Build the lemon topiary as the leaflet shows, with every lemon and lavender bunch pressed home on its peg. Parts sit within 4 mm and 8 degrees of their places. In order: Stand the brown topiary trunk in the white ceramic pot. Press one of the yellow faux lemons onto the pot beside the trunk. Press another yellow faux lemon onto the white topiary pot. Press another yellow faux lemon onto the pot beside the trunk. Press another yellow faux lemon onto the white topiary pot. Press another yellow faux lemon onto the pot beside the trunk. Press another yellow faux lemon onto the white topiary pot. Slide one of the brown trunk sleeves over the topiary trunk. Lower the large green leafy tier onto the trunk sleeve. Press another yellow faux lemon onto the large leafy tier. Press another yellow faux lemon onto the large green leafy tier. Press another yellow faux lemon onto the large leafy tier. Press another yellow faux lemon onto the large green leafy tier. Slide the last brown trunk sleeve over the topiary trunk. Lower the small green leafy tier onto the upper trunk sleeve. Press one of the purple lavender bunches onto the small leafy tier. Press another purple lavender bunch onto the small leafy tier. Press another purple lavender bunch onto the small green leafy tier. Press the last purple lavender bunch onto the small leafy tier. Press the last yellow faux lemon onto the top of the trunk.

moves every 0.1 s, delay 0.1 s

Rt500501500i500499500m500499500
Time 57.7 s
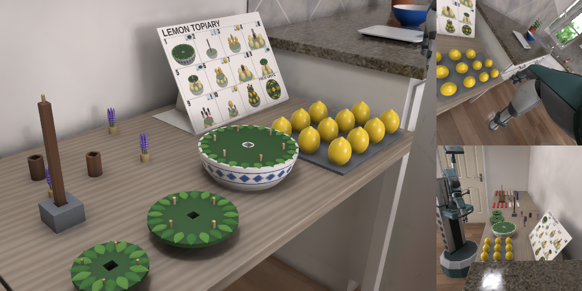C525 R602553461499600500535500594096t515488623i521606624m504606625e566492350

R494501501500498500500t500508501i500492501m500495500
R484501502500496499500t500512503i500492502m500494500
R470501505500494499500t500507501i500494501m500495500
R458501507500492500500i500497500m500495500
R452500507500491500500t500502500i500498500m500498500
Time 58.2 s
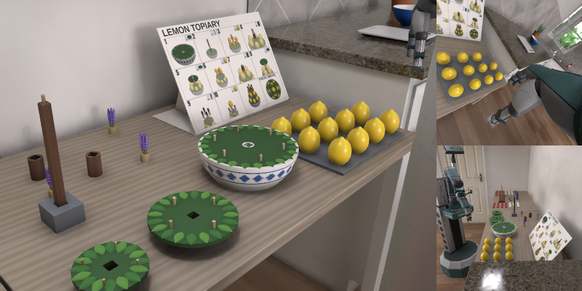C525 R589554463500600500526500597084t515498625i521596626m504598625e563492350

R450499506500491500500t500517501i500490501m500494500
R449499504500491500500t500504500i500497500m500498500
R447499502500491500500t500511500i500493500m500495500
R447499499500491500500t500490499i500506499m500501500
R448498496500491500500t500490499
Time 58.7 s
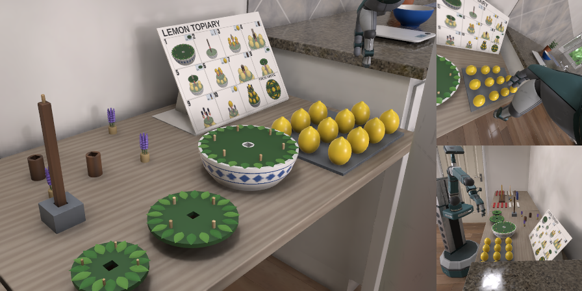C525 R565554465500600500511500599069t515508626i521590626m504594625e556490348

R448498494500491500500
R447499493499490500500
R447498493499490500500
R449497493500491501500
R449497491500491501500
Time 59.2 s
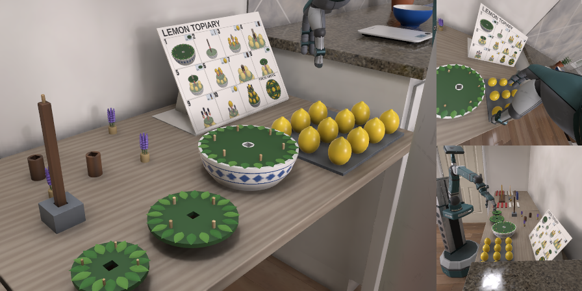C525 R537552461500600500492500600083t515498625i521596626m504596625e551489345

R448498490500490500500
R456499491500492500500
R470500494500495501500
R484500496
R492500498500499500500
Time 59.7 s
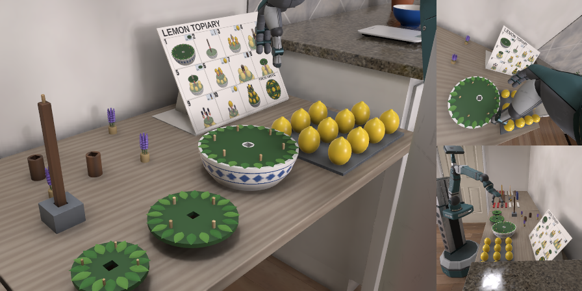C525 R521552458500600500481500598083t515498625i521596626m504596625e547489344

hold
R499500500
Rm500499500
R494500498500499500500t500504500i500496500m500495500
R485499495500497500500
R473498491500495500500t500504500i500496500m500495500
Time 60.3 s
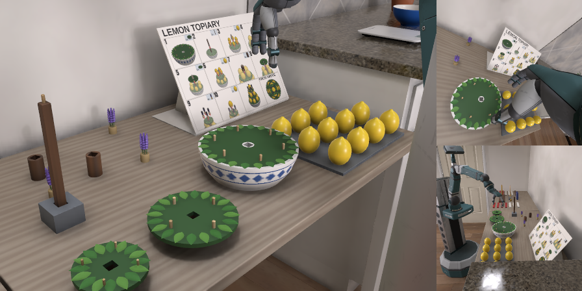C525 R518552457500600500479500598077t515501625i521592626m504592625e546489343

R462498488500493500500t500503500i500496500m500496500
R456498487500491500500t500503500
R455498488500491500500t500504500
R455498488500491500500t500513500i500492500m500495500
R454497487500491500500t500503500i500497500m500498500
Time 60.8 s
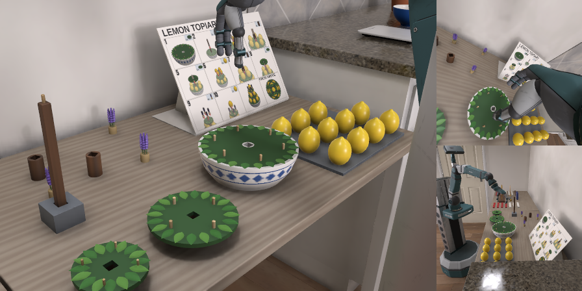C525 R499551451500600500466500594068t515506625i521588626m504588625e542489343

R453496486500491500500t500497500i500501500m500501500
R453497486500492501500i500504500
R453498486500492501500
R453497486500491500500
R461498488500493500500
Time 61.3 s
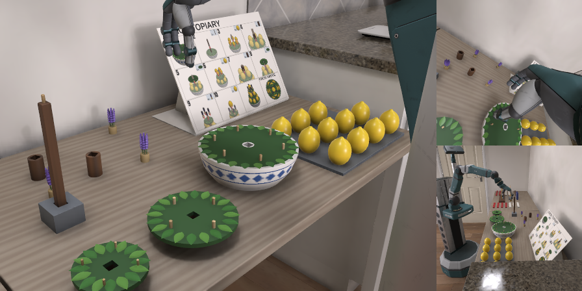C525 R476550445500600500452500587067t515506625i521588626m504588625e535491344

R474499491500496500500
R487500494500498500500
hold
hold
hold
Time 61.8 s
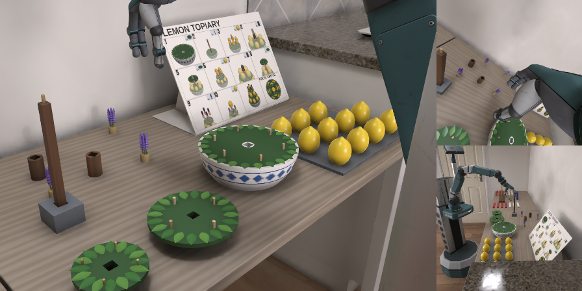C525 R466549442500600500446500584068t515505625i521588626m504588625e533492345

hold
R498500499500500500500m500499500
R491500495500498500500t500503500i500496500m500495500
R483500489500496500500
R472500483500494500500i500496500m500495500
R465500478500493500500t500503500i500496500m500496500
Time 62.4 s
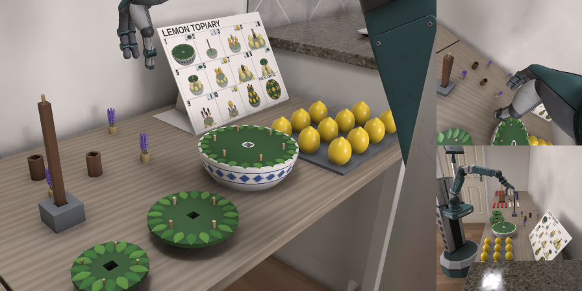C525 R460549438500600500442500581061t515508625i521584626m504583625e531492344

R460501477500492500500t500503500i500496500
R458503477500492500500t500503500
R457503478500492500500t500503500
R456502477500492500500t500502500i500498500m500499500
R458505478500492500500t500508499i500494499m500497499
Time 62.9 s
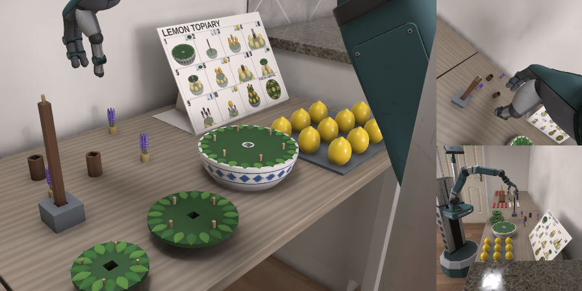C525 R438550426500600500430501572053t515512625i521580626m504580625e523495345

R462510480500493500500t500502500i500499500m500499500
R471510485500495501500i500502500m500501500
R482507490500497501500t500497500
R492503495i500502500
Rt500499500
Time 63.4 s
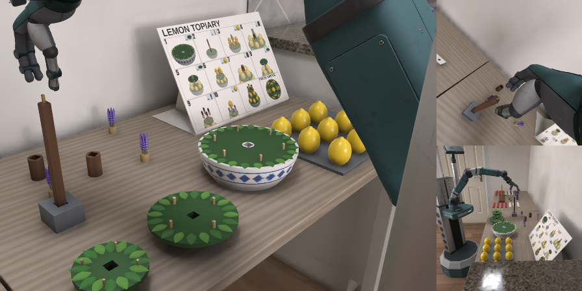C525 R426554420500600500425500566052t515513624i521580625m504580625e516498345

R499500499
hold
hold
hold
R500507500t500505500i500495500m500495500
R499514500
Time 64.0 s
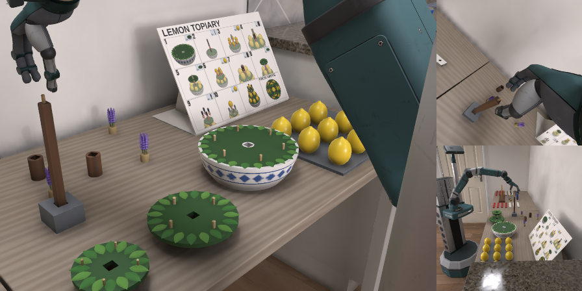C525 R425554420500600500425500566052t515513625i521580625m504580625e516498345

R499521500t500505500i500495500m500495500
R500525500t500501500i500499500m499500500
R501527500t500508499i500495500m500498500
R500526500t500503500i500498500
R500520500t500508499i500495499m500497500
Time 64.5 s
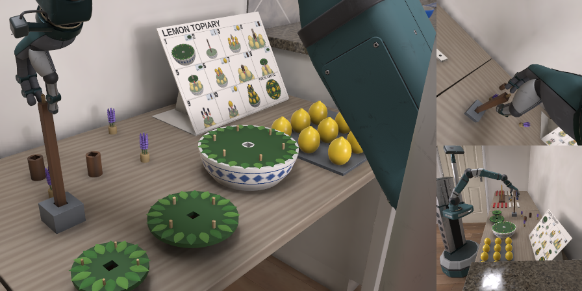C525 R425568420500600500425500566036t515522624i521572625m504574625e515499346

R500512499t500499500i500501500m500499500
R501506499
R500501500
Rt500498500
hold
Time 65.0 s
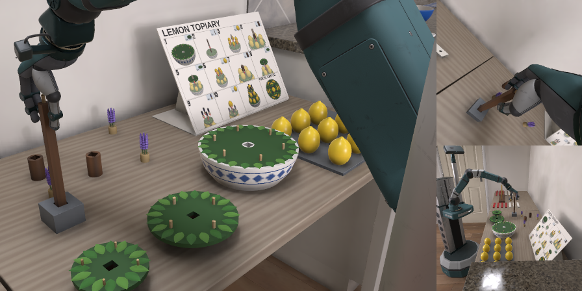C525 R425571420500600500425500566037t515521624i521573625m504573625e515500347

Rt500504500i500495500m500495500
hold
Rt500504500i500495500m500495500
Rt500504500i500495500m500495500
Ri500495500m500495500
Rt500504500i500495500m500495500
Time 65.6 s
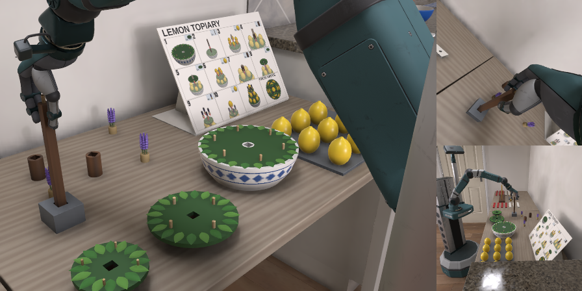C525 R425571420500600500425500566024t516526624i521566625m504565625e515500347

Rt500504500i500495500m500495500
Rt500504500i500495500m500495500
Rt499504500i500494500m500495500
Rt499499500i500496500m500495500
Rt500507498i500496498m500499499
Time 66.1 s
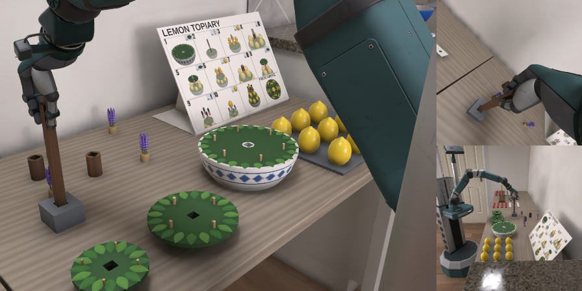C525 R425571420500600500425500566014t515530625i521559626m504559626e515500347

Rt502520493i499489495m500496497
Rt504531487i499483492m500493495
Rt503526489m501491495
Ri499489495m501487494
Rt502523490m501485493
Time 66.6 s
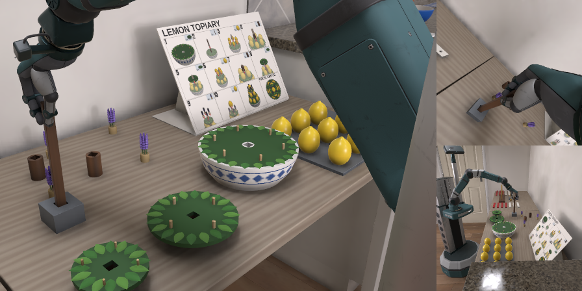C525 R425571419500600500425500566004t516537622i521551623m504561625e515500347

Rt502522491i499492497
Rt503525489i499490496m502483493
hold
Rt502521491i499489495m502486495
Rt502516495i500498500m501485492
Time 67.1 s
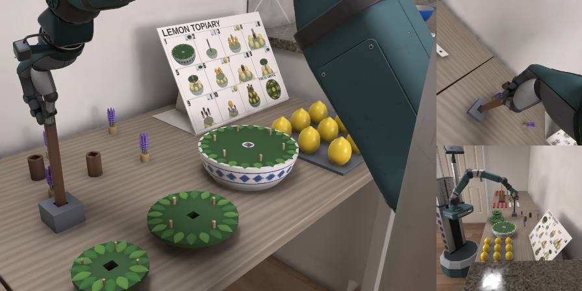C525 R425571419500600500425500566004t515537623i520550623m504561626e515500347

Rt501500502i500517505m501480481
Rt499471504i499538505m501479465
Rt498464501i498546501m502483457
Rt500472498i496532497m502493466
Rt501480496i496520495
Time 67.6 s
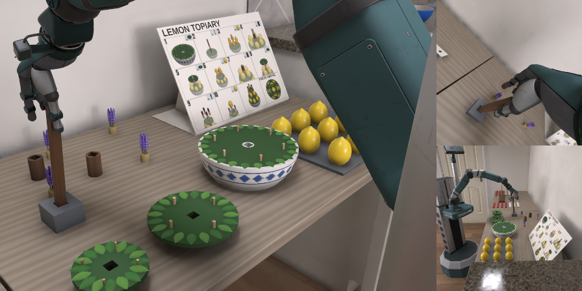C525 R425571420500600500425501566053t514501626i518596627m506542583e514500347

Rt501487497m500501491
Rt500492498
hold
hold
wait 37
R500498500t500517501i500482502
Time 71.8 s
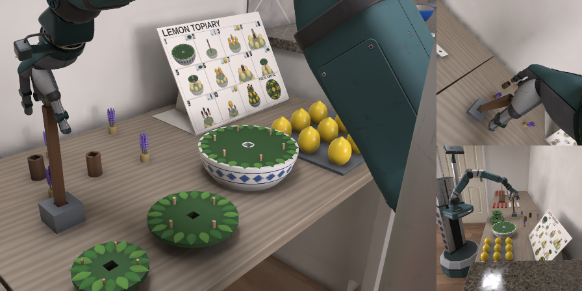C525 R425571420500600500425500566070t515489623i515605624m506543574e515500347

R501496499
R501493499t500514501i500486501
R502492499t500504500
R501493499t500514500i501485500m500500498
R500495500t500506500i500496500m500501500
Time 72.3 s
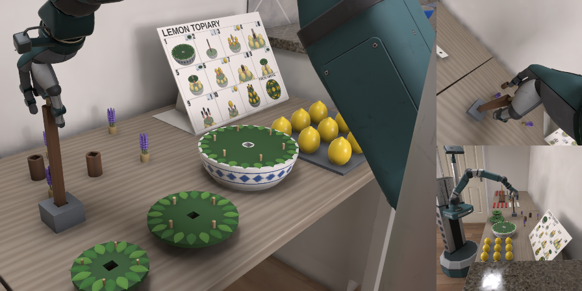C525 R426568419500600500425500566035t515511625i516579626m506543573e515499346

Rt500499500i500503500m500500501
Rm500500501
hold
hold
Rt500504500i500497500
hold
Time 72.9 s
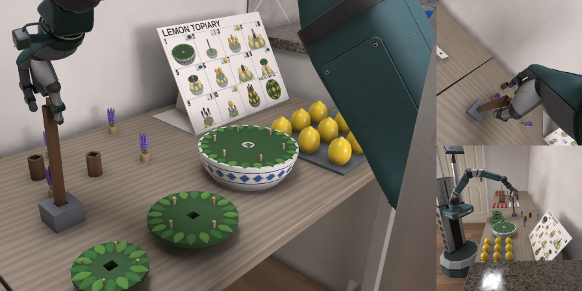C525 R426567419500600500425500566041t515508625i515585626m506543574e515499346

Rt500504500
Rt500499500i500501500
Rt500507499i500493499m500500499
Rt500502500i500497500m500501500
Rt500511499i500490499m500500499
Rt500499500i500501500m500500501
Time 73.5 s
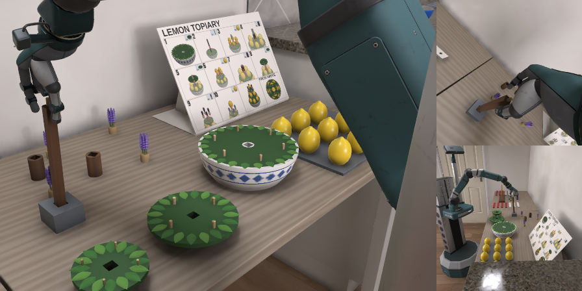C525 R426567419500600500425500566030t515516624i515578625m506544574e515499346

Rt500503500i500496500
Rt500504500i500494500m500500499
Rt500503500i500497500m501500500
Rt500508499i501492499m500500499
Rt500504500i500496500m500500501
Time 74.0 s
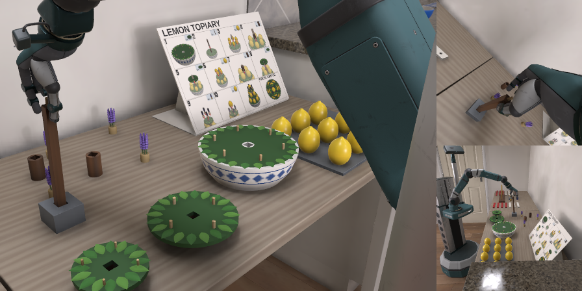C525 R426567419500600500425500566021t516521624i516571625m507544574e515499346

hold
Rt500504499i500495499m499500500
Rt500501500i499500500m499500500
Rt500505499i500495499m500500499
Rt501514497i502486496m501500497
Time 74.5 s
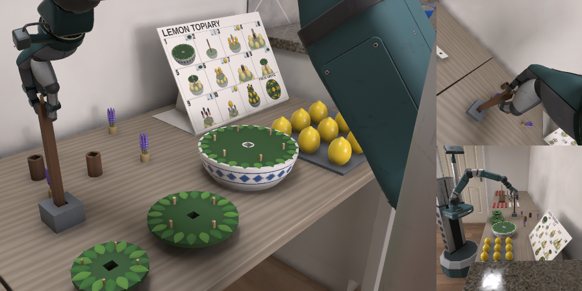C525 R426567419500600500425500566013t516527624i515566625m506543574e515499346

Rt500502501i500498501m500500501
Rt500504500i500497500m500500501
Rt501512496i502488496m500500498
Rt501517495i502483494
Rm500500497
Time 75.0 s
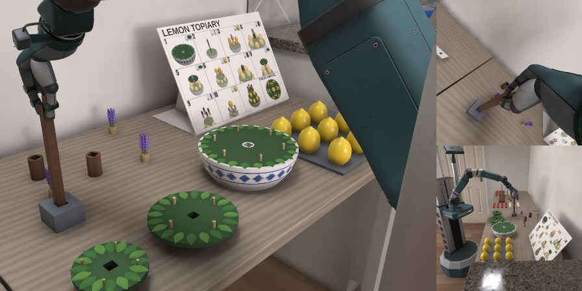C525 R426567419500600500425500566004t516533623i516560624m506543571e515499346

Rt502523491i504477490m500500497
Rt503525490i505476489m500500497
Rt503526489i505475488m500500497
Rt503528488i505473487m500500497
Rm500500497
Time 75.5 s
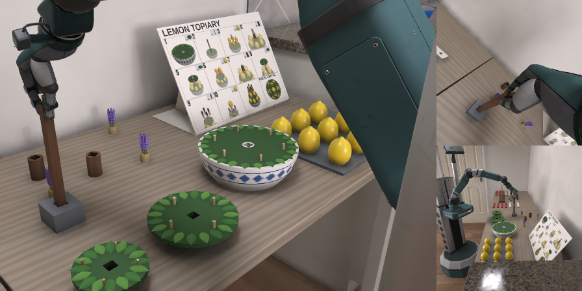C525 R426567419500600500425500566003t516534623i516559624m506544567e515499346

Rm500500497
hold
Rm500501498
R500499500
R500495500
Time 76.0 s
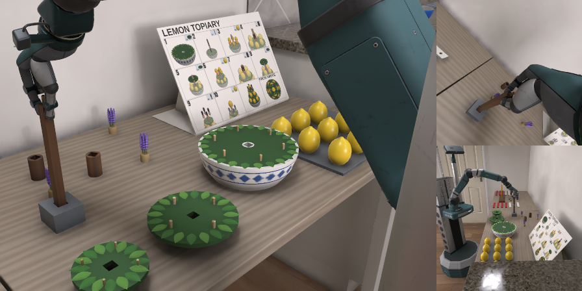C525 R425567419500600500425500566003t515534623i517559624m507544563e515499346

R500490500
R501484500
R501479500
R500476500
R499476500
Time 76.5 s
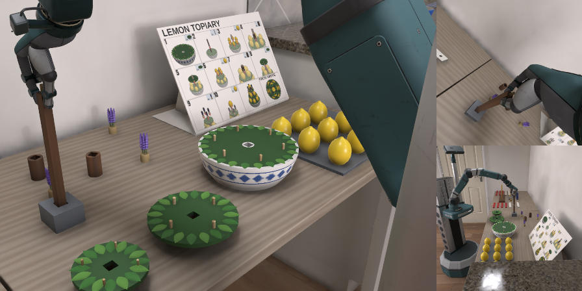C525 R426559419500600500425500566003t515534623i517559624m507545563e516498345

R500477500t505528488
R501477500
R501478500
R501478499
R500478499
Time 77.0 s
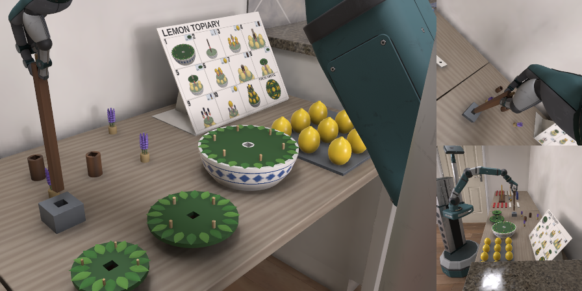C525 R426547419500600500425500566003t515534623i517559624m507545563e517498345

R499478500
R499484500
R500491500
R500495500
hold
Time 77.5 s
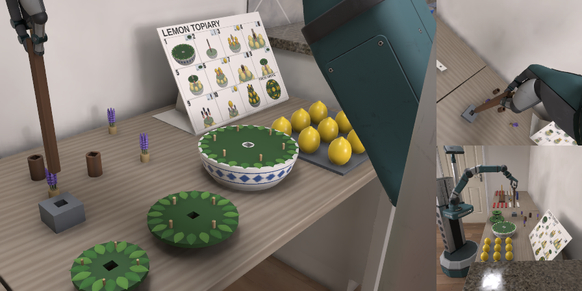C525 R425540419500600500425500566003t515534623i517559624m507545563e516498345

hold
Rt506528487
R502500499
R506500495
R512500490
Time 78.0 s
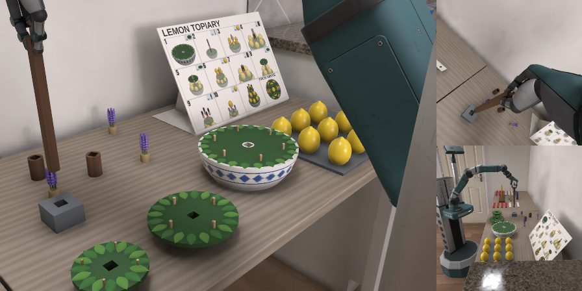C525 R426540418500600500425500566003t517534623i517560624m507545563e517497344

R519499483
R525499478
R528498476
R528498477
R527498478
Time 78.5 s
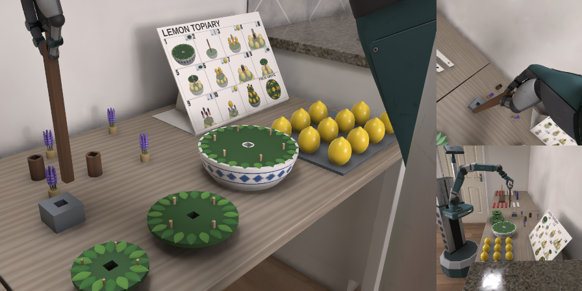C525 R439539408500600500425500566003t517534623i517560624m507545563e530489333

R527497478
R528498478
R528499478
R528499478
R527499478
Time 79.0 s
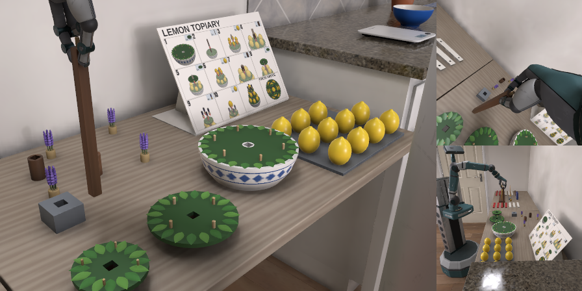C525 R453539396500600500425499566003t518534623i517560624m507545563e544484321

R520498484
R512498490
hold
hold
R500500500
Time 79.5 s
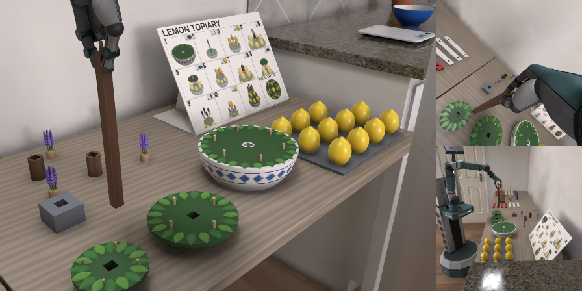C525 R459538391500600500425500566003t518534623i517560624m507545563e550483316

Rt503527488
hold
R500499500 B500500494
B500500484
B500500471
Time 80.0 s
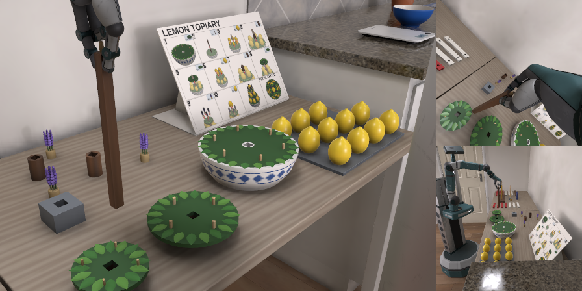C525 R460538392500600500426500567003t518534623i517560624m507545563e550483316

R501500501 B500500459
B500500448
R501500501500501500500 B500500439
B500500432
B500500426
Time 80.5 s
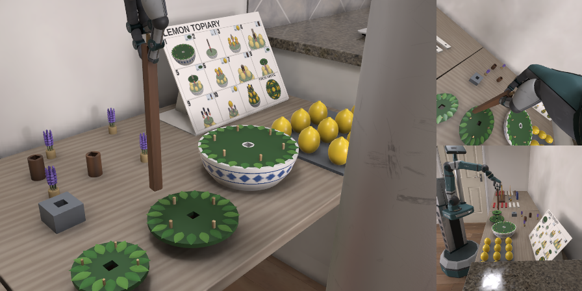C525 R478538408500600500439500579003t518534623i517560624m507545563e553483317

R501499500500500500500 B500500422
B500500420
B500500419
B500500420
B500500424
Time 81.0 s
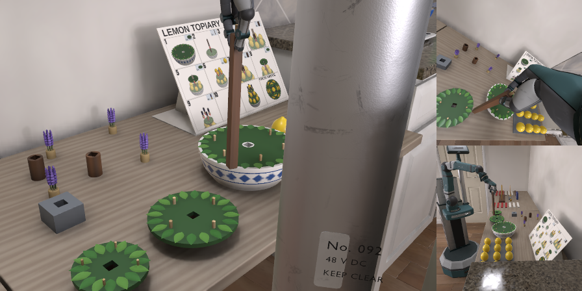C525 R516538426500600500467500594003t518534623i517560624m507545563e559483317

R500500500 B500500430
B500500437
B500500446
B500500455
B500500466
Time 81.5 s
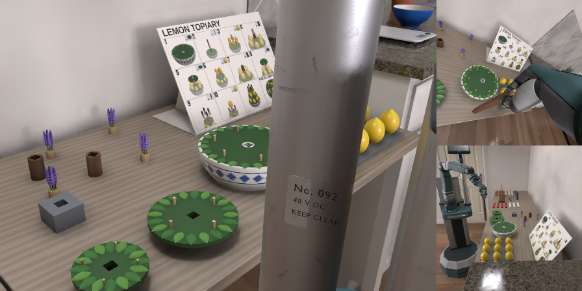C525 R545538432500600500488500599003t518534623i517559624m507545563e563483316

R499500500 B500500479
B500500491
hold
hold
R490500500500498500500t502527488 B500500500
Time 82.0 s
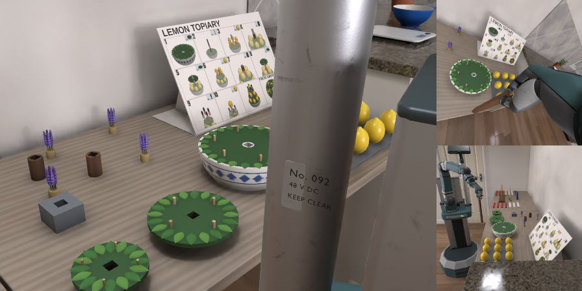C525 R550538433500600500492500600003t518534623i517559624m507545563e563483316

R479501500500495500500
R467501497500492500500
R459500494500491500500
R455499491500490500500
R453499490500489500500
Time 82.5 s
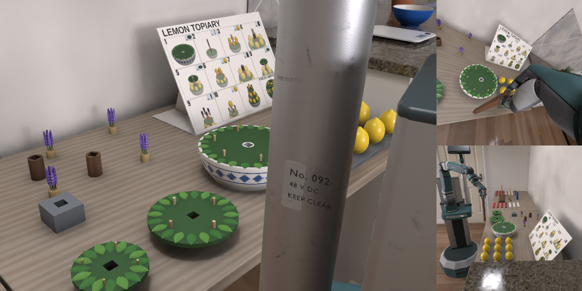C525 R533538431500600500478500598003t517534623i517560624m507545563e562483317

R454500488500489500500
R454501486500490501500
R455500483500490501500
R455499481500490501500
R456497480500490500500
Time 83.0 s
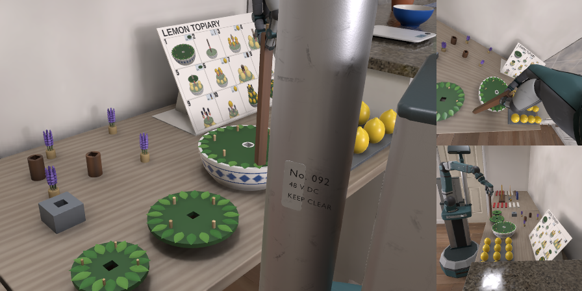C525 R513539425500600500462500592003t517534623i517560624m507545563e561483317

R457497480500489500500
R457498480500489500500
R457500478500490501500
R459501476500490501500
R462501473500490500500
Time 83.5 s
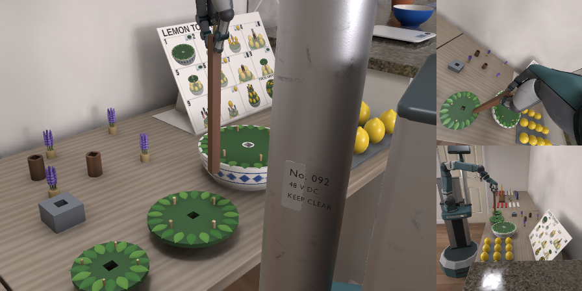C525 R492538415500600500445500584003t517534623i517560624m507545563e559483318

R464501470500490500500
R464501469500490500500
R464500468500490501500
R464500468500490500500
R464500467499490500500
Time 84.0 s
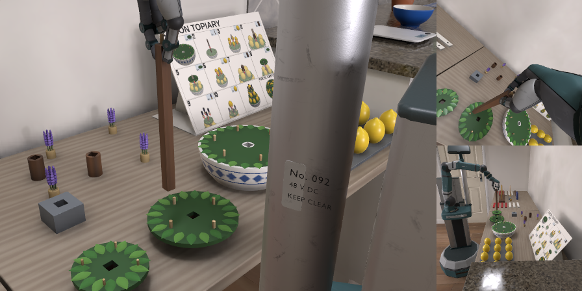C525 R472538398500600500429500570003t517534623i517559624m507545563e558484318

R464501466499490500500
R467501464500490501500
R471500463500490501500
R480500471500493501500
R488500481500496500500
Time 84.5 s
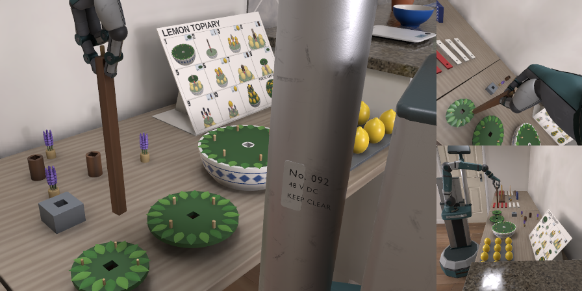C525 R457539382500600500418500557003t517534623i517559624m507545563e556484318

R495500491500498500500
hold
R499500498
hold
hold
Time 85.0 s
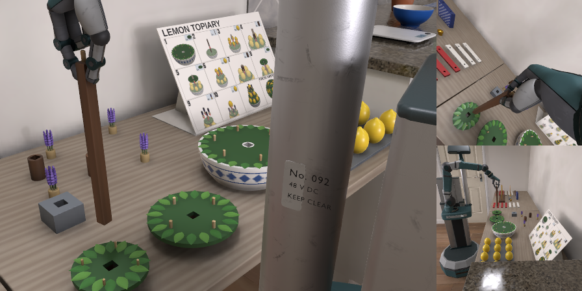C525 R456539380500600500417500556003t517534623i517559624m507545563e556484317

hold
B503500500
B511500499
B523500499
B535500498
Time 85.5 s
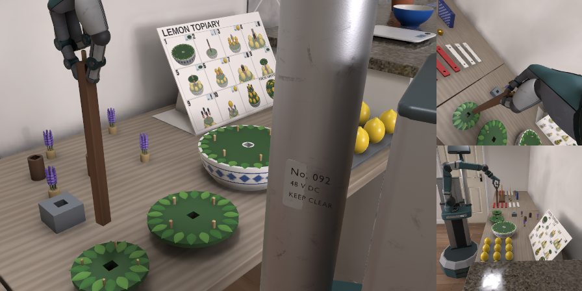C525 R458539384500600500417500556003t517534623i517559624m507545563e558484321

B545500497
B554500497
B560500497
B565500496
B568500495
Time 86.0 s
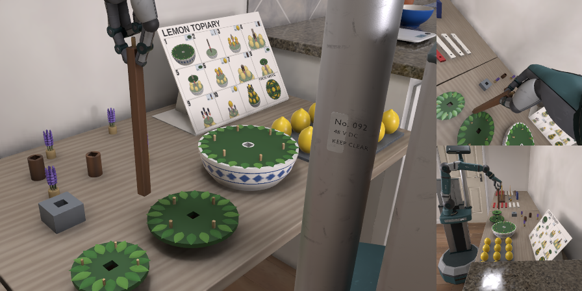C525 R472539406500600500418500557003t517534623i517559624m507545563e573484346

B568500496
B564500496
R500499499500500500500 B559500496
B551500496
B542500497
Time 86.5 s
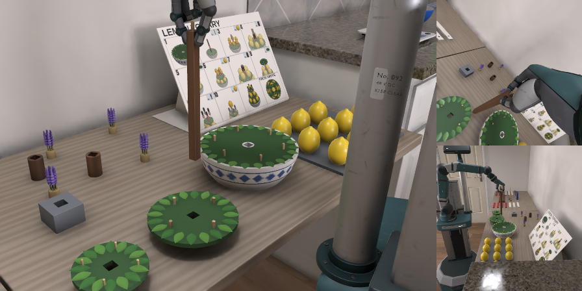C525 R490539436500600500418500558003t517534623i517559624m507545563e590484373

R499500499 B532500498
B520500499
B508500498
B501500488
B499500471
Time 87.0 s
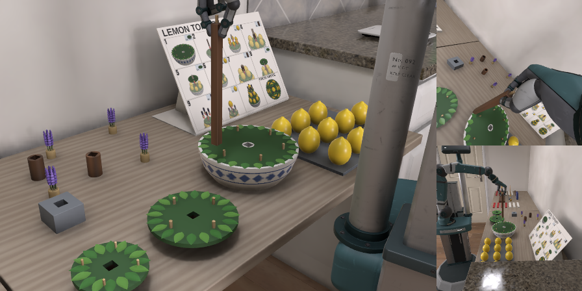C525 R497539447500600500419500559003t517534623i517559624m507545563e595484381

R502500502 B500500454
B500500444
B500500444
B500500453
B500500470
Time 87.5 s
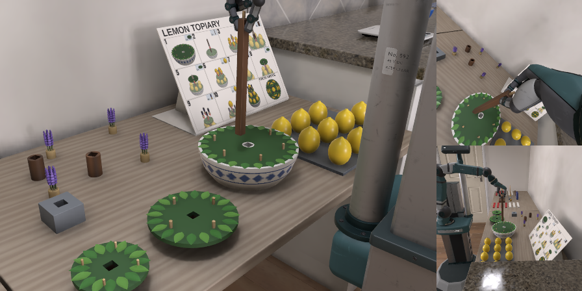C525 R513539463500600500430500572003t517534623i517559624m507545563e598484381

hold
R499499499
hold
hold
hold
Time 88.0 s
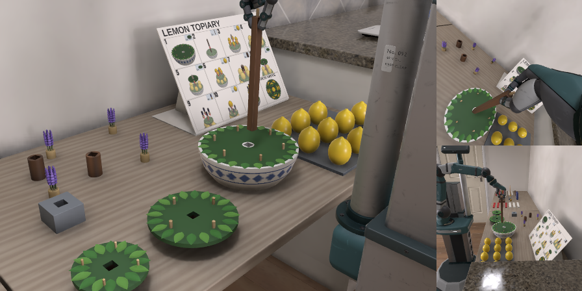C525 R517539465500600500433500574003t517534623i517559624m507545563e599484381

R499502501501499500500
R497504503
R496507505502498499500
R496510505502497499500
R498512503502497499500
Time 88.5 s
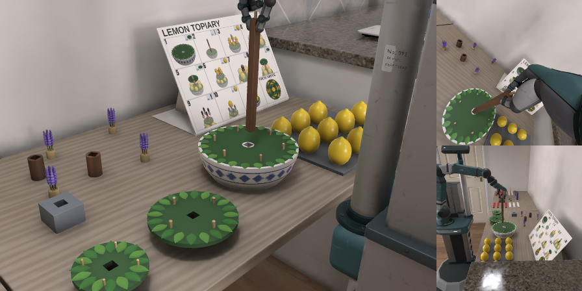C525 R515541467501600502431499572003t517534623i517559624m507545563e597484382

R499513502
R500513501
R500513501
R500510500
R499506500
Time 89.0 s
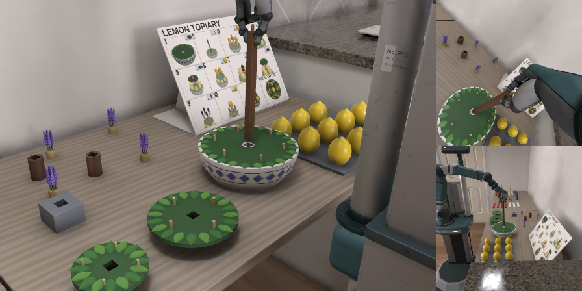C525 R515548468501600503430498571003t517534623i517559624m507545563e596484383

hold
hold
hold
R501501501
R501502502
hold
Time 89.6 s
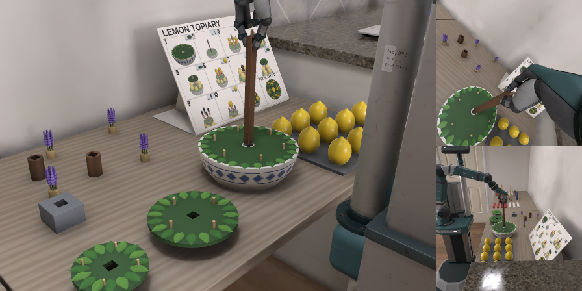C525 R515549468501600504430498571003t517534623i517559624m507545563e596484384

hold
hold
hold
R499500500
R500501500
hold
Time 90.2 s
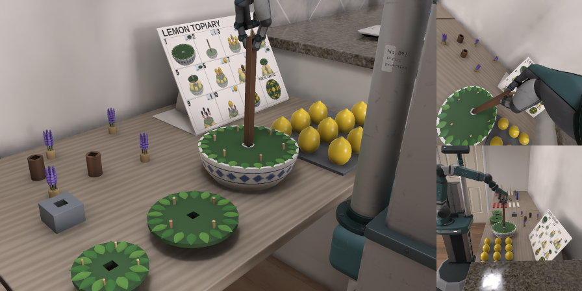C525 R515550468501600504430498571003t517534623i517559624m507545563e596484384

R501501501
R500502501
hold
R500502500
R500503500
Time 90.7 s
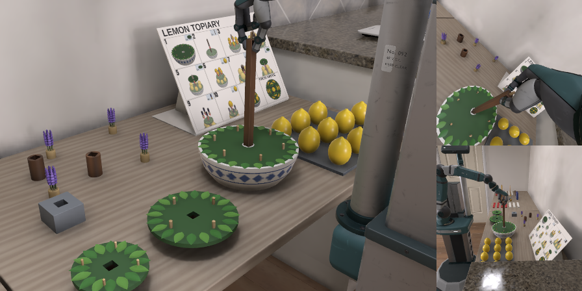C525 R515550469501600504430498571003t517535623i517559624m507545563e596484384

R500504500
R500503500
R500502499
hold
R500501500
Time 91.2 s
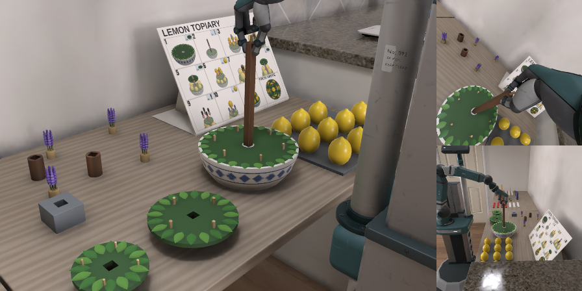C525 R515552469501600504430498571003t517535623i517559624m507545563e595484384

hold
hold
R501501501500501501500
R502503501500502501500
R503505501499502501500
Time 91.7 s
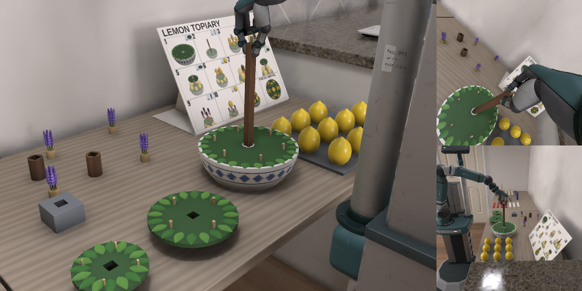C525 R515553469501600503431498572003t517535623i517559624m507545563e595484384

R503507501499503501500
R503508501
R502508501
R500508501
R499509500
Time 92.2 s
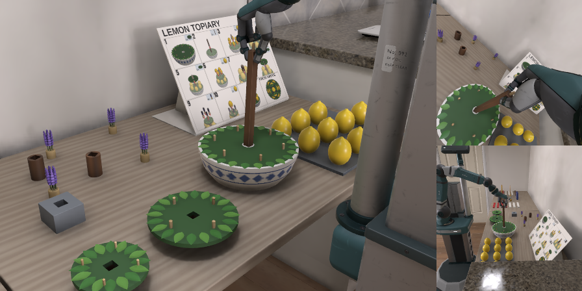C525 R516557469500600502433498574003t517535623i517559624m507545563e595484385

R500509500
R500509500
R501509500
R501509499
R501506499
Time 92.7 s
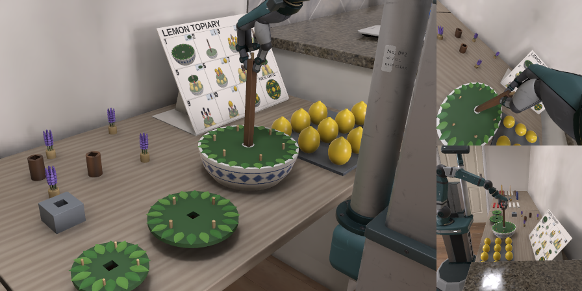C525 R516562469500600502433498574003t517535623i517559624m507545563e594485386

R500504500
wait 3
R501502500
R501504500
hold
R500505500
R500505501
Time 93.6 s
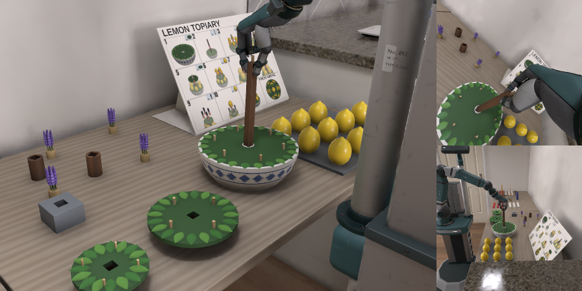C525 R516563469499600503433498574003t517535623i517559624m507545563e594485386

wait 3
R501502500
R501500500
R500498500
R500497500
R500497500
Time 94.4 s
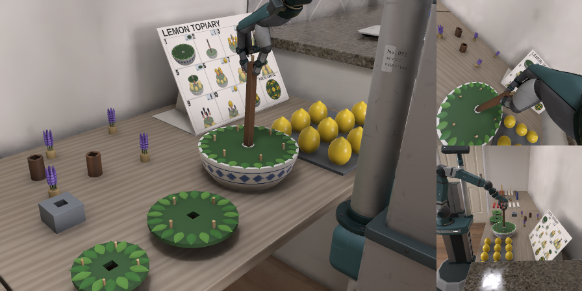C525 R516562469500600502433498574003t517535623i517560624m507545563e594485386

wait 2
R500499500
hold
Rt504527489
R500501500
R500503500
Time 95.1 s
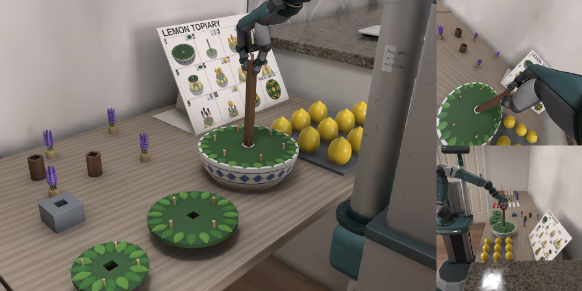C525 R516562469500600502433498574003t517535623i517560624m507545563e594485386

R500504500
R500504501
R501505501
R501507500
R501509500
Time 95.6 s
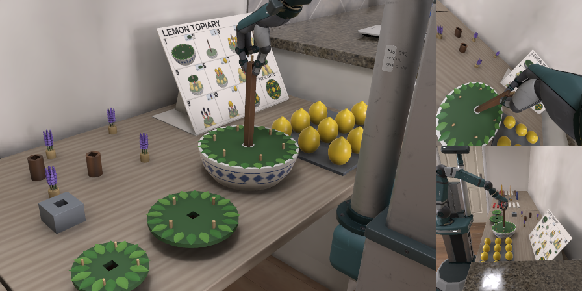C525 R516563469499600503433498574003t517535623i517560624m507545563e594485386

R501510500
R501511501
R500509501
hold
hold
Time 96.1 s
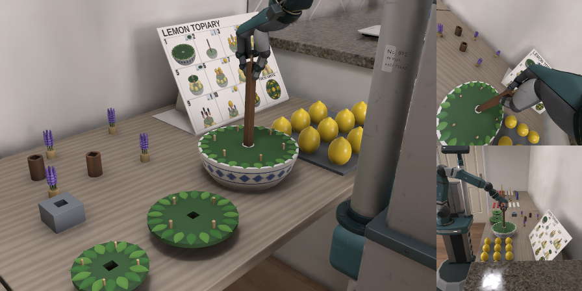C525 R516565470500600503433498574000t518536623i517557624m507545563e594485387

hold
R501501500t501513495i501488495
R501500500t500499500i500501500
Rt500497500i500503500
R500500500t500495500i501505501
Rt499489500i500511501m500500502
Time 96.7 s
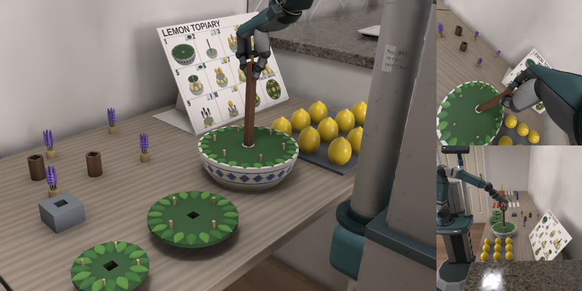C525 R516565469500600502433498574006t518532623i517561624m507545563e594485387

Rt498486501i499514502m500499505
Ri498510501m500498508
Rm500499507
Rt499498500i499502500m500500506
hold
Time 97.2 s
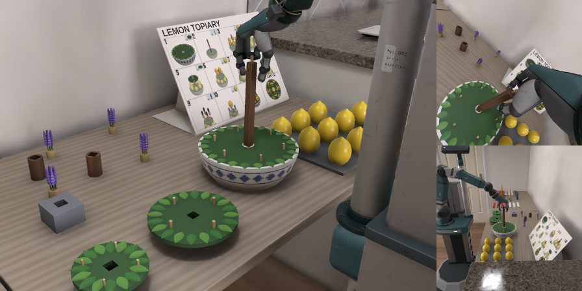C525 R516565470500600502433498574023t516520624i515573625m507543573e594485387

Ri500501500
R500499500t500496500i500504500
R500494499i500504500
R500487499499501500500
R500479499498501500500t500499500
R501474499498502500500
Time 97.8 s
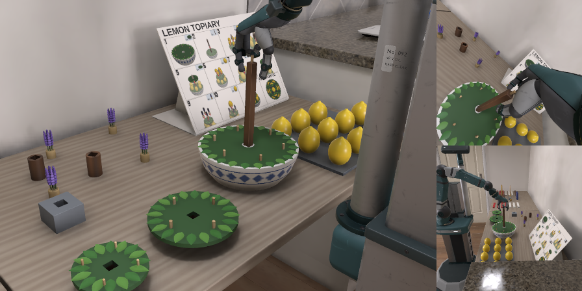C525 R516561469500600501433499574029t515516624i515577625m507543574e594485386

R506472502499502500500
R513474505500503500500
R520480508500505500500
R523486509500505500500
R519492508500504500500
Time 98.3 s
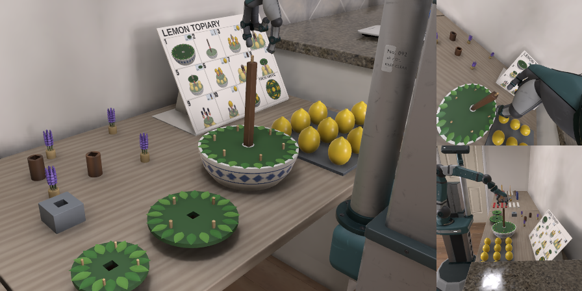C525 R522549471499600500438499578029t515516624i515577625m507543574e598484382

R513496506500503500500
R507499503
hold
hold
hold
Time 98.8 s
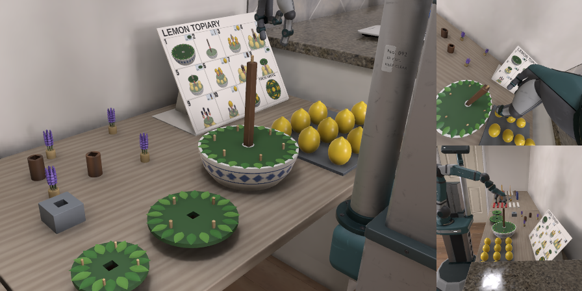C525 R526547473500600500441499580029t515516624i515577625m507543574e599484381

hold
Rt500497501i500505501m499500505
Rt500488502i502514502m499503521
Rt500479500i504521500m498524541
Rt500478498i505518498m498555543
Rt500484497i504514497m499552527
Rm500537507
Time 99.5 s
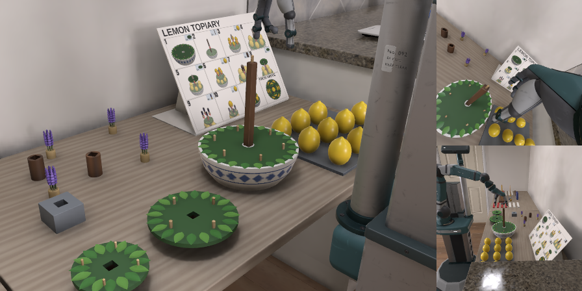C525 R526547473500600500440499580090t515491624i520602625m504590625e599484381

Rm500517500
hold
Rm500503500
hold
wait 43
R508504505500502500500t500506501i500496501m500496500
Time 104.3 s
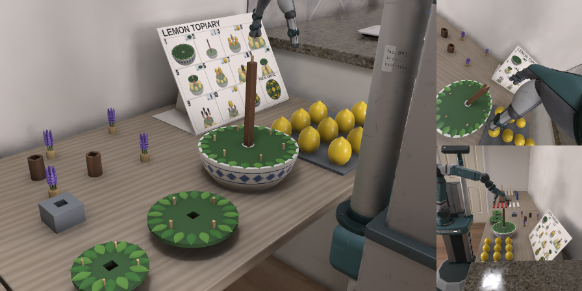C525 R526547473500600500440499580096t515488623i521606624m504606625e599484381

R516509510500504500500t500516501i500488501m500488500
R525516515500507500500t500511501i500486501m500488500
R530522519500508500500t500507500i500490500m500489500
R533527520500508500500t500503500m500495500
R532531520500508500500t500504500i500499500m501500500
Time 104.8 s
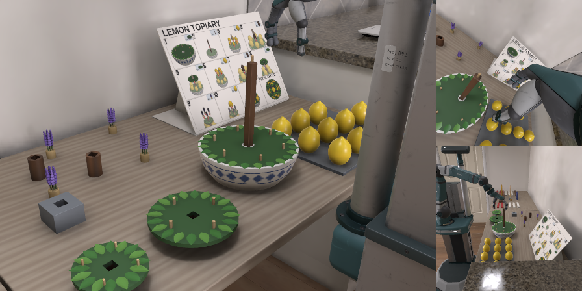C525 R538556481499600500450500587074t515502624i521590625m504591625e600484383

R530534518500508500500t500502500i500499500m500498500
R526537516500506500500m500498500
R521540514500505500500
R517542514500504500500
R516543512500504500500
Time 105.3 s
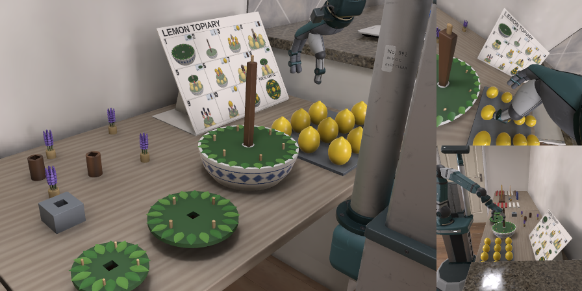C525 R549574488499600500460500592071t515504624i521590625m504590625e597485391

R514544509500503500500
R511545506501502500500
R508545504
R504534503500501500500
R502520502
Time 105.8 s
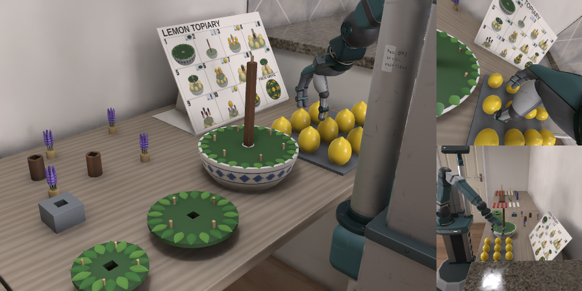C525 R554598492500600500464500593071t515504624i521590625m504590625e593489403

R501508501
hold
R500500500
hold
Rt500501500i500499500m500499500
R500504501
R501509502
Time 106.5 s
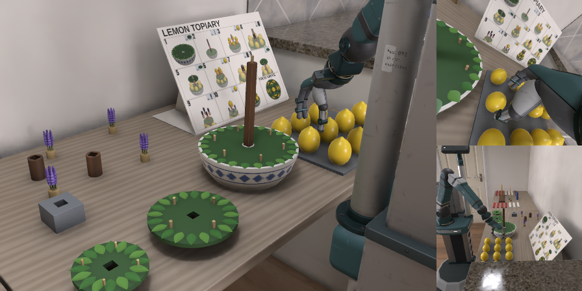C525 R555601492500600500464500593070t515505624i521589625m504589625e593490405

R501515502
R500518501
R500520501
R500519502t500501500
R501515501t500508500i500496500m500498500
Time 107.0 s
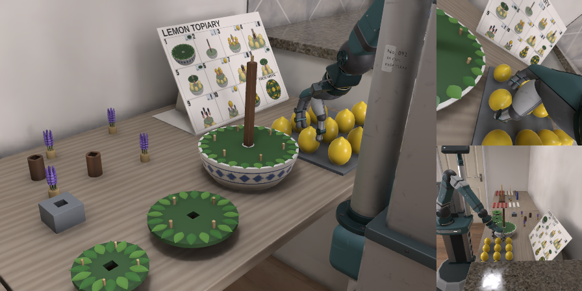C525 R555610493500600500464500593069t515505624i521589625m504589625e590493411

R501509500t500503500i500497500m500497500
Rt500509500i500495500m500496500
R500501500t500499500i500499500m500498500
hold
Rt500502500i500499500m500499500
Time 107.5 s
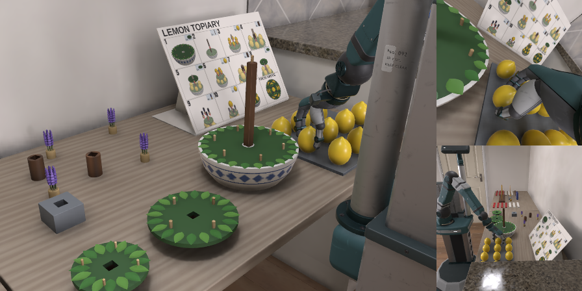C525 R555613493500600500464500593060t515510624i521585625m504585625e590494413

Rt500513499i500492499m500496499
Rt500503500i500496500m500495500
Rt500508500i500495500m500497500
Rt501515498i500491499m500496499
Rt502527493i500483497m500492498
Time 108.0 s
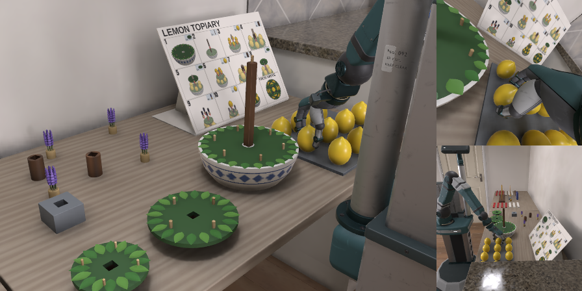C525 R555613493500600500464500593046t515518624i521579625m504579624e590494413

Rt502527493i500482497
Rt503529492i499477495m500489498
Rt502527493i499479496m500490499
Rt502524494i499482497m500492499
Rt502520495i499485497m500494499
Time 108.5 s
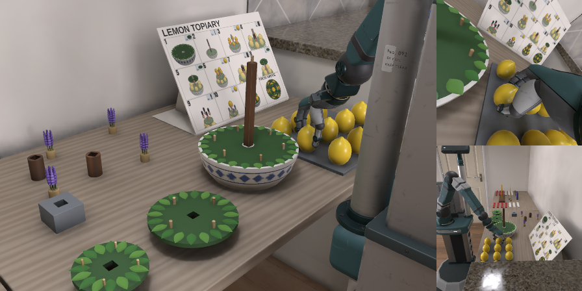C525 R555613493500600500464500593044t515519624i521578625m504577625e590494413

R501496500t502515497i499489498m500496499
R501488499t501513498i500490499m501497500
R501477498t501512498i500491499
R501468499500500500500t501511498m500498499
R500463500m500497499
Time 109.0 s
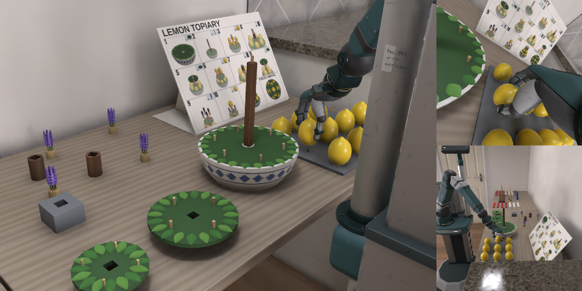C525 R555604493500600500464500593045t515518624i521579625m504578625e592491407

R498462499501500501500t501513498i499489499
R494463496503500503500t501516497i499488498m500496499
R490465492504500504500t501517497i499487498m500495499
R482473489505499505500
R472485487505496505500
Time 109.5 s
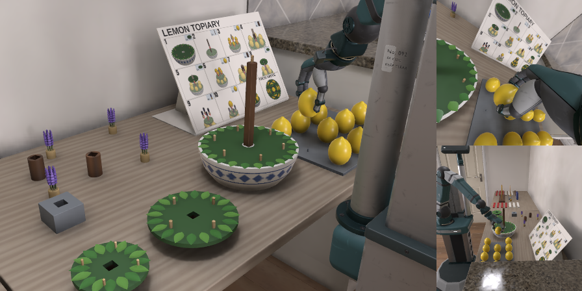C525 R551586490494600506464492593045t515518624i521578625m504577625e596486395

R465496486504495505500
R461501487504494505500
R464507487503493503500
R470514489501494502500
R479517491500496501500
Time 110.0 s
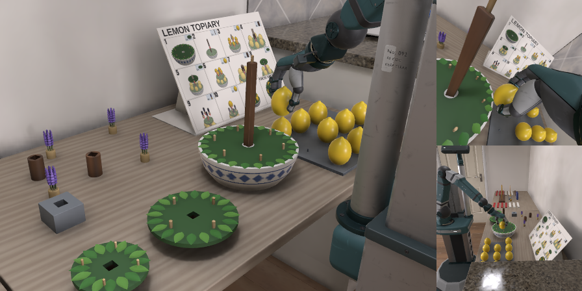C525 R533588484488599511455485588045t515518624i521578625m504577625e592487395

R488514494
R495509495500499500500
R498504498
R499501499
hold
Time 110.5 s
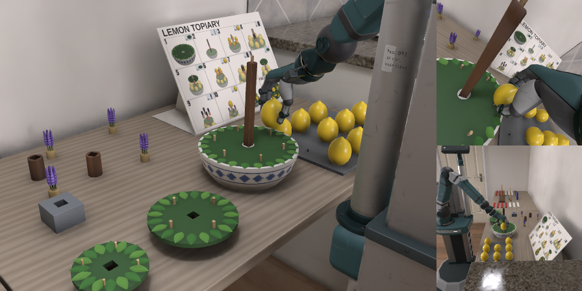C525 R530592483487599510453485587045t515518624i521578625m504577625e590488397

hold
hold
R498502500503497499500
R497504501505495497500
R498504501504496498500
hold
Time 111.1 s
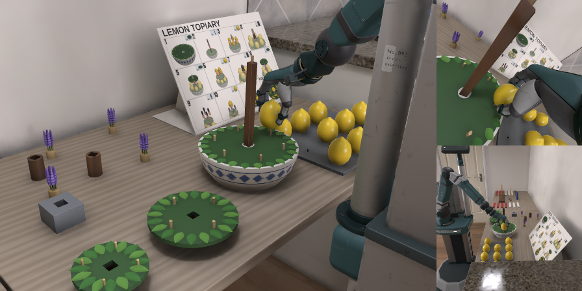C525 R529594483489598515449482584045t515518624i521578625m504577625e589488398

R500500499
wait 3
R501500500
hold
R501501499
R500502499
hold
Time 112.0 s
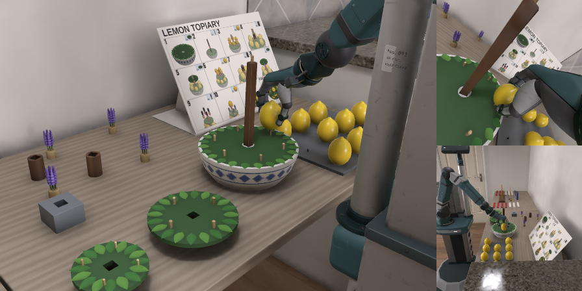C525 R529594483489598515449482584045t515518624i521578625m504577625e589488398

R500501500
R501501500
Rt500516497i500488498m501496499
R500502500
R500503500
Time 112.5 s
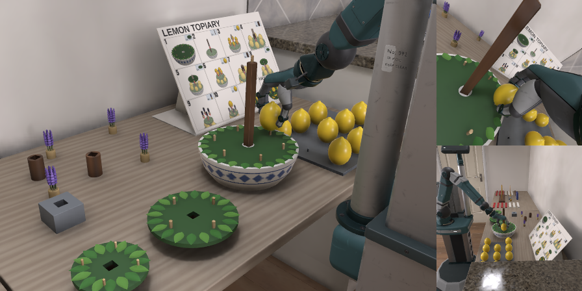C525 R530594483488598515449481584045t515518624i521578625m504577625e589488399

R500504500
R501505500
hold
Rt501517497i499486498
Rt502518497m500495499
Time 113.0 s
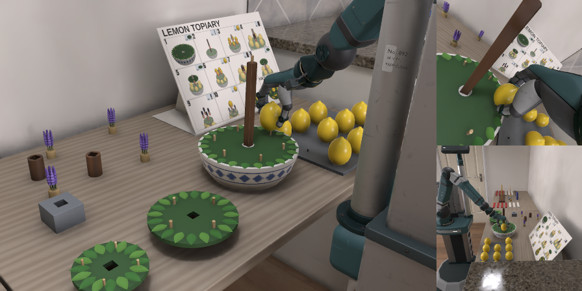C525 R530594483488598515449481584045t515519624i521579625m504578625e589489399

Rt502519497i499485498m500494499
hold
R500506500
hold
R500507500t501517497i499486498m500495499
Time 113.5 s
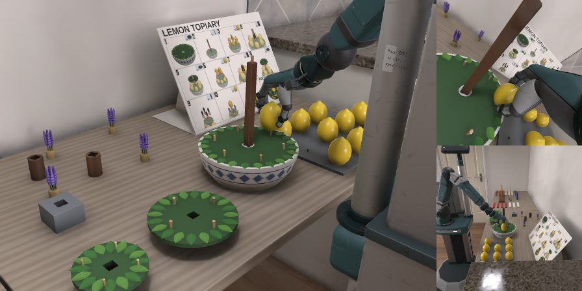C525 R530595483488598515449481584044t515519624i521579625m504578624e589489399

R500507500
R500508500t501515497
R500508499
R500505500
Ri500488498
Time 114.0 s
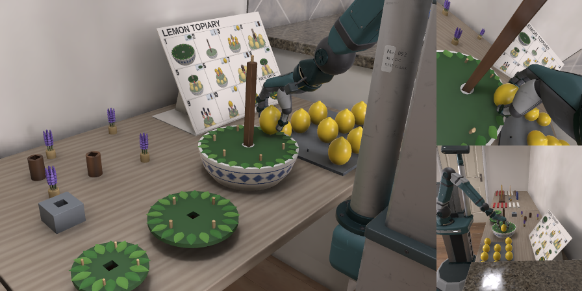C525 R530597483489598515449482584045t515518624i521578625m504577624e588489400

hold
hold
R500501500t502516497m501497499
R499502500m501497500
R499503500
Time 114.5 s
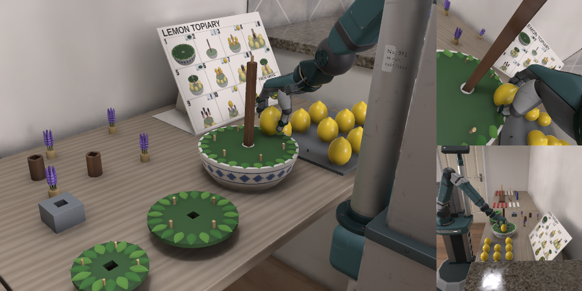C525 R530597483489598515449482584045t515518624i521578625m504577624e588489400

R499502500
R499502500
R500503500
R500504500
R499505500
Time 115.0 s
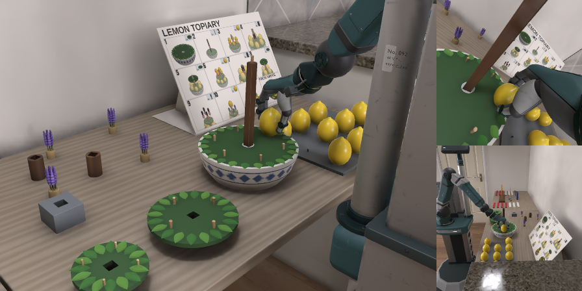C525 R530598483488598515449481584045t514518624i521578625m505577625e587490401

R499506501
hold
R499506500t504517497
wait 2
R499504501
R499502501
R499501500
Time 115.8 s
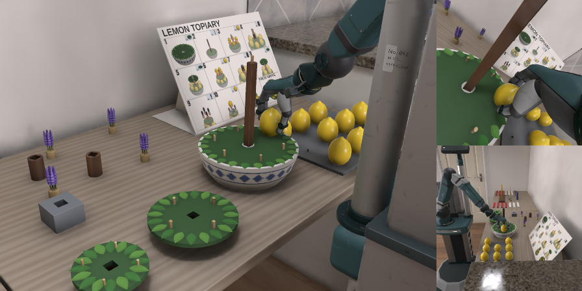C525 R530598483488598515449481584045t514517624i521577625m505577625e587490401

R499499500t504519497m500496499
R499498500
R499497500
R499497500
R499497500t504517497i499489499m500497499
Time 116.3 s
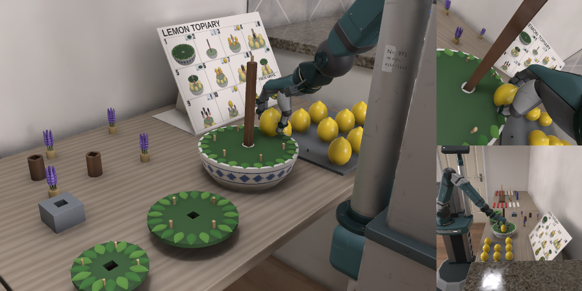C525 R529598483489598514448482584046t514517625i520578625m504577625e588489400

hold
Rt505516498i499490499
R500497501500500500500t504512499i500493499m500498500
R499499500t501504500i500498500m500499500
R499500500t500499500i500501500m500501500
Rt500498500i500503500m500503500
Rt501496500i500505500m500505500
Rt501492499i500508500m500508500
Ri501505500m500505500
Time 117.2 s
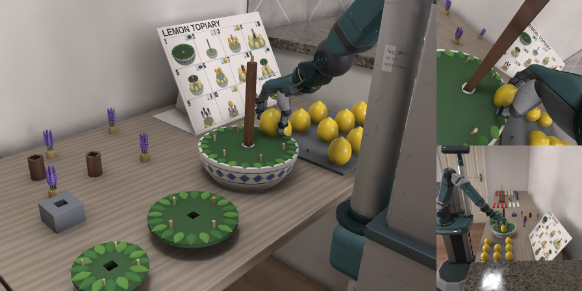C525 R529598483489598514448482584057t514511624i520583626m504582625e587489401

Rt501496500m500503500
R501499500
R500492500t500501500
R500482500t500501500
R501471500
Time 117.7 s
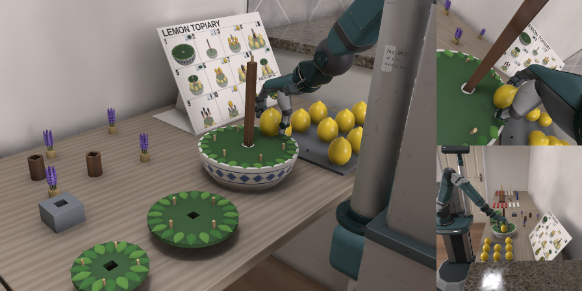C525 R529594483489598514448482584063t515508624i521586625m504585625e589489399

R505465500500500499500
R518471499497502497500
R528481499495504496500
R522491499496503497500
hold
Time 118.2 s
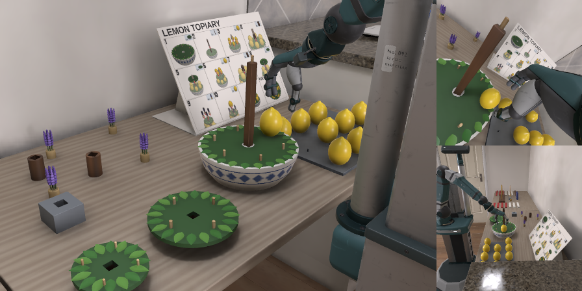C525 R537582482493599511451487586063t515508624i521586625m504585625e596485390

hold
hold
hold
hold
R517498499498503498500t500497500i500503500m500503500
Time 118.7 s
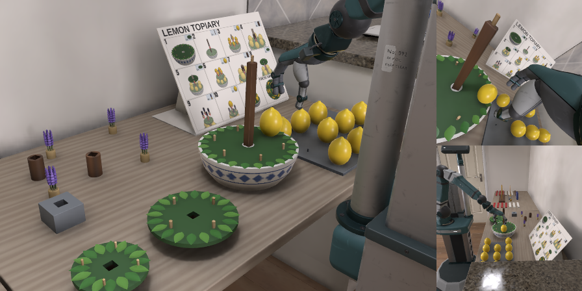C525 R538582482494599510451488586063t515508624i521586625m504585625e596485390

R534497497495506497500
R541501495495508497500
R540508495496508498500
R540514495496508498500
R539517495496508498500
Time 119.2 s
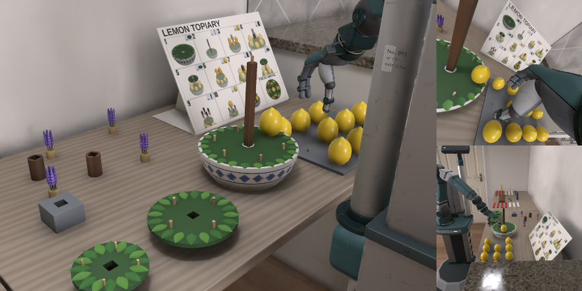C525 R557585479498600503462497593068t515505624i521588625m504588625e600484385

R535522497497507498500
R529527498499506499500
R521534499500504499500
R514538500500503499500
R507541500
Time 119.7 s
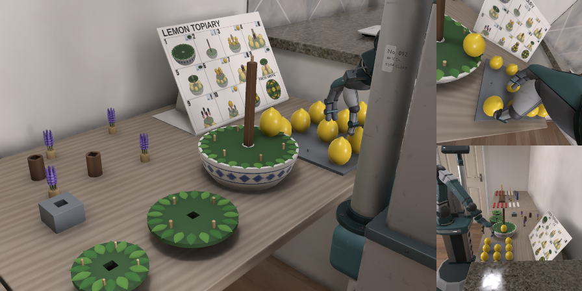C525 R569600478500600500471500596068t515505624i521588625m504588625e600485392

R502539499500500500500
R500529498500500500500
R500516499
R500506499
R500502499
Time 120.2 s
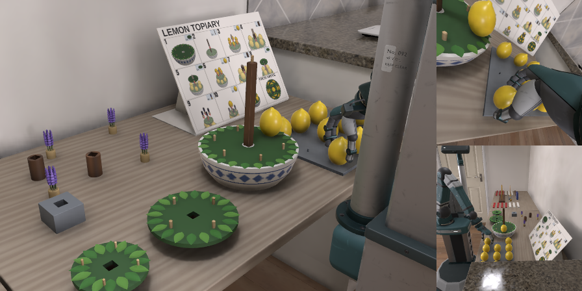C525 R570613477500600500472500596068t515505624i521588625m504588625e596488402

hold
hold
R502499500t500502500
R503498500t500507500i500496500m500498500
R503499499500501500500t500504500m500495500
Ri500499500m500499500
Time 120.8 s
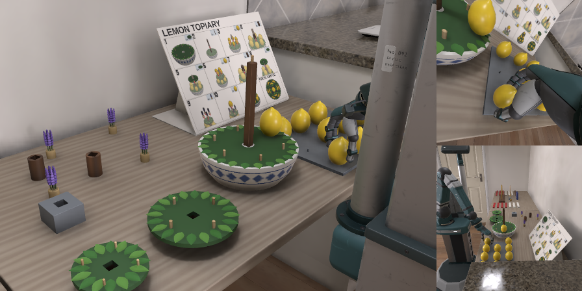C525 R570613477500600500472500596061t515510624i521586625m504586625e597488402

R500500500t501513499i499492500m500496500
Rt500503500i500495500m500495500
Ri500499500m500499500
Rt500507500i500495500m500498500
Rt501523496i500486498m500493499
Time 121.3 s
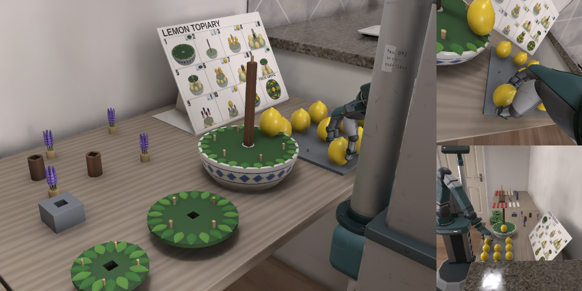C525 R570613477500600500472500596051t515515624i521581626m504582625e597488402

Rt503533492i499479496m500488498
Rt503529492i499478496
Rt503530491i499477495m501490498
Rt502527493i499479496m501492499
Rt502523494i499482497m501493499
Rt502520496i500485498m500494499
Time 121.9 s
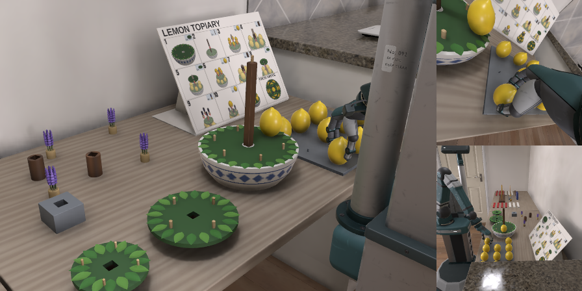C525 R571613477500600500472500596045t515519624i521580625m504578625e597488402

Rt501517496i500487498m500496499
R500499500t501513498i500490499m500497500
R500490500t501512498i499491499
R499480500i499490499
R498467499500499500500t501513498i499489499
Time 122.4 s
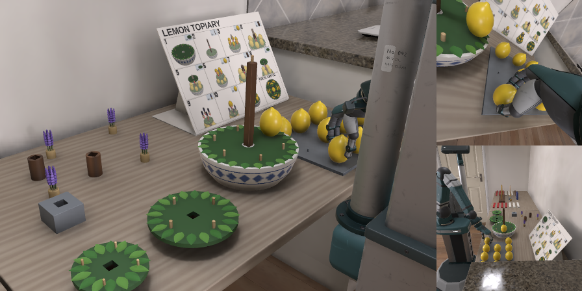C525 R570607477500600500472500596046t515518624i521580625m504578625e598487398

R495459498t501515498
R490457494500497500500t501515497
R484461489500495500500
R476472482500492500500
R468483475500490500500
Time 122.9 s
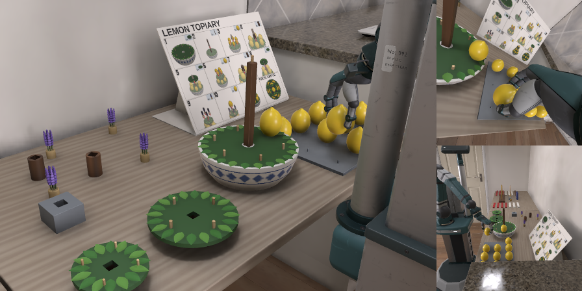C525 R562589471500600500463500593046t515518624i521580626m504578625e602483381

R463490471500488500500t501515497i500488498m500496499
R461493469500487500500
R461495468499487500500t501516497
R460496469499487501500
R458498473499488501500
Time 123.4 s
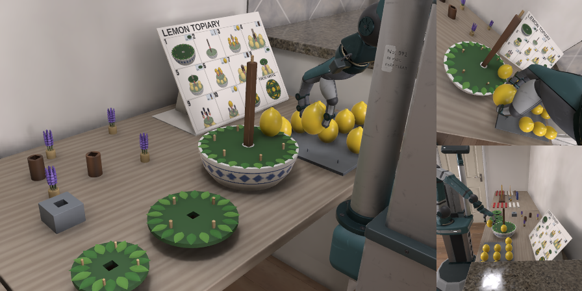C525 R546585458500600500445500583046t515518624i522579625m504578625e604483375

R455499476499487501500
R453499478500487501500
R452499478500488501500
R454499479499489501500
R455501483499490500500
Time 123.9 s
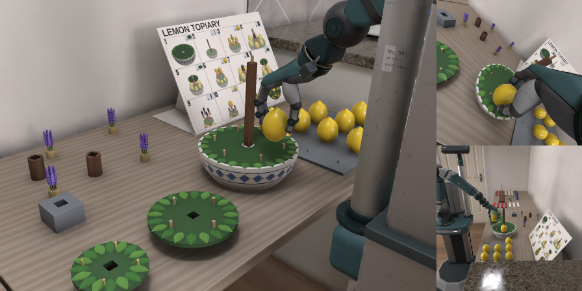C525 R521584447500600500427500568046t515518624i522579625m504578625e600483379

R455502495500492500500
R456504507500495501500
R462510519500499501500
R472515524500501501500
R484517519500502501500
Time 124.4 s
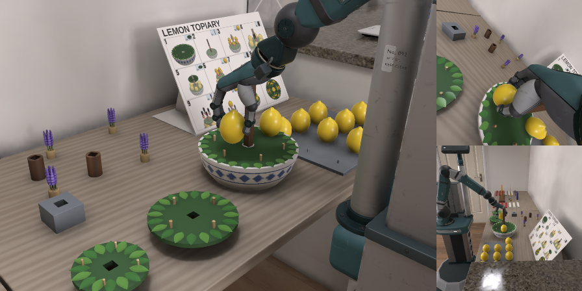C525 R504588453500600500423501564046t515518624i522579625m504578625e585487390

R494515510
hold
R501503501
hold
hold
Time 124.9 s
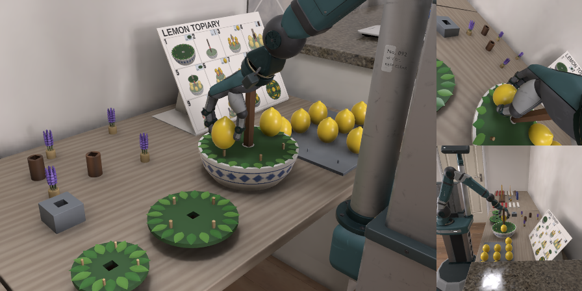C525 R502592455500600500424500565046t515518624i522579625m504578625e582489393

R500502500500499499500t502516497i499488498m501496499
R500503500501497498500
R500503500
R501502499
R501502499
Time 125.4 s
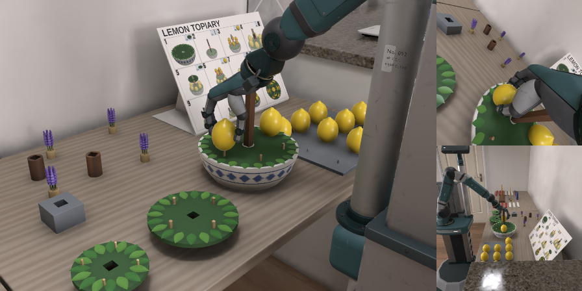C525 R503593455501600501422501563045t516518624i521579625m504577625e581489393

R500502500
R500503500
R500503500
R500504499
R500505499
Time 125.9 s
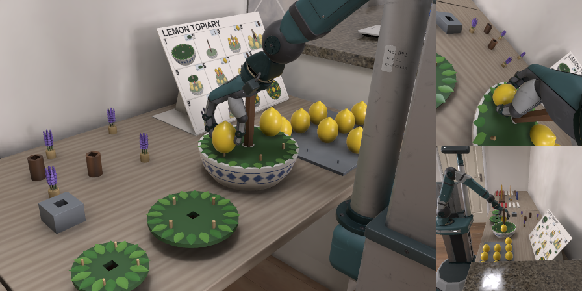C525 R502595455501600501422501563045t516518624i521579625m504577625e581489394

hold
hold
Rt502517497
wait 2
R500501500
R501503499
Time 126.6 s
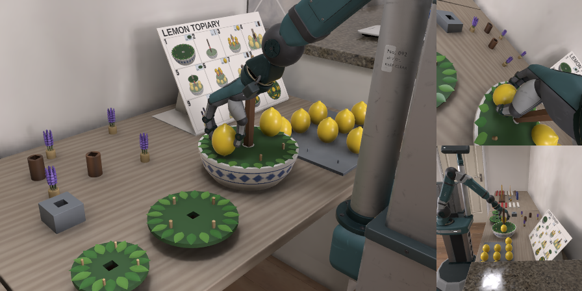C525 R502596455501600501422501563045t516518624i521579625m504577625e580489394

R500504499
R500504499
R500504500
R501504500
R501505499
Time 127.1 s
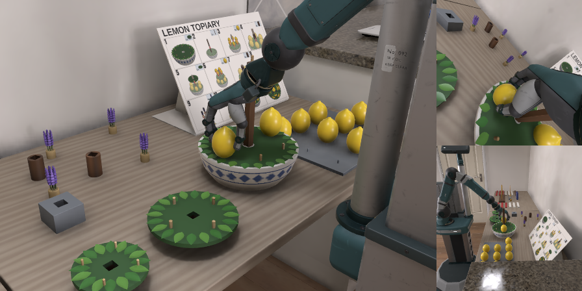C525 R503597455501600501422500563045t516518624i521579625m504578625e580490395

R500505499
R500505499t502518497i499486499m500495499
Rt502519496i499486498
hold
hold
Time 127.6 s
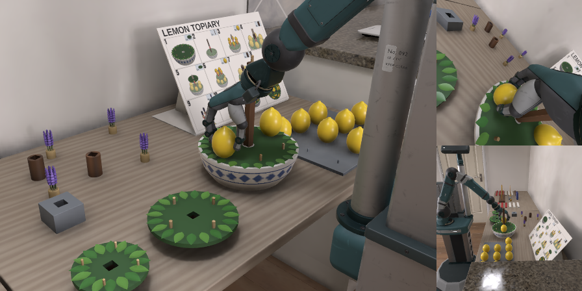C525 R502598455501600501422500563045t515519624i521579625m504578625e579490395

R500501499
R500498499
R500496499
R500494499
R500494499
R501496500
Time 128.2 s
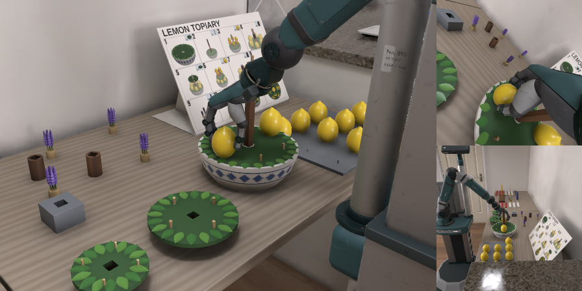C525 R502596455502600500422501563045t515519624i521580625m504578625e580490394

hold
hold
R500497500
R500495500
R500494500
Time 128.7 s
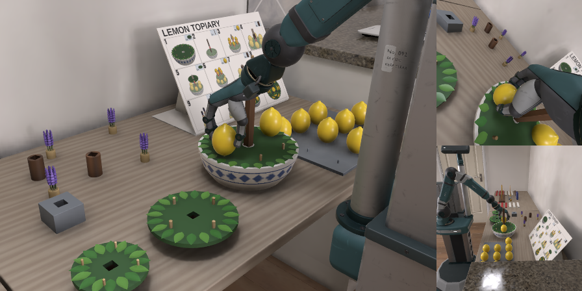C525 R503595455501600501422501563045t516519624i521580625m504578625e581489394

R500495500
R500495501497503501500
R500496501495507501500
hold
R500499500499502501500
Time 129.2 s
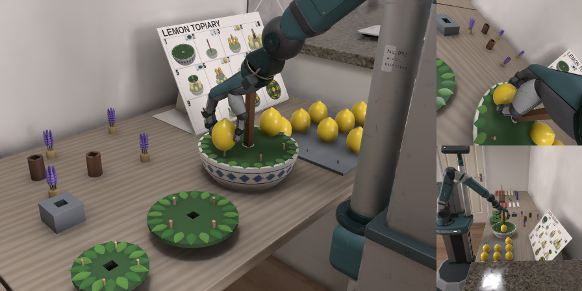C525 R503593455500600496426503567045t516519624i521580625m504578625e581489394

hold
hold
R500500500501499500500
R501501500
R501501500501499500500
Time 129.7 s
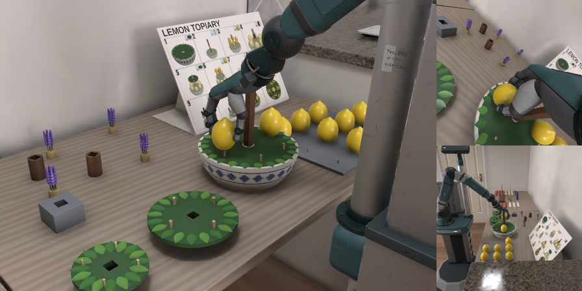C525 R503593455500600497426502567045t516519624i521580625m504578625e582489393

R500501500t500518496
R500502500
R500502500
R500503500
R500503499
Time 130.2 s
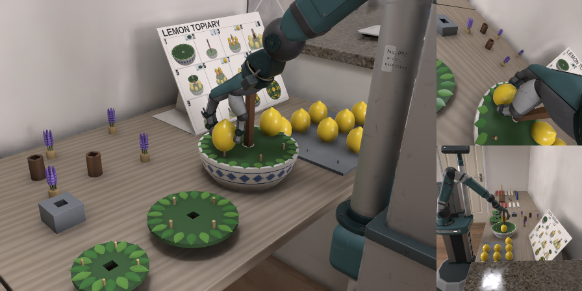C525 R503594455500600497426501567045t515519624i521579625m504578625e581489394

R500504499
R500503500
R500504500
R501504499
R500504499
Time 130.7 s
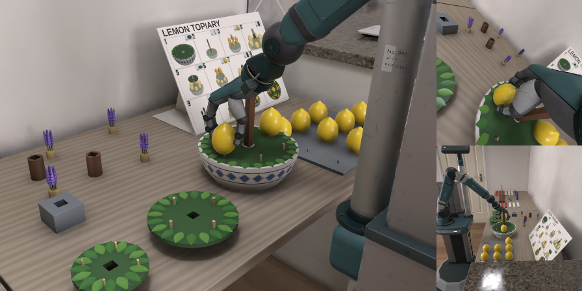C525 R503596455500600497426502567045t515518624i521579625m504578625e580490395

R500503500
R500503500
R500503500
R500503500
R500503500
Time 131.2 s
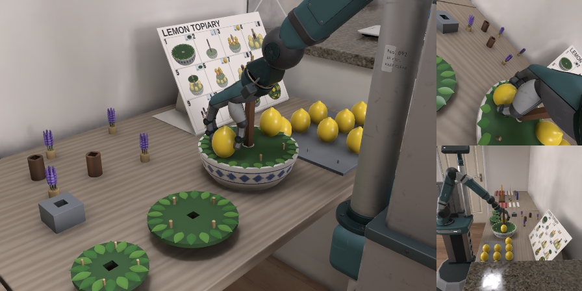C525 R503597455500600498426501567045t515518624i521579625m504578625e580490395

R500504500
R500505499
Rt502519496
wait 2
R500503499t503520496i500485498m501494498
R500501499
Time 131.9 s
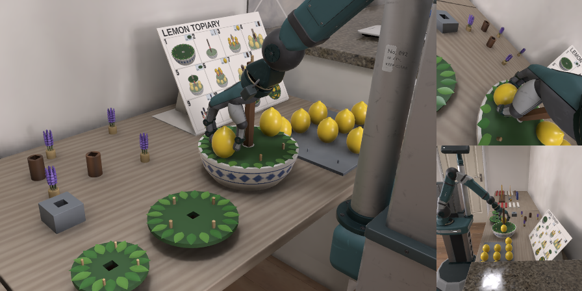C525 R502598455499600498426501567045t515518624i521579625m504578624e579490395

R500500500
R499499500
R499498499t503521496i499485498m500494499
hold
R500498499
Rt503520496
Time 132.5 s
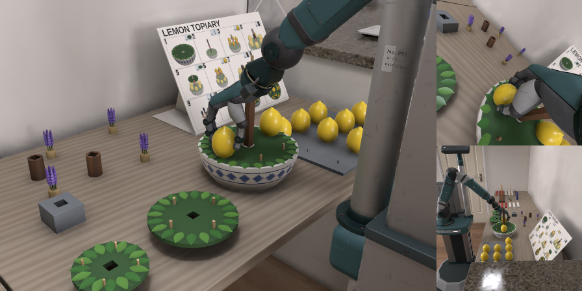C525 R502597455500600497426502567046t515518624i521580626m504578625e580490395

Rt503518497i499486498
Rm501494499
Rt503517497m501495499
R500498500i500487499
R500497500t503516497
hold
Ri499487498
R500497499
Rt503515497i499488498
R500498499t502512498i499491499m500496499
R501499499t501504500i500497500m500499500
R501500500t500499500i500501500m500501500
Rt500497500i500503500m500503500
Rt500494500i500505500m500505500
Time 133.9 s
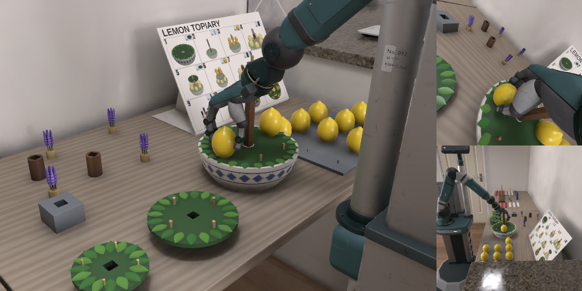C525 R503597455500600497426502567051t515516624i521583626m504581625e580490395

Rt500490500i500507500m500508500
Rt500493500i500503500m500504500
Ri500500499
R500499500
R500491500i500499500
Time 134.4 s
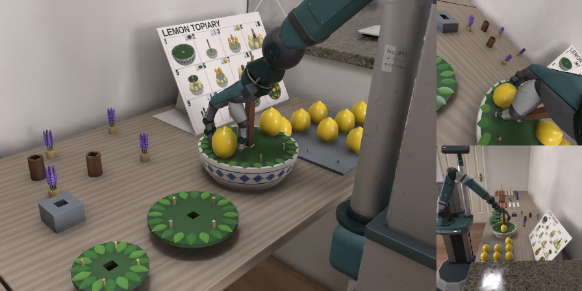C525 R503597455500600497426501567063t515508624i521586625m504586625e580490395

R500480499
R501469497
R504463494500499500500
R512467483501498500500
R518476474501496500500
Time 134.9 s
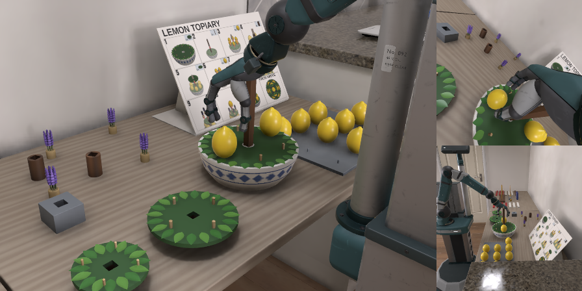C525 R506581450499600499424500565063t515508624i521586626m504586625e588486388

R514487480
hold
R500501499
hold
R500499499500500500500
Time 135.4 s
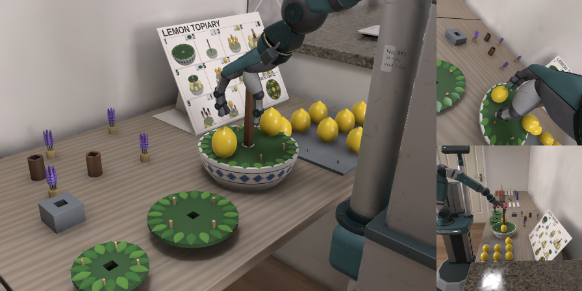C525 R508579447500600499423501564063t515508624i521586626m504586625e593484383

hold
hold
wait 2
R513496491t500496500i500504500m500504500
R527492485501500500500
R537493494500504499500
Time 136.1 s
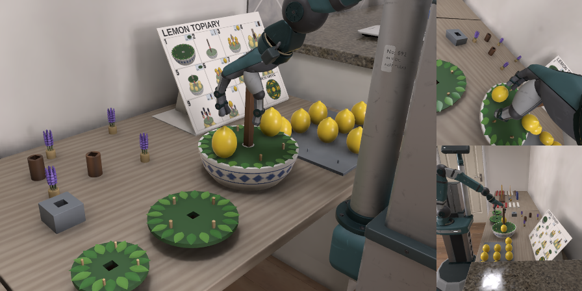C525 R512578445500600499423500564067t515506624i521588626m504588625e599484379

R539499509499508498500
R541503518497511497500
R543502520497512497500
R542500523497512496500
R540499527496512496500
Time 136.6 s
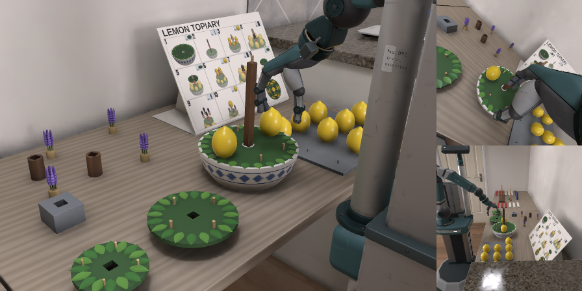C525 R532578449502600496435505576070t515504624i521589626m504590625e605483374

R538499532496512496500
R536499536495512496500
R532501540495512496500
R527503543495511496500
R522504546494510496500
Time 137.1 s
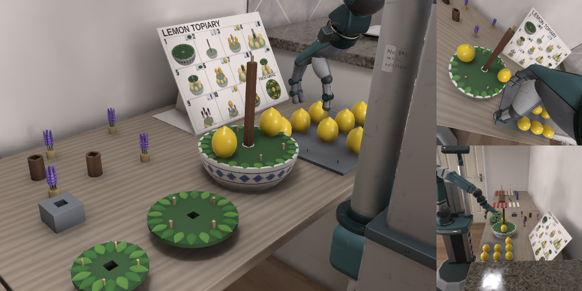C525 R550578468507599485454516587070t515504624i521589626m504590625e601484382

R516505548494508497500
R506506549495505497500
R496507547495502497500
R487508544495501498500
R483509541496500498500
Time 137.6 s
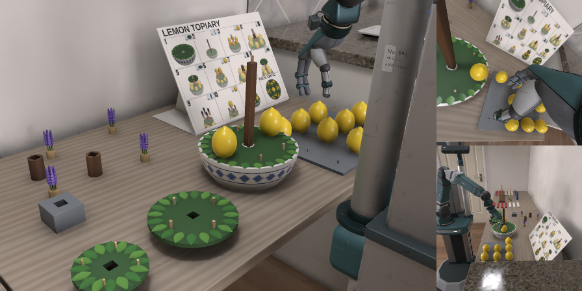C525 R550581491511596473463529588070t515504624i521589626m504590625e592490405

R481511538497499498500
R480515536497498498500
R480520533497498499500
R481524527498499499500
R489532513
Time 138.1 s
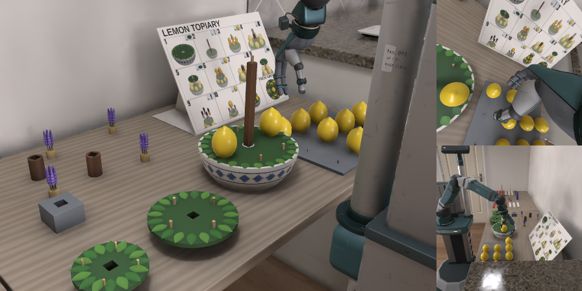C525 R541589509515593467462536585070t515504624i521589626m504590625e582505425

R497540500
R502543493
R502542493
R501533495500500500500
R500520497
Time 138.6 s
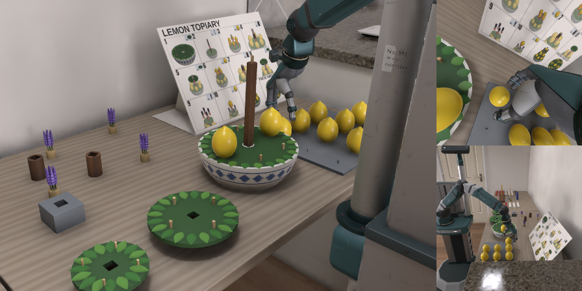C525 R540609508514593467462536585070t515504624i521589626m504590625e580510430

R500508498
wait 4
R501500500
hold
hold
hold
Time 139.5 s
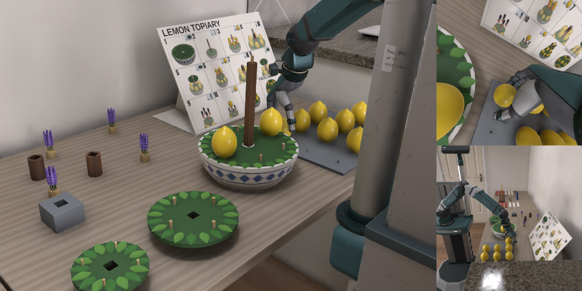C525 R540612507514593467462536585070t515504624i521589626m504590625e579510430

R500500501t501503500m500499500
R499501501t501510500i500495500m500497500
Rt500505500i500496500m500495500
Ri500496500m500495500
R500499500t500505500i500497500m500498500
Rt501514499i500492500m500497500
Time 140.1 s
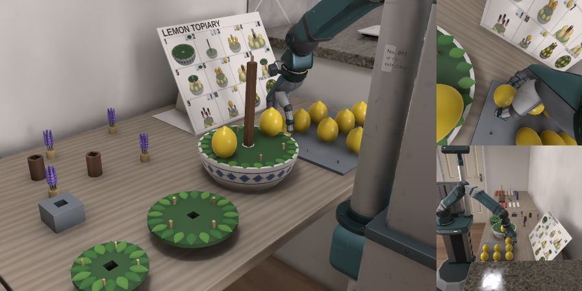C525 R540612508514593467462536585056t515513624i521583626m504585625e579511431

Rt500501500i500499500m500499500
Rt500509499i500492499m500493499
Rt499495500i500498500m500497500
Rt500498500i500501500m500495500
Rt500499500i500499500m500499500
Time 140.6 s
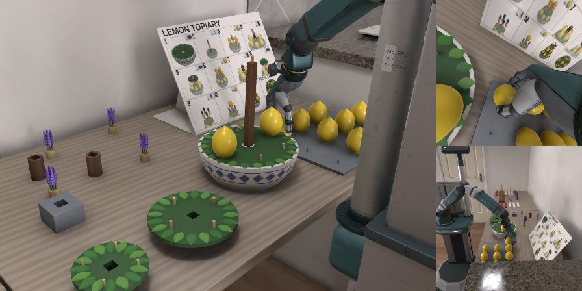C525 R540612508514593467462536585050t515515624i521581626m504579625e579511431

Rt501513499i500492499m500497500
Rt502525495i499484497m500494498
Rt503532491i499479496m500491498
Rt502528492i499480496
Rt502526493
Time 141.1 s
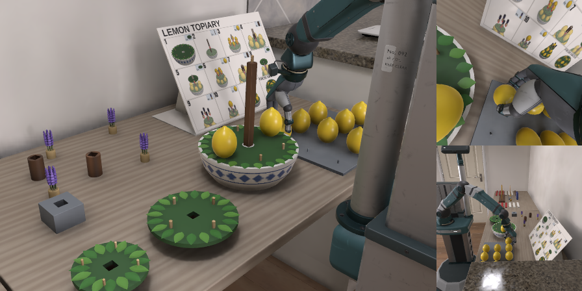C525 R540612508514593467462536585044t515519624i521579625m504577625e579511431

Rt502522495i500483497
Rt501519496i500485498m501493499
R500498500t501515497i500488498m501495499
R501491501t501512498i499490499m500496499
R500481501t501511498i499491499
R498469499m500497499
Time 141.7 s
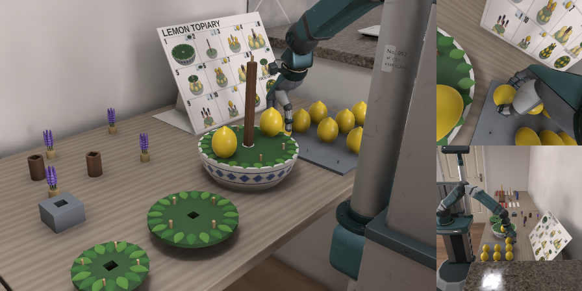C525 R540608508514593467462536585045t515518624i521579625m504577625e580509430

R494462497t501512498i500490499
R489458496500499500500t501515498i500489499m500496500
R485459495500498500500t501516497i499487498m500495499
R476466492500496500500
R468473488500494500500i499488498
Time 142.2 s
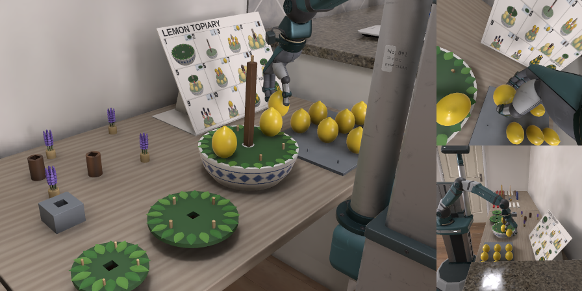C525 R535590506515594468460535585045t515518624i521579625m504577625e579504424

R463482485500492500500
R461488481500492500500
R464496475500492500500
R469502470500492500500
R476512470500493500500t501515497
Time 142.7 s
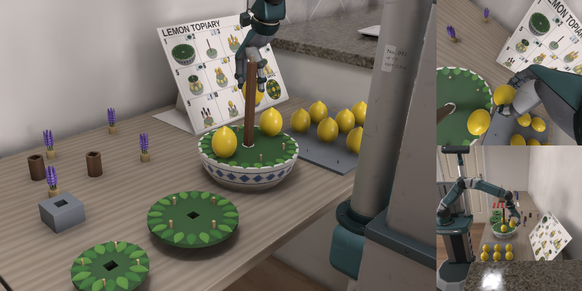C525 R515584495520594471447535577045t515518624i521579625m504577625e573504419

R483519475500495500500
R491520486
R497514495
R500508499
hold
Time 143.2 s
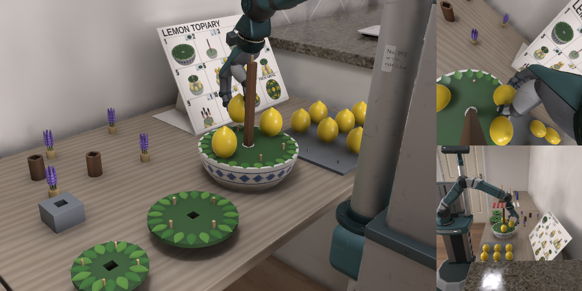C525 R511591488521594472444535575045t515518624i521579625m504577625e571504417

R500500499
hold
hold
R499501500
R498503501
R498503501
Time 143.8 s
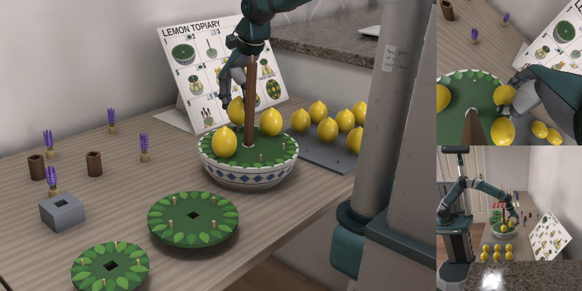C525 R510593488521594472444535575045t515518624i521579625m504577625e571504418

hold
R500501500
R500502500
R500503500
R500503501
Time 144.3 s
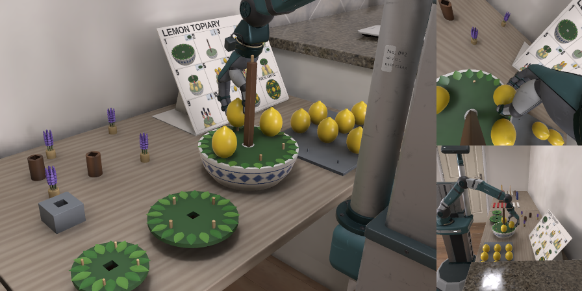C525 R510594488521594471444535575045t515518624i521579625m504577625e570505418

R499503501
R499504501
hold
R500501500
hold
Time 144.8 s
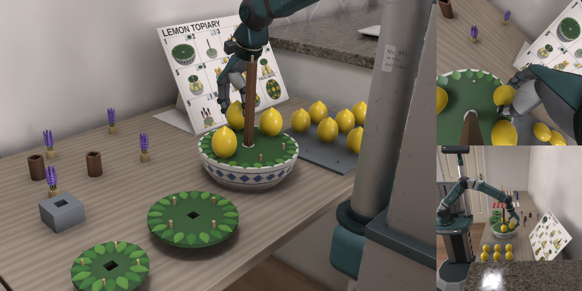C525 R510595489521594471444535575045t515518624i521578625m504576625e570505419

hold
R500502500
R500503500
R500504500
R500504500
R499505500
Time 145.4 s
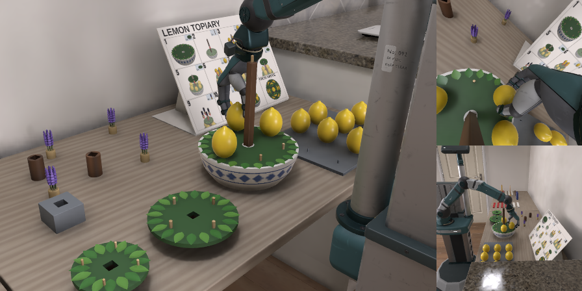C525 R510596489521594471444535575045t515517624i521578625m504576625e570506419

R499504500
R499504499
R500504499
R500504500t502518497i500491499m501498500
R499504500
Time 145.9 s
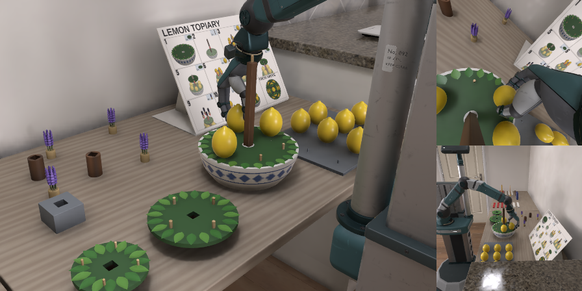C525 R510597489520594472444535575045t514516624i521577625m504576625e569506419

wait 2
R499503499
R499501499
R499500499
R499499499
R499498499
R499497500
hold
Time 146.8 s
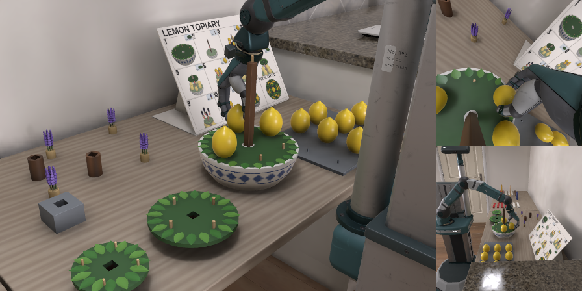C525 R510597489520594472444535575045t514517624i521578625m504577625e570506419

Rt503516497
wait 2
R499499500t501508499i500495499m500498499
R499500500t499500500i499500500m499500500
Rt500498500i500502500m500502500
Rt500496500i500504500m500505500
Rt501490500i500511500m501511500
R500500500t501488500i500509500
Rt501493500i500505500m500506500
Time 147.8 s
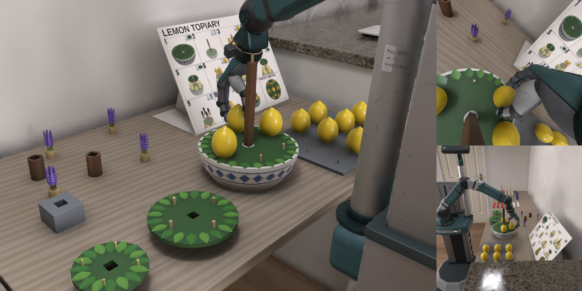C525 R510597489521594472444535575066t514506624i521588625m504586625e569506419

hold
Rt500501500
R500498500t500501500
R500491500
R500481501
R501470507
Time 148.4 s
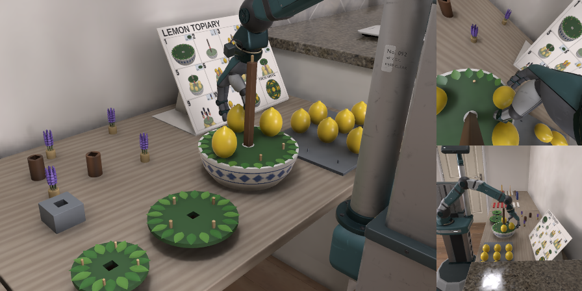C525 R510593489521594472444535575069t515505624i521589625m504588625e570505418

R504466514500501499500
R516476521499504499500
R526489524499506499500
R520496517
hold
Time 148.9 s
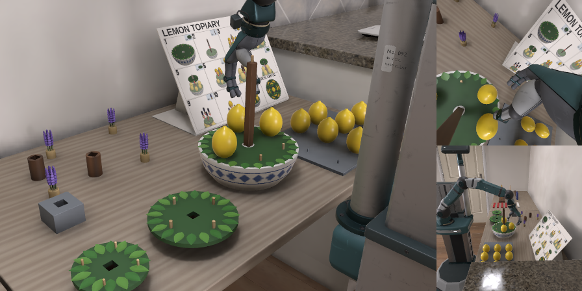C525 R517583498520593470449536578069t515505624i521589625m504588625e573505421

R502500501
hold
R501500500
hold
hold
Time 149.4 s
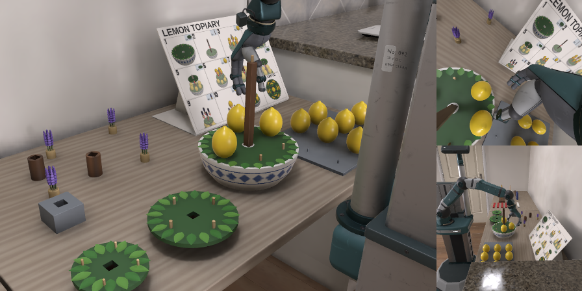C525 R518583498520593470449536578069t515505624i521589625m504588625e573505421

R500500499
hold
hold
hold
R516499511499504500500t500499500i500501500m500501500
R531499523499507499500
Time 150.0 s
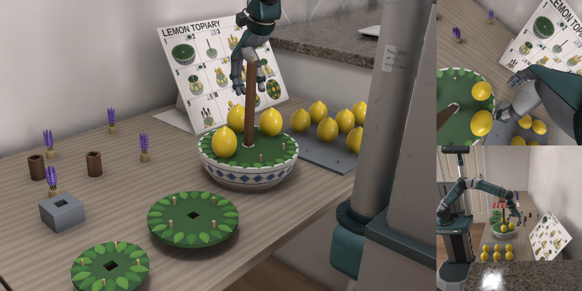C525 R522583501519593468452537579069t515505624i521589625m504589625e574505422

R537501528499508500500
R535503528500508500500
R536504528499508500500
R537504530499508500500
R535507530499508500500
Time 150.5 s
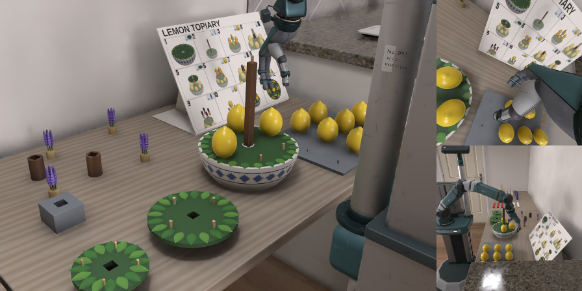C525 R538584514515592465463538585070t515504624i521589625m504589625e580509430

R534510529500508500500
R535515527500507500500
R533520523500506500500
R522530512
R510540499500501500500
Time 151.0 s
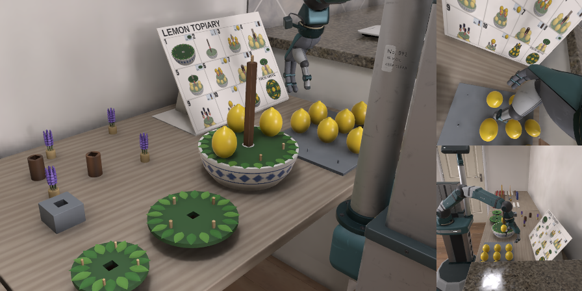C525 R554594526511592463473539588070t515504624i521589625m504589625e585516438

R504544492
R502541491
R501531493
R501519495
R501508498
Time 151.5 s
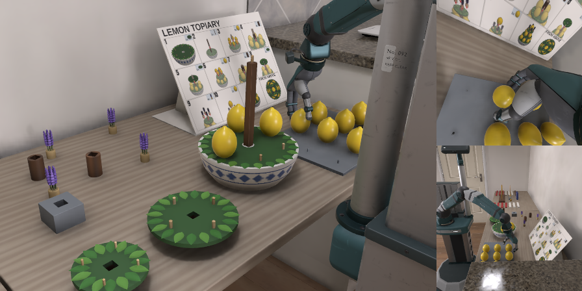C525 R555612522511592462473539588070t515504624i521589625m504589625e585518440

hold
R500500500
hold
Rt500501500i500499500
Rt501506500i500496500m500498500
Rt500503500i500497500m500497500
Rt500507500i500495500m500497500
Rt500502500i500497500m500496500
Rt500506500i500496500m500498500
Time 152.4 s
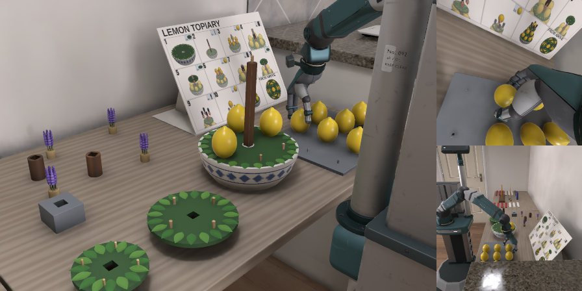C525 R555612522511592463473539588059t515511624i521584625m504585625e585519440

Rt500503500i500496500m500496500
Rt500505500i500496500m500498500
Rt501514498i500490499m500494499
Rt500501500i500498500m500499500
Rt500505499i500495499m500499500
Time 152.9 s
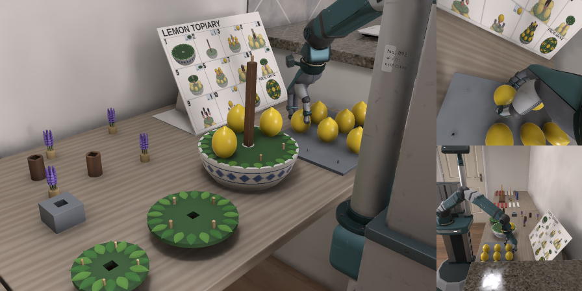C525 R555612522511592463473539588050t515516624i521580625m504581625e585519440

Rt501515498i500488499m500496500
Rt502528494i499481497m500492499
Rt503529493i499479496m500492498
Rt503530492i499476495m500490498
Rt502528493i499477495
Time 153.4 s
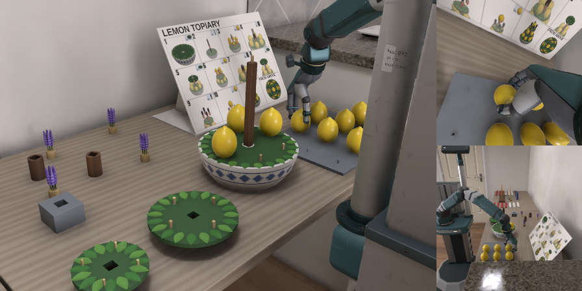C525 R555612522511592463473539588045t515519624i521579625m504578625e585519440

Rt502525494i499479496m500492499
Rt502523495i500482497m501493499
R501500500t502520496i500484498m501494499
Rt501517497i500486498m501495499
R500500500t501516497i499487498m500496499
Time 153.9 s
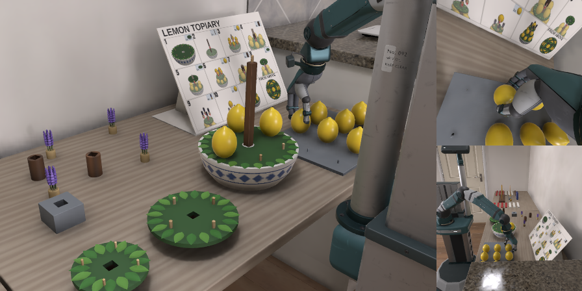C525 R555612523511592463473539588046t515518624i522579625m504578625e585519440

R500495500t501514497i499488498
R501487499
R500476498i499487498
R498466498t502518497i499485498m500495499
R491461497500499500500t502520497i499484498
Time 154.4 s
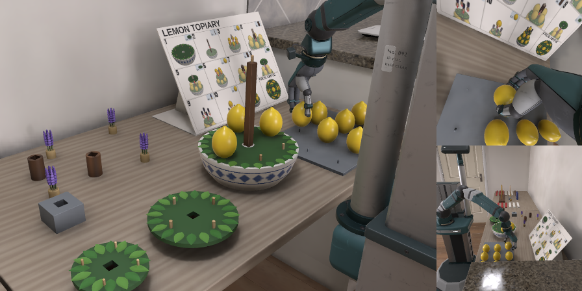C525 R555603522511592463473539588046t515517624i521579625m504578625e585515437

R482462494499498500500t502520496
R474466491499497500500
R469470490499497500500t502519496i500485497
R466475490499497501500t501518497
R463479489499496500500t501517497i499486498
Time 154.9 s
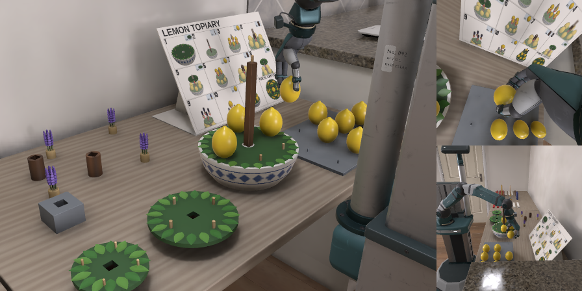C525 R542586518513592462469540586046t515517624i521579625m504578625e581512433

R461483488499495500500i499486498
R459486487500494500500
R458490485500494501500
R457494483500493500500
R458497482500493500500
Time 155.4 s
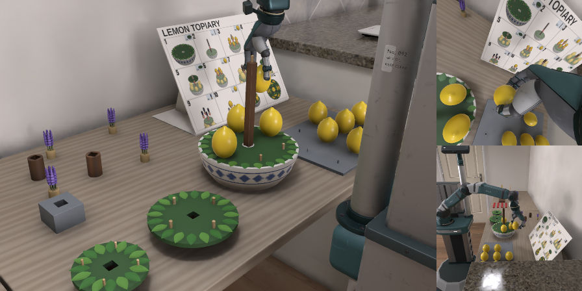C525 R518580510517592464458540581046t515517624i521579626m504578625e572515431

R460497482500493500500
R461498481500493500500
R462499479500492500500
R463501476500492500500
R467501472500493500500
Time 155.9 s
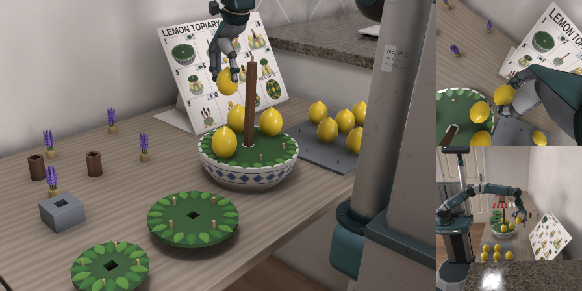C525 R500579501522591466448540575046t515517624i521579626m504578625e562520429

R473501468500493500500
R479502465500493500500
R488503462500494500500
R501505460500496500500
R510512463500497500500
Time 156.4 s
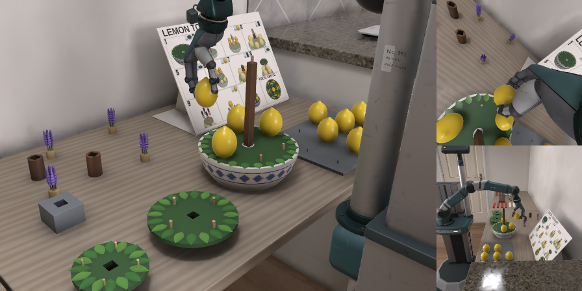C525 R492581482525591468440541569046t515517624i521579626m504578625e561511418

R513523472
R510527483
R506522493500500500500
R503512498
R501505500
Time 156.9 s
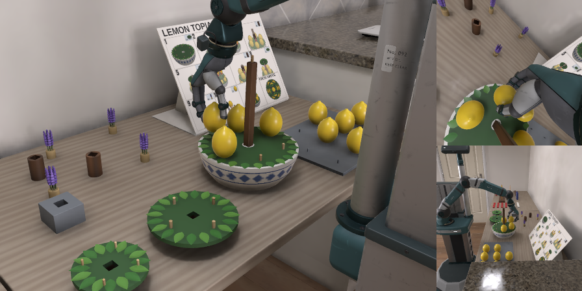C525 R497592474526592469439540568046t515517624i521579626m504578625e564506414

hold
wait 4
R500500501
hold
hold
hold
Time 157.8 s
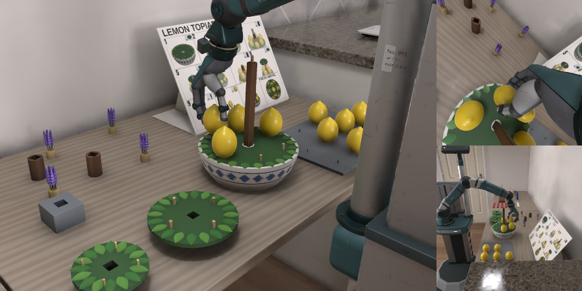C525 R497592475526592469439540568046t515517624i521579626m504578625e564506414

R499500501
R499501501
R499502501
hold
R500502500
R501502500
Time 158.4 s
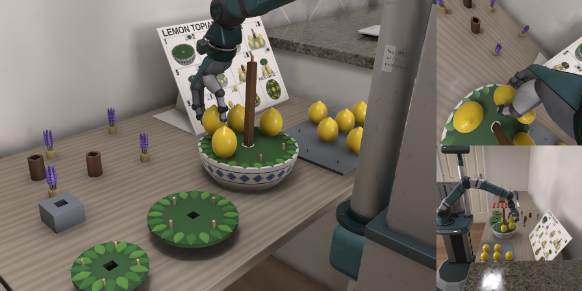C525 R496593475526592469439540568046t515517624i521579626m504578625e563506415

R501503500
R501503500
R500504500
R500504500
hold
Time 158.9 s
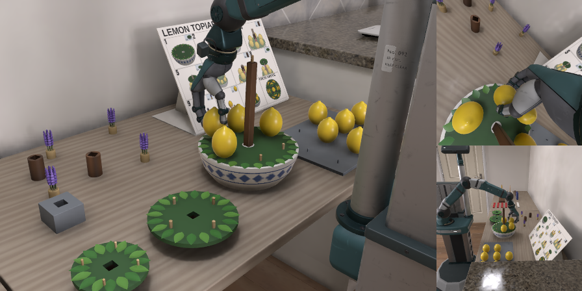C525 R496595475526591469439540568046t515517624i521578626m504577625e563507415

Rt501516497i499487498m501497499
hold
hold
R500502500
R500503499t501517497m500496499
R500504499
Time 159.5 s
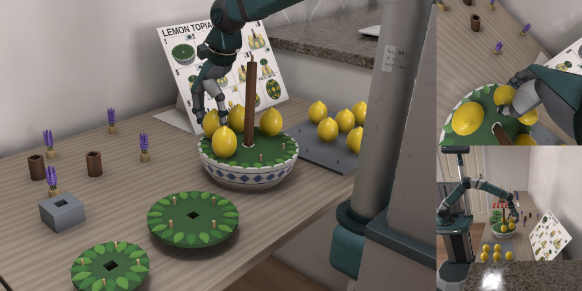C525 R496596475526591469439540568046t515517624i521578626m504578625e563507415

R500503499
R499503499
R499503499
R499503500
R499504500
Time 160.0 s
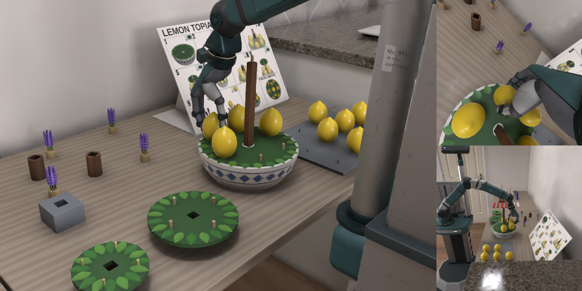C525 R496597475525592469439540568046t515517624i521578625m504577624e563507415

R499504500
R499504499t502519497m501498500
hold
R499504499t502520497
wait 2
R499502499
R499501499
R499499499
R500498499
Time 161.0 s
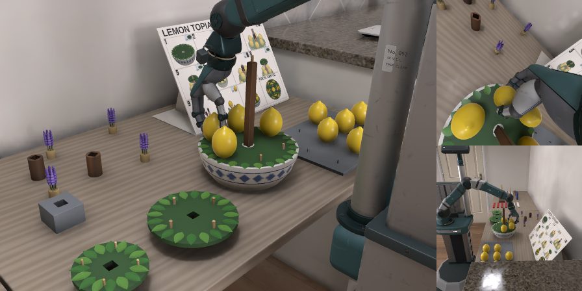C525 R496597475525592469439540568046t514516624i520577625m505577625e563507415

R499497499
R499496499t503518497i500489498
Rt503517497
R499497500t503516497
Rm500497499
hold
Rt502512499i500491499m500498500
R499498499t501504500i500497500m500499500
R499500499t500499500i500501500m500501500
Rt500497500i500503500m500503500
Rt500494500i500505500m500505500
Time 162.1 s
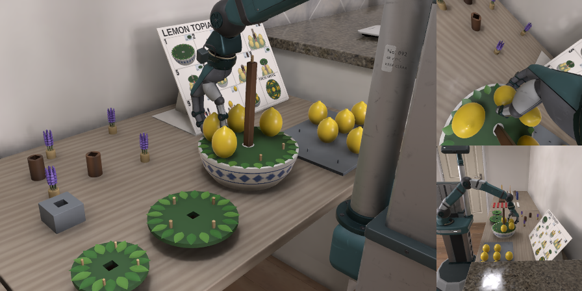C525 R496597475525592469439540568051t514514625i521580626m504579625e563507415

Rt501488499i500511500m500511500
Rt501490499i500507499m500508500
Rt500495500i500503500
R500498500
R500490500t500501500
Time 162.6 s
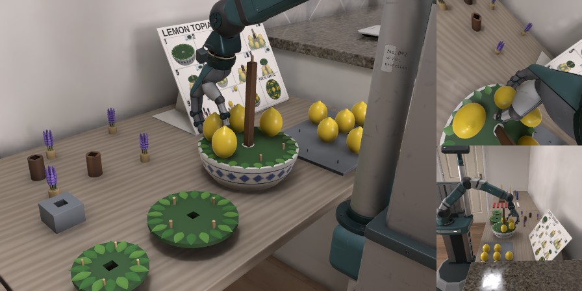C525 R496596474526591469439540568070t515504624i521588626m504589625e563507415

R499480502
R496469507
R493463515500501500500
R488467526500502500500
R486476531500503500500
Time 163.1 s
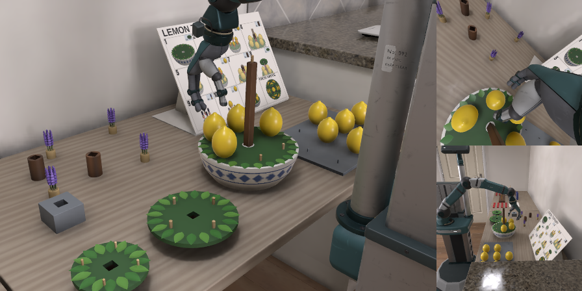C525 R493582481525592469440540569069t515505624i521588626m504589625e562509417

R491489522
R497497509
hold
hold
R500500500
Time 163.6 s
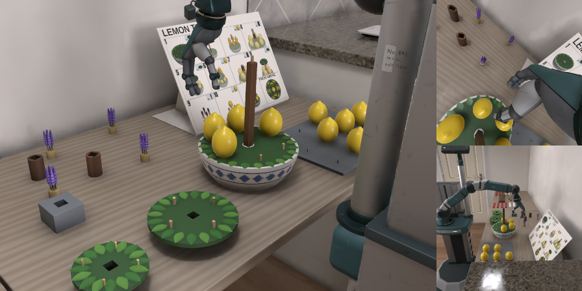C525 R490579486524592468441540570069t515505624i521588626m504589625e559515421

hold
R505499508501501500500t500499500i500501499m500501500
R513498523501504501500
R524497533501507501500i500501500
R534498532501508501500
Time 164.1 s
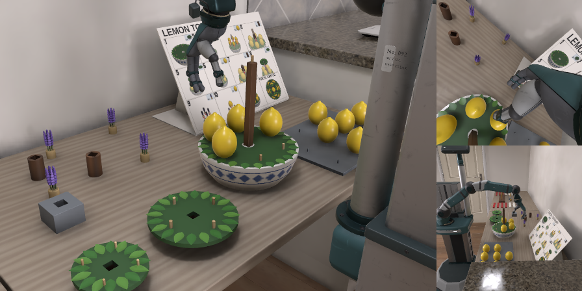C525 R495578494522592468444539574070t515504624i521589625m504589625e561516425

R542499525502508501500
R547500519503508502500
R549502513504508503500
R548503509505509504500
R547503507506510504500
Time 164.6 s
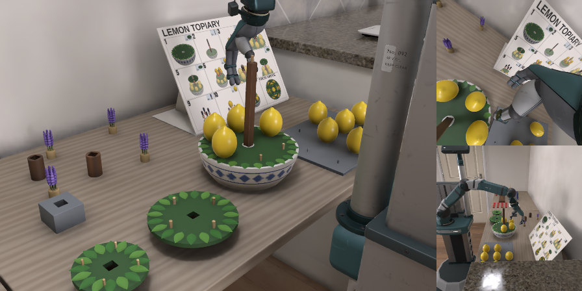C525 R520579504512595471456531585071t515504624i521589625m504589625e574506422

R547504507506510504500
R548506508506510504500
R548506508507510504500
R548506506508510504500
R548506504508510504500
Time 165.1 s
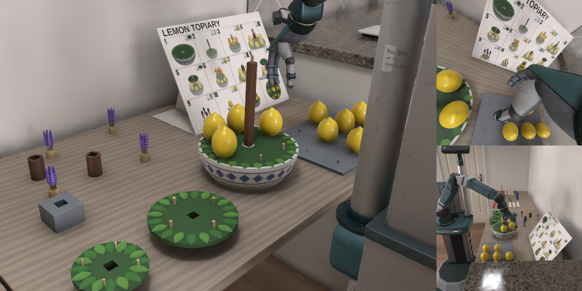C525 R542582507501598481470518594071t515504624i521589625m504589625e587496415

R548508502507510504500
R547510500507510504500
R546512498508510503500
R544514497508510503500
R535523497506507502500
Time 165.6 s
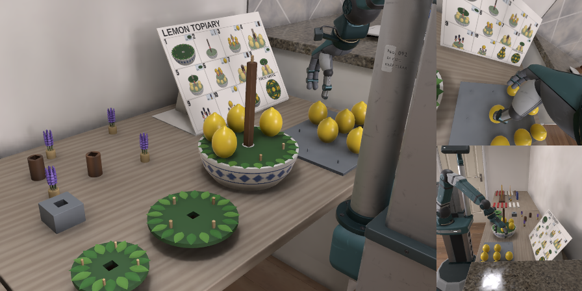C525 R567589507491600497488502599071t515504624i521589625m504589625e596491407

R521536499503504501500
R510545499
R503547499
R501539498
R500527499
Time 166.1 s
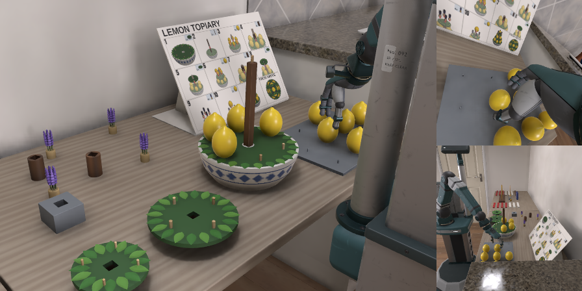C525 R570610507491600499491500600071t515504624i521589625m504589625e595495417

R500514500
R500506500
hold
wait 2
R501499501t500504500i500498500m500499500
R502500502t501511500i500494500m500497500
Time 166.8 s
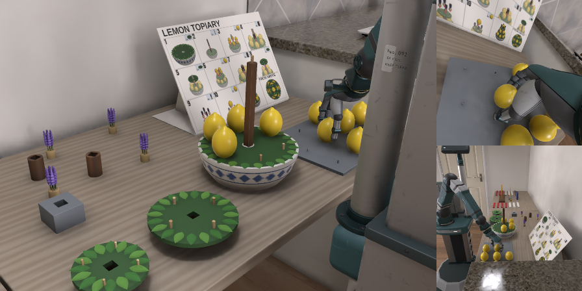C525 R570612507491600499490500600070t515504624i521589625m504589625e595497419

Rt500505500i500495500m500495500
R501500501500500500500t500501500i500499500m500499500
Rt500510500i500494500m500496500
Rt500503500i500496500m500495500
hold
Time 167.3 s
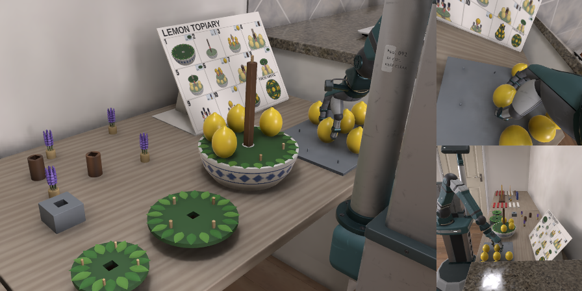C525 R570612507491600499491500600052t515516624i521581625m504583625e595497419

Rt500505500i500496500m500499500
Rt501519497i500487498m500495499
Rt502531492i500480496m500491498
Rt503530492i499479496
Rt503530492i499476495m500491499
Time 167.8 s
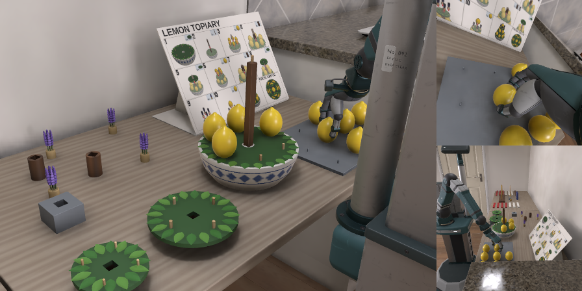C525 R570612507491600499491500600045t514519624i521580625m504579624e595497419

Rt503527493i499478496m500492499
Rt503524494i499481497m500494499
Rt503520495i499485497m500496499
Rt503517497i499487498m500497500
R501499500t503513498i500489499m500498500
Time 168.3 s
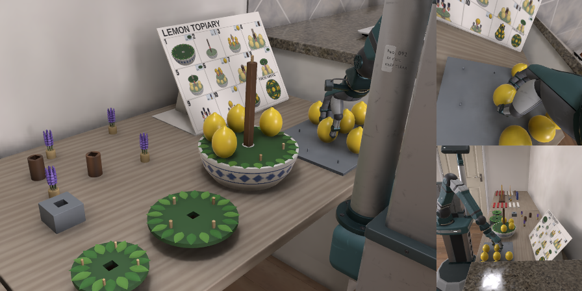C525 R571612507491600499491500600045t515519624i521579625m504578625e595497419

R501492500t502512498i500490499
R501482500t502512498m500498500
R499471497i499489498
R497463494500499500500t502513498i499488498
R493462487500498500500t501514497i499487498
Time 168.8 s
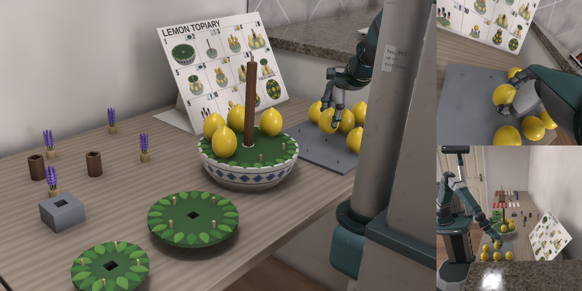C525 R570601506491600499490500600046t516518624i521579625m504578625e596493412

R489465481499498500500t501515497
R486470476499497501500m501498499
R483474473499496501500t502516497m501497499
R482478470498496501500i499486498
R481482467498495500500t502517497
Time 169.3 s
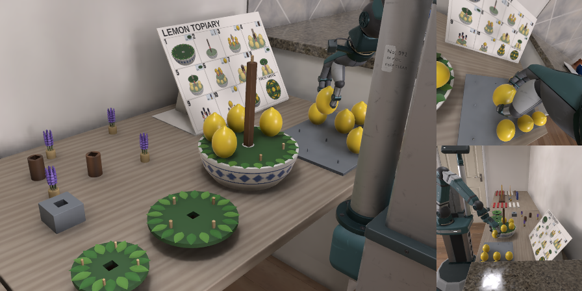C525 R562585492490599497484501599045t515518624i521579625m504578625e598486396

R479486464499494500500
R477490463499493500500
R476494464499492500500
R476496466499492500500
R476498466500491500500
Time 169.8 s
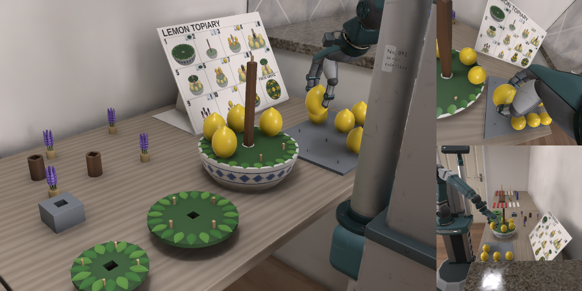C525 R552581475490599495472502596045t515518624i521579625m504578625e601484382

R475500466500491500500
R472500467500490500500
R469500469499490500500
R466500473499489500500
R462501478500489500500
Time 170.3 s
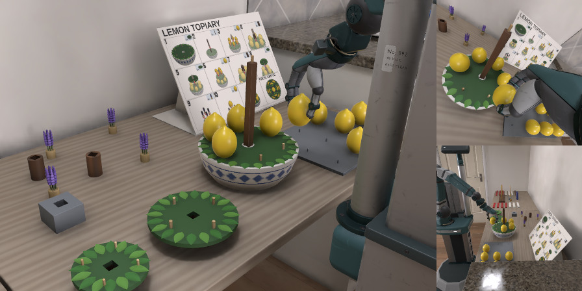C525 R539581460492599494455502589045t515518624i521579625m504578625e603483377

R459505480500489501500
R459511481499490501500
R467519484499492500500
R477525488500494500500
R487523492500497501500
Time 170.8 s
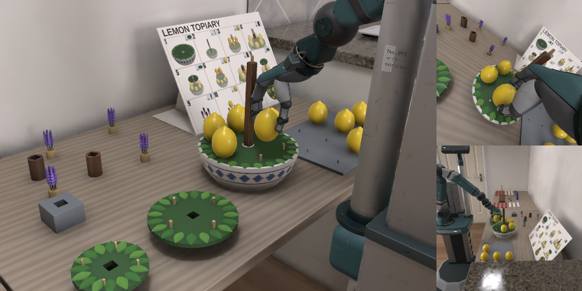C525 R522588452493599492441503581045t515518624i521579625m504578625e596484383

R494515496
R498507498
hold
hold
hold
R501500499
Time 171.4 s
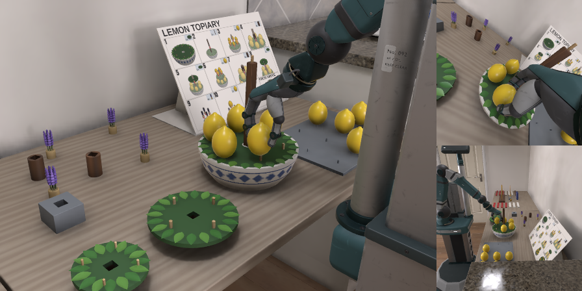C525 R521593451492599492440502580045t515518624i521579625m504578625e593485385

R502500499
R502500499
R502501500
hold
R501502500
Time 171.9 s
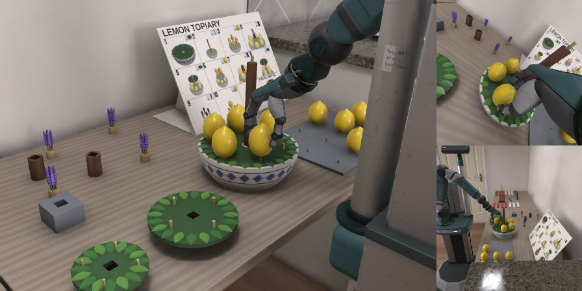C525 R521593450493599492441502580045t515518624i521579625m504578625e594485385

R501502499
R501503499
R500504500
R500505500
hold
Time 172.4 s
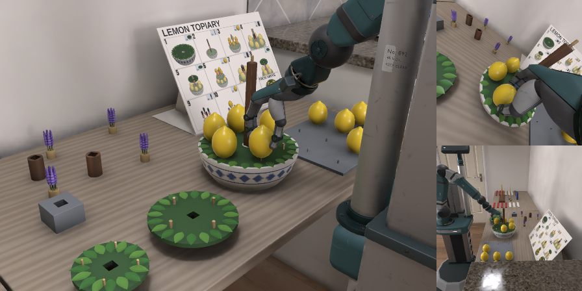C525 R522595450493599492441502580045t515519624i521579625m504578625e593485386

hold
hold
R500502499
R500503499
R500504499
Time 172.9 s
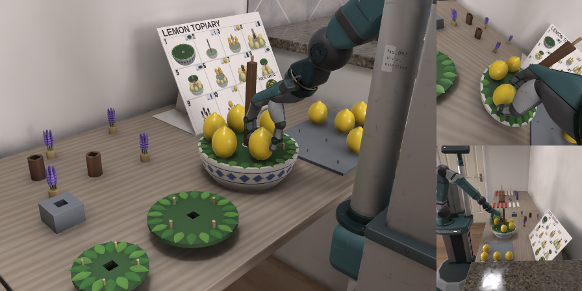C525 R521596450492599492441502580045t515519624i521579625m504578625e592485386

R501504499
R501504499
R501504499
R501504499
R501505499
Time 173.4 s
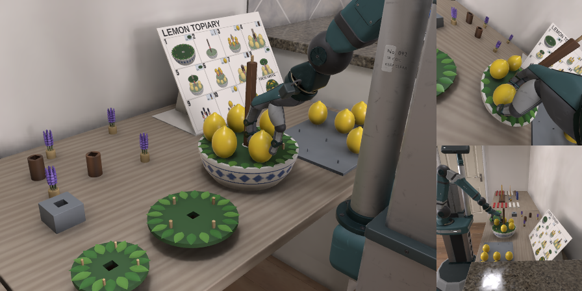C525 R522597450492599493441501580045t515519624i521579625m504578625e592485387

R501506499
R501506499
hold
R501506499
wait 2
R501504500
R501502500
R501501500
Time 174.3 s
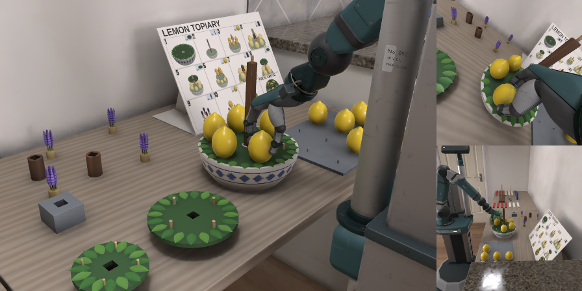C525 R522597450492599493441501580045t516519624i521579625m504578625e592485387

R501500500
R501499500
R501498500
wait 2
R500500500t501508499i500493500m500498500
R500502500t499500500i500499500m500499500
Rt500498500i500502500m500502500
Rt500496500i500504500m500504500
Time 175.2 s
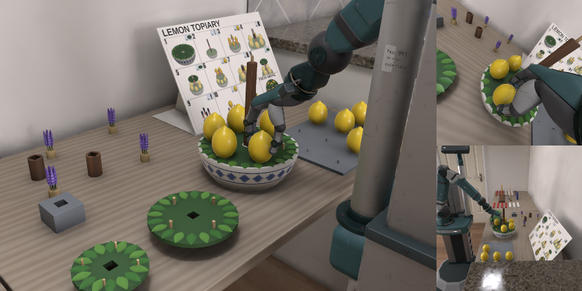C525 R522597450492599492441502580047t515517624i521580625m504579625e592485387

Rt500489500i500509500m500510500
Rt500489500m500507500
Rt500494500i500502500m500503500
R500498500i500498500
R500491499
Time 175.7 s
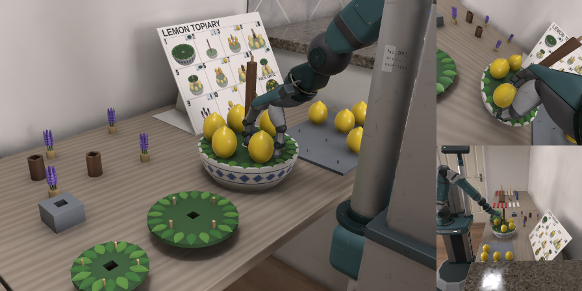C525 R522597450493599492441502580065t515507624i521588626m504587625e592485387

R501482500
R504471502500501500500
R509465506500502499500
R521471512501503499500
R530483516502504498500
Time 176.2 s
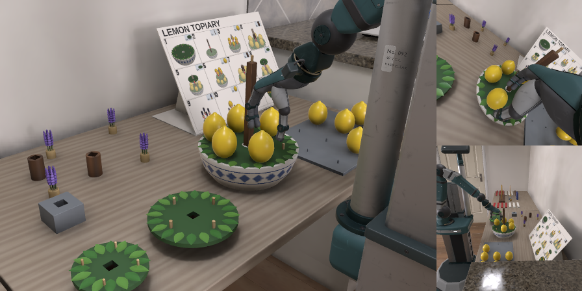C525 R524584452493599493442502582065t515507624i521587626m504587625e599484380

R523493512501503498500
hold
R502500502
hold
hold
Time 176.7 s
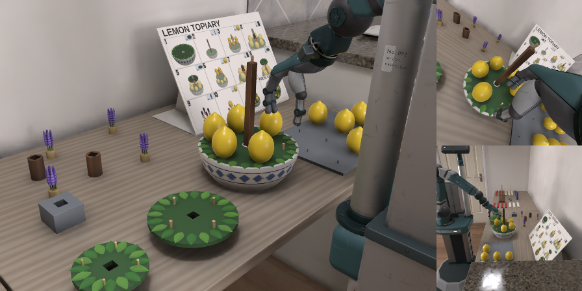C525 R532582456495600494445502584065t515507624i521587626m504587625e601483378

hold
R515499509501503499500t500497500i500503500m500503500
R531497517502505498500
R539498521503506497500
R539500523503505496500
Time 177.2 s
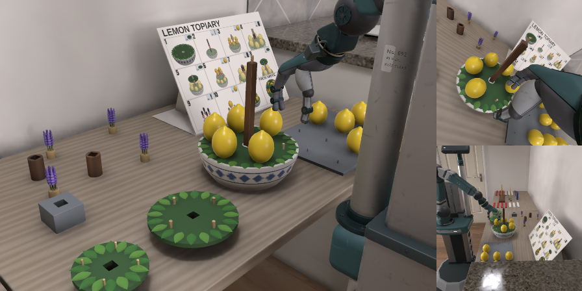C525 R542581461497600497450501587070t515505624i521589626m504589625e603483377

R539502525503505496500
R539504525503505496500
R539505524503505496500
R539506524503505496500
R539506526503505496500
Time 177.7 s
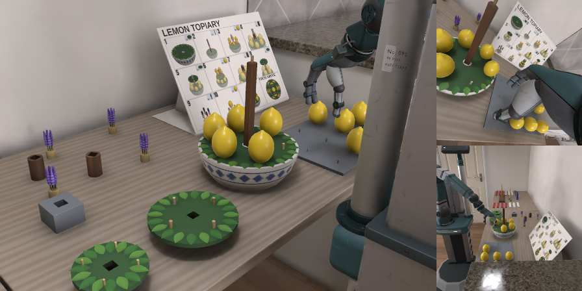C525 R561583473503600501458500591070t515504624i521589626m504589625e603483379

R538506528502505496500
R537508529501506497500
R536511528501507497500
R535516526501506498500
R532521523501506498500
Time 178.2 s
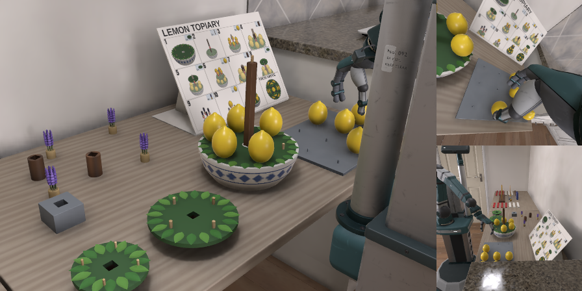C525 R577587486508600502467500594070t515504624i521589626m504589625e602485389

R523530515
R513539507501502499500
R507544502
R505543501
R503532500
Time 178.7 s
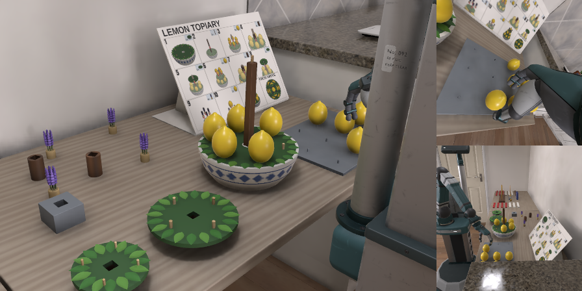C525 R585608491510599503472500596070t515504624i521589626m504589625e600489405

R502519500
R501508500
hold
hold
hold
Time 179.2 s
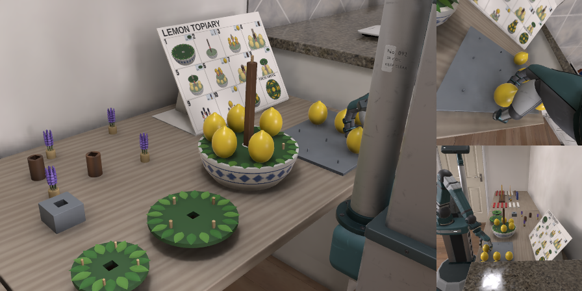C525 R585613491510599503472500596070t515504624i521589626m504589625e600491409

R500499501t500503500i500499500m500499500
R500499502t500510500i500494500m500496500
R500499502t500505500i500496500m500495500
Ri500496500m500495500
Rt500508500i500495500
Rt500503500i500496500m500496500
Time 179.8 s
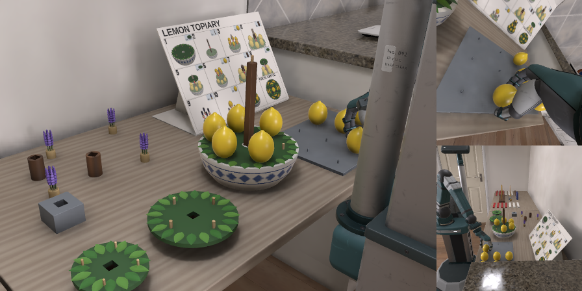C525 R585613492510599503472500596054t515514625i521582626m504583625e600491409

Rt500505500i500496500
Rt501513498i500491499m500493499
Rt502525494i500483497m500490498
Rt502530492i499479496m500490498
hold
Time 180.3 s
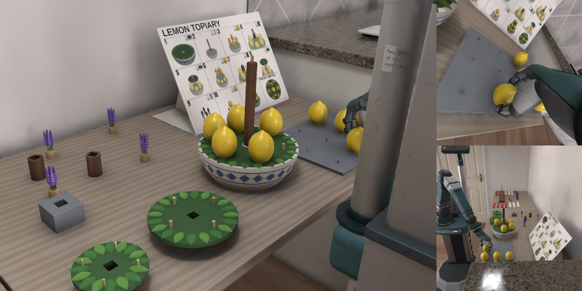C525 R585613492510599503472500596045t516519624i521579625m504578624e600491409

Ri499478496m500490498
Rt502524494i499481497
Rt501521495i500484497m500492499
R500499500t501517497i500487498m500495500
R500491500t500515498i500489499
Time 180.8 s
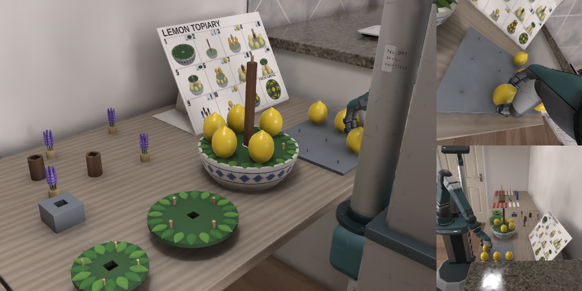C525 R585613492510599503472500596045t516518624i521579625m504577625e600491409

R499481499t500513498i499490499m501496499
R497469496t500512498i499491499m501497499
R494462493500498500500t501511498i499492499
R487463489500496500500
R480468485499494500500t501514498i500490499
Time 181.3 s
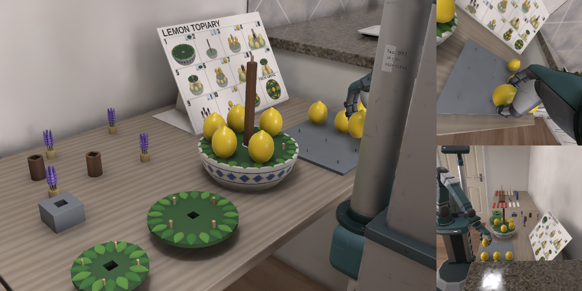C525 R583597489510599504469499595046t515517624i521579625m504577625e601486396

R474474480499493500500t501516497i500489498m500496499
R470478477499491500500t501518497i500488498m500495499
R466482476499490500500i499488498
R464486477499490500500t501517497
R461490477500489500500
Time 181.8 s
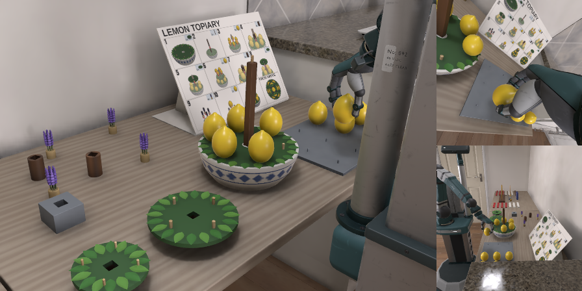C525 R566586477510599504453501588046t515517624i521578625m504577625e602484383

R458492478500489500500
R456494480499489501500
R455497480499489501500
R455500480500488500500
R457503481500488500500
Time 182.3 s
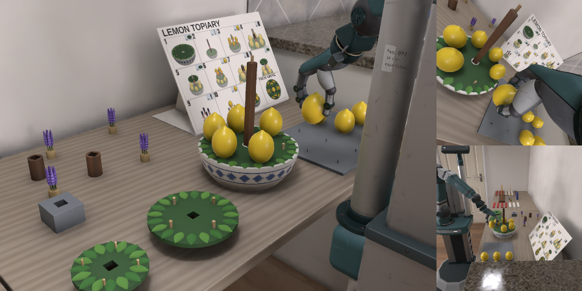C525 R547584468509599506437501578046t515517624i521578625m504577625e601484381

R464514485500491500500
R473523489500494501500
R484523493500497501500
R493515497
R498507498t501516497i500489498m500496499
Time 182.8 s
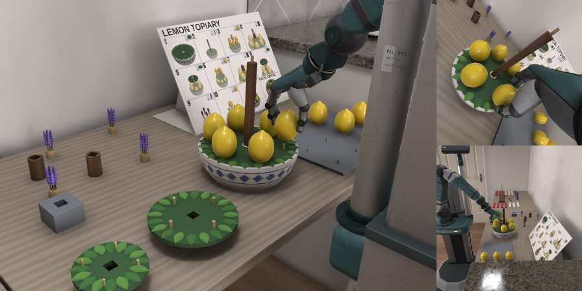C525 R535592464508599507430501571045t515517624i521578625m504577625e595485387

hold
hold
hold
R498500501
R497500502
hold
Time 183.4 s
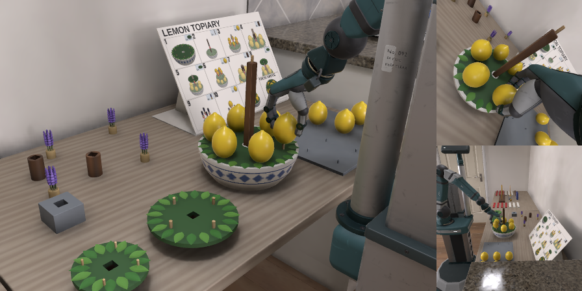C525 R535593464508599507430500571045t515517624i522578625m504577625e595485387

R500500500
R500501499
R500502499
R500502500
R500502500
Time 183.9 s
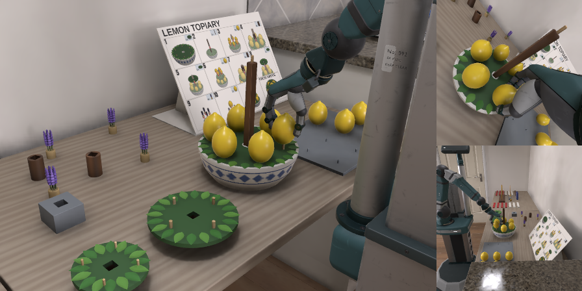C525 R535593464508599507430500571045t515517624i522578625m504577625e594485388

R500503500
R501504499
R501504499
hold
Rt501517497i499488499m501495499
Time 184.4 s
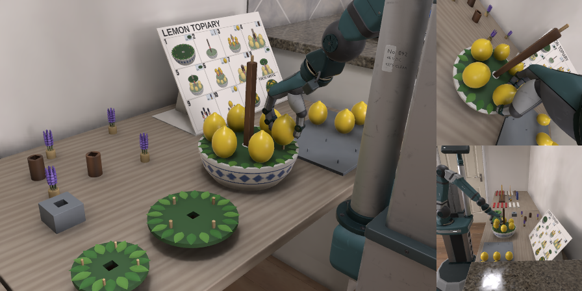C525 R535594464507599507430500571045t515517624i522578625m504577625e594485388

Rt501518497
hold
R501501500
R501499500
R501499500
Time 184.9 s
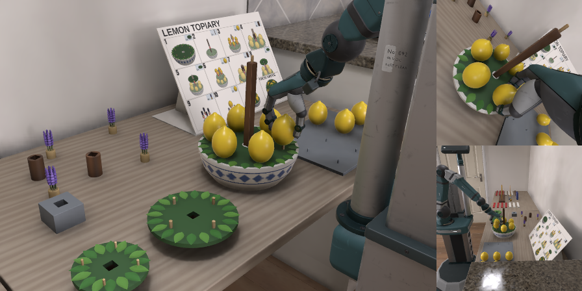C525 R535594464507599507430500571045t515517624i521578625m505577625e594485388

R501499500
R501499500
R501499500t501516497i499489498
hold
R501500500
R501502500
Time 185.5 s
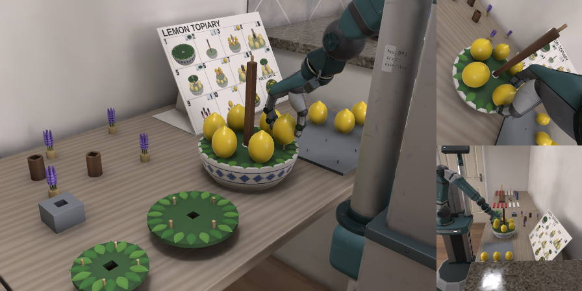C525 R535593464508599507430500571045t515517624i521578625m505577625e595485388

R500503500
R500504500
R500503499
R500502499
hold
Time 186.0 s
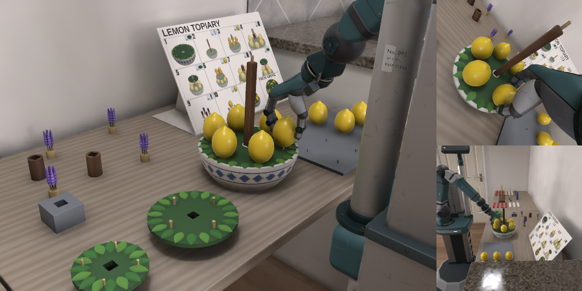C525 R535595464508599507430500571045t515517624i521578625m505577625e594485388

hold
hold
R500502500
R500504500
R500504500
R500504500
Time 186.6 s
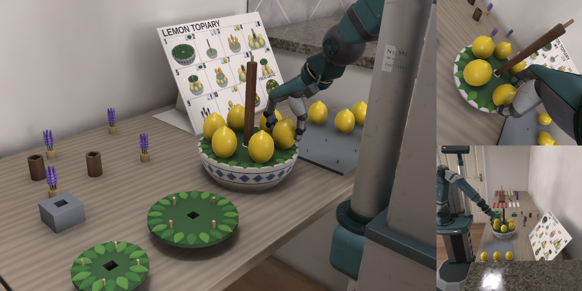C525 R535596464508599507430500571045t515517624i521578625m505577625e593485389

R500504500
R500504500
R500504500
R500504499
R500504500t502518497i499488498
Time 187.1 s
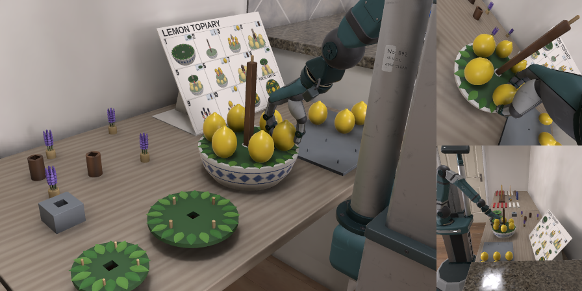C525 R535597464508599507430500571046t515517624i521578625m505577625e593486390

R500505500
hold
hold
R501504500
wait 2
R500502500
R500501500
R501499500
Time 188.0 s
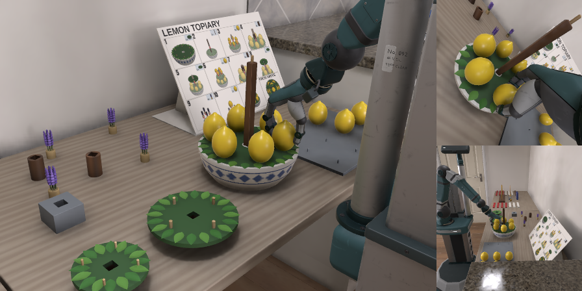C525 R535598464508599507430500571045t515517624i521578625m505577624e593486390

R501498500
R501497500
hold
R501497500
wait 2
R501499500t501513498i500491499m500496499
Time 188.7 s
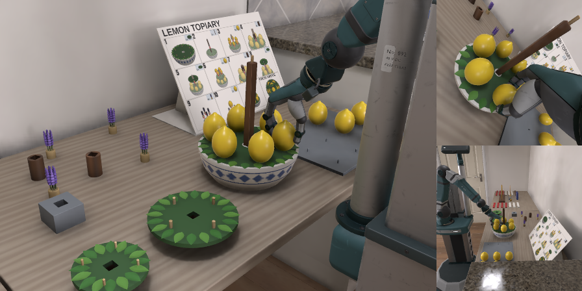C525 R535597464508599507430500571047t515516625i521579625m505578625e593486390

R501500500t500504500i500497500m500499500
Rt500499500i500501500m500501500
Rt500497500i499503500m500503500
Rt500495500i499505500m500505500
Rt500491500i500508500m500508500
Rt500494500i500505500m500505500
Ri500501500
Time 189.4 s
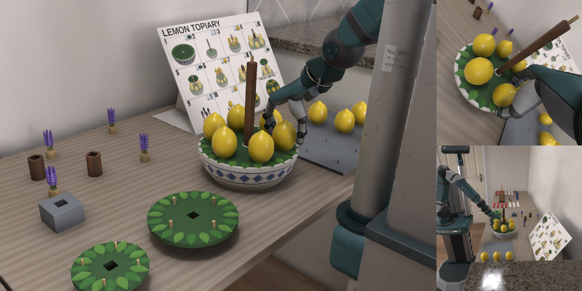C525 R535597464508599507430500572063t515508625i521587625m504585625e593486390

Ri500498500
R500499500
R500490499
R500478498
R498467494499500501500
R496463487498500501500
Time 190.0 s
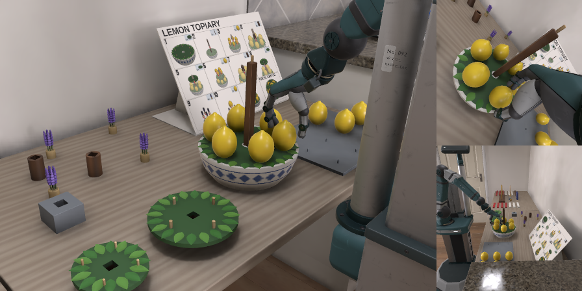C525 R535587463507600506430500572063t515508624i521586625m504585625e597484385

R495470473497502503500
R495481464495503505500
R496491473496502504500
R498497489498501502500
hold
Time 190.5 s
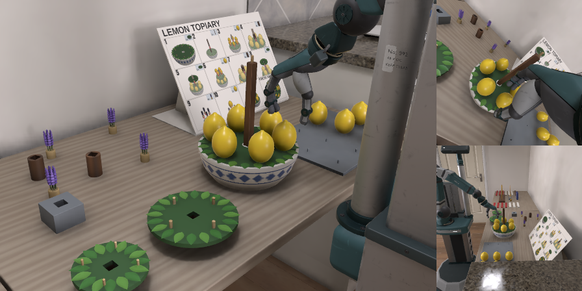C525 R533580451502600502432500574063t515508624i521586625m504585625e604483374

hold
hold
hold
R486499489497503504500t500505500i500495500m500495500
R472499479494505508500
R460499479493504509500t499500500i501500500m499500500
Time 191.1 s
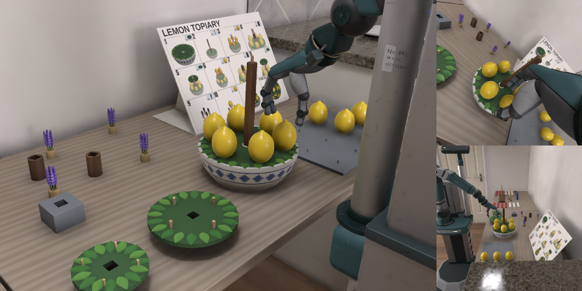C525 R527580447496600497435500576056t515511624i521582625m505582625e604483375

R454500485493503508500t500507500i500496500m500498500
R452501489493503507500t500499500i500499500m500500501
R452502491494503507500t500507500i500494500m500497500
R451502496494505508500t500499500i500501500m500499500
R449504503494507509500i500501500
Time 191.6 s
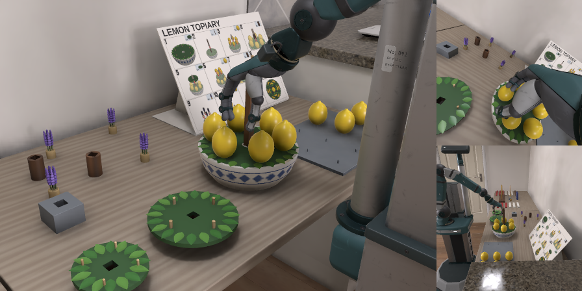C525 R500580442481597485441501581050t515515625i521579625m504580625e593485383

R451507512494508510500
R455510519495509509500
R457510524496509509500
R459509527496509509500
R461508526497508508500
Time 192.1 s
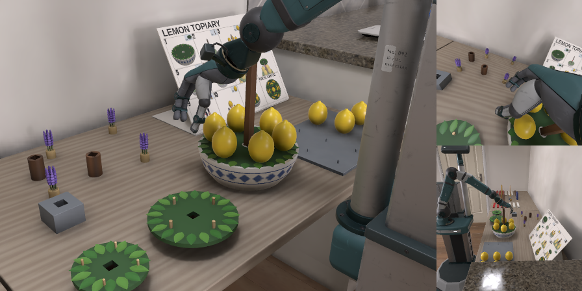C525 R476585453464592481455501589052t515513625i521580625m504580625e575491395

R462509524498506507500
R460510522498504506500
R457510520498503505500
R456509518499502505500
R455509517499502505500
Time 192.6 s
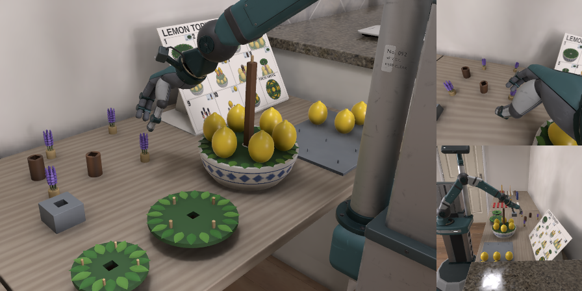C525 R456589463456588480460501592052t515513625i521580625m504580625e559503404

R455512515499501505500
R456516513499501504500
R462524508499500503500
R469532504500499502500
R478540498
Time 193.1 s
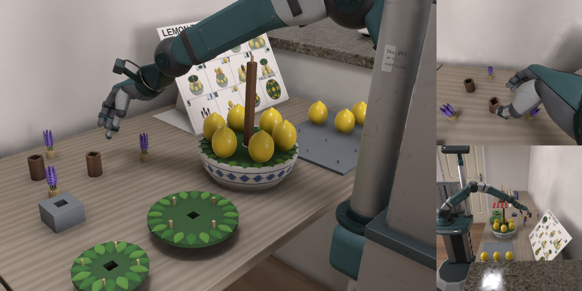C525 R435599467452585479460501592052t515513625i521580625m504580625e544522411

R486543495500499501500
R492533496501499501500
R495520498
R498509499
hold
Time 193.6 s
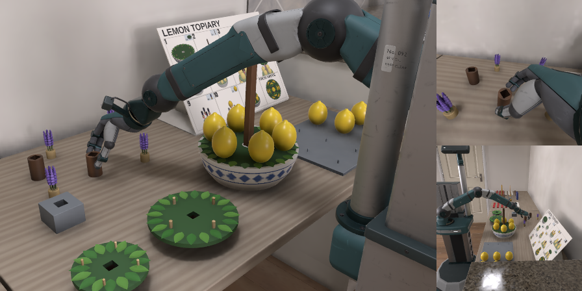C525 R431614466452585478459500591052t515513625i521580625m504580625e539531412

R501500500500500500500
hold
Rt500501500
R499500499t500507500i500496500m500498500
R498500498t500505500i500495500m500495500
Rt500504500i500495500
Rt500504500m500499500
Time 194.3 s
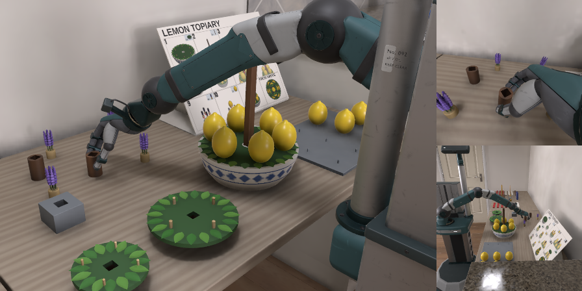C525 R430614465452585478458500591044t515518625i521576625m504577625e539532412

Rt501513498i500492499m500497499
R500500500t500504500i500497500m500498500
Rt500497500i500501500
Rt499493500i500504500
hold
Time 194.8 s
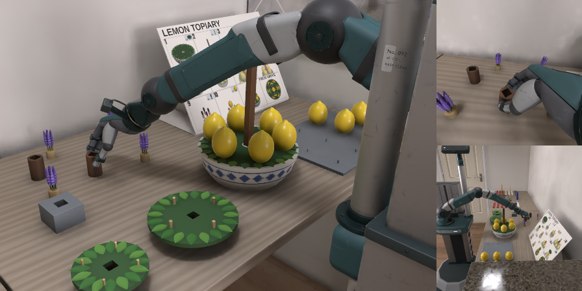C525 R430614465452585478458500591037t515521624i521573625m504574625e539532412

Rt500498500i500501500
hold
Rt501508499i500496499m500498499
Rt500503500i500497500m500497500
Rt500508499i500495500m500497500
Rt500499501i500499501m500499501
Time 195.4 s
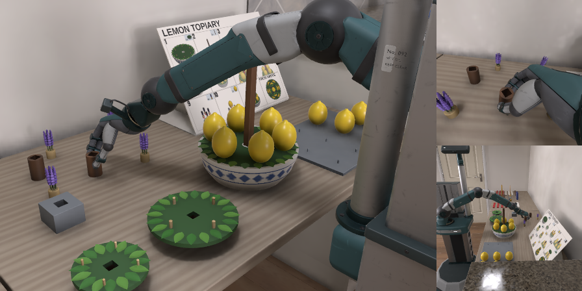C525 R430614465452585478458500591033t515524624i521571625m504572625e539532412

Rt500507499i500496499m500498499
Rt500498500i500501500m499500500
Rt500508498i500494499m500497499
Rt501517496i499488498m500494499
Rt502523493i499484496m500492498
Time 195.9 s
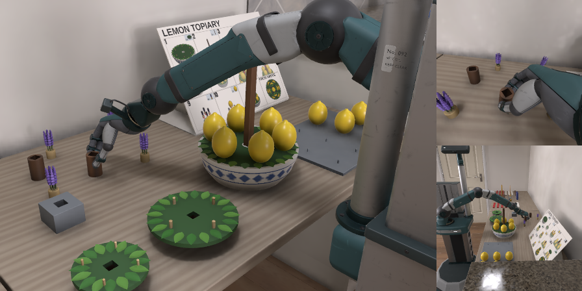C525 R430614465452585478458500591027t515527623i521569625m504569625e539532412

Rt503524492i499483495m500492498
Rt503526490i499481493m501491497
Rt503528490i499479493m501490497
hold
hold
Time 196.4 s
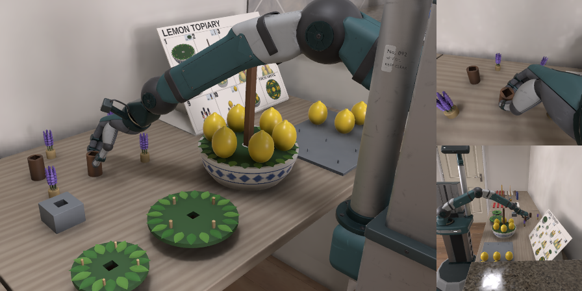C525 R430614465452585478458500591025t515528624i521568625m504568625e539532412

Rt502522493i500484496m500493498
Rt502517495i500488497m500495499
R500498500t502515496i500489497
R500491500t502514496m500496498
R500481501t501513496i499490497
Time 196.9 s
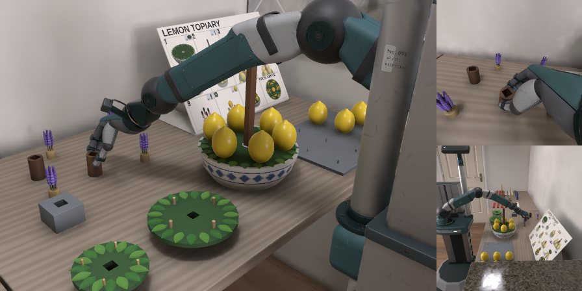C525 R430613465452585478458500591025t515528624i521568625m504568625e539531412

R502467502m501496499
R506458503t501515496i499489497
R513455501500501499500t502518495i500488497m501495499
R520458499t502519494i500487496
R526461498499502498500t502520494i499486496m500494498
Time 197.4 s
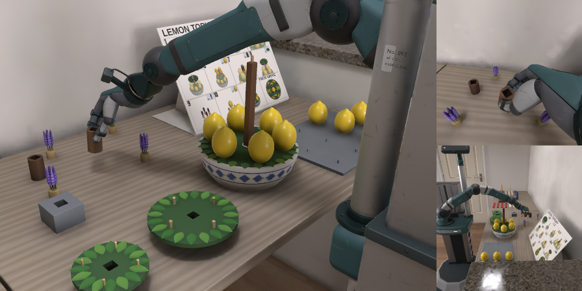C525 R435593466452585479460500591025t515528624i522568625m504568625e546519409

R530464498499502498500t502522493i499485496m500493498
R532465497499502498500t503525492i499483495m500492497
R533465497499502498500t503526491i499482494
R534467497499502498500t503525491i499483494
R534471497500502499500t503523492i499484495
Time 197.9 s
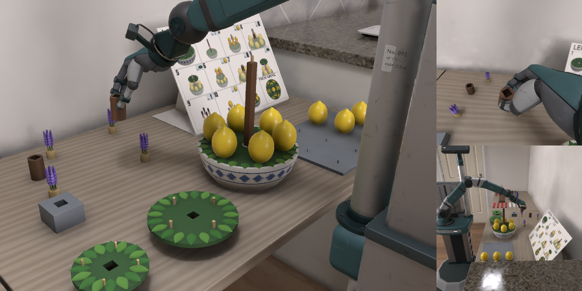C525 R450576465453586479463502593025t515528624i521568625m504567625e560503404

R526479497500502499500
R515488498t502522493m500493498
R506496500t502521493i499485496m500494498
Ri499486496
Rt502520494
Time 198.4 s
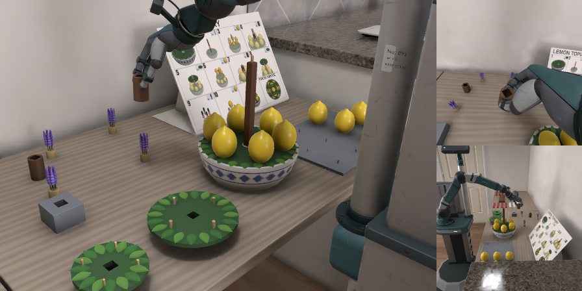C525 R459568464453586480465503594025t515528624i521568625m504567625e566497400

Rt502519494i499486496
R499500499t502515496i499489497m501496499 B499500499
Rt501512497i499491498m501497499 B491500499
B477500500
B461500500
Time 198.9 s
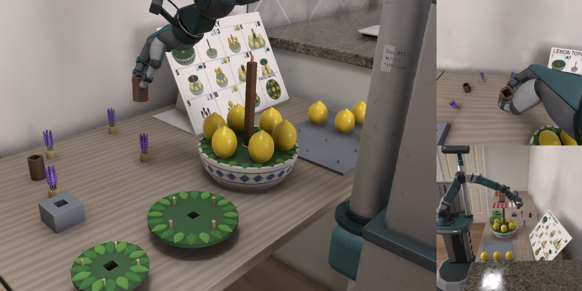C525 R457568462453586480465503594026t515527624i521568625m504568625e563498398

Rt501514496i500490497 B450500500
B445500500
Ri500489497m500496499 B447500501
Rt502515496i499489497m500495499 B454500500
R501499501t502516496 B467500500
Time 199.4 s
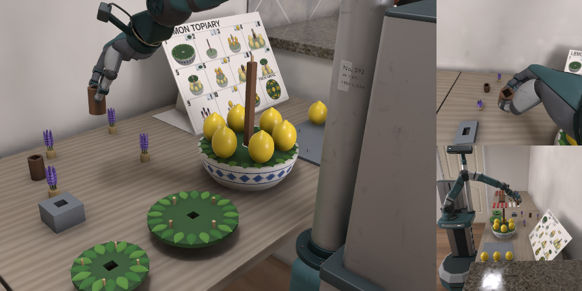C525 R438568442454586480465503594025t515528624i522568625m504568625e545498379

Rm500495498 B484500500
hold
hold
R507493501 B500500500
R514485502501501500500
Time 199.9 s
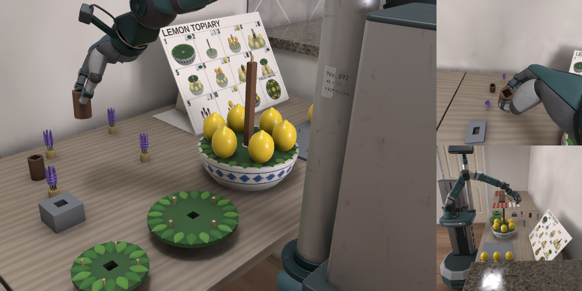C525 R437567440454586481465503594025t515528624i521568625m504567625e543497376

R524474505501502500500
R531469507501503500500
R535469509502504500500
R537472510502504500500
R539476512501505499500t502518494i499487496
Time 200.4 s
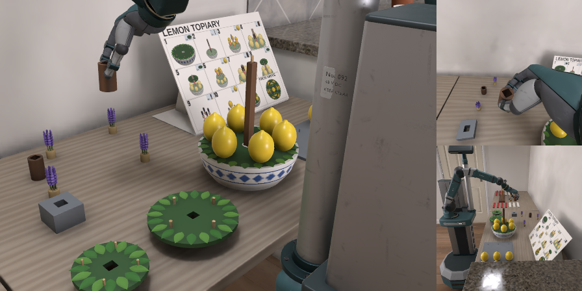C525 R452553444452587486471500596025t515528624i521568625m504567625e555490370

R541479514501505499500t502521493i499486496m501494498
R542481516501506499500t502522493i499485496
R542481518501507499500i500484495
R541482520501507499500m500493498
R541483521501507499500
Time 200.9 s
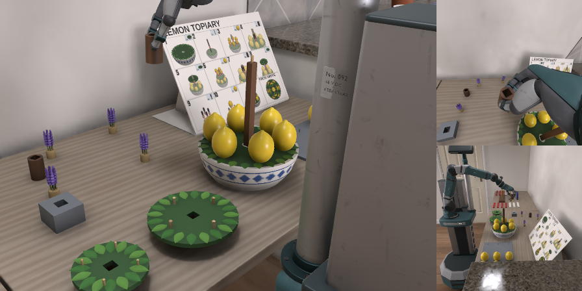C525 R473543452452587493482498598025t515528624i522568625m504567625e567486364

R542486521500508499500
R544489520500509499500t502521493i498485496m500494498
R546493519500509499500
R548496518501509499500
R549499517501509499500
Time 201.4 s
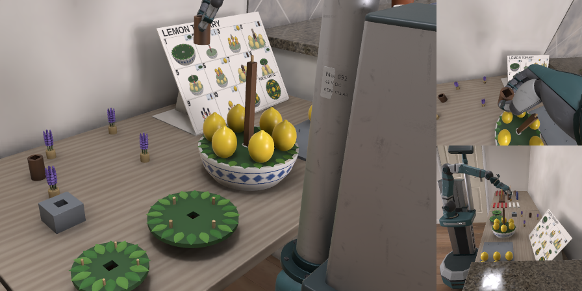C525 R498538463452588502499498600025t515528624i521568625m503567625e574484360

R549501515500510500500t502519494i500486496
R546507513500509500500
R540513512500508499500
R525516508500505499500
R510516504
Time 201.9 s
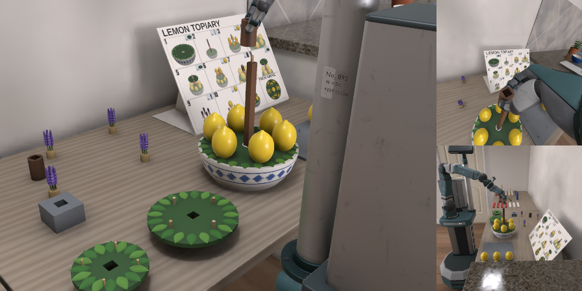C525 R516543468453588508512498599025t515528624i522568625m503567625e577484356

R502511501t501515496i499488497m501496499
Rt501512497i499490497m501497499
hold
hold
R501502500
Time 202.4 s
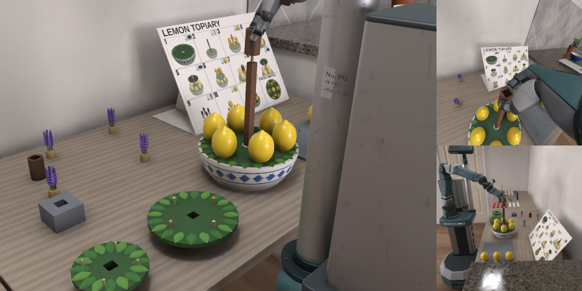C525 R516545468453588508512498599025t515527624i522568625m504568625e577484357

R501505500
R501507500t501514496
R501506501
R501503501
R500502500
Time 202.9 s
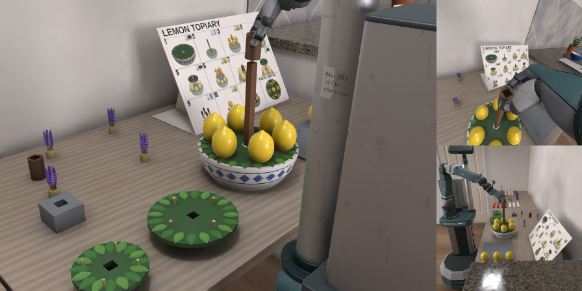C525 R516548469453588508512498599025t515527624i522568625m504568625e577484357

R500503499t502515496m500496499
R500504499i499489497
R501504500
R501504500
R500503500
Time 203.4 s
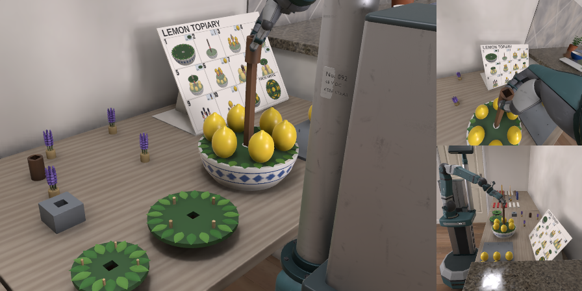C525 R517550468453588508512498599025t515528624i521568625m504568625e577484358

R500503501
R500503501
hold
hold
R500500500
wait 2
R500504500
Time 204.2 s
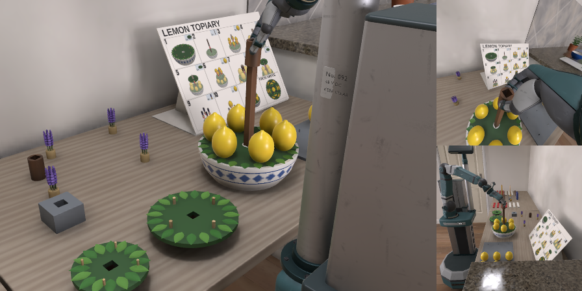C525 R516551469453588508512498599025t515528624i521568625m504568625e577484358

R499508499
R499514499499499499500
R499518499
R499521499
R499520499
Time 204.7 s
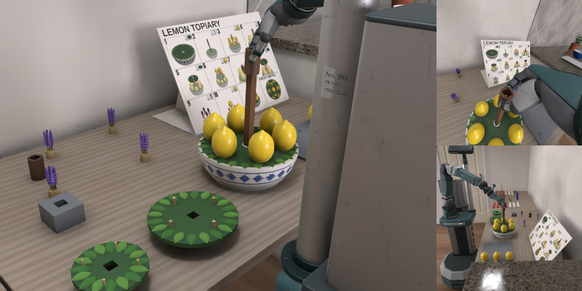C525 R516558468454588507511498599025t515527624i521568625m504567625e575484361

R500520500
R500519500
R500519500
R499520500
R499521500499500500500
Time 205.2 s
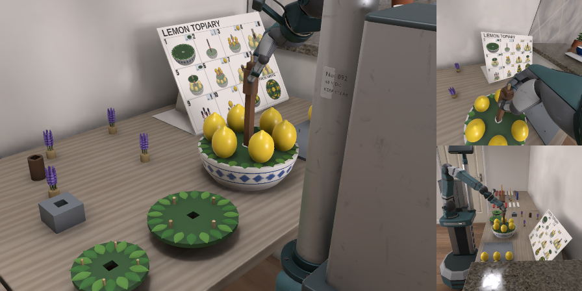C525 R516567468454588507511498599025t515527624i521568625m504568625e574485365

R500521500
R500521500
R501520500
R501520500
R501518500
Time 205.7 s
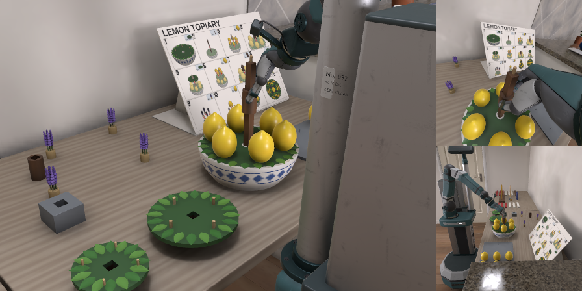C525 R516579468454589506511499599025t515527624i521568625m504568625e571486370

R501513500
R501508500
hold
R500501500
hold
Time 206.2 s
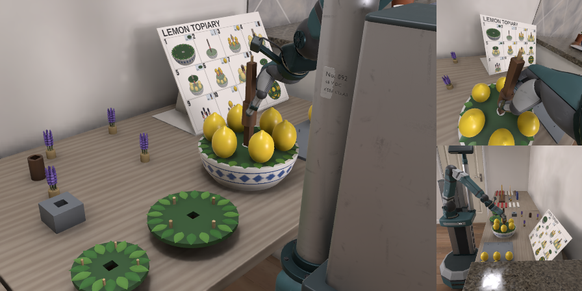C525 R516584469454589506511499599025t515527624i521568625m504568625e570487372

hold
R500504501
R499509501
R499514501
R499516501
R500515501
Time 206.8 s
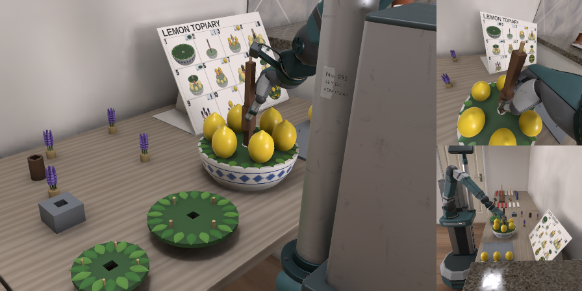C525 R516589469454589506511499599025t515527624i521568625m504567625e569488375

R500514500
R500511500
R500510500
R501508500
R501506500t501515496
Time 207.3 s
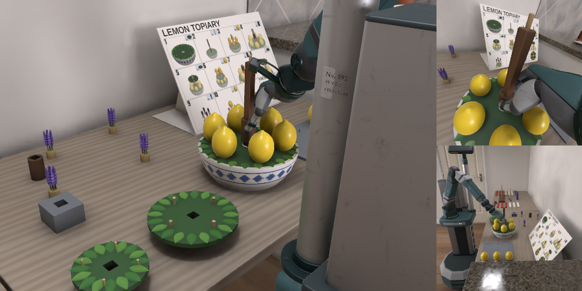C525 R516595469454589506511499599025t515527624i521568625m504567625e567490379

R500505500i499490497
R499504501
R499504501
R500503500
Rt501518495i500488497m501495498
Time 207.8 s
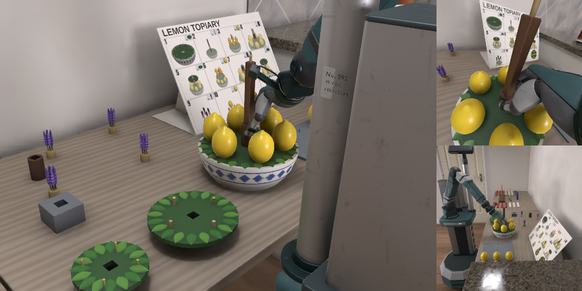C525 R516596469454589506511499599025t515527624i521568625m504567625e567490380

Rt501520494i500486496m501494498
Rt501523493i500485496
Rm500494498
Rt501517495i499489497m500495499
Rt500506499i499496499m500498500
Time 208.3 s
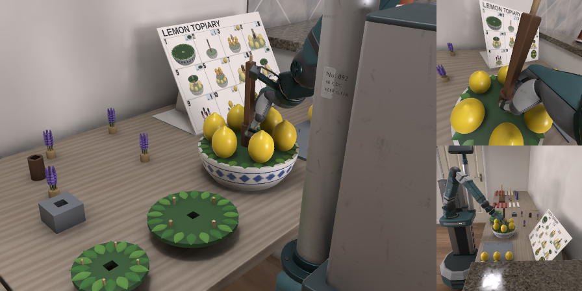C525 R516596469454589506511499599025t516528624i522567625m504567625e567490380

Rt500499500i500501500m500501500
Rt500498500i500502500m500502500
hold
hold
Rt500495500i500505500m500505500
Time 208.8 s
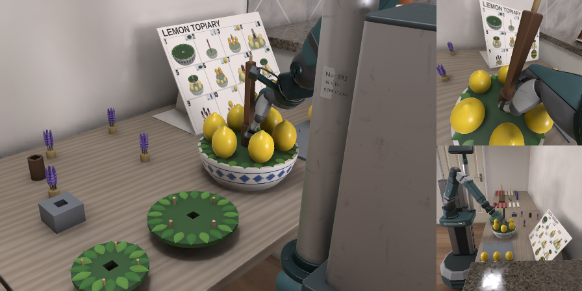C525 R516597469454589506511499599030t515525624i521570625m504569625e566490380

Rt500494500
Ri500503500
Rt500498500
R501498500
R504493499500500500500
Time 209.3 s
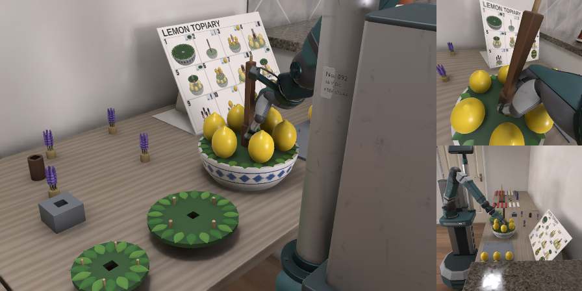C525 R516597469454589506511499599040t515519624i522574625m504574625e566490380

R508485498500501500500
R511475497500502500500
R512468497500502500500
R515465496500503500500
R518466496500504500500
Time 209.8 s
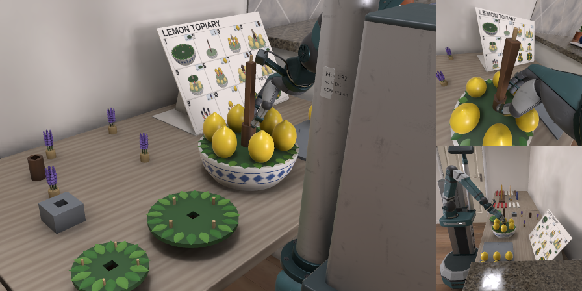C525 R521584468454588508515499599040t515519624i522574625m504574625e572486370

R525473496499506501500
R528482496497508501500
R523490497497507501500
R515496498498505501500
R508499500
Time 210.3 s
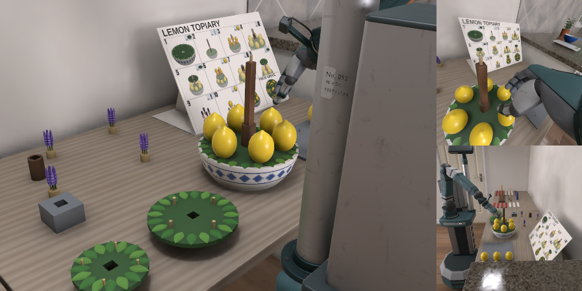C525 R532575466453588510525503597040t515519624i522574625m504574625e577484360

hold
hold
hold
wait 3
Re499496502
hold
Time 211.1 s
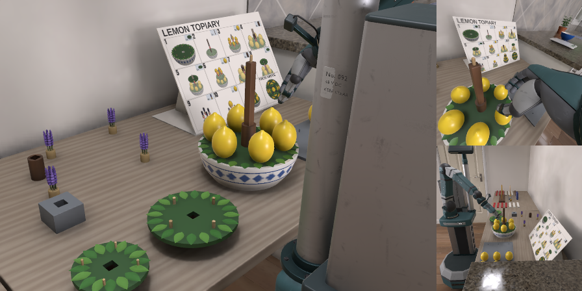C525 R533575466453588510526503597040t515519624i522574625m504574625e577484361

R500501500e498493504
Re498492505
Re498491506
Re498491506
Re498490506
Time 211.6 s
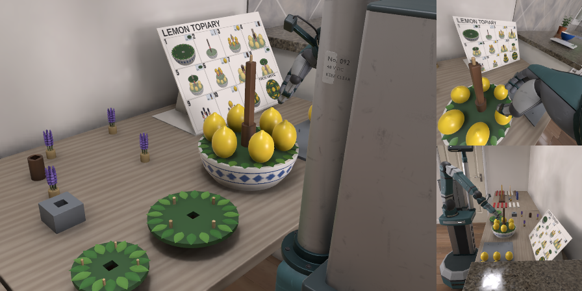C525 R533575466453588510526503597040t515519624i522574625m504574625e576480363

Re498489507
Re497488508
Re497487509
Re497487510
Re496487511
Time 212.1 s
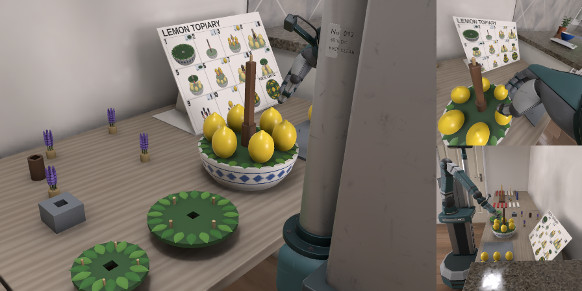C525 R533575466453588510526503597040t515519624i522574625m504574625e575473368

Re496486512
Re496485513
Re495485514
Re495485515
Re495485516
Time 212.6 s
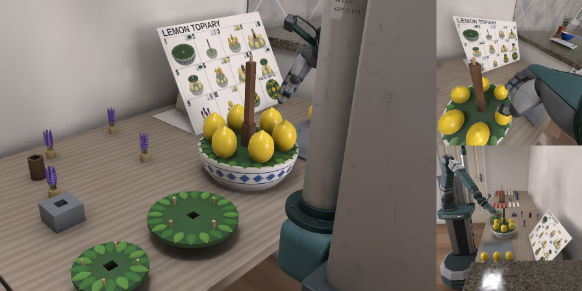C525 R533575466453588510526503597040t515519624i522574625m504574625e572466375

Re494485517
Re494485517
Re494486517
Re494487517
Re494488518
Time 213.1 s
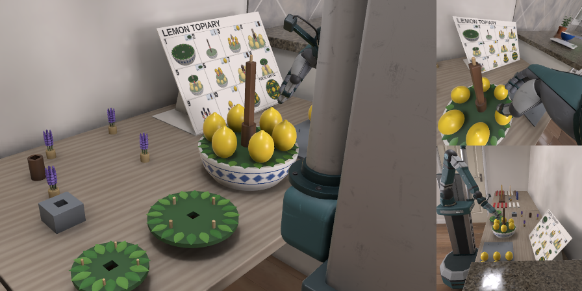C525 R533575466453588510526503597040t515519624i522574625m504574625e569458383

Re494488518
Re494489518
Re494489518
Re494490518
Re494491518
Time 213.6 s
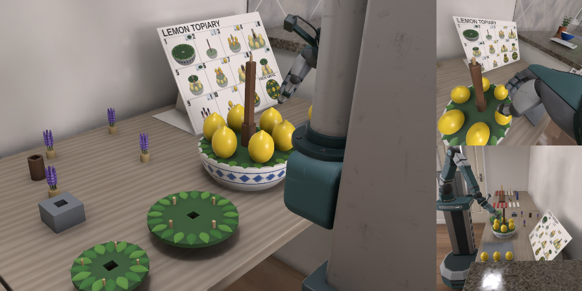C525 R533575466453588510526503597040t515519624i522574625m504574625e566452393

Re494491518
Re494492518
Re494492518
Re494493518
Re494493517
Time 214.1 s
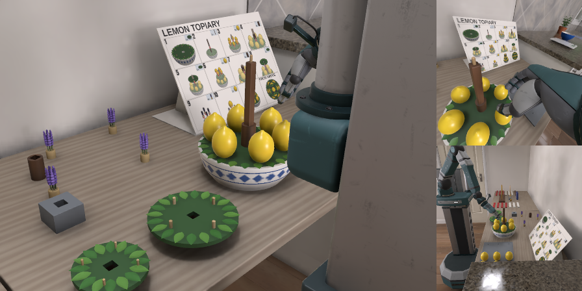C525 R533575466453588510526503597040t515519624i522574625m504574625e563447402

Re495494516
Re495495515
Re495495515
Re495496515
Re495496515
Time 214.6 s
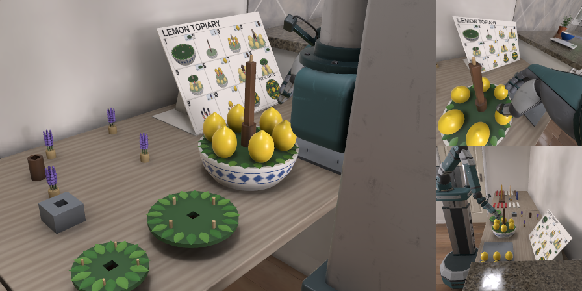C525 R533575466453588510526503597040t515519624i522574625m504574625e561445410

Re495497514
Re496497513
Re496498512
Re496498512
Re496498512
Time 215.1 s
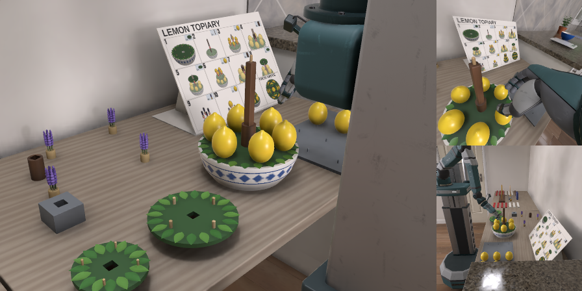C525 R533575466453588510526503597040t515519624i522574625m504574625e558443417

Re496498511
Re497498510
Re497499509
Re498499507
Re498499506
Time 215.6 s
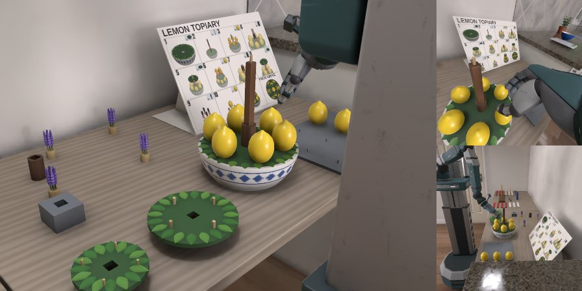C525 R533575466453588510526503597040t515519624i522574625m504574625e557442422

Re499499505
Re499498505
R501499499e499499504
Re499499504
hold
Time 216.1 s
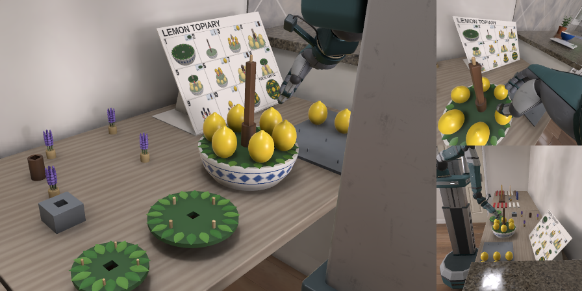C525 R533575466453588510526503597040t515519624i522574625m504574625e556442425

Re499499502
hold
Re499499502
hold
hold
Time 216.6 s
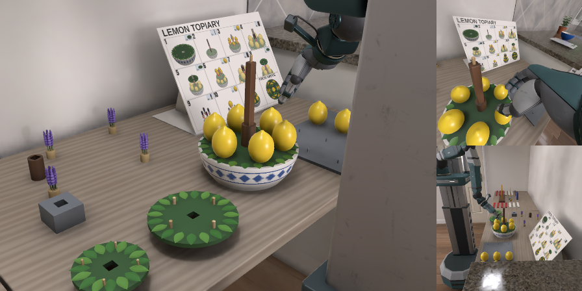C525 R533575466453588510526503597040t515519624i522574625m504574625e556442426

hold
hold
R500500492499502503500
R500501483498505506500t500501500
R500501473496508509500t500505500i499497500m500499500
R499502467495510512500t500502500i500498500m500498500
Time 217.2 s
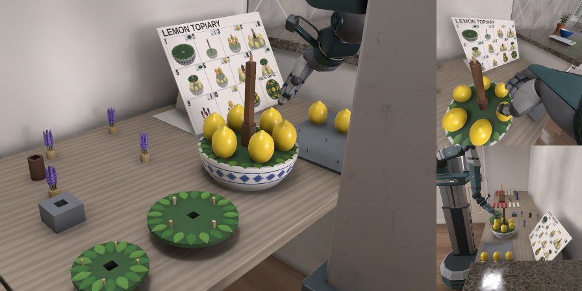C525 R533575461449585511530506595039t515520624i521574625m504574625e554442425

R499504465494512513500t500506499i500496499
R498506467494512513500t500501500i500498500m500497500
R497507469494512513500t500504500i500497500m500499500
R496508471494511514500t500500501i500499500m500497500
R495509473494511514500t500505499i500497499
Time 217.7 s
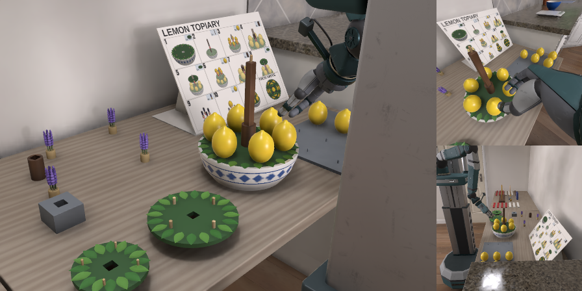C525 R531578443431571516547527584030t516525624i521569625m504571625e549448425

R494510475494511514500t500501500i500499500m500497500
R494511476493511514500t500504499i500498500m500499500
R493512477493511514500t500500501i500499501m500498501
R493513477493510514500t500504500i500498500m500498500
R493514477493510513500t499500500i500498500m500497500
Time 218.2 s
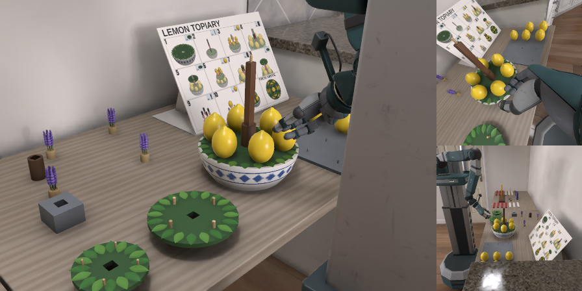C525 R527583431419554523553549569024t516528624i521567625m504567626e541460423

R493514477492510513500t500505499i500496499m500497499
R493513478492510514500t500499500i500501500m500499500
R492513478491510514500i500500501
R492514479491510513500i500501501
R492515479490509513500
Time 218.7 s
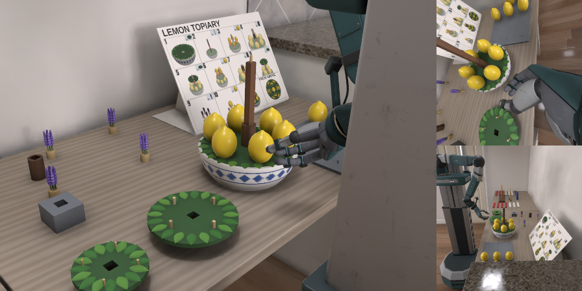C525 R524589421413539531550569552021t515529624i521566625m504565625e531473418

R493515479490509512500
R493515480490509512500
R492515480489509512500
R491515479489508512500
R490516478488508512500
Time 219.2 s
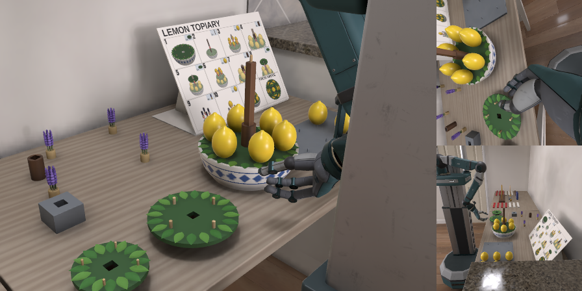C525 R519597410412524541537588528022t515529624i521565626m504565625e522484409

R489517475487507512500
R488520474487506511500
R487527477488505509500
R489531483489505507500
R493526490493503504500
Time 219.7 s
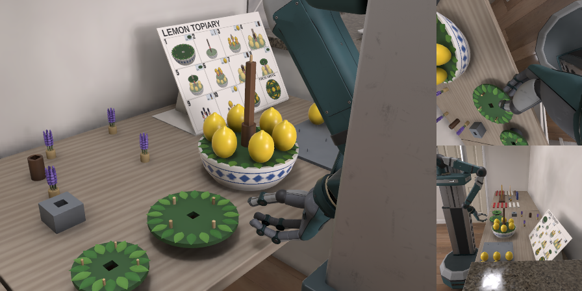C525 R514608399413518546523597506022t515529624i521565626m504565625e515496395

R497517495497501502500
R500508498
hold
R500500500
hold
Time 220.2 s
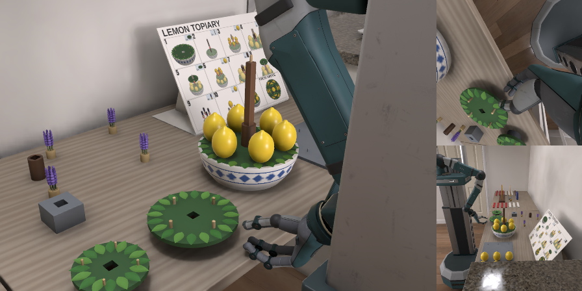C525 R513614398413517547520598501021t515529624i521565626m504564625e515500393

R499500500
R497500501
R494500501500499500500m500502500
R490500501500498500500
R486501501500498501500m500503501
R484501502500498501500m500504502
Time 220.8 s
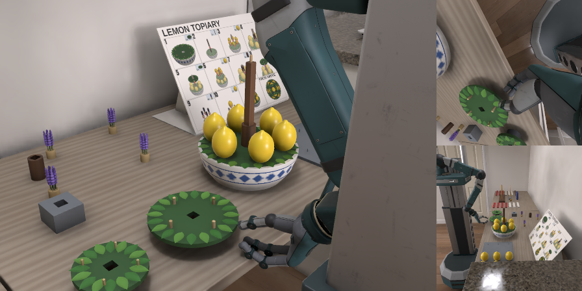C525 R509614397412517545520598501019t515529624i521565626m505560624e513498392

R484502503501498501500m500506502
R483502504501498501500m499509503
R482502505501498502500m499511503
R480502505502498503500m499513504
R480503506m499515504
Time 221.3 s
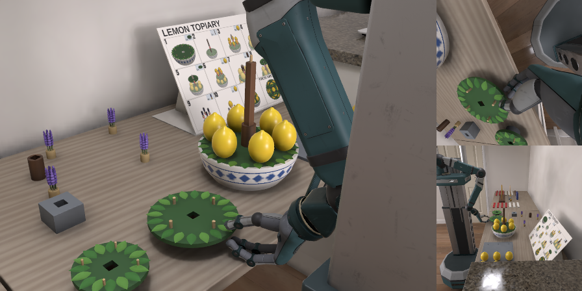C525 R504614397411520541522597501019t515529624i521565626m505559625e511495390

R482504506502499504500m499516503
R482504507m498516502
Rm498516502
Rm497516501
hold
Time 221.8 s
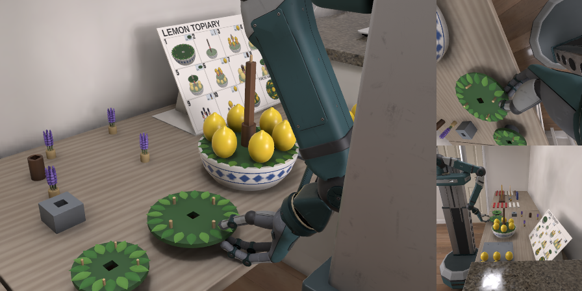C525 R503613397411523540525597501021t515529624i521565626m505563625e510492390

Rm497515501
R487506507503501507500
R495504503501501504500m496516501
R503501499500501501500
R505502498500501501500
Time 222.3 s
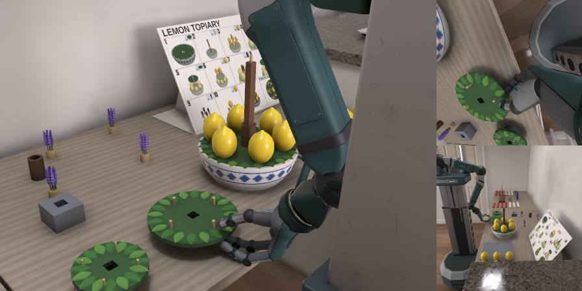C525 R503613397412527539529596499023t515529624i521566626m503568625e509490390

R505503497500501501500
R504502498498501497500i500499499m498511502
R502502499495500491500m499509502
R498502501494500489500m499507502
R496501502494500490500i500501500m500505501
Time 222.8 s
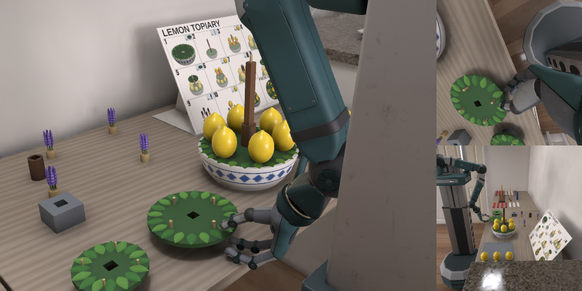C525 R503613396415538538538592493025t515529624i521565625m502572626e508484391

R494501503496500494500i500501501m500503501
R491501504m501501501
R489501506m501500500
R489500505m501498500
R493500503m502498500
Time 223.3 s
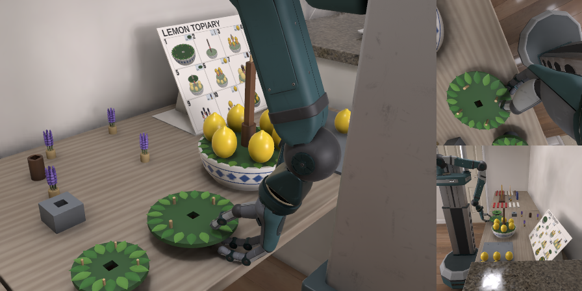C525 R499614398418544536543590490025t515528624i521566626m503571626e507480391

R498500501m501496500
Rm501495499
hold
Rt500503500i500496500m500495499
R501501500t500506499i500494499m500497499
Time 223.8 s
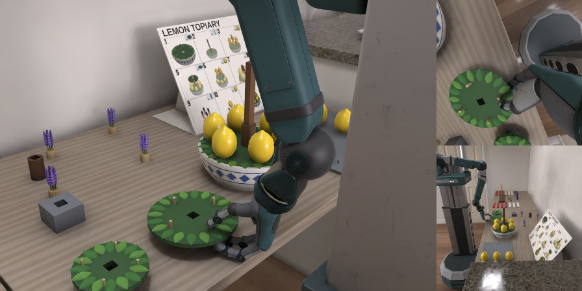C525 R498614399418543536543590490021t515529624i521565626m504565625e507480391

R502503499501500502500t500503501i500494500m500495500
R501503499502500503500t500503501i500499500m500495500
R501503500502500504500t500499500i500499500m500501500
Rt501509497i500493498m500497499
Rt500502500i500498500m500499500
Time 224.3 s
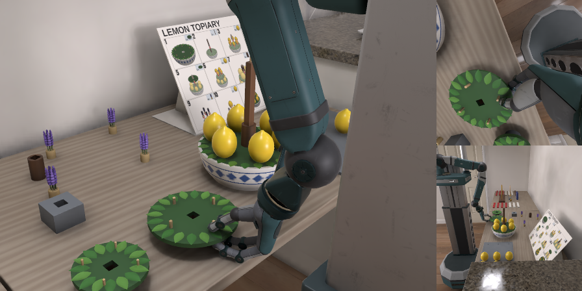C525 R499615398416539537539592492010t516535624i521559625m504560625e508483391

hold
Rt500502500i500497499
Rt501514495i499489496m500496498
Rt502524489i499483493m500492496
Rt502521491i499485494
Rt503524489i498482492m500494497
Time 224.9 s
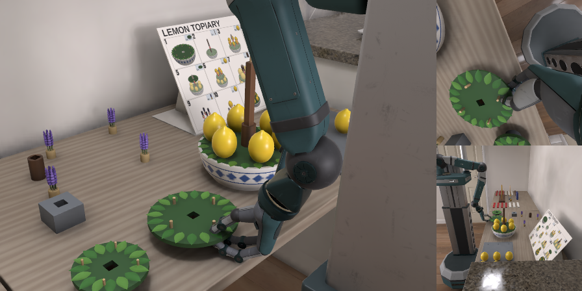C525 R499615399416539537539592492004t516538623i522557625m504557624e508483391

Rt503525488i498481491m501493497
Rt503526488i500479491m501492497
Ri501479491
hold
hold
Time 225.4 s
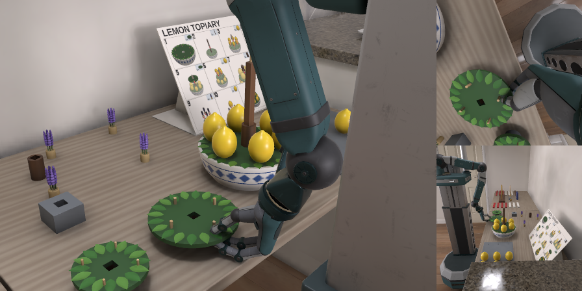C525 R499615399416539537539592492003t515539623i517556625m504556624e508483391

R500499500501500502500
R500498500502500503500
R500498500503500505500
R501498500503500506500
R501499499503500506500
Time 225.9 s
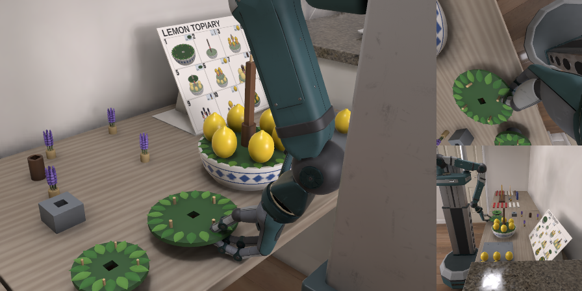C525 R499613399413531539532595496002t515538623i517556625m505556624e508486390

R501499499503500506500
hold
hold
Rt502527487i502480490
hold
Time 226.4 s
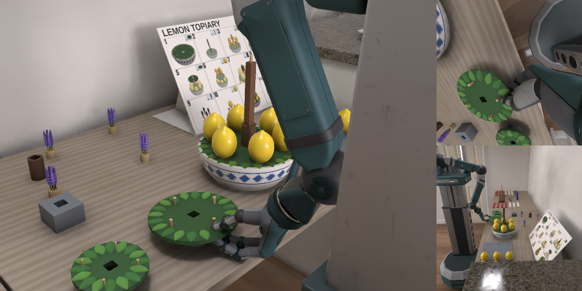C525 R499613398412526540528596498002t516538623i519555625m505555624e509489390

R500500500501500501500
R500500500502500503500i499482492m500493496
R500499500503500505500
R501499500504500506500
R501499499504500507500i503479490m500493497
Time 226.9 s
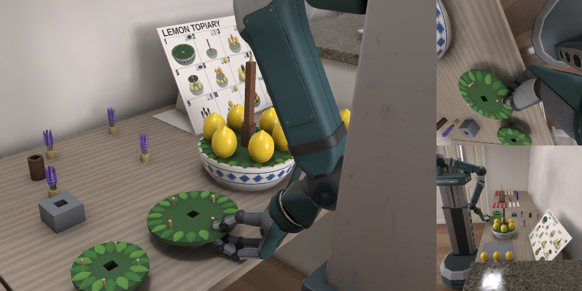C525 R499613399411519540522598502002t515538623i516555625m504555623e510492390

R501499499504500507500
R501498499504500507500
R501499500503500505500i498483492
hold
Ri500482491
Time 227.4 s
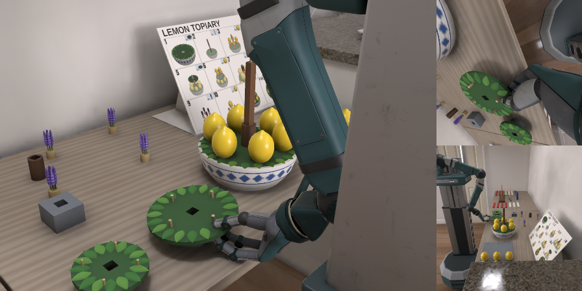C525 R499612399409509541513599507002t514538623i516555624m504555624e511497389

Ri503479490
hold
R501499499501500502500i498483492
R501499499501500504500
R501498500502500504500
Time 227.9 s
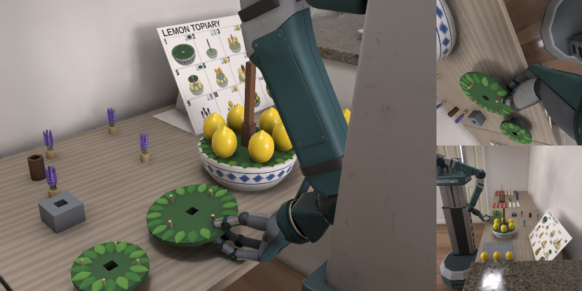C525 R499612398409505541509599508002t515538623i520555625m504555624e511499388

R500496500502500504500t502527487i500482491
R500495500502500504500
R500494500i501480491
R501492499i503479490
R500490499500500501500i501480491
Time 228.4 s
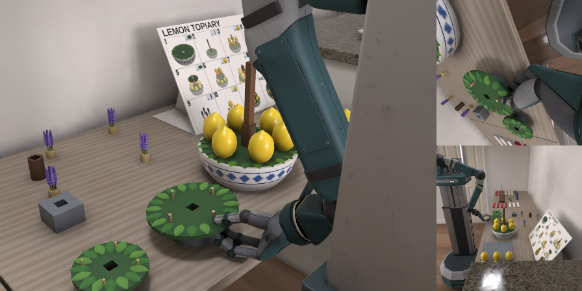C525 R499609398409501542506599510002t515538623i521555625m504555624e512499388

R499489500i499483492
R500490500
R501490500i494488494m501492496
R501491500i492492496m501490495
R500494500501500501500t506527488i494489495
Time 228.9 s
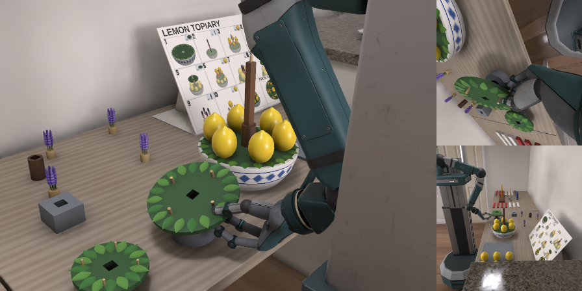C525 R499603398409500542505599510002t511539623i522555625m504557624e510495389

Ri497483492
hold
hold
Rt508526488i501481491
hold
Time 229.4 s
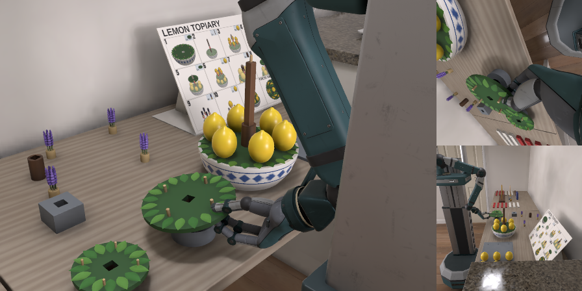C525 R499603398409500542504599511002t513538623i518555624m504556624e510495389

R500500499
hold
R500500500500500500500
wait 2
R499493500501500502500
R498485501502500504500
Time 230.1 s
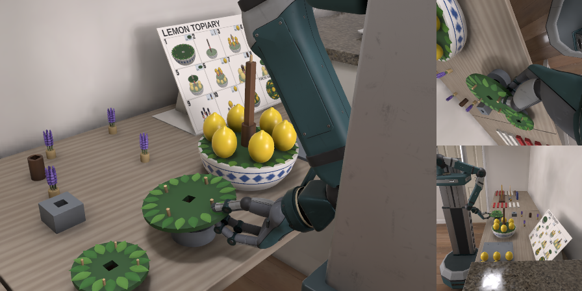C525 R499602398409499541504599511002t514538623i519555625m504555624e510494389

R496477502503500506500
R495472504503500506500
R494469505503500505500
R493467507502501504500
R492466508502501503500
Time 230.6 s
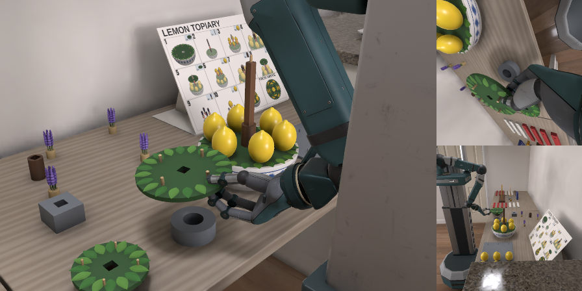C525 R496586401410490542496599515002t514538623i519555625m504555624e508485390

R490467509
R489469510501501502500
R490470510501501502500
R490469510
R490468510501501501500t507527487
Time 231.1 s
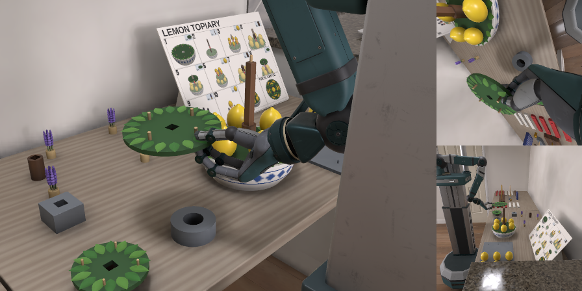C525 R491571405411487543494598517002t514538623i519555625m504555624e508467392

R490467510
R490468509500501500500
R489470509
R489471510
R489470510
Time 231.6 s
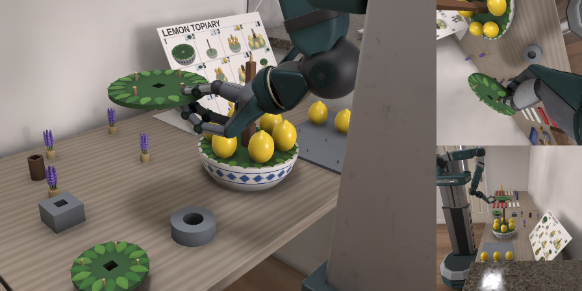C525 R485553411411488544495598517002t515538623i519555625m504555623e510448392

R489471509500501501500
R492478506
R496486504
hold
hold
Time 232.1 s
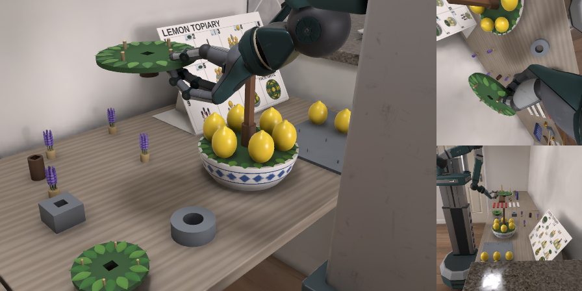C525 R482545413412487545494598516002t515538623i519555625m504555623e514436390

Rm500494497
R500499500
hold
B507500500
B521500501
B536500501
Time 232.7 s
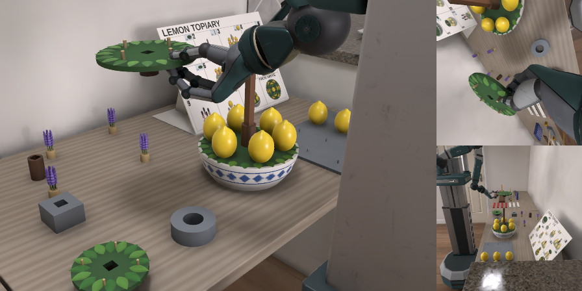C525 R482545414412487545494598517002t515538623i519555625m504555623e516436393

B548500501
B556500501
B561500502
B560500502
B556500502
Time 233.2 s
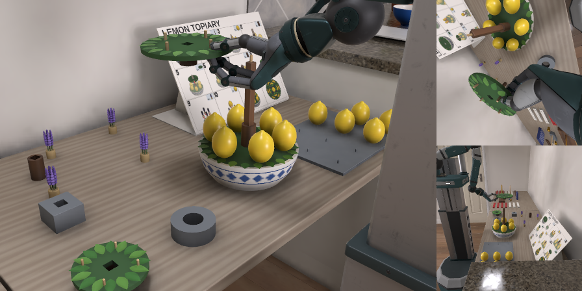C525 R504545436411487545494598516002t515538623i519555625m504555623e536436413

B547500501
B535500501
B520500500
hold
hold
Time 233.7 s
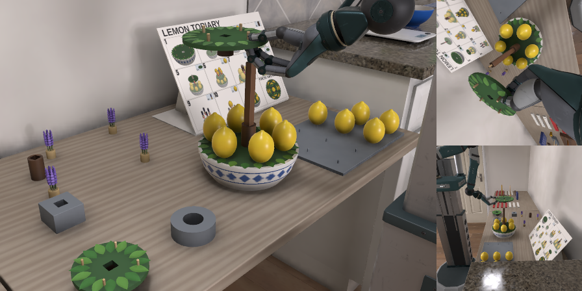C525 R515545447411487544494598516002t515538623i519555625m504555623e547436424

hold
hold
hold
R503500502500501500500
R506500504500502500500
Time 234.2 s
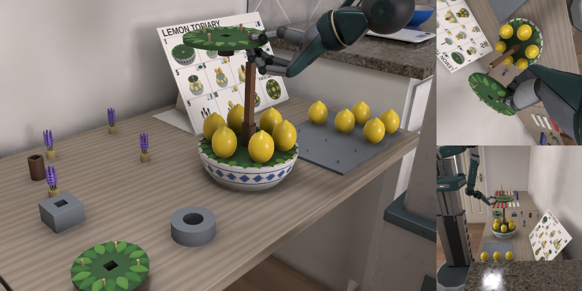C525 R515545447412487545494598516002t515538623i519555625m504555623e547436424

R510500509500503501500
R514500512501504501500
R516502513501505501500
R516503512500505501500
R515504512500505500500
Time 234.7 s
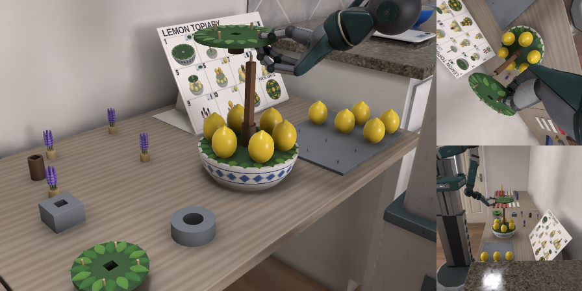C525 R521545452415486550494598517002t515538623i519555625m504555623e549438430

R514504512500505500500
R511503510t504527487
R507503506501502500500
hold
R501500501
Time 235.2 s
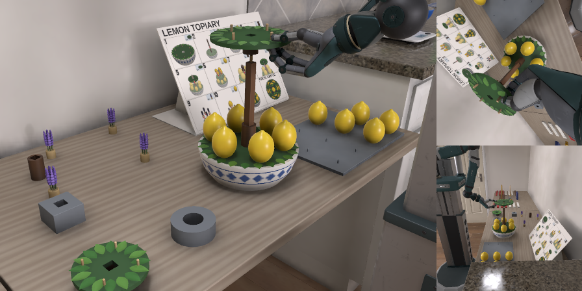C525 R526547457418486555495598518002t515538623i519555625m504555623e551441434

hold
hold
R500503500
R500506499
R500506499
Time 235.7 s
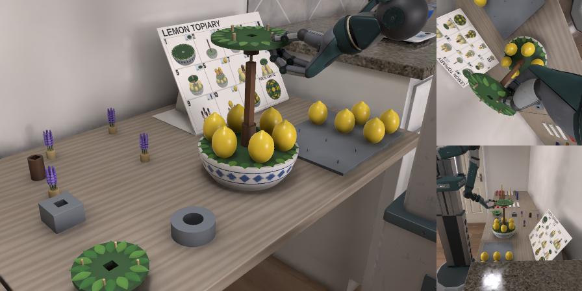C525 R526549457418486555495598518002t515538623i519555625m504555623e551442434

R500505500
R500505500
R500504500
R500504500
R501504500
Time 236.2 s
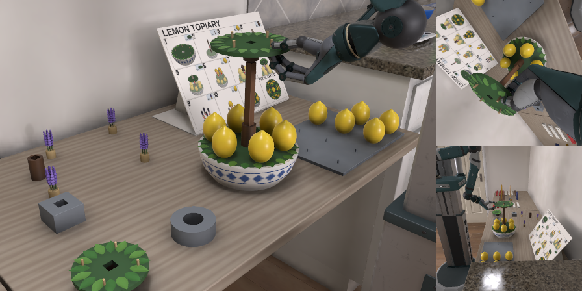C525 R526551457418486555495598518002t515538623i519555625m504555623e550445434

R501503499
R501503500
R501503500
R501503500
R500502499
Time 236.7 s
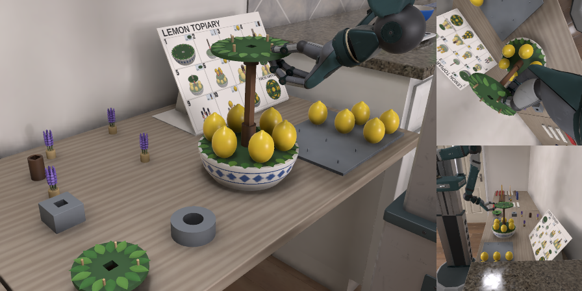C525 R526553457418486555496598518002t515538623i519555625m504555623e550447435

R499502499
R500502500
R500501500
hold
hold
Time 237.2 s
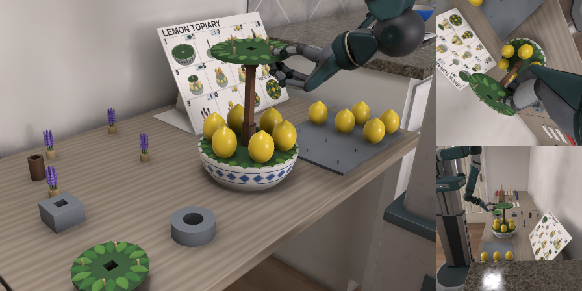C525 R526554457418486555495598518002t515538623i519555625m504555623e550448435

R501502499
R501505499
R501507500
R500507500
R500507500
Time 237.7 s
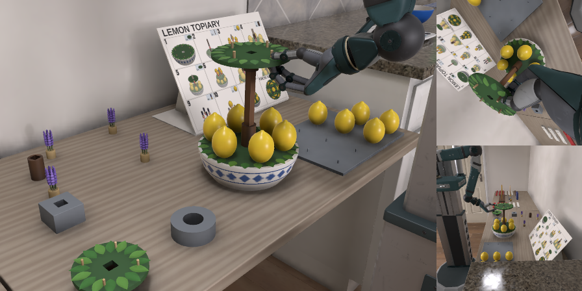C525 R526557457418486555495598518002t515538623i519555625m504555623e549451435

R500508500
R500508500
R500508500
R500508500m500495498
R499509500
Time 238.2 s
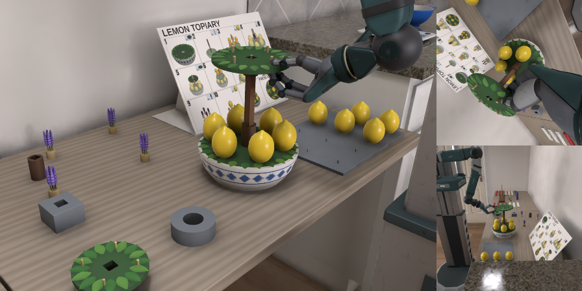C525 R526560457418485555495598519003t515534624i519552623m504552622e548455436

R499510501i500485493m500499500
R499510501t504533485m500497499
hold
R499507502
hold
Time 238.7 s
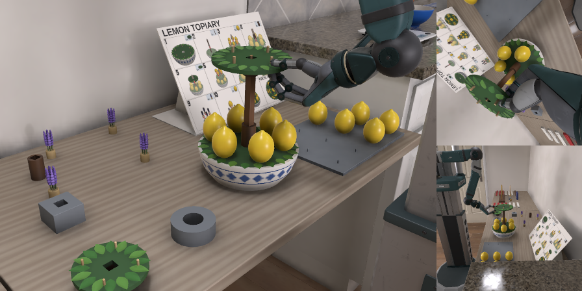C525 R526561457418484555494598519003t516529625i518546621m504548621e548456436

hold
R499503501
R499499501
R498496502498500498500
R499495501i502489494
R499494501499500499500t503533486i502486493m501498499
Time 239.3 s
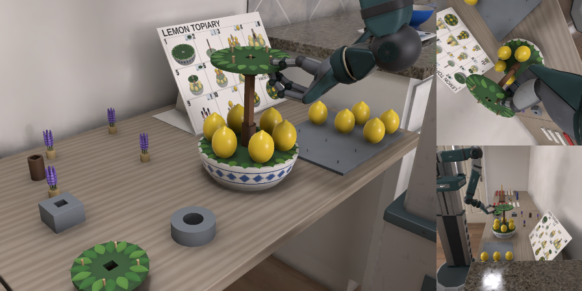C525 R526559457418487555496598517002t516535624i519552623m504551622e548453435

R500494501499500498500t502523492i502487494
R501494500498500498500t500507498i499494498m500498499
R501494500498500498500t498497500i496499499m499500500
R501494501498500497500t498495500i496500499m499501499
R500494501498500497500
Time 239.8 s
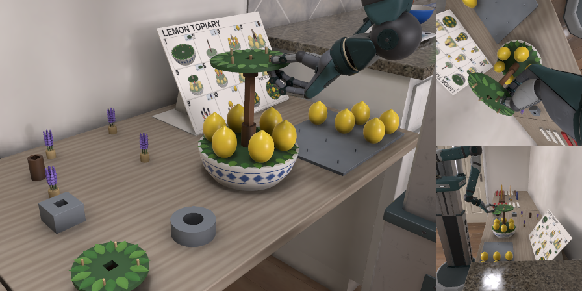C525 R526558457417494556501599513010t516532624i518558625m503556624e550447435

R500495500498500497500
R499496500498500498500i500495498
Ri500493498m501495498
Ri500492497m501494497
Ri500491497m501493497
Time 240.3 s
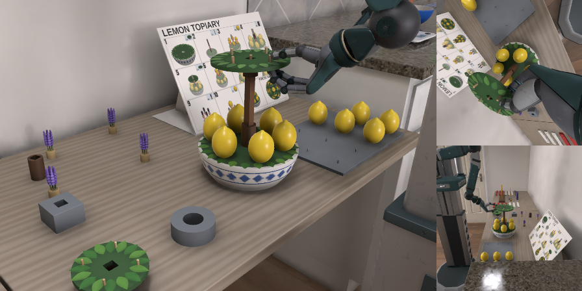C525 R526557457417497556504599511012t516531624i516558624m504557624e550444434

Ri501490496m501492497
Ri501489496m501492496
R500499500500500500500i502489496m501491496
R500500500t500498500i501491496m500493496
R500501499499500499500i501491496
R500502499t500496500i501496497m500499498
R501502499499500499500t500498500i502500499m500503500
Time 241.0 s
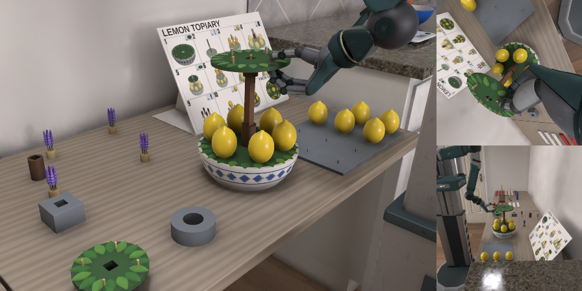C525 R526558457417498556505599510010t515528624i517553622m504553621e550444434

R502503498499500498500t499500500i502506501m500509503
R501503499499500498500t500501500i504507502m500509504
R501503500i503507502
R501502500499500499500t500501500i502505502m501503502
R501502500i501504502
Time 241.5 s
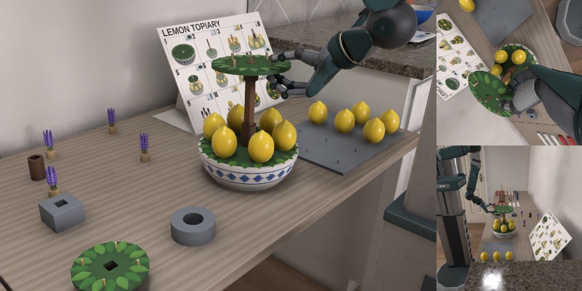C525 R526559457417501556507599509021t515528624i521565625m504564625e550444434

R500501500499500499500i501503501m500501500
hold
Ri501500500
Ri499499500
hold
hold
Ri500498499
R501499500
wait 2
Ri500498500
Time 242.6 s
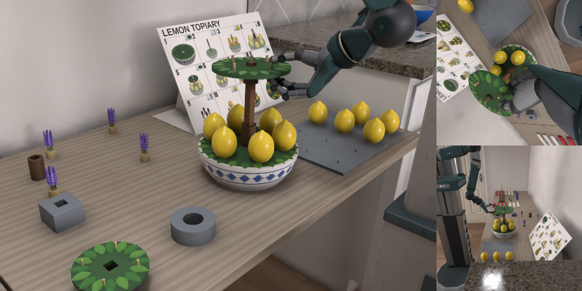C525 R526560457417502556508599508022t515529624i521567625m504565625e551443434

hold
R501501500t500498500i499500500m500502500
R502502500499500499500
R503503500t500496500i500503500m500504500
R502504500499500499500
R500506500498500498500t500496500i501505500m500504500
R499507500
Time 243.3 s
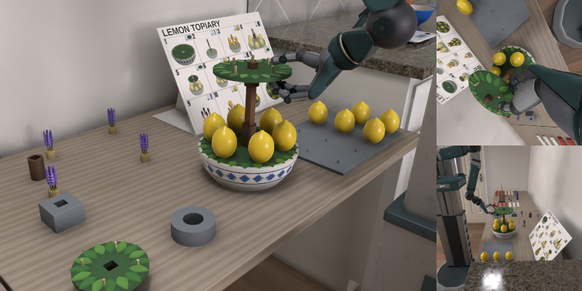C525 R527562457417505556510599506031t515524624i521571626m504570625e551444435

R499508500499500498500i500503499
R500509500499500498500
R500510499498500498500
R500510499i500499500
R499509500499500499500i500498501
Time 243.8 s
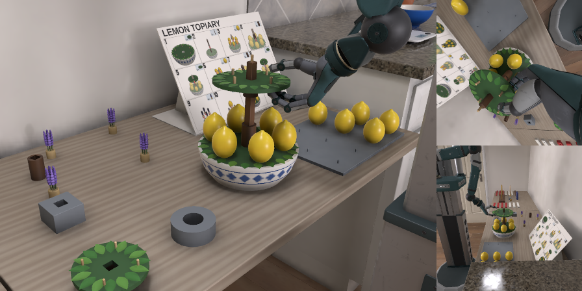C525 R527567457418509556513599504035t515523624i521574625m504572625e550447435

R499509500499500498500
R500508500498500498500i500498500
R500507500
R500505500499500498500i500498500
R501504500499500498500
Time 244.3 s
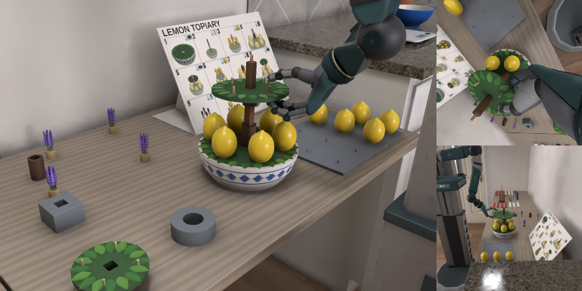C525 R527571457418512556515599502034t515523624i521572625m504571625e549450435

R501503500
R500502500499500499500
R500500500
R500499500500500500500i500499499
hold
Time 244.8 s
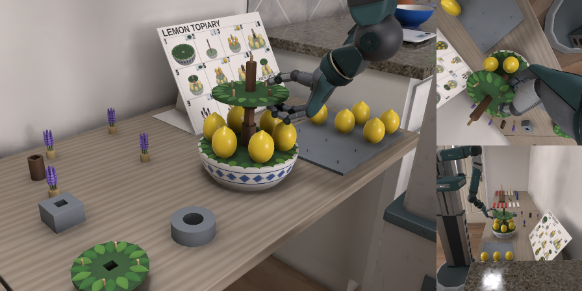C525 R527572457418514556517599500034t515523624i521572625m504571625e549449435

hold
R501503500
R501506500
R501508500
R501509500
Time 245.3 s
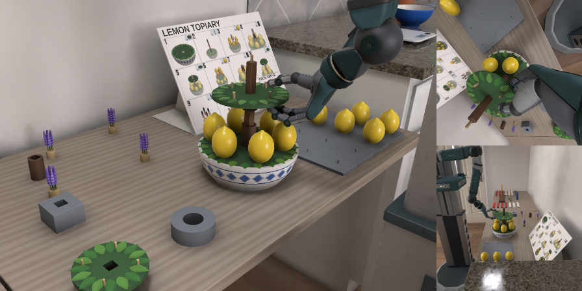C525 R527574457418514556517599500034t515523624i521572625m504571625e549452436

R501509499499500499500i500499500
R501509499
R500509500
R500509500
R500508500i500499501
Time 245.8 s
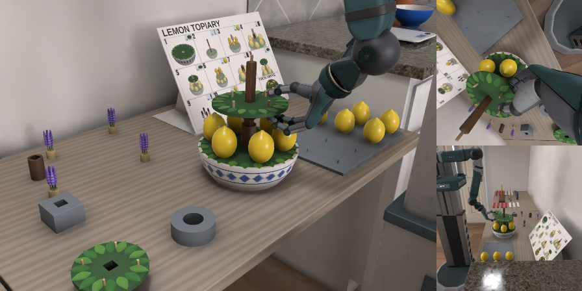C525 R527579457418515556518598500034t515523624i521571625m504571625e548456436

R500507499499500499500
R501506499
R501505499
R501504500
R500503500i500500499
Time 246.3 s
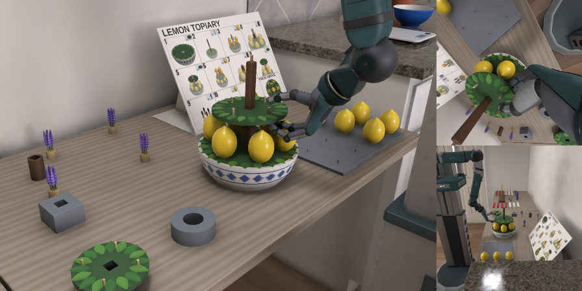C525 R527582457418516555519598499034t515523624i521571626m504571625e548459436

R500503500499500499500
R500502500
R500501500
hold
hold
hold
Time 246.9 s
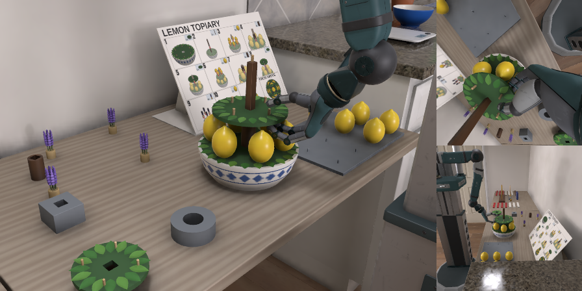C525 R527583457419517555520598498034t515523624i521571625m504571625e548459436

R504499497
R508499494
R511500491
R512500490
R512499490
R512499490
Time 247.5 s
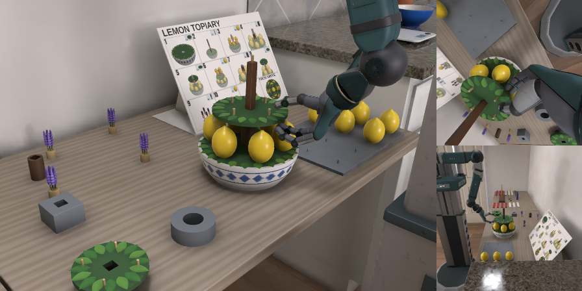C525 R532583453419517555520598498034t515523624i521571625m504571625e548461436

R508500493
R503500497
hold
hold
R502497498500498497500
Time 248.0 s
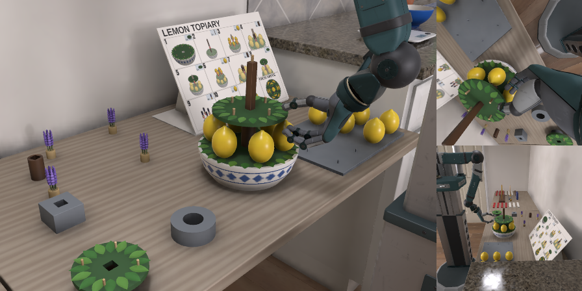C525 R534583451418518555520598498034t515523624i521571625m504571625e548461436

R504494497500495493500
R507492500501493489500
R510491505502491486500t500496500i500504500m500504500
R514490515503491484500
R518490524503491483500t500494500i500505500m500505500
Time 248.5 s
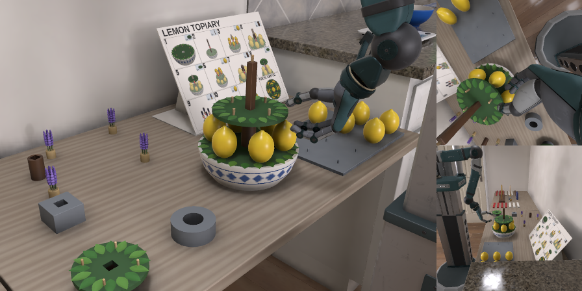C525 R539579453418536544542591505041t515519624i521575625m504575625e552451439

R519491530504490485500t500493500i500506500m500506500
R519492530506489486500
R517494526507487488500t500492500i500508500m500508500
R513495521508486490500t501496500i500505500m500504500
R510497517508486491500t501492500i500509500m500508500
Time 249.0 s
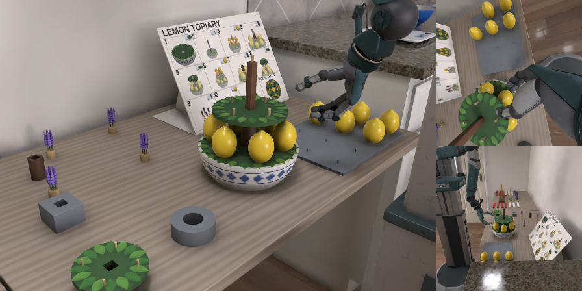C525 R547577465419549532557579524058t515510625i521584625m504584625e565442448

R509498515507486491500i500506500
R509498514507486490500t500495500
R508497513507485491500
R507497511507485491500
R506497510506485491500
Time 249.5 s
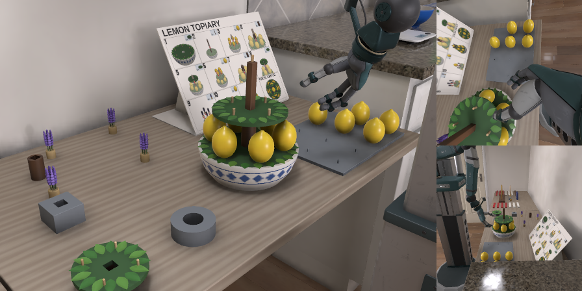C525 R551576472422561516559562552070t515504625i521589625m504589625e572440451

R506497511506485491500
R505497512506485491500
R506498511506485491500
R506498509506485491500
R505499510506485491500
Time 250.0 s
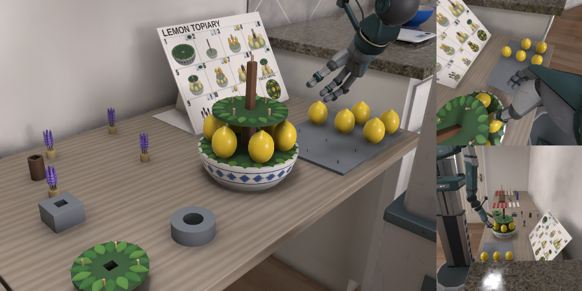C525 R554575477431572503551546573070t515504625i521589625m504589625e577437453

R504499511506485491500
R505499511506485490500
R505498512506485490500
R505499512506485490500
R505500512506485490500
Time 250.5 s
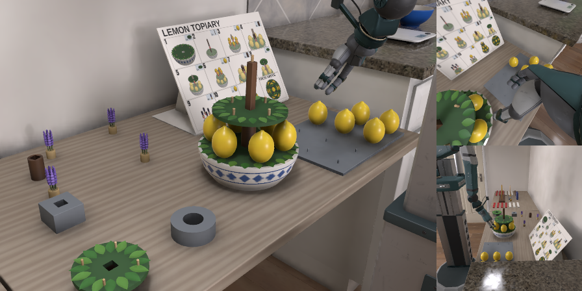C525 R557575482445584494535529589070t515504625i521589625m504589625e580436454

R506500511506485490500
R506500511506485490500
R505500511506485490500
R505501511506485491500
R505501511506485491500
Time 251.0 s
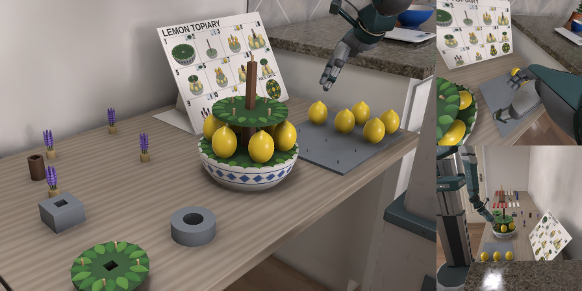C525 R560576488462592490515516598070t515504625i521589625m504589625e583436456

R505502511506485491500
R504501512506485491500
R504501512506485490500
R504501511506485490500
R505501510506486490500
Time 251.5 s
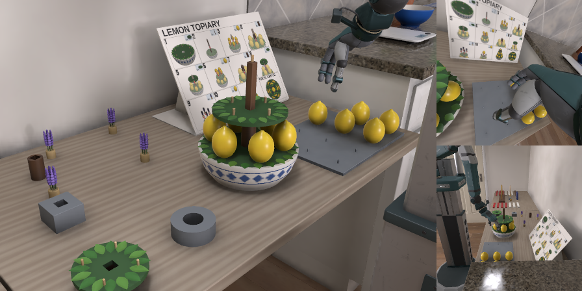C525 R564577494483598494487504599070t515504625i521589625m504589625e585437457

R505501511506486490500
R505501512506485490500
R504502512506485490500
R503503511506485490500
R501503512505485490500
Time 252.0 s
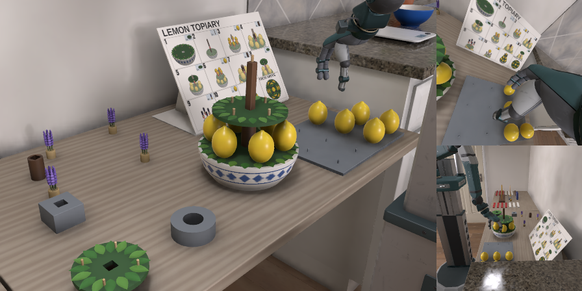C525 R566578501503600502461499592070t515504625i521589625m504589625e586439458

R500503513505486490500
R499503514505485490500
R499503514505485489500
R498502513504485489500
R497502513504485490500
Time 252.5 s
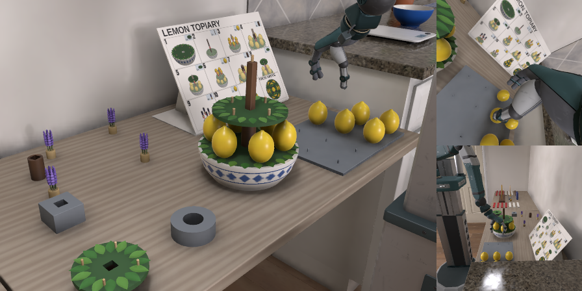C525 R566579508520597513437502578070t515504625i521589625m504589625e585442459

R497503513505485490500
R497505513505485490500
R496505513504485490500
R495505514504485490500
R495506515505485490500
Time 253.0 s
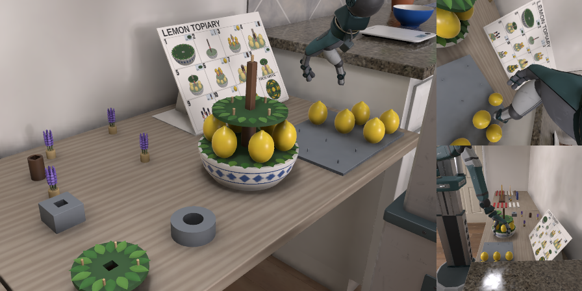C525 R565582516532590528420510559070t515504625i521589625m504589625e584446460

R496507515505485490500
R497508517505485489500
R497511519504485489500
R496519523504487490500
R497528525504489491500
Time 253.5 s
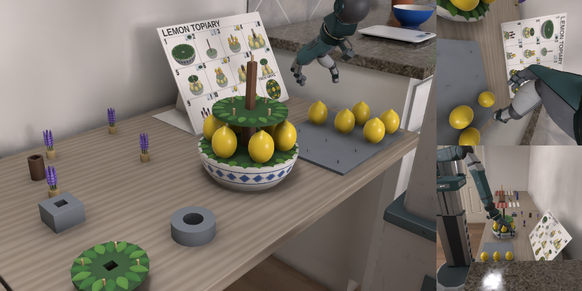C525 R563589528539581544410523538070t515504625i521589625m504589625e583456461

R502537522503493494500
R508541518502499498500
R510544514501502500500
R509543511500503500500
R507532507
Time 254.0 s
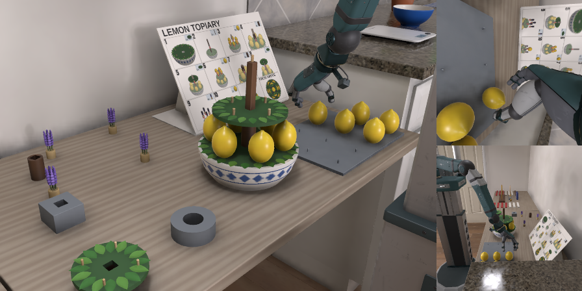C525 R567608536542578546411526536070t515504625i521589625m504589625e586481463

R504518504
R501507501501501501500
hold
hold
hold
hold
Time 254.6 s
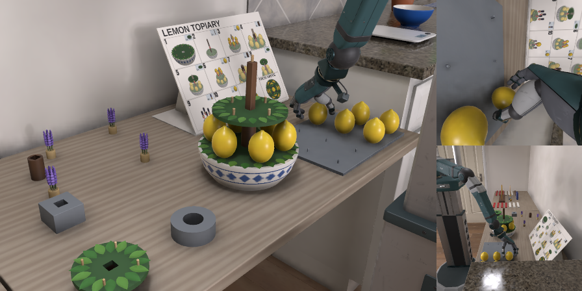C525 R568613537542578546411525538070t515504625i521589625m504589625e587487462

R501499500
R502498501t500503500i500497500m501497500
R504498501t500507500i500495500m501498500
R504498500t500503500i500497500m500498500
R503499499500500500500t500508500i500494500m500496500
Rt500499500i500501500m500499500
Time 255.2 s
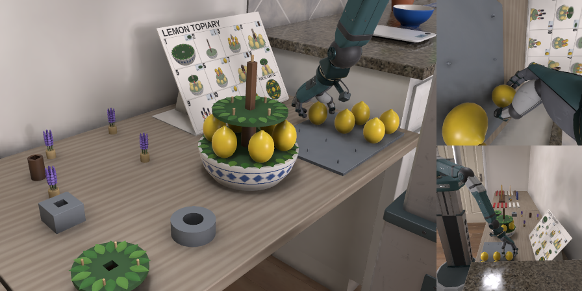C525 R569612537542578546411526538058t515511625i521583625m504585625e588486462

hold
Ri500503500
R500500500t500500499i500499500m500499500
R500500501t500506500i500495500m500498500
R501501501t500504500m500495500
Rt500506500i500496500m500498500
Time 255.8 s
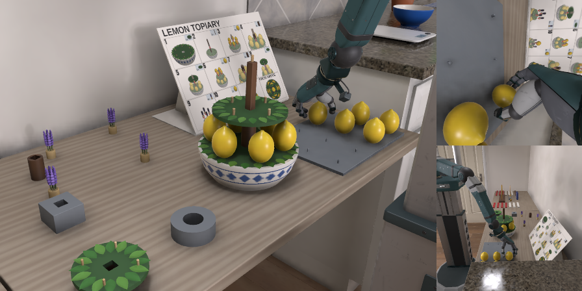C525 R569612537542578546411526538057t515511624i521583625m504584625e588486462

Rt501515498i500490499m500494499
Rt500503500i500497500m500498500
Rt500510499i500492500m500495500
Rt502522496i499483498m500493499
Rt503530492i499479496m500491498
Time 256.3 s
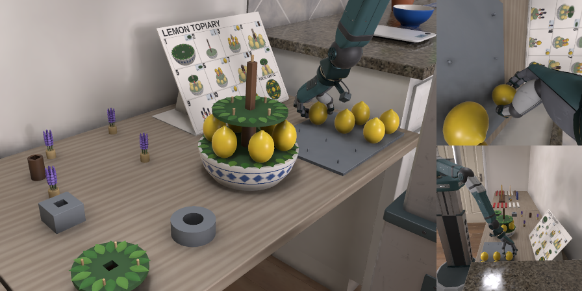C525 R570613537542578546411526538046t515518624i521579626m504578625e588486462

R500500500t503527493i499480496
Ri499479496m500490498
Rt502523494i499481496m500491498
Rt502520496i499484497m500493499
R500498500t501515497i500487498m500495499
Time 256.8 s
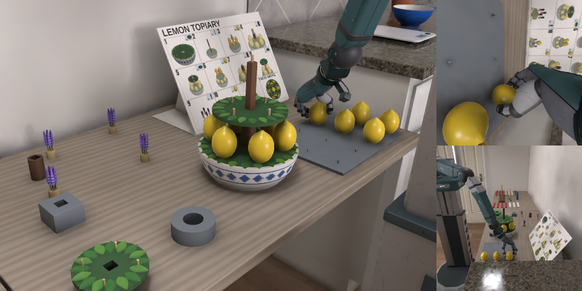C525 R570613537542578546411526538045t515517624i521578625m504577625e588486462

R501491499t501514498i500489498m500496499
R501482499t501512499i500490499m501497500
R501471497t501512499
R500464494
R497464486500499500500m500497499
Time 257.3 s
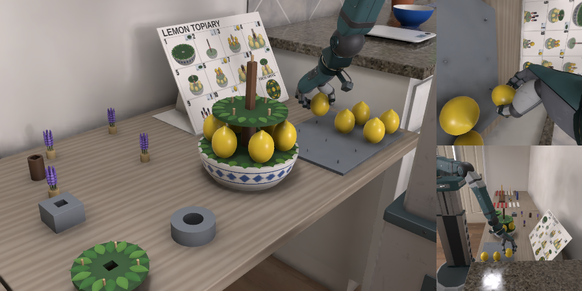C525 R569600535542578546411525538046t515516625i521578626m504577626e587473464

R494468476499498500500
R493472469499497500500
R494476466500496499500
R493478465500496499500
R492479465500496500500
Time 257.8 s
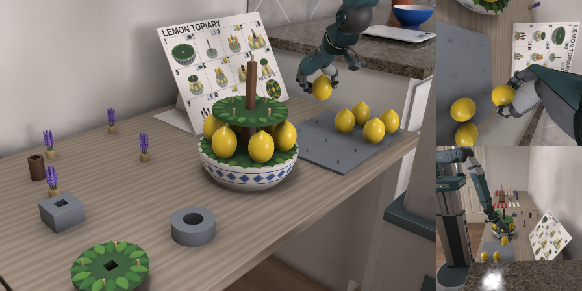C525 R566587520539578549409526532046t515516625i521578626m504577625e583454461

R492481466500496500500
R492483466500495499500
R492484465499495499500
R492484464499495500500
R490484463500495500500t502512498i499491499
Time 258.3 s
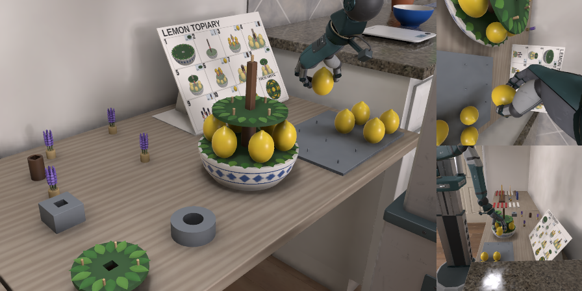C525 R561578502535578552407526524046t515516625i521578626m504577625e578441455

R488484462500494500500
R488485462500493500500
R488487463500493500500
R486489463500492500500t502514498i500490499
R483490462500491500500
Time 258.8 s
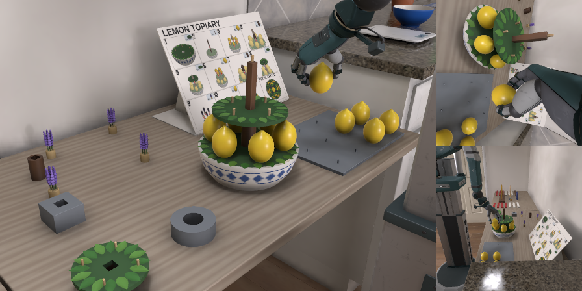C525 R554570482528578556404526512046t516517625i521578626m504577625e571432447

R480491462499490500500
R478492464499490500500
R475493467500490500500
R472494470500489500500
R469495473500489500500
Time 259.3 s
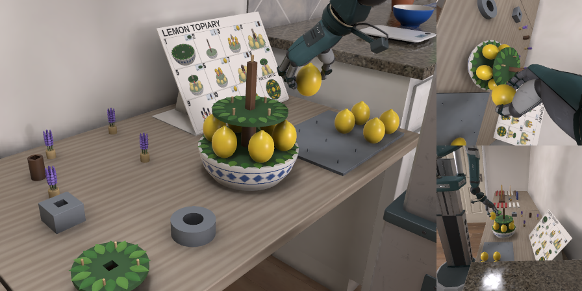C525 R540566463516578561404526492046t516517625i522578626m504577625e562427436

R466498477500490500500
R464504486500492500500t500513498i499490498
R466510493500494500500
R478512498
R490511500500499500500
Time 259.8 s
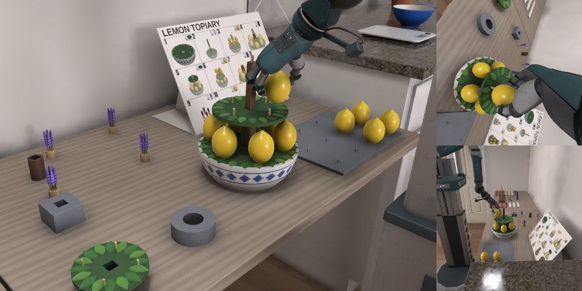C525 R526569459509578562405526482046t515517624i521578625m504577625e554430430

R498507500t501514498i499489499
Rt501515498
hold
hold
R498500501t501513498
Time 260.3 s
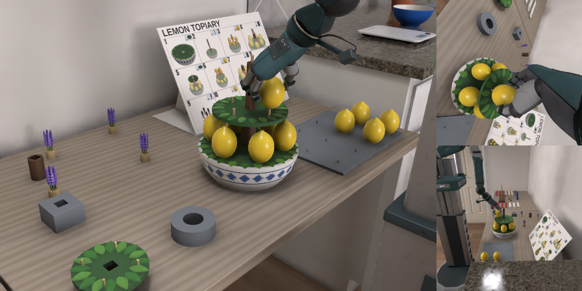C525 R525571459509578562405526481046t515517625i521578626m504577625e553432430

R497501502
R498502502t501512498i500490498
R499503501
hold
Rt501513498
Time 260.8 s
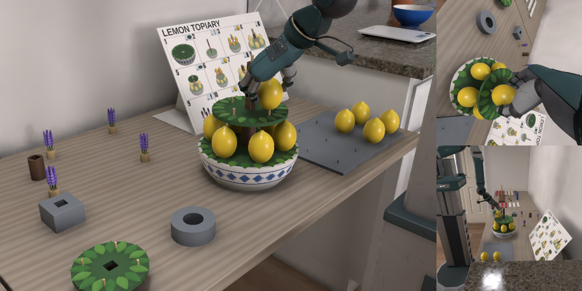C525 R524572460509578562405526481046t515517625i521578625m504577625e553433430

Rt501515498i499490499
Ri499489499
hold
hold
hold
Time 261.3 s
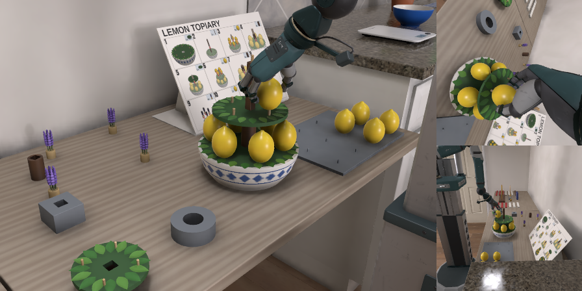C525 R524572460509578562405526481046t515517625i521578626m504577625e553433430

R501502500t501513498i500490499
R501503500
R501503500
R501503499t501512498
hold
R500501500
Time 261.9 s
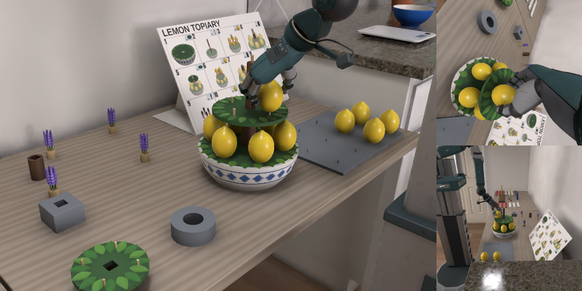C525 R525573460509578562405526481046t515517624i521578626m504577625e552435431

hold
hold
R500502500
R500503500
R500504500
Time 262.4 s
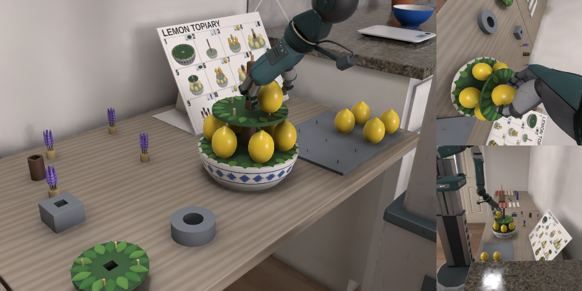C525 R525574460509578562405526481046t515517624i521578626m504577625e552436431

R500504500
R500505500
R500505499
R500504499t502514498i499490498
R500504499
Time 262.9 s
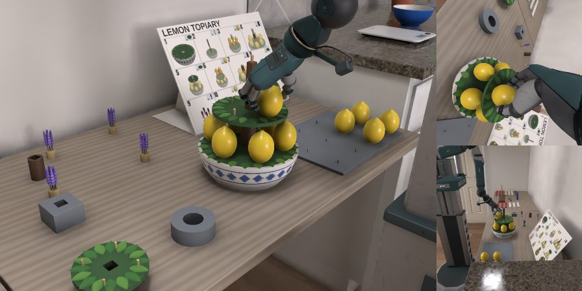C525 R525576460509578562405526481046t515516624i521577626m504576625e551438432

R500505500
R500506500t502516498
Rt503518497
Rt503519497i501491499
hold
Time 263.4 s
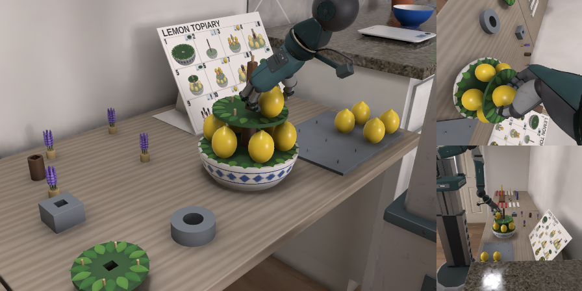C525 R525577460509578562405526482046t514515624i520576625m504576625e551438432

Rt504520497
hold
R499502501
R499500501
R499498501
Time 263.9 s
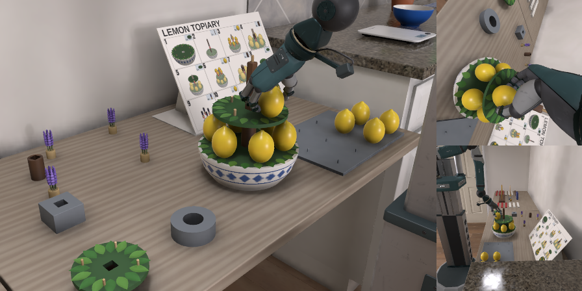C525 R525577460509578562405526482046t515515624i521576625m504576625e551438432

R499497500
R499497500t503517497
R500496500
R500497500
Rt501515497
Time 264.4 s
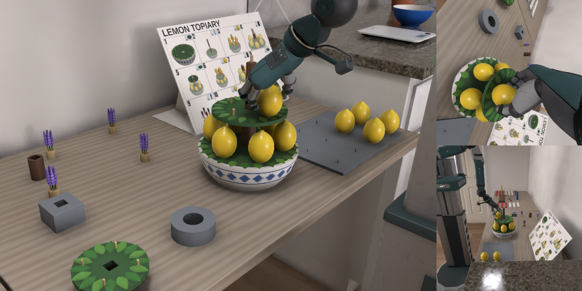C525 R524575460509578562405526481046t517517624i522578625m504577625e552436431

Rt501514498
hold
Rt500511499i499491499
R500501500t500504500i500497500m500499500
R500502499t500499500i500501500m500501500
Rt500497500i500503500m500503500
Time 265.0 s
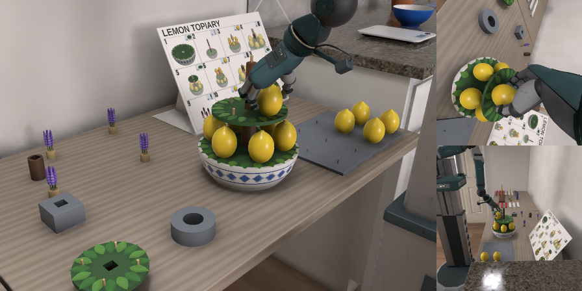C525 R524576460509578562405526481048t516516625i522579626m504577625e551437431

Rt500496500i500505500m500506500
Rt500490500i500509500m500509500
Rt499492500i500506500
R500500500t499495500i499503500
R500499500t499499500
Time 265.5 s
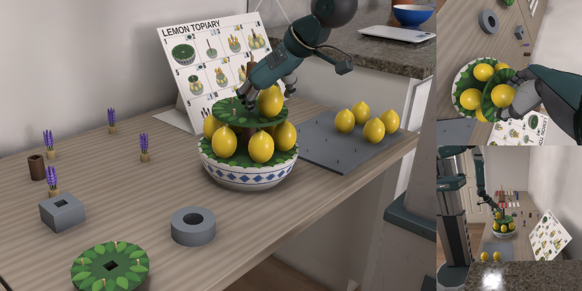C525 R524576460509578562405526481066t515506625i521588626m504587625e551437431

R499491497500499500500
R499481493
R503471489500499500500
R511467487499500499500
R525476493498503498500
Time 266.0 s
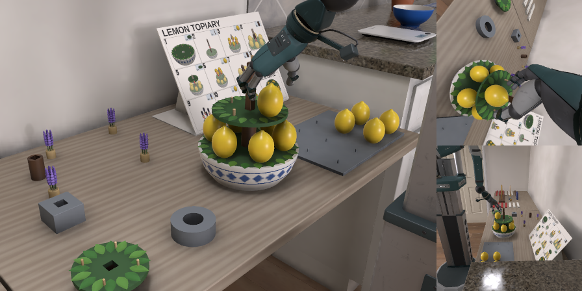C525 R527563455509578561406526480066t515506625i521588626m504587625e555426427

R535489500497506497500
R526498503497505498500
R511500502
hold
R501500501500500500500
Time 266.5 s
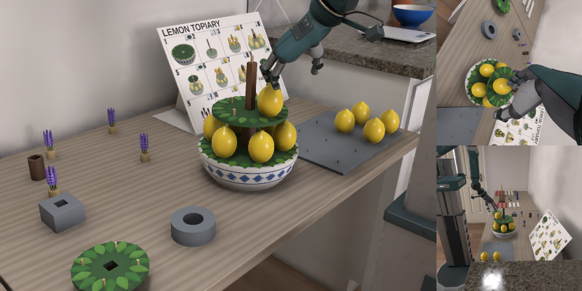C525 R536562455514580559405528485066t515506625i521588626m504587625e559422428

R504500503499501500500t500497500i500503500m500504500
R518502509497506498500
R531504517496511497500
R535505526495514497500
R532506532494515497500
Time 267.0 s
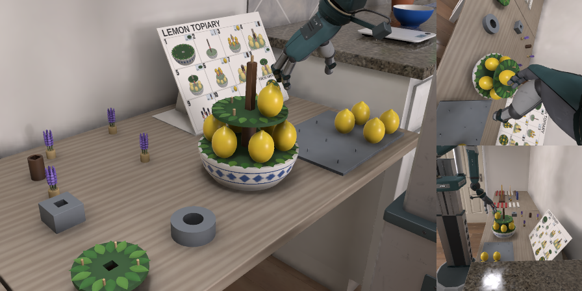C525 R548564463526583550405531499072t515503625i521590626m504591625e565422434

R528508537494515497500
R526510538494515497500
R525511540494515498500
R524513541494515498500
R522514543494514498500
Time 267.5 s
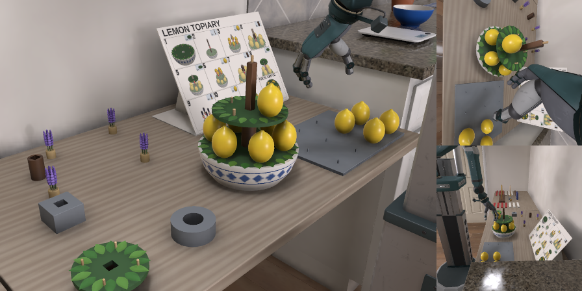C525 R560569481540586533408536518072t515503625i521590626m504591625e575427446

R520516544494513499500
R516516544494513499500
R513515544494513500500
R510516543495512500500
R509517542495511500500
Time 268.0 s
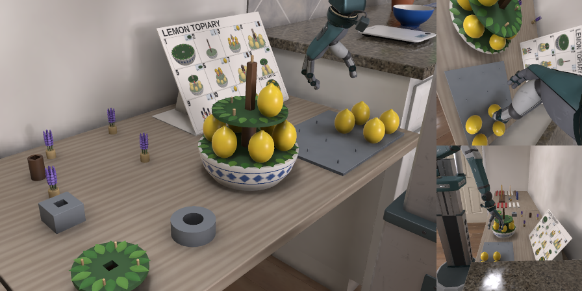C525 R568579505547587511416541536072t515503625i521590626m504591625e583439457

R509520542495511500500
R509522542496511500500
R510527538496511501500
R512532531497510501500
R516537518499508501500
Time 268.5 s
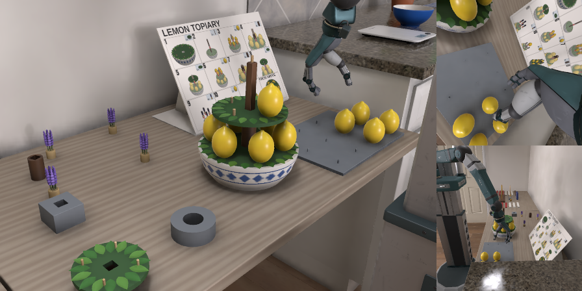C525 R573591522548588495424544547072t515503625i521590626m504591625e588461464

R520541507500506501500
R521541500501504500500
R521538498501503500500
R516528498501502500500
R511518499501502500500
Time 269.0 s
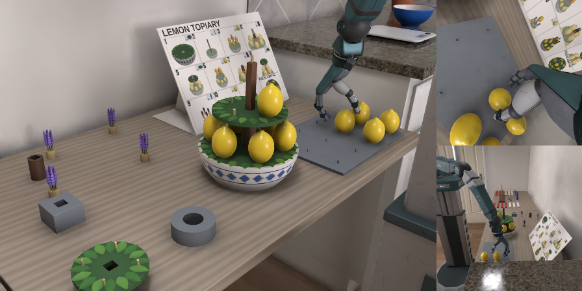C525 R583611523547588490428544553072t515503625i521590626m504591625e594480465

R505508499
hold
R500500500
hold
Rt500503500i500497500m500496500
R500500499t500507500i500496500m500497500
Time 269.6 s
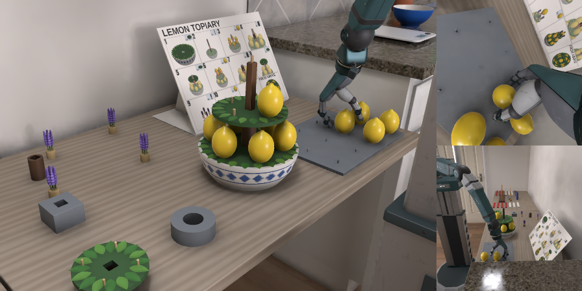C525 R584613523547588491428544554071t515504625i521590626m504590625e595482465

R500499498t500503500m500496500
Rt500503500i500496500m500495500
Rt500500499i500500499m500499500
Rt501511500i500493500m500497500
Rt500502500i500498500
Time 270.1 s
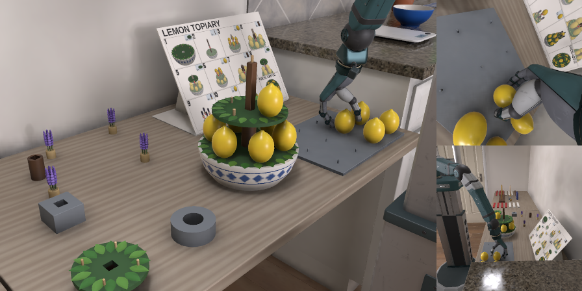C525 R584613523547588491428544554056t516513625i521582625m504584625e595481465

Rt500508500i500493500m500495500
Rt499500500i500498500
Rt500503500i500497500m500499500
Rt500498500i501500500m500495500
hold
Rt500500499m500498500
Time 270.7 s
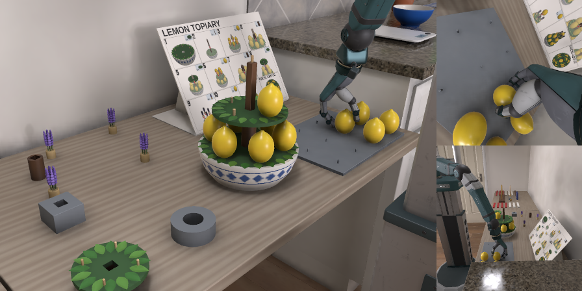C525 R584613523547588491428544554051t515514625i521581625m504578625e595481465

Rt501513498i499492499m500498499
Rt502526495i499484497m500494498
Rt502533492i499478496m500490498
Rt502529493i499479496m500491498
R500499500t502526494i499480496m500491498
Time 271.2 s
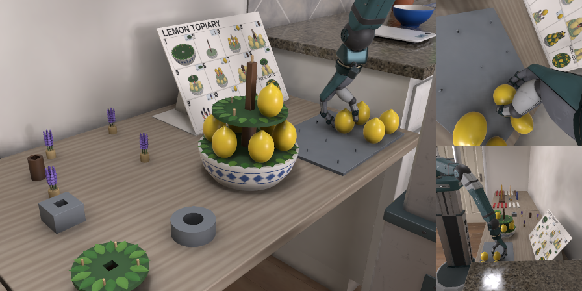C525 R584613523547588491428544554045t515518624i522579625m504576625e595481465

R500491500t502523495i499483497m500492498
R500480501t502520496i499485498m500493498
R497469500500499500500t502517497i499487498m501494499
R493463498t502515498i500488499m501495499
R484463495500498500500t501514498i500489499m501496499
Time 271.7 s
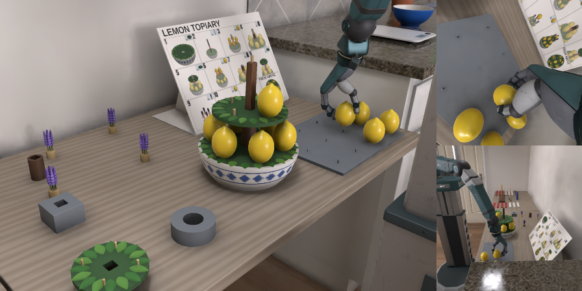C525 R584603523547588491428544554045t515517624i521579625m504576625e594469466

R475467491500496500500t501513498m500496499
R468472488499495500500
R465474487499494500500
R464477487499493500500
R463478487500493500500
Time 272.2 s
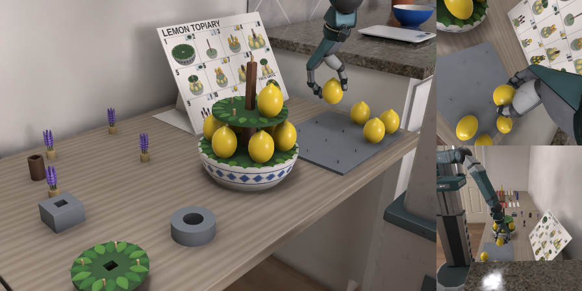C525 R569587518547588495423543547046t515517624i522579626m504576625e584455462

R463477486500493500500
R463476485500493500500
R464477484500493500500
R464480483500492500500
R463481483500492500500
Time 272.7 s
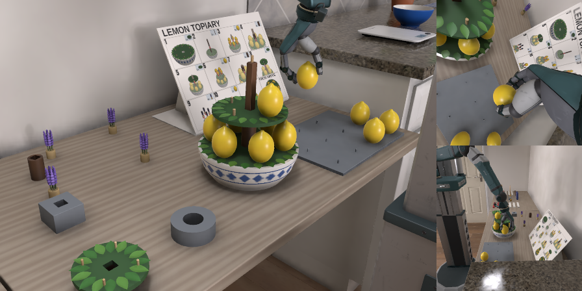C525 R548575510547588503417543535046t515517624i522579626m504576625e575445455

R462483483499492500500
R463484482499492500500
R463487481500492500500
R463491479500492500500
R463494478500492500500
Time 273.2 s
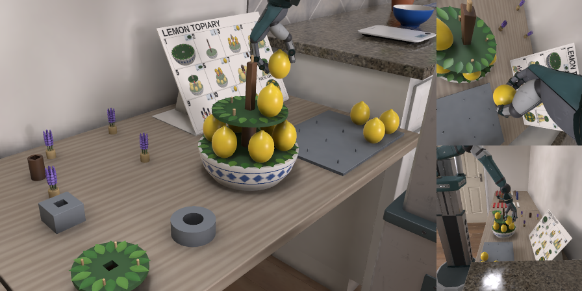C525 R531568502546588509413543524046t515517624i522579626m504576625e565441447

R464495475500492500500
R465495472500491500500
R466495469500491500500
R468497467500492500500
R473503466500492500500
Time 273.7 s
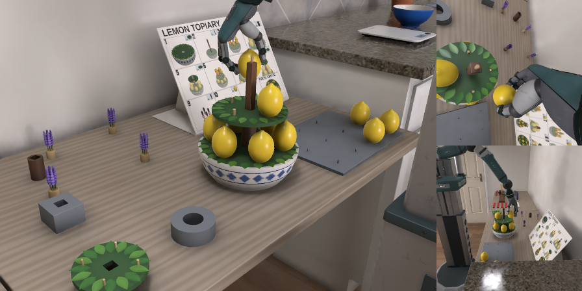C525 R511565487544588516410543508046t515517624i522579626m504576625e556440439

R480509469500493500500
R490512479500496500500
R498512490
R501508497
hold
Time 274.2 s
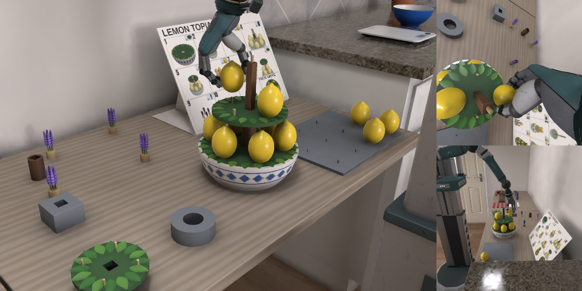C525 R506570478543588519410543502046t515517624i522579626m504576625e552442435

hold
hold
R499501500
R498502501
R499503501
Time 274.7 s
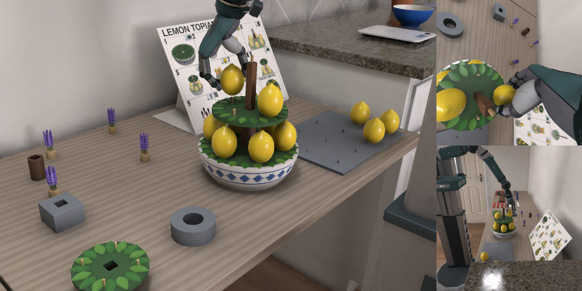C525 R505571478543588519410543502046t515517624i522579626m504576625e552443435

R500503500
R500502500t500514498
hold
hold
hold
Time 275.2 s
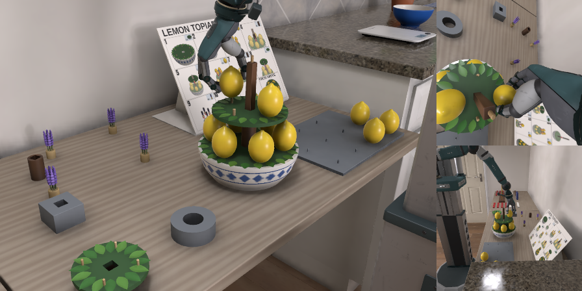C525 R505572478543588519410543502046t514517624i522579626m504576625e551444435

R501500500
R501501500
R500502500
R499503500
R500504500
R500504500
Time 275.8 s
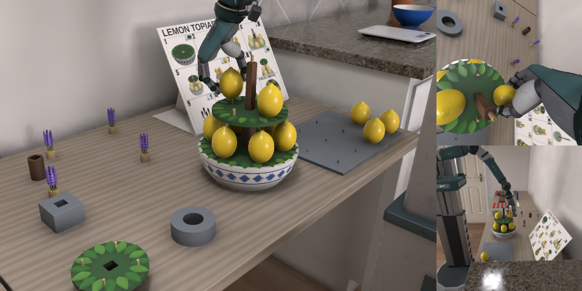C525 R505573478543588519410543502046t514517624i522579626m504576625e551445435

R500503500
hold
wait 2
R501501499
R501503499
R501504499
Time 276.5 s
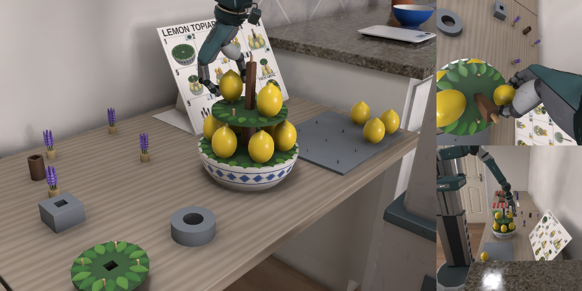C525 R505574478543588519410543502046t514517624i522579626m504576625e551446436

R501504500
R501504500
R501504500
R501504500
R501505499t503514498
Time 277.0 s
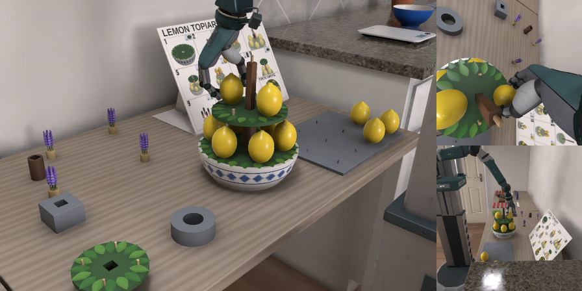C525 R505576478543588519410543503046t514517624i521579626m504576625e551447436

R501505499
R502505499
R502505499
hold
hold
R503502499t504516498m500497500
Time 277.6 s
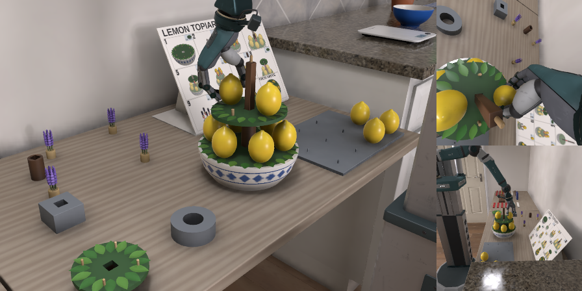C525 R505577478542588520410543503046t513516624i521578625m504576625e550448436

R502500499
R502499499
R501497499
R501496500
R501496500t502514498
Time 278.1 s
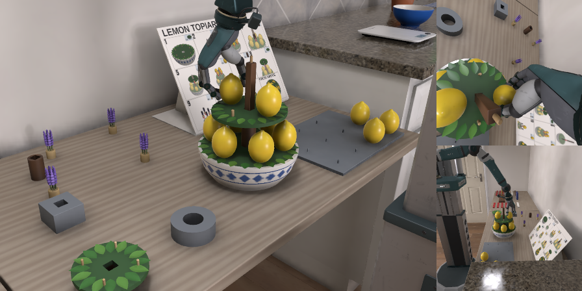C525 R505576478543588519410543502046t516517624i521579626m504576625e551447436

Rt501513498i499490498m501497499
Rt501512498i499491498m501498499
hold
Rt500513498
Rt500511499i500492500
R501500501t500503500i500497500m500499500
R501501501t500499500i500501500m500501500
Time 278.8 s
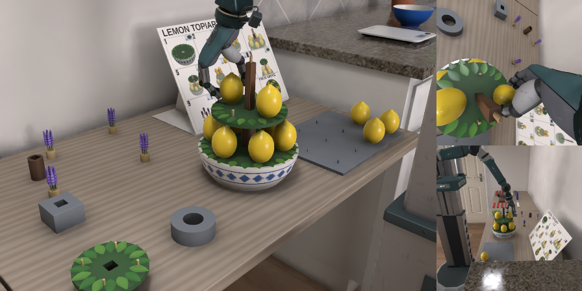C525 R505575478542588519410543503047t516516625i522579625m504577625e551446436

Rt500497500i500503500m500503500
Rt500494500i500505500m500506500
Rt500489500i500510500m500510500
Rt500492500i500506500
Rt499496500i499502500
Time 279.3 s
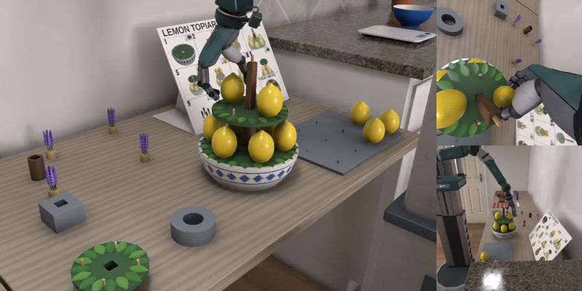C525 R505575478543588519410543502067t516506625i522589625m504587625e551447436

R500499500
R496492498500499500500t500501500i500499500
R493481497500498500500
R492469499500499500500
R495461504500501500500
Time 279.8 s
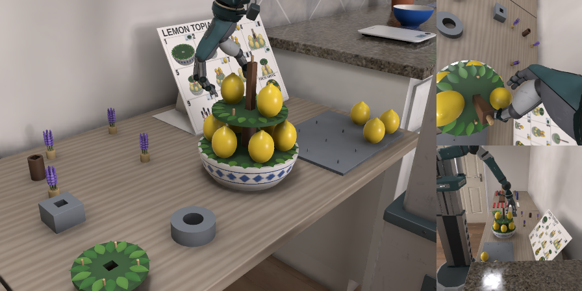C525 R503568477542588520410543501067t515506625i521588625m504588625e551442434

R503464518499506501500
R510472530499511501500
R509485524
R504494510500503500500
hold
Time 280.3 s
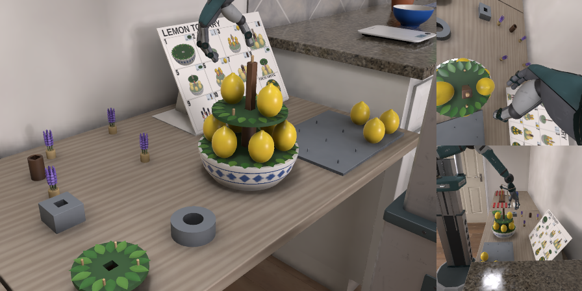C525 R505556486543589515410542511067t515506625i521588625m504588625e556436436

hold
R511501512499507501500t500498500i500502500m500502500
R520501523499515502500
R525501525499518503500
R525502522499517503500
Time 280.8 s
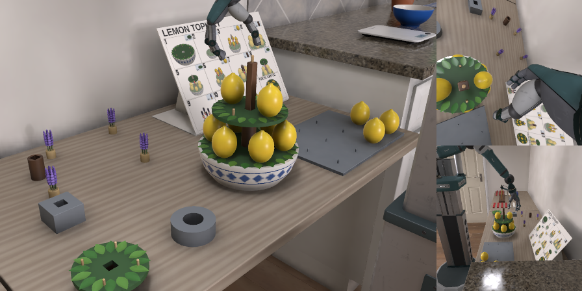C525 R512557493543590506412540525070t515505625i521589625m504589625e560436440

R526502519499517504500
R528503518500517504500
R529503518500517504500
R529503518500517504500
R529503518500517505500
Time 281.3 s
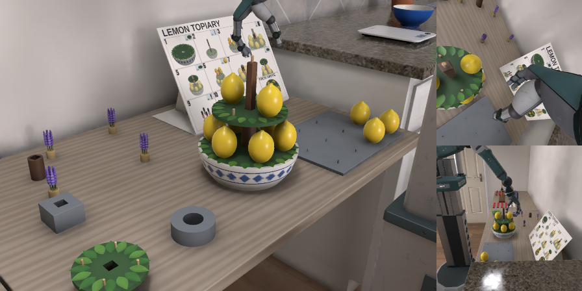C525 R527559503535593492423534554070t515504625i521589625m504590625e567434446

R531504518501517505500
R533505519501517505500
R535506520501517505500
R538507520502517505500
R542509520502517504500
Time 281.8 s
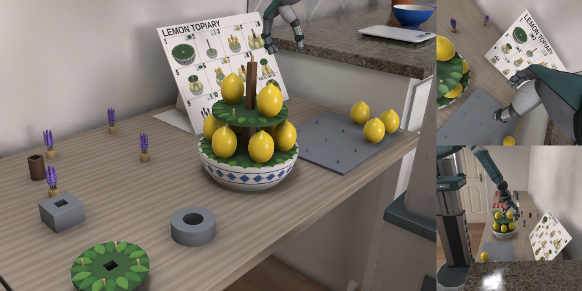C525 R544562512523596485441526576070t515504625i521589625m504590625e577434452

R543511521502516504500
R544513522502516504500
R544513522503515504500
R545512522503515504500
R545514521503514503500
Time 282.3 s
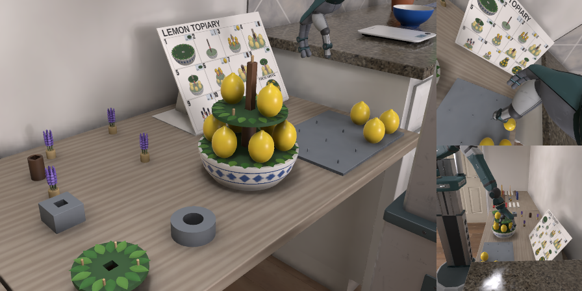C525 R564568522512598484461520590070t515504625i521589625m504590625e589438459

R544516521503513503500
R543516520504513503500
R543516520504513503500
R543520518504512502500
R541524517503510502500
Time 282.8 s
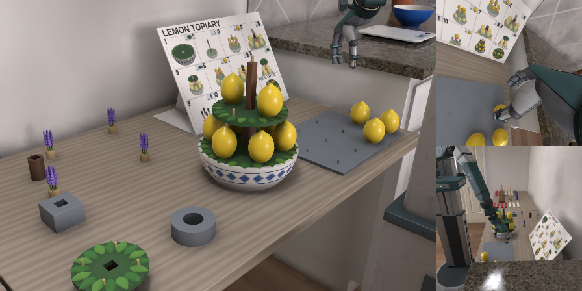C525 R586577533503599488482513598070t515504625i521589625m504590625e601447464

R538531515503509501500
R533537512503508501500
R521543506502505501500
R510547500
R503551497501500500500
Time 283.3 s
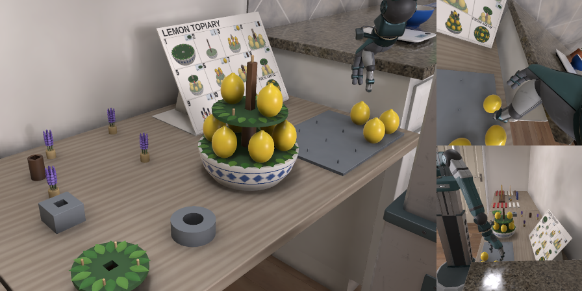C525 R599600538500600490494510599070t515504625i521589625m504590625e608467468

R501549497
R500536498
R500521500
R500509500
hold
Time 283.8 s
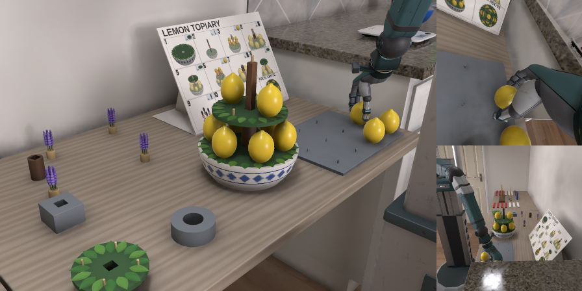C525 R599613537500600491494509599070t515504625i521589625m504590625e608484467

hold
R501499501
R502498501t500503500i500497500m500497500
R502498501
R502498501500501500500t500501500i500498500m500499500
R502499500t500511500i500492500m500496500
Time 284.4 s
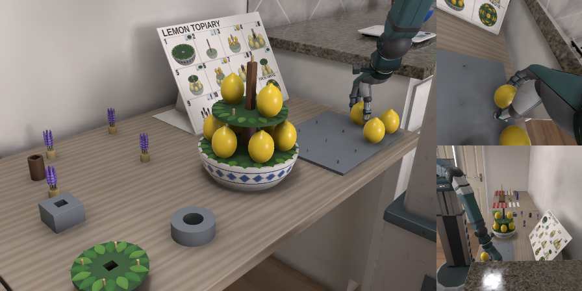C525 R600613538500600491494509599066t515506625i521587625m504587625e608483467

Rt500502500i500497500m500499500
Rt500510499i500493500m500495500
Rt500496499i500504500m500501500
Rt500499500i500501500m500499500
Rt500497500m500499500
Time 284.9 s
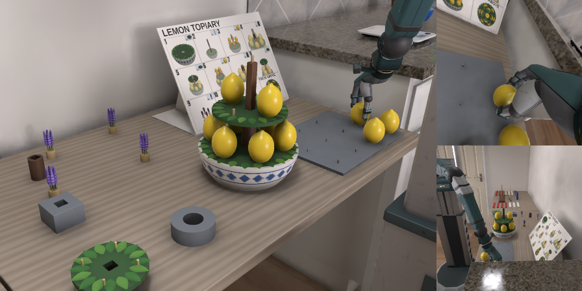C525 R600613538500600491494509599057t515511624i521583626m504584625e609483467

Rt500502500i500497500m500496500
Rt500507500i500496500m500498500
Rt500502500i500498500m500498500
Rt500507500i500495500m500497500
Rt500504500i500495500m500495500
Rt500499500i500499500m500495500
Rt500505499i500496499m500499499
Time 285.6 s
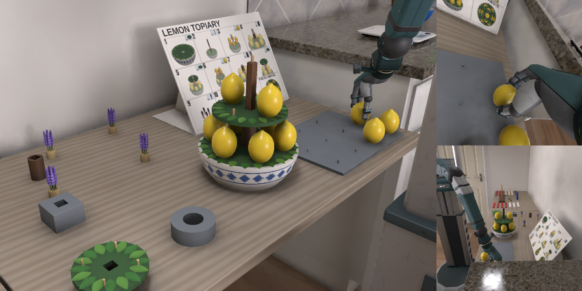C525 R600613538500600491494509599048t515516625i521579626m504578625e609483467

Rt501518497i499489498m500497499
Rt502529493i499482496m500493498
Rt503529493i499481497
Rt503526494m500492499
R500498500t502522495i499484497m500493499
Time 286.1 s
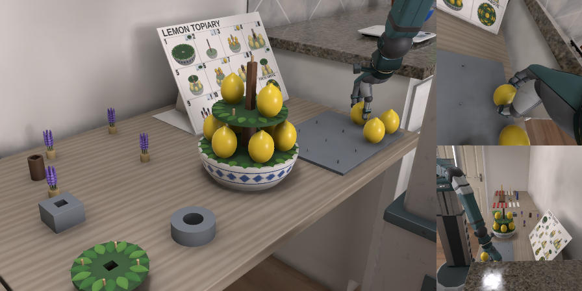C525 R600613538500600491494509599044t515518624i521578625m504577625e609483467

R501490500t502519496i500485497m500494499
R501480499t502516497i500488498m500496499
R499468498t502514498i500490499
R495461496500499500500t502513498i499491499m500497499
R486463493500498500500t502512498m500498500
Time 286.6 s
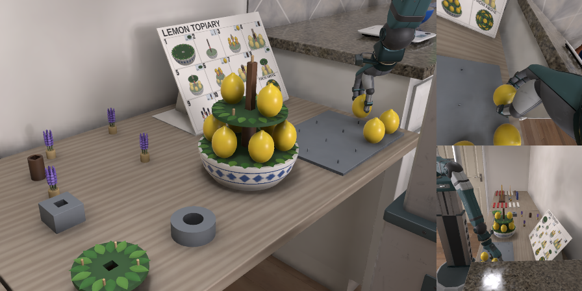C525 R600603537500600492494508599045t515517624i522578625m504577625e608470468

R476471489499496500500
R468477485499495501500
R464479481499494501500t501513498i500490499m500497499
R462479479499494501500
R462479478499493501500
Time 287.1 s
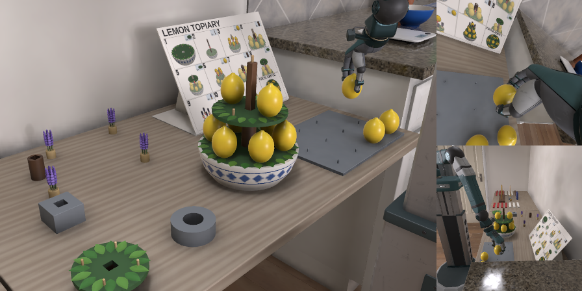C525 R586589530500600491486508599045t515517624i521578626m504577625e599454466

R464479478499493500500
R466479479500492500500
R467479478500493500500
R468480475499493500500
R467481473499492500500
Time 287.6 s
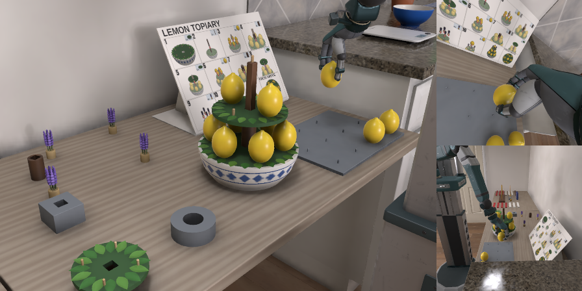C525 R567577517501600491472509596045t515517624i522578626m504577625e589442460

R467482473500492500500
R467484473500492500500
R467486472500492500500
R467488470499491500500
R467490469499491500500
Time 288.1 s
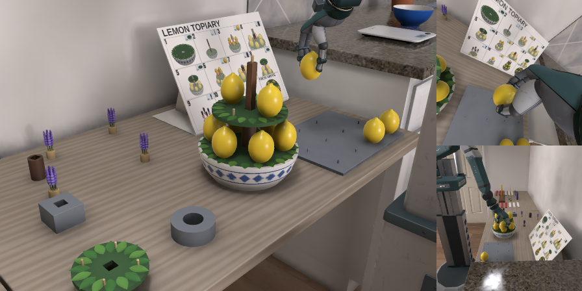C525 R550569503502600492458509590045t515517624i522578626m504577625e580433452

R466493469500491500500
R465496470500491500500
R464498469499491500500
R464499467499491500500
R466501466500491501500
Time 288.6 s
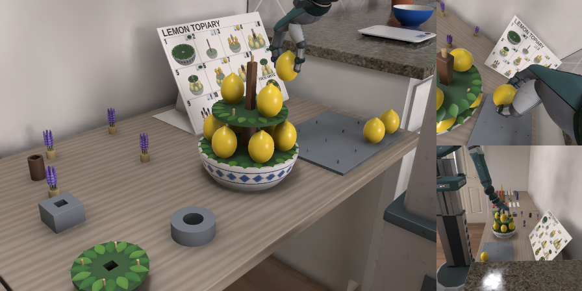C525 R534566489504600492445509583045t515517624i522578626m504577625e569430444

R470504468500491501500
R481508479500494500500
R491510490
R497507496
hold
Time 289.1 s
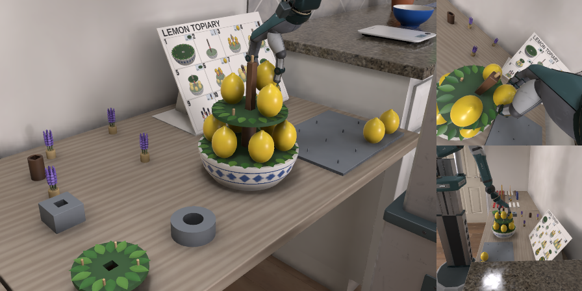C525 R524570478504600492436509576045t515517624i522578626m504577625e563432441

R499500499500500500500
hold
R501500500
R502501501
R503503501
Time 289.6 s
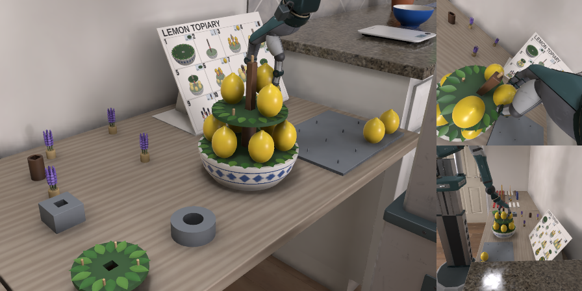C525 R524570478504600492436509576045t515517624i522578626m504577625e563432441

R503504501
R502504500
R501502500
hold
hold
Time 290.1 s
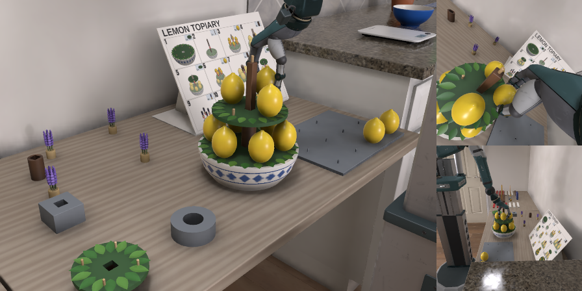C525 R525572478504600492436509577045t515517624i522578626m504577625e563434441

R500500500
R500501500
R500503500
R501504501
R501504501
R500504500
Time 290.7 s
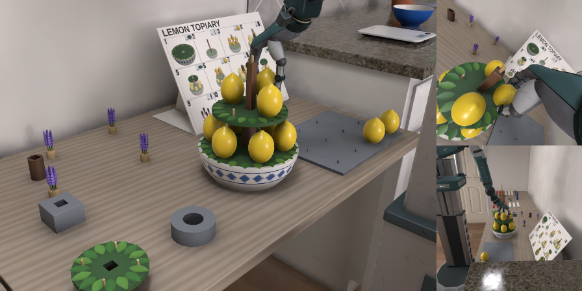C525 R525573479504600492436509577045t515517624i522578626m504577625e563435442

R500503500
hold
hold
hold
R500501499
R500503499t500513498i499489498m501497499
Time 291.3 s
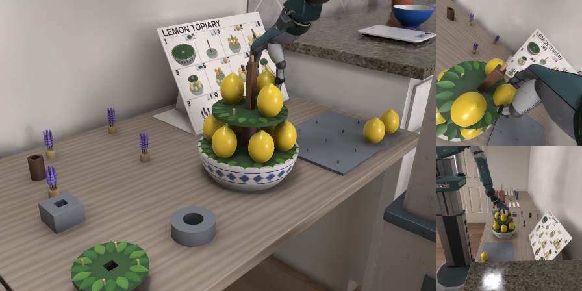C525 R525574479504600492436509577045t515517624i522578626m504577625e562436442

R500504500
R500504500
R501504500
R501504500t501515498m501497500
R501504500t502515498
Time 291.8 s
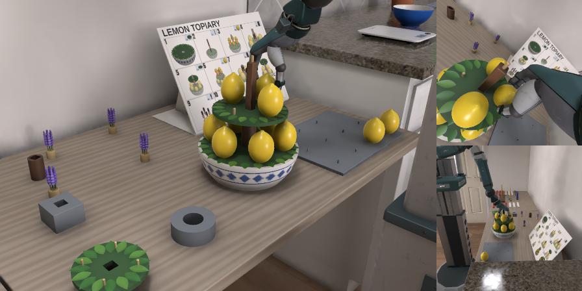C525 R525576479504600492436509577045t514517624i521578625m504577625e562437443

R501504499500500500500
R501505499
hold
hold
R500505498
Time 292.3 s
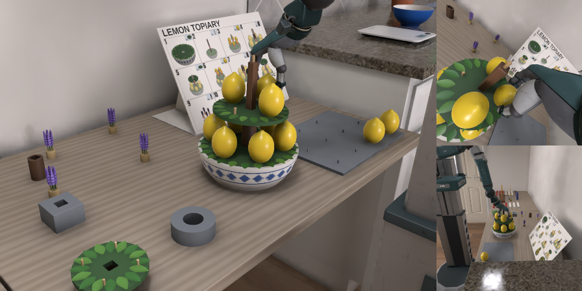C525 R525576479504600492436509577045t513517624i521577625m505577625e562438443

Rt504515498i499490499
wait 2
R500503499
R500500498
R500499498
R500497499
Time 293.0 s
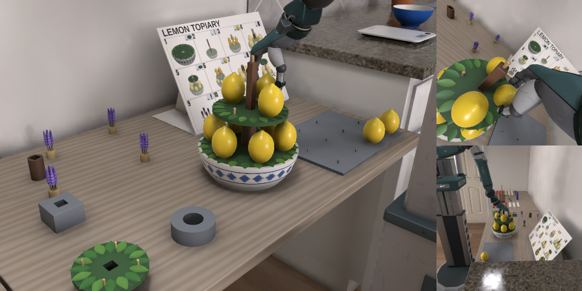C525 R525576478504600492436509577045t515517624i521578625m505577625e562437443

R500497499
R500497500
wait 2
Rt502513498m500497499
hold
Rt501510499i499492499
R500500500t500503500i500497500m500499500
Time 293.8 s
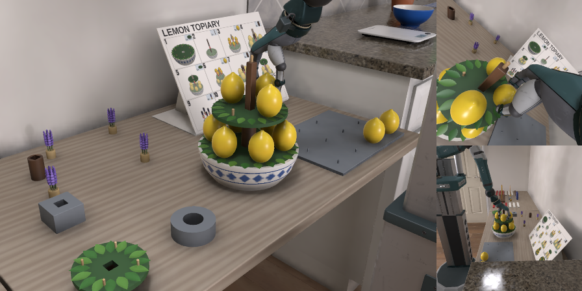C525 R525575478504600492436509576046t516517625i521578626m505577625e562436442

R500502500t500499500i500501500m500501500
Rt500497500i500504500m500504500
Rt500495500i500506500m500506500
Rt500490500i500509500m500510500
Rt500493500i500505500m500506500
Ri500501500
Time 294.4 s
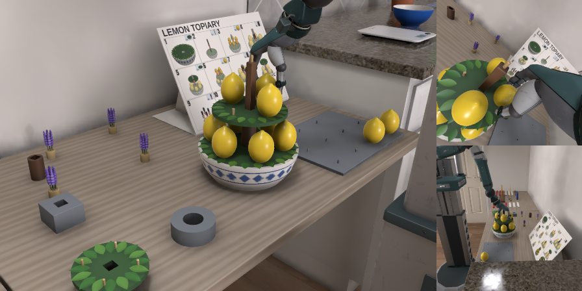C525 R525576478504600492436509577064t516508625i521587626m505587625e562437443

R500498500
R500490501
R502480503500501500500
R508471509500503500500t499500500
R515467516500504500500
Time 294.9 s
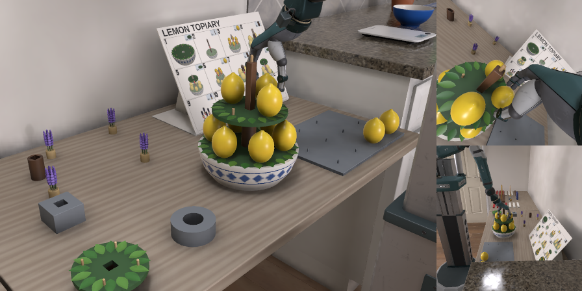C525 R526568480504600492438509578065t516507625i521586626m505587625e565431441

R526474521501506499500
R532486522501506499500
R524495514500504499500
hold
R502500501
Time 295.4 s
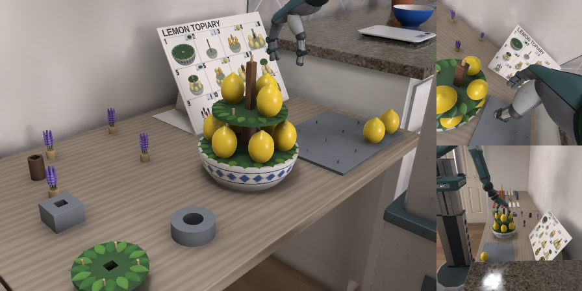C525 R537561488505600492444509582065t515507625i521586626m505587625e573424443

hold
hold
hold
R518501509500505500500t500497500i500503500m500503500
R535502519500509500500
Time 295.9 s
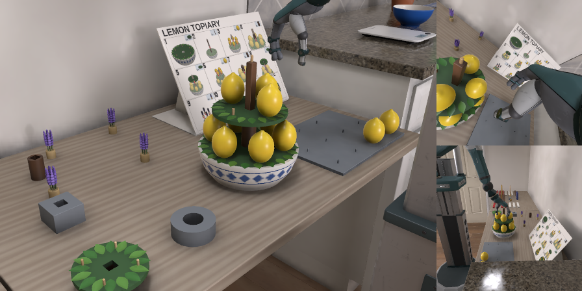C525 R539561489505600492446509584066t515506625i521587626m505587625e574424444

R543506523500511500500
R542509523500510500500
R541512522501510500500
R541513522501510500500
R543514522500510500500
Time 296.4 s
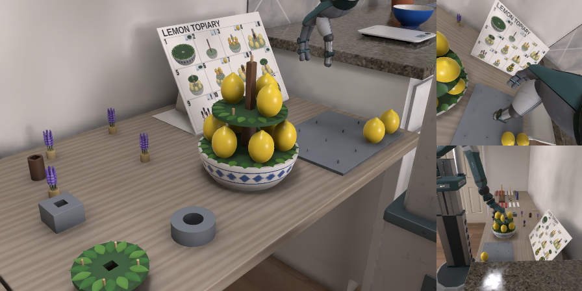C525 R558566500503600492461508592070t515504625i521589626m505589625e585428452

R545516521500510500500
R544518519500510500500
R542518517500510500500
R543517518500510500500
R545516520501509500500
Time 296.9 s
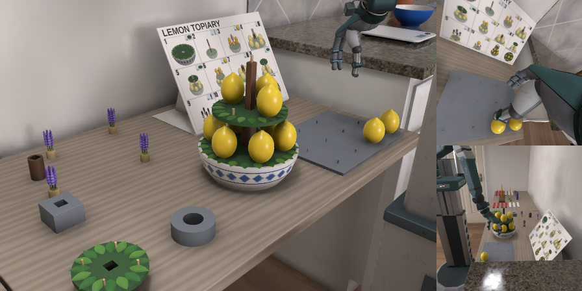C525 R580574509501600491478509597070t515504625i521589626m505589625e597437460

R545515519501509499500
R545513517500509500500
R544514516500509500500
R544516516500509500500
R542522516500508500500
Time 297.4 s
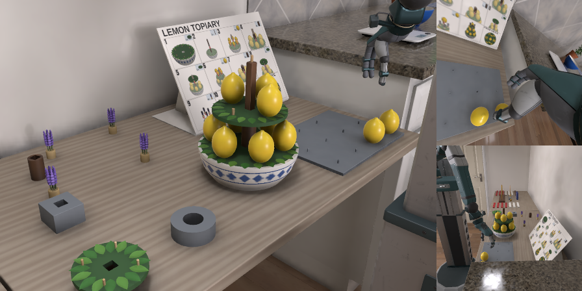C525 R602582519500600491495509599070t515504625i521589626m505590625e611446465

R537528514501507500500
R524537508501505500500
R511544502
R504547499
R502545499
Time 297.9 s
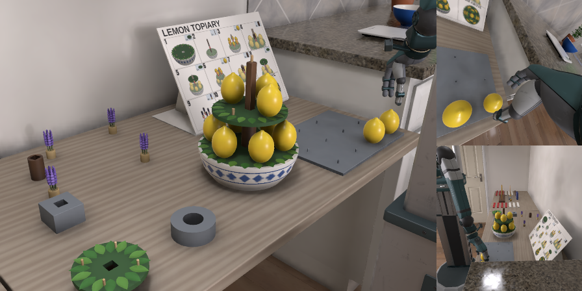C525 R615603523499600491504509599070t515504625i521589626m505590625e617466468

R501533499
R501520498
R501509499
hold
hold
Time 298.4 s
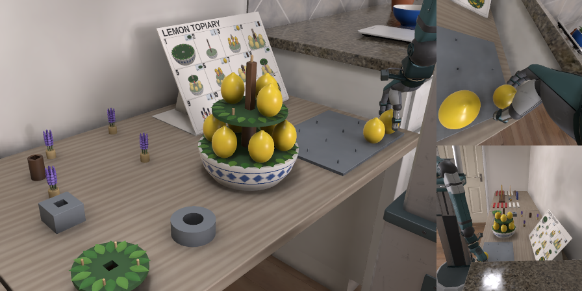C525 R615614523499600491504509600070t515504625i521589626m505590625e617476468

hold
R499498499
Rt500503500i500497500m500497500
R499498499t501507500i500496500
Rt500503500i500497500
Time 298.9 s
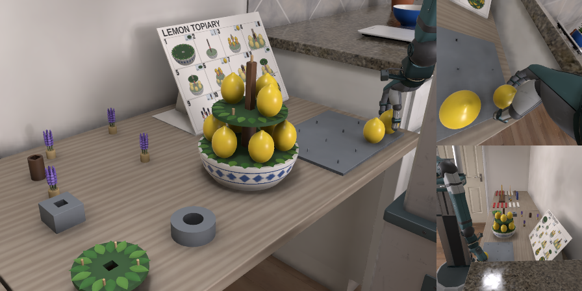C525 R615613523499600492504508600063t515508625i521586626m505587625e617475468

R500499499t500509500i500494500m500496500
Rt500500499i500500499m500499500
Rt500498500i500501500
Ri500503500
Rt500501500i500499500
Rt500507500i500495500m500498500
R500500499t500504500m500495500
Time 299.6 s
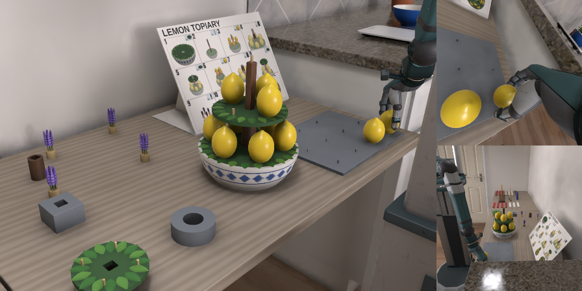C525 R615613523499600492504508600059t515511624i521584625m505585625e617475468

Rt500502500
Rt500507500i500495500m500498500
Rt500499500i500499500
Rt500506499i500495499m500497499
Rt501518497i500488498m500493499
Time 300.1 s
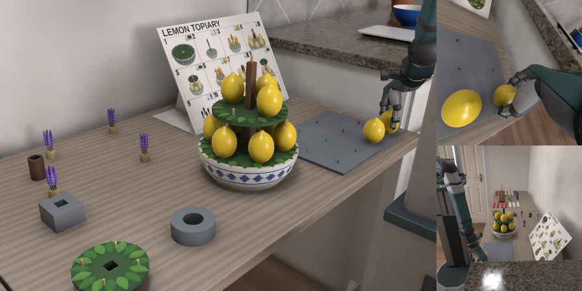C525 R615613522499600492504508600051t515515625i521580625m505581625e617475468

Rt502530493i499481496m500489498
Rt503530492i499480496
Ri499478495m500490498
Rt503525494i499481497m500491499
Rt502521495i499483497m500492499
Rt502518496i499486498m500494499
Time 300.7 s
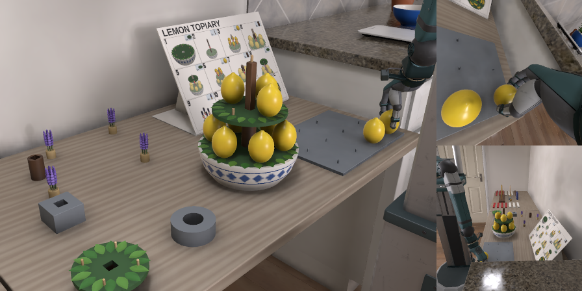C525 R615613522499600492504508600044t515518624i521578625m504577625e617475468

Rt501514497i500489498m500496499
R501499500t501511498i500491499m500497499
R500491500t501510499i500492500
R500480500t501511499i500491499
R500467499t501514498i499490498
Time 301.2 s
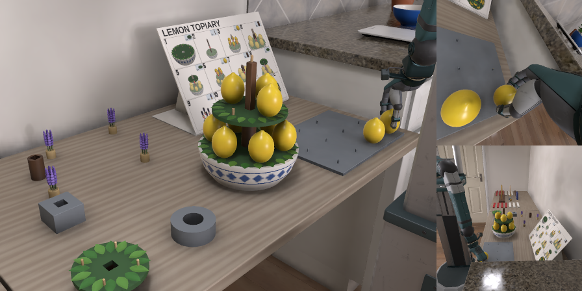C525 R615610522499600492504508600046t515517624i521578626m504577625e617471468

R499457499
R490456495499498500500i499491499
R480461489498497501500t502515498i500490499
R473467484498495501500t502516498m500496500
R469470481498494500500
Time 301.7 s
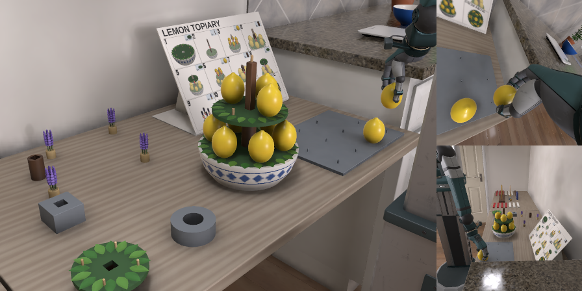C525 R608588518499600491500509600045t515517624i521578625m504577625e613450466

R468471478499493500500t501514497
R468471475499493500500t501513498i499490499m501497499
R467473474499493500500t501511498i499491499
R466476475500492500500
R465479475500491500500
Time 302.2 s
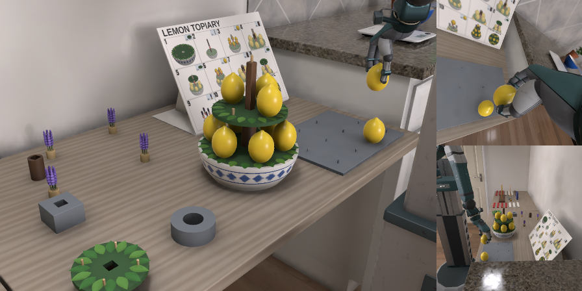C525 R594575507500599490488510599045t515517624i521578626m504577625e603434460

R464481473499491500500t501512498
R464482471499491500500
R464482469500491501500t501513498i500490498
R464482468500490500500
R464483469499490500500
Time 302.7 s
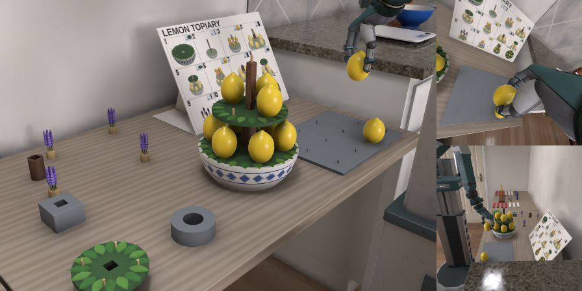C525 R576565493502600490472510596045t515517624i521577625m504577625e592423451

R464485470499489500500
R463486470500489500500t501514498m500496499
R463487468500489500500t501515498i499490499
R464489465500488500500
R466491464500488500500
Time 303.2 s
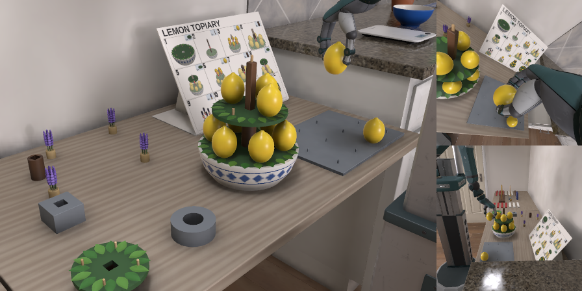C525 R556557475504600491451510587045t515517624i521577625m504576625e581416441

R466492463499488500500
R466493462499488500500t501513498m500497499
R465494463500487501500
R461495467500487501500t500512498i500491498
R457496473499488500500i500491499
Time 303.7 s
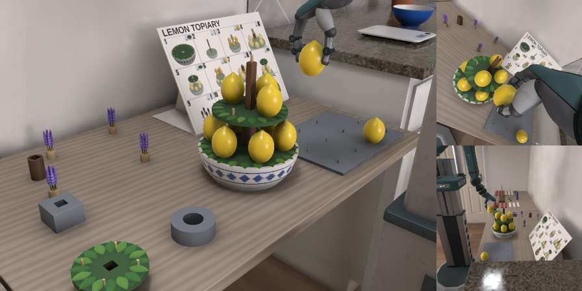C525 R539553457506600492433510573045t515517624i521577625m504577625e570412429

R454498480499489500500
R452501485500490501500t501513498i499491499
R451503488500491501500
R452505492500492500500
R459511502500495500500
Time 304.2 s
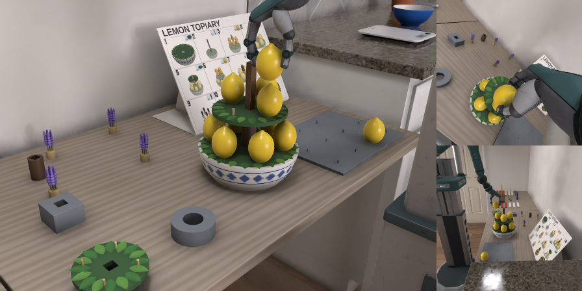C525 R515554450508599493421510560045t514517624i521577625m504577625e560416423

R467519512
R479529519500501501500
R490535521500503501500
R499529515
R504518508500502501500
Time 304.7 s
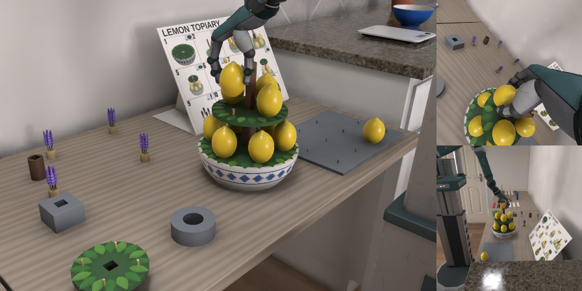C525 R505568458508599492421511560045t514517624i521577625m504577625e552431428

R504507503
R503502500
hold
R501500500
R500500501500500500500
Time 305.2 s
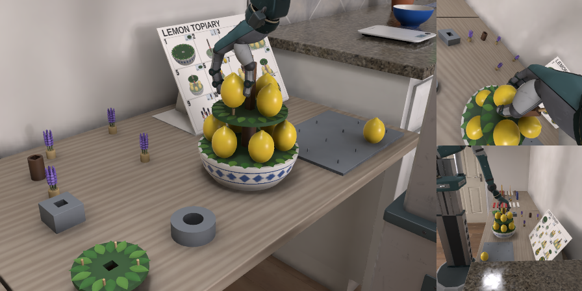C525 R506570459507599493422510561045t514517624i521577625m504577625e552433429

R501502503
R502504505500501500500
R502504504
R501503502
R500502500
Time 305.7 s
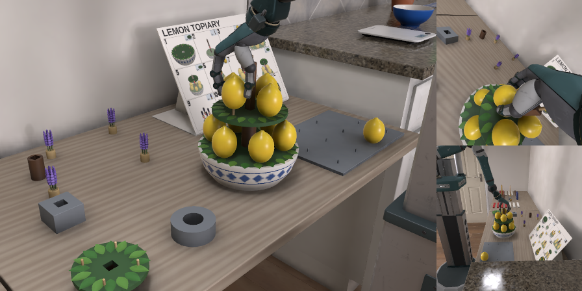C525 R507572461507599493422510562045t514517624i521577625m504577625e552434431

hold
R500500500t502513498
hold
hold
R500500500
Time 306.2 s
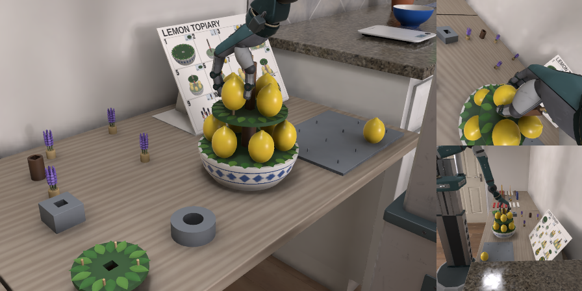C525 R506572461507599493422510562045t515517624i521577625m504577625e552435431

R499501501
hold
hold
R501502500
R501504500
hold
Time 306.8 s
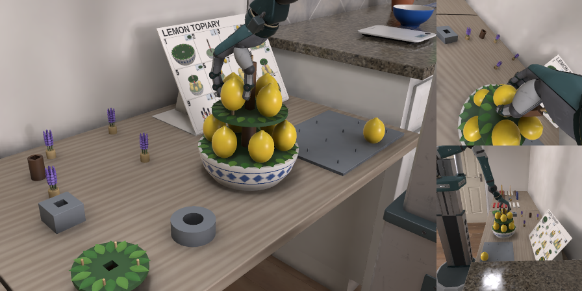C525 R506573461507599493422510562045t515517624i521577625m504577625e552436431

R500501500
hold
hold
R500501500
R500503500
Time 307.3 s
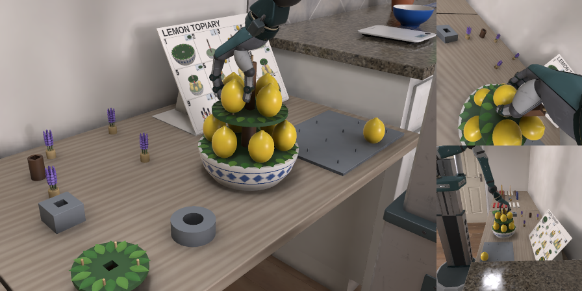C525 R506574461507599493422510562045t515517624i521577625m504577625e552436431

R500505500
R500505501
R500504501
R500503500
R501504499t501514498i499490499
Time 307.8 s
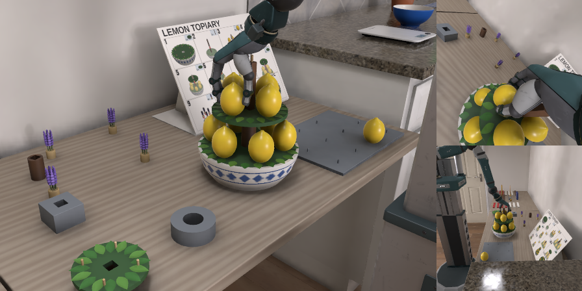C525 R506576461507599493422510562045t516517624i521577625m504576624e551438432

R501504499t500514498m501496500
R501505500
R501506500i500489498
hold
R501505500
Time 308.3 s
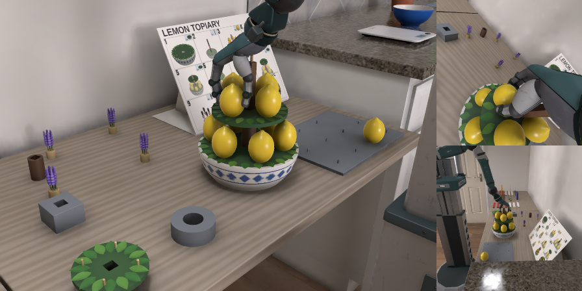C525 R506577461507599493422510562045t516516624i521577625m505576624e551439432

Rt499513498i499491499m500498499
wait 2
R501502500t499515498i499490499m500497500
R502500500t499516497i499489498
R502498500t499517497m500496499
R501497500t499516498
R500497500t500515498
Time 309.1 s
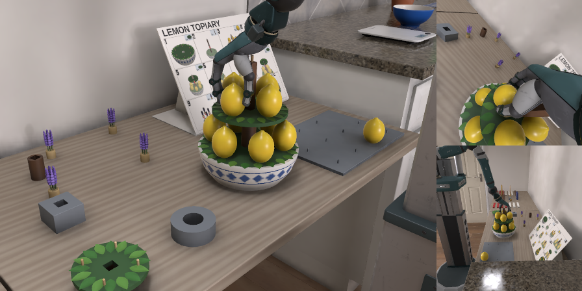C525 R506576461507599493422510562045t514517624i521577625m505576625e551438431

R500496500
Rt501514498i500491499m500497499
Rt502513498
Ri500492499
Rt502512498
R500499500t501509499i500494499m500498499
R500501500t500503500i500498500m500499500
R500502500t500499500i500501500m500501500
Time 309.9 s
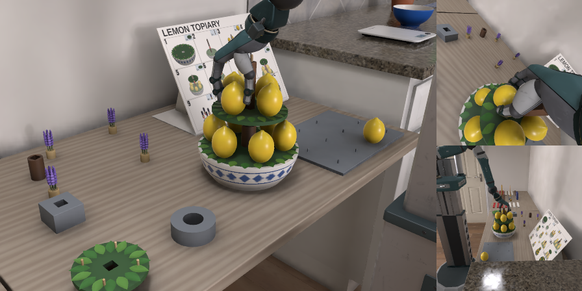C525 R506575461507599493422510562046t514516624i521577625m504577625e551437431

Rt500497500i500503500m500503500
R501501499t500495500i500505500m500506500
Rt501490500i500509500m500509500
Rt501493500i500506500
Rt501497500
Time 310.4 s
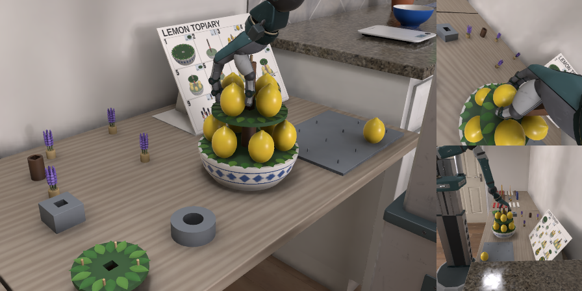C525 R506576461507599493422510562062t514508625i521585626m504584625e551438431

R500498500
R500490498
R499480496500499500500
R495467496
R490459498499501501500
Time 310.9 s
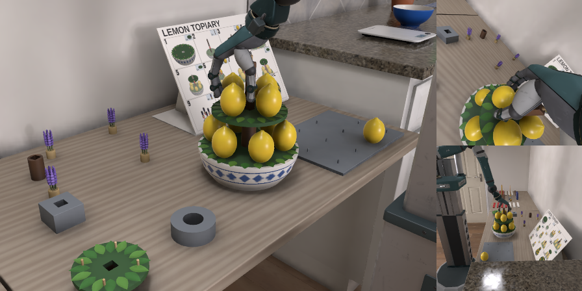C525 R505568460507600493422510561065t515507625i521586626m504587625e553431429

R484463501497506504500
R482473504496510506500
R488486504497508505500
hold
R499499500
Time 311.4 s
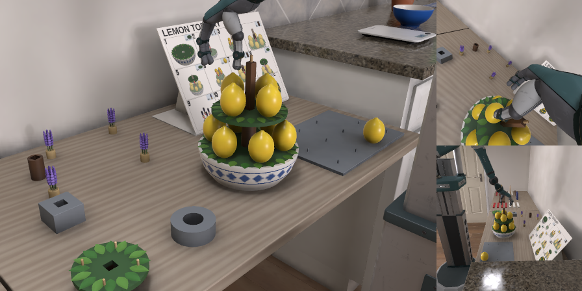C525 R499556461499599488428507569065t515507625i521586625m504587625e556424426

hold
R499500501499501500500t500505500i500495500m500495501
R492498504498506503500
R485496508496511507500t500505500i500495500m500495500
R480497511495514509500i500498500m500499500
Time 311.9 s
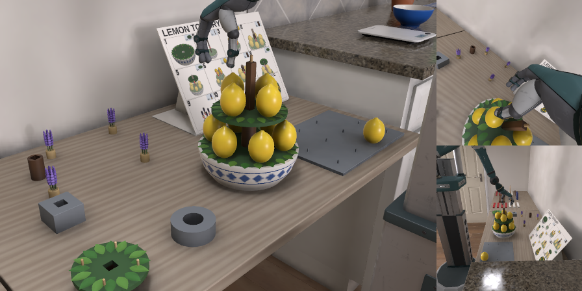C525 R494555463491598485435506576054t515512625i521581626m504581625e555425426

R478500514495514510500t501511499i500493499m500496499
R477502517495514510500t500502500i500498500m500498500
R478503518496513510500t500498500i500501500m500499500
R484503514497509508500m500501500
R491502509499506505500m500501500
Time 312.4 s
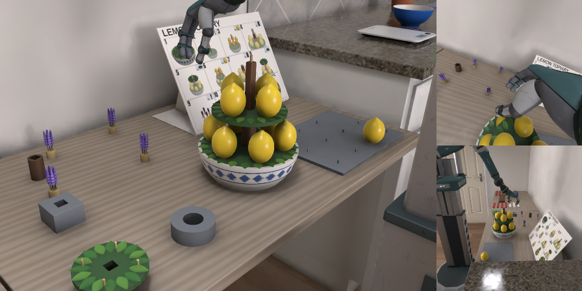C525 R483556470472594481452504588051t515514624i521580625m504580625e552432429

R497500505t500499500
R500500502500501501500
hold
hold
B497500500
B488500500
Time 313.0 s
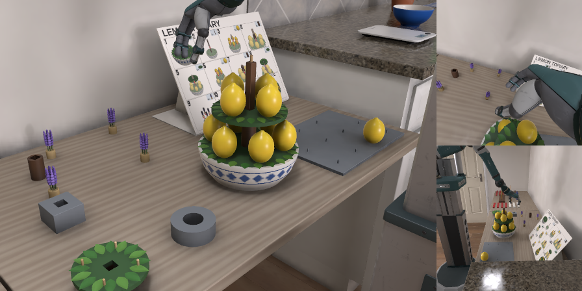C525 R482556471471594481454503589052t515513624i521580625m504580625e552432429

B476500500
B463500500
B452500500
B443500500
B438500499
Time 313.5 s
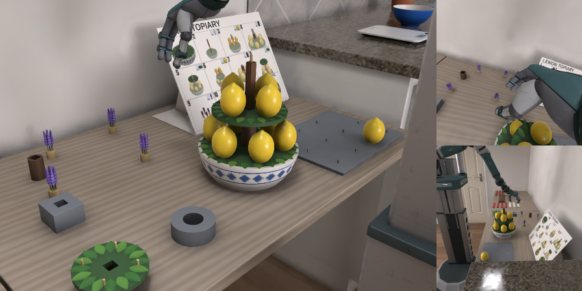C525 R470556459471594481453503588052t515513624i521580625m504580625e538432414

B435500499
B434500499
B438500500
B444500500
B452500500
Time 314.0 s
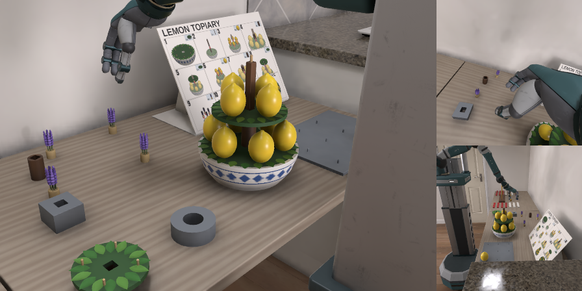C525 R447556435471594481454503589052t515513624i521580625m504580625e515432391

B462500499
B474500500
B488500500
hold
hold
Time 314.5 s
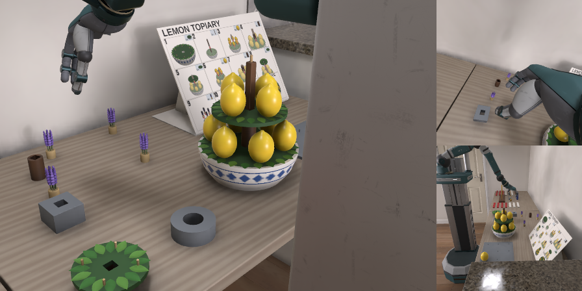C525 R437556424471594482454503589052t515513624i521580625m504580625e507432382

B500500500
hold
hold
R501499501e502501499
hold
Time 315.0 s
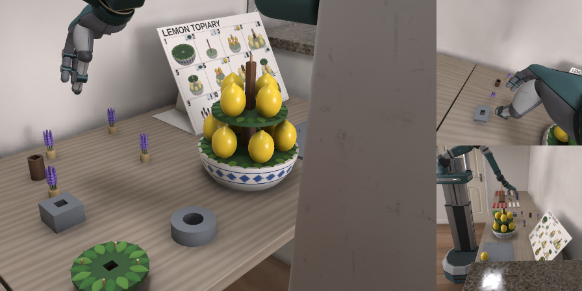C525 R437556425471594481454503589052t515513624i521580625m504580625e507433382

Re502501498
Re502501498
Re503503497
Re504503497
Re504503497
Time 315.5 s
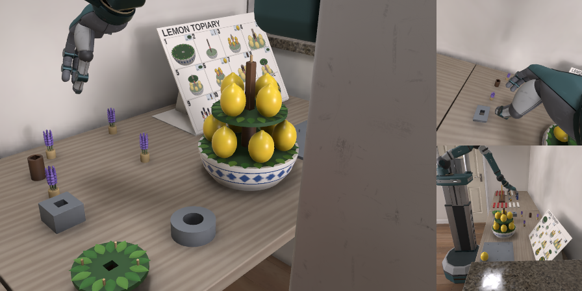C525 R438556425471594481454503589052t515513624i521580625m504580625e509434381

Re504503497
Re504504496
Re505504496
Re506505495
Re506505495
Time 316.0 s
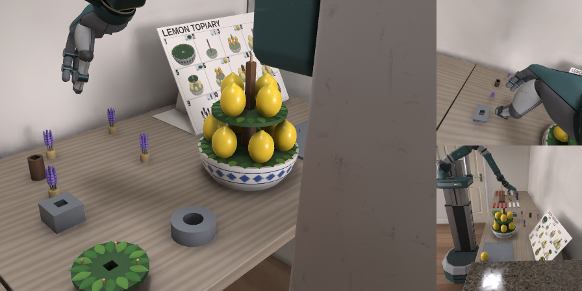C525 R438556425471594481454503589052t515513624i521580625m504580625e511436379

R500499499e507506495
Re507506494
Re507507494
Re507507494
Re508508494
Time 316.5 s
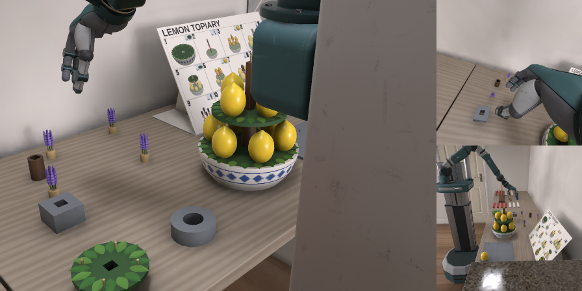C525 R438556425470594481454503589052t515513624i521580625m504580625e515439377

Re508509494
Re508509494
Re508509494
Re508510494
Re508511494
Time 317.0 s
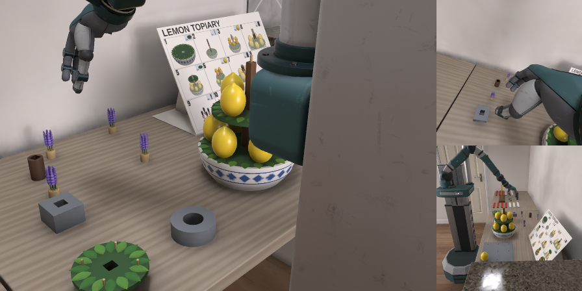C525 R438556425470594481454503589052t515513624i521580625m504580625e519444373

Re508511494
Re508511494
Re508511494
Re508512494
Re508513494
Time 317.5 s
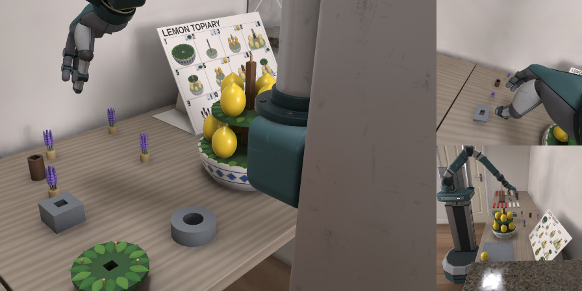C525 R438556425471594481454503589052t515513624i521580625m504580625e524450370

Re508513494
Re508513494
Re508513494
Re508514494
Re508515494
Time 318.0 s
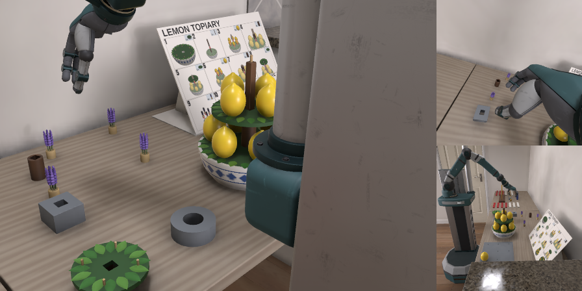C525 R438556425471594481454503589052t515513624i521580625m504580625e528457367

Re508515494
R500500500e507515495
Re507515495
Re507516495
Re507517495
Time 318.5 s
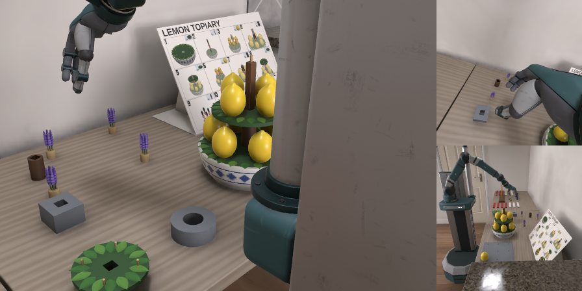C525 R438556425471594481454503589052t515513624i521580625m504580625e532465364

Re507517495
Re506517495
Re506517496
Re505516496
Re504514497
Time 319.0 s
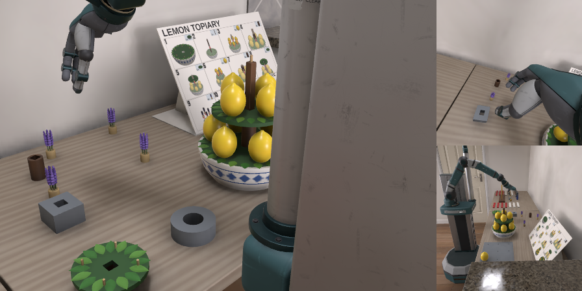C525 R438556425471594481454503589052t515513624i521580625m504580625e535474361

R500500500e504512497
Re503511498
Re503511498
Re502510498
Re502508498
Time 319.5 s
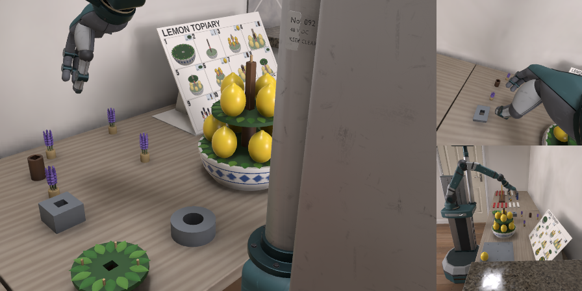C525 R438556425471594481454503589052t515513624i521580625m504580625e537480360

Re502507499
hold
R500501500e501505499
hold
hold
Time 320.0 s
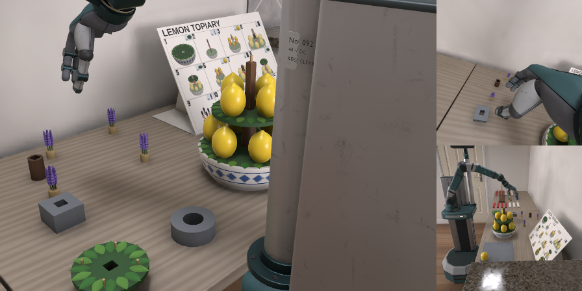C525 R438556425471594481454503589052t515513624i521580625m504580625e537482360

Re501502499
hold
hold
hold
hold
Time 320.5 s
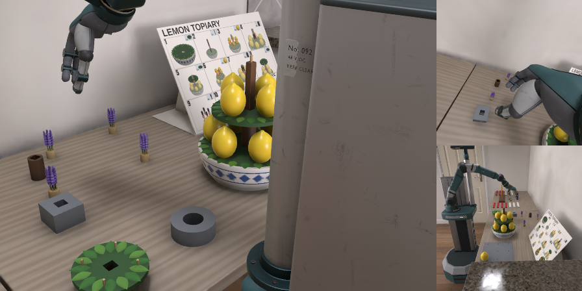C525 R438556425471594481454503589052t515513624i521580625m504580625e538483360

R496503507500502501500
R491506517500503502500
R486510526499505503500
R483514532499506504500
R481517535499507505500
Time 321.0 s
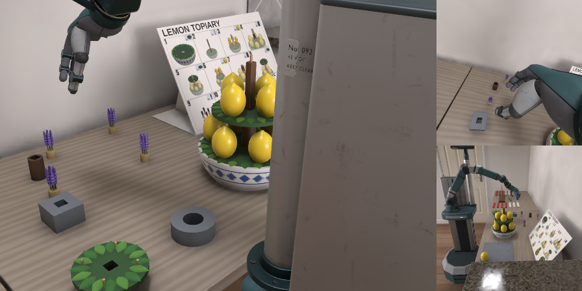C525 R432559435466592482459502591052t515513624i521580625m504580625e531488366

R480520535500507505500
R479523533500506505500
R479526531500505505500
R479529529500505505500
R478531527500504505500
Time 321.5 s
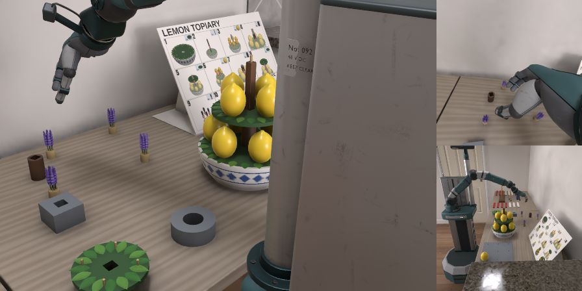C525 R419573453456589485469501595052t515513624i521580625m504580625e520503378

R478534524500504505500
R479536520500503504500
R478537514500502504500
R477538509500502504500
R479541504499501504500
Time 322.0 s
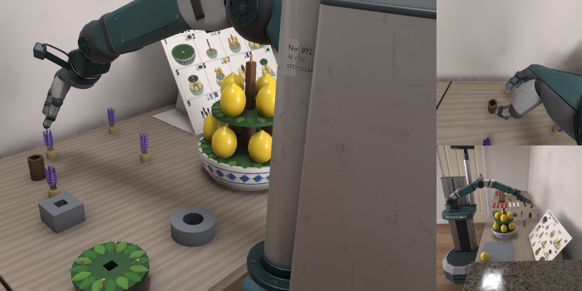C525 R407593461450586486473500596052t515513624i521580625m504580625e510523386

R482543501
R486543499
R488541498500499501500
R492530498
R495519498
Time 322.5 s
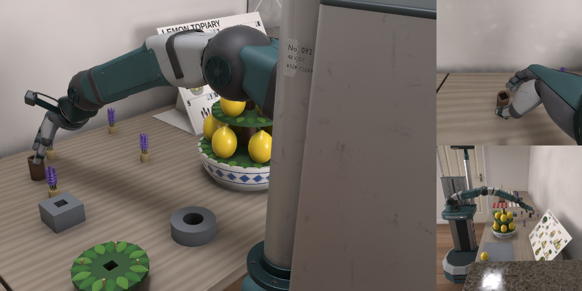C525 R401612460449585485473500596052t515513624i521580625m504580625e504541388

R498508499
hold
hold
hold
R500500501
R500500502t500505500i500495500m500495500
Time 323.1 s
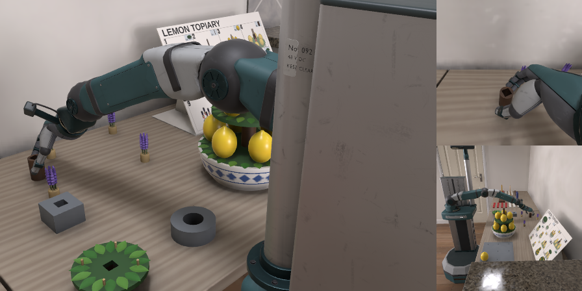C525 R400613460449585485473500596052t515513624i521580625m504580625e503543389

hold
R500500501i500498500m500499500
Rt501512498i500493499m500497499
Rt500504500i500497500m500498500
Rt500509498i500493499m500495499
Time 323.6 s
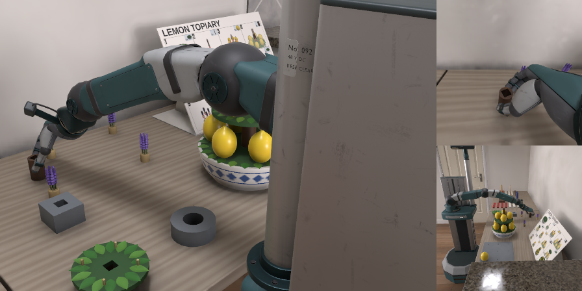C525 R400614461449585485473500596035t516524624i521572625m504575625e503544389

Rt499495501i500503501m500500501
hold
Rt500493501
Rt500497500m500501500
Rt500504499i500497499m500499499
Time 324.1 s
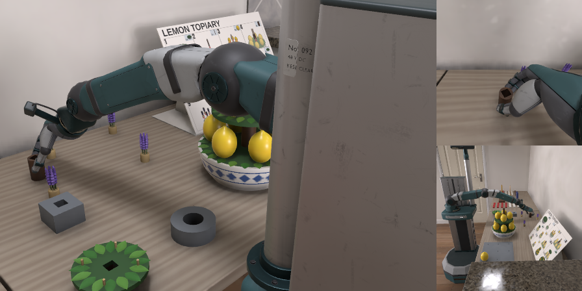C525 R400613461449585485473500596041t515519624i521575626m504575625e503544389

R499499500t500509499i500494499m500497499
Rt500505500i500495500m500495500
hold
Rt500503500i500498500m500499500
Rt501514497i500491498m500497499
Rt502524492i499484495m500493497
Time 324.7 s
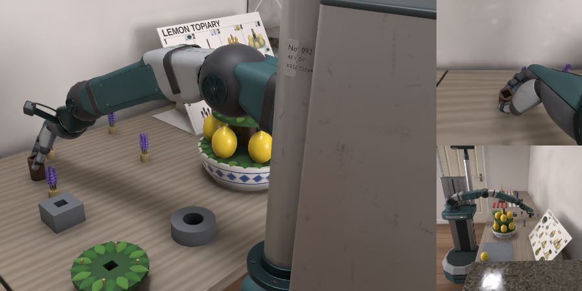C525 R400613461449585485473500596029t515526624i521569625m504570625e503544389

Rt503529489i499479493m500491497
hold
Rt504528490i499478493m500490498
Rm500490497
Rt504527490i499479493m501491497
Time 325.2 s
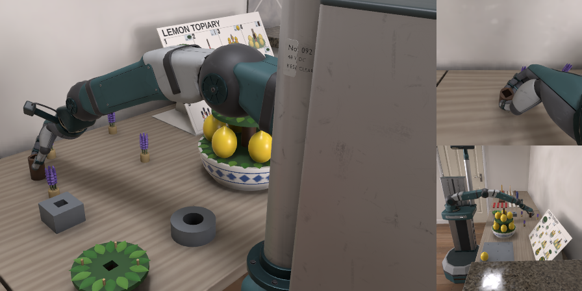C525 R400613461449585485473500596024t515529624i522568625m504568625e503544389

Rt503525491i499482494m501493497
Rt503522493i499484495m501494498
Rt503520493
Rt503520494i498485495m500495498
Rt502519494
hold
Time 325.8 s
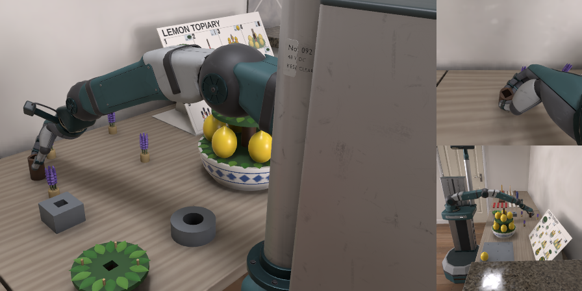C525 R400613461449585485473500596025t515528624i521568625m504568624e503544389

hold
R501491499t503522493i499484495m500494499
R503480499t503523492i499483494
R505465498t503524492i500482495m501494498
R508456497t503523492
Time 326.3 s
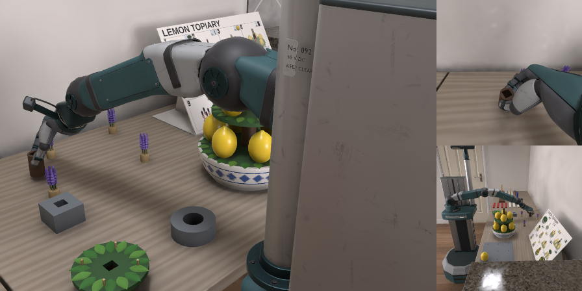C525 R401608461449585485473500596025t515528624i521568625m503568625e505538388

R516454495i499483495
R524458494500501499500t502522493
R530462495500501499500
R532464496500502499500t502521493i499484495
R534465496500502499500m500495498
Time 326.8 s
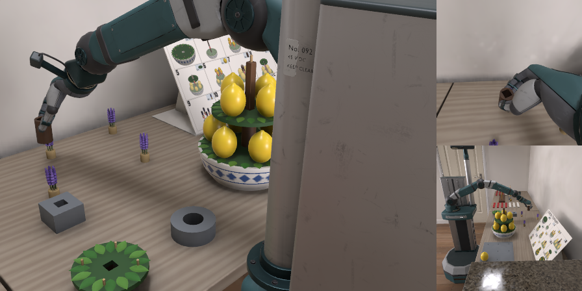C525 R413584458449585487475499597025t515528624i521568625m504568624e514514383

R534466496500502498500i499485495
R536469497500502498500t503520494
R538470499500503498500
R538471499500503499500t503521493i500484495
R537471500500504499500
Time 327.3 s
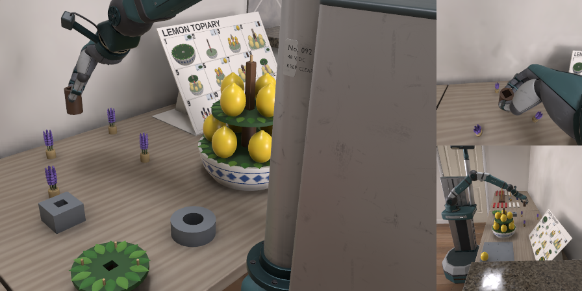C525 R432568457449586490480499598025t515528624i521568625m504568624e528496376

R538472502500504499500
R540472503499504498500t503523493i499483495m500494499
R541474503499504498500
R541476503500505499500
R542478503500505499500
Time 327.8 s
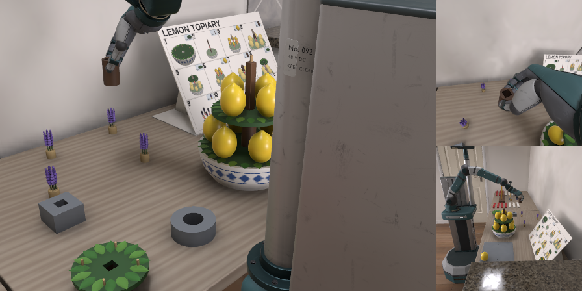C525 R450555458450586493487500599025t515528624i522568625m504568625e541485369

R543479503500505499500t502520493i499484495m501495498
R545484503500506498500t502519494i499485495
R547488503499506498500t502518494i499486496
R548489502500507498500
R548487501500507499500t502519494
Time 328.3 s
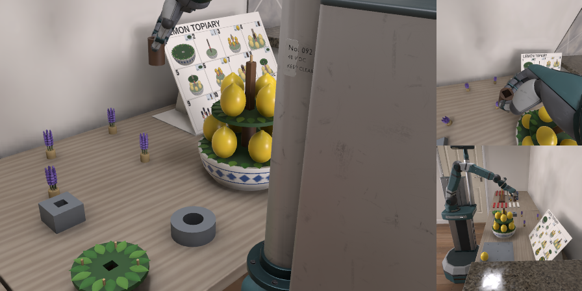C525 R476546459451587499498500600025t515528624i522568625m504568625e553478360

R549488500500507499500t502520493i498485495
R550491500500507499500
R551493499500508498500t503521493i499484495
R548494498499508499500t503522493m500494498
R536497499499506499500t503523492i499483495
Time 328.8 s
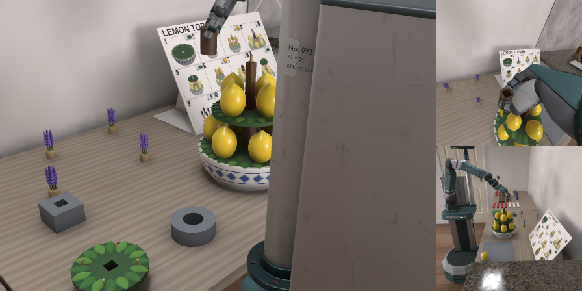C525 R501541458452588506512500599025t515528624i521568625m504568625e563475349

R522499500500503499500
R510501501500501499500
hold
hold
Rt502521493
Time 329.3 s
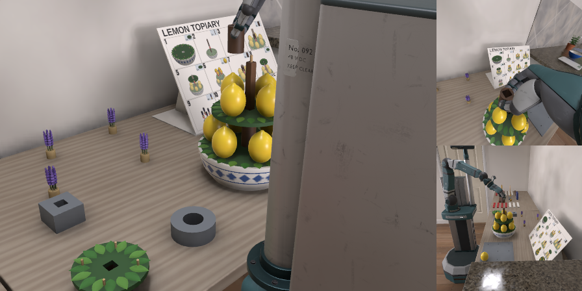C525 R507541458453588507515500599025t515528624i521568625m504568625e564474347

R501499500
hold
R501499500
hold
Ri500484495
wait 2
B504500500
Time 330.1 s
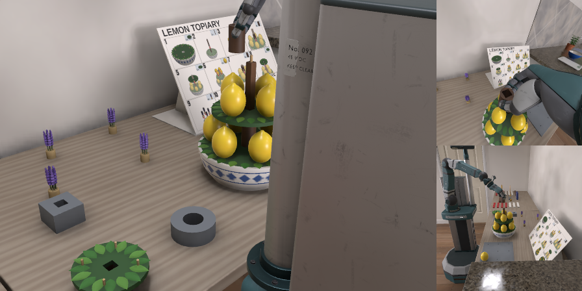C525 R507541458453588507515500599025t515528624i522568625m504568625e564474347

Rt502520494 B516500500
B531500500
B540500501
B538500501
B525500501
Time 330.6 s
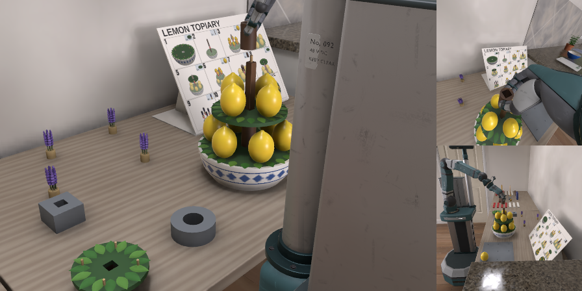C525 R516541468453588507515500599025t515528624i522567625m504568625e575474357

hold
R499499498
hold
hold
hold
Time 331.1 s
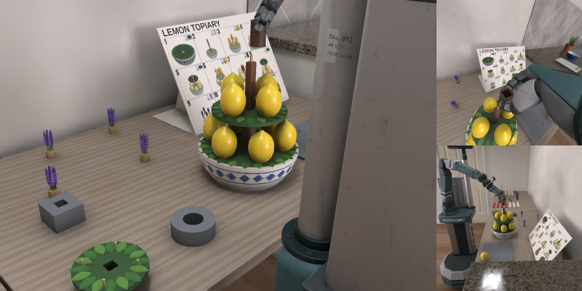C525 R519541470453588507515500599025t515528624i522567625m504568625e576474359

hold
hold
hold
R497501499499500501500
R493503498499501502500
R492503497499500501500
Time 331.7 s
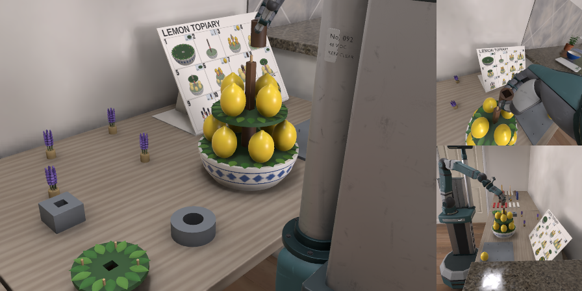C525 R518541470453588507515501599025t515528624i522567625m504568625e576474359

R492503497500499500500t504520493m501495498
R495505498500499500500
R498508499
R499510500t503523493i498483495m500494498
R500511500t503524492i498482494
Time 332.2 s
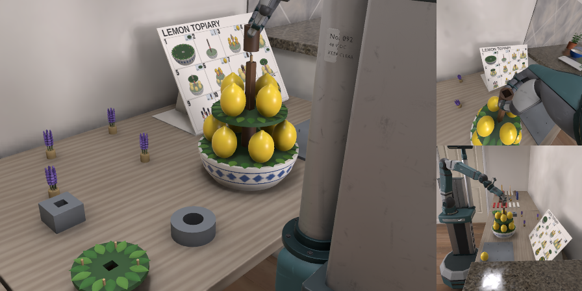C525 R515544469452588506514501599025t516528624i522567625m505568624e575475360

R500510500
R501508500
Rt502523492i499483494
hold
Rt502522493i499483495
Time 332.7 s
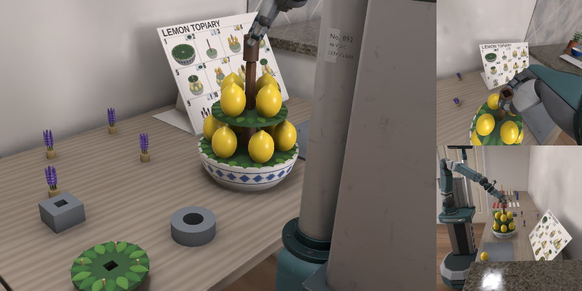C525 R515548469452588506514501599025t515528624i521568625m504567624e575475361

hold
hold
hold
R499500500
R499501500
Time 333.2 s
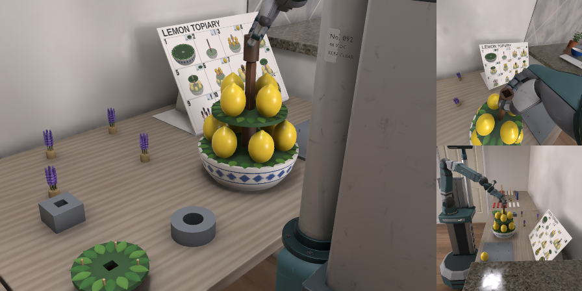C525 R515548469452588506514501599025t515528624i520568625m504567624e575475361

hold
hold
Rt502521493i500484495m501495498
hold
hold
R501500499
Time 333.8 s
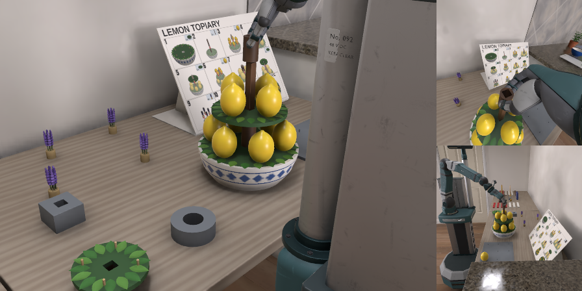C525 R515548469452588506514501599025t515528624i521568625m505568624e575475362

R502501498t502522493
R501502499
R501503500
R500504500
R500504499
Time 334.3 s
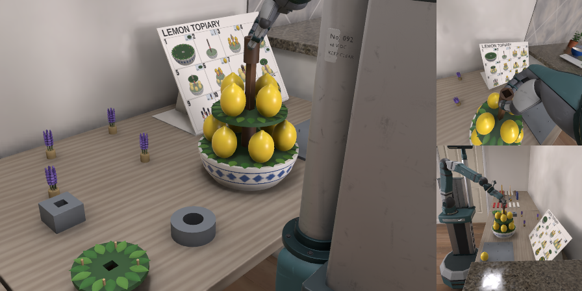C525 R516549469452588506514501599025t515528624i522568625m505568624e575475362

R500505499
R500505499
hold
hold
hold
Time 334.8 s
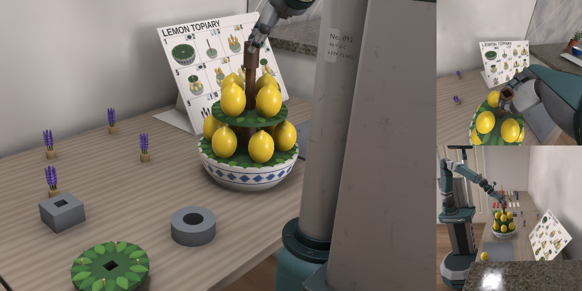C525 R515551469452588506514501599025t515528624i522568625m505568624e574475362

R500502500
R500506500
R500510500
R500513500
R500515500
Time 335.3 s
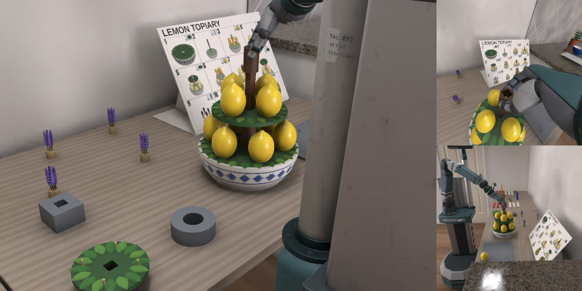C525 R515556469452588506514501599025t515528624i522568625m505568624e574475363

R500517500
R500517500t504522493
R501516500
R501515500
R501514500
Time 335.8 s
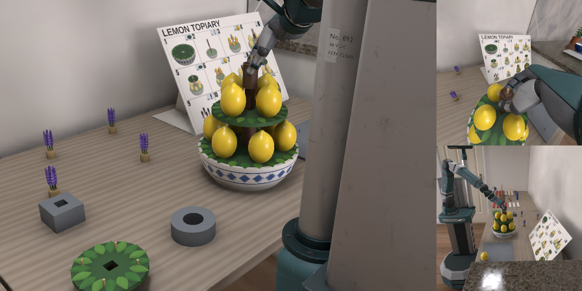C525 R516564469452588506514501599025t516528624i522568625m505568624e572476367

R501512500
R502509500
R501506500
hold
R500501500
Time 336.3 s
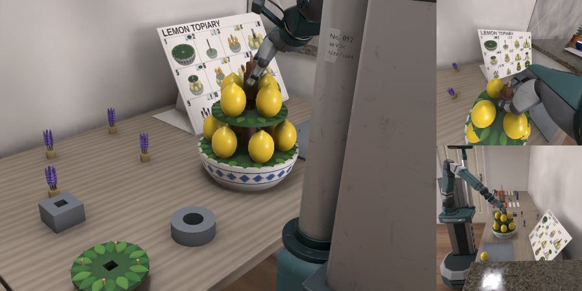C525 R516568469452588506514501599025t516528624i522568625m505568624e571477369

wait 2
Rt501511497i499491498m500497499
Rt500501500i500499500m500499500
Rt500498500i500502500m500502500
Rt500497500i500503500m500503500
Rm500503500
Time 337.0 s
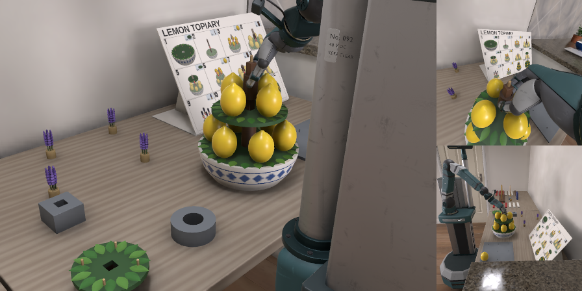C525 R516568469452588506514501599031t515525624i522571625m505570624e571477369

hold
Rt500496500i500502500
Ri500502500m500502501
hold
hold
R502496500
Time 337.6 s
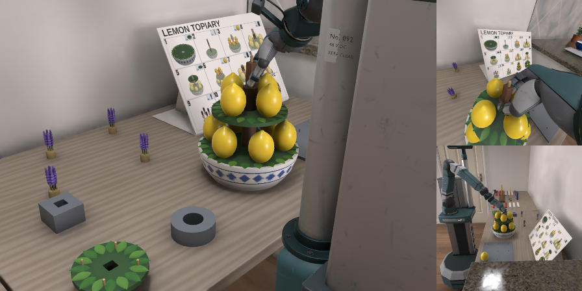C525 R516568469452588506514501599037t515521624i522573626m505573625e571477369

R505490499500501500500
R509481498
R512472498500501499500
R514468498500499496500
R515469497499496492500
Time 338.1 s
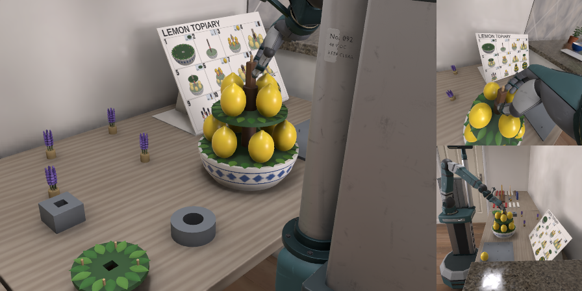C525 R521557468454589506515501599037t515521624i522573626m505573625e575475362

R515475496499492489500
R515483494500490488500
R514490492500490488500
R514493490500489489500
R512496489500489489500
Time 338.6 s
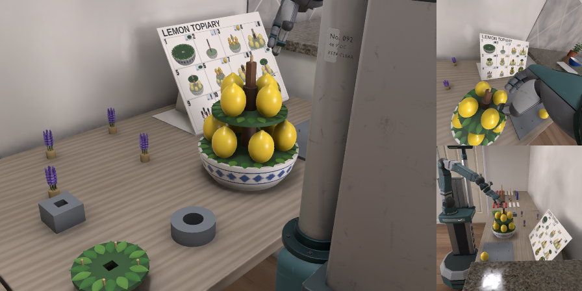C525 R528549465470596500501500600037t515521624i522573626m505573625e578474356

R510498487501488489500
R507499489501489491500
R504499493500493494500
R502500497500496497500
R500500499
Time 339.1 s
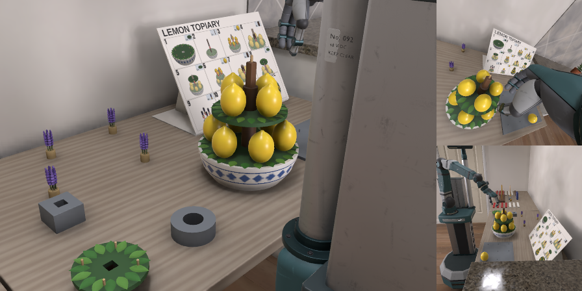C525 R533548460486599498483500599037t515521624i522573626m505573625e579474353

R500500499
hold
hold
B498500500
B491500501
B482500501
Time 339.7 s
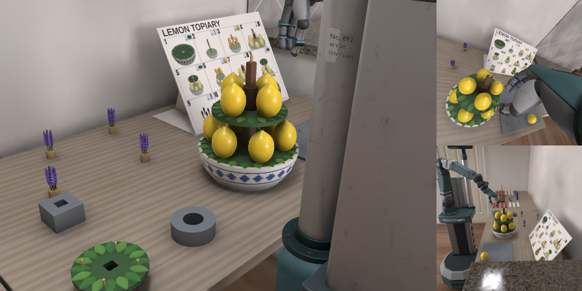C525 R532549459486599498483500598037t515521624i522573626m505573625e578474352

B472500502
B462500503
B454500503
B447500504
B441500505
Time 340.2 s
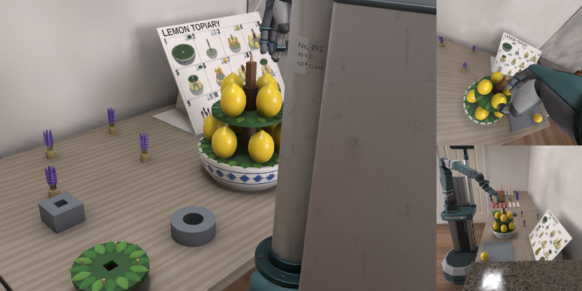C525 R516548443486599498482500598037t515521624i522573626m505573625e564474337

B435500505
B431500505
B429500506
B428499506
B429499506
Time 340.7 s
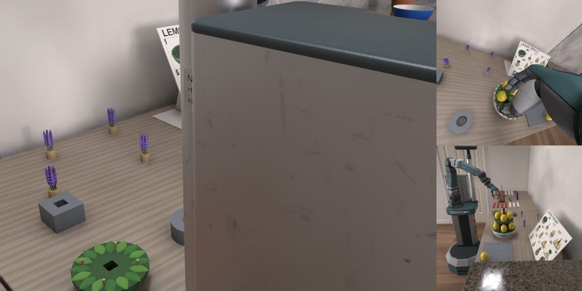C525 R489549416486599497480500598037t515521624i522573626m505573625e539474311

B431500504
B435500503
B439500505
B445500505
B452500504
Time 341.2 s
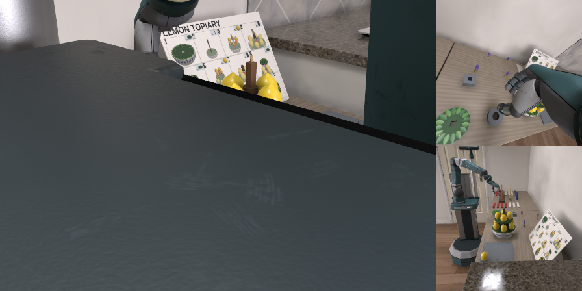C525 R465548390486599497478500598037t515521624i522573626m505573625e516474286

B461500503
B470500503
B479500502
B489500501
hold
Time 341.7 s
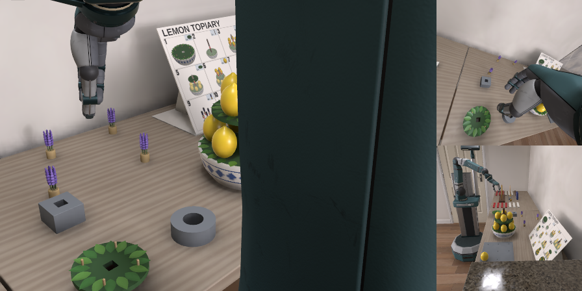C525 R455548379486599497477500597037t515521624i522573626m505573625e507474275

hold
hold
hold
Rt500499501i500501500
Rt500491502i500511500m500505500
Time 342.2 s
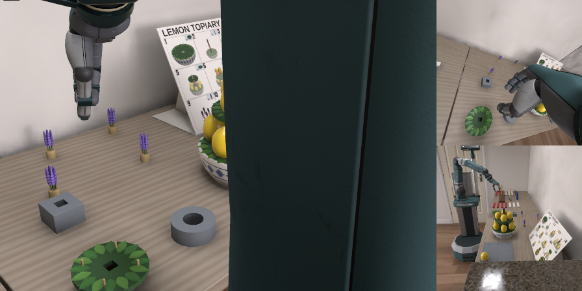C525 R455548379486599497477500597038t515520624i522573626m505573625e507474276

Rt499474500i500530496m499521499
Rt500458492i500546487m499538493
Rt500459485i499541483m500543487
Rt500471485i499524488m500535485
Rt500484487i500511492
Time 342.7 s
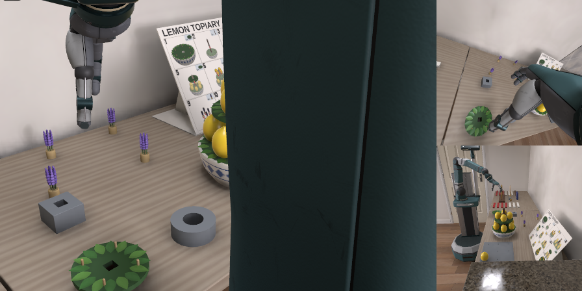C525 R455548379486599497477500597096t515471614i521625611m504622614e507474276

Rm500509494
hold
R500502500t500503503i500493506m500495504
R501510499500499499500t500508508i500490509m500491508
R501519499501497498500t500506506i500499501m500499501
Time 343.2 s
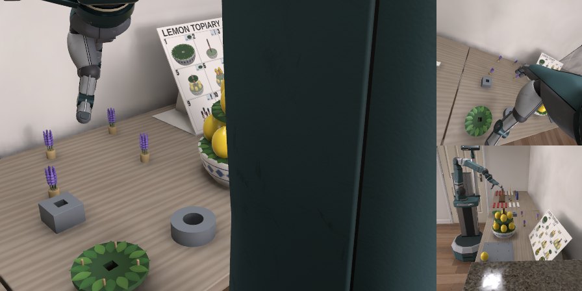C525 R455550379487599497477500597096t515468611i521623613m504625613e507474276

R501530498501496497500t500511506i500495502m500496501
R501538498501495496500t500502500i500497502m500495503
R503542498501495496500t500500499i500497503m500495504
R503543499501495496500t500498500i500499502
R503543499501496497500m500499501
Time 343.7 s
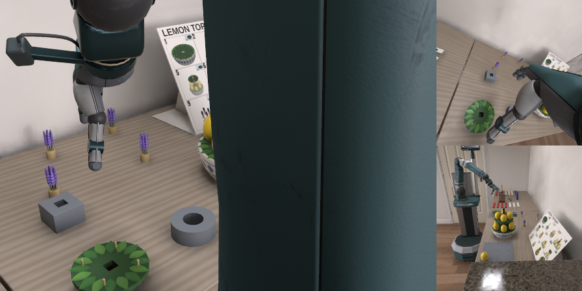C525 R456569378493600498468500595096t515473614i521620615m504620616e504475283

R503543499502496497500t500500501
R503543499502496497500t500501500i500498501
R502543499501497498500t500509504i500492504m500495502
R502543500501498498500t500501500i500500499m501500500
R502543499501498498500i500503498m500501499
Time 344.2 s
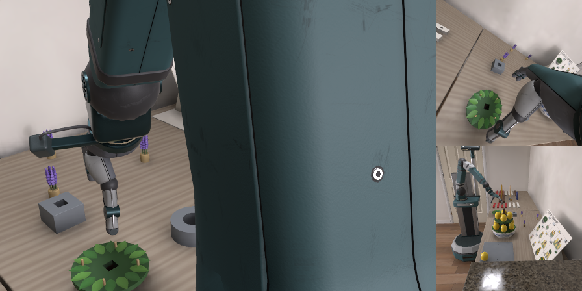C525 R458592378498600499463500593096t515478617i521615618m504617618e498478296

R500542499501498499500
R499538499501498499500m500501500
R499528499
R499517499
R500507499
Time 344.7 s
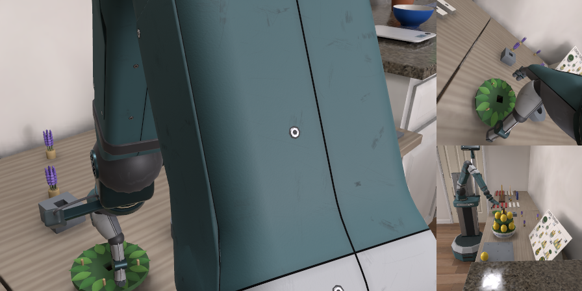C525 R457609378500600500460500592096t515475615i521619616m504620617e493484308

R500502500
hold
hold
R500504500
R500509501
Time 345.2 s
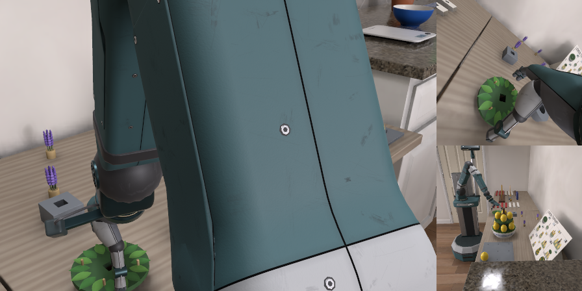C525 R457610378499600500460499592096t515475615i521619616m504620617e492484309

R499511501t500504502i500498501m500498501
R499510500t500502501i500496503m500496503
R500507500t500504502i500499500m500499500
R501504501t500509504i500495502m500497501
R501502501t500499500i500498501m500499501
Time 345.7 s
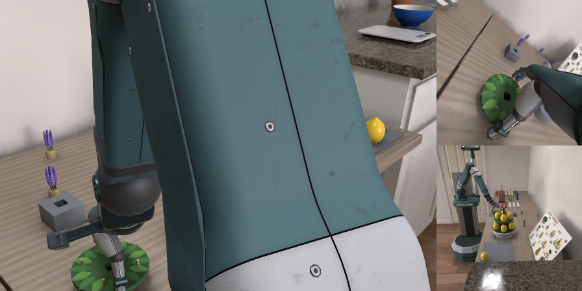C525 R457615378499600500460499592096t515480618i521616617m504617618e491486312

Rt500500501i500502499m500501500
Rt500507503i500496502m500497501
Rt501519506i500489504m500492502
Rt500498499i500498502m500497502
R500500500t500497499i500503499m500502500
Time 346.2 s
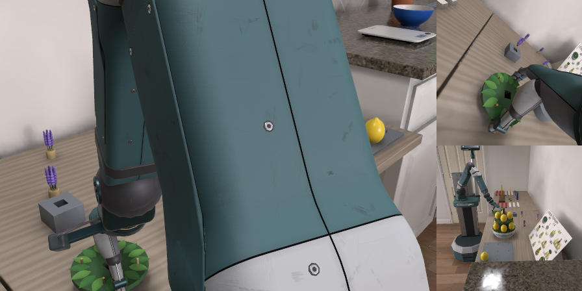C525 R457615378500600501460499592096t515485620i521612619m504612621e491487312

R500501500t500508502i500496501m500499500
Rt500525505i499485505m500491502
Rt501529504i499482505m500489502
Rt501527504
Rt501528504i500482505m500492502
Rm500491502
Rt501529504
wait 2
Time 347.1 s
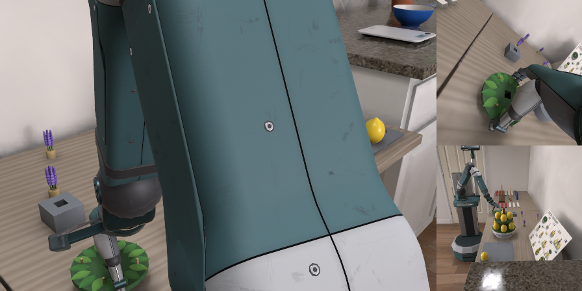C525 R457615378499600501460499592096t515487622i521612620m504611622e491487313

R499499500
R499497501
R499495501
R500492501
R500490501
R499491501t499527503i499480505
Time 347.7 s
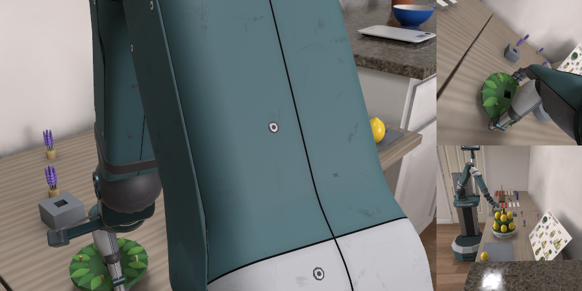C525 R458612378500600500460500592096t516488622i522612620m504611622e492485310

R499494501
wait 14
Ri499479505m501489501
hold
hold
hold
R499490502t498526502m501490502
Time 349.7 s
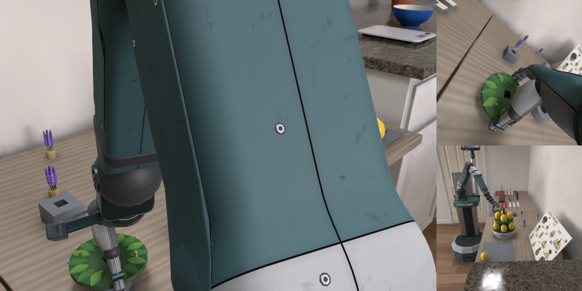C525 R457611378500600500460500592096t515488622i521612620m504611621e492485310

R499480502
R499470502
R498464502
R497461502500499500500t500521502i498481505m501490501
R494460504t500512501i498486504m501493501
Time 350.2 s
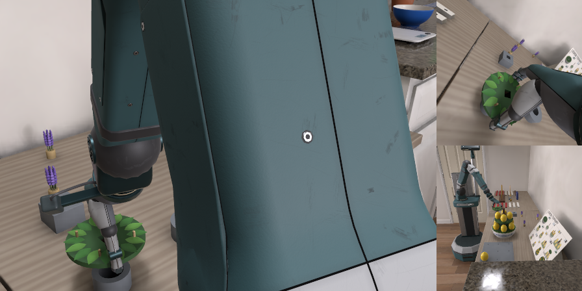C525 R457597379500600500460500591096t514489623i522614619m505613621e496479299

R493460506t499504500i499490503m501495501
R493460506500499500500t499499499i499492503m501496501
R493461506t499498499i499494503m500497501
R492461507t500507501i499488504m500494501
R491462509500499500500t500521504i499483505m500492502
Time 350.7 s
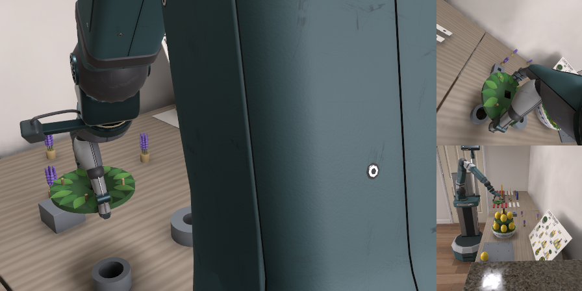C525 R453578382499600500458499591096t514485621i521612620m505612622e500476290

R490463510t501528504i499480505m500490502
R490463511t501528504
R490463511t501530504i499479505m500490502
R490463511500499500500
R490464510
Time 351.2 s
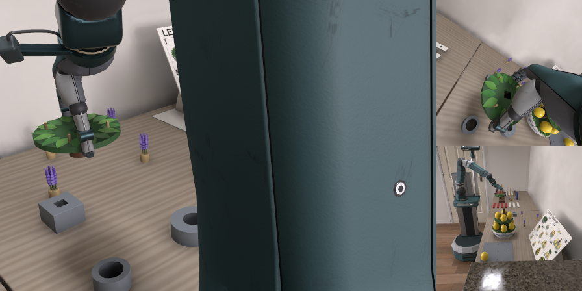C525 R448558387499600500457500590096t514487622i521611621m504610622e501476288

R489464512
R488466512499500500500
R491475509
R494485505500500500500
R498493502
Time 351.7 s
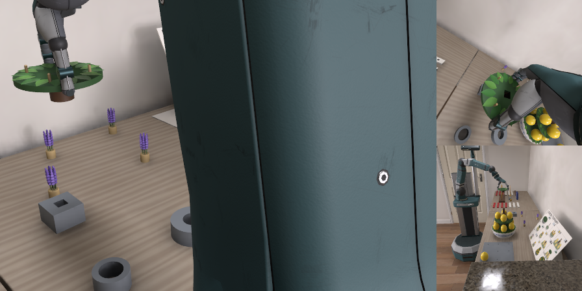C525 R443542393499600499456501590096t515488622i521612620m504611622e499476291

Rt500524503i499480505m501489501
Rt500515502i499485504m501492501
R500500499t500507501i499489504m501495501
Rt499503500i499492503m500496501
Rt499500500i499493503m500497501
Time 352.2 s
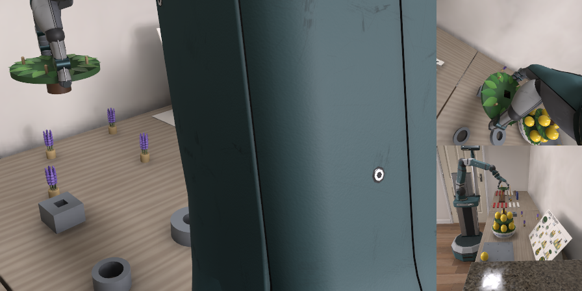C525 R443541393499600499456500590096t516487622i521613620m505612622e499476291

Rt499502500i500492503m500496501 B502500500
Rt500515503i500487504m500494501 B509500500
Rt500529504i499482504m500491501 B519500499
Rt500532504i499480504m500490501 B529500498
Rt500532504i499479505m501490502 B539500496
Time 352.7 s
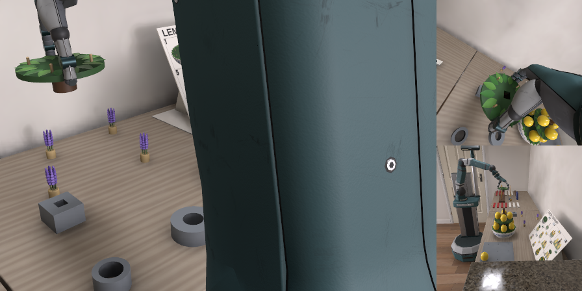C525 R448541398499600499456500590096t515487621i521611621m504610623e504476296

Ri499478505m501489502 B547500496
B555500495
B561500495
B566500495
B569500494
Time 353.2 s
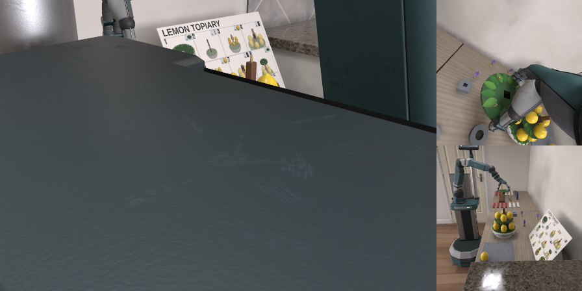C525 R469541421499600499458500591096t515487622i521612620m505611623e524476318

B570499494
Rt501522503i499482505m500491501 B571499494
Rt500513502i499487504m500494501 B570500496
Rt500507501i499490503m500495501 B567500497
Rt500503501i499492503m500496501 B562500495
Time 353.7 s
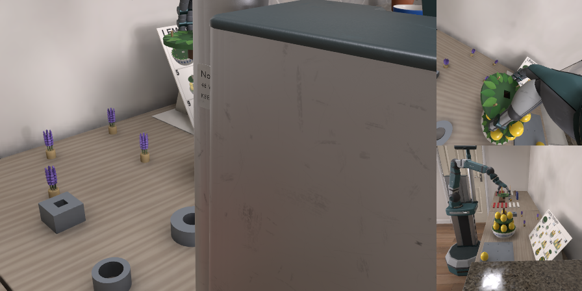C525 R496541449499600499459500591096t515488622i521613620m504612622e549476345

Rt499501500i499493503m501497501 B556499495
Rt499504501i500492503m501497501 B549500496
Rt500518504i500488504m501495501 B541500498
Rt501530504i499482504m500491501 B533500498
Rt501533504i499480504m500490501 B523500498
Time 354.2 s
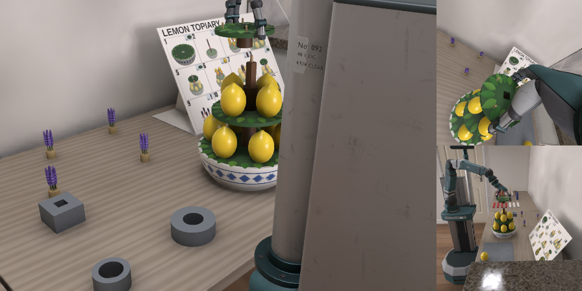C525 R514541466499600499461500592096t515485621i522610621m505610623e566476363

Rt501533504i499478505m500489502 B512500499
hold
hold
hold
hold
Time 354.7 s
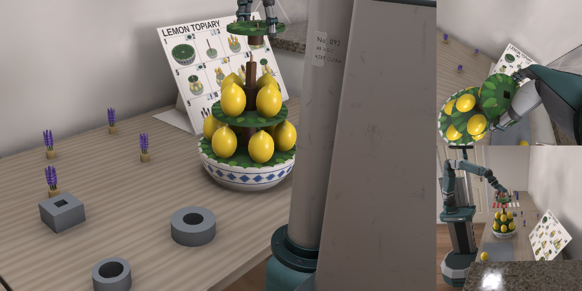C525 R517541470499600499461500592096t515487622i522612621m504611623e568476365

Rt501529503
Rt501521503i499482505m500491501
Rt500512502i499487504m500494501
Rt499507501i499490503m500495500
Rt499504501i499492503m500496501
Rt499502500i499493503m501497501
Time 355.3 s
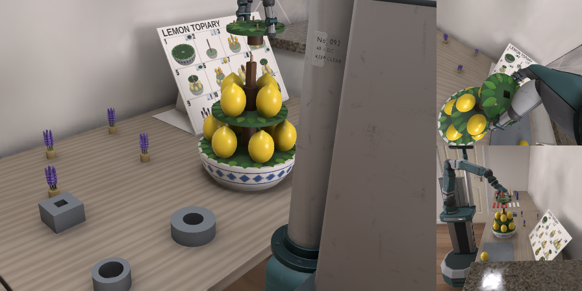C525 R517541470499600499461500592096t516486622i521612620m504612623e568476365

Rt499505501i499492503m501496501
R499502499500501501500t500516504i499487504m501494501
R498504498500502502500t500528504i499481504m500491501
R497505498t500532504i499479504m500490501
R497505498500501501500t501533504
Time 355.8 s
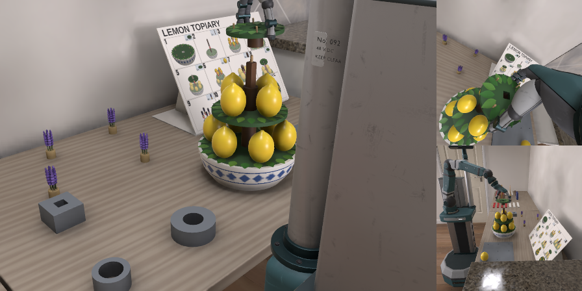C525 R516543469497600499462500593096t515486622i521610621m504610623e568476364

R498507498500501501500t501533504i499478505m500489502
R499508498
R500509499
R501510499
R501510499t500530503
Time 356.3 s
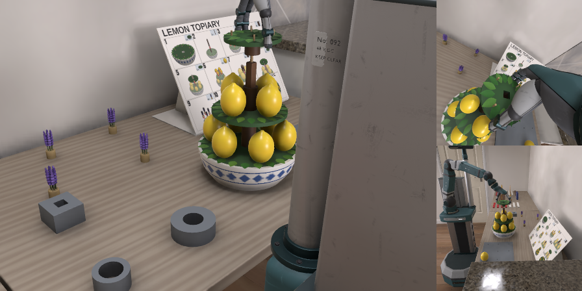C525 R516547469496600499463499593096t515487622i521611621m504611623e568476365

R500508500t500522503i499482505m501491501
Rt500513503i500487504m501494501
R500501500t500508502i500490504m501495501
Rt499505501i499492503m500496501
Rt500505501i499494502m500498500
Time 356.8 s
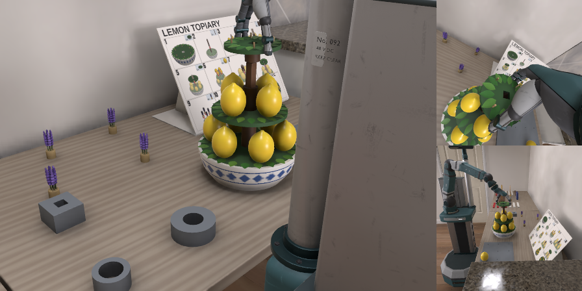C525 R516549469496600499463499593096t515485621i521611621m505610623e568477365

Rt500513503i499491503m500497501
R499500500t501523504i499485504m500494501
Rt501531505i499480505m500490502
R499501500t501530504m500490501
R500502500t501530504i499479505
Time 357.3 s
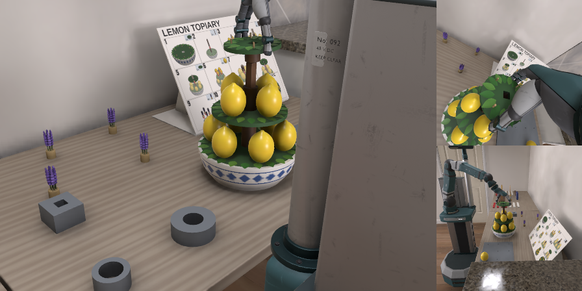C525 R515550469496600499463499593096t515487622i521611621m504610623e567477365

R500504500
R500505500t501528504
R500505500
R500505500
Rt500520503i499485504m501493501
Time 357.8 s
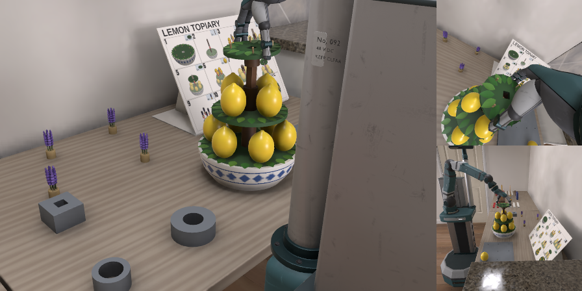C525 R515552469496600499463499593096t515487622i521611621m504610623e567477366

Rt500513503i499489503m501495501
Rt500509502i499492503m501497501
Rt499505501i499493502
R500500500t499503501i500495502m500498501
R500502500t500510503i500491503m500496501
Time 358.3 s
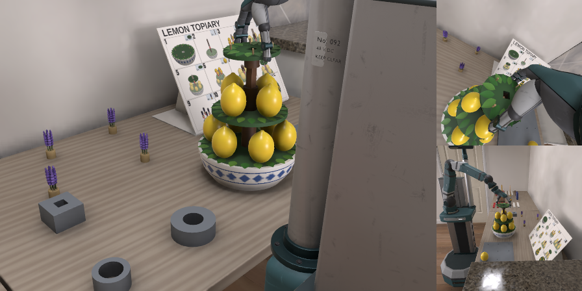C525 R515552469496600499463499593096t515484621i521611621m504611623e567477366

R501504500t501521504i499486504m500494501
R501505499t501529505i499482505m500492501
R501506499t501527504
R501508499t501529504i499480505m501490501
R501510499
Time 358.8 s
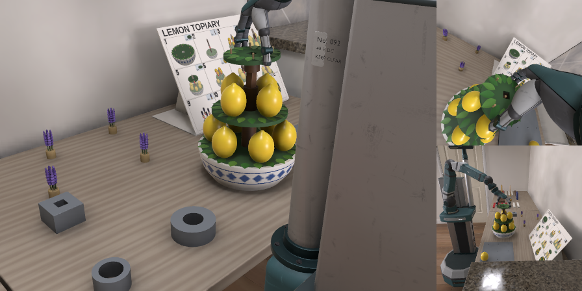C525 R516556469496600499463499593096t515487622i521611621m504611623e567477367

R501510499
R500510500
R499509500t500527504i499480505m500491501
R499508500t500526504i499481505
R500506500t500518503i499486504m500494501
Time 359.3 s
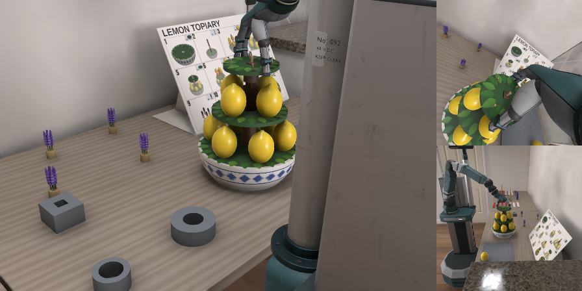C525 R516561468496600499463499593096t515487622i521611621m504611623e566477368

R501506501t500512503i499490503m501496501
R501505501t500508502i499492503m501497501
R500504500t500506501i499493502m501498500
R500502499t501513503i499490503m500496500
Rt501522504i499485504m500493501
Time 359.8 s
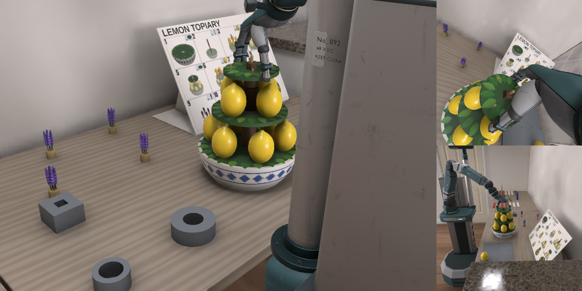C525 R516563469496600499463499593096t515486622i521611621m505611623e566478369

Rt501528504i499480505m500491501
Rt501531504i499479505m501490501
Rt501523504i499484504m500492501
R501501500t500507502i500495502m500497501
Rt500498499i500501499m500501499
R500501500t500496498i500503498m500503498
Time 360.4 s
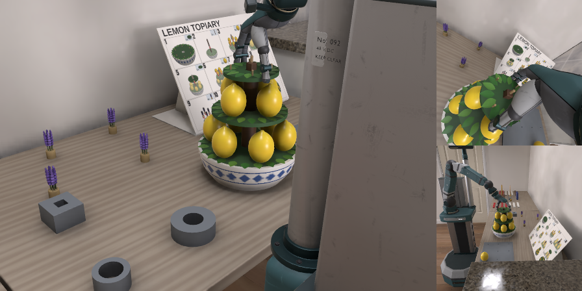C525 R516563469496600499463499593096t515486622i521612621m504611623e566478369

Rt500494497i500505497m500505497
R500500500t500489493i500509493m500509494
Rt500491495i500506496
Rt498495496i500503498m500504497
R500498500t500499499
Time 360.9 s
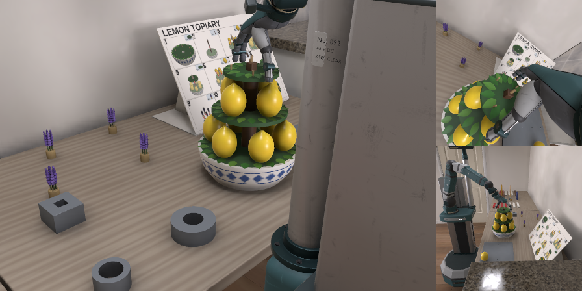C525 R516563469496600499463499593096t515474615i521621615m504621616e566478369

R501490500
R500480500
R497469498
R491464497500498500500
R476474496499496500500
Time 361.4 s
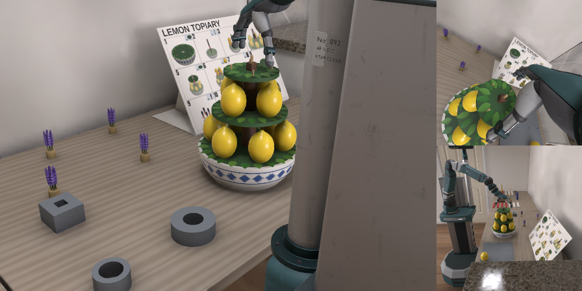C525 R514552468496600499462499593096t515474615i521620615m504621616e567477366

R464488497499494500500
R471498498500495500500
hold
hold
hold
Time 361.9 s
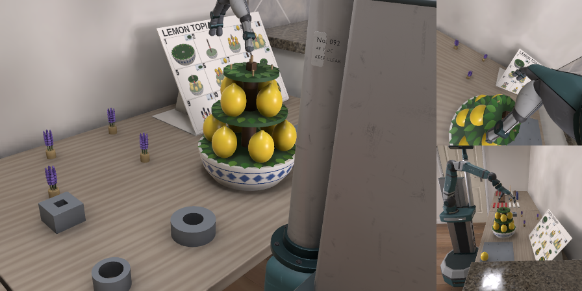C525 R504549467496600499456499590096t515474615i521620615m504621616e564478368

R499500500
hold
R489499497500498500500t500504503i500495504m500495504
R468497494499495501500t500505503
R454497491499493501500t500511507i500487508m500488508
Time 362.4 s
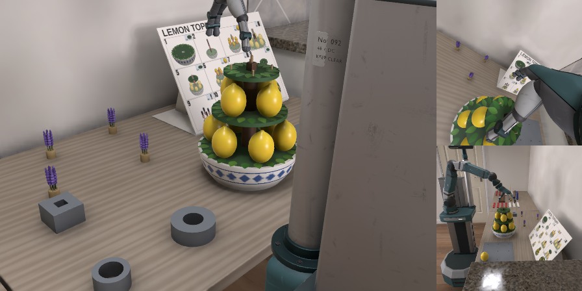C525 R498548466496600498454500589096t515477617i521617618m504617619e562478369

R451499489499492501500i500486507m500487506
R451501488500492501500i500484505m500487504
R451502488500493501500t500513503i500487502m500488501
R451505487500493501500t500514502i500490500m500487500
R451508487500493501500t500510501i500487500m500488500
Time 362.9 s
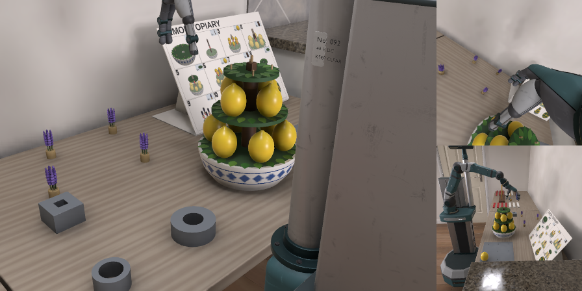C525 R471549460495600496441500580083t515496624i521593625m504595625e552483374

R450511486500493501500t500502500i500487500m500488500
R451513485500493501500t500508500i500487500m500488500
R453515485500494501500t500513500i500494500m500488500
R455515485500494501500t500512500i500495500m500495500
R457517486500495501500t500512500m500496500
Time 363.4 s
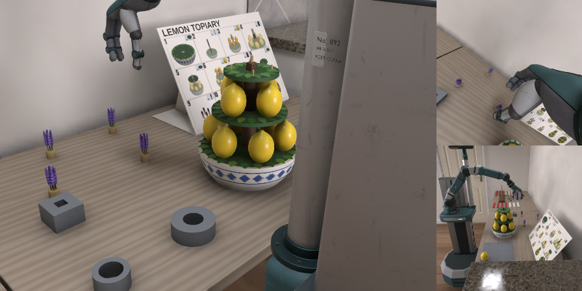C525 R449556454495600495432500573056t515509624i521579625m504579625e539491379

R458520486500495501500t500506500i500494500m500497500
R458523485500495501500i500499500m500498500
R459526485500495501500t500507500i500496500m500497500
R460529485500495501500t501517498i500491499m500495499
R462532485500496501500t500501500i500502500m500501500
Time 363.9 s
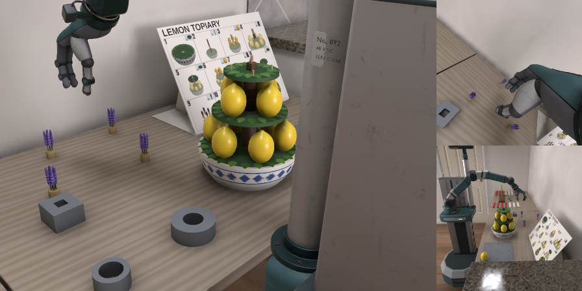C525 R425570446495600494425500566033t516525624i521570625m504574625e525503382

R466536486500496501500t500495500
R471540489500497501500
R480542493500498501500
R489545494
R495546497
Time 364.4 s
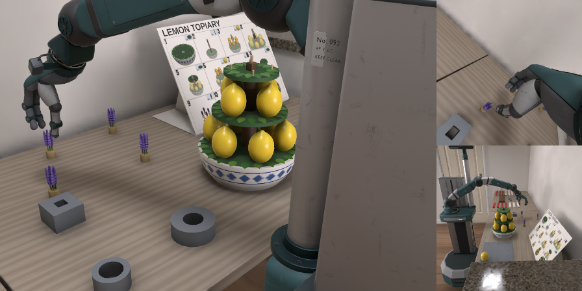C525 R414590442495600493422500563045t515517624i521577625m504577625e514516384

R498548499
R499549501
R501549502
R502541502
R501528501
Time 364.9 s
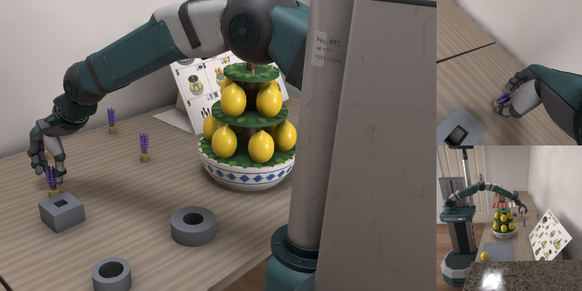C525 R414614442495600493422500563045t515517624i521577625m504577625e510527387

R501514500
hold
hold
hold
R500500499
R500501498
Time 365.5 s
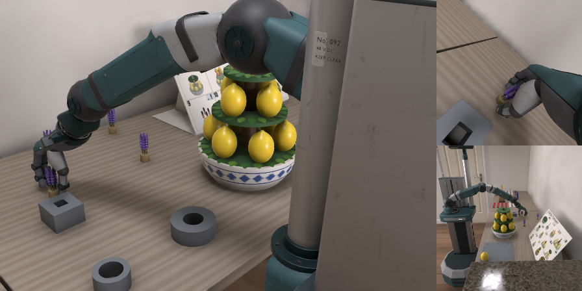C525 R414618442494600493422500563045t515517624i521577625m504577625e509529388

R502502496
R502503495t500505500i500495500m500495500
R501503496
Rt500503500i500499500m500499500
Rt500512498i500494499m500497499
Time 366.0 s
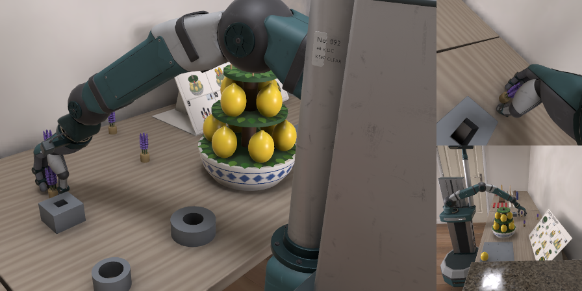C525 R414620441494600493422500563037t515521624i521573625m504573625e509528387

R500500500t500503500i500497500m500499500
Rt500509498i500493499m500496499
Rt500494501i500503501m500500501
Rt500498501i500501501
R501501500t500495502i500502501m500500501
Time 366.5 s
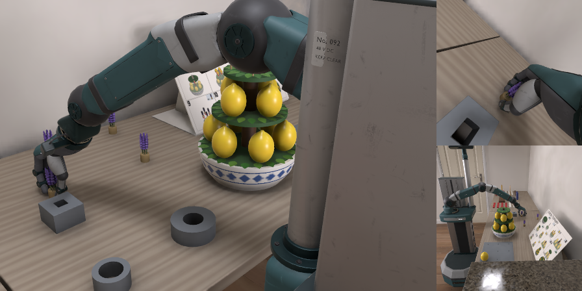C525 R414620441494600493422500563032t515525624i521571625m504572625e509528387

Rt500501500i500498500m500499500
Rt501510498i500493498m500496499
Rt500504499i500497499m500498499
R500500500t500508498i500495499m500497499
Rt501513497i499492498m500495499
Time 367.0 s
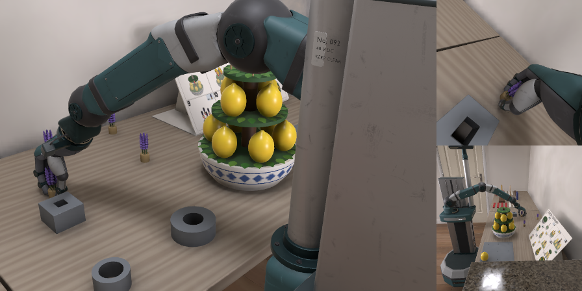C525 R415620441494600493422500563022t516530623i521565624m504569624e509528387

Rt499499501i500499501m500497501
Rt500499500i500499500m500501500
Rt501509497i500492498m500499499
Rt503524491i499483494m500492497
Rt503526489i499482493m500490497
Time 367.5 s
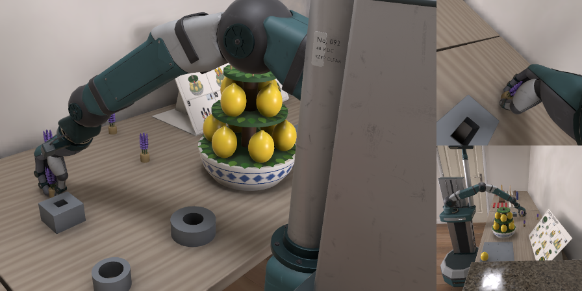C525 R415620441494600493422500563013t515536622i521562624m504565624e509528387

Rt503523490
Rt503524490i499482493m501491497
hold
hold
Rt502522491i500483494m500492497
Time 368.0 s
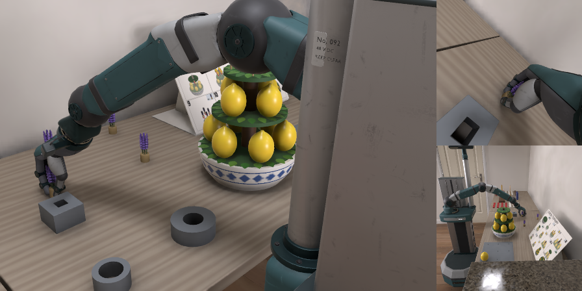C525 R415620441494600493422500563012t515536622i520561624m504564624e509528387

Rt501512496i500491497m500496499
Rt501500500i499500500m500499500
Rt500498500i499502500m500502500
Rt500497500i500504500m500504500
hold
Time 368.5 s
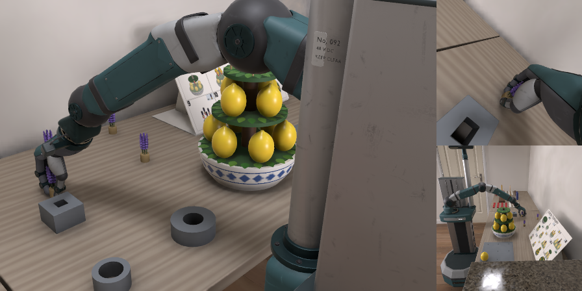C525 R415620441494600493422500563017t515533623i520564625m504566624e509528387

Rt500498500
Rt500495500
Rt500494501i501502500
Rt500492502i501505501m500503501
R500500501t500494501
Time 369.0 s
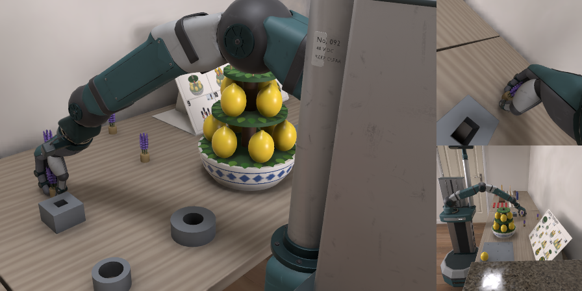C525 R415620441494600493422500563028t515526624i521568625m504569625e509528387

R501500502
R501501503
R501501502
Rm500502500
hold
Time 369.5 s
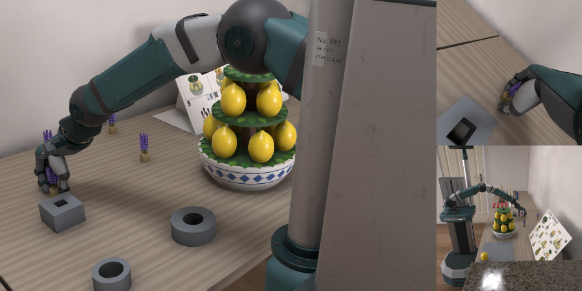C525 R415620442494600493422500563033t515523624i521571626m504571625e509529388

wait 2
R501500501m500502501
R501500502500501500500i500499500m500501501
Rt500506499i500495499m500499500
Rt501515497i500490498m500496499
R500500500t502523494i499485496m500492498
hold
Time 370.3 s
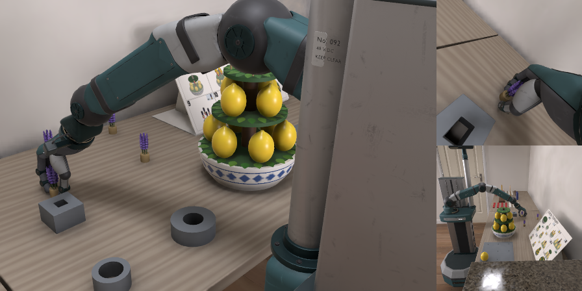C525 R415620442494600493423500564020t516532623i521564624m504569624e510529388

Rt501507499i500493499m500497500
Rt501497501i500498500m500502501
Rt501494501i500499500m500503501
hold
Rt500499501i500499500m500500501
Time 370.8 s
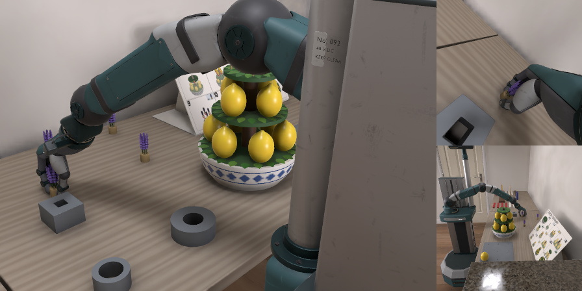C525 R415620442494600493423500564021t516529623i521564625m504567625e510529388

Rt500498501i500503501m500501501
Rt499496501i500505501
Rt499499500i500502500m500499500
hold
Rt500501500
Rt501506499i500496499m500499500
Rt501515497i500491498m500496499
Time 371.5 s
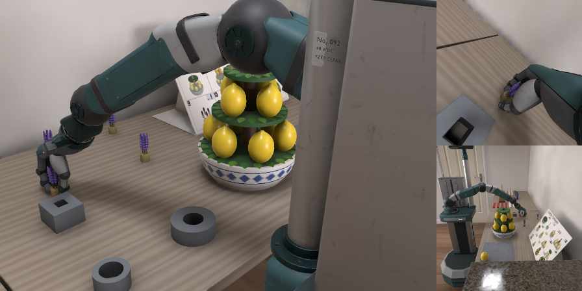C525 R415620442494600493423500564024t515528624i521566625m504566625e510529388

Rt502522493i500486496m500493498
Rt501516495i500489497m500495498
Rt501507498i499493498m500496499
Rt501508498i499493498
Rt501510497i499492498
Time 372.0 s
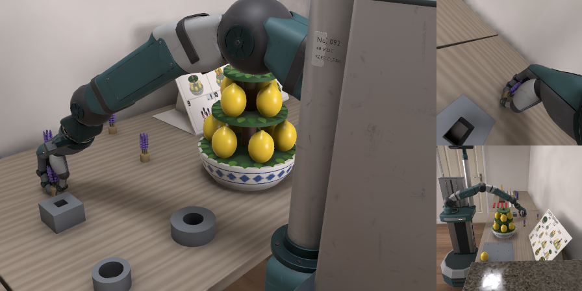C525 R415620442494600493423500564014t515534623i521562624m504564625e510529388

Rt501511497m500495499
hold
Rt501510497
Rt501508498i500494499m501497499
Rt501506498i500495499
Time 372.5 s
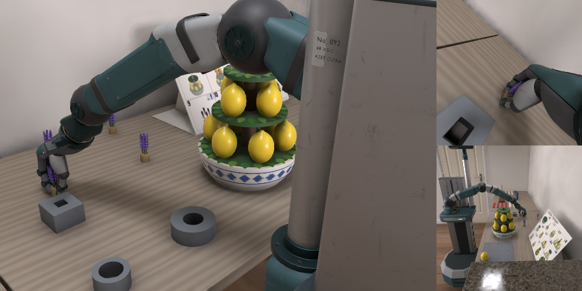C525 R415620442494600493423500564014t516534624i521561625m504563625e510529388

Rt500505499i500497499m500498499
R500499500t500503499m500499499
R500497500t500503499i500498499
R500495500m500499500
R500493500t500505499
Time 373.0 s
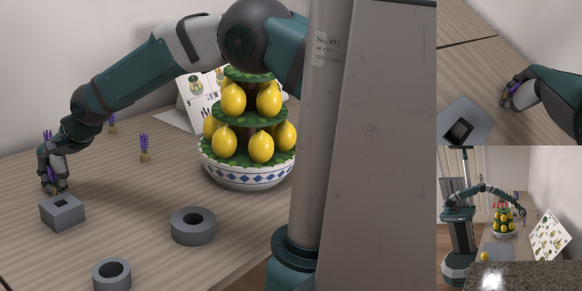C525 R415619442494600493423500564015t516532624i521561625m504563625e510528388

R500493500t500507498i500496499m500498499
R500493500500500500500
Ri499495499m500497499
R500498500
hold
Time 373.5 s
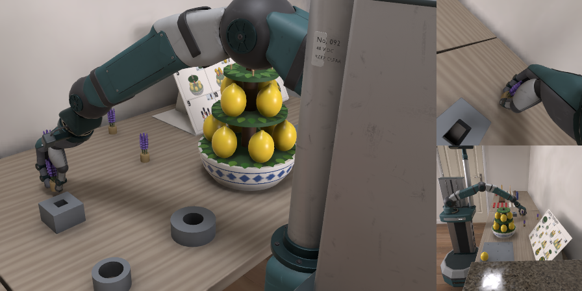C525 R415617442494600493423500564014t515533624i521561625m504563625e510527388

hold
R500492500t501505499i500496499
R500483500m500498500
R499472499
R498466499t500505499i500497499
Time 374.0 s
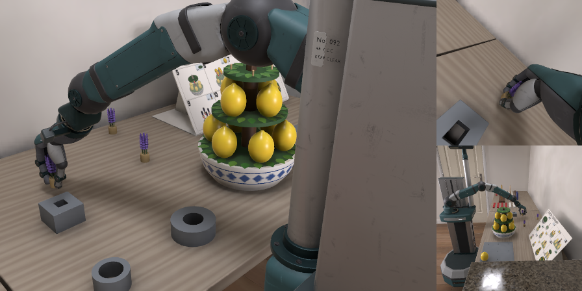C525 R415612443494600493423500564014t516533624i521561625m504563625e511524387

R502463499t500503499i500498499m501499499
R509463500t500502499i500499499
R518465501500502500500t500501500i500499500
R525470502t500504500i500498500m500499500
R529474503500503500500t500508498i500495499m500498499
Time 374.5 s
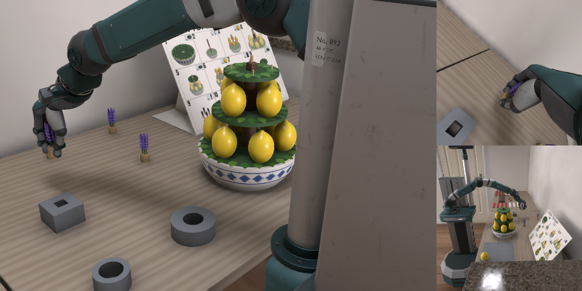C525 R421592443494600494424499565016t515532624i521561625m505563625e518511384

R531476503500503499500
R533478503499504499500t500506499
R534480503499504499500t500504499i499497499m500497500
R534480504500504500500t500503499m500498500
R533480504500503500500t501502500i500498500
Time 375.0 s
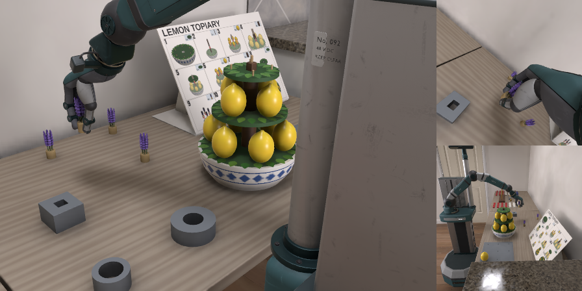C525 R436582444493600493428500570015t515533624i521561625m504563625e530497380

R533479505500504499500i500499500
R533478506500504499500t500502500
R533477504500504499500t500502499
R533477503499504499500m500499500
R533477503499505499500i500499500
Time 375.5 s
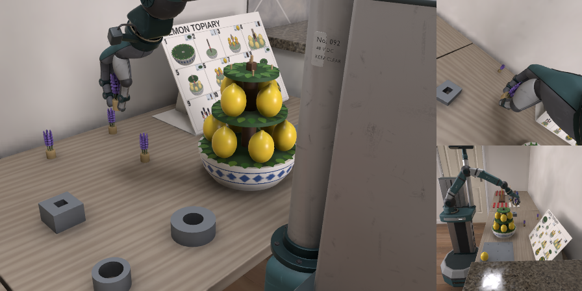C525 R455569446493600494434500575016t516532624i521561625m504563626e543487375

R533477505500505500500t500501500
R534477506500505500500
R534477506500505499500
R534478506500505499500
R534480506500505499500
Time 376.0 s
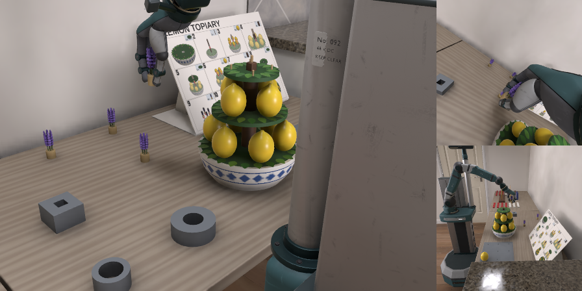C525 R472558448492600495441500581016t516531625i521561626m504563626e554480368

R535481507500506499500
R536483507500506500500
R537486507500506500500
R537489508500507499500
R537492508499507499500
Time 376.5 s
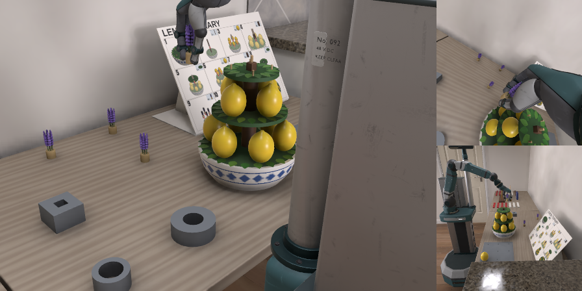C525 R490549452492600496450499587016t516531625i521561626m504563626e564476362

R537493509500507500500
R538496512500508500500
R539498516500508499500
R537501519500508499500
R535501521500509500500
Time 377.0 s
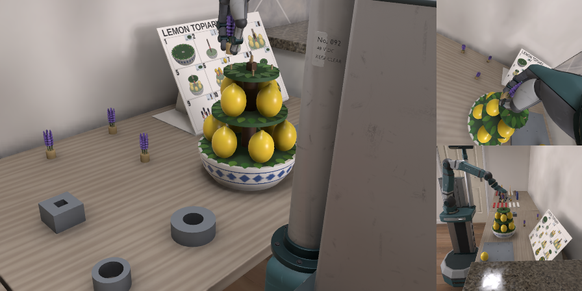C525 R507548457491600497462500592016t516531625i521561626m504563626e569475359

R534501522500509500500
R532502522500508500500
R528507518500506500500
R522513513501505500500
R513515507
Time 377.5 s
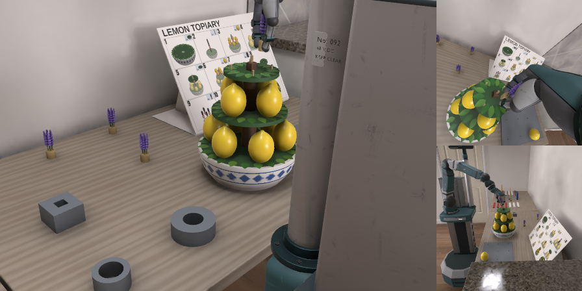C525 R523551467490600498476500597016t516531625i521561626m504563626e570476362

R506512503
R502507501
hold
hold
hold
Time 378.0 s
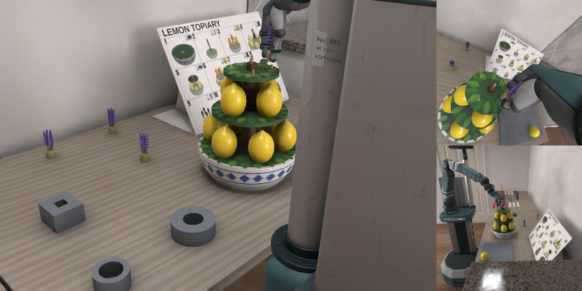C525 R525554468491600499476499597016t516531625i521561626m504563626e570476363

R501502500
R502505501
R501507501
R500506501
R500503500
hold
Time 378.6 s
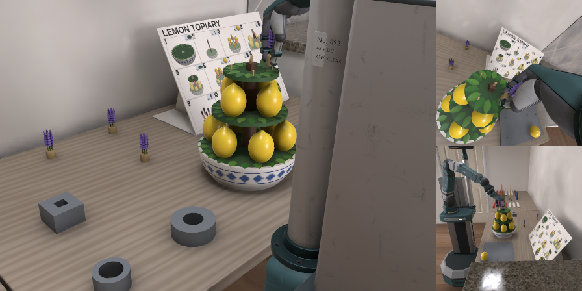C525 R525557469491600499477499597016t516531625i521561626m504563626e570476364

hold
hold
R501500499
R501501499
R501502500
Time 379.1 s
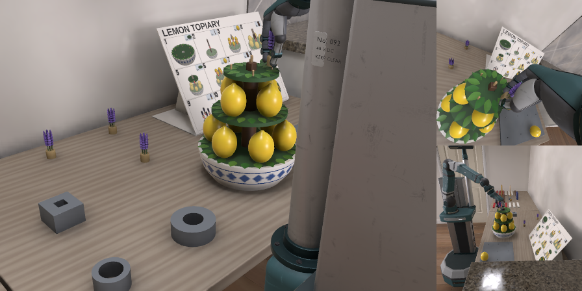C525 R525557468491600499477499597016t516531625i521561626m504563626e570476364

R500503500
R500503500
R500503500
hold
hold
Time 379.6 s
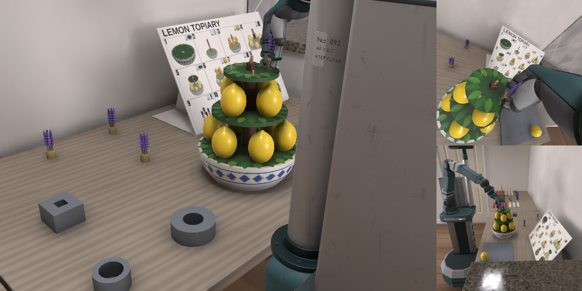C525 R525558469491600499477499597016t516531625i521561626m504563626e569476364

hold
R501501499
R501503499
R500504500
R500504501
R500504501499500500500
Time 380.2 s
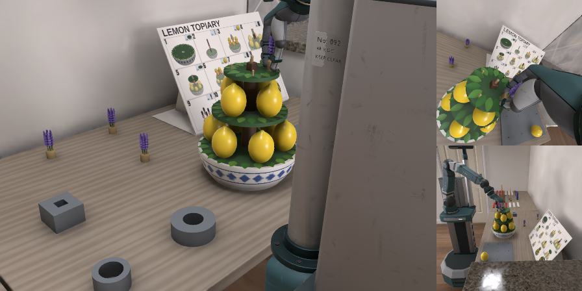C525 R525560469491600499477499597016t516531625i521561626m504563626e569476365

R500504500
R500504500
R500505499
R500506499
R500507500
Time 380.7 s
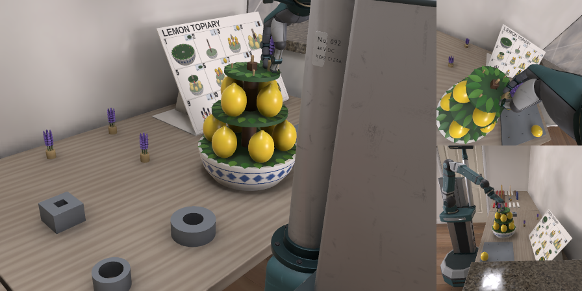C525 R525560469491600499477499597016t516531625i521561626m504562625e569476365

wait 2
R500504500
R500502500
R500500500
R500498500
R500496500
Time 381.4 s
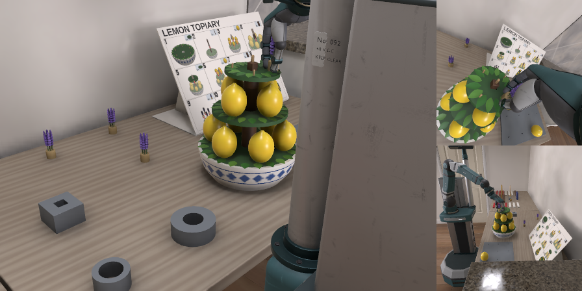C525 R526560469491600498477500597016t516531625i521561626m504562625e569476365

R500496500
R500497500
hold
hold
hold
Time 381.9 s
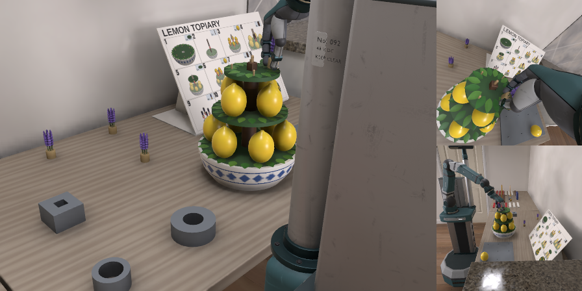C525 R525559469491600498477500597016t516531625i521561626m504563626e569476365

Rt500501500
R500501499t500501500m500499500
R500500499t500498500i500502500m500502500
Rt500495500i500505500m500505500
Rt500493500i500508500m500508500
R500499500t500495500m500505500
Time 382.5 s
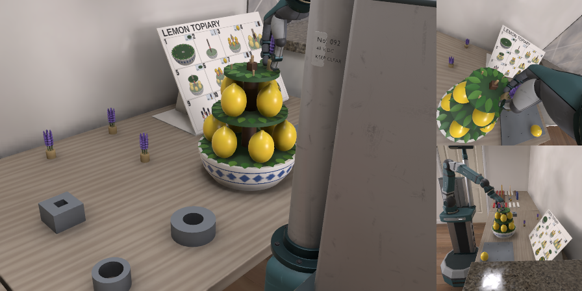C525 R525559469491600498477500597028t516525625i521567626m504569626e569476365

Rm500502500
hold
Rt500500499
hold
hold
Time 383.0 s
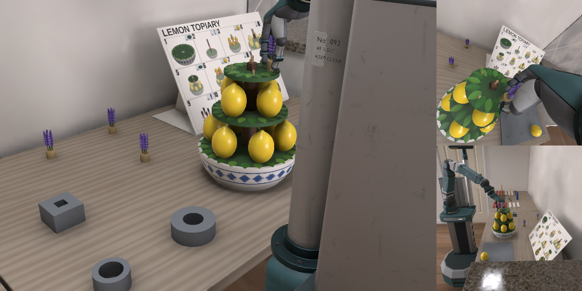C525 R525558469491600498477500597030t515524624i521569626m504570626e569476365

R500499499i500498499m500499499
Rt500506499i500495499m500497499
R501498499t500504501i500496500m500496500
hold
Rt500505499i500497499m500498499
Rt501516495i500489497m500494498
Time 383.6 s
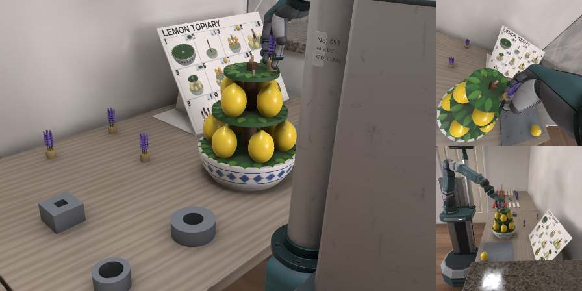C525 R526558468491600498477500597021t516529624i521564625m504565625e570476364

Rt500504499i500498500m500498500
Rt501511497i500493498m500496499
Rt502521492i499486495m500492497
R500500500t503526489i499483493m500491496
Rm500490495
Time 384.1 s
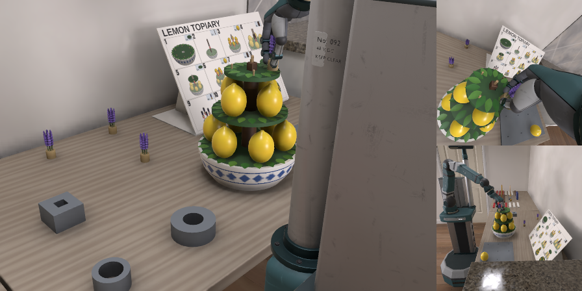C525 R526558468491600498477500597012t516535623i521560624m504564625e570476364

Rt502525489i499484493m501488495
Rt502523490i499486494
Rt500518492i499493497m501489496
Rt500514494i499495498m501490497
Rt499507498i500498500m501492498
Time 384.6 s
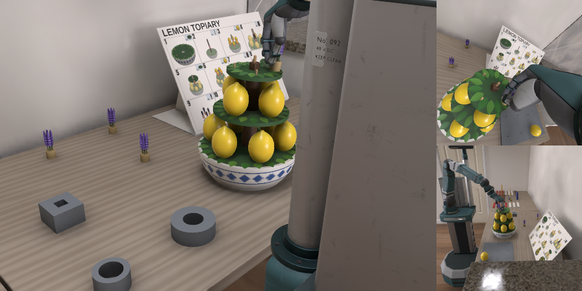C525 R525558468491600498477500597001t518542621i521552621m504564625e570476364

Rt499503500i500500501m501495499
Rt499501500i500499500m500498499
Rt500500499i500500499m499501499
Rt500500499m499502499
hold
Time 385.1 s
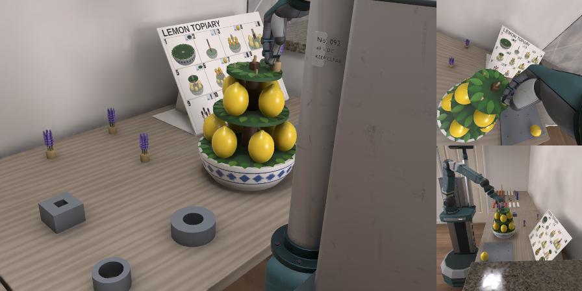C525 R525558468491600498477500597005t519540622i521554622m503566625e570476364

hold
Rt499493500i500506501m500504500
Rt498487502i500510502m501505500
Rt496484503i500511503m501503501
Rt497491502i500508502m501499500
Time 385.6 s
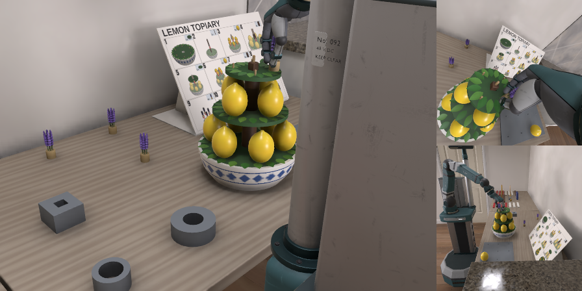C525 R525558468491600498477500597026t516526624i521564624m504570625e570476364

Rt499495501i500507501m500500501
Rt500498500m500501500
Ri500503501m500501500
hold
hold
R500498499501497498500
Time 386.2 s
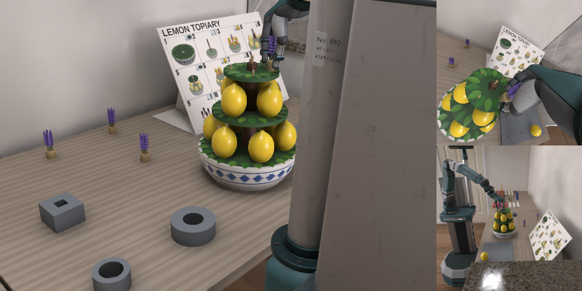C525 R525558468491600498476500597032t515523624i521570626m504570625e570476364

R500495499501494496500i500498500
R500494499501493495500t500504499i500496499m500498499
R500495500501494496500t500504501i500496500m500496500
R499496500501495497500t500502500i500498500m500499500
R499496500501496497500t500504499i500496499m500498499
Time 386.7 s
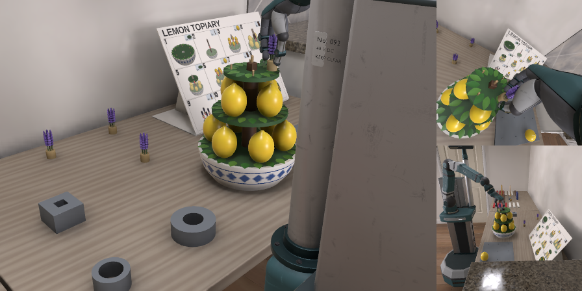C525 R526555468499600500466500594026t516527624i521566625m504568625e570476364

Rt500501500i500499500m500499500
Rt500504500i500497500m500498500
Rt500504499i500497499
Rt500499500i500499500m500500501
Rt500502500i500498500m500499500
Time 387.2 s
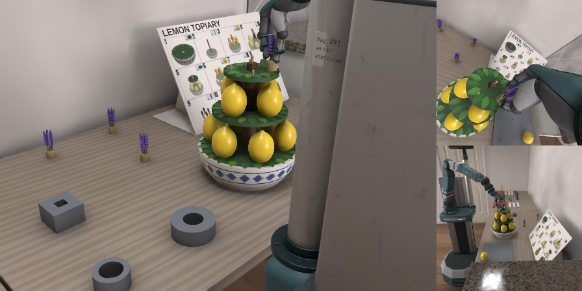C525 R526555468500600500465500594019t516531624i521562625m504566625e570476364

Rt499500501i500501501m500497500
Rt500501500i500499500m500498500
Rt500498500i500501500m500501500
Rt500499500m500499500
Rt500501500i500499500
Rt500505499i500496499m500497499
Rt500500501i500499500m500499500
Rt500503500i500498500m500499500
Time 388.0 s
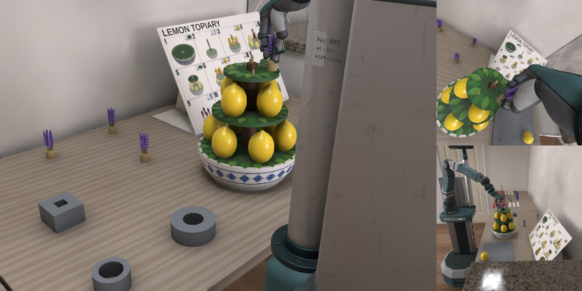C525 R526555468500600500465500594014t515532624i521560625m504563625e570476364

Rt500499500i500501500
Rt500504499i500497500m500498500
Rt499500500i500501500m499500500
Rt500504500i500498500m500499500
Rt500502500
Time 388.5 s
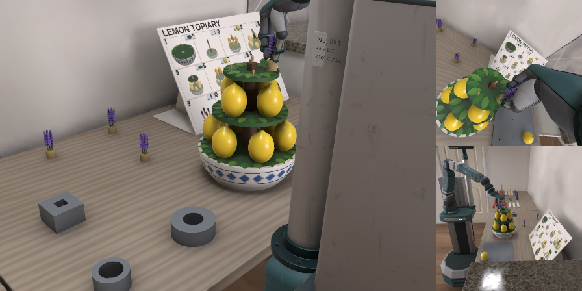C525 R526555468500600500465500594012t515534624i521560625m504562625e570476364

hold
Rt500502499i500498499
hold
Rt500503500m500499500
Rt501503500i500498500
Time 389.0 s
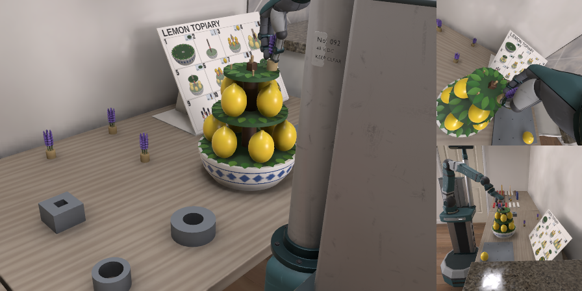C525 R526555468500600500465500594011t515535624i521559625m504561625e570476364

hold
R500501500t501506498i500496499m500498499
R500503500m500497499
R500504499t500507498i499495499
R500505499500500500500m500497499
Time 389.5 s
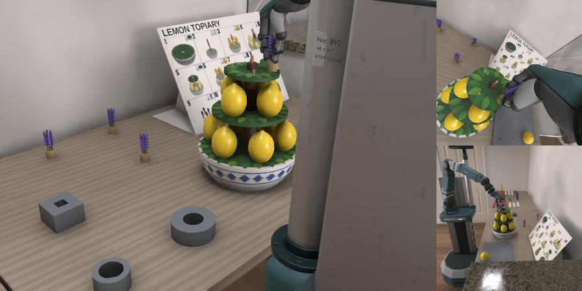C525 R526556468499600500465500594009t515536624i521559625m504561625e570476364

R500505500t501507498i499495498
R500506500t501509498i500495498m500496499
R500507500
R500507499t501509497
R499508499
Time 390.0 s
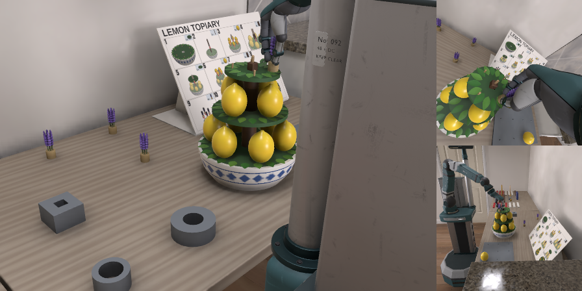C525 R526556468499600501465499594008t515536624i521557624m504560625e569476364

R499509499t501507497i500497499m501497499
hold
Rt501509498
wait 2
Rm500496499
R499507500
R499505500
R499503500
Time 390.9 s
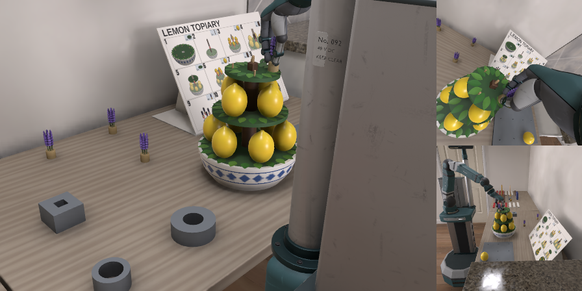C525 R526557468499600501465499594008t515536624i521557624m504561625e569476364

R499501500
R499499500
R499497500t501507498
Rt501506498i499498500
R500498499t500503499i500499500m500497499
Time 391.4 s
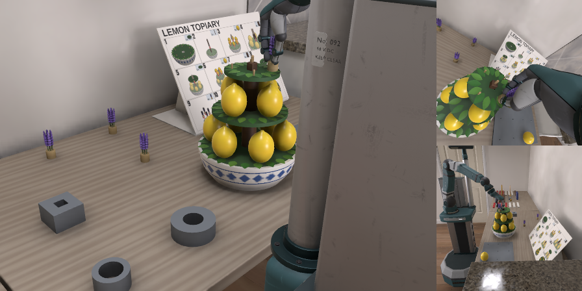C525 R526556468500600500465500594008t515536624i521557625m504561625e569476364

Rt500502499m500498499
Ri500500499
Ri500499500m501497499
R500500500t500502500m500498500
R500501500t500500501i500499500m499500500
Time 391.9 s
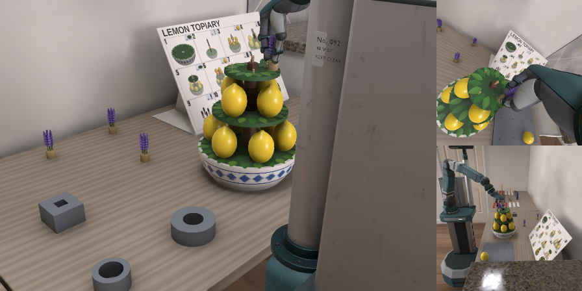C525 R526556468500600500465500594009t515535624i521558625m504561626e570476364

R500502500t500497500i500503500m500503500
Rt500495500i500505500m500506500
Rt500487499i500514500m500512499
Rt500489500m500508500
Rt500493500i500507500
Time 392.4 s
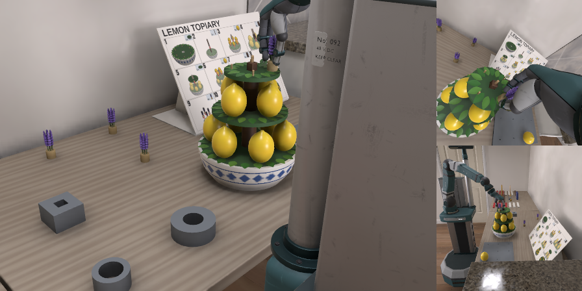C525 R526556468500600500465500594033t515524624i521571625m503571625e569476364

hold
R500495500
R500488500
R500478500
R499468500
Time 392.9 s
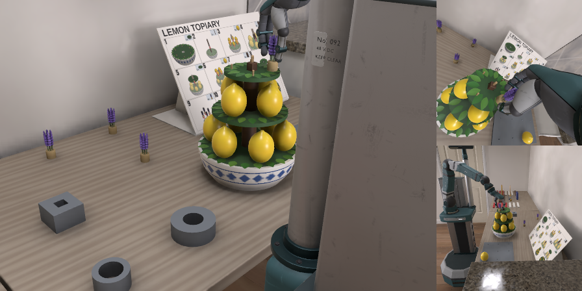C525 R526551468500600500465500594034t515522624i521571625m504572626e570476363

R497465500500499500500t500499500i500501500
R494468499
R493477499500498500500
hold
R499497500
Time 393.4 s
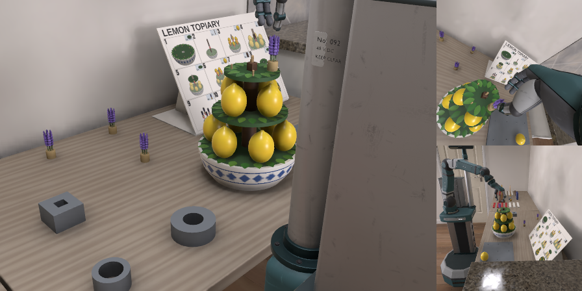C525 R523538468500600500463500593035t515522624i521572625m504572626e570475361

hold
hold
R485500500500497500500
R470500500500493499500t500499500i500501500m501502499
R462502501501491499500
R461504500501491499500t500498500i500502500m500502500
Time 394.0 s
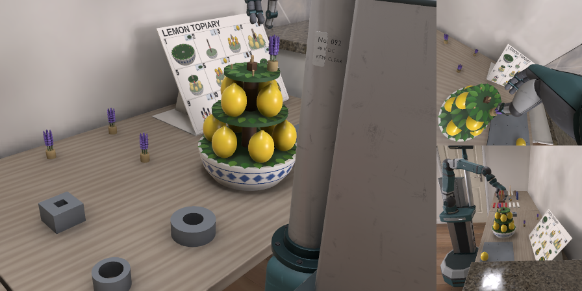C525 R515538468501600500457500590036t515521624i521572625m504573625e567476364

R461503500501492499500
R460501501501492499500t500498500i500502500m500502500
R460501502501492499500
R460503503501492499500t500498500i500502500m500502500
R463508505501493499500
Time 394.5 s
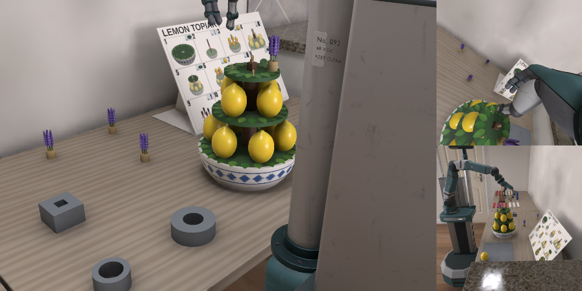C525 R494539470503600502443500582042t515519624i522575625m504575625e559480373

R466514506501494499500
R468519506501494500500
R469522507502494500500
R470525508502495499500
R473527508501495499500
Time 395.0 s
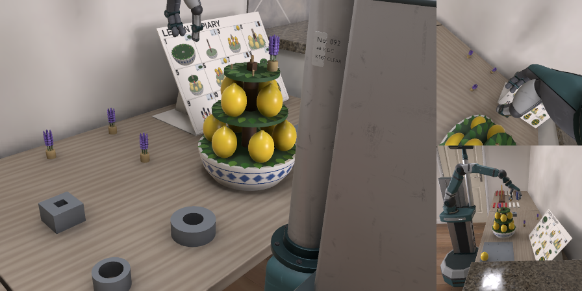C525 R479548474505600504435500576043t515518624i522576625m504576625e549487382

R475529508501496500500
R476530508501496500500
R478530507501497500500
R480531506501497500500
R481532505501497500500
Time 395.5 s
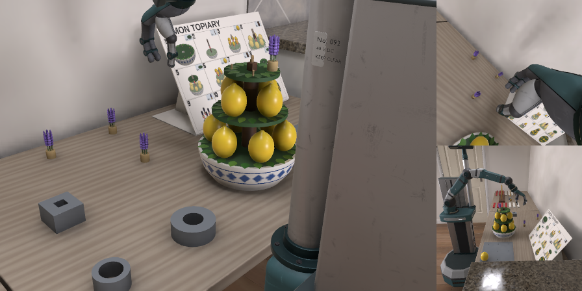C525 R465565478506600506429500571043t515518624i522576625m504576625e540496390

R482533505
R483534505500499500500
R485535505500499500500
R487535504501499501500
R489535503501499501500
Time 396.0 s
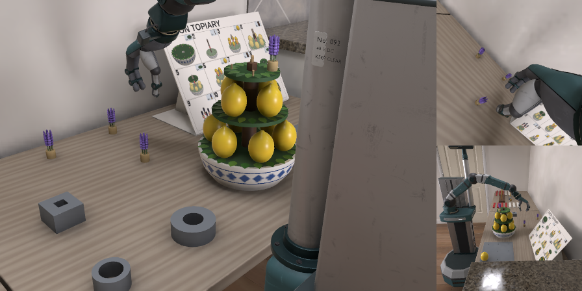C525 R457583481506600506427500569043t515518624i522576625m504576625e533507396

R493535501
R497535501
R499536501
R500536500
R500537500
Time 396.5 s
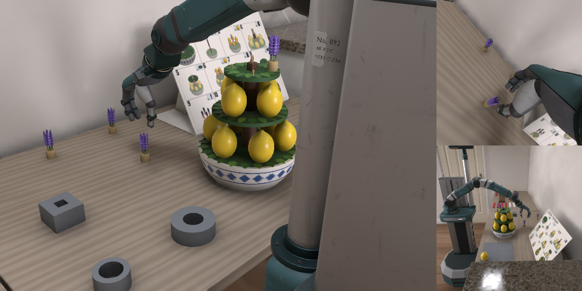C525 R455602482505600506427500568043t515518624i522576625m504576625e529515400

R500534499
R500525499
R500515498
hold
hold
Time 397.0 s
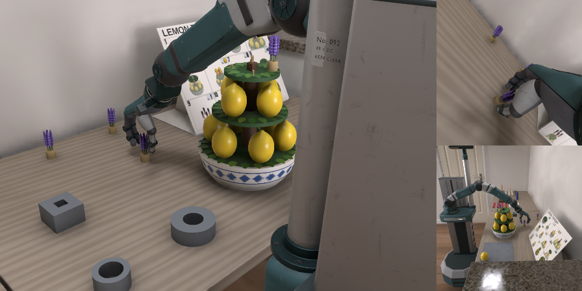C525 R455614481505600506427500568043t515518624i522576625m504576625e527520402

hold
R501502499t500502500i500499500
R501504497t501506500i499497500m500498500
R500505497t500505500i500496500m500495500
R500504499t500504500i500496500
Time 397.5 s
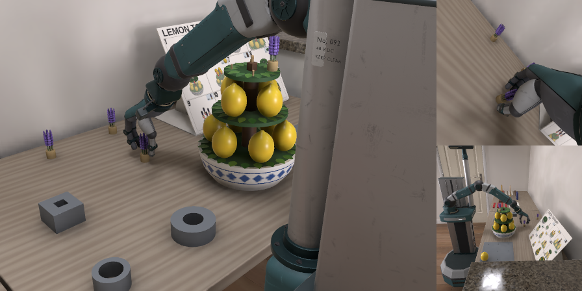C525 R455615481505600506427499568037t515522624i521573625m504574625e527520402

R500503500t500503500i500496500m500495500
Rt500503500i500496500m500496500
Rt500501500i500499500m500499500
Rt500505499i500497500m500499500
Rt500501500i500499500
R501500501t500502500i500497500m500497500
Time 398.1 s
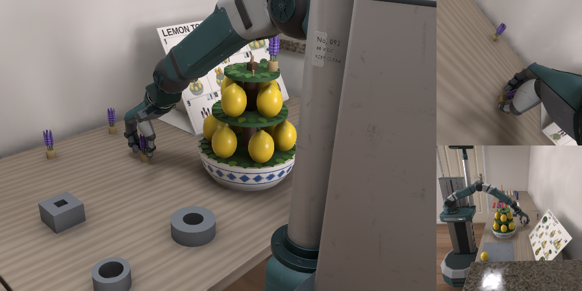C525 R455616481505600506427500568027t515527624i521568625m504569625e527521402

R502499501t500501500i500499500m500499500
Rt500503500i500497500m500496500
Rt500501500i500499500m500499500
Rt500505499i500497499m500498499
Rt500499500i499500500m500499500
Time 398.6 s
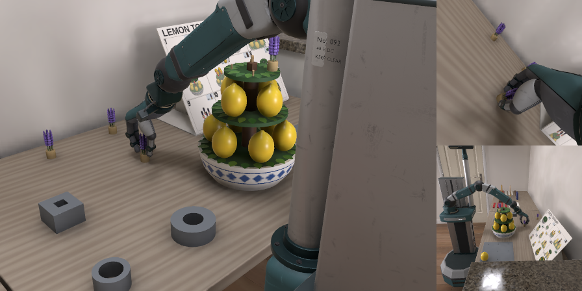C525 R455615481505600506427500568019t516531624i521564625m504565625e527520402

Rt500503500i500498500
Rt500506499i500496500m500498500
Rt500499500i500501500m500500501
Rt500502500i500499500m500498500
Rt500498501i500501500m499500500
Rt500503500i500497500m500499499
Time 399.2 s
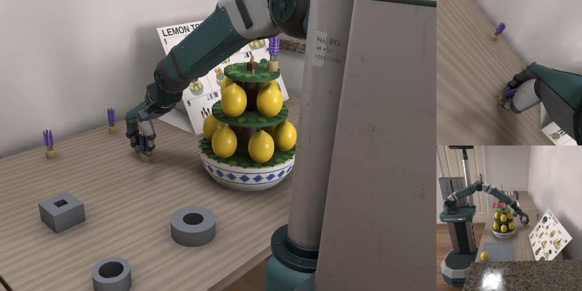C525 R455616481505600506427500568016t515532624i521563625m504563625e527520402

Rt500500501m500498500
Rt500501500i500499500m500499500
Rt500499500i500499500m500498500
Rt500503499i500499500m500499500
Rt500507498i500496499m500498499
Rt500509498i500495499
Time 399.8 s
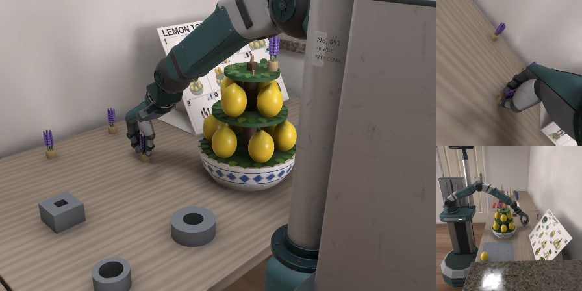C525 R455616481505600506427500568012t516534624i521561625m504562625e527520402

Rt500507498m500498499
Rm501497499
Rm501496499
Rt500503499i500498499m500497499
hold
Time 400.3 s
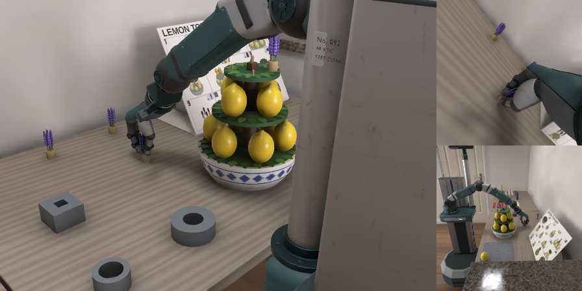C525 R455616481505600506427500568010t515536623i521559625m504561625e527520402

hold
R500493501
R500484502
R500474502t500504499
R501467501t501505499
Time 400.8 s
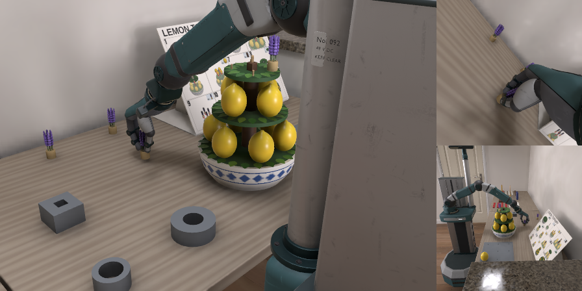C525 R455611481505600506427500568010t515536623i521559625m504561625e528518401

R502463501i500497499
R502463501
R503465497t500505499
R506466492499501500500i499497499
R509465489
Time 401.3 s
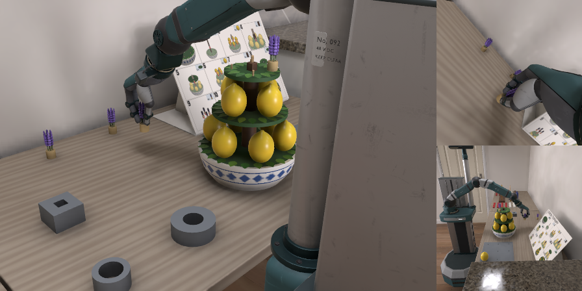C525 R457591480505600506427500569009t516536624i521559625m504561625e532508397

R511465488499501501500m501497499
R513467485499502501500t500504499
R514468483499502501500i500498500
R515470484499502500500
R516472485498502500500t500505498i500497499
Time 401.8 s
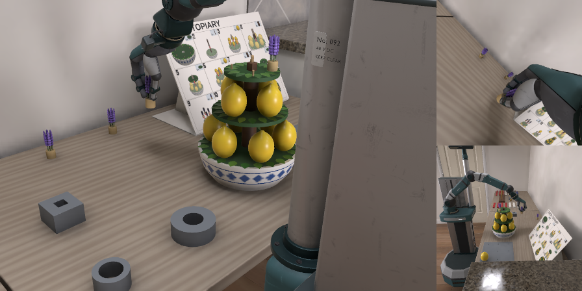C525 R463575473503600505429499570010t516536624i521559625m504561625e540496388

R518472486499502500500t500506498
R518471487499502500500i500496499
R518472487499502500500t500507498
R518474488499502500500
R520474487499502500500
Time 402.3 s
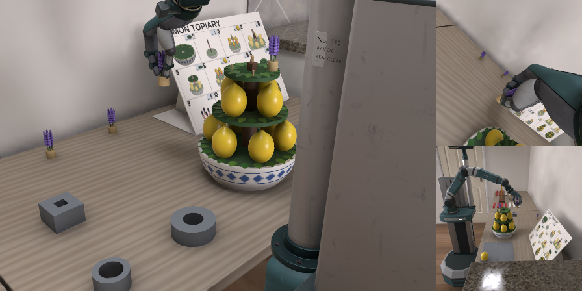C525 R472560466503600503432499573009t516536624i521559625m504561625e548486379

R522474486499502500500
R524475488499503500500
R525477489499503500500
R527480490500503500500
R529484491500504500500
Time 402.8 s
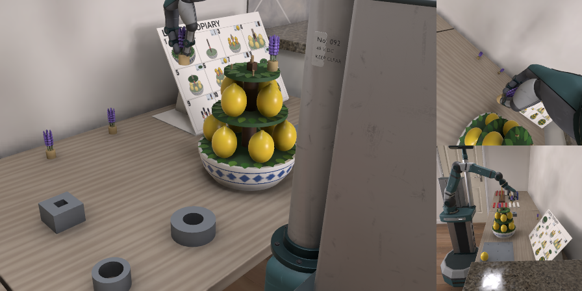C525 R485547459502600503436499577009t516536624i521559625m504561625e558479369

R533489493499505500500
R535493495499505500500
R537496498500506500500
R538497500500506500500
R538499502499507499500
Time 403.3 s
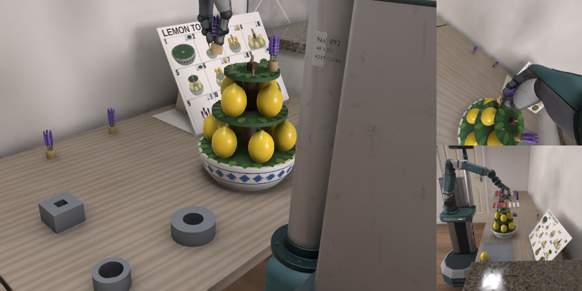C525 R503544456502600502444499583009t516536624i521559625m504561625e567475360

R536501503499507499500
R529508503500505499500
R520516503500503500500
R510517502500502500500
R503513501
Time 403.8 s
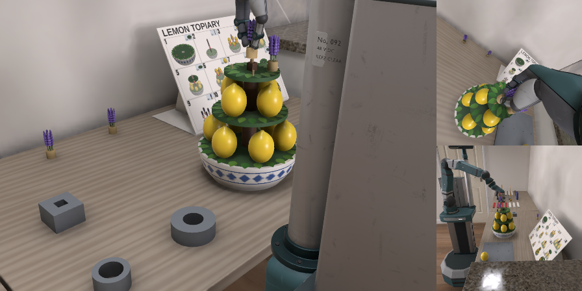C525 R515548457502600502451500587009t516536624i521559625m504561625e571475357

R501506501
hold
hold
hold
R500501500
R500503500
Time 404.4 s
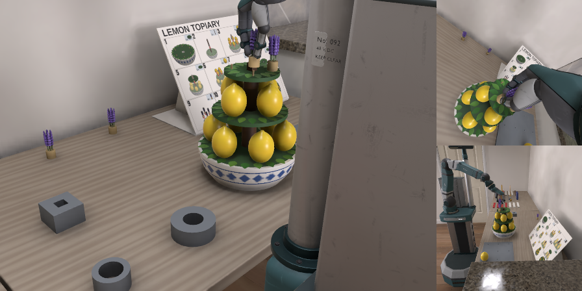C525 R515550458502600502451500587009t516536624i521559625m504561625e570475357

R500504500
R500503500
R500503500
R499504500
R500504500
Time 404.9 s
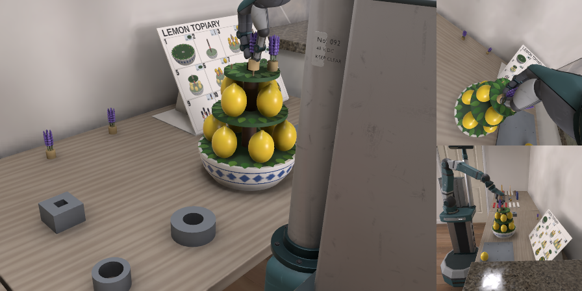C525 R515552458502600502451500587009t516536624i521559625m504561625e570475358

R500503500
hold
R500501500
hold
hold
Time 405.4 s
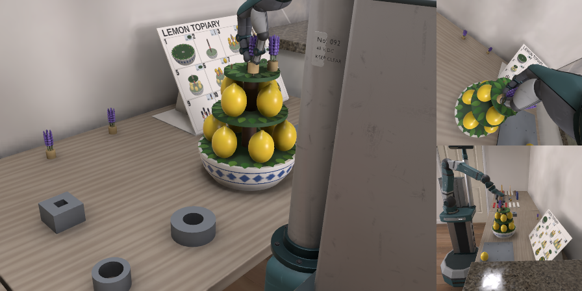C525 R515554458502600502451500587009t516536624i521559625m504561625e570475358

R500502500t501507498i499496498
R501504499t501508498i499495498m500496499
R501505499
R500504499t500505498i500498499m500498499
R500504500
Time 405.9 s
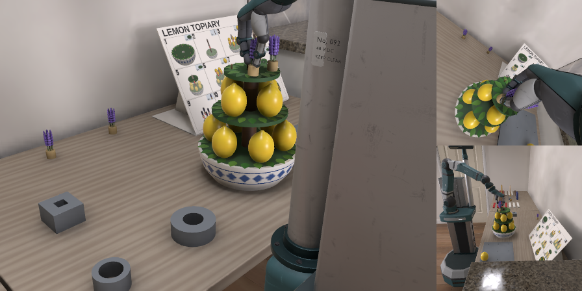C525 R515555458502600502451500587009t516536624i521559625m504561625e570475359

R500505501
R500505501
R500505501t500507498i500497499m500497499
R500505500t500508498m500496499
R500505500i500497500
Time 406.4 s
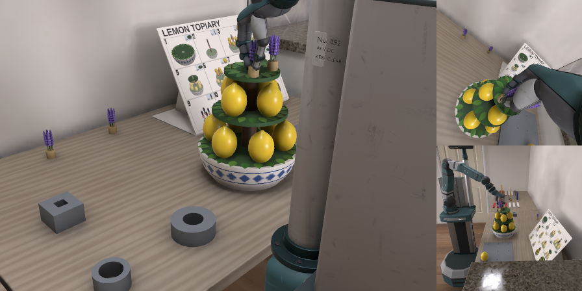C525 R515556458502600502451499587009t516536623i521558624m504561625e569475359

R500506500
Rt500509497
R500506501
R500506501
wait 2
R500503500
R500500500
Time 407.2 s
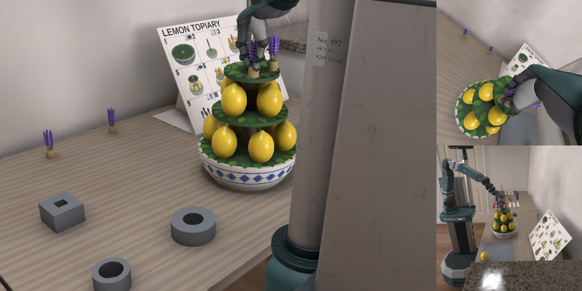C525 R515556458502600502451499587009t516535624i521557624m504561625e569475359

R500498500
R501497500
R501496500t500507498i499499499
R500496500t500505499m500497499
R500497500
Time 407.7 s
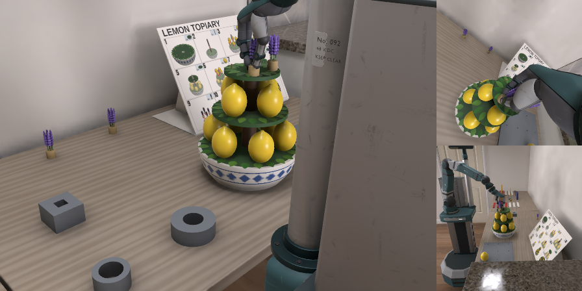C525 R515555458502600502451500587009t516536623i521558624m504561625e570475359

R500498500
hold
hold
R500501500
R500503500t500504499i500499500
Rt500501500m500499500
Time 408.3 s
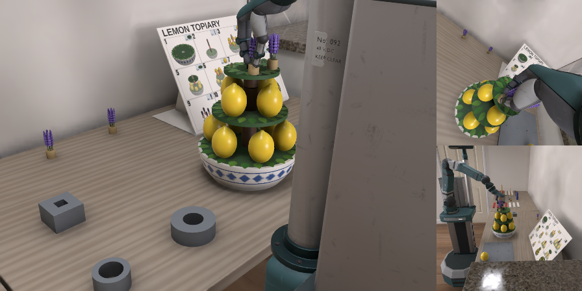C525 R515555458502600502451500587009t516536624i521558624m504561625e570475359

Rt500499500i500501500m500501500
R501500500t500497500i500503500m500504500
Rt500495500i500506500m500506500
Rt500492500i500509501m500506500
Ri500506501m500503500
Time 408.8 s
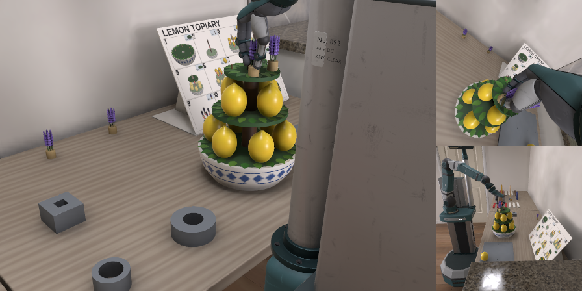C525 R515556458502600502451500587020t516530624i521564625m504567625e570475359

hold
R500499500t500496500i500502500m501501500
R501492500
R501484500t500496501i500504500m500503500
R501475500t500497500
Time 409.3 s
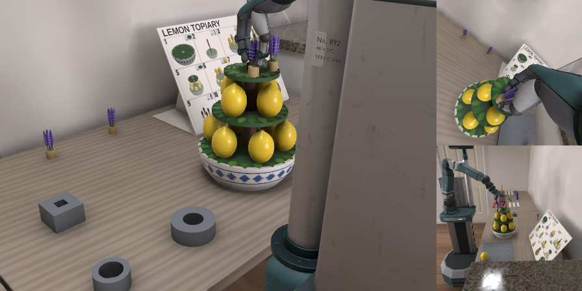C525 R515552458503600502451500587030t515524624i521569625m504569626e570475358

R501468502500501501500t500498500m500502500
R498467502499503502500m500501500
R493472501498503503500t500499500i500501500m500501500
R481484502498500502500
R471495505499496501500t500498500i500502500m500502500
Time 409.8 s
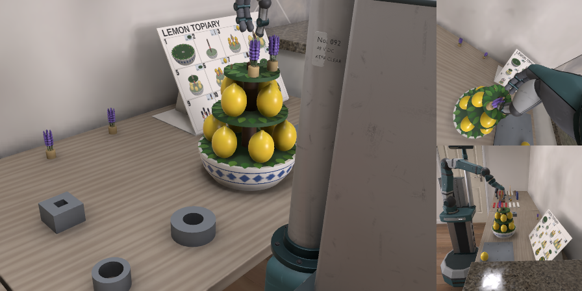C525 R510538459499600500453500588035t515522624i521572625m504572626e570475357

R465501507500494500500
R464502508500494500500t500497500i500502500m500503500
R464501507500495500500
R463502507500495501500t500497500i500502500m500503500
R464504506501495501500
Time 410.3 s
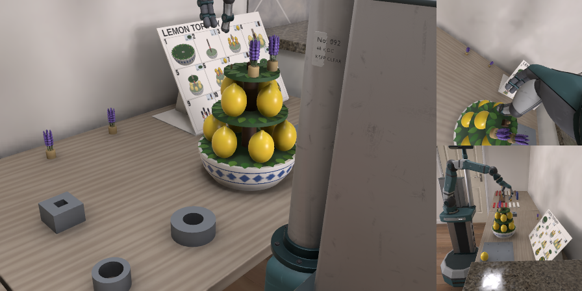C525 R491539463500600499444500583042t515518624i521575625m504576626e561478368

R465506505501495501500
R466509504500495500500
R466512503500496500500
R466515505500496501500
R467517506501496501500
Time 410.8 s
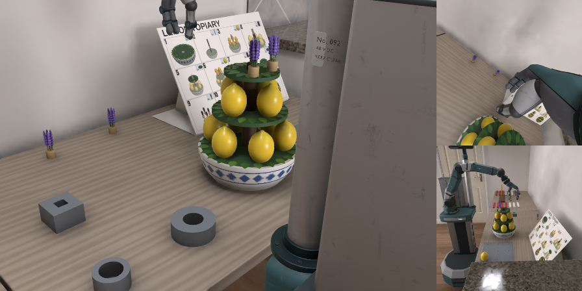C525 R476544466500600499438500579044t515517624i521576625m504577626e551484377

R469518506501496501500
R471519504500497500500
R472520502500497500500
R471523502500497501500
R472525502501497501500
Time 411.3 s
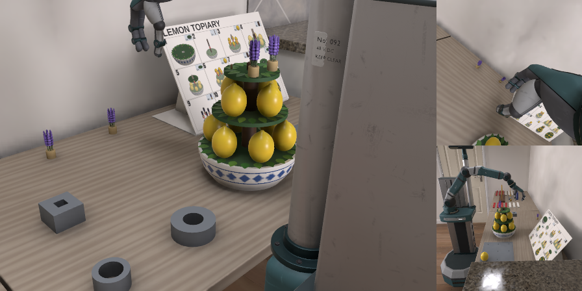C525 R460555468500600499433500575044t515517624i521576625m504577626e541492384

R476525503501497501500
R483519501500498500500
R491512500
R496505500
hold
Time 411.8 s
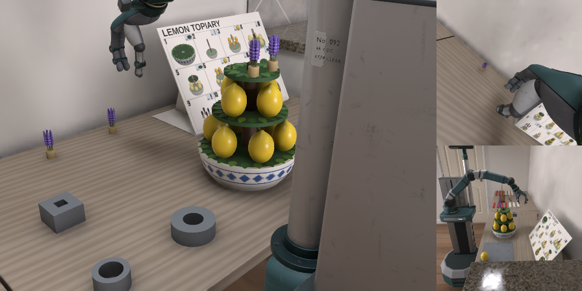C525 R452563469500600500431500573044t515517624i521576625m504577626e536498388

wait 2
R502499500 B500500501
R503499501 B500500503
R503500503 B501500507
R504500503500501500500 B501500511
R505500504 B502500514
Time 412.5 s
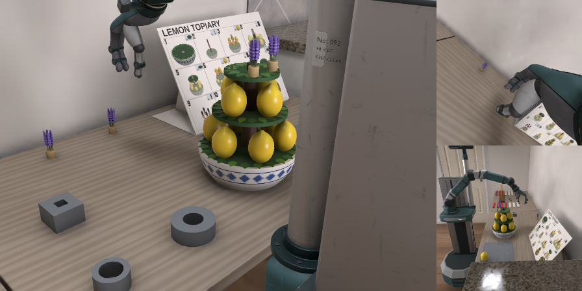C525 R452563469500600500431500572044t515517624i521576625m504577626e535498388

R507499505500502500500 B502500517
R510500508500503500500 B502500519
R513500510500503500500 B502500521
R515499512500503500500 B503500522
R517499514500504500500 B503500523
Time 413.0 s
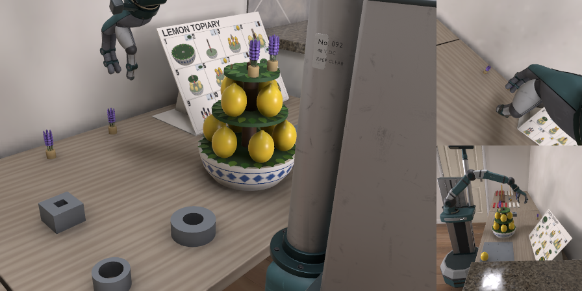C525 R448563465500600500429500570044t515517624i521576625m504577626e535497387

R518500515500504500500 B503500523
R518501515500504500500 B502500522
R518500516500504500500 B502500521
R518500516500504500500 B502500519
R518499515500504500500 B502500517
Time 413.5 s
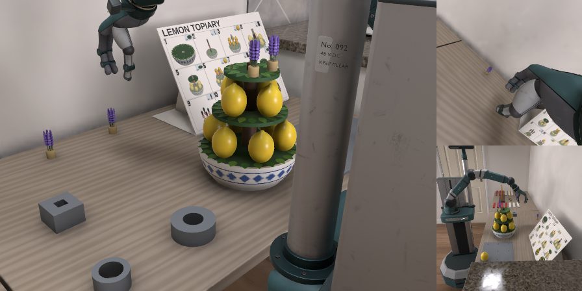C525 R447563465499600499428500570044t515517624i521576625m504577626e535496388

R517499514500504500500 B502500514
R515500513500503500500 B502500511
R513500511500503500500 B501500507
R510500509
R509499508500502500500
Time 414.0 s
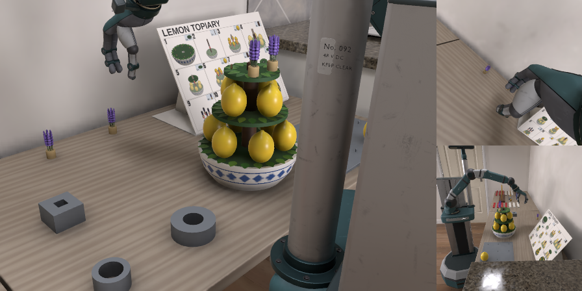C525 R450563467499600499430500571044t515517624i521576625m504577626e536495389

R507500507
R505500504500501500500
hold
hold
hold
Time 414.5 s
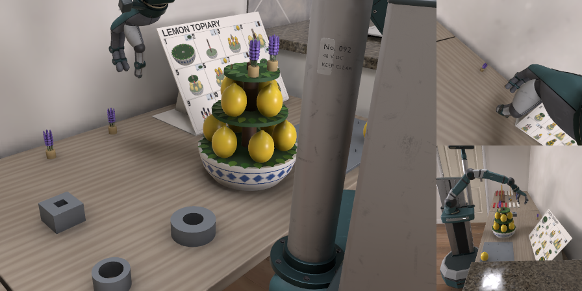C525 R453563469499600499431500572044t515517624i521576625m504577626e537495390

hold
R502500501 B500500501
B500500503
R502500501 B500500505
R502499501500501500500 B500500507
R503499503 B500500509
R505500505500501500500 B501500510
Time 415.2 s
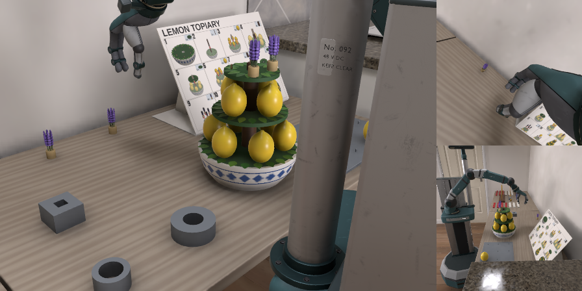C525 R451563468499600499430500572044t515517624i521576625m504577626e536495389

R507500506500502500500 B501500511
R509500507500502500500 B501500513
R510500508500502500500 B500500515
R511500509500502500500 B500500516
R513500511500503500500 B500500517
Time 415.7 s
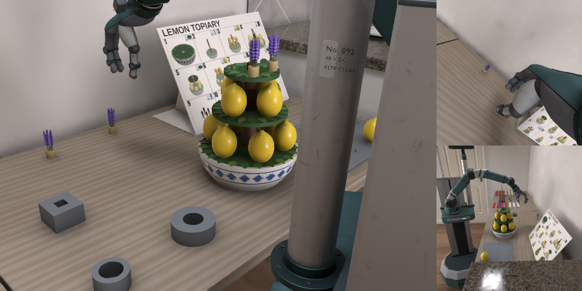C525 R449563467499600499429500571044t515517624i521576625m504577626e536494389

R515499512500503500500 B501500518
R516499513500503500500 B501500519
R516500514500503500500 B501500520
R517500516500504500500 B501500522
R518500516500504500500 B501500523
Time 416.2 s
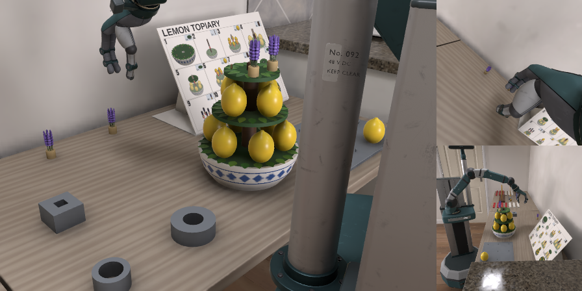C525 R448563465499600499429500570044t515517624i521576625m504577626e535494389

R519500517500504500500 B501500523
R520500517500504500500 B501500523
R521500519500505500500 B501500524
R522499519500505500500 B501500525
R522499519500505500500 B501500526
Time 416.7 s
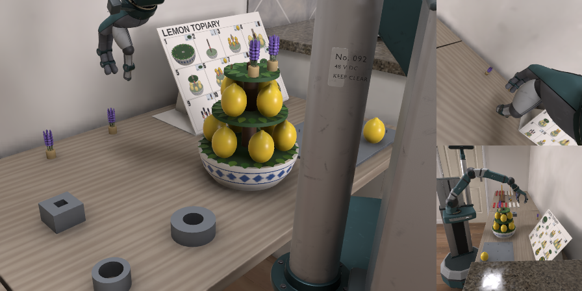C525 R447563465499600499428500570044t515517624i521576625m504577626e535493389

R522500520500504500500 B501500526
R523500521500505500500 B501500525
R523500521500505500500 B500500525
R524499521500505500500 B500500525
R523499520500505500500 B501500525
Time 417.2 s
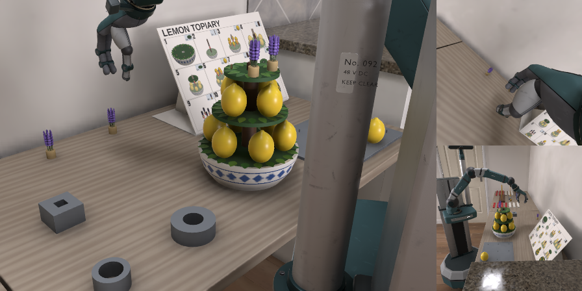C525 R447563464499600499428500569044t515517624i521576625m504577626e534492388

R523500520500505500500 B501500525
R523501521500505500500 B501500524
R522500520500504500500 B501500523
R522500520500504500500 B501500523
R522500520500504500500 B501500522
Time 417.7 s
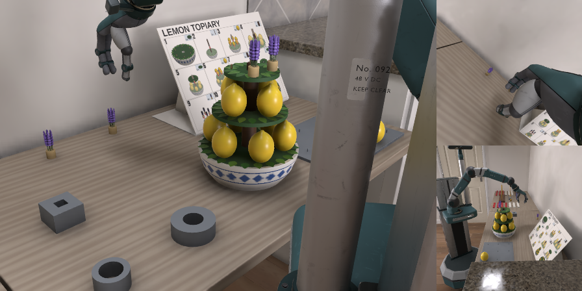C525 R447563464499600499428500570044t515517624i521576625m504577626e534491389

R521499519500504500500 B501500521
R520499518500504500500 B501500520
R519500517500504500500 B501500519
R518500517500504500500 B500500518
R518500516500504500500 B500500516
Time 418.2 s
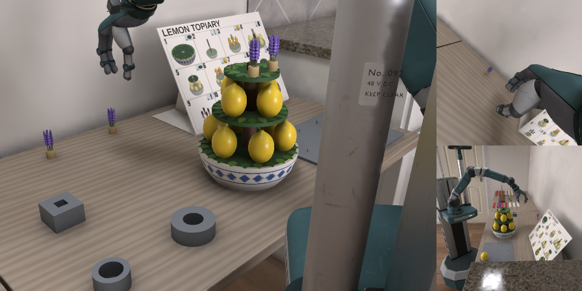C525 R448563465499600499428500570044t515517624i521576625m504577626e534490389

R517500515500504500500 B501500515
R516500514500503500500 B501500513
R514500513500503500500 B500500512
R513499511500503500500 B500500510
R511499510500502500500 B500500509
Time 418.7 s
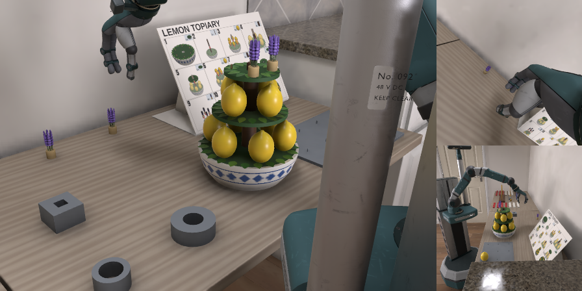C525 R449563466499600499430500571044t515517624i521576625m504577626e534490389

R510501510500502500500 B501500507
R509500508500502500500 B500500506
R508500506 B500500504
R506500504500501500500
R506500505500501500500 B500500501
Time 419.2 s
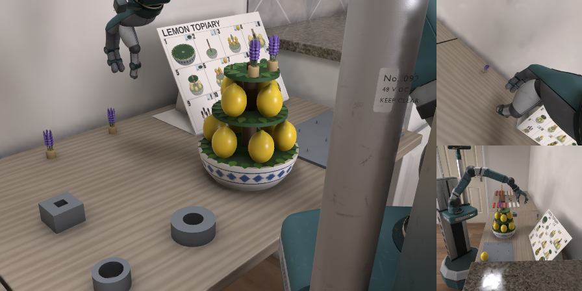C525 R451563468499600500430500572044t515517624i521576625m504577626e535489389

R507500506500501500500 B500500502
R506499504500501500500 B501500504
R505499503500501500500 B501500506
R505500503 B501500509
R505500503500501500500 B502500511
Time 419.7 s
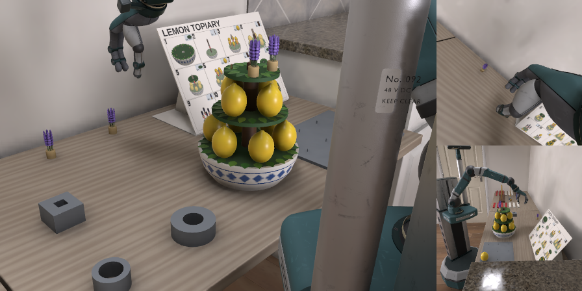C525 R452563469499600500431500572044t515517624i521576625m504577626e535489389

R507500504500502500500 B502500513
R509500507500502500500 B502500515
R511499508500502500500 B502500516
R513500509500503500500 B503500518
R515501511500503500500 B503500520
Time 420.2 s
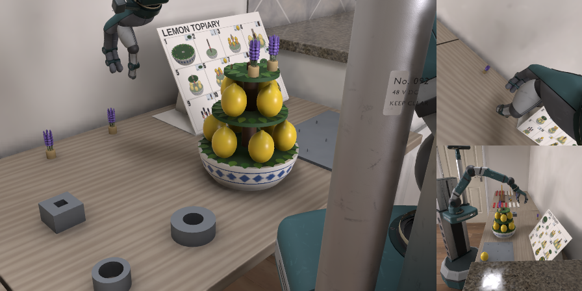C525 R449563466499600499429500571044t515517624i521576625m504577626e534488389

R516500511500503500500 B503500521
R517499512500504500500 B503500522
R519499514500504500500 B504500523
R520500515500504500500 B504500524
R521500515500504500500 B504500524
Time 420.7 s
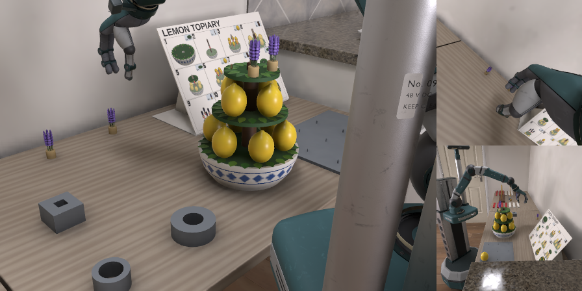C525 R448563465499600499428500570044t515517624i521576625m504577626e534487389

R521500516500505500500 B503500525
R522500517500505500500 B503500525
R522500517500505500500 B504500525
R522500517500505500500 B504500524
R522500518500505499500 B504500524
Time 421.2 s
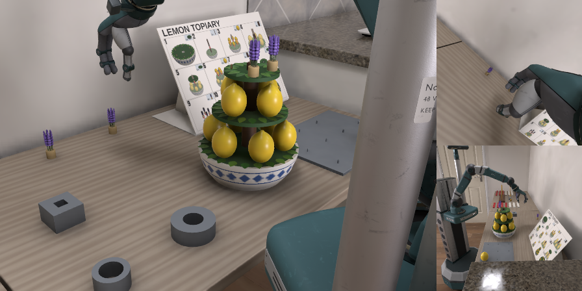C525 R447563464499600499428499570044t515517624i521576625m504577626e533486389

R522500517500504499500 B503500523
R522500517500505500500 B503500522
R521500517500505500500 B503500521
R520499516500504500500 B503500520
R519500515500504500500 B503500519
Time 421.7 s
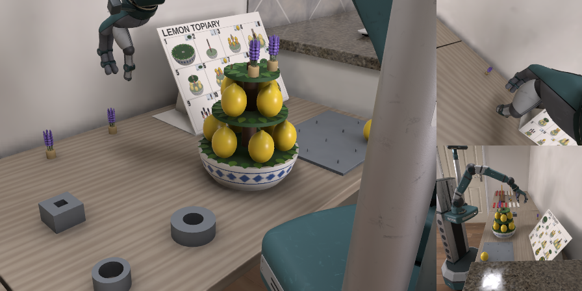C525 R448563465499600499429500570044t515517624i521576625m504577626e533485390

R519500515500504500500 B502500517
R517500514500504500500 B502500515
R516499513500503500500 B502500513
R514499512500503500500 B502500512
R513500511500503500500 B501500509
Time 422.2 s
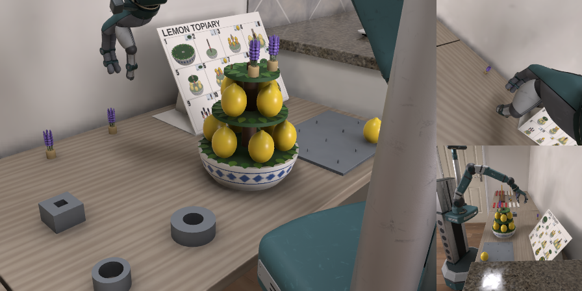C525 R449563466499600499429500571044t515517624i521576625m504577626e533484390

R511500509 B501500507
R509500508500502500500 B501500505
R507501507
R507501506500501500500 B500500501
R507500505500501500500 B501500503
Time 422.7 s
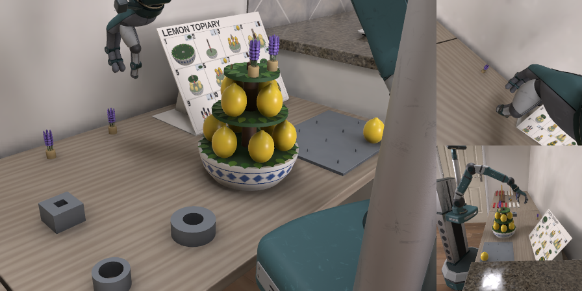C525 R452563468499600500431500572044t515517624i521576625m504577626e534484390

R507499504500501500500 B502500506
R507500503500501500500 B504500509
R509500502500501500500 B505500512
R510499502500502500500 B505500516
R512499503500502500500 B506500518
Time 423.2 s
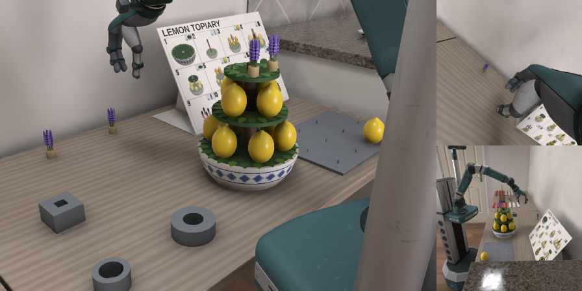C525 R451563467499600500430500571044t515517624i521576625m504577626e534483390

R514500504500503500500 B507500520
R517501507500503500500 B508500521
R519500508500504500500 B508500523
R521499509500504500500 B508500523
R522500510500504499500 B508500524
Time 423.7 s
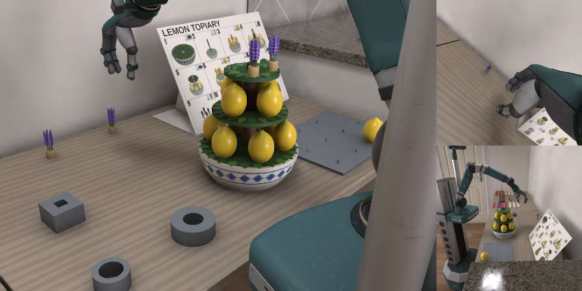C525 R449563465499600500429499570044t515517624i521576625m504577626e533481390

R522500511500504499500 B508500523
R522500512500505500500 B508500523
R522500512500505500500 B508500521
R521500512500504500500 B507500519
R520500512500504499500 B506500517
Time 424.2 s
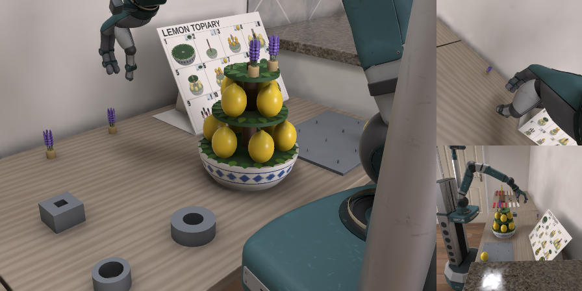C525 R449563465499600499429500570044t515517624i521576625m504577626e532480391

R519500511500504499500 B505500515
R516499511500504500500 B505500512
R514500510500503500500 B504500508
R511500509500502500500 B502500505
R509500507500502500500
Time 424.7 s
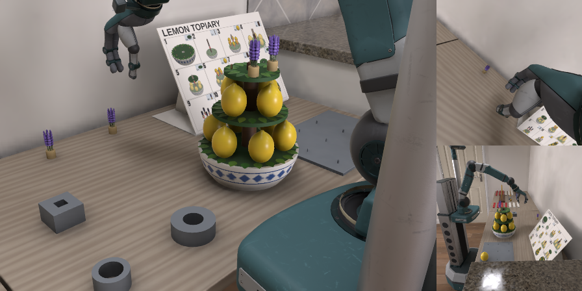C525 R451563467499600499430500572044t515517624i521576625m504577626e532479392

R507499506
R505500505500501500500
R503500504
hold
hold
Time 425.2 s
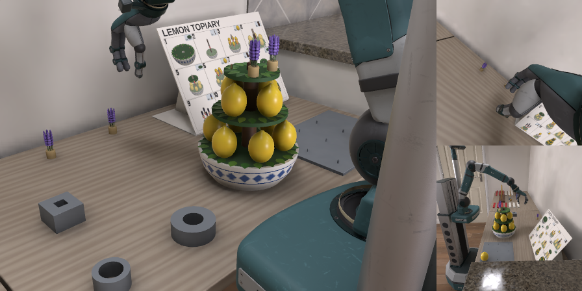C525 R453563470499600500432500573044t515517624i521576625m504577626e533479392

hold
R493501500500499500500
R485502500500497499500
R475505500500496499500
R469506500500495500500
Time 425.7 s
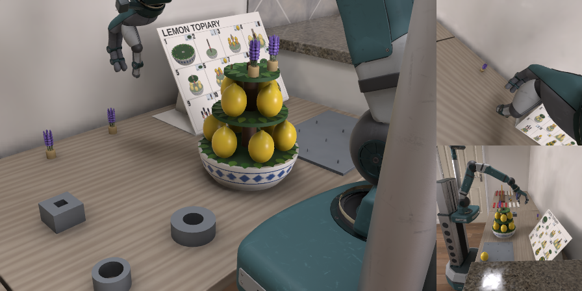C525 R447564470500600499429501570044t515517624i521576625m504577626e529481394

R466507500500495500500
R465508500500496501500
R465510502500496501500
R466512503
R467513503500497501500
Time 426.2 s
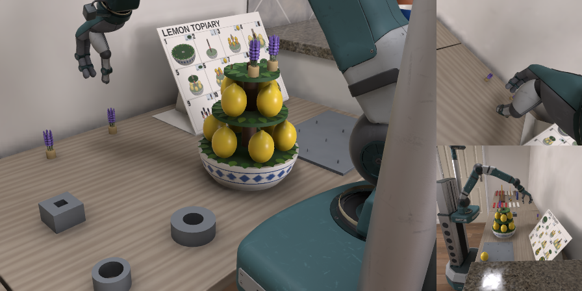C525 R430569471500600499424501565044t515517624i521576625m504577626e517488401

R468514503500497501500
R469515506501497500500
R470517509
R471518510500498501500
R472519511
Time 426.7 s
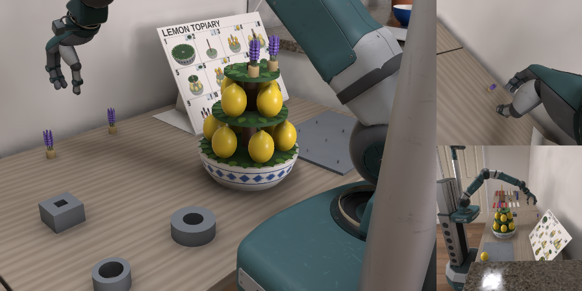C525 R413577475501600499421501562044t515517624i521576625m504577626e505500408

R473521513
R475522515
R479523515
R482523515
R486527511
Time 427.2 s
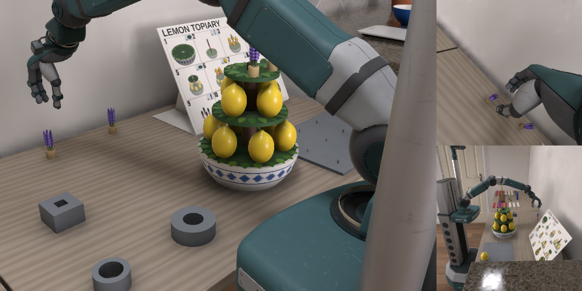C525 R402588481501600499421501561044t515517624i521576625m504577626e495517415

R490532507
R496534504
R500534503
R502534502
R501533502501500500500
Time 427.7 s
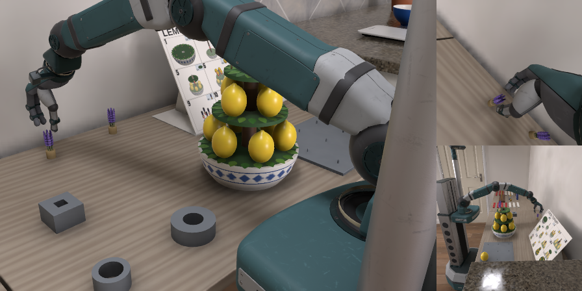C525 R399606485500600499421501561044t515517624i521576625m504577626e491527419

R501525501
R500516500
hold
R500502500500500500500
hold
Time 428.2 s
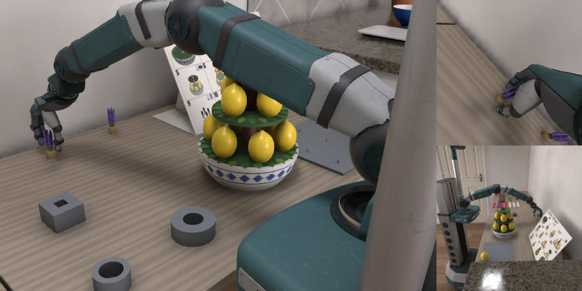C525 R399614485500600500421500561044t515517624i521576625m504577626e490531420

hold
R499501499t500502500i500498500m500499500
R498503497t501507499i500496499m500497499
R498504498t500505500i500495500m500494500
R499503499t500504500i500496500m500495500
Ri500496500m500495500
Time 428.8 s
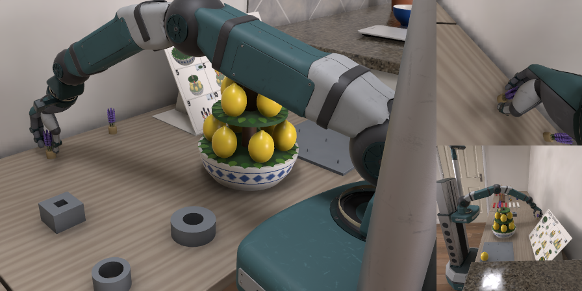C525 R398615484500600500421500561034t515523624i521571625m504572625e489532419

Rt500503500m500496500
Rt500502500m500499500
R500500500m500499500
Rt500502500i500499500m500499500
R500501500t499500500i501500500m500499500
R500501501t500504499i500498499m500498499
Rt500504500i500496500m500496500
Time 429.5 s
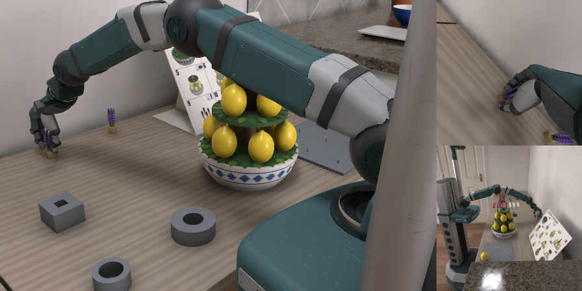C525 R398616484500600500421500561026t515526624i521567625m504567625e489532420

Ri500497500m500496500
Rt500502501i500498501
Rt500501500i500500501
Rt500505498i500497499m500498499
Rt500502500i500498500m500499500
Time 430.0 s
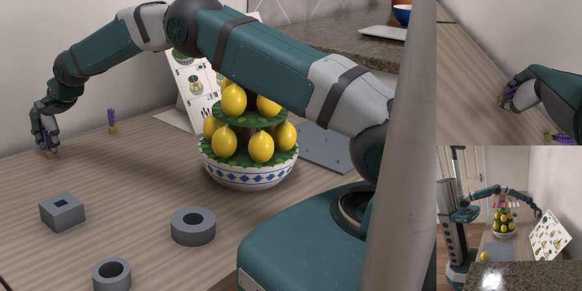C525 R398616484500600500421500561016t516532623i521563625m504563625e489532420

Rt500504499i500497499m500498500
Rt500497501i500501501m500501501
Rt500502500i500498500m500499500
Rt500499501i500501500
Rt500504499i500497499m500498499
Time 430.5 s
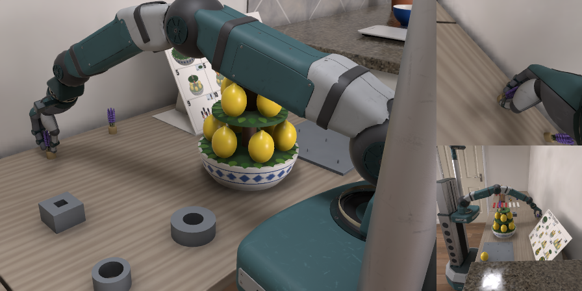C525 R398616484500600500421500561014t516533624i521562625m504562625e489532420

Rt499500500i500499500m500499500
Rt500504499i500496500m500499500
Rt501507498i500495498m500498499
Ri500495498
Rm500497499
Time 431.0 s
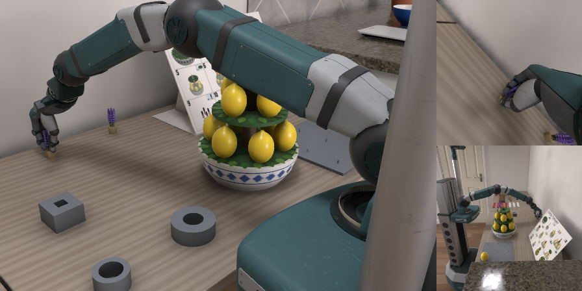C525 R398616484500600500421500561009t516536623i521559624m504561624e489532420

hold
Rt500505499
R500499500
R500492500
R501484500
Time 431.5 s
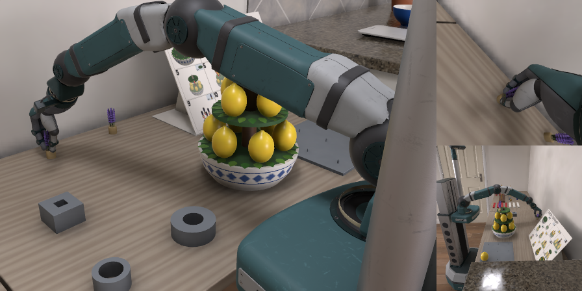C525 R398615484500600500421500561009t516535624i521559624m504560625e489531419

R502473499
R503466499
R504463498
R506465497
R511466498
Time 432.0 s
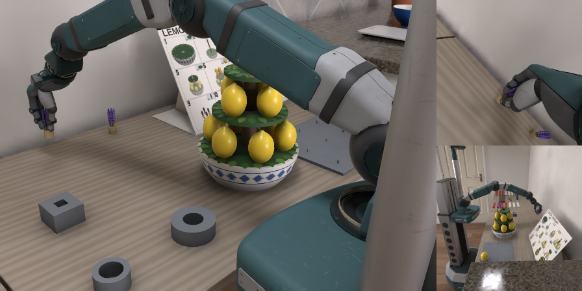C525 R401596483500600500421500561009t516535624i521559624m504560625e493521417

R516468499500501500500
R520470498500502500500
R523472496
R526475497499502499500
R529478498499503499500
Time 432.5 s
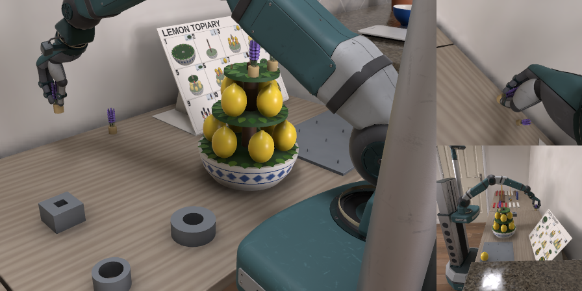C525 R411583482500600500423500563009t516535624i521559624m504560625e501506413

R531482498500503500500
R532484498500503500500
R533484498500503499500
R534484498499504499500
R535484499499504500500
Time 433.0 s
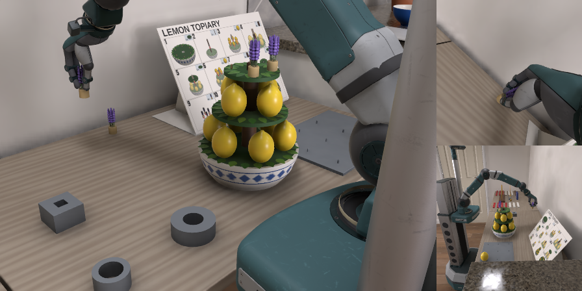C525 R429573481500600500427500569009t516536624i521559624m504560625e513493407

R534484500500504500500
R533484500500504499500
R532483499499504499500
R532482499499504499500
R533483500500504500500
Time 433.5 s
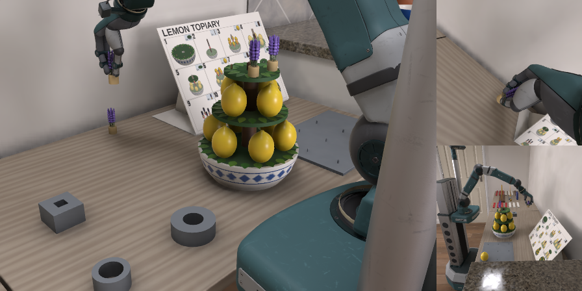C525 R444565480500600500432500573009t516536624i521559624m504560625e525485401

R532484502500504500500
R532484503500505500500
R532484503500505499500
R534483503500505499500
R533483504500505499500
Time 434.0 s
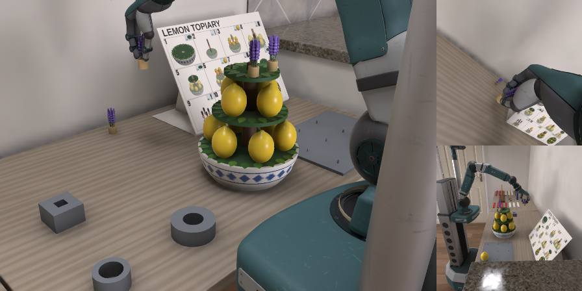C525 R461557481499600500438500579009t516536624i521559624m504560625e535479394

R532483505500505499500
R533484505500505499500
R533484504500505499500
R534484503500505499500
R534484504500506499500
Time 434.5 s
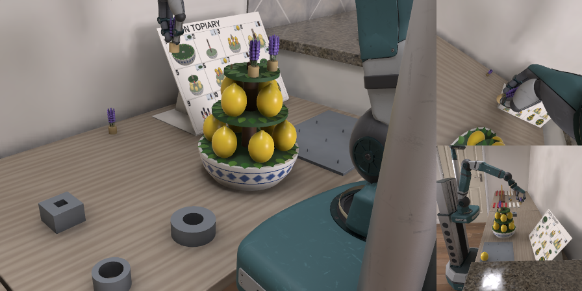C525 R478548482500600500446500584009t516536624i521559624m504560625e543476387

R534485503500506499500
R535487502500506499500
R536489501500506499500
R536490499500507500500t500506498i499496500
R537495498500507500500
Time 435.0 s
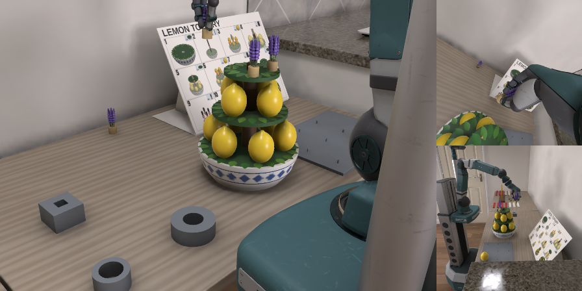C525 R497541482500600501457500590009t516536623i521559625m504560625e549474379

R539498498500507499500
R539500495500507499500
R537502492500507499500
R528511492500505499500
R517520495
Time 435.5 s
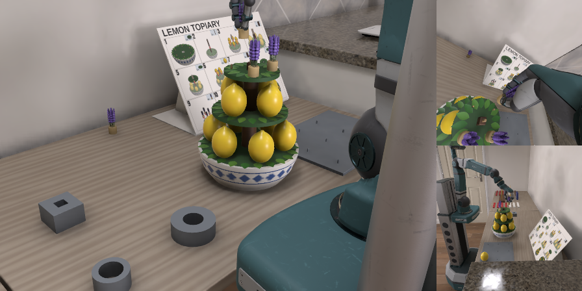C525 R514544479501600501467500594009t515536623i521559625m504560625e553474371

R507521499
R503515500500501500500
R502508501
hold
hold
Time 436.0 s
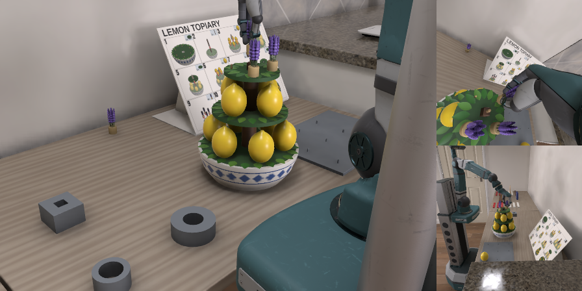C525 R515550479501600501468500595009t515536623i521559625m504560625e553474371

hold
R499501500
R498503500
R499505500
R500505500
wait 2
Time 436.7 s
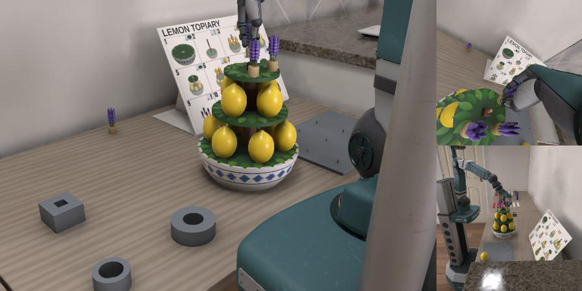C525 R515552479501600500468500595009t515536623i521559625m504560625e553474372

hold
R500501501
R500502501
R500503501
R500504500
R500505500
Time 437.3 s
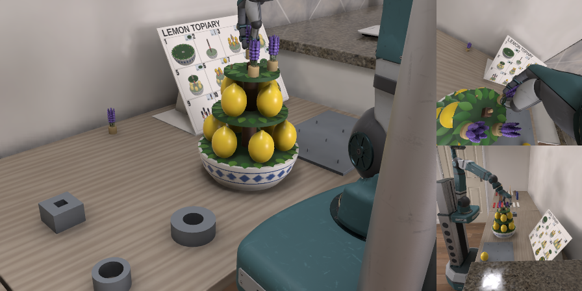C525 R515553479501600501468500595009t515536623i521559625m504560625e553474372

R500505500
Ri500495498m501497499
hold
hold
R501502499t500507498
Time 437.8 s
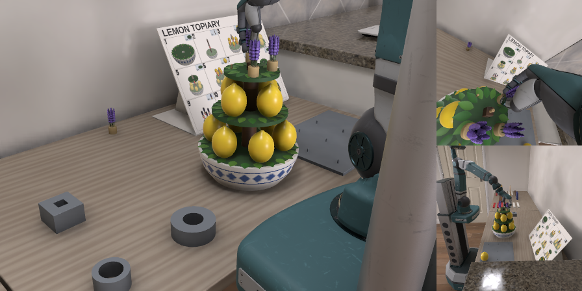C525 R515554479501600501468500595009t515536623i521558625m505560625e553474373

R501504499
R500505499m500496499
R499504500
R499505500t500506499i500496499m500497499
R500505500t501507498m500496498
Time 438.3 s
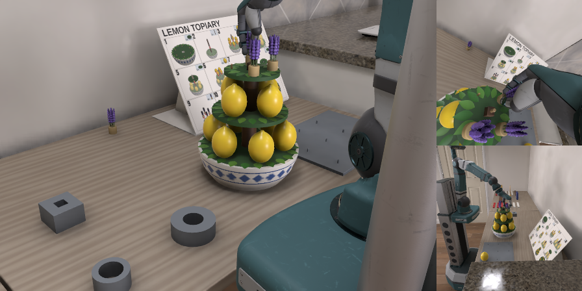C525 R515556479501600501468499595009t515536623i521558625m504561625e553474373

R500505500t501508498
R500505500
R500505499t501507498
R500506499
hold
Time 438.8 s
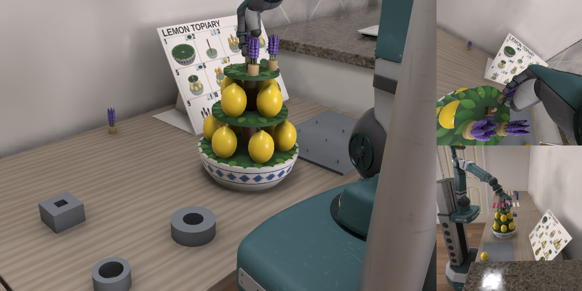C525 R515556479501600502468499595008t515536623i521558625m504561625e552474374

R500506498
R500506498
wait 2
R500503499
R500501499
R500498499
R500496499
R500495499t502507498i499495498m500494498
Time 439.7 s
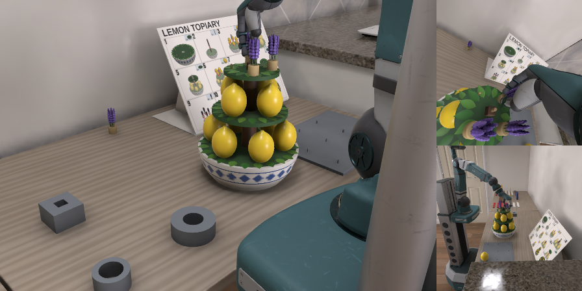C525 R515556479501600501468500595008t515536624i521558625m504561625e553474373

R500495499
hold
hold
hold
hold
hold
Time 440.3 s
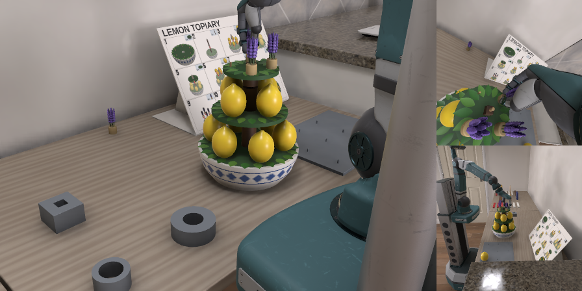C525 R515554479501600501468500595008t516535624i521557625m504560625e553474372

R499499500
hold
hold
Rt500509497i500497499m501496499
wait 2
R500501500
R501503500
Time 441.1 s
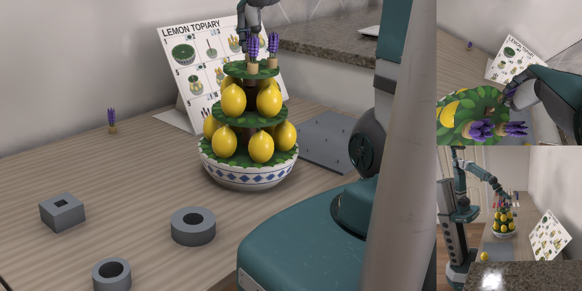C525 R515554479501600501468500595008t515536624i521557625m504561625e553474372

R501504500t501506498i499498499
R500504500t500503499i500499500m500497499
R500504500t500501500i500499500m500499500
Rt500499500i500501500m500501500
Rt500497500i500503500m500504500
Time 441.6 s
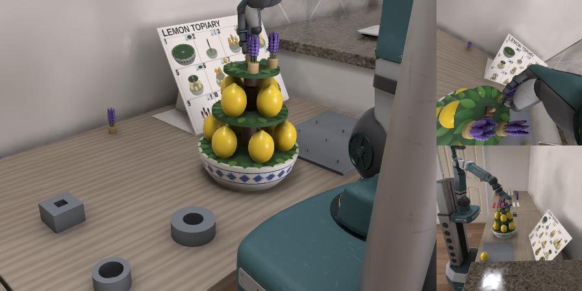C525 R515555479501600501468499595010t515535624i521558625m504561625e553474373

Rt500495500i500505500m500506500
Rt500492500i500509500m500507500
Ri500509500m500505500
Ri500505500m500501500
R500499500t500497501i500503501m500501500
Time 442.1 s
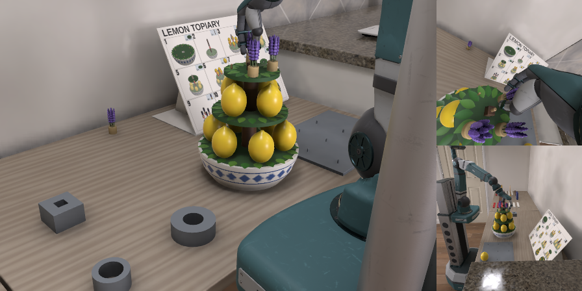C525 R515556479501600501468500595026t515527624i521568625m504568625e553474373

R500493500
R500485500t500496500i500502500m500503500
R500475500t500497500i500502500
R499469501499501501500m500502500
R499466501499502501500
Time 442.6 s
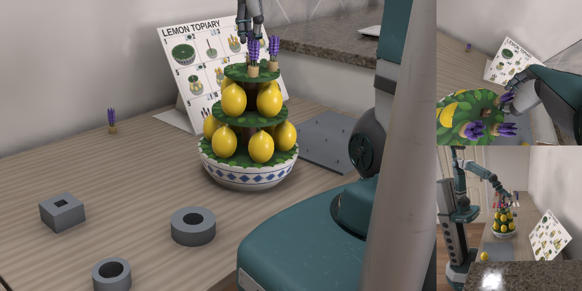C525 R515545479501600500469500595034t515523624i521571625m504571625e553474371

R496469502t500499500i500501500m500501500
R486482503500498501500
R476495503500495500500
R480501502500496500500
hold
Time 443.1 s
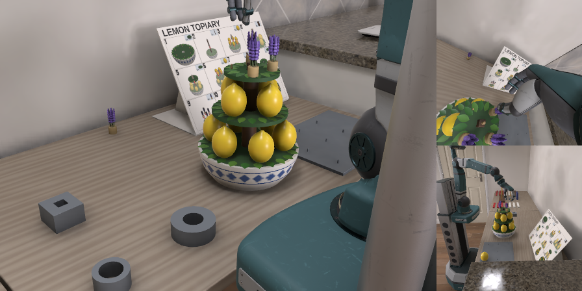C525 R508538480500600500465500594035t515522624i521572625m504572625e553474373

hold
R499500500
hold
hold
R487500503500497500500t500499500i500501500m500501500
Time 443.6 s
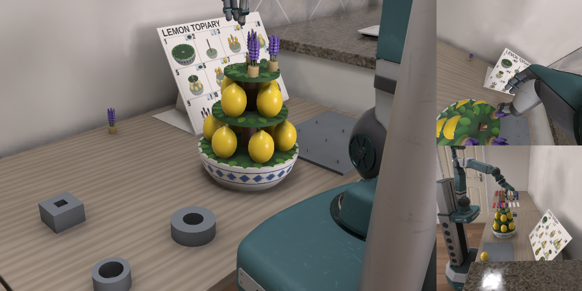C525 R507538480500600500465500594035t515522624i521572625m504572625e553474373

R473500506500494500500t500498500
R466501508500493500500
R466500508500494500500i500501500m500501500
R466500507500494500500
R466502507500495500500
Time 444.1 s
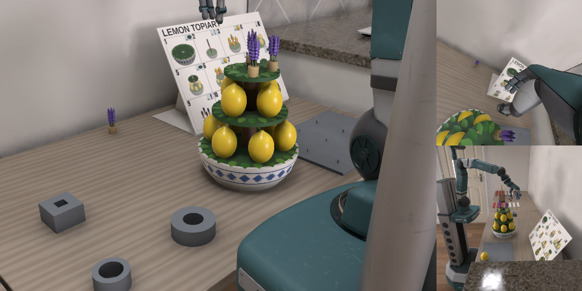C525 R490538485501600499454501589038t515520624i521574625m504574625e548475382

R468506508500495501500
R469509510501496501500
R470513510501496501500
R470515509500496500500
R471517510500496500500
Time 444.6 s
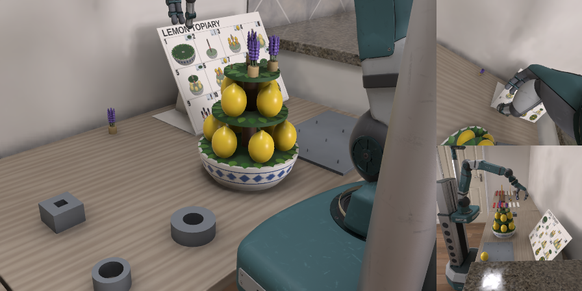C525 R475544490500600499447501585039t515520624i521574625m504574625e540478392

R472518511500497500500
R473519512501497501500
R474520512501497501500
R475521512
R475521512500498500500
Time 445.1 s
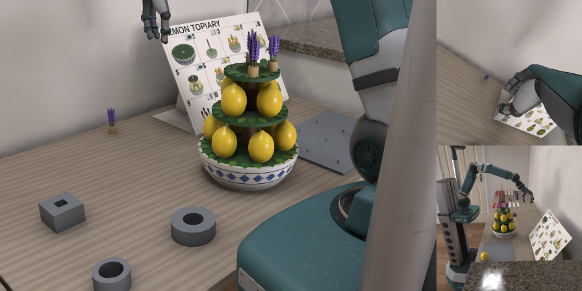C525 R461555496500600499443501582039t515520624i521574625m504574625e531483403

R475520512500498500500
R476520511501498500500
R477520513501498501500
R477520514
R477520515500498500500
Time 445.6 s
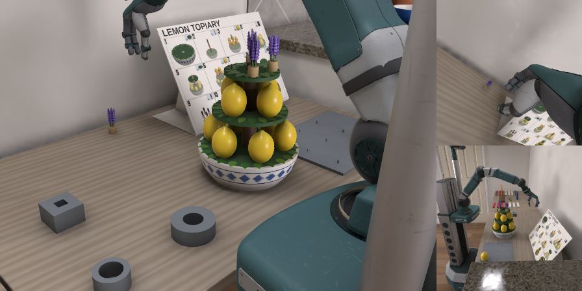C525 R450565503500600500441500580039t515520624i521574625m504574625e522492413

R477520515
R478521514
R479522514501499501500
R480522515
R481522516501499500500
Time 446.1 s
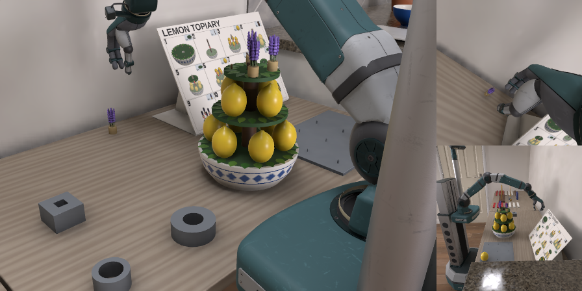C525 R438577511500600500438500579039t515520624i521574625m504574625e513505422

R482524516
R483526516
R485527515
R488528514
R492530511
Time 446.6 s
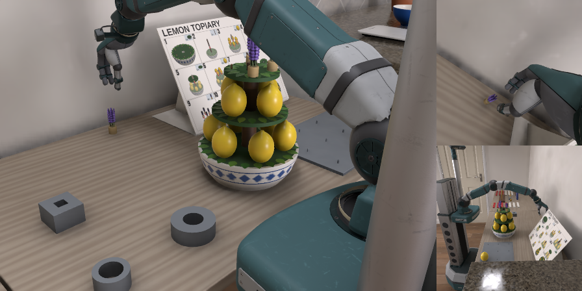C525 R430591519500600499438501578039t515520624i521574625m504574625e506522430

R494532508
R495533505
R496534503
R497533502500500500500
R498531502
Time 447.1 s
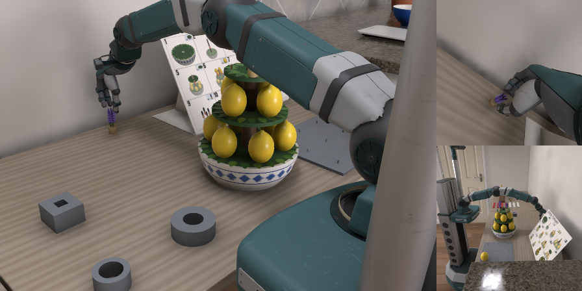C525 R428608521500600499438501578039t515520624i521574625m504574625e503534434

R500524501
R501514500
R501506499
hold
hold
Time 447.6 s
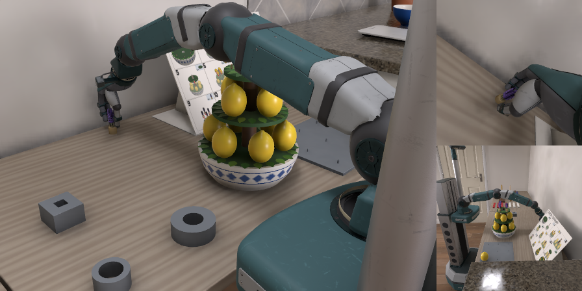C525 R428614521500600499438501578039t515520624i521574625m504574625e502538435

hold
R499501499t501503500i500498500m500499500
R499503498t501507499i500496499m500498499
R499504499t500505500i500495500m500495500
R500503500i500496500
Rt500499500i500501500m500501500
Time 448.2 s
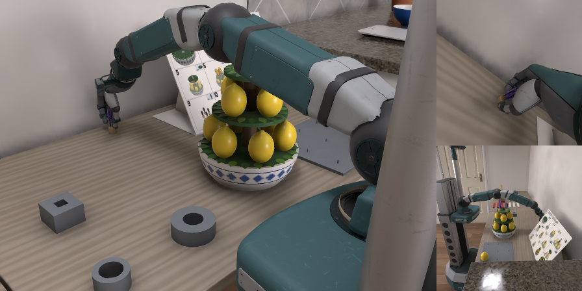C525 R428615521500600499438501578029t515525624i521568625m504569625e502538435

R500501500t500505499i500497499m500499499
R500500500t500501500i500499500m500499500
Rt500504499i500496500m500497500
Rt500500501i500498501m500497501
R500500500t500501500i499500500m501500500
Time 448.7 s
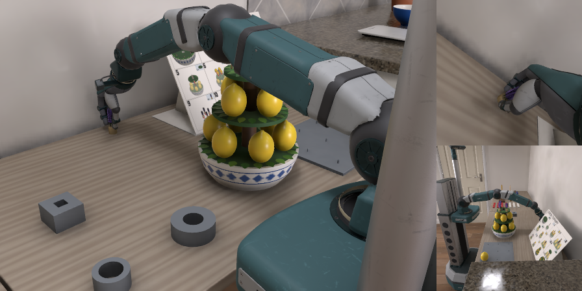C525 R427615521500600499438500578023t515528624i521566625m504567625e502538435

R500501500t500505499i500497499m500499499
Rt500499500i500499500m500499500
Rt500501501i500498501m500496501
Rt500501500i500499500m500500501
Rt500501500i500499500m500497500
Rt500503499i500497499m500498499
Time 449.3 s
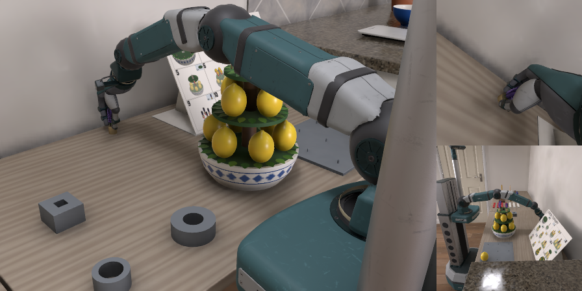C525 R427616521500600499438500578019t515531624i521563625m504565626e502538435

Rt500502500i500497500m500496499
Ri500499500m500499500
Rt500505499i500497499m500498499
Rt500499500i500499500m500500501
Rt500502500i500497500m500499500
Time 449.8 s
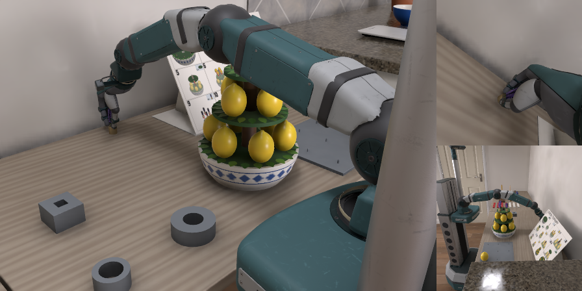C525 R427616521500600499438500578013t515533623i521560625m504562625e502538435

Rt500504499i500497499m500498499
Ri500497499m500498499
Rt500501500i500499500m500499500
Rt500501500m500499500
Rt500502500i500499500m500498500
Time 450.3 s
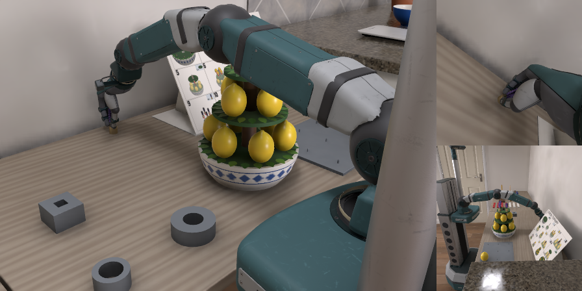C525 R427616521500600499438500578010t515535624i521558625m504561625e502538435

Rt500503499i500498499
Rt500504499i500497499m500497499
hold
Rt500504499
R501498500
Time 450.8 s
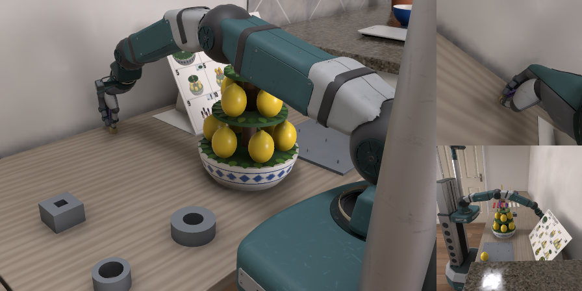C525 R427616521500600499438500578008t515536623i521557624m504561625e502538435

R501496500
R501495500t500504499
R501495500t500505499m500497499
R500494500
R500494499
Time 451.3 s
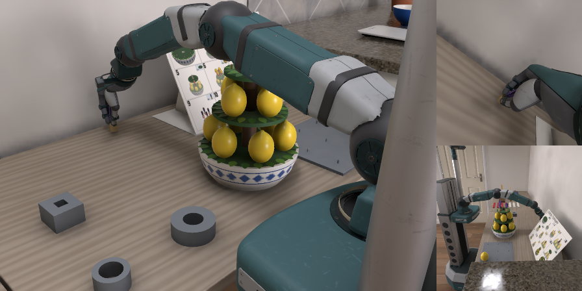C525 R428613521500600499438500578008t516536624i521557624m504561625e502537435

Ri500498500m500496499
hold
hold
Rt500504499
R500498500t500503499i500499500
R501493500
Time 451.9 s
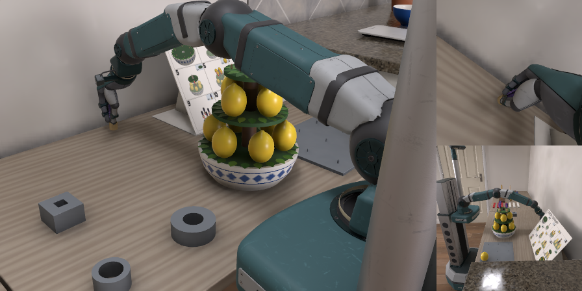C525 R428612521500600499438501578007t516536624i521556625m504560625e502536434

R501486499t499502500
R502476497i499500500m501497499
R503468495
R505464494
R507465493t500502499i500501500
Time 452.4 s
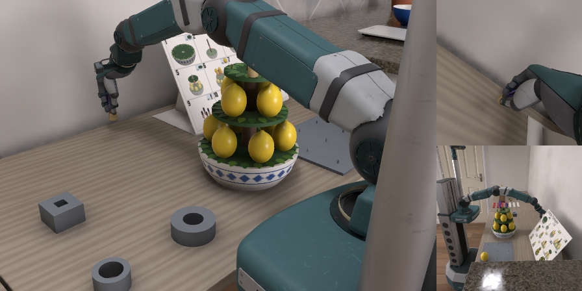C525 R429601519500600500438500578008t515535624i521556625m504560626e504526432

R510468490t500501499m500498499
R514471486
R517473485
R519475485500501500500t500504499i500499500
R520477485t500505499m500497499
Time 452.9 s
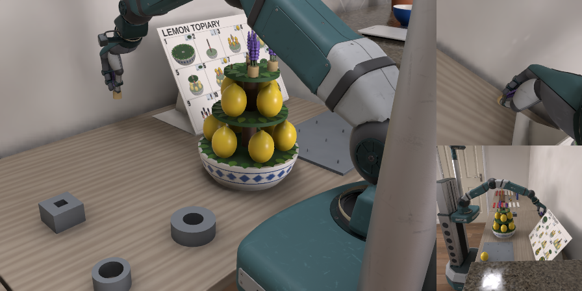C525 R437584512500600500438500579009t515535624i521557625m504560625e511509425

R521477485t500506499i500498500
R522479484499501499500i500497499
R524481483m500496499
R524481483500502500500t499503499i500499500
R524481484
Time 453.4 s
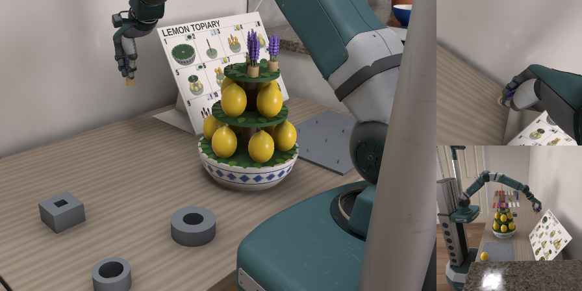C525 R447575505500600500440500580007t515536624i521556625m504560626e520495415

R524480485499502499500t499502500i500501500m501497499
R523479485499502499500t499501500
R523477485m500498499
R524477486500502500500
R524478487499502500500t500501499
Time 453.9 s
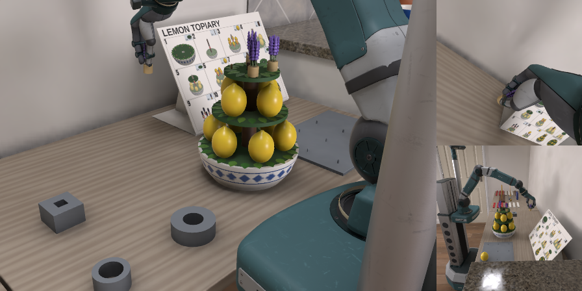C525 R459563496500600500442500581009t515535625i521557625m504560626e529485405

R524479487499502500500
R525478488499502500500
R526478488500503500500
R527479489500503500500t500504499i500498499
R527480488499503499500t500505499
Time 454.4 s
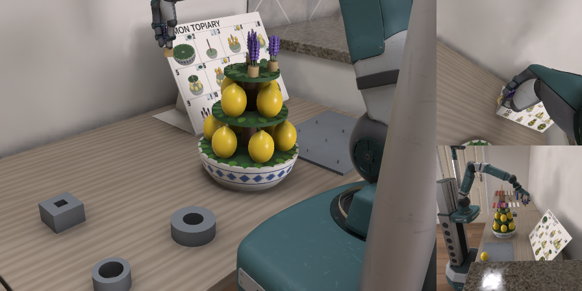C525 R474551489499600501447499585009t515534624i521557625m504560626e539478394

R528482487499503499500
R529485487499504500500i500499500m501497499
R530488485500504500500
R530491485500504500500t499503499
R530495483500504499500
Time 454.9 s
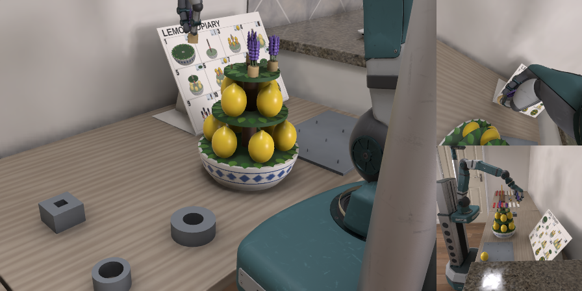C525 R488544481499600500453499588008t515535624i521556625m504560626e548474381

R529499482499504499500
R529500481499504499500t500502499i500500501
R527502481500503499500t500502500
R522508482500502500500
R516515485500502500500t500502500i500500499m500498499
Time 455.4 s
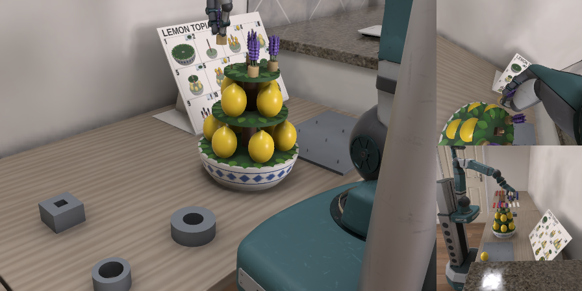C525 R501544472500600500458499591009t515535624i521556626m505560626e555474368

R509515491t500502499
R504512497499500499500t500501499i500501500
R501506500
Rt500502499
R500500500t500505499i500498499
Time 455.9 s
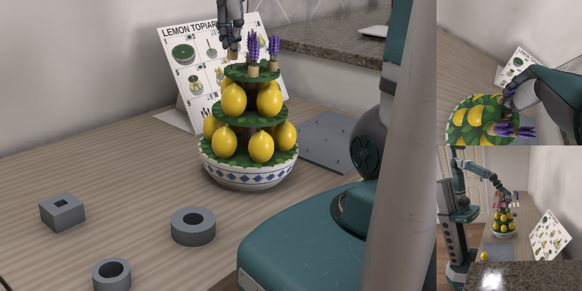C525 R504550469500600499459501591010t515534624i521557625m504560626e555474367

hold
hold
R499502500m500497499
R499504501
R500504501
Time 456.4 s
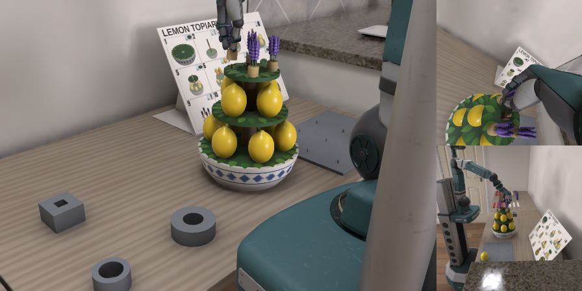C525 R504551469500600499458501591008t516535624i521556625m504560626e555474367

R500504500
hold
hold
hold
R501501500t499502499i500500501
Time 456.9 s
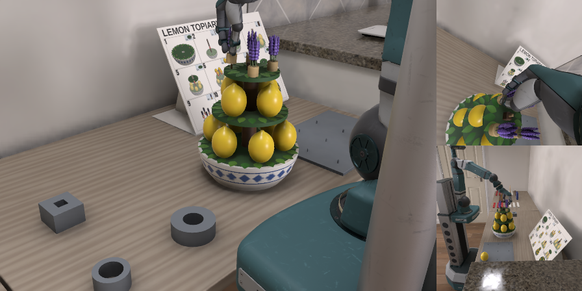C525 R504552469500600499458501591008t516535624i521556625m504560626e555474367

R501502500
R501504500
R500505500t499502500i500500499
R500505500t500501500m500498499
R500504500
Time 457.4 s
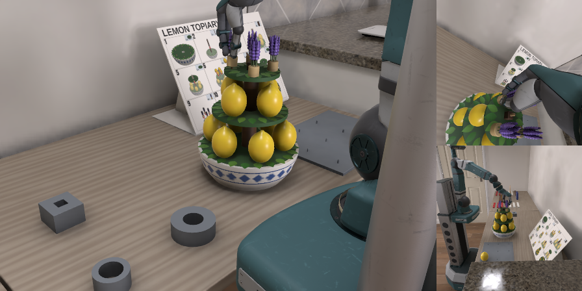C525 R504554469500600499459501591009t515534624i521556625m504560626e555474368

hold
R500501500t500503499i500499500
Rt500504499
Rm500497499
Rt499504499
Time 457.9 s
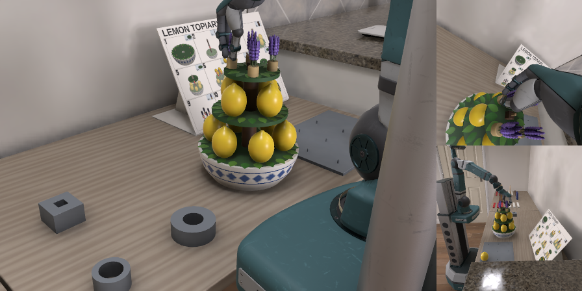C525 R504554469500600499459501591008t516535624i521556625m504560626e555474368

R500502500
R499504499
R499504499
R500504500t499502500
R500505500
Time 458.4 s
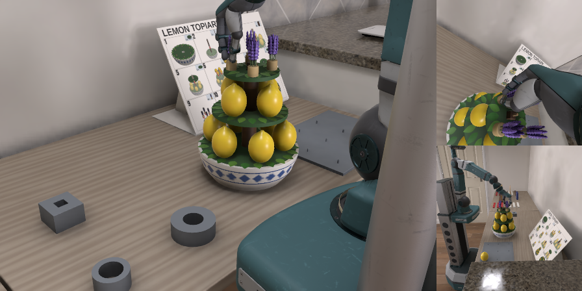C525 R504556469500600500458500591008t515535624i521556625m504560626e554474368

R501505500500500500500
R501506499t499502499i500501500m500498499
R500506499m500499500
R500506499t500501499
R501506500t500502500i499499500m500498500
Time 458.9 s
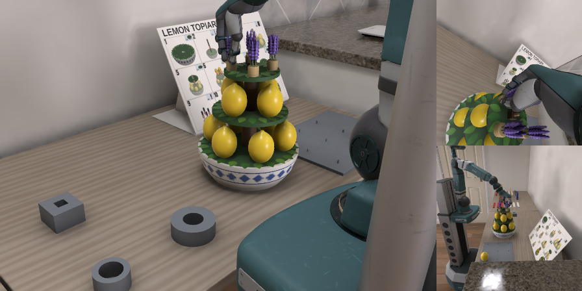C525 R504556468500600500458500591008t516535624i521556625m504560625e554474369

Rt500505499i499497499m500496499
R501506500t500506499
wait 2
R501504500t499504499i500498500
R501501500t499503499i500499500m501497499
R501500500t499502499
R501499499t499501500
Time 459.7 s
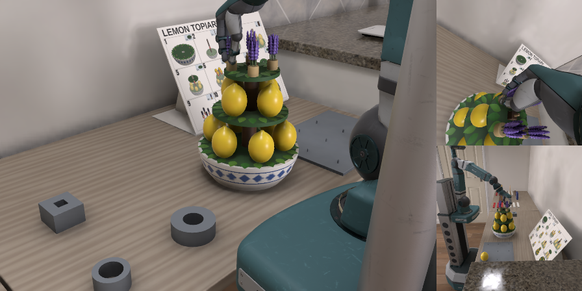C525 R504556469500600500458500591008t516535624i521556625m504560625e554474369

R500498499i500501500m500498500
R500498500
hold
R500499500t499501499
R500499500
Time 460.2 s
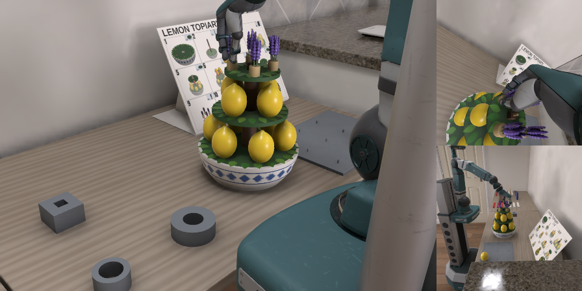C525 R504555468500600500458500591009t515534625i521557625m504560626e555474368

hold
Rt500501500
Rt500504499i500499500m500498499
R499499500i500498500
Ri500499500
R499498500t500502500
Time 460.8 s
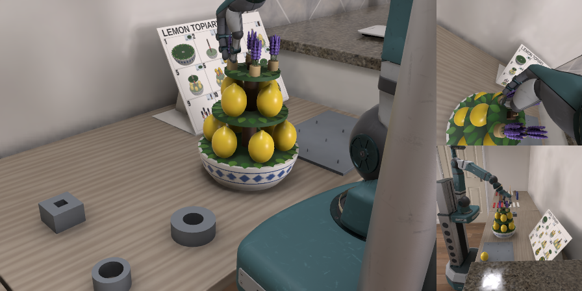C525 R504555468500600500458500591008t515535624i521556625m504559626e554474368

R500497500
R500497500t500501500i500501500
Rm500499499
hold
hold
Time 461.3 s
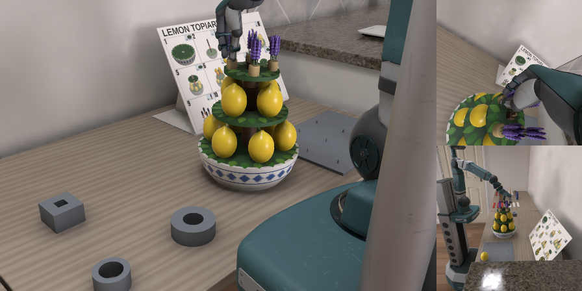C525 R504554469500600500458500591009t515534625i521557625m504560625e555474368

R500502500m500499500
R501503500t500501500
R501503500m500499500
R501500500t500499500i500501500m500501500
R501493499t500496500i500503500m500503500
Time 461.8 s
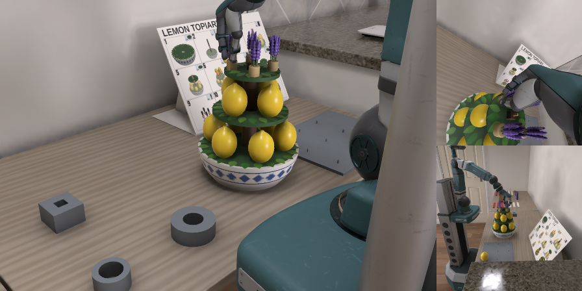C525 R504555468500600500458500591010t515534625i521557625m504560626e554474368

R501483499t500499500i500501500m500501500
R501472499t500498500i500502500m500502500
R501465500t500495499i500506500m500505499
R503464503t500489499i500512500m500511499
R508468507499501499500t500495500i500506501m500505500
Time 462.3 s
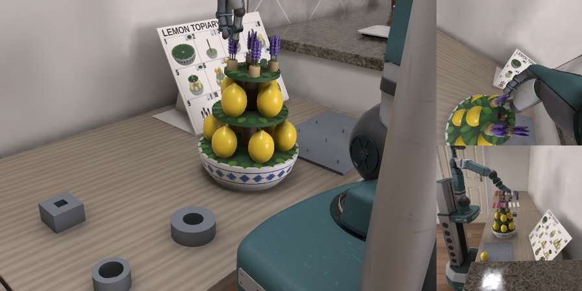C525 R505541469500600500459500591025t515527624i521565625m504568625e556474364

R518479515498503497500t500494500i500507500m500505500
R526491520498505497500i500504500
R520498516t500498500i500504500
R509499507500501499500
R503500501
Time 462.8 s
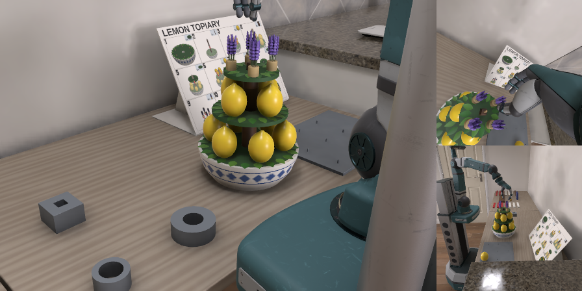C525 R513535475504600498463503593036t515521624i521572625m504572625e555474368

hold
hold
hold
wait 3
R514502509499502498500t500497500i500503500m500503500
R527503518498504496500t500494500i500506500m500506500
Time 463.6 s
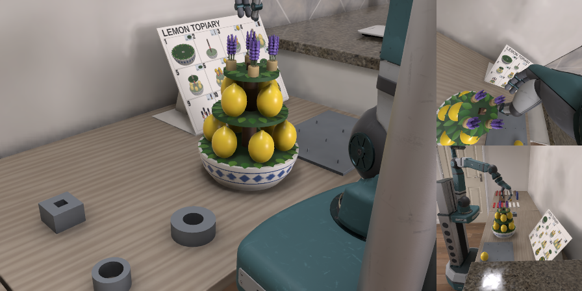C525 R514535475504600498464504593037t515521624i521572626m504573625e554474368

R534503521497504496500
R536503519497504496500t500495500i500504500m500504500
R537505517498504496500t500496500i500504500m500504500
R536510517498504496500t500495500i500505500m500505500
R535513516498504497500t500495500i500505500
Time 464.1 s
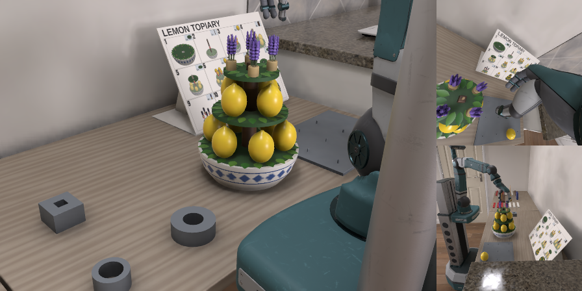C525 R531538485511599492471511595052t515514624i521580626m504580625e553474377

R535515514498503497500t500495500i500505500m500504500
R536516513498503496500t500496500i500504500m500504500
R537518513498503497500t500495500i500505500m500505500
R536520513499503497500t500495500i500504500m500505500
R535521513499502497500
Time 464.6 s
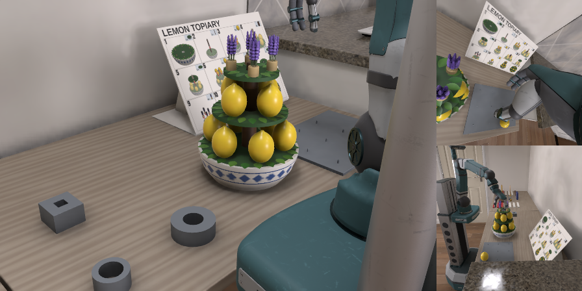C525 R549546492515598487478516596067t515506624i521588626m504587625e553475385

R534519513498502497500
R535518515498503498500
R536517515499503498500
R536517514499502498500
R535517514499502498500
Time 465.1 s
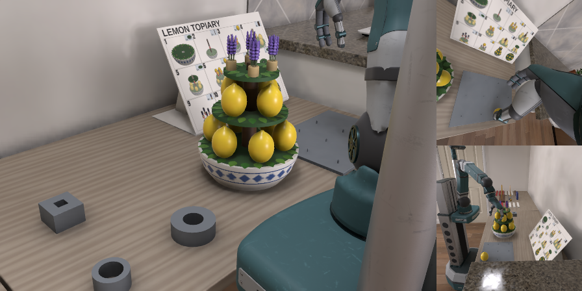C525 R566556499519597483483520597071t515504624i521589626m504590625e557478396

R534519514499502498500
R534519514499502498500
R533520514499502498500
R532521514499502498500
R531523513
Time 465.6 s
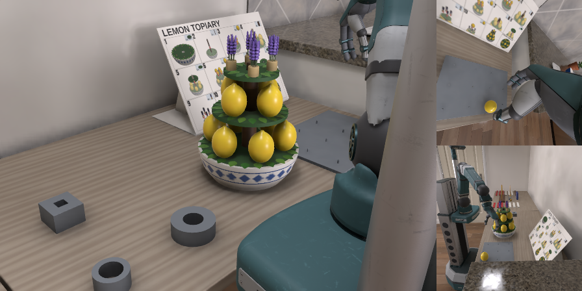C525 R584566507521596480488523597071t515504624i521589626m504590625e562483408

R529526511500502498500
R526529509
R521532507500501499500
R515535504500501499500
R509537499
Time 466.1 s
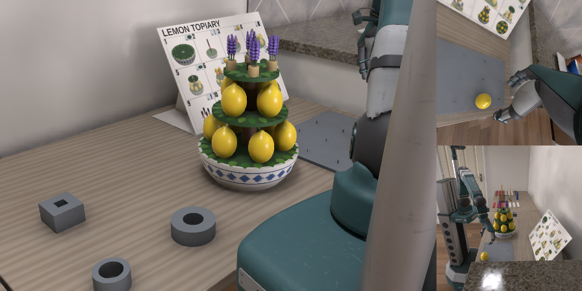C525 R597583512522595478491524597071t515504624i521589626m504590625e568490418

R505538495500501500500
R503539495
R503540495500501500500
R504539495
R504536495501501500500
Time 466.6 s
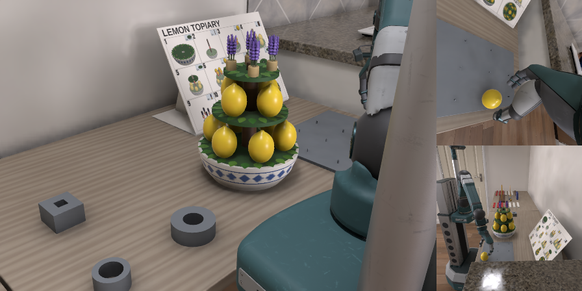C525 R599602510522595477493525597071t515504624i521589626m504590625e571496425

R503527496
R502516498500501500500
R501506499
R500502500
hold
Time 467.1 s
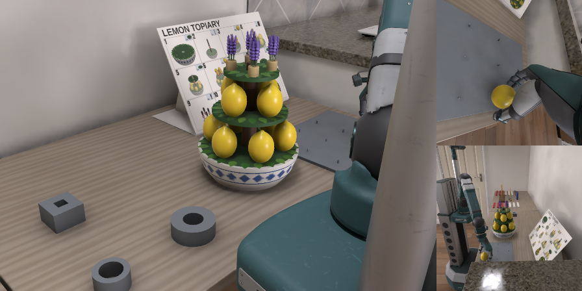C525 R600612508522595477494524597071t515504624i521589626m504590625e573499428

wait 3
R500501499t501503500i500499500m501499500
R499501498t501510500i500495500m501496500
R499501498t500505500i500496500m500495500
Rt500503500i500496500m500495500
Rt500507500i500496500
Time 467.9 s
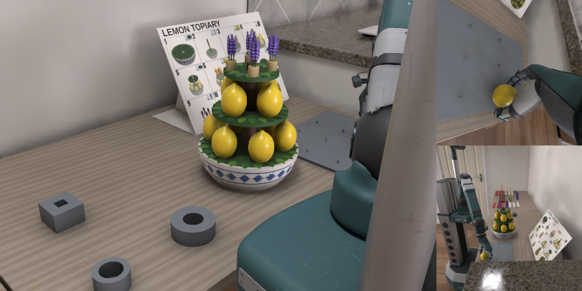C525 R600612508522595478494524597060t515510624i521585626m504585625e573498427

Rt501516498i500490499m500495499
Rt500501500i500499500m500499500
Rt500507499i500493499m500495500
Rt501518497i499485498m500492499
Rt502530492i499479496m500489498
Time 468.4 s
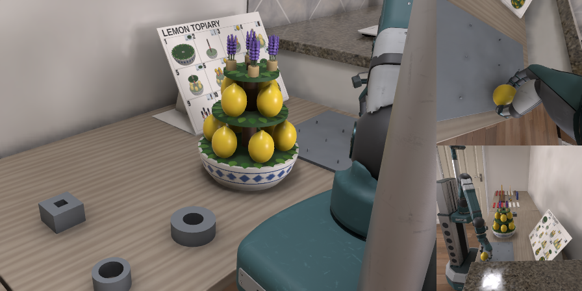C525 R600612508522595478494524597047t515518624i521580625m504580625e573498427

hold
Ri499479496m500490498
Rt503524494i499480497m500491499
Rt503521495i499483497m500492499
Rt502516497i500486498m501494499
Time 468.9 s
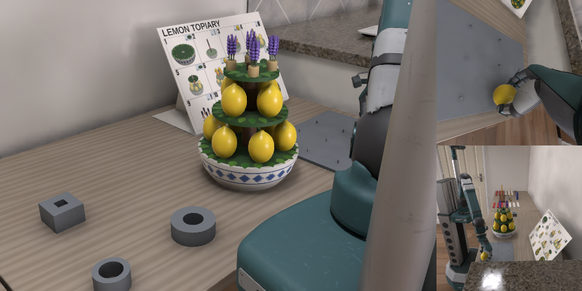C525 R600612508522595478494524597044t515519624i521579625m504577625e573498427

R500497500t501513498i500489499m501496499
R501494499t501511498i500490499m501497499
R501490499t501510498i499492499
R500486499t501509499m500498500
R500476500t501512498i499491499m500497500
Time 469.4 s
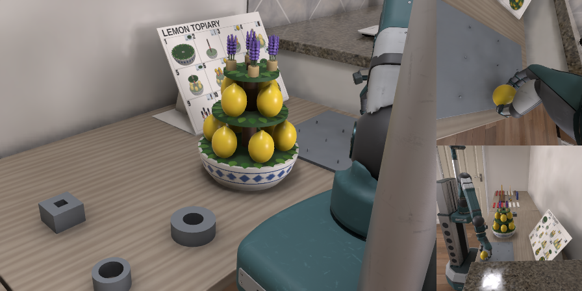C525 R600609507522595478494524597045t515518624i521579625m504577625e572497426

R501468500t501515498i500489499m500496500
R499463499500499500500t501516497m500496499
R495463498
R489464496500498500500t501514498
R484466493500497500500
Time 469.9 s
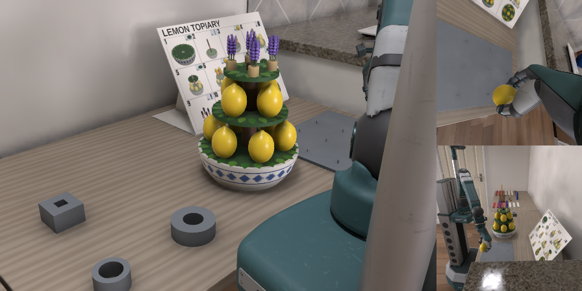C525 R598591507522595478492524597045t515518624i522579626m504577625e569489417

R480468491500497500500t502512498i499490498m500497499
R477470490499497500500
R476472489499496500500t502512498i499491498
R475474489499496500500t501513498i499491499
R475473488500496500500t501514498i500490499
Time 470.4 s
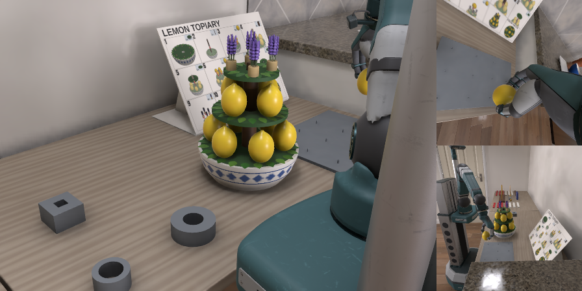C525 R585574501524595480485524596045t516518624i521579625m504577625e562482406

R475472488500496500500t501515497m500497499
R475472489499495500500
R475472490499495500500i499489499
R476471490500495500500m500496500
R476470489500495500500
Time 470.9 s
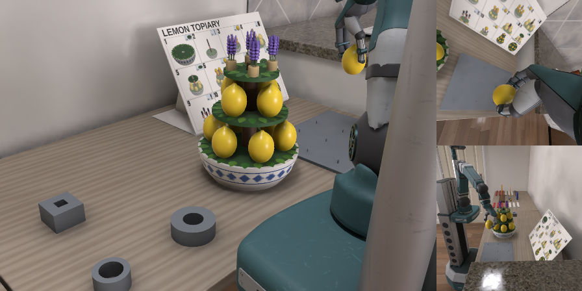C525 R574560496526595482477524594045t515518624i521579626m504577625e557477395

R476471490499495500500
R474472491499495500500
R473472490500495500500
R472472488500495500500t501513498
R472473487499494500500
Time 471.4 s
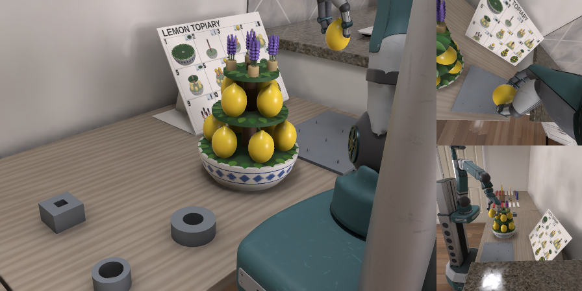C525 R560544489527595485467524591045t515518624i521579626m504577625e554475385

R471475486499493500500
R469478486500493500500t501512498i500490499
R466480486500493500500m501497499
R465484486499492500500
R464488486499491500500t501511499i499491499
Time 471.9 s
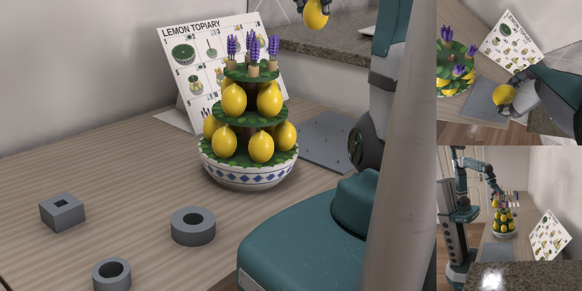C525 R544533482530595489454525585045t515518624i522579626m504577625e553474377

R464492485500491500500
R464494484500491500500t501512498
R463495483500491500500
R461496483500490501500
R461497483500490500500
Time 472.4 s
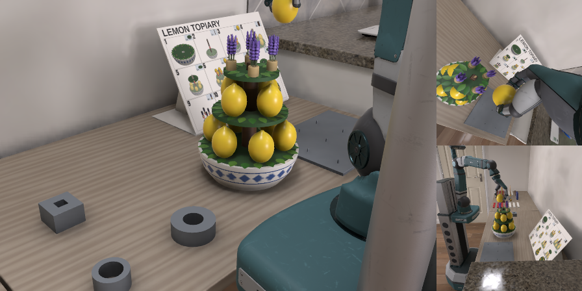C525 R527530475531595494441524577045t515518624i521579626m504577625e553474372

R463498484499491500500
R472499487499493500500
R482501491500496500500
R491505495500498501500
R496509497
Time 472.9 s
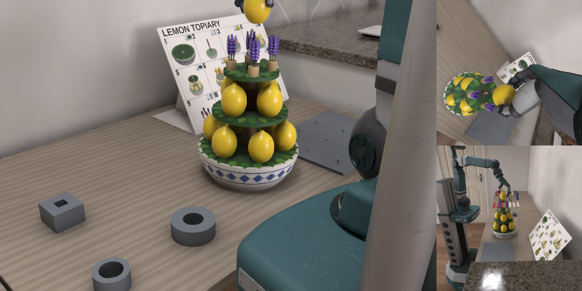C525 R516531469531595497433524570045t515518624i521579626m504577625e553474371

R498513499
R499514499
R499514500
R500512500
R500509501
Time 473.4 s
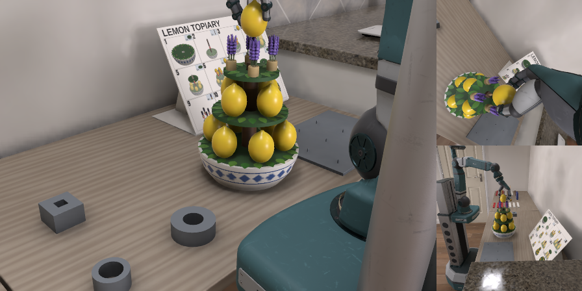C525 R515538469531595497433524570045t515518624i521579626m504577625e553474371

R501506500
hold
hold
hold
R499502500501498500500
R498505499502496499500
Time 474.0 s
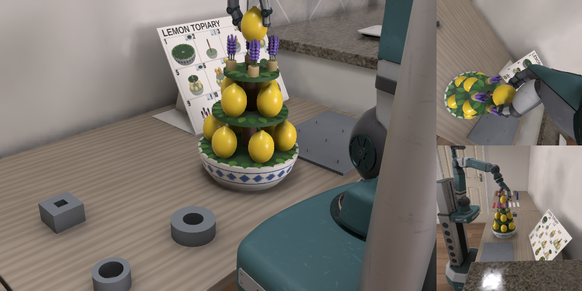C525 R516539469531595497433524570045t515518624i521579626m504577625e553474371

R498508499502496499500
R499509499
R500508500
R500508500
R500506500
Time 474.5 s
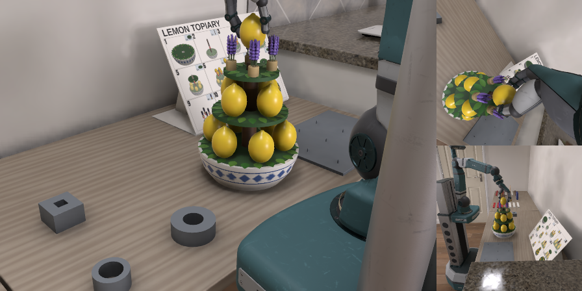C525 R515543469532595500430524568045t515518624i521579626m504577625e553474371

R500503500
R500501500
hold
hold
R500502500
R500504500
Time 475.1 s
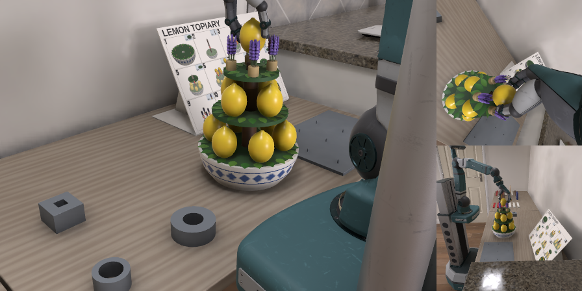C525 R515545469532595500430523568045t515518624i521579626m504577625e553474371

R499505501
R499504501
R500504501
R501504500
R501503500
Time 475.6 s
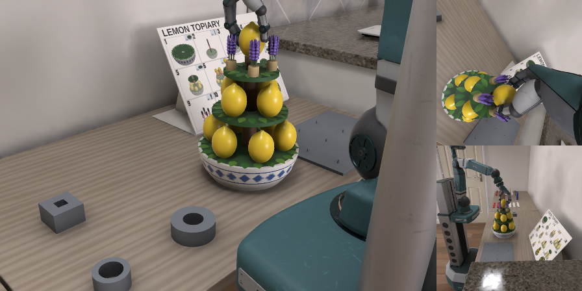C525 R515547469532595500430524568045t515518624i521579626m504577625e553474372

hold
hold
R500501499
R500503499
R500505499
R500505500
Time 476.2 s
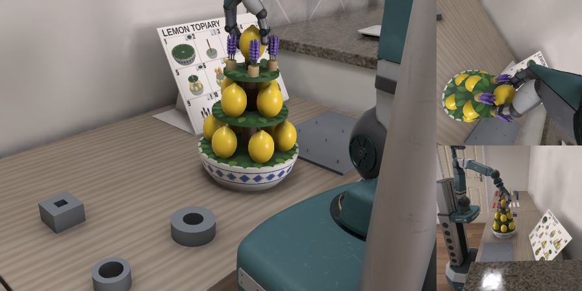C525 R515549469532595500430524568045t515518624i521579626m504577625e553474372

R500504501
R500504501
R500504500
R500504500
R500504499t502514498i500491499m500497499
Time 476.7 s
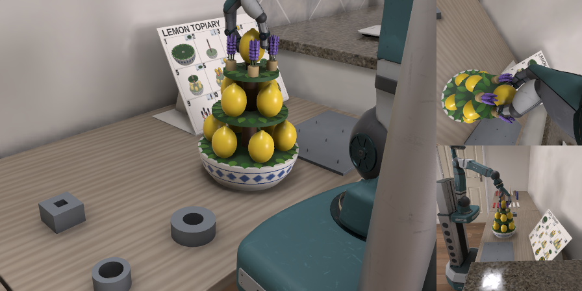C525 R515550469532595501430523568045t515517624i521578625m504576625e553474372

R500505499
hold
R500504500i500491499
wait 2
R500502500
R500501500
R500499500
R501497500
R500496500
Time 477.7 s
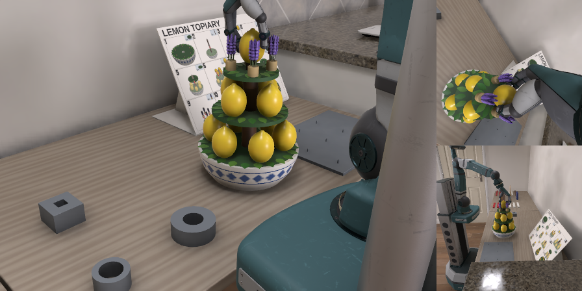C525 R515550469532595500430524568045t515518624i522578626m504577625e553474372

R500496500
R500497500
hold
hold
hold
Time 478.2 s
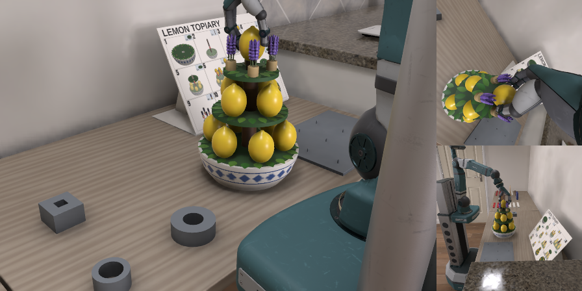C525 R515549469532595500430524568045t516518624i522578626m504577625e553474372

R500499500
R500498500
R500497500
R500497500
hold
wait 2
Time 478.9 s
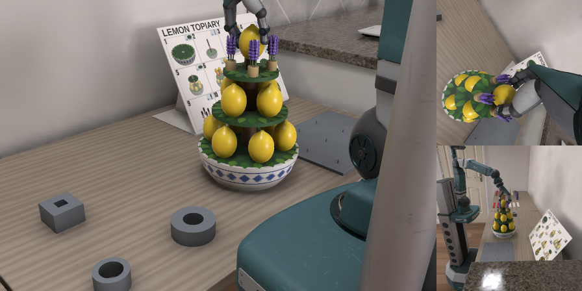C525 R515548469532595500430523568045t516518624i522578626m504577625e553474372

R500501500
R500502500
R500504500
R500504499
R500504499
R500503499
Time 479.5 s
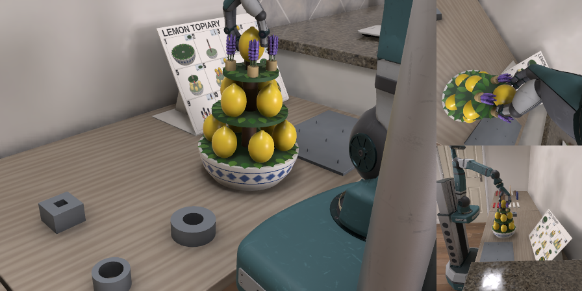C525 R515549469532595500430523568045t516518624i522578626m504577625e553474372

R500503500
R501503500
Rt502513498i499491499
R500503500
hold
hold
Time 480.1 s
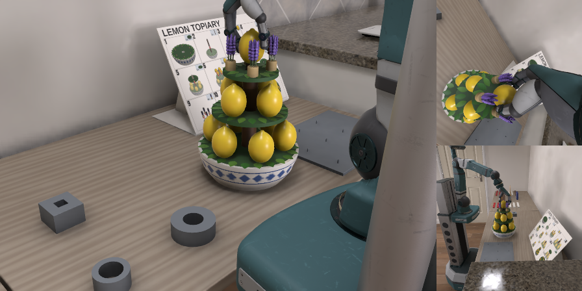C525 R515550469532595500430523568045t515518624i521578626m504576625e553474372

hold
R501502499t501507499i500495499m500499500
Rt499500500i500499500m500499500
R500501500t500498500i500502500m500502500
R500500501t500496500i500504500m500505500
R500499501t500490500i500511500m500512500
Rt500489500
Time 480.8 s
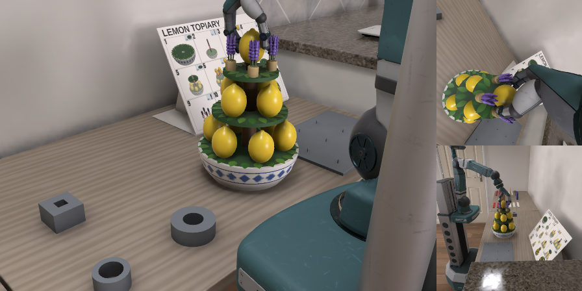C525 R515550469532595500430524568052t515514624i521582625m504580625e553474372

R500497500t500493500i500505500m500506500
R500495500
R500492500i500499500
R500490500
R501487500
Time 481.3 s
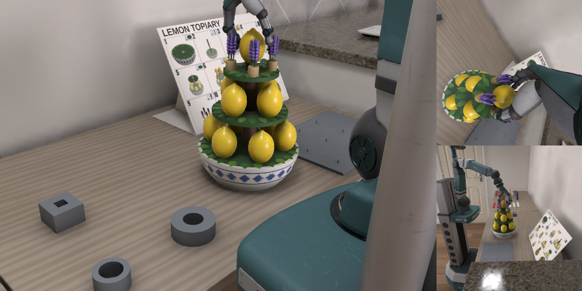C525 R515547469532595500430523568069t515505624i521589626m504588625e553474371

R501482500i500501500m500501501
R500475500
R498469498500499500500t500494500i500506500m500506500
R492469492500497500500t500492500i500508500m500508500
R487473486500496500500t500495500i500505500m500505500
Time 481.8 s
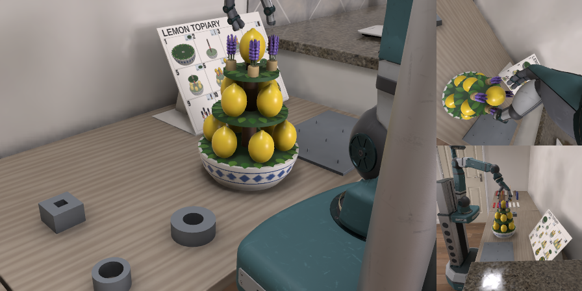C525 R514535468532595501430523567076t515502624i521593626m504592625e554474369

R482480480500494500500t500489499i500510499m500511500
R479487476500492500500t500494500i500505500m500506500
R478492474500491500500t500487496i500514494m500516495
R477495473499491500500t500494498i500504499m500505499
R477497472499491500500t500488494i500514492m500514493
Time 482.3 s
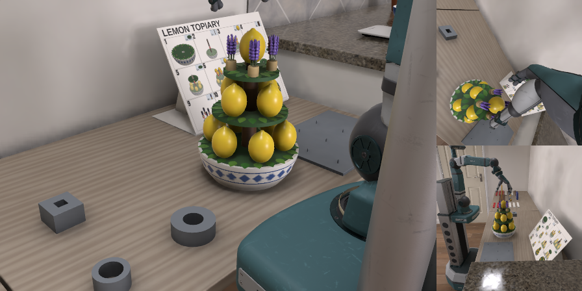C525 R505527457532595505421523557096t515487623i522607623m504608623e557474364

R478498472500491500500t500492496i500506496m500506497
R480499475500492500500t501488493i500515489m500516489
R483499478500493500500t499484488i500516488m500510491
R486500483499495500500t500487489m500511491
R490500487500496500500t499494494m500507495
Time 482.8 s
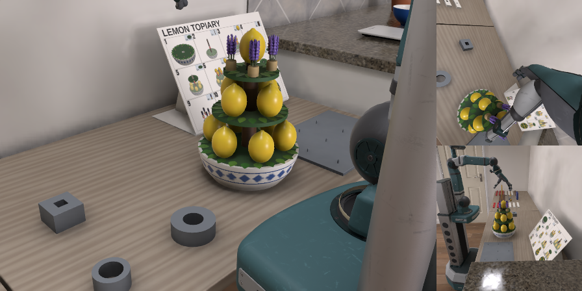C525 R495526445531595510413524544096t515466609i522628609m504626611e561474361

R494500492t500498497
hold
hold
hold
hold
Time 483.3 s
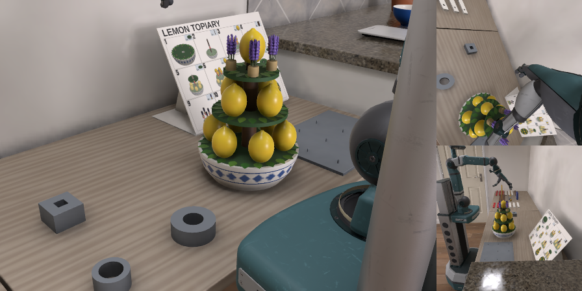C525 R494526443530595511412523542096t515464607i522630607m504631609e562475361

R499500500500500500500
hold
R498500500
hold
hold
hold
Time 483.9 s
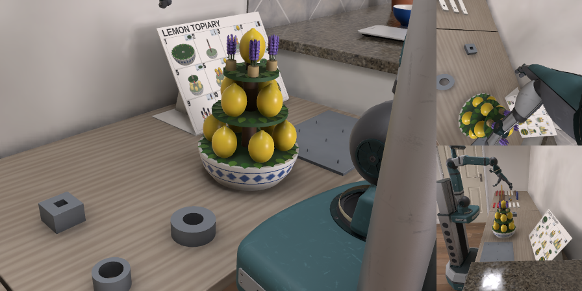C525 R493526443530595510412523542096t515464607i522630607m504631609e561474361

hold
hold
hold
hold
hold
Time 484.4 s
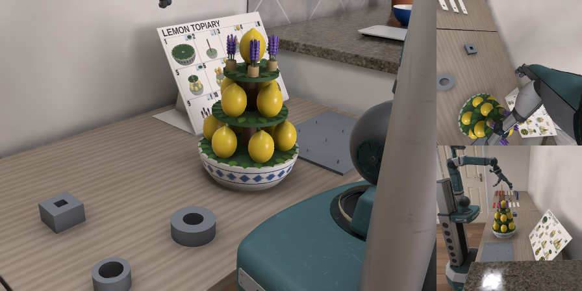C525 R493526443530595510412523542096t515464607i522630607m504631609e562474361

hold
hold
hold
hold
hold
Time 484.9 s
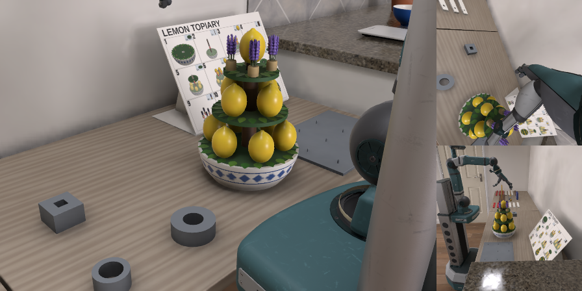C525 R493526443530595510412523542096t515464607i522630607m504631609e562474361

done
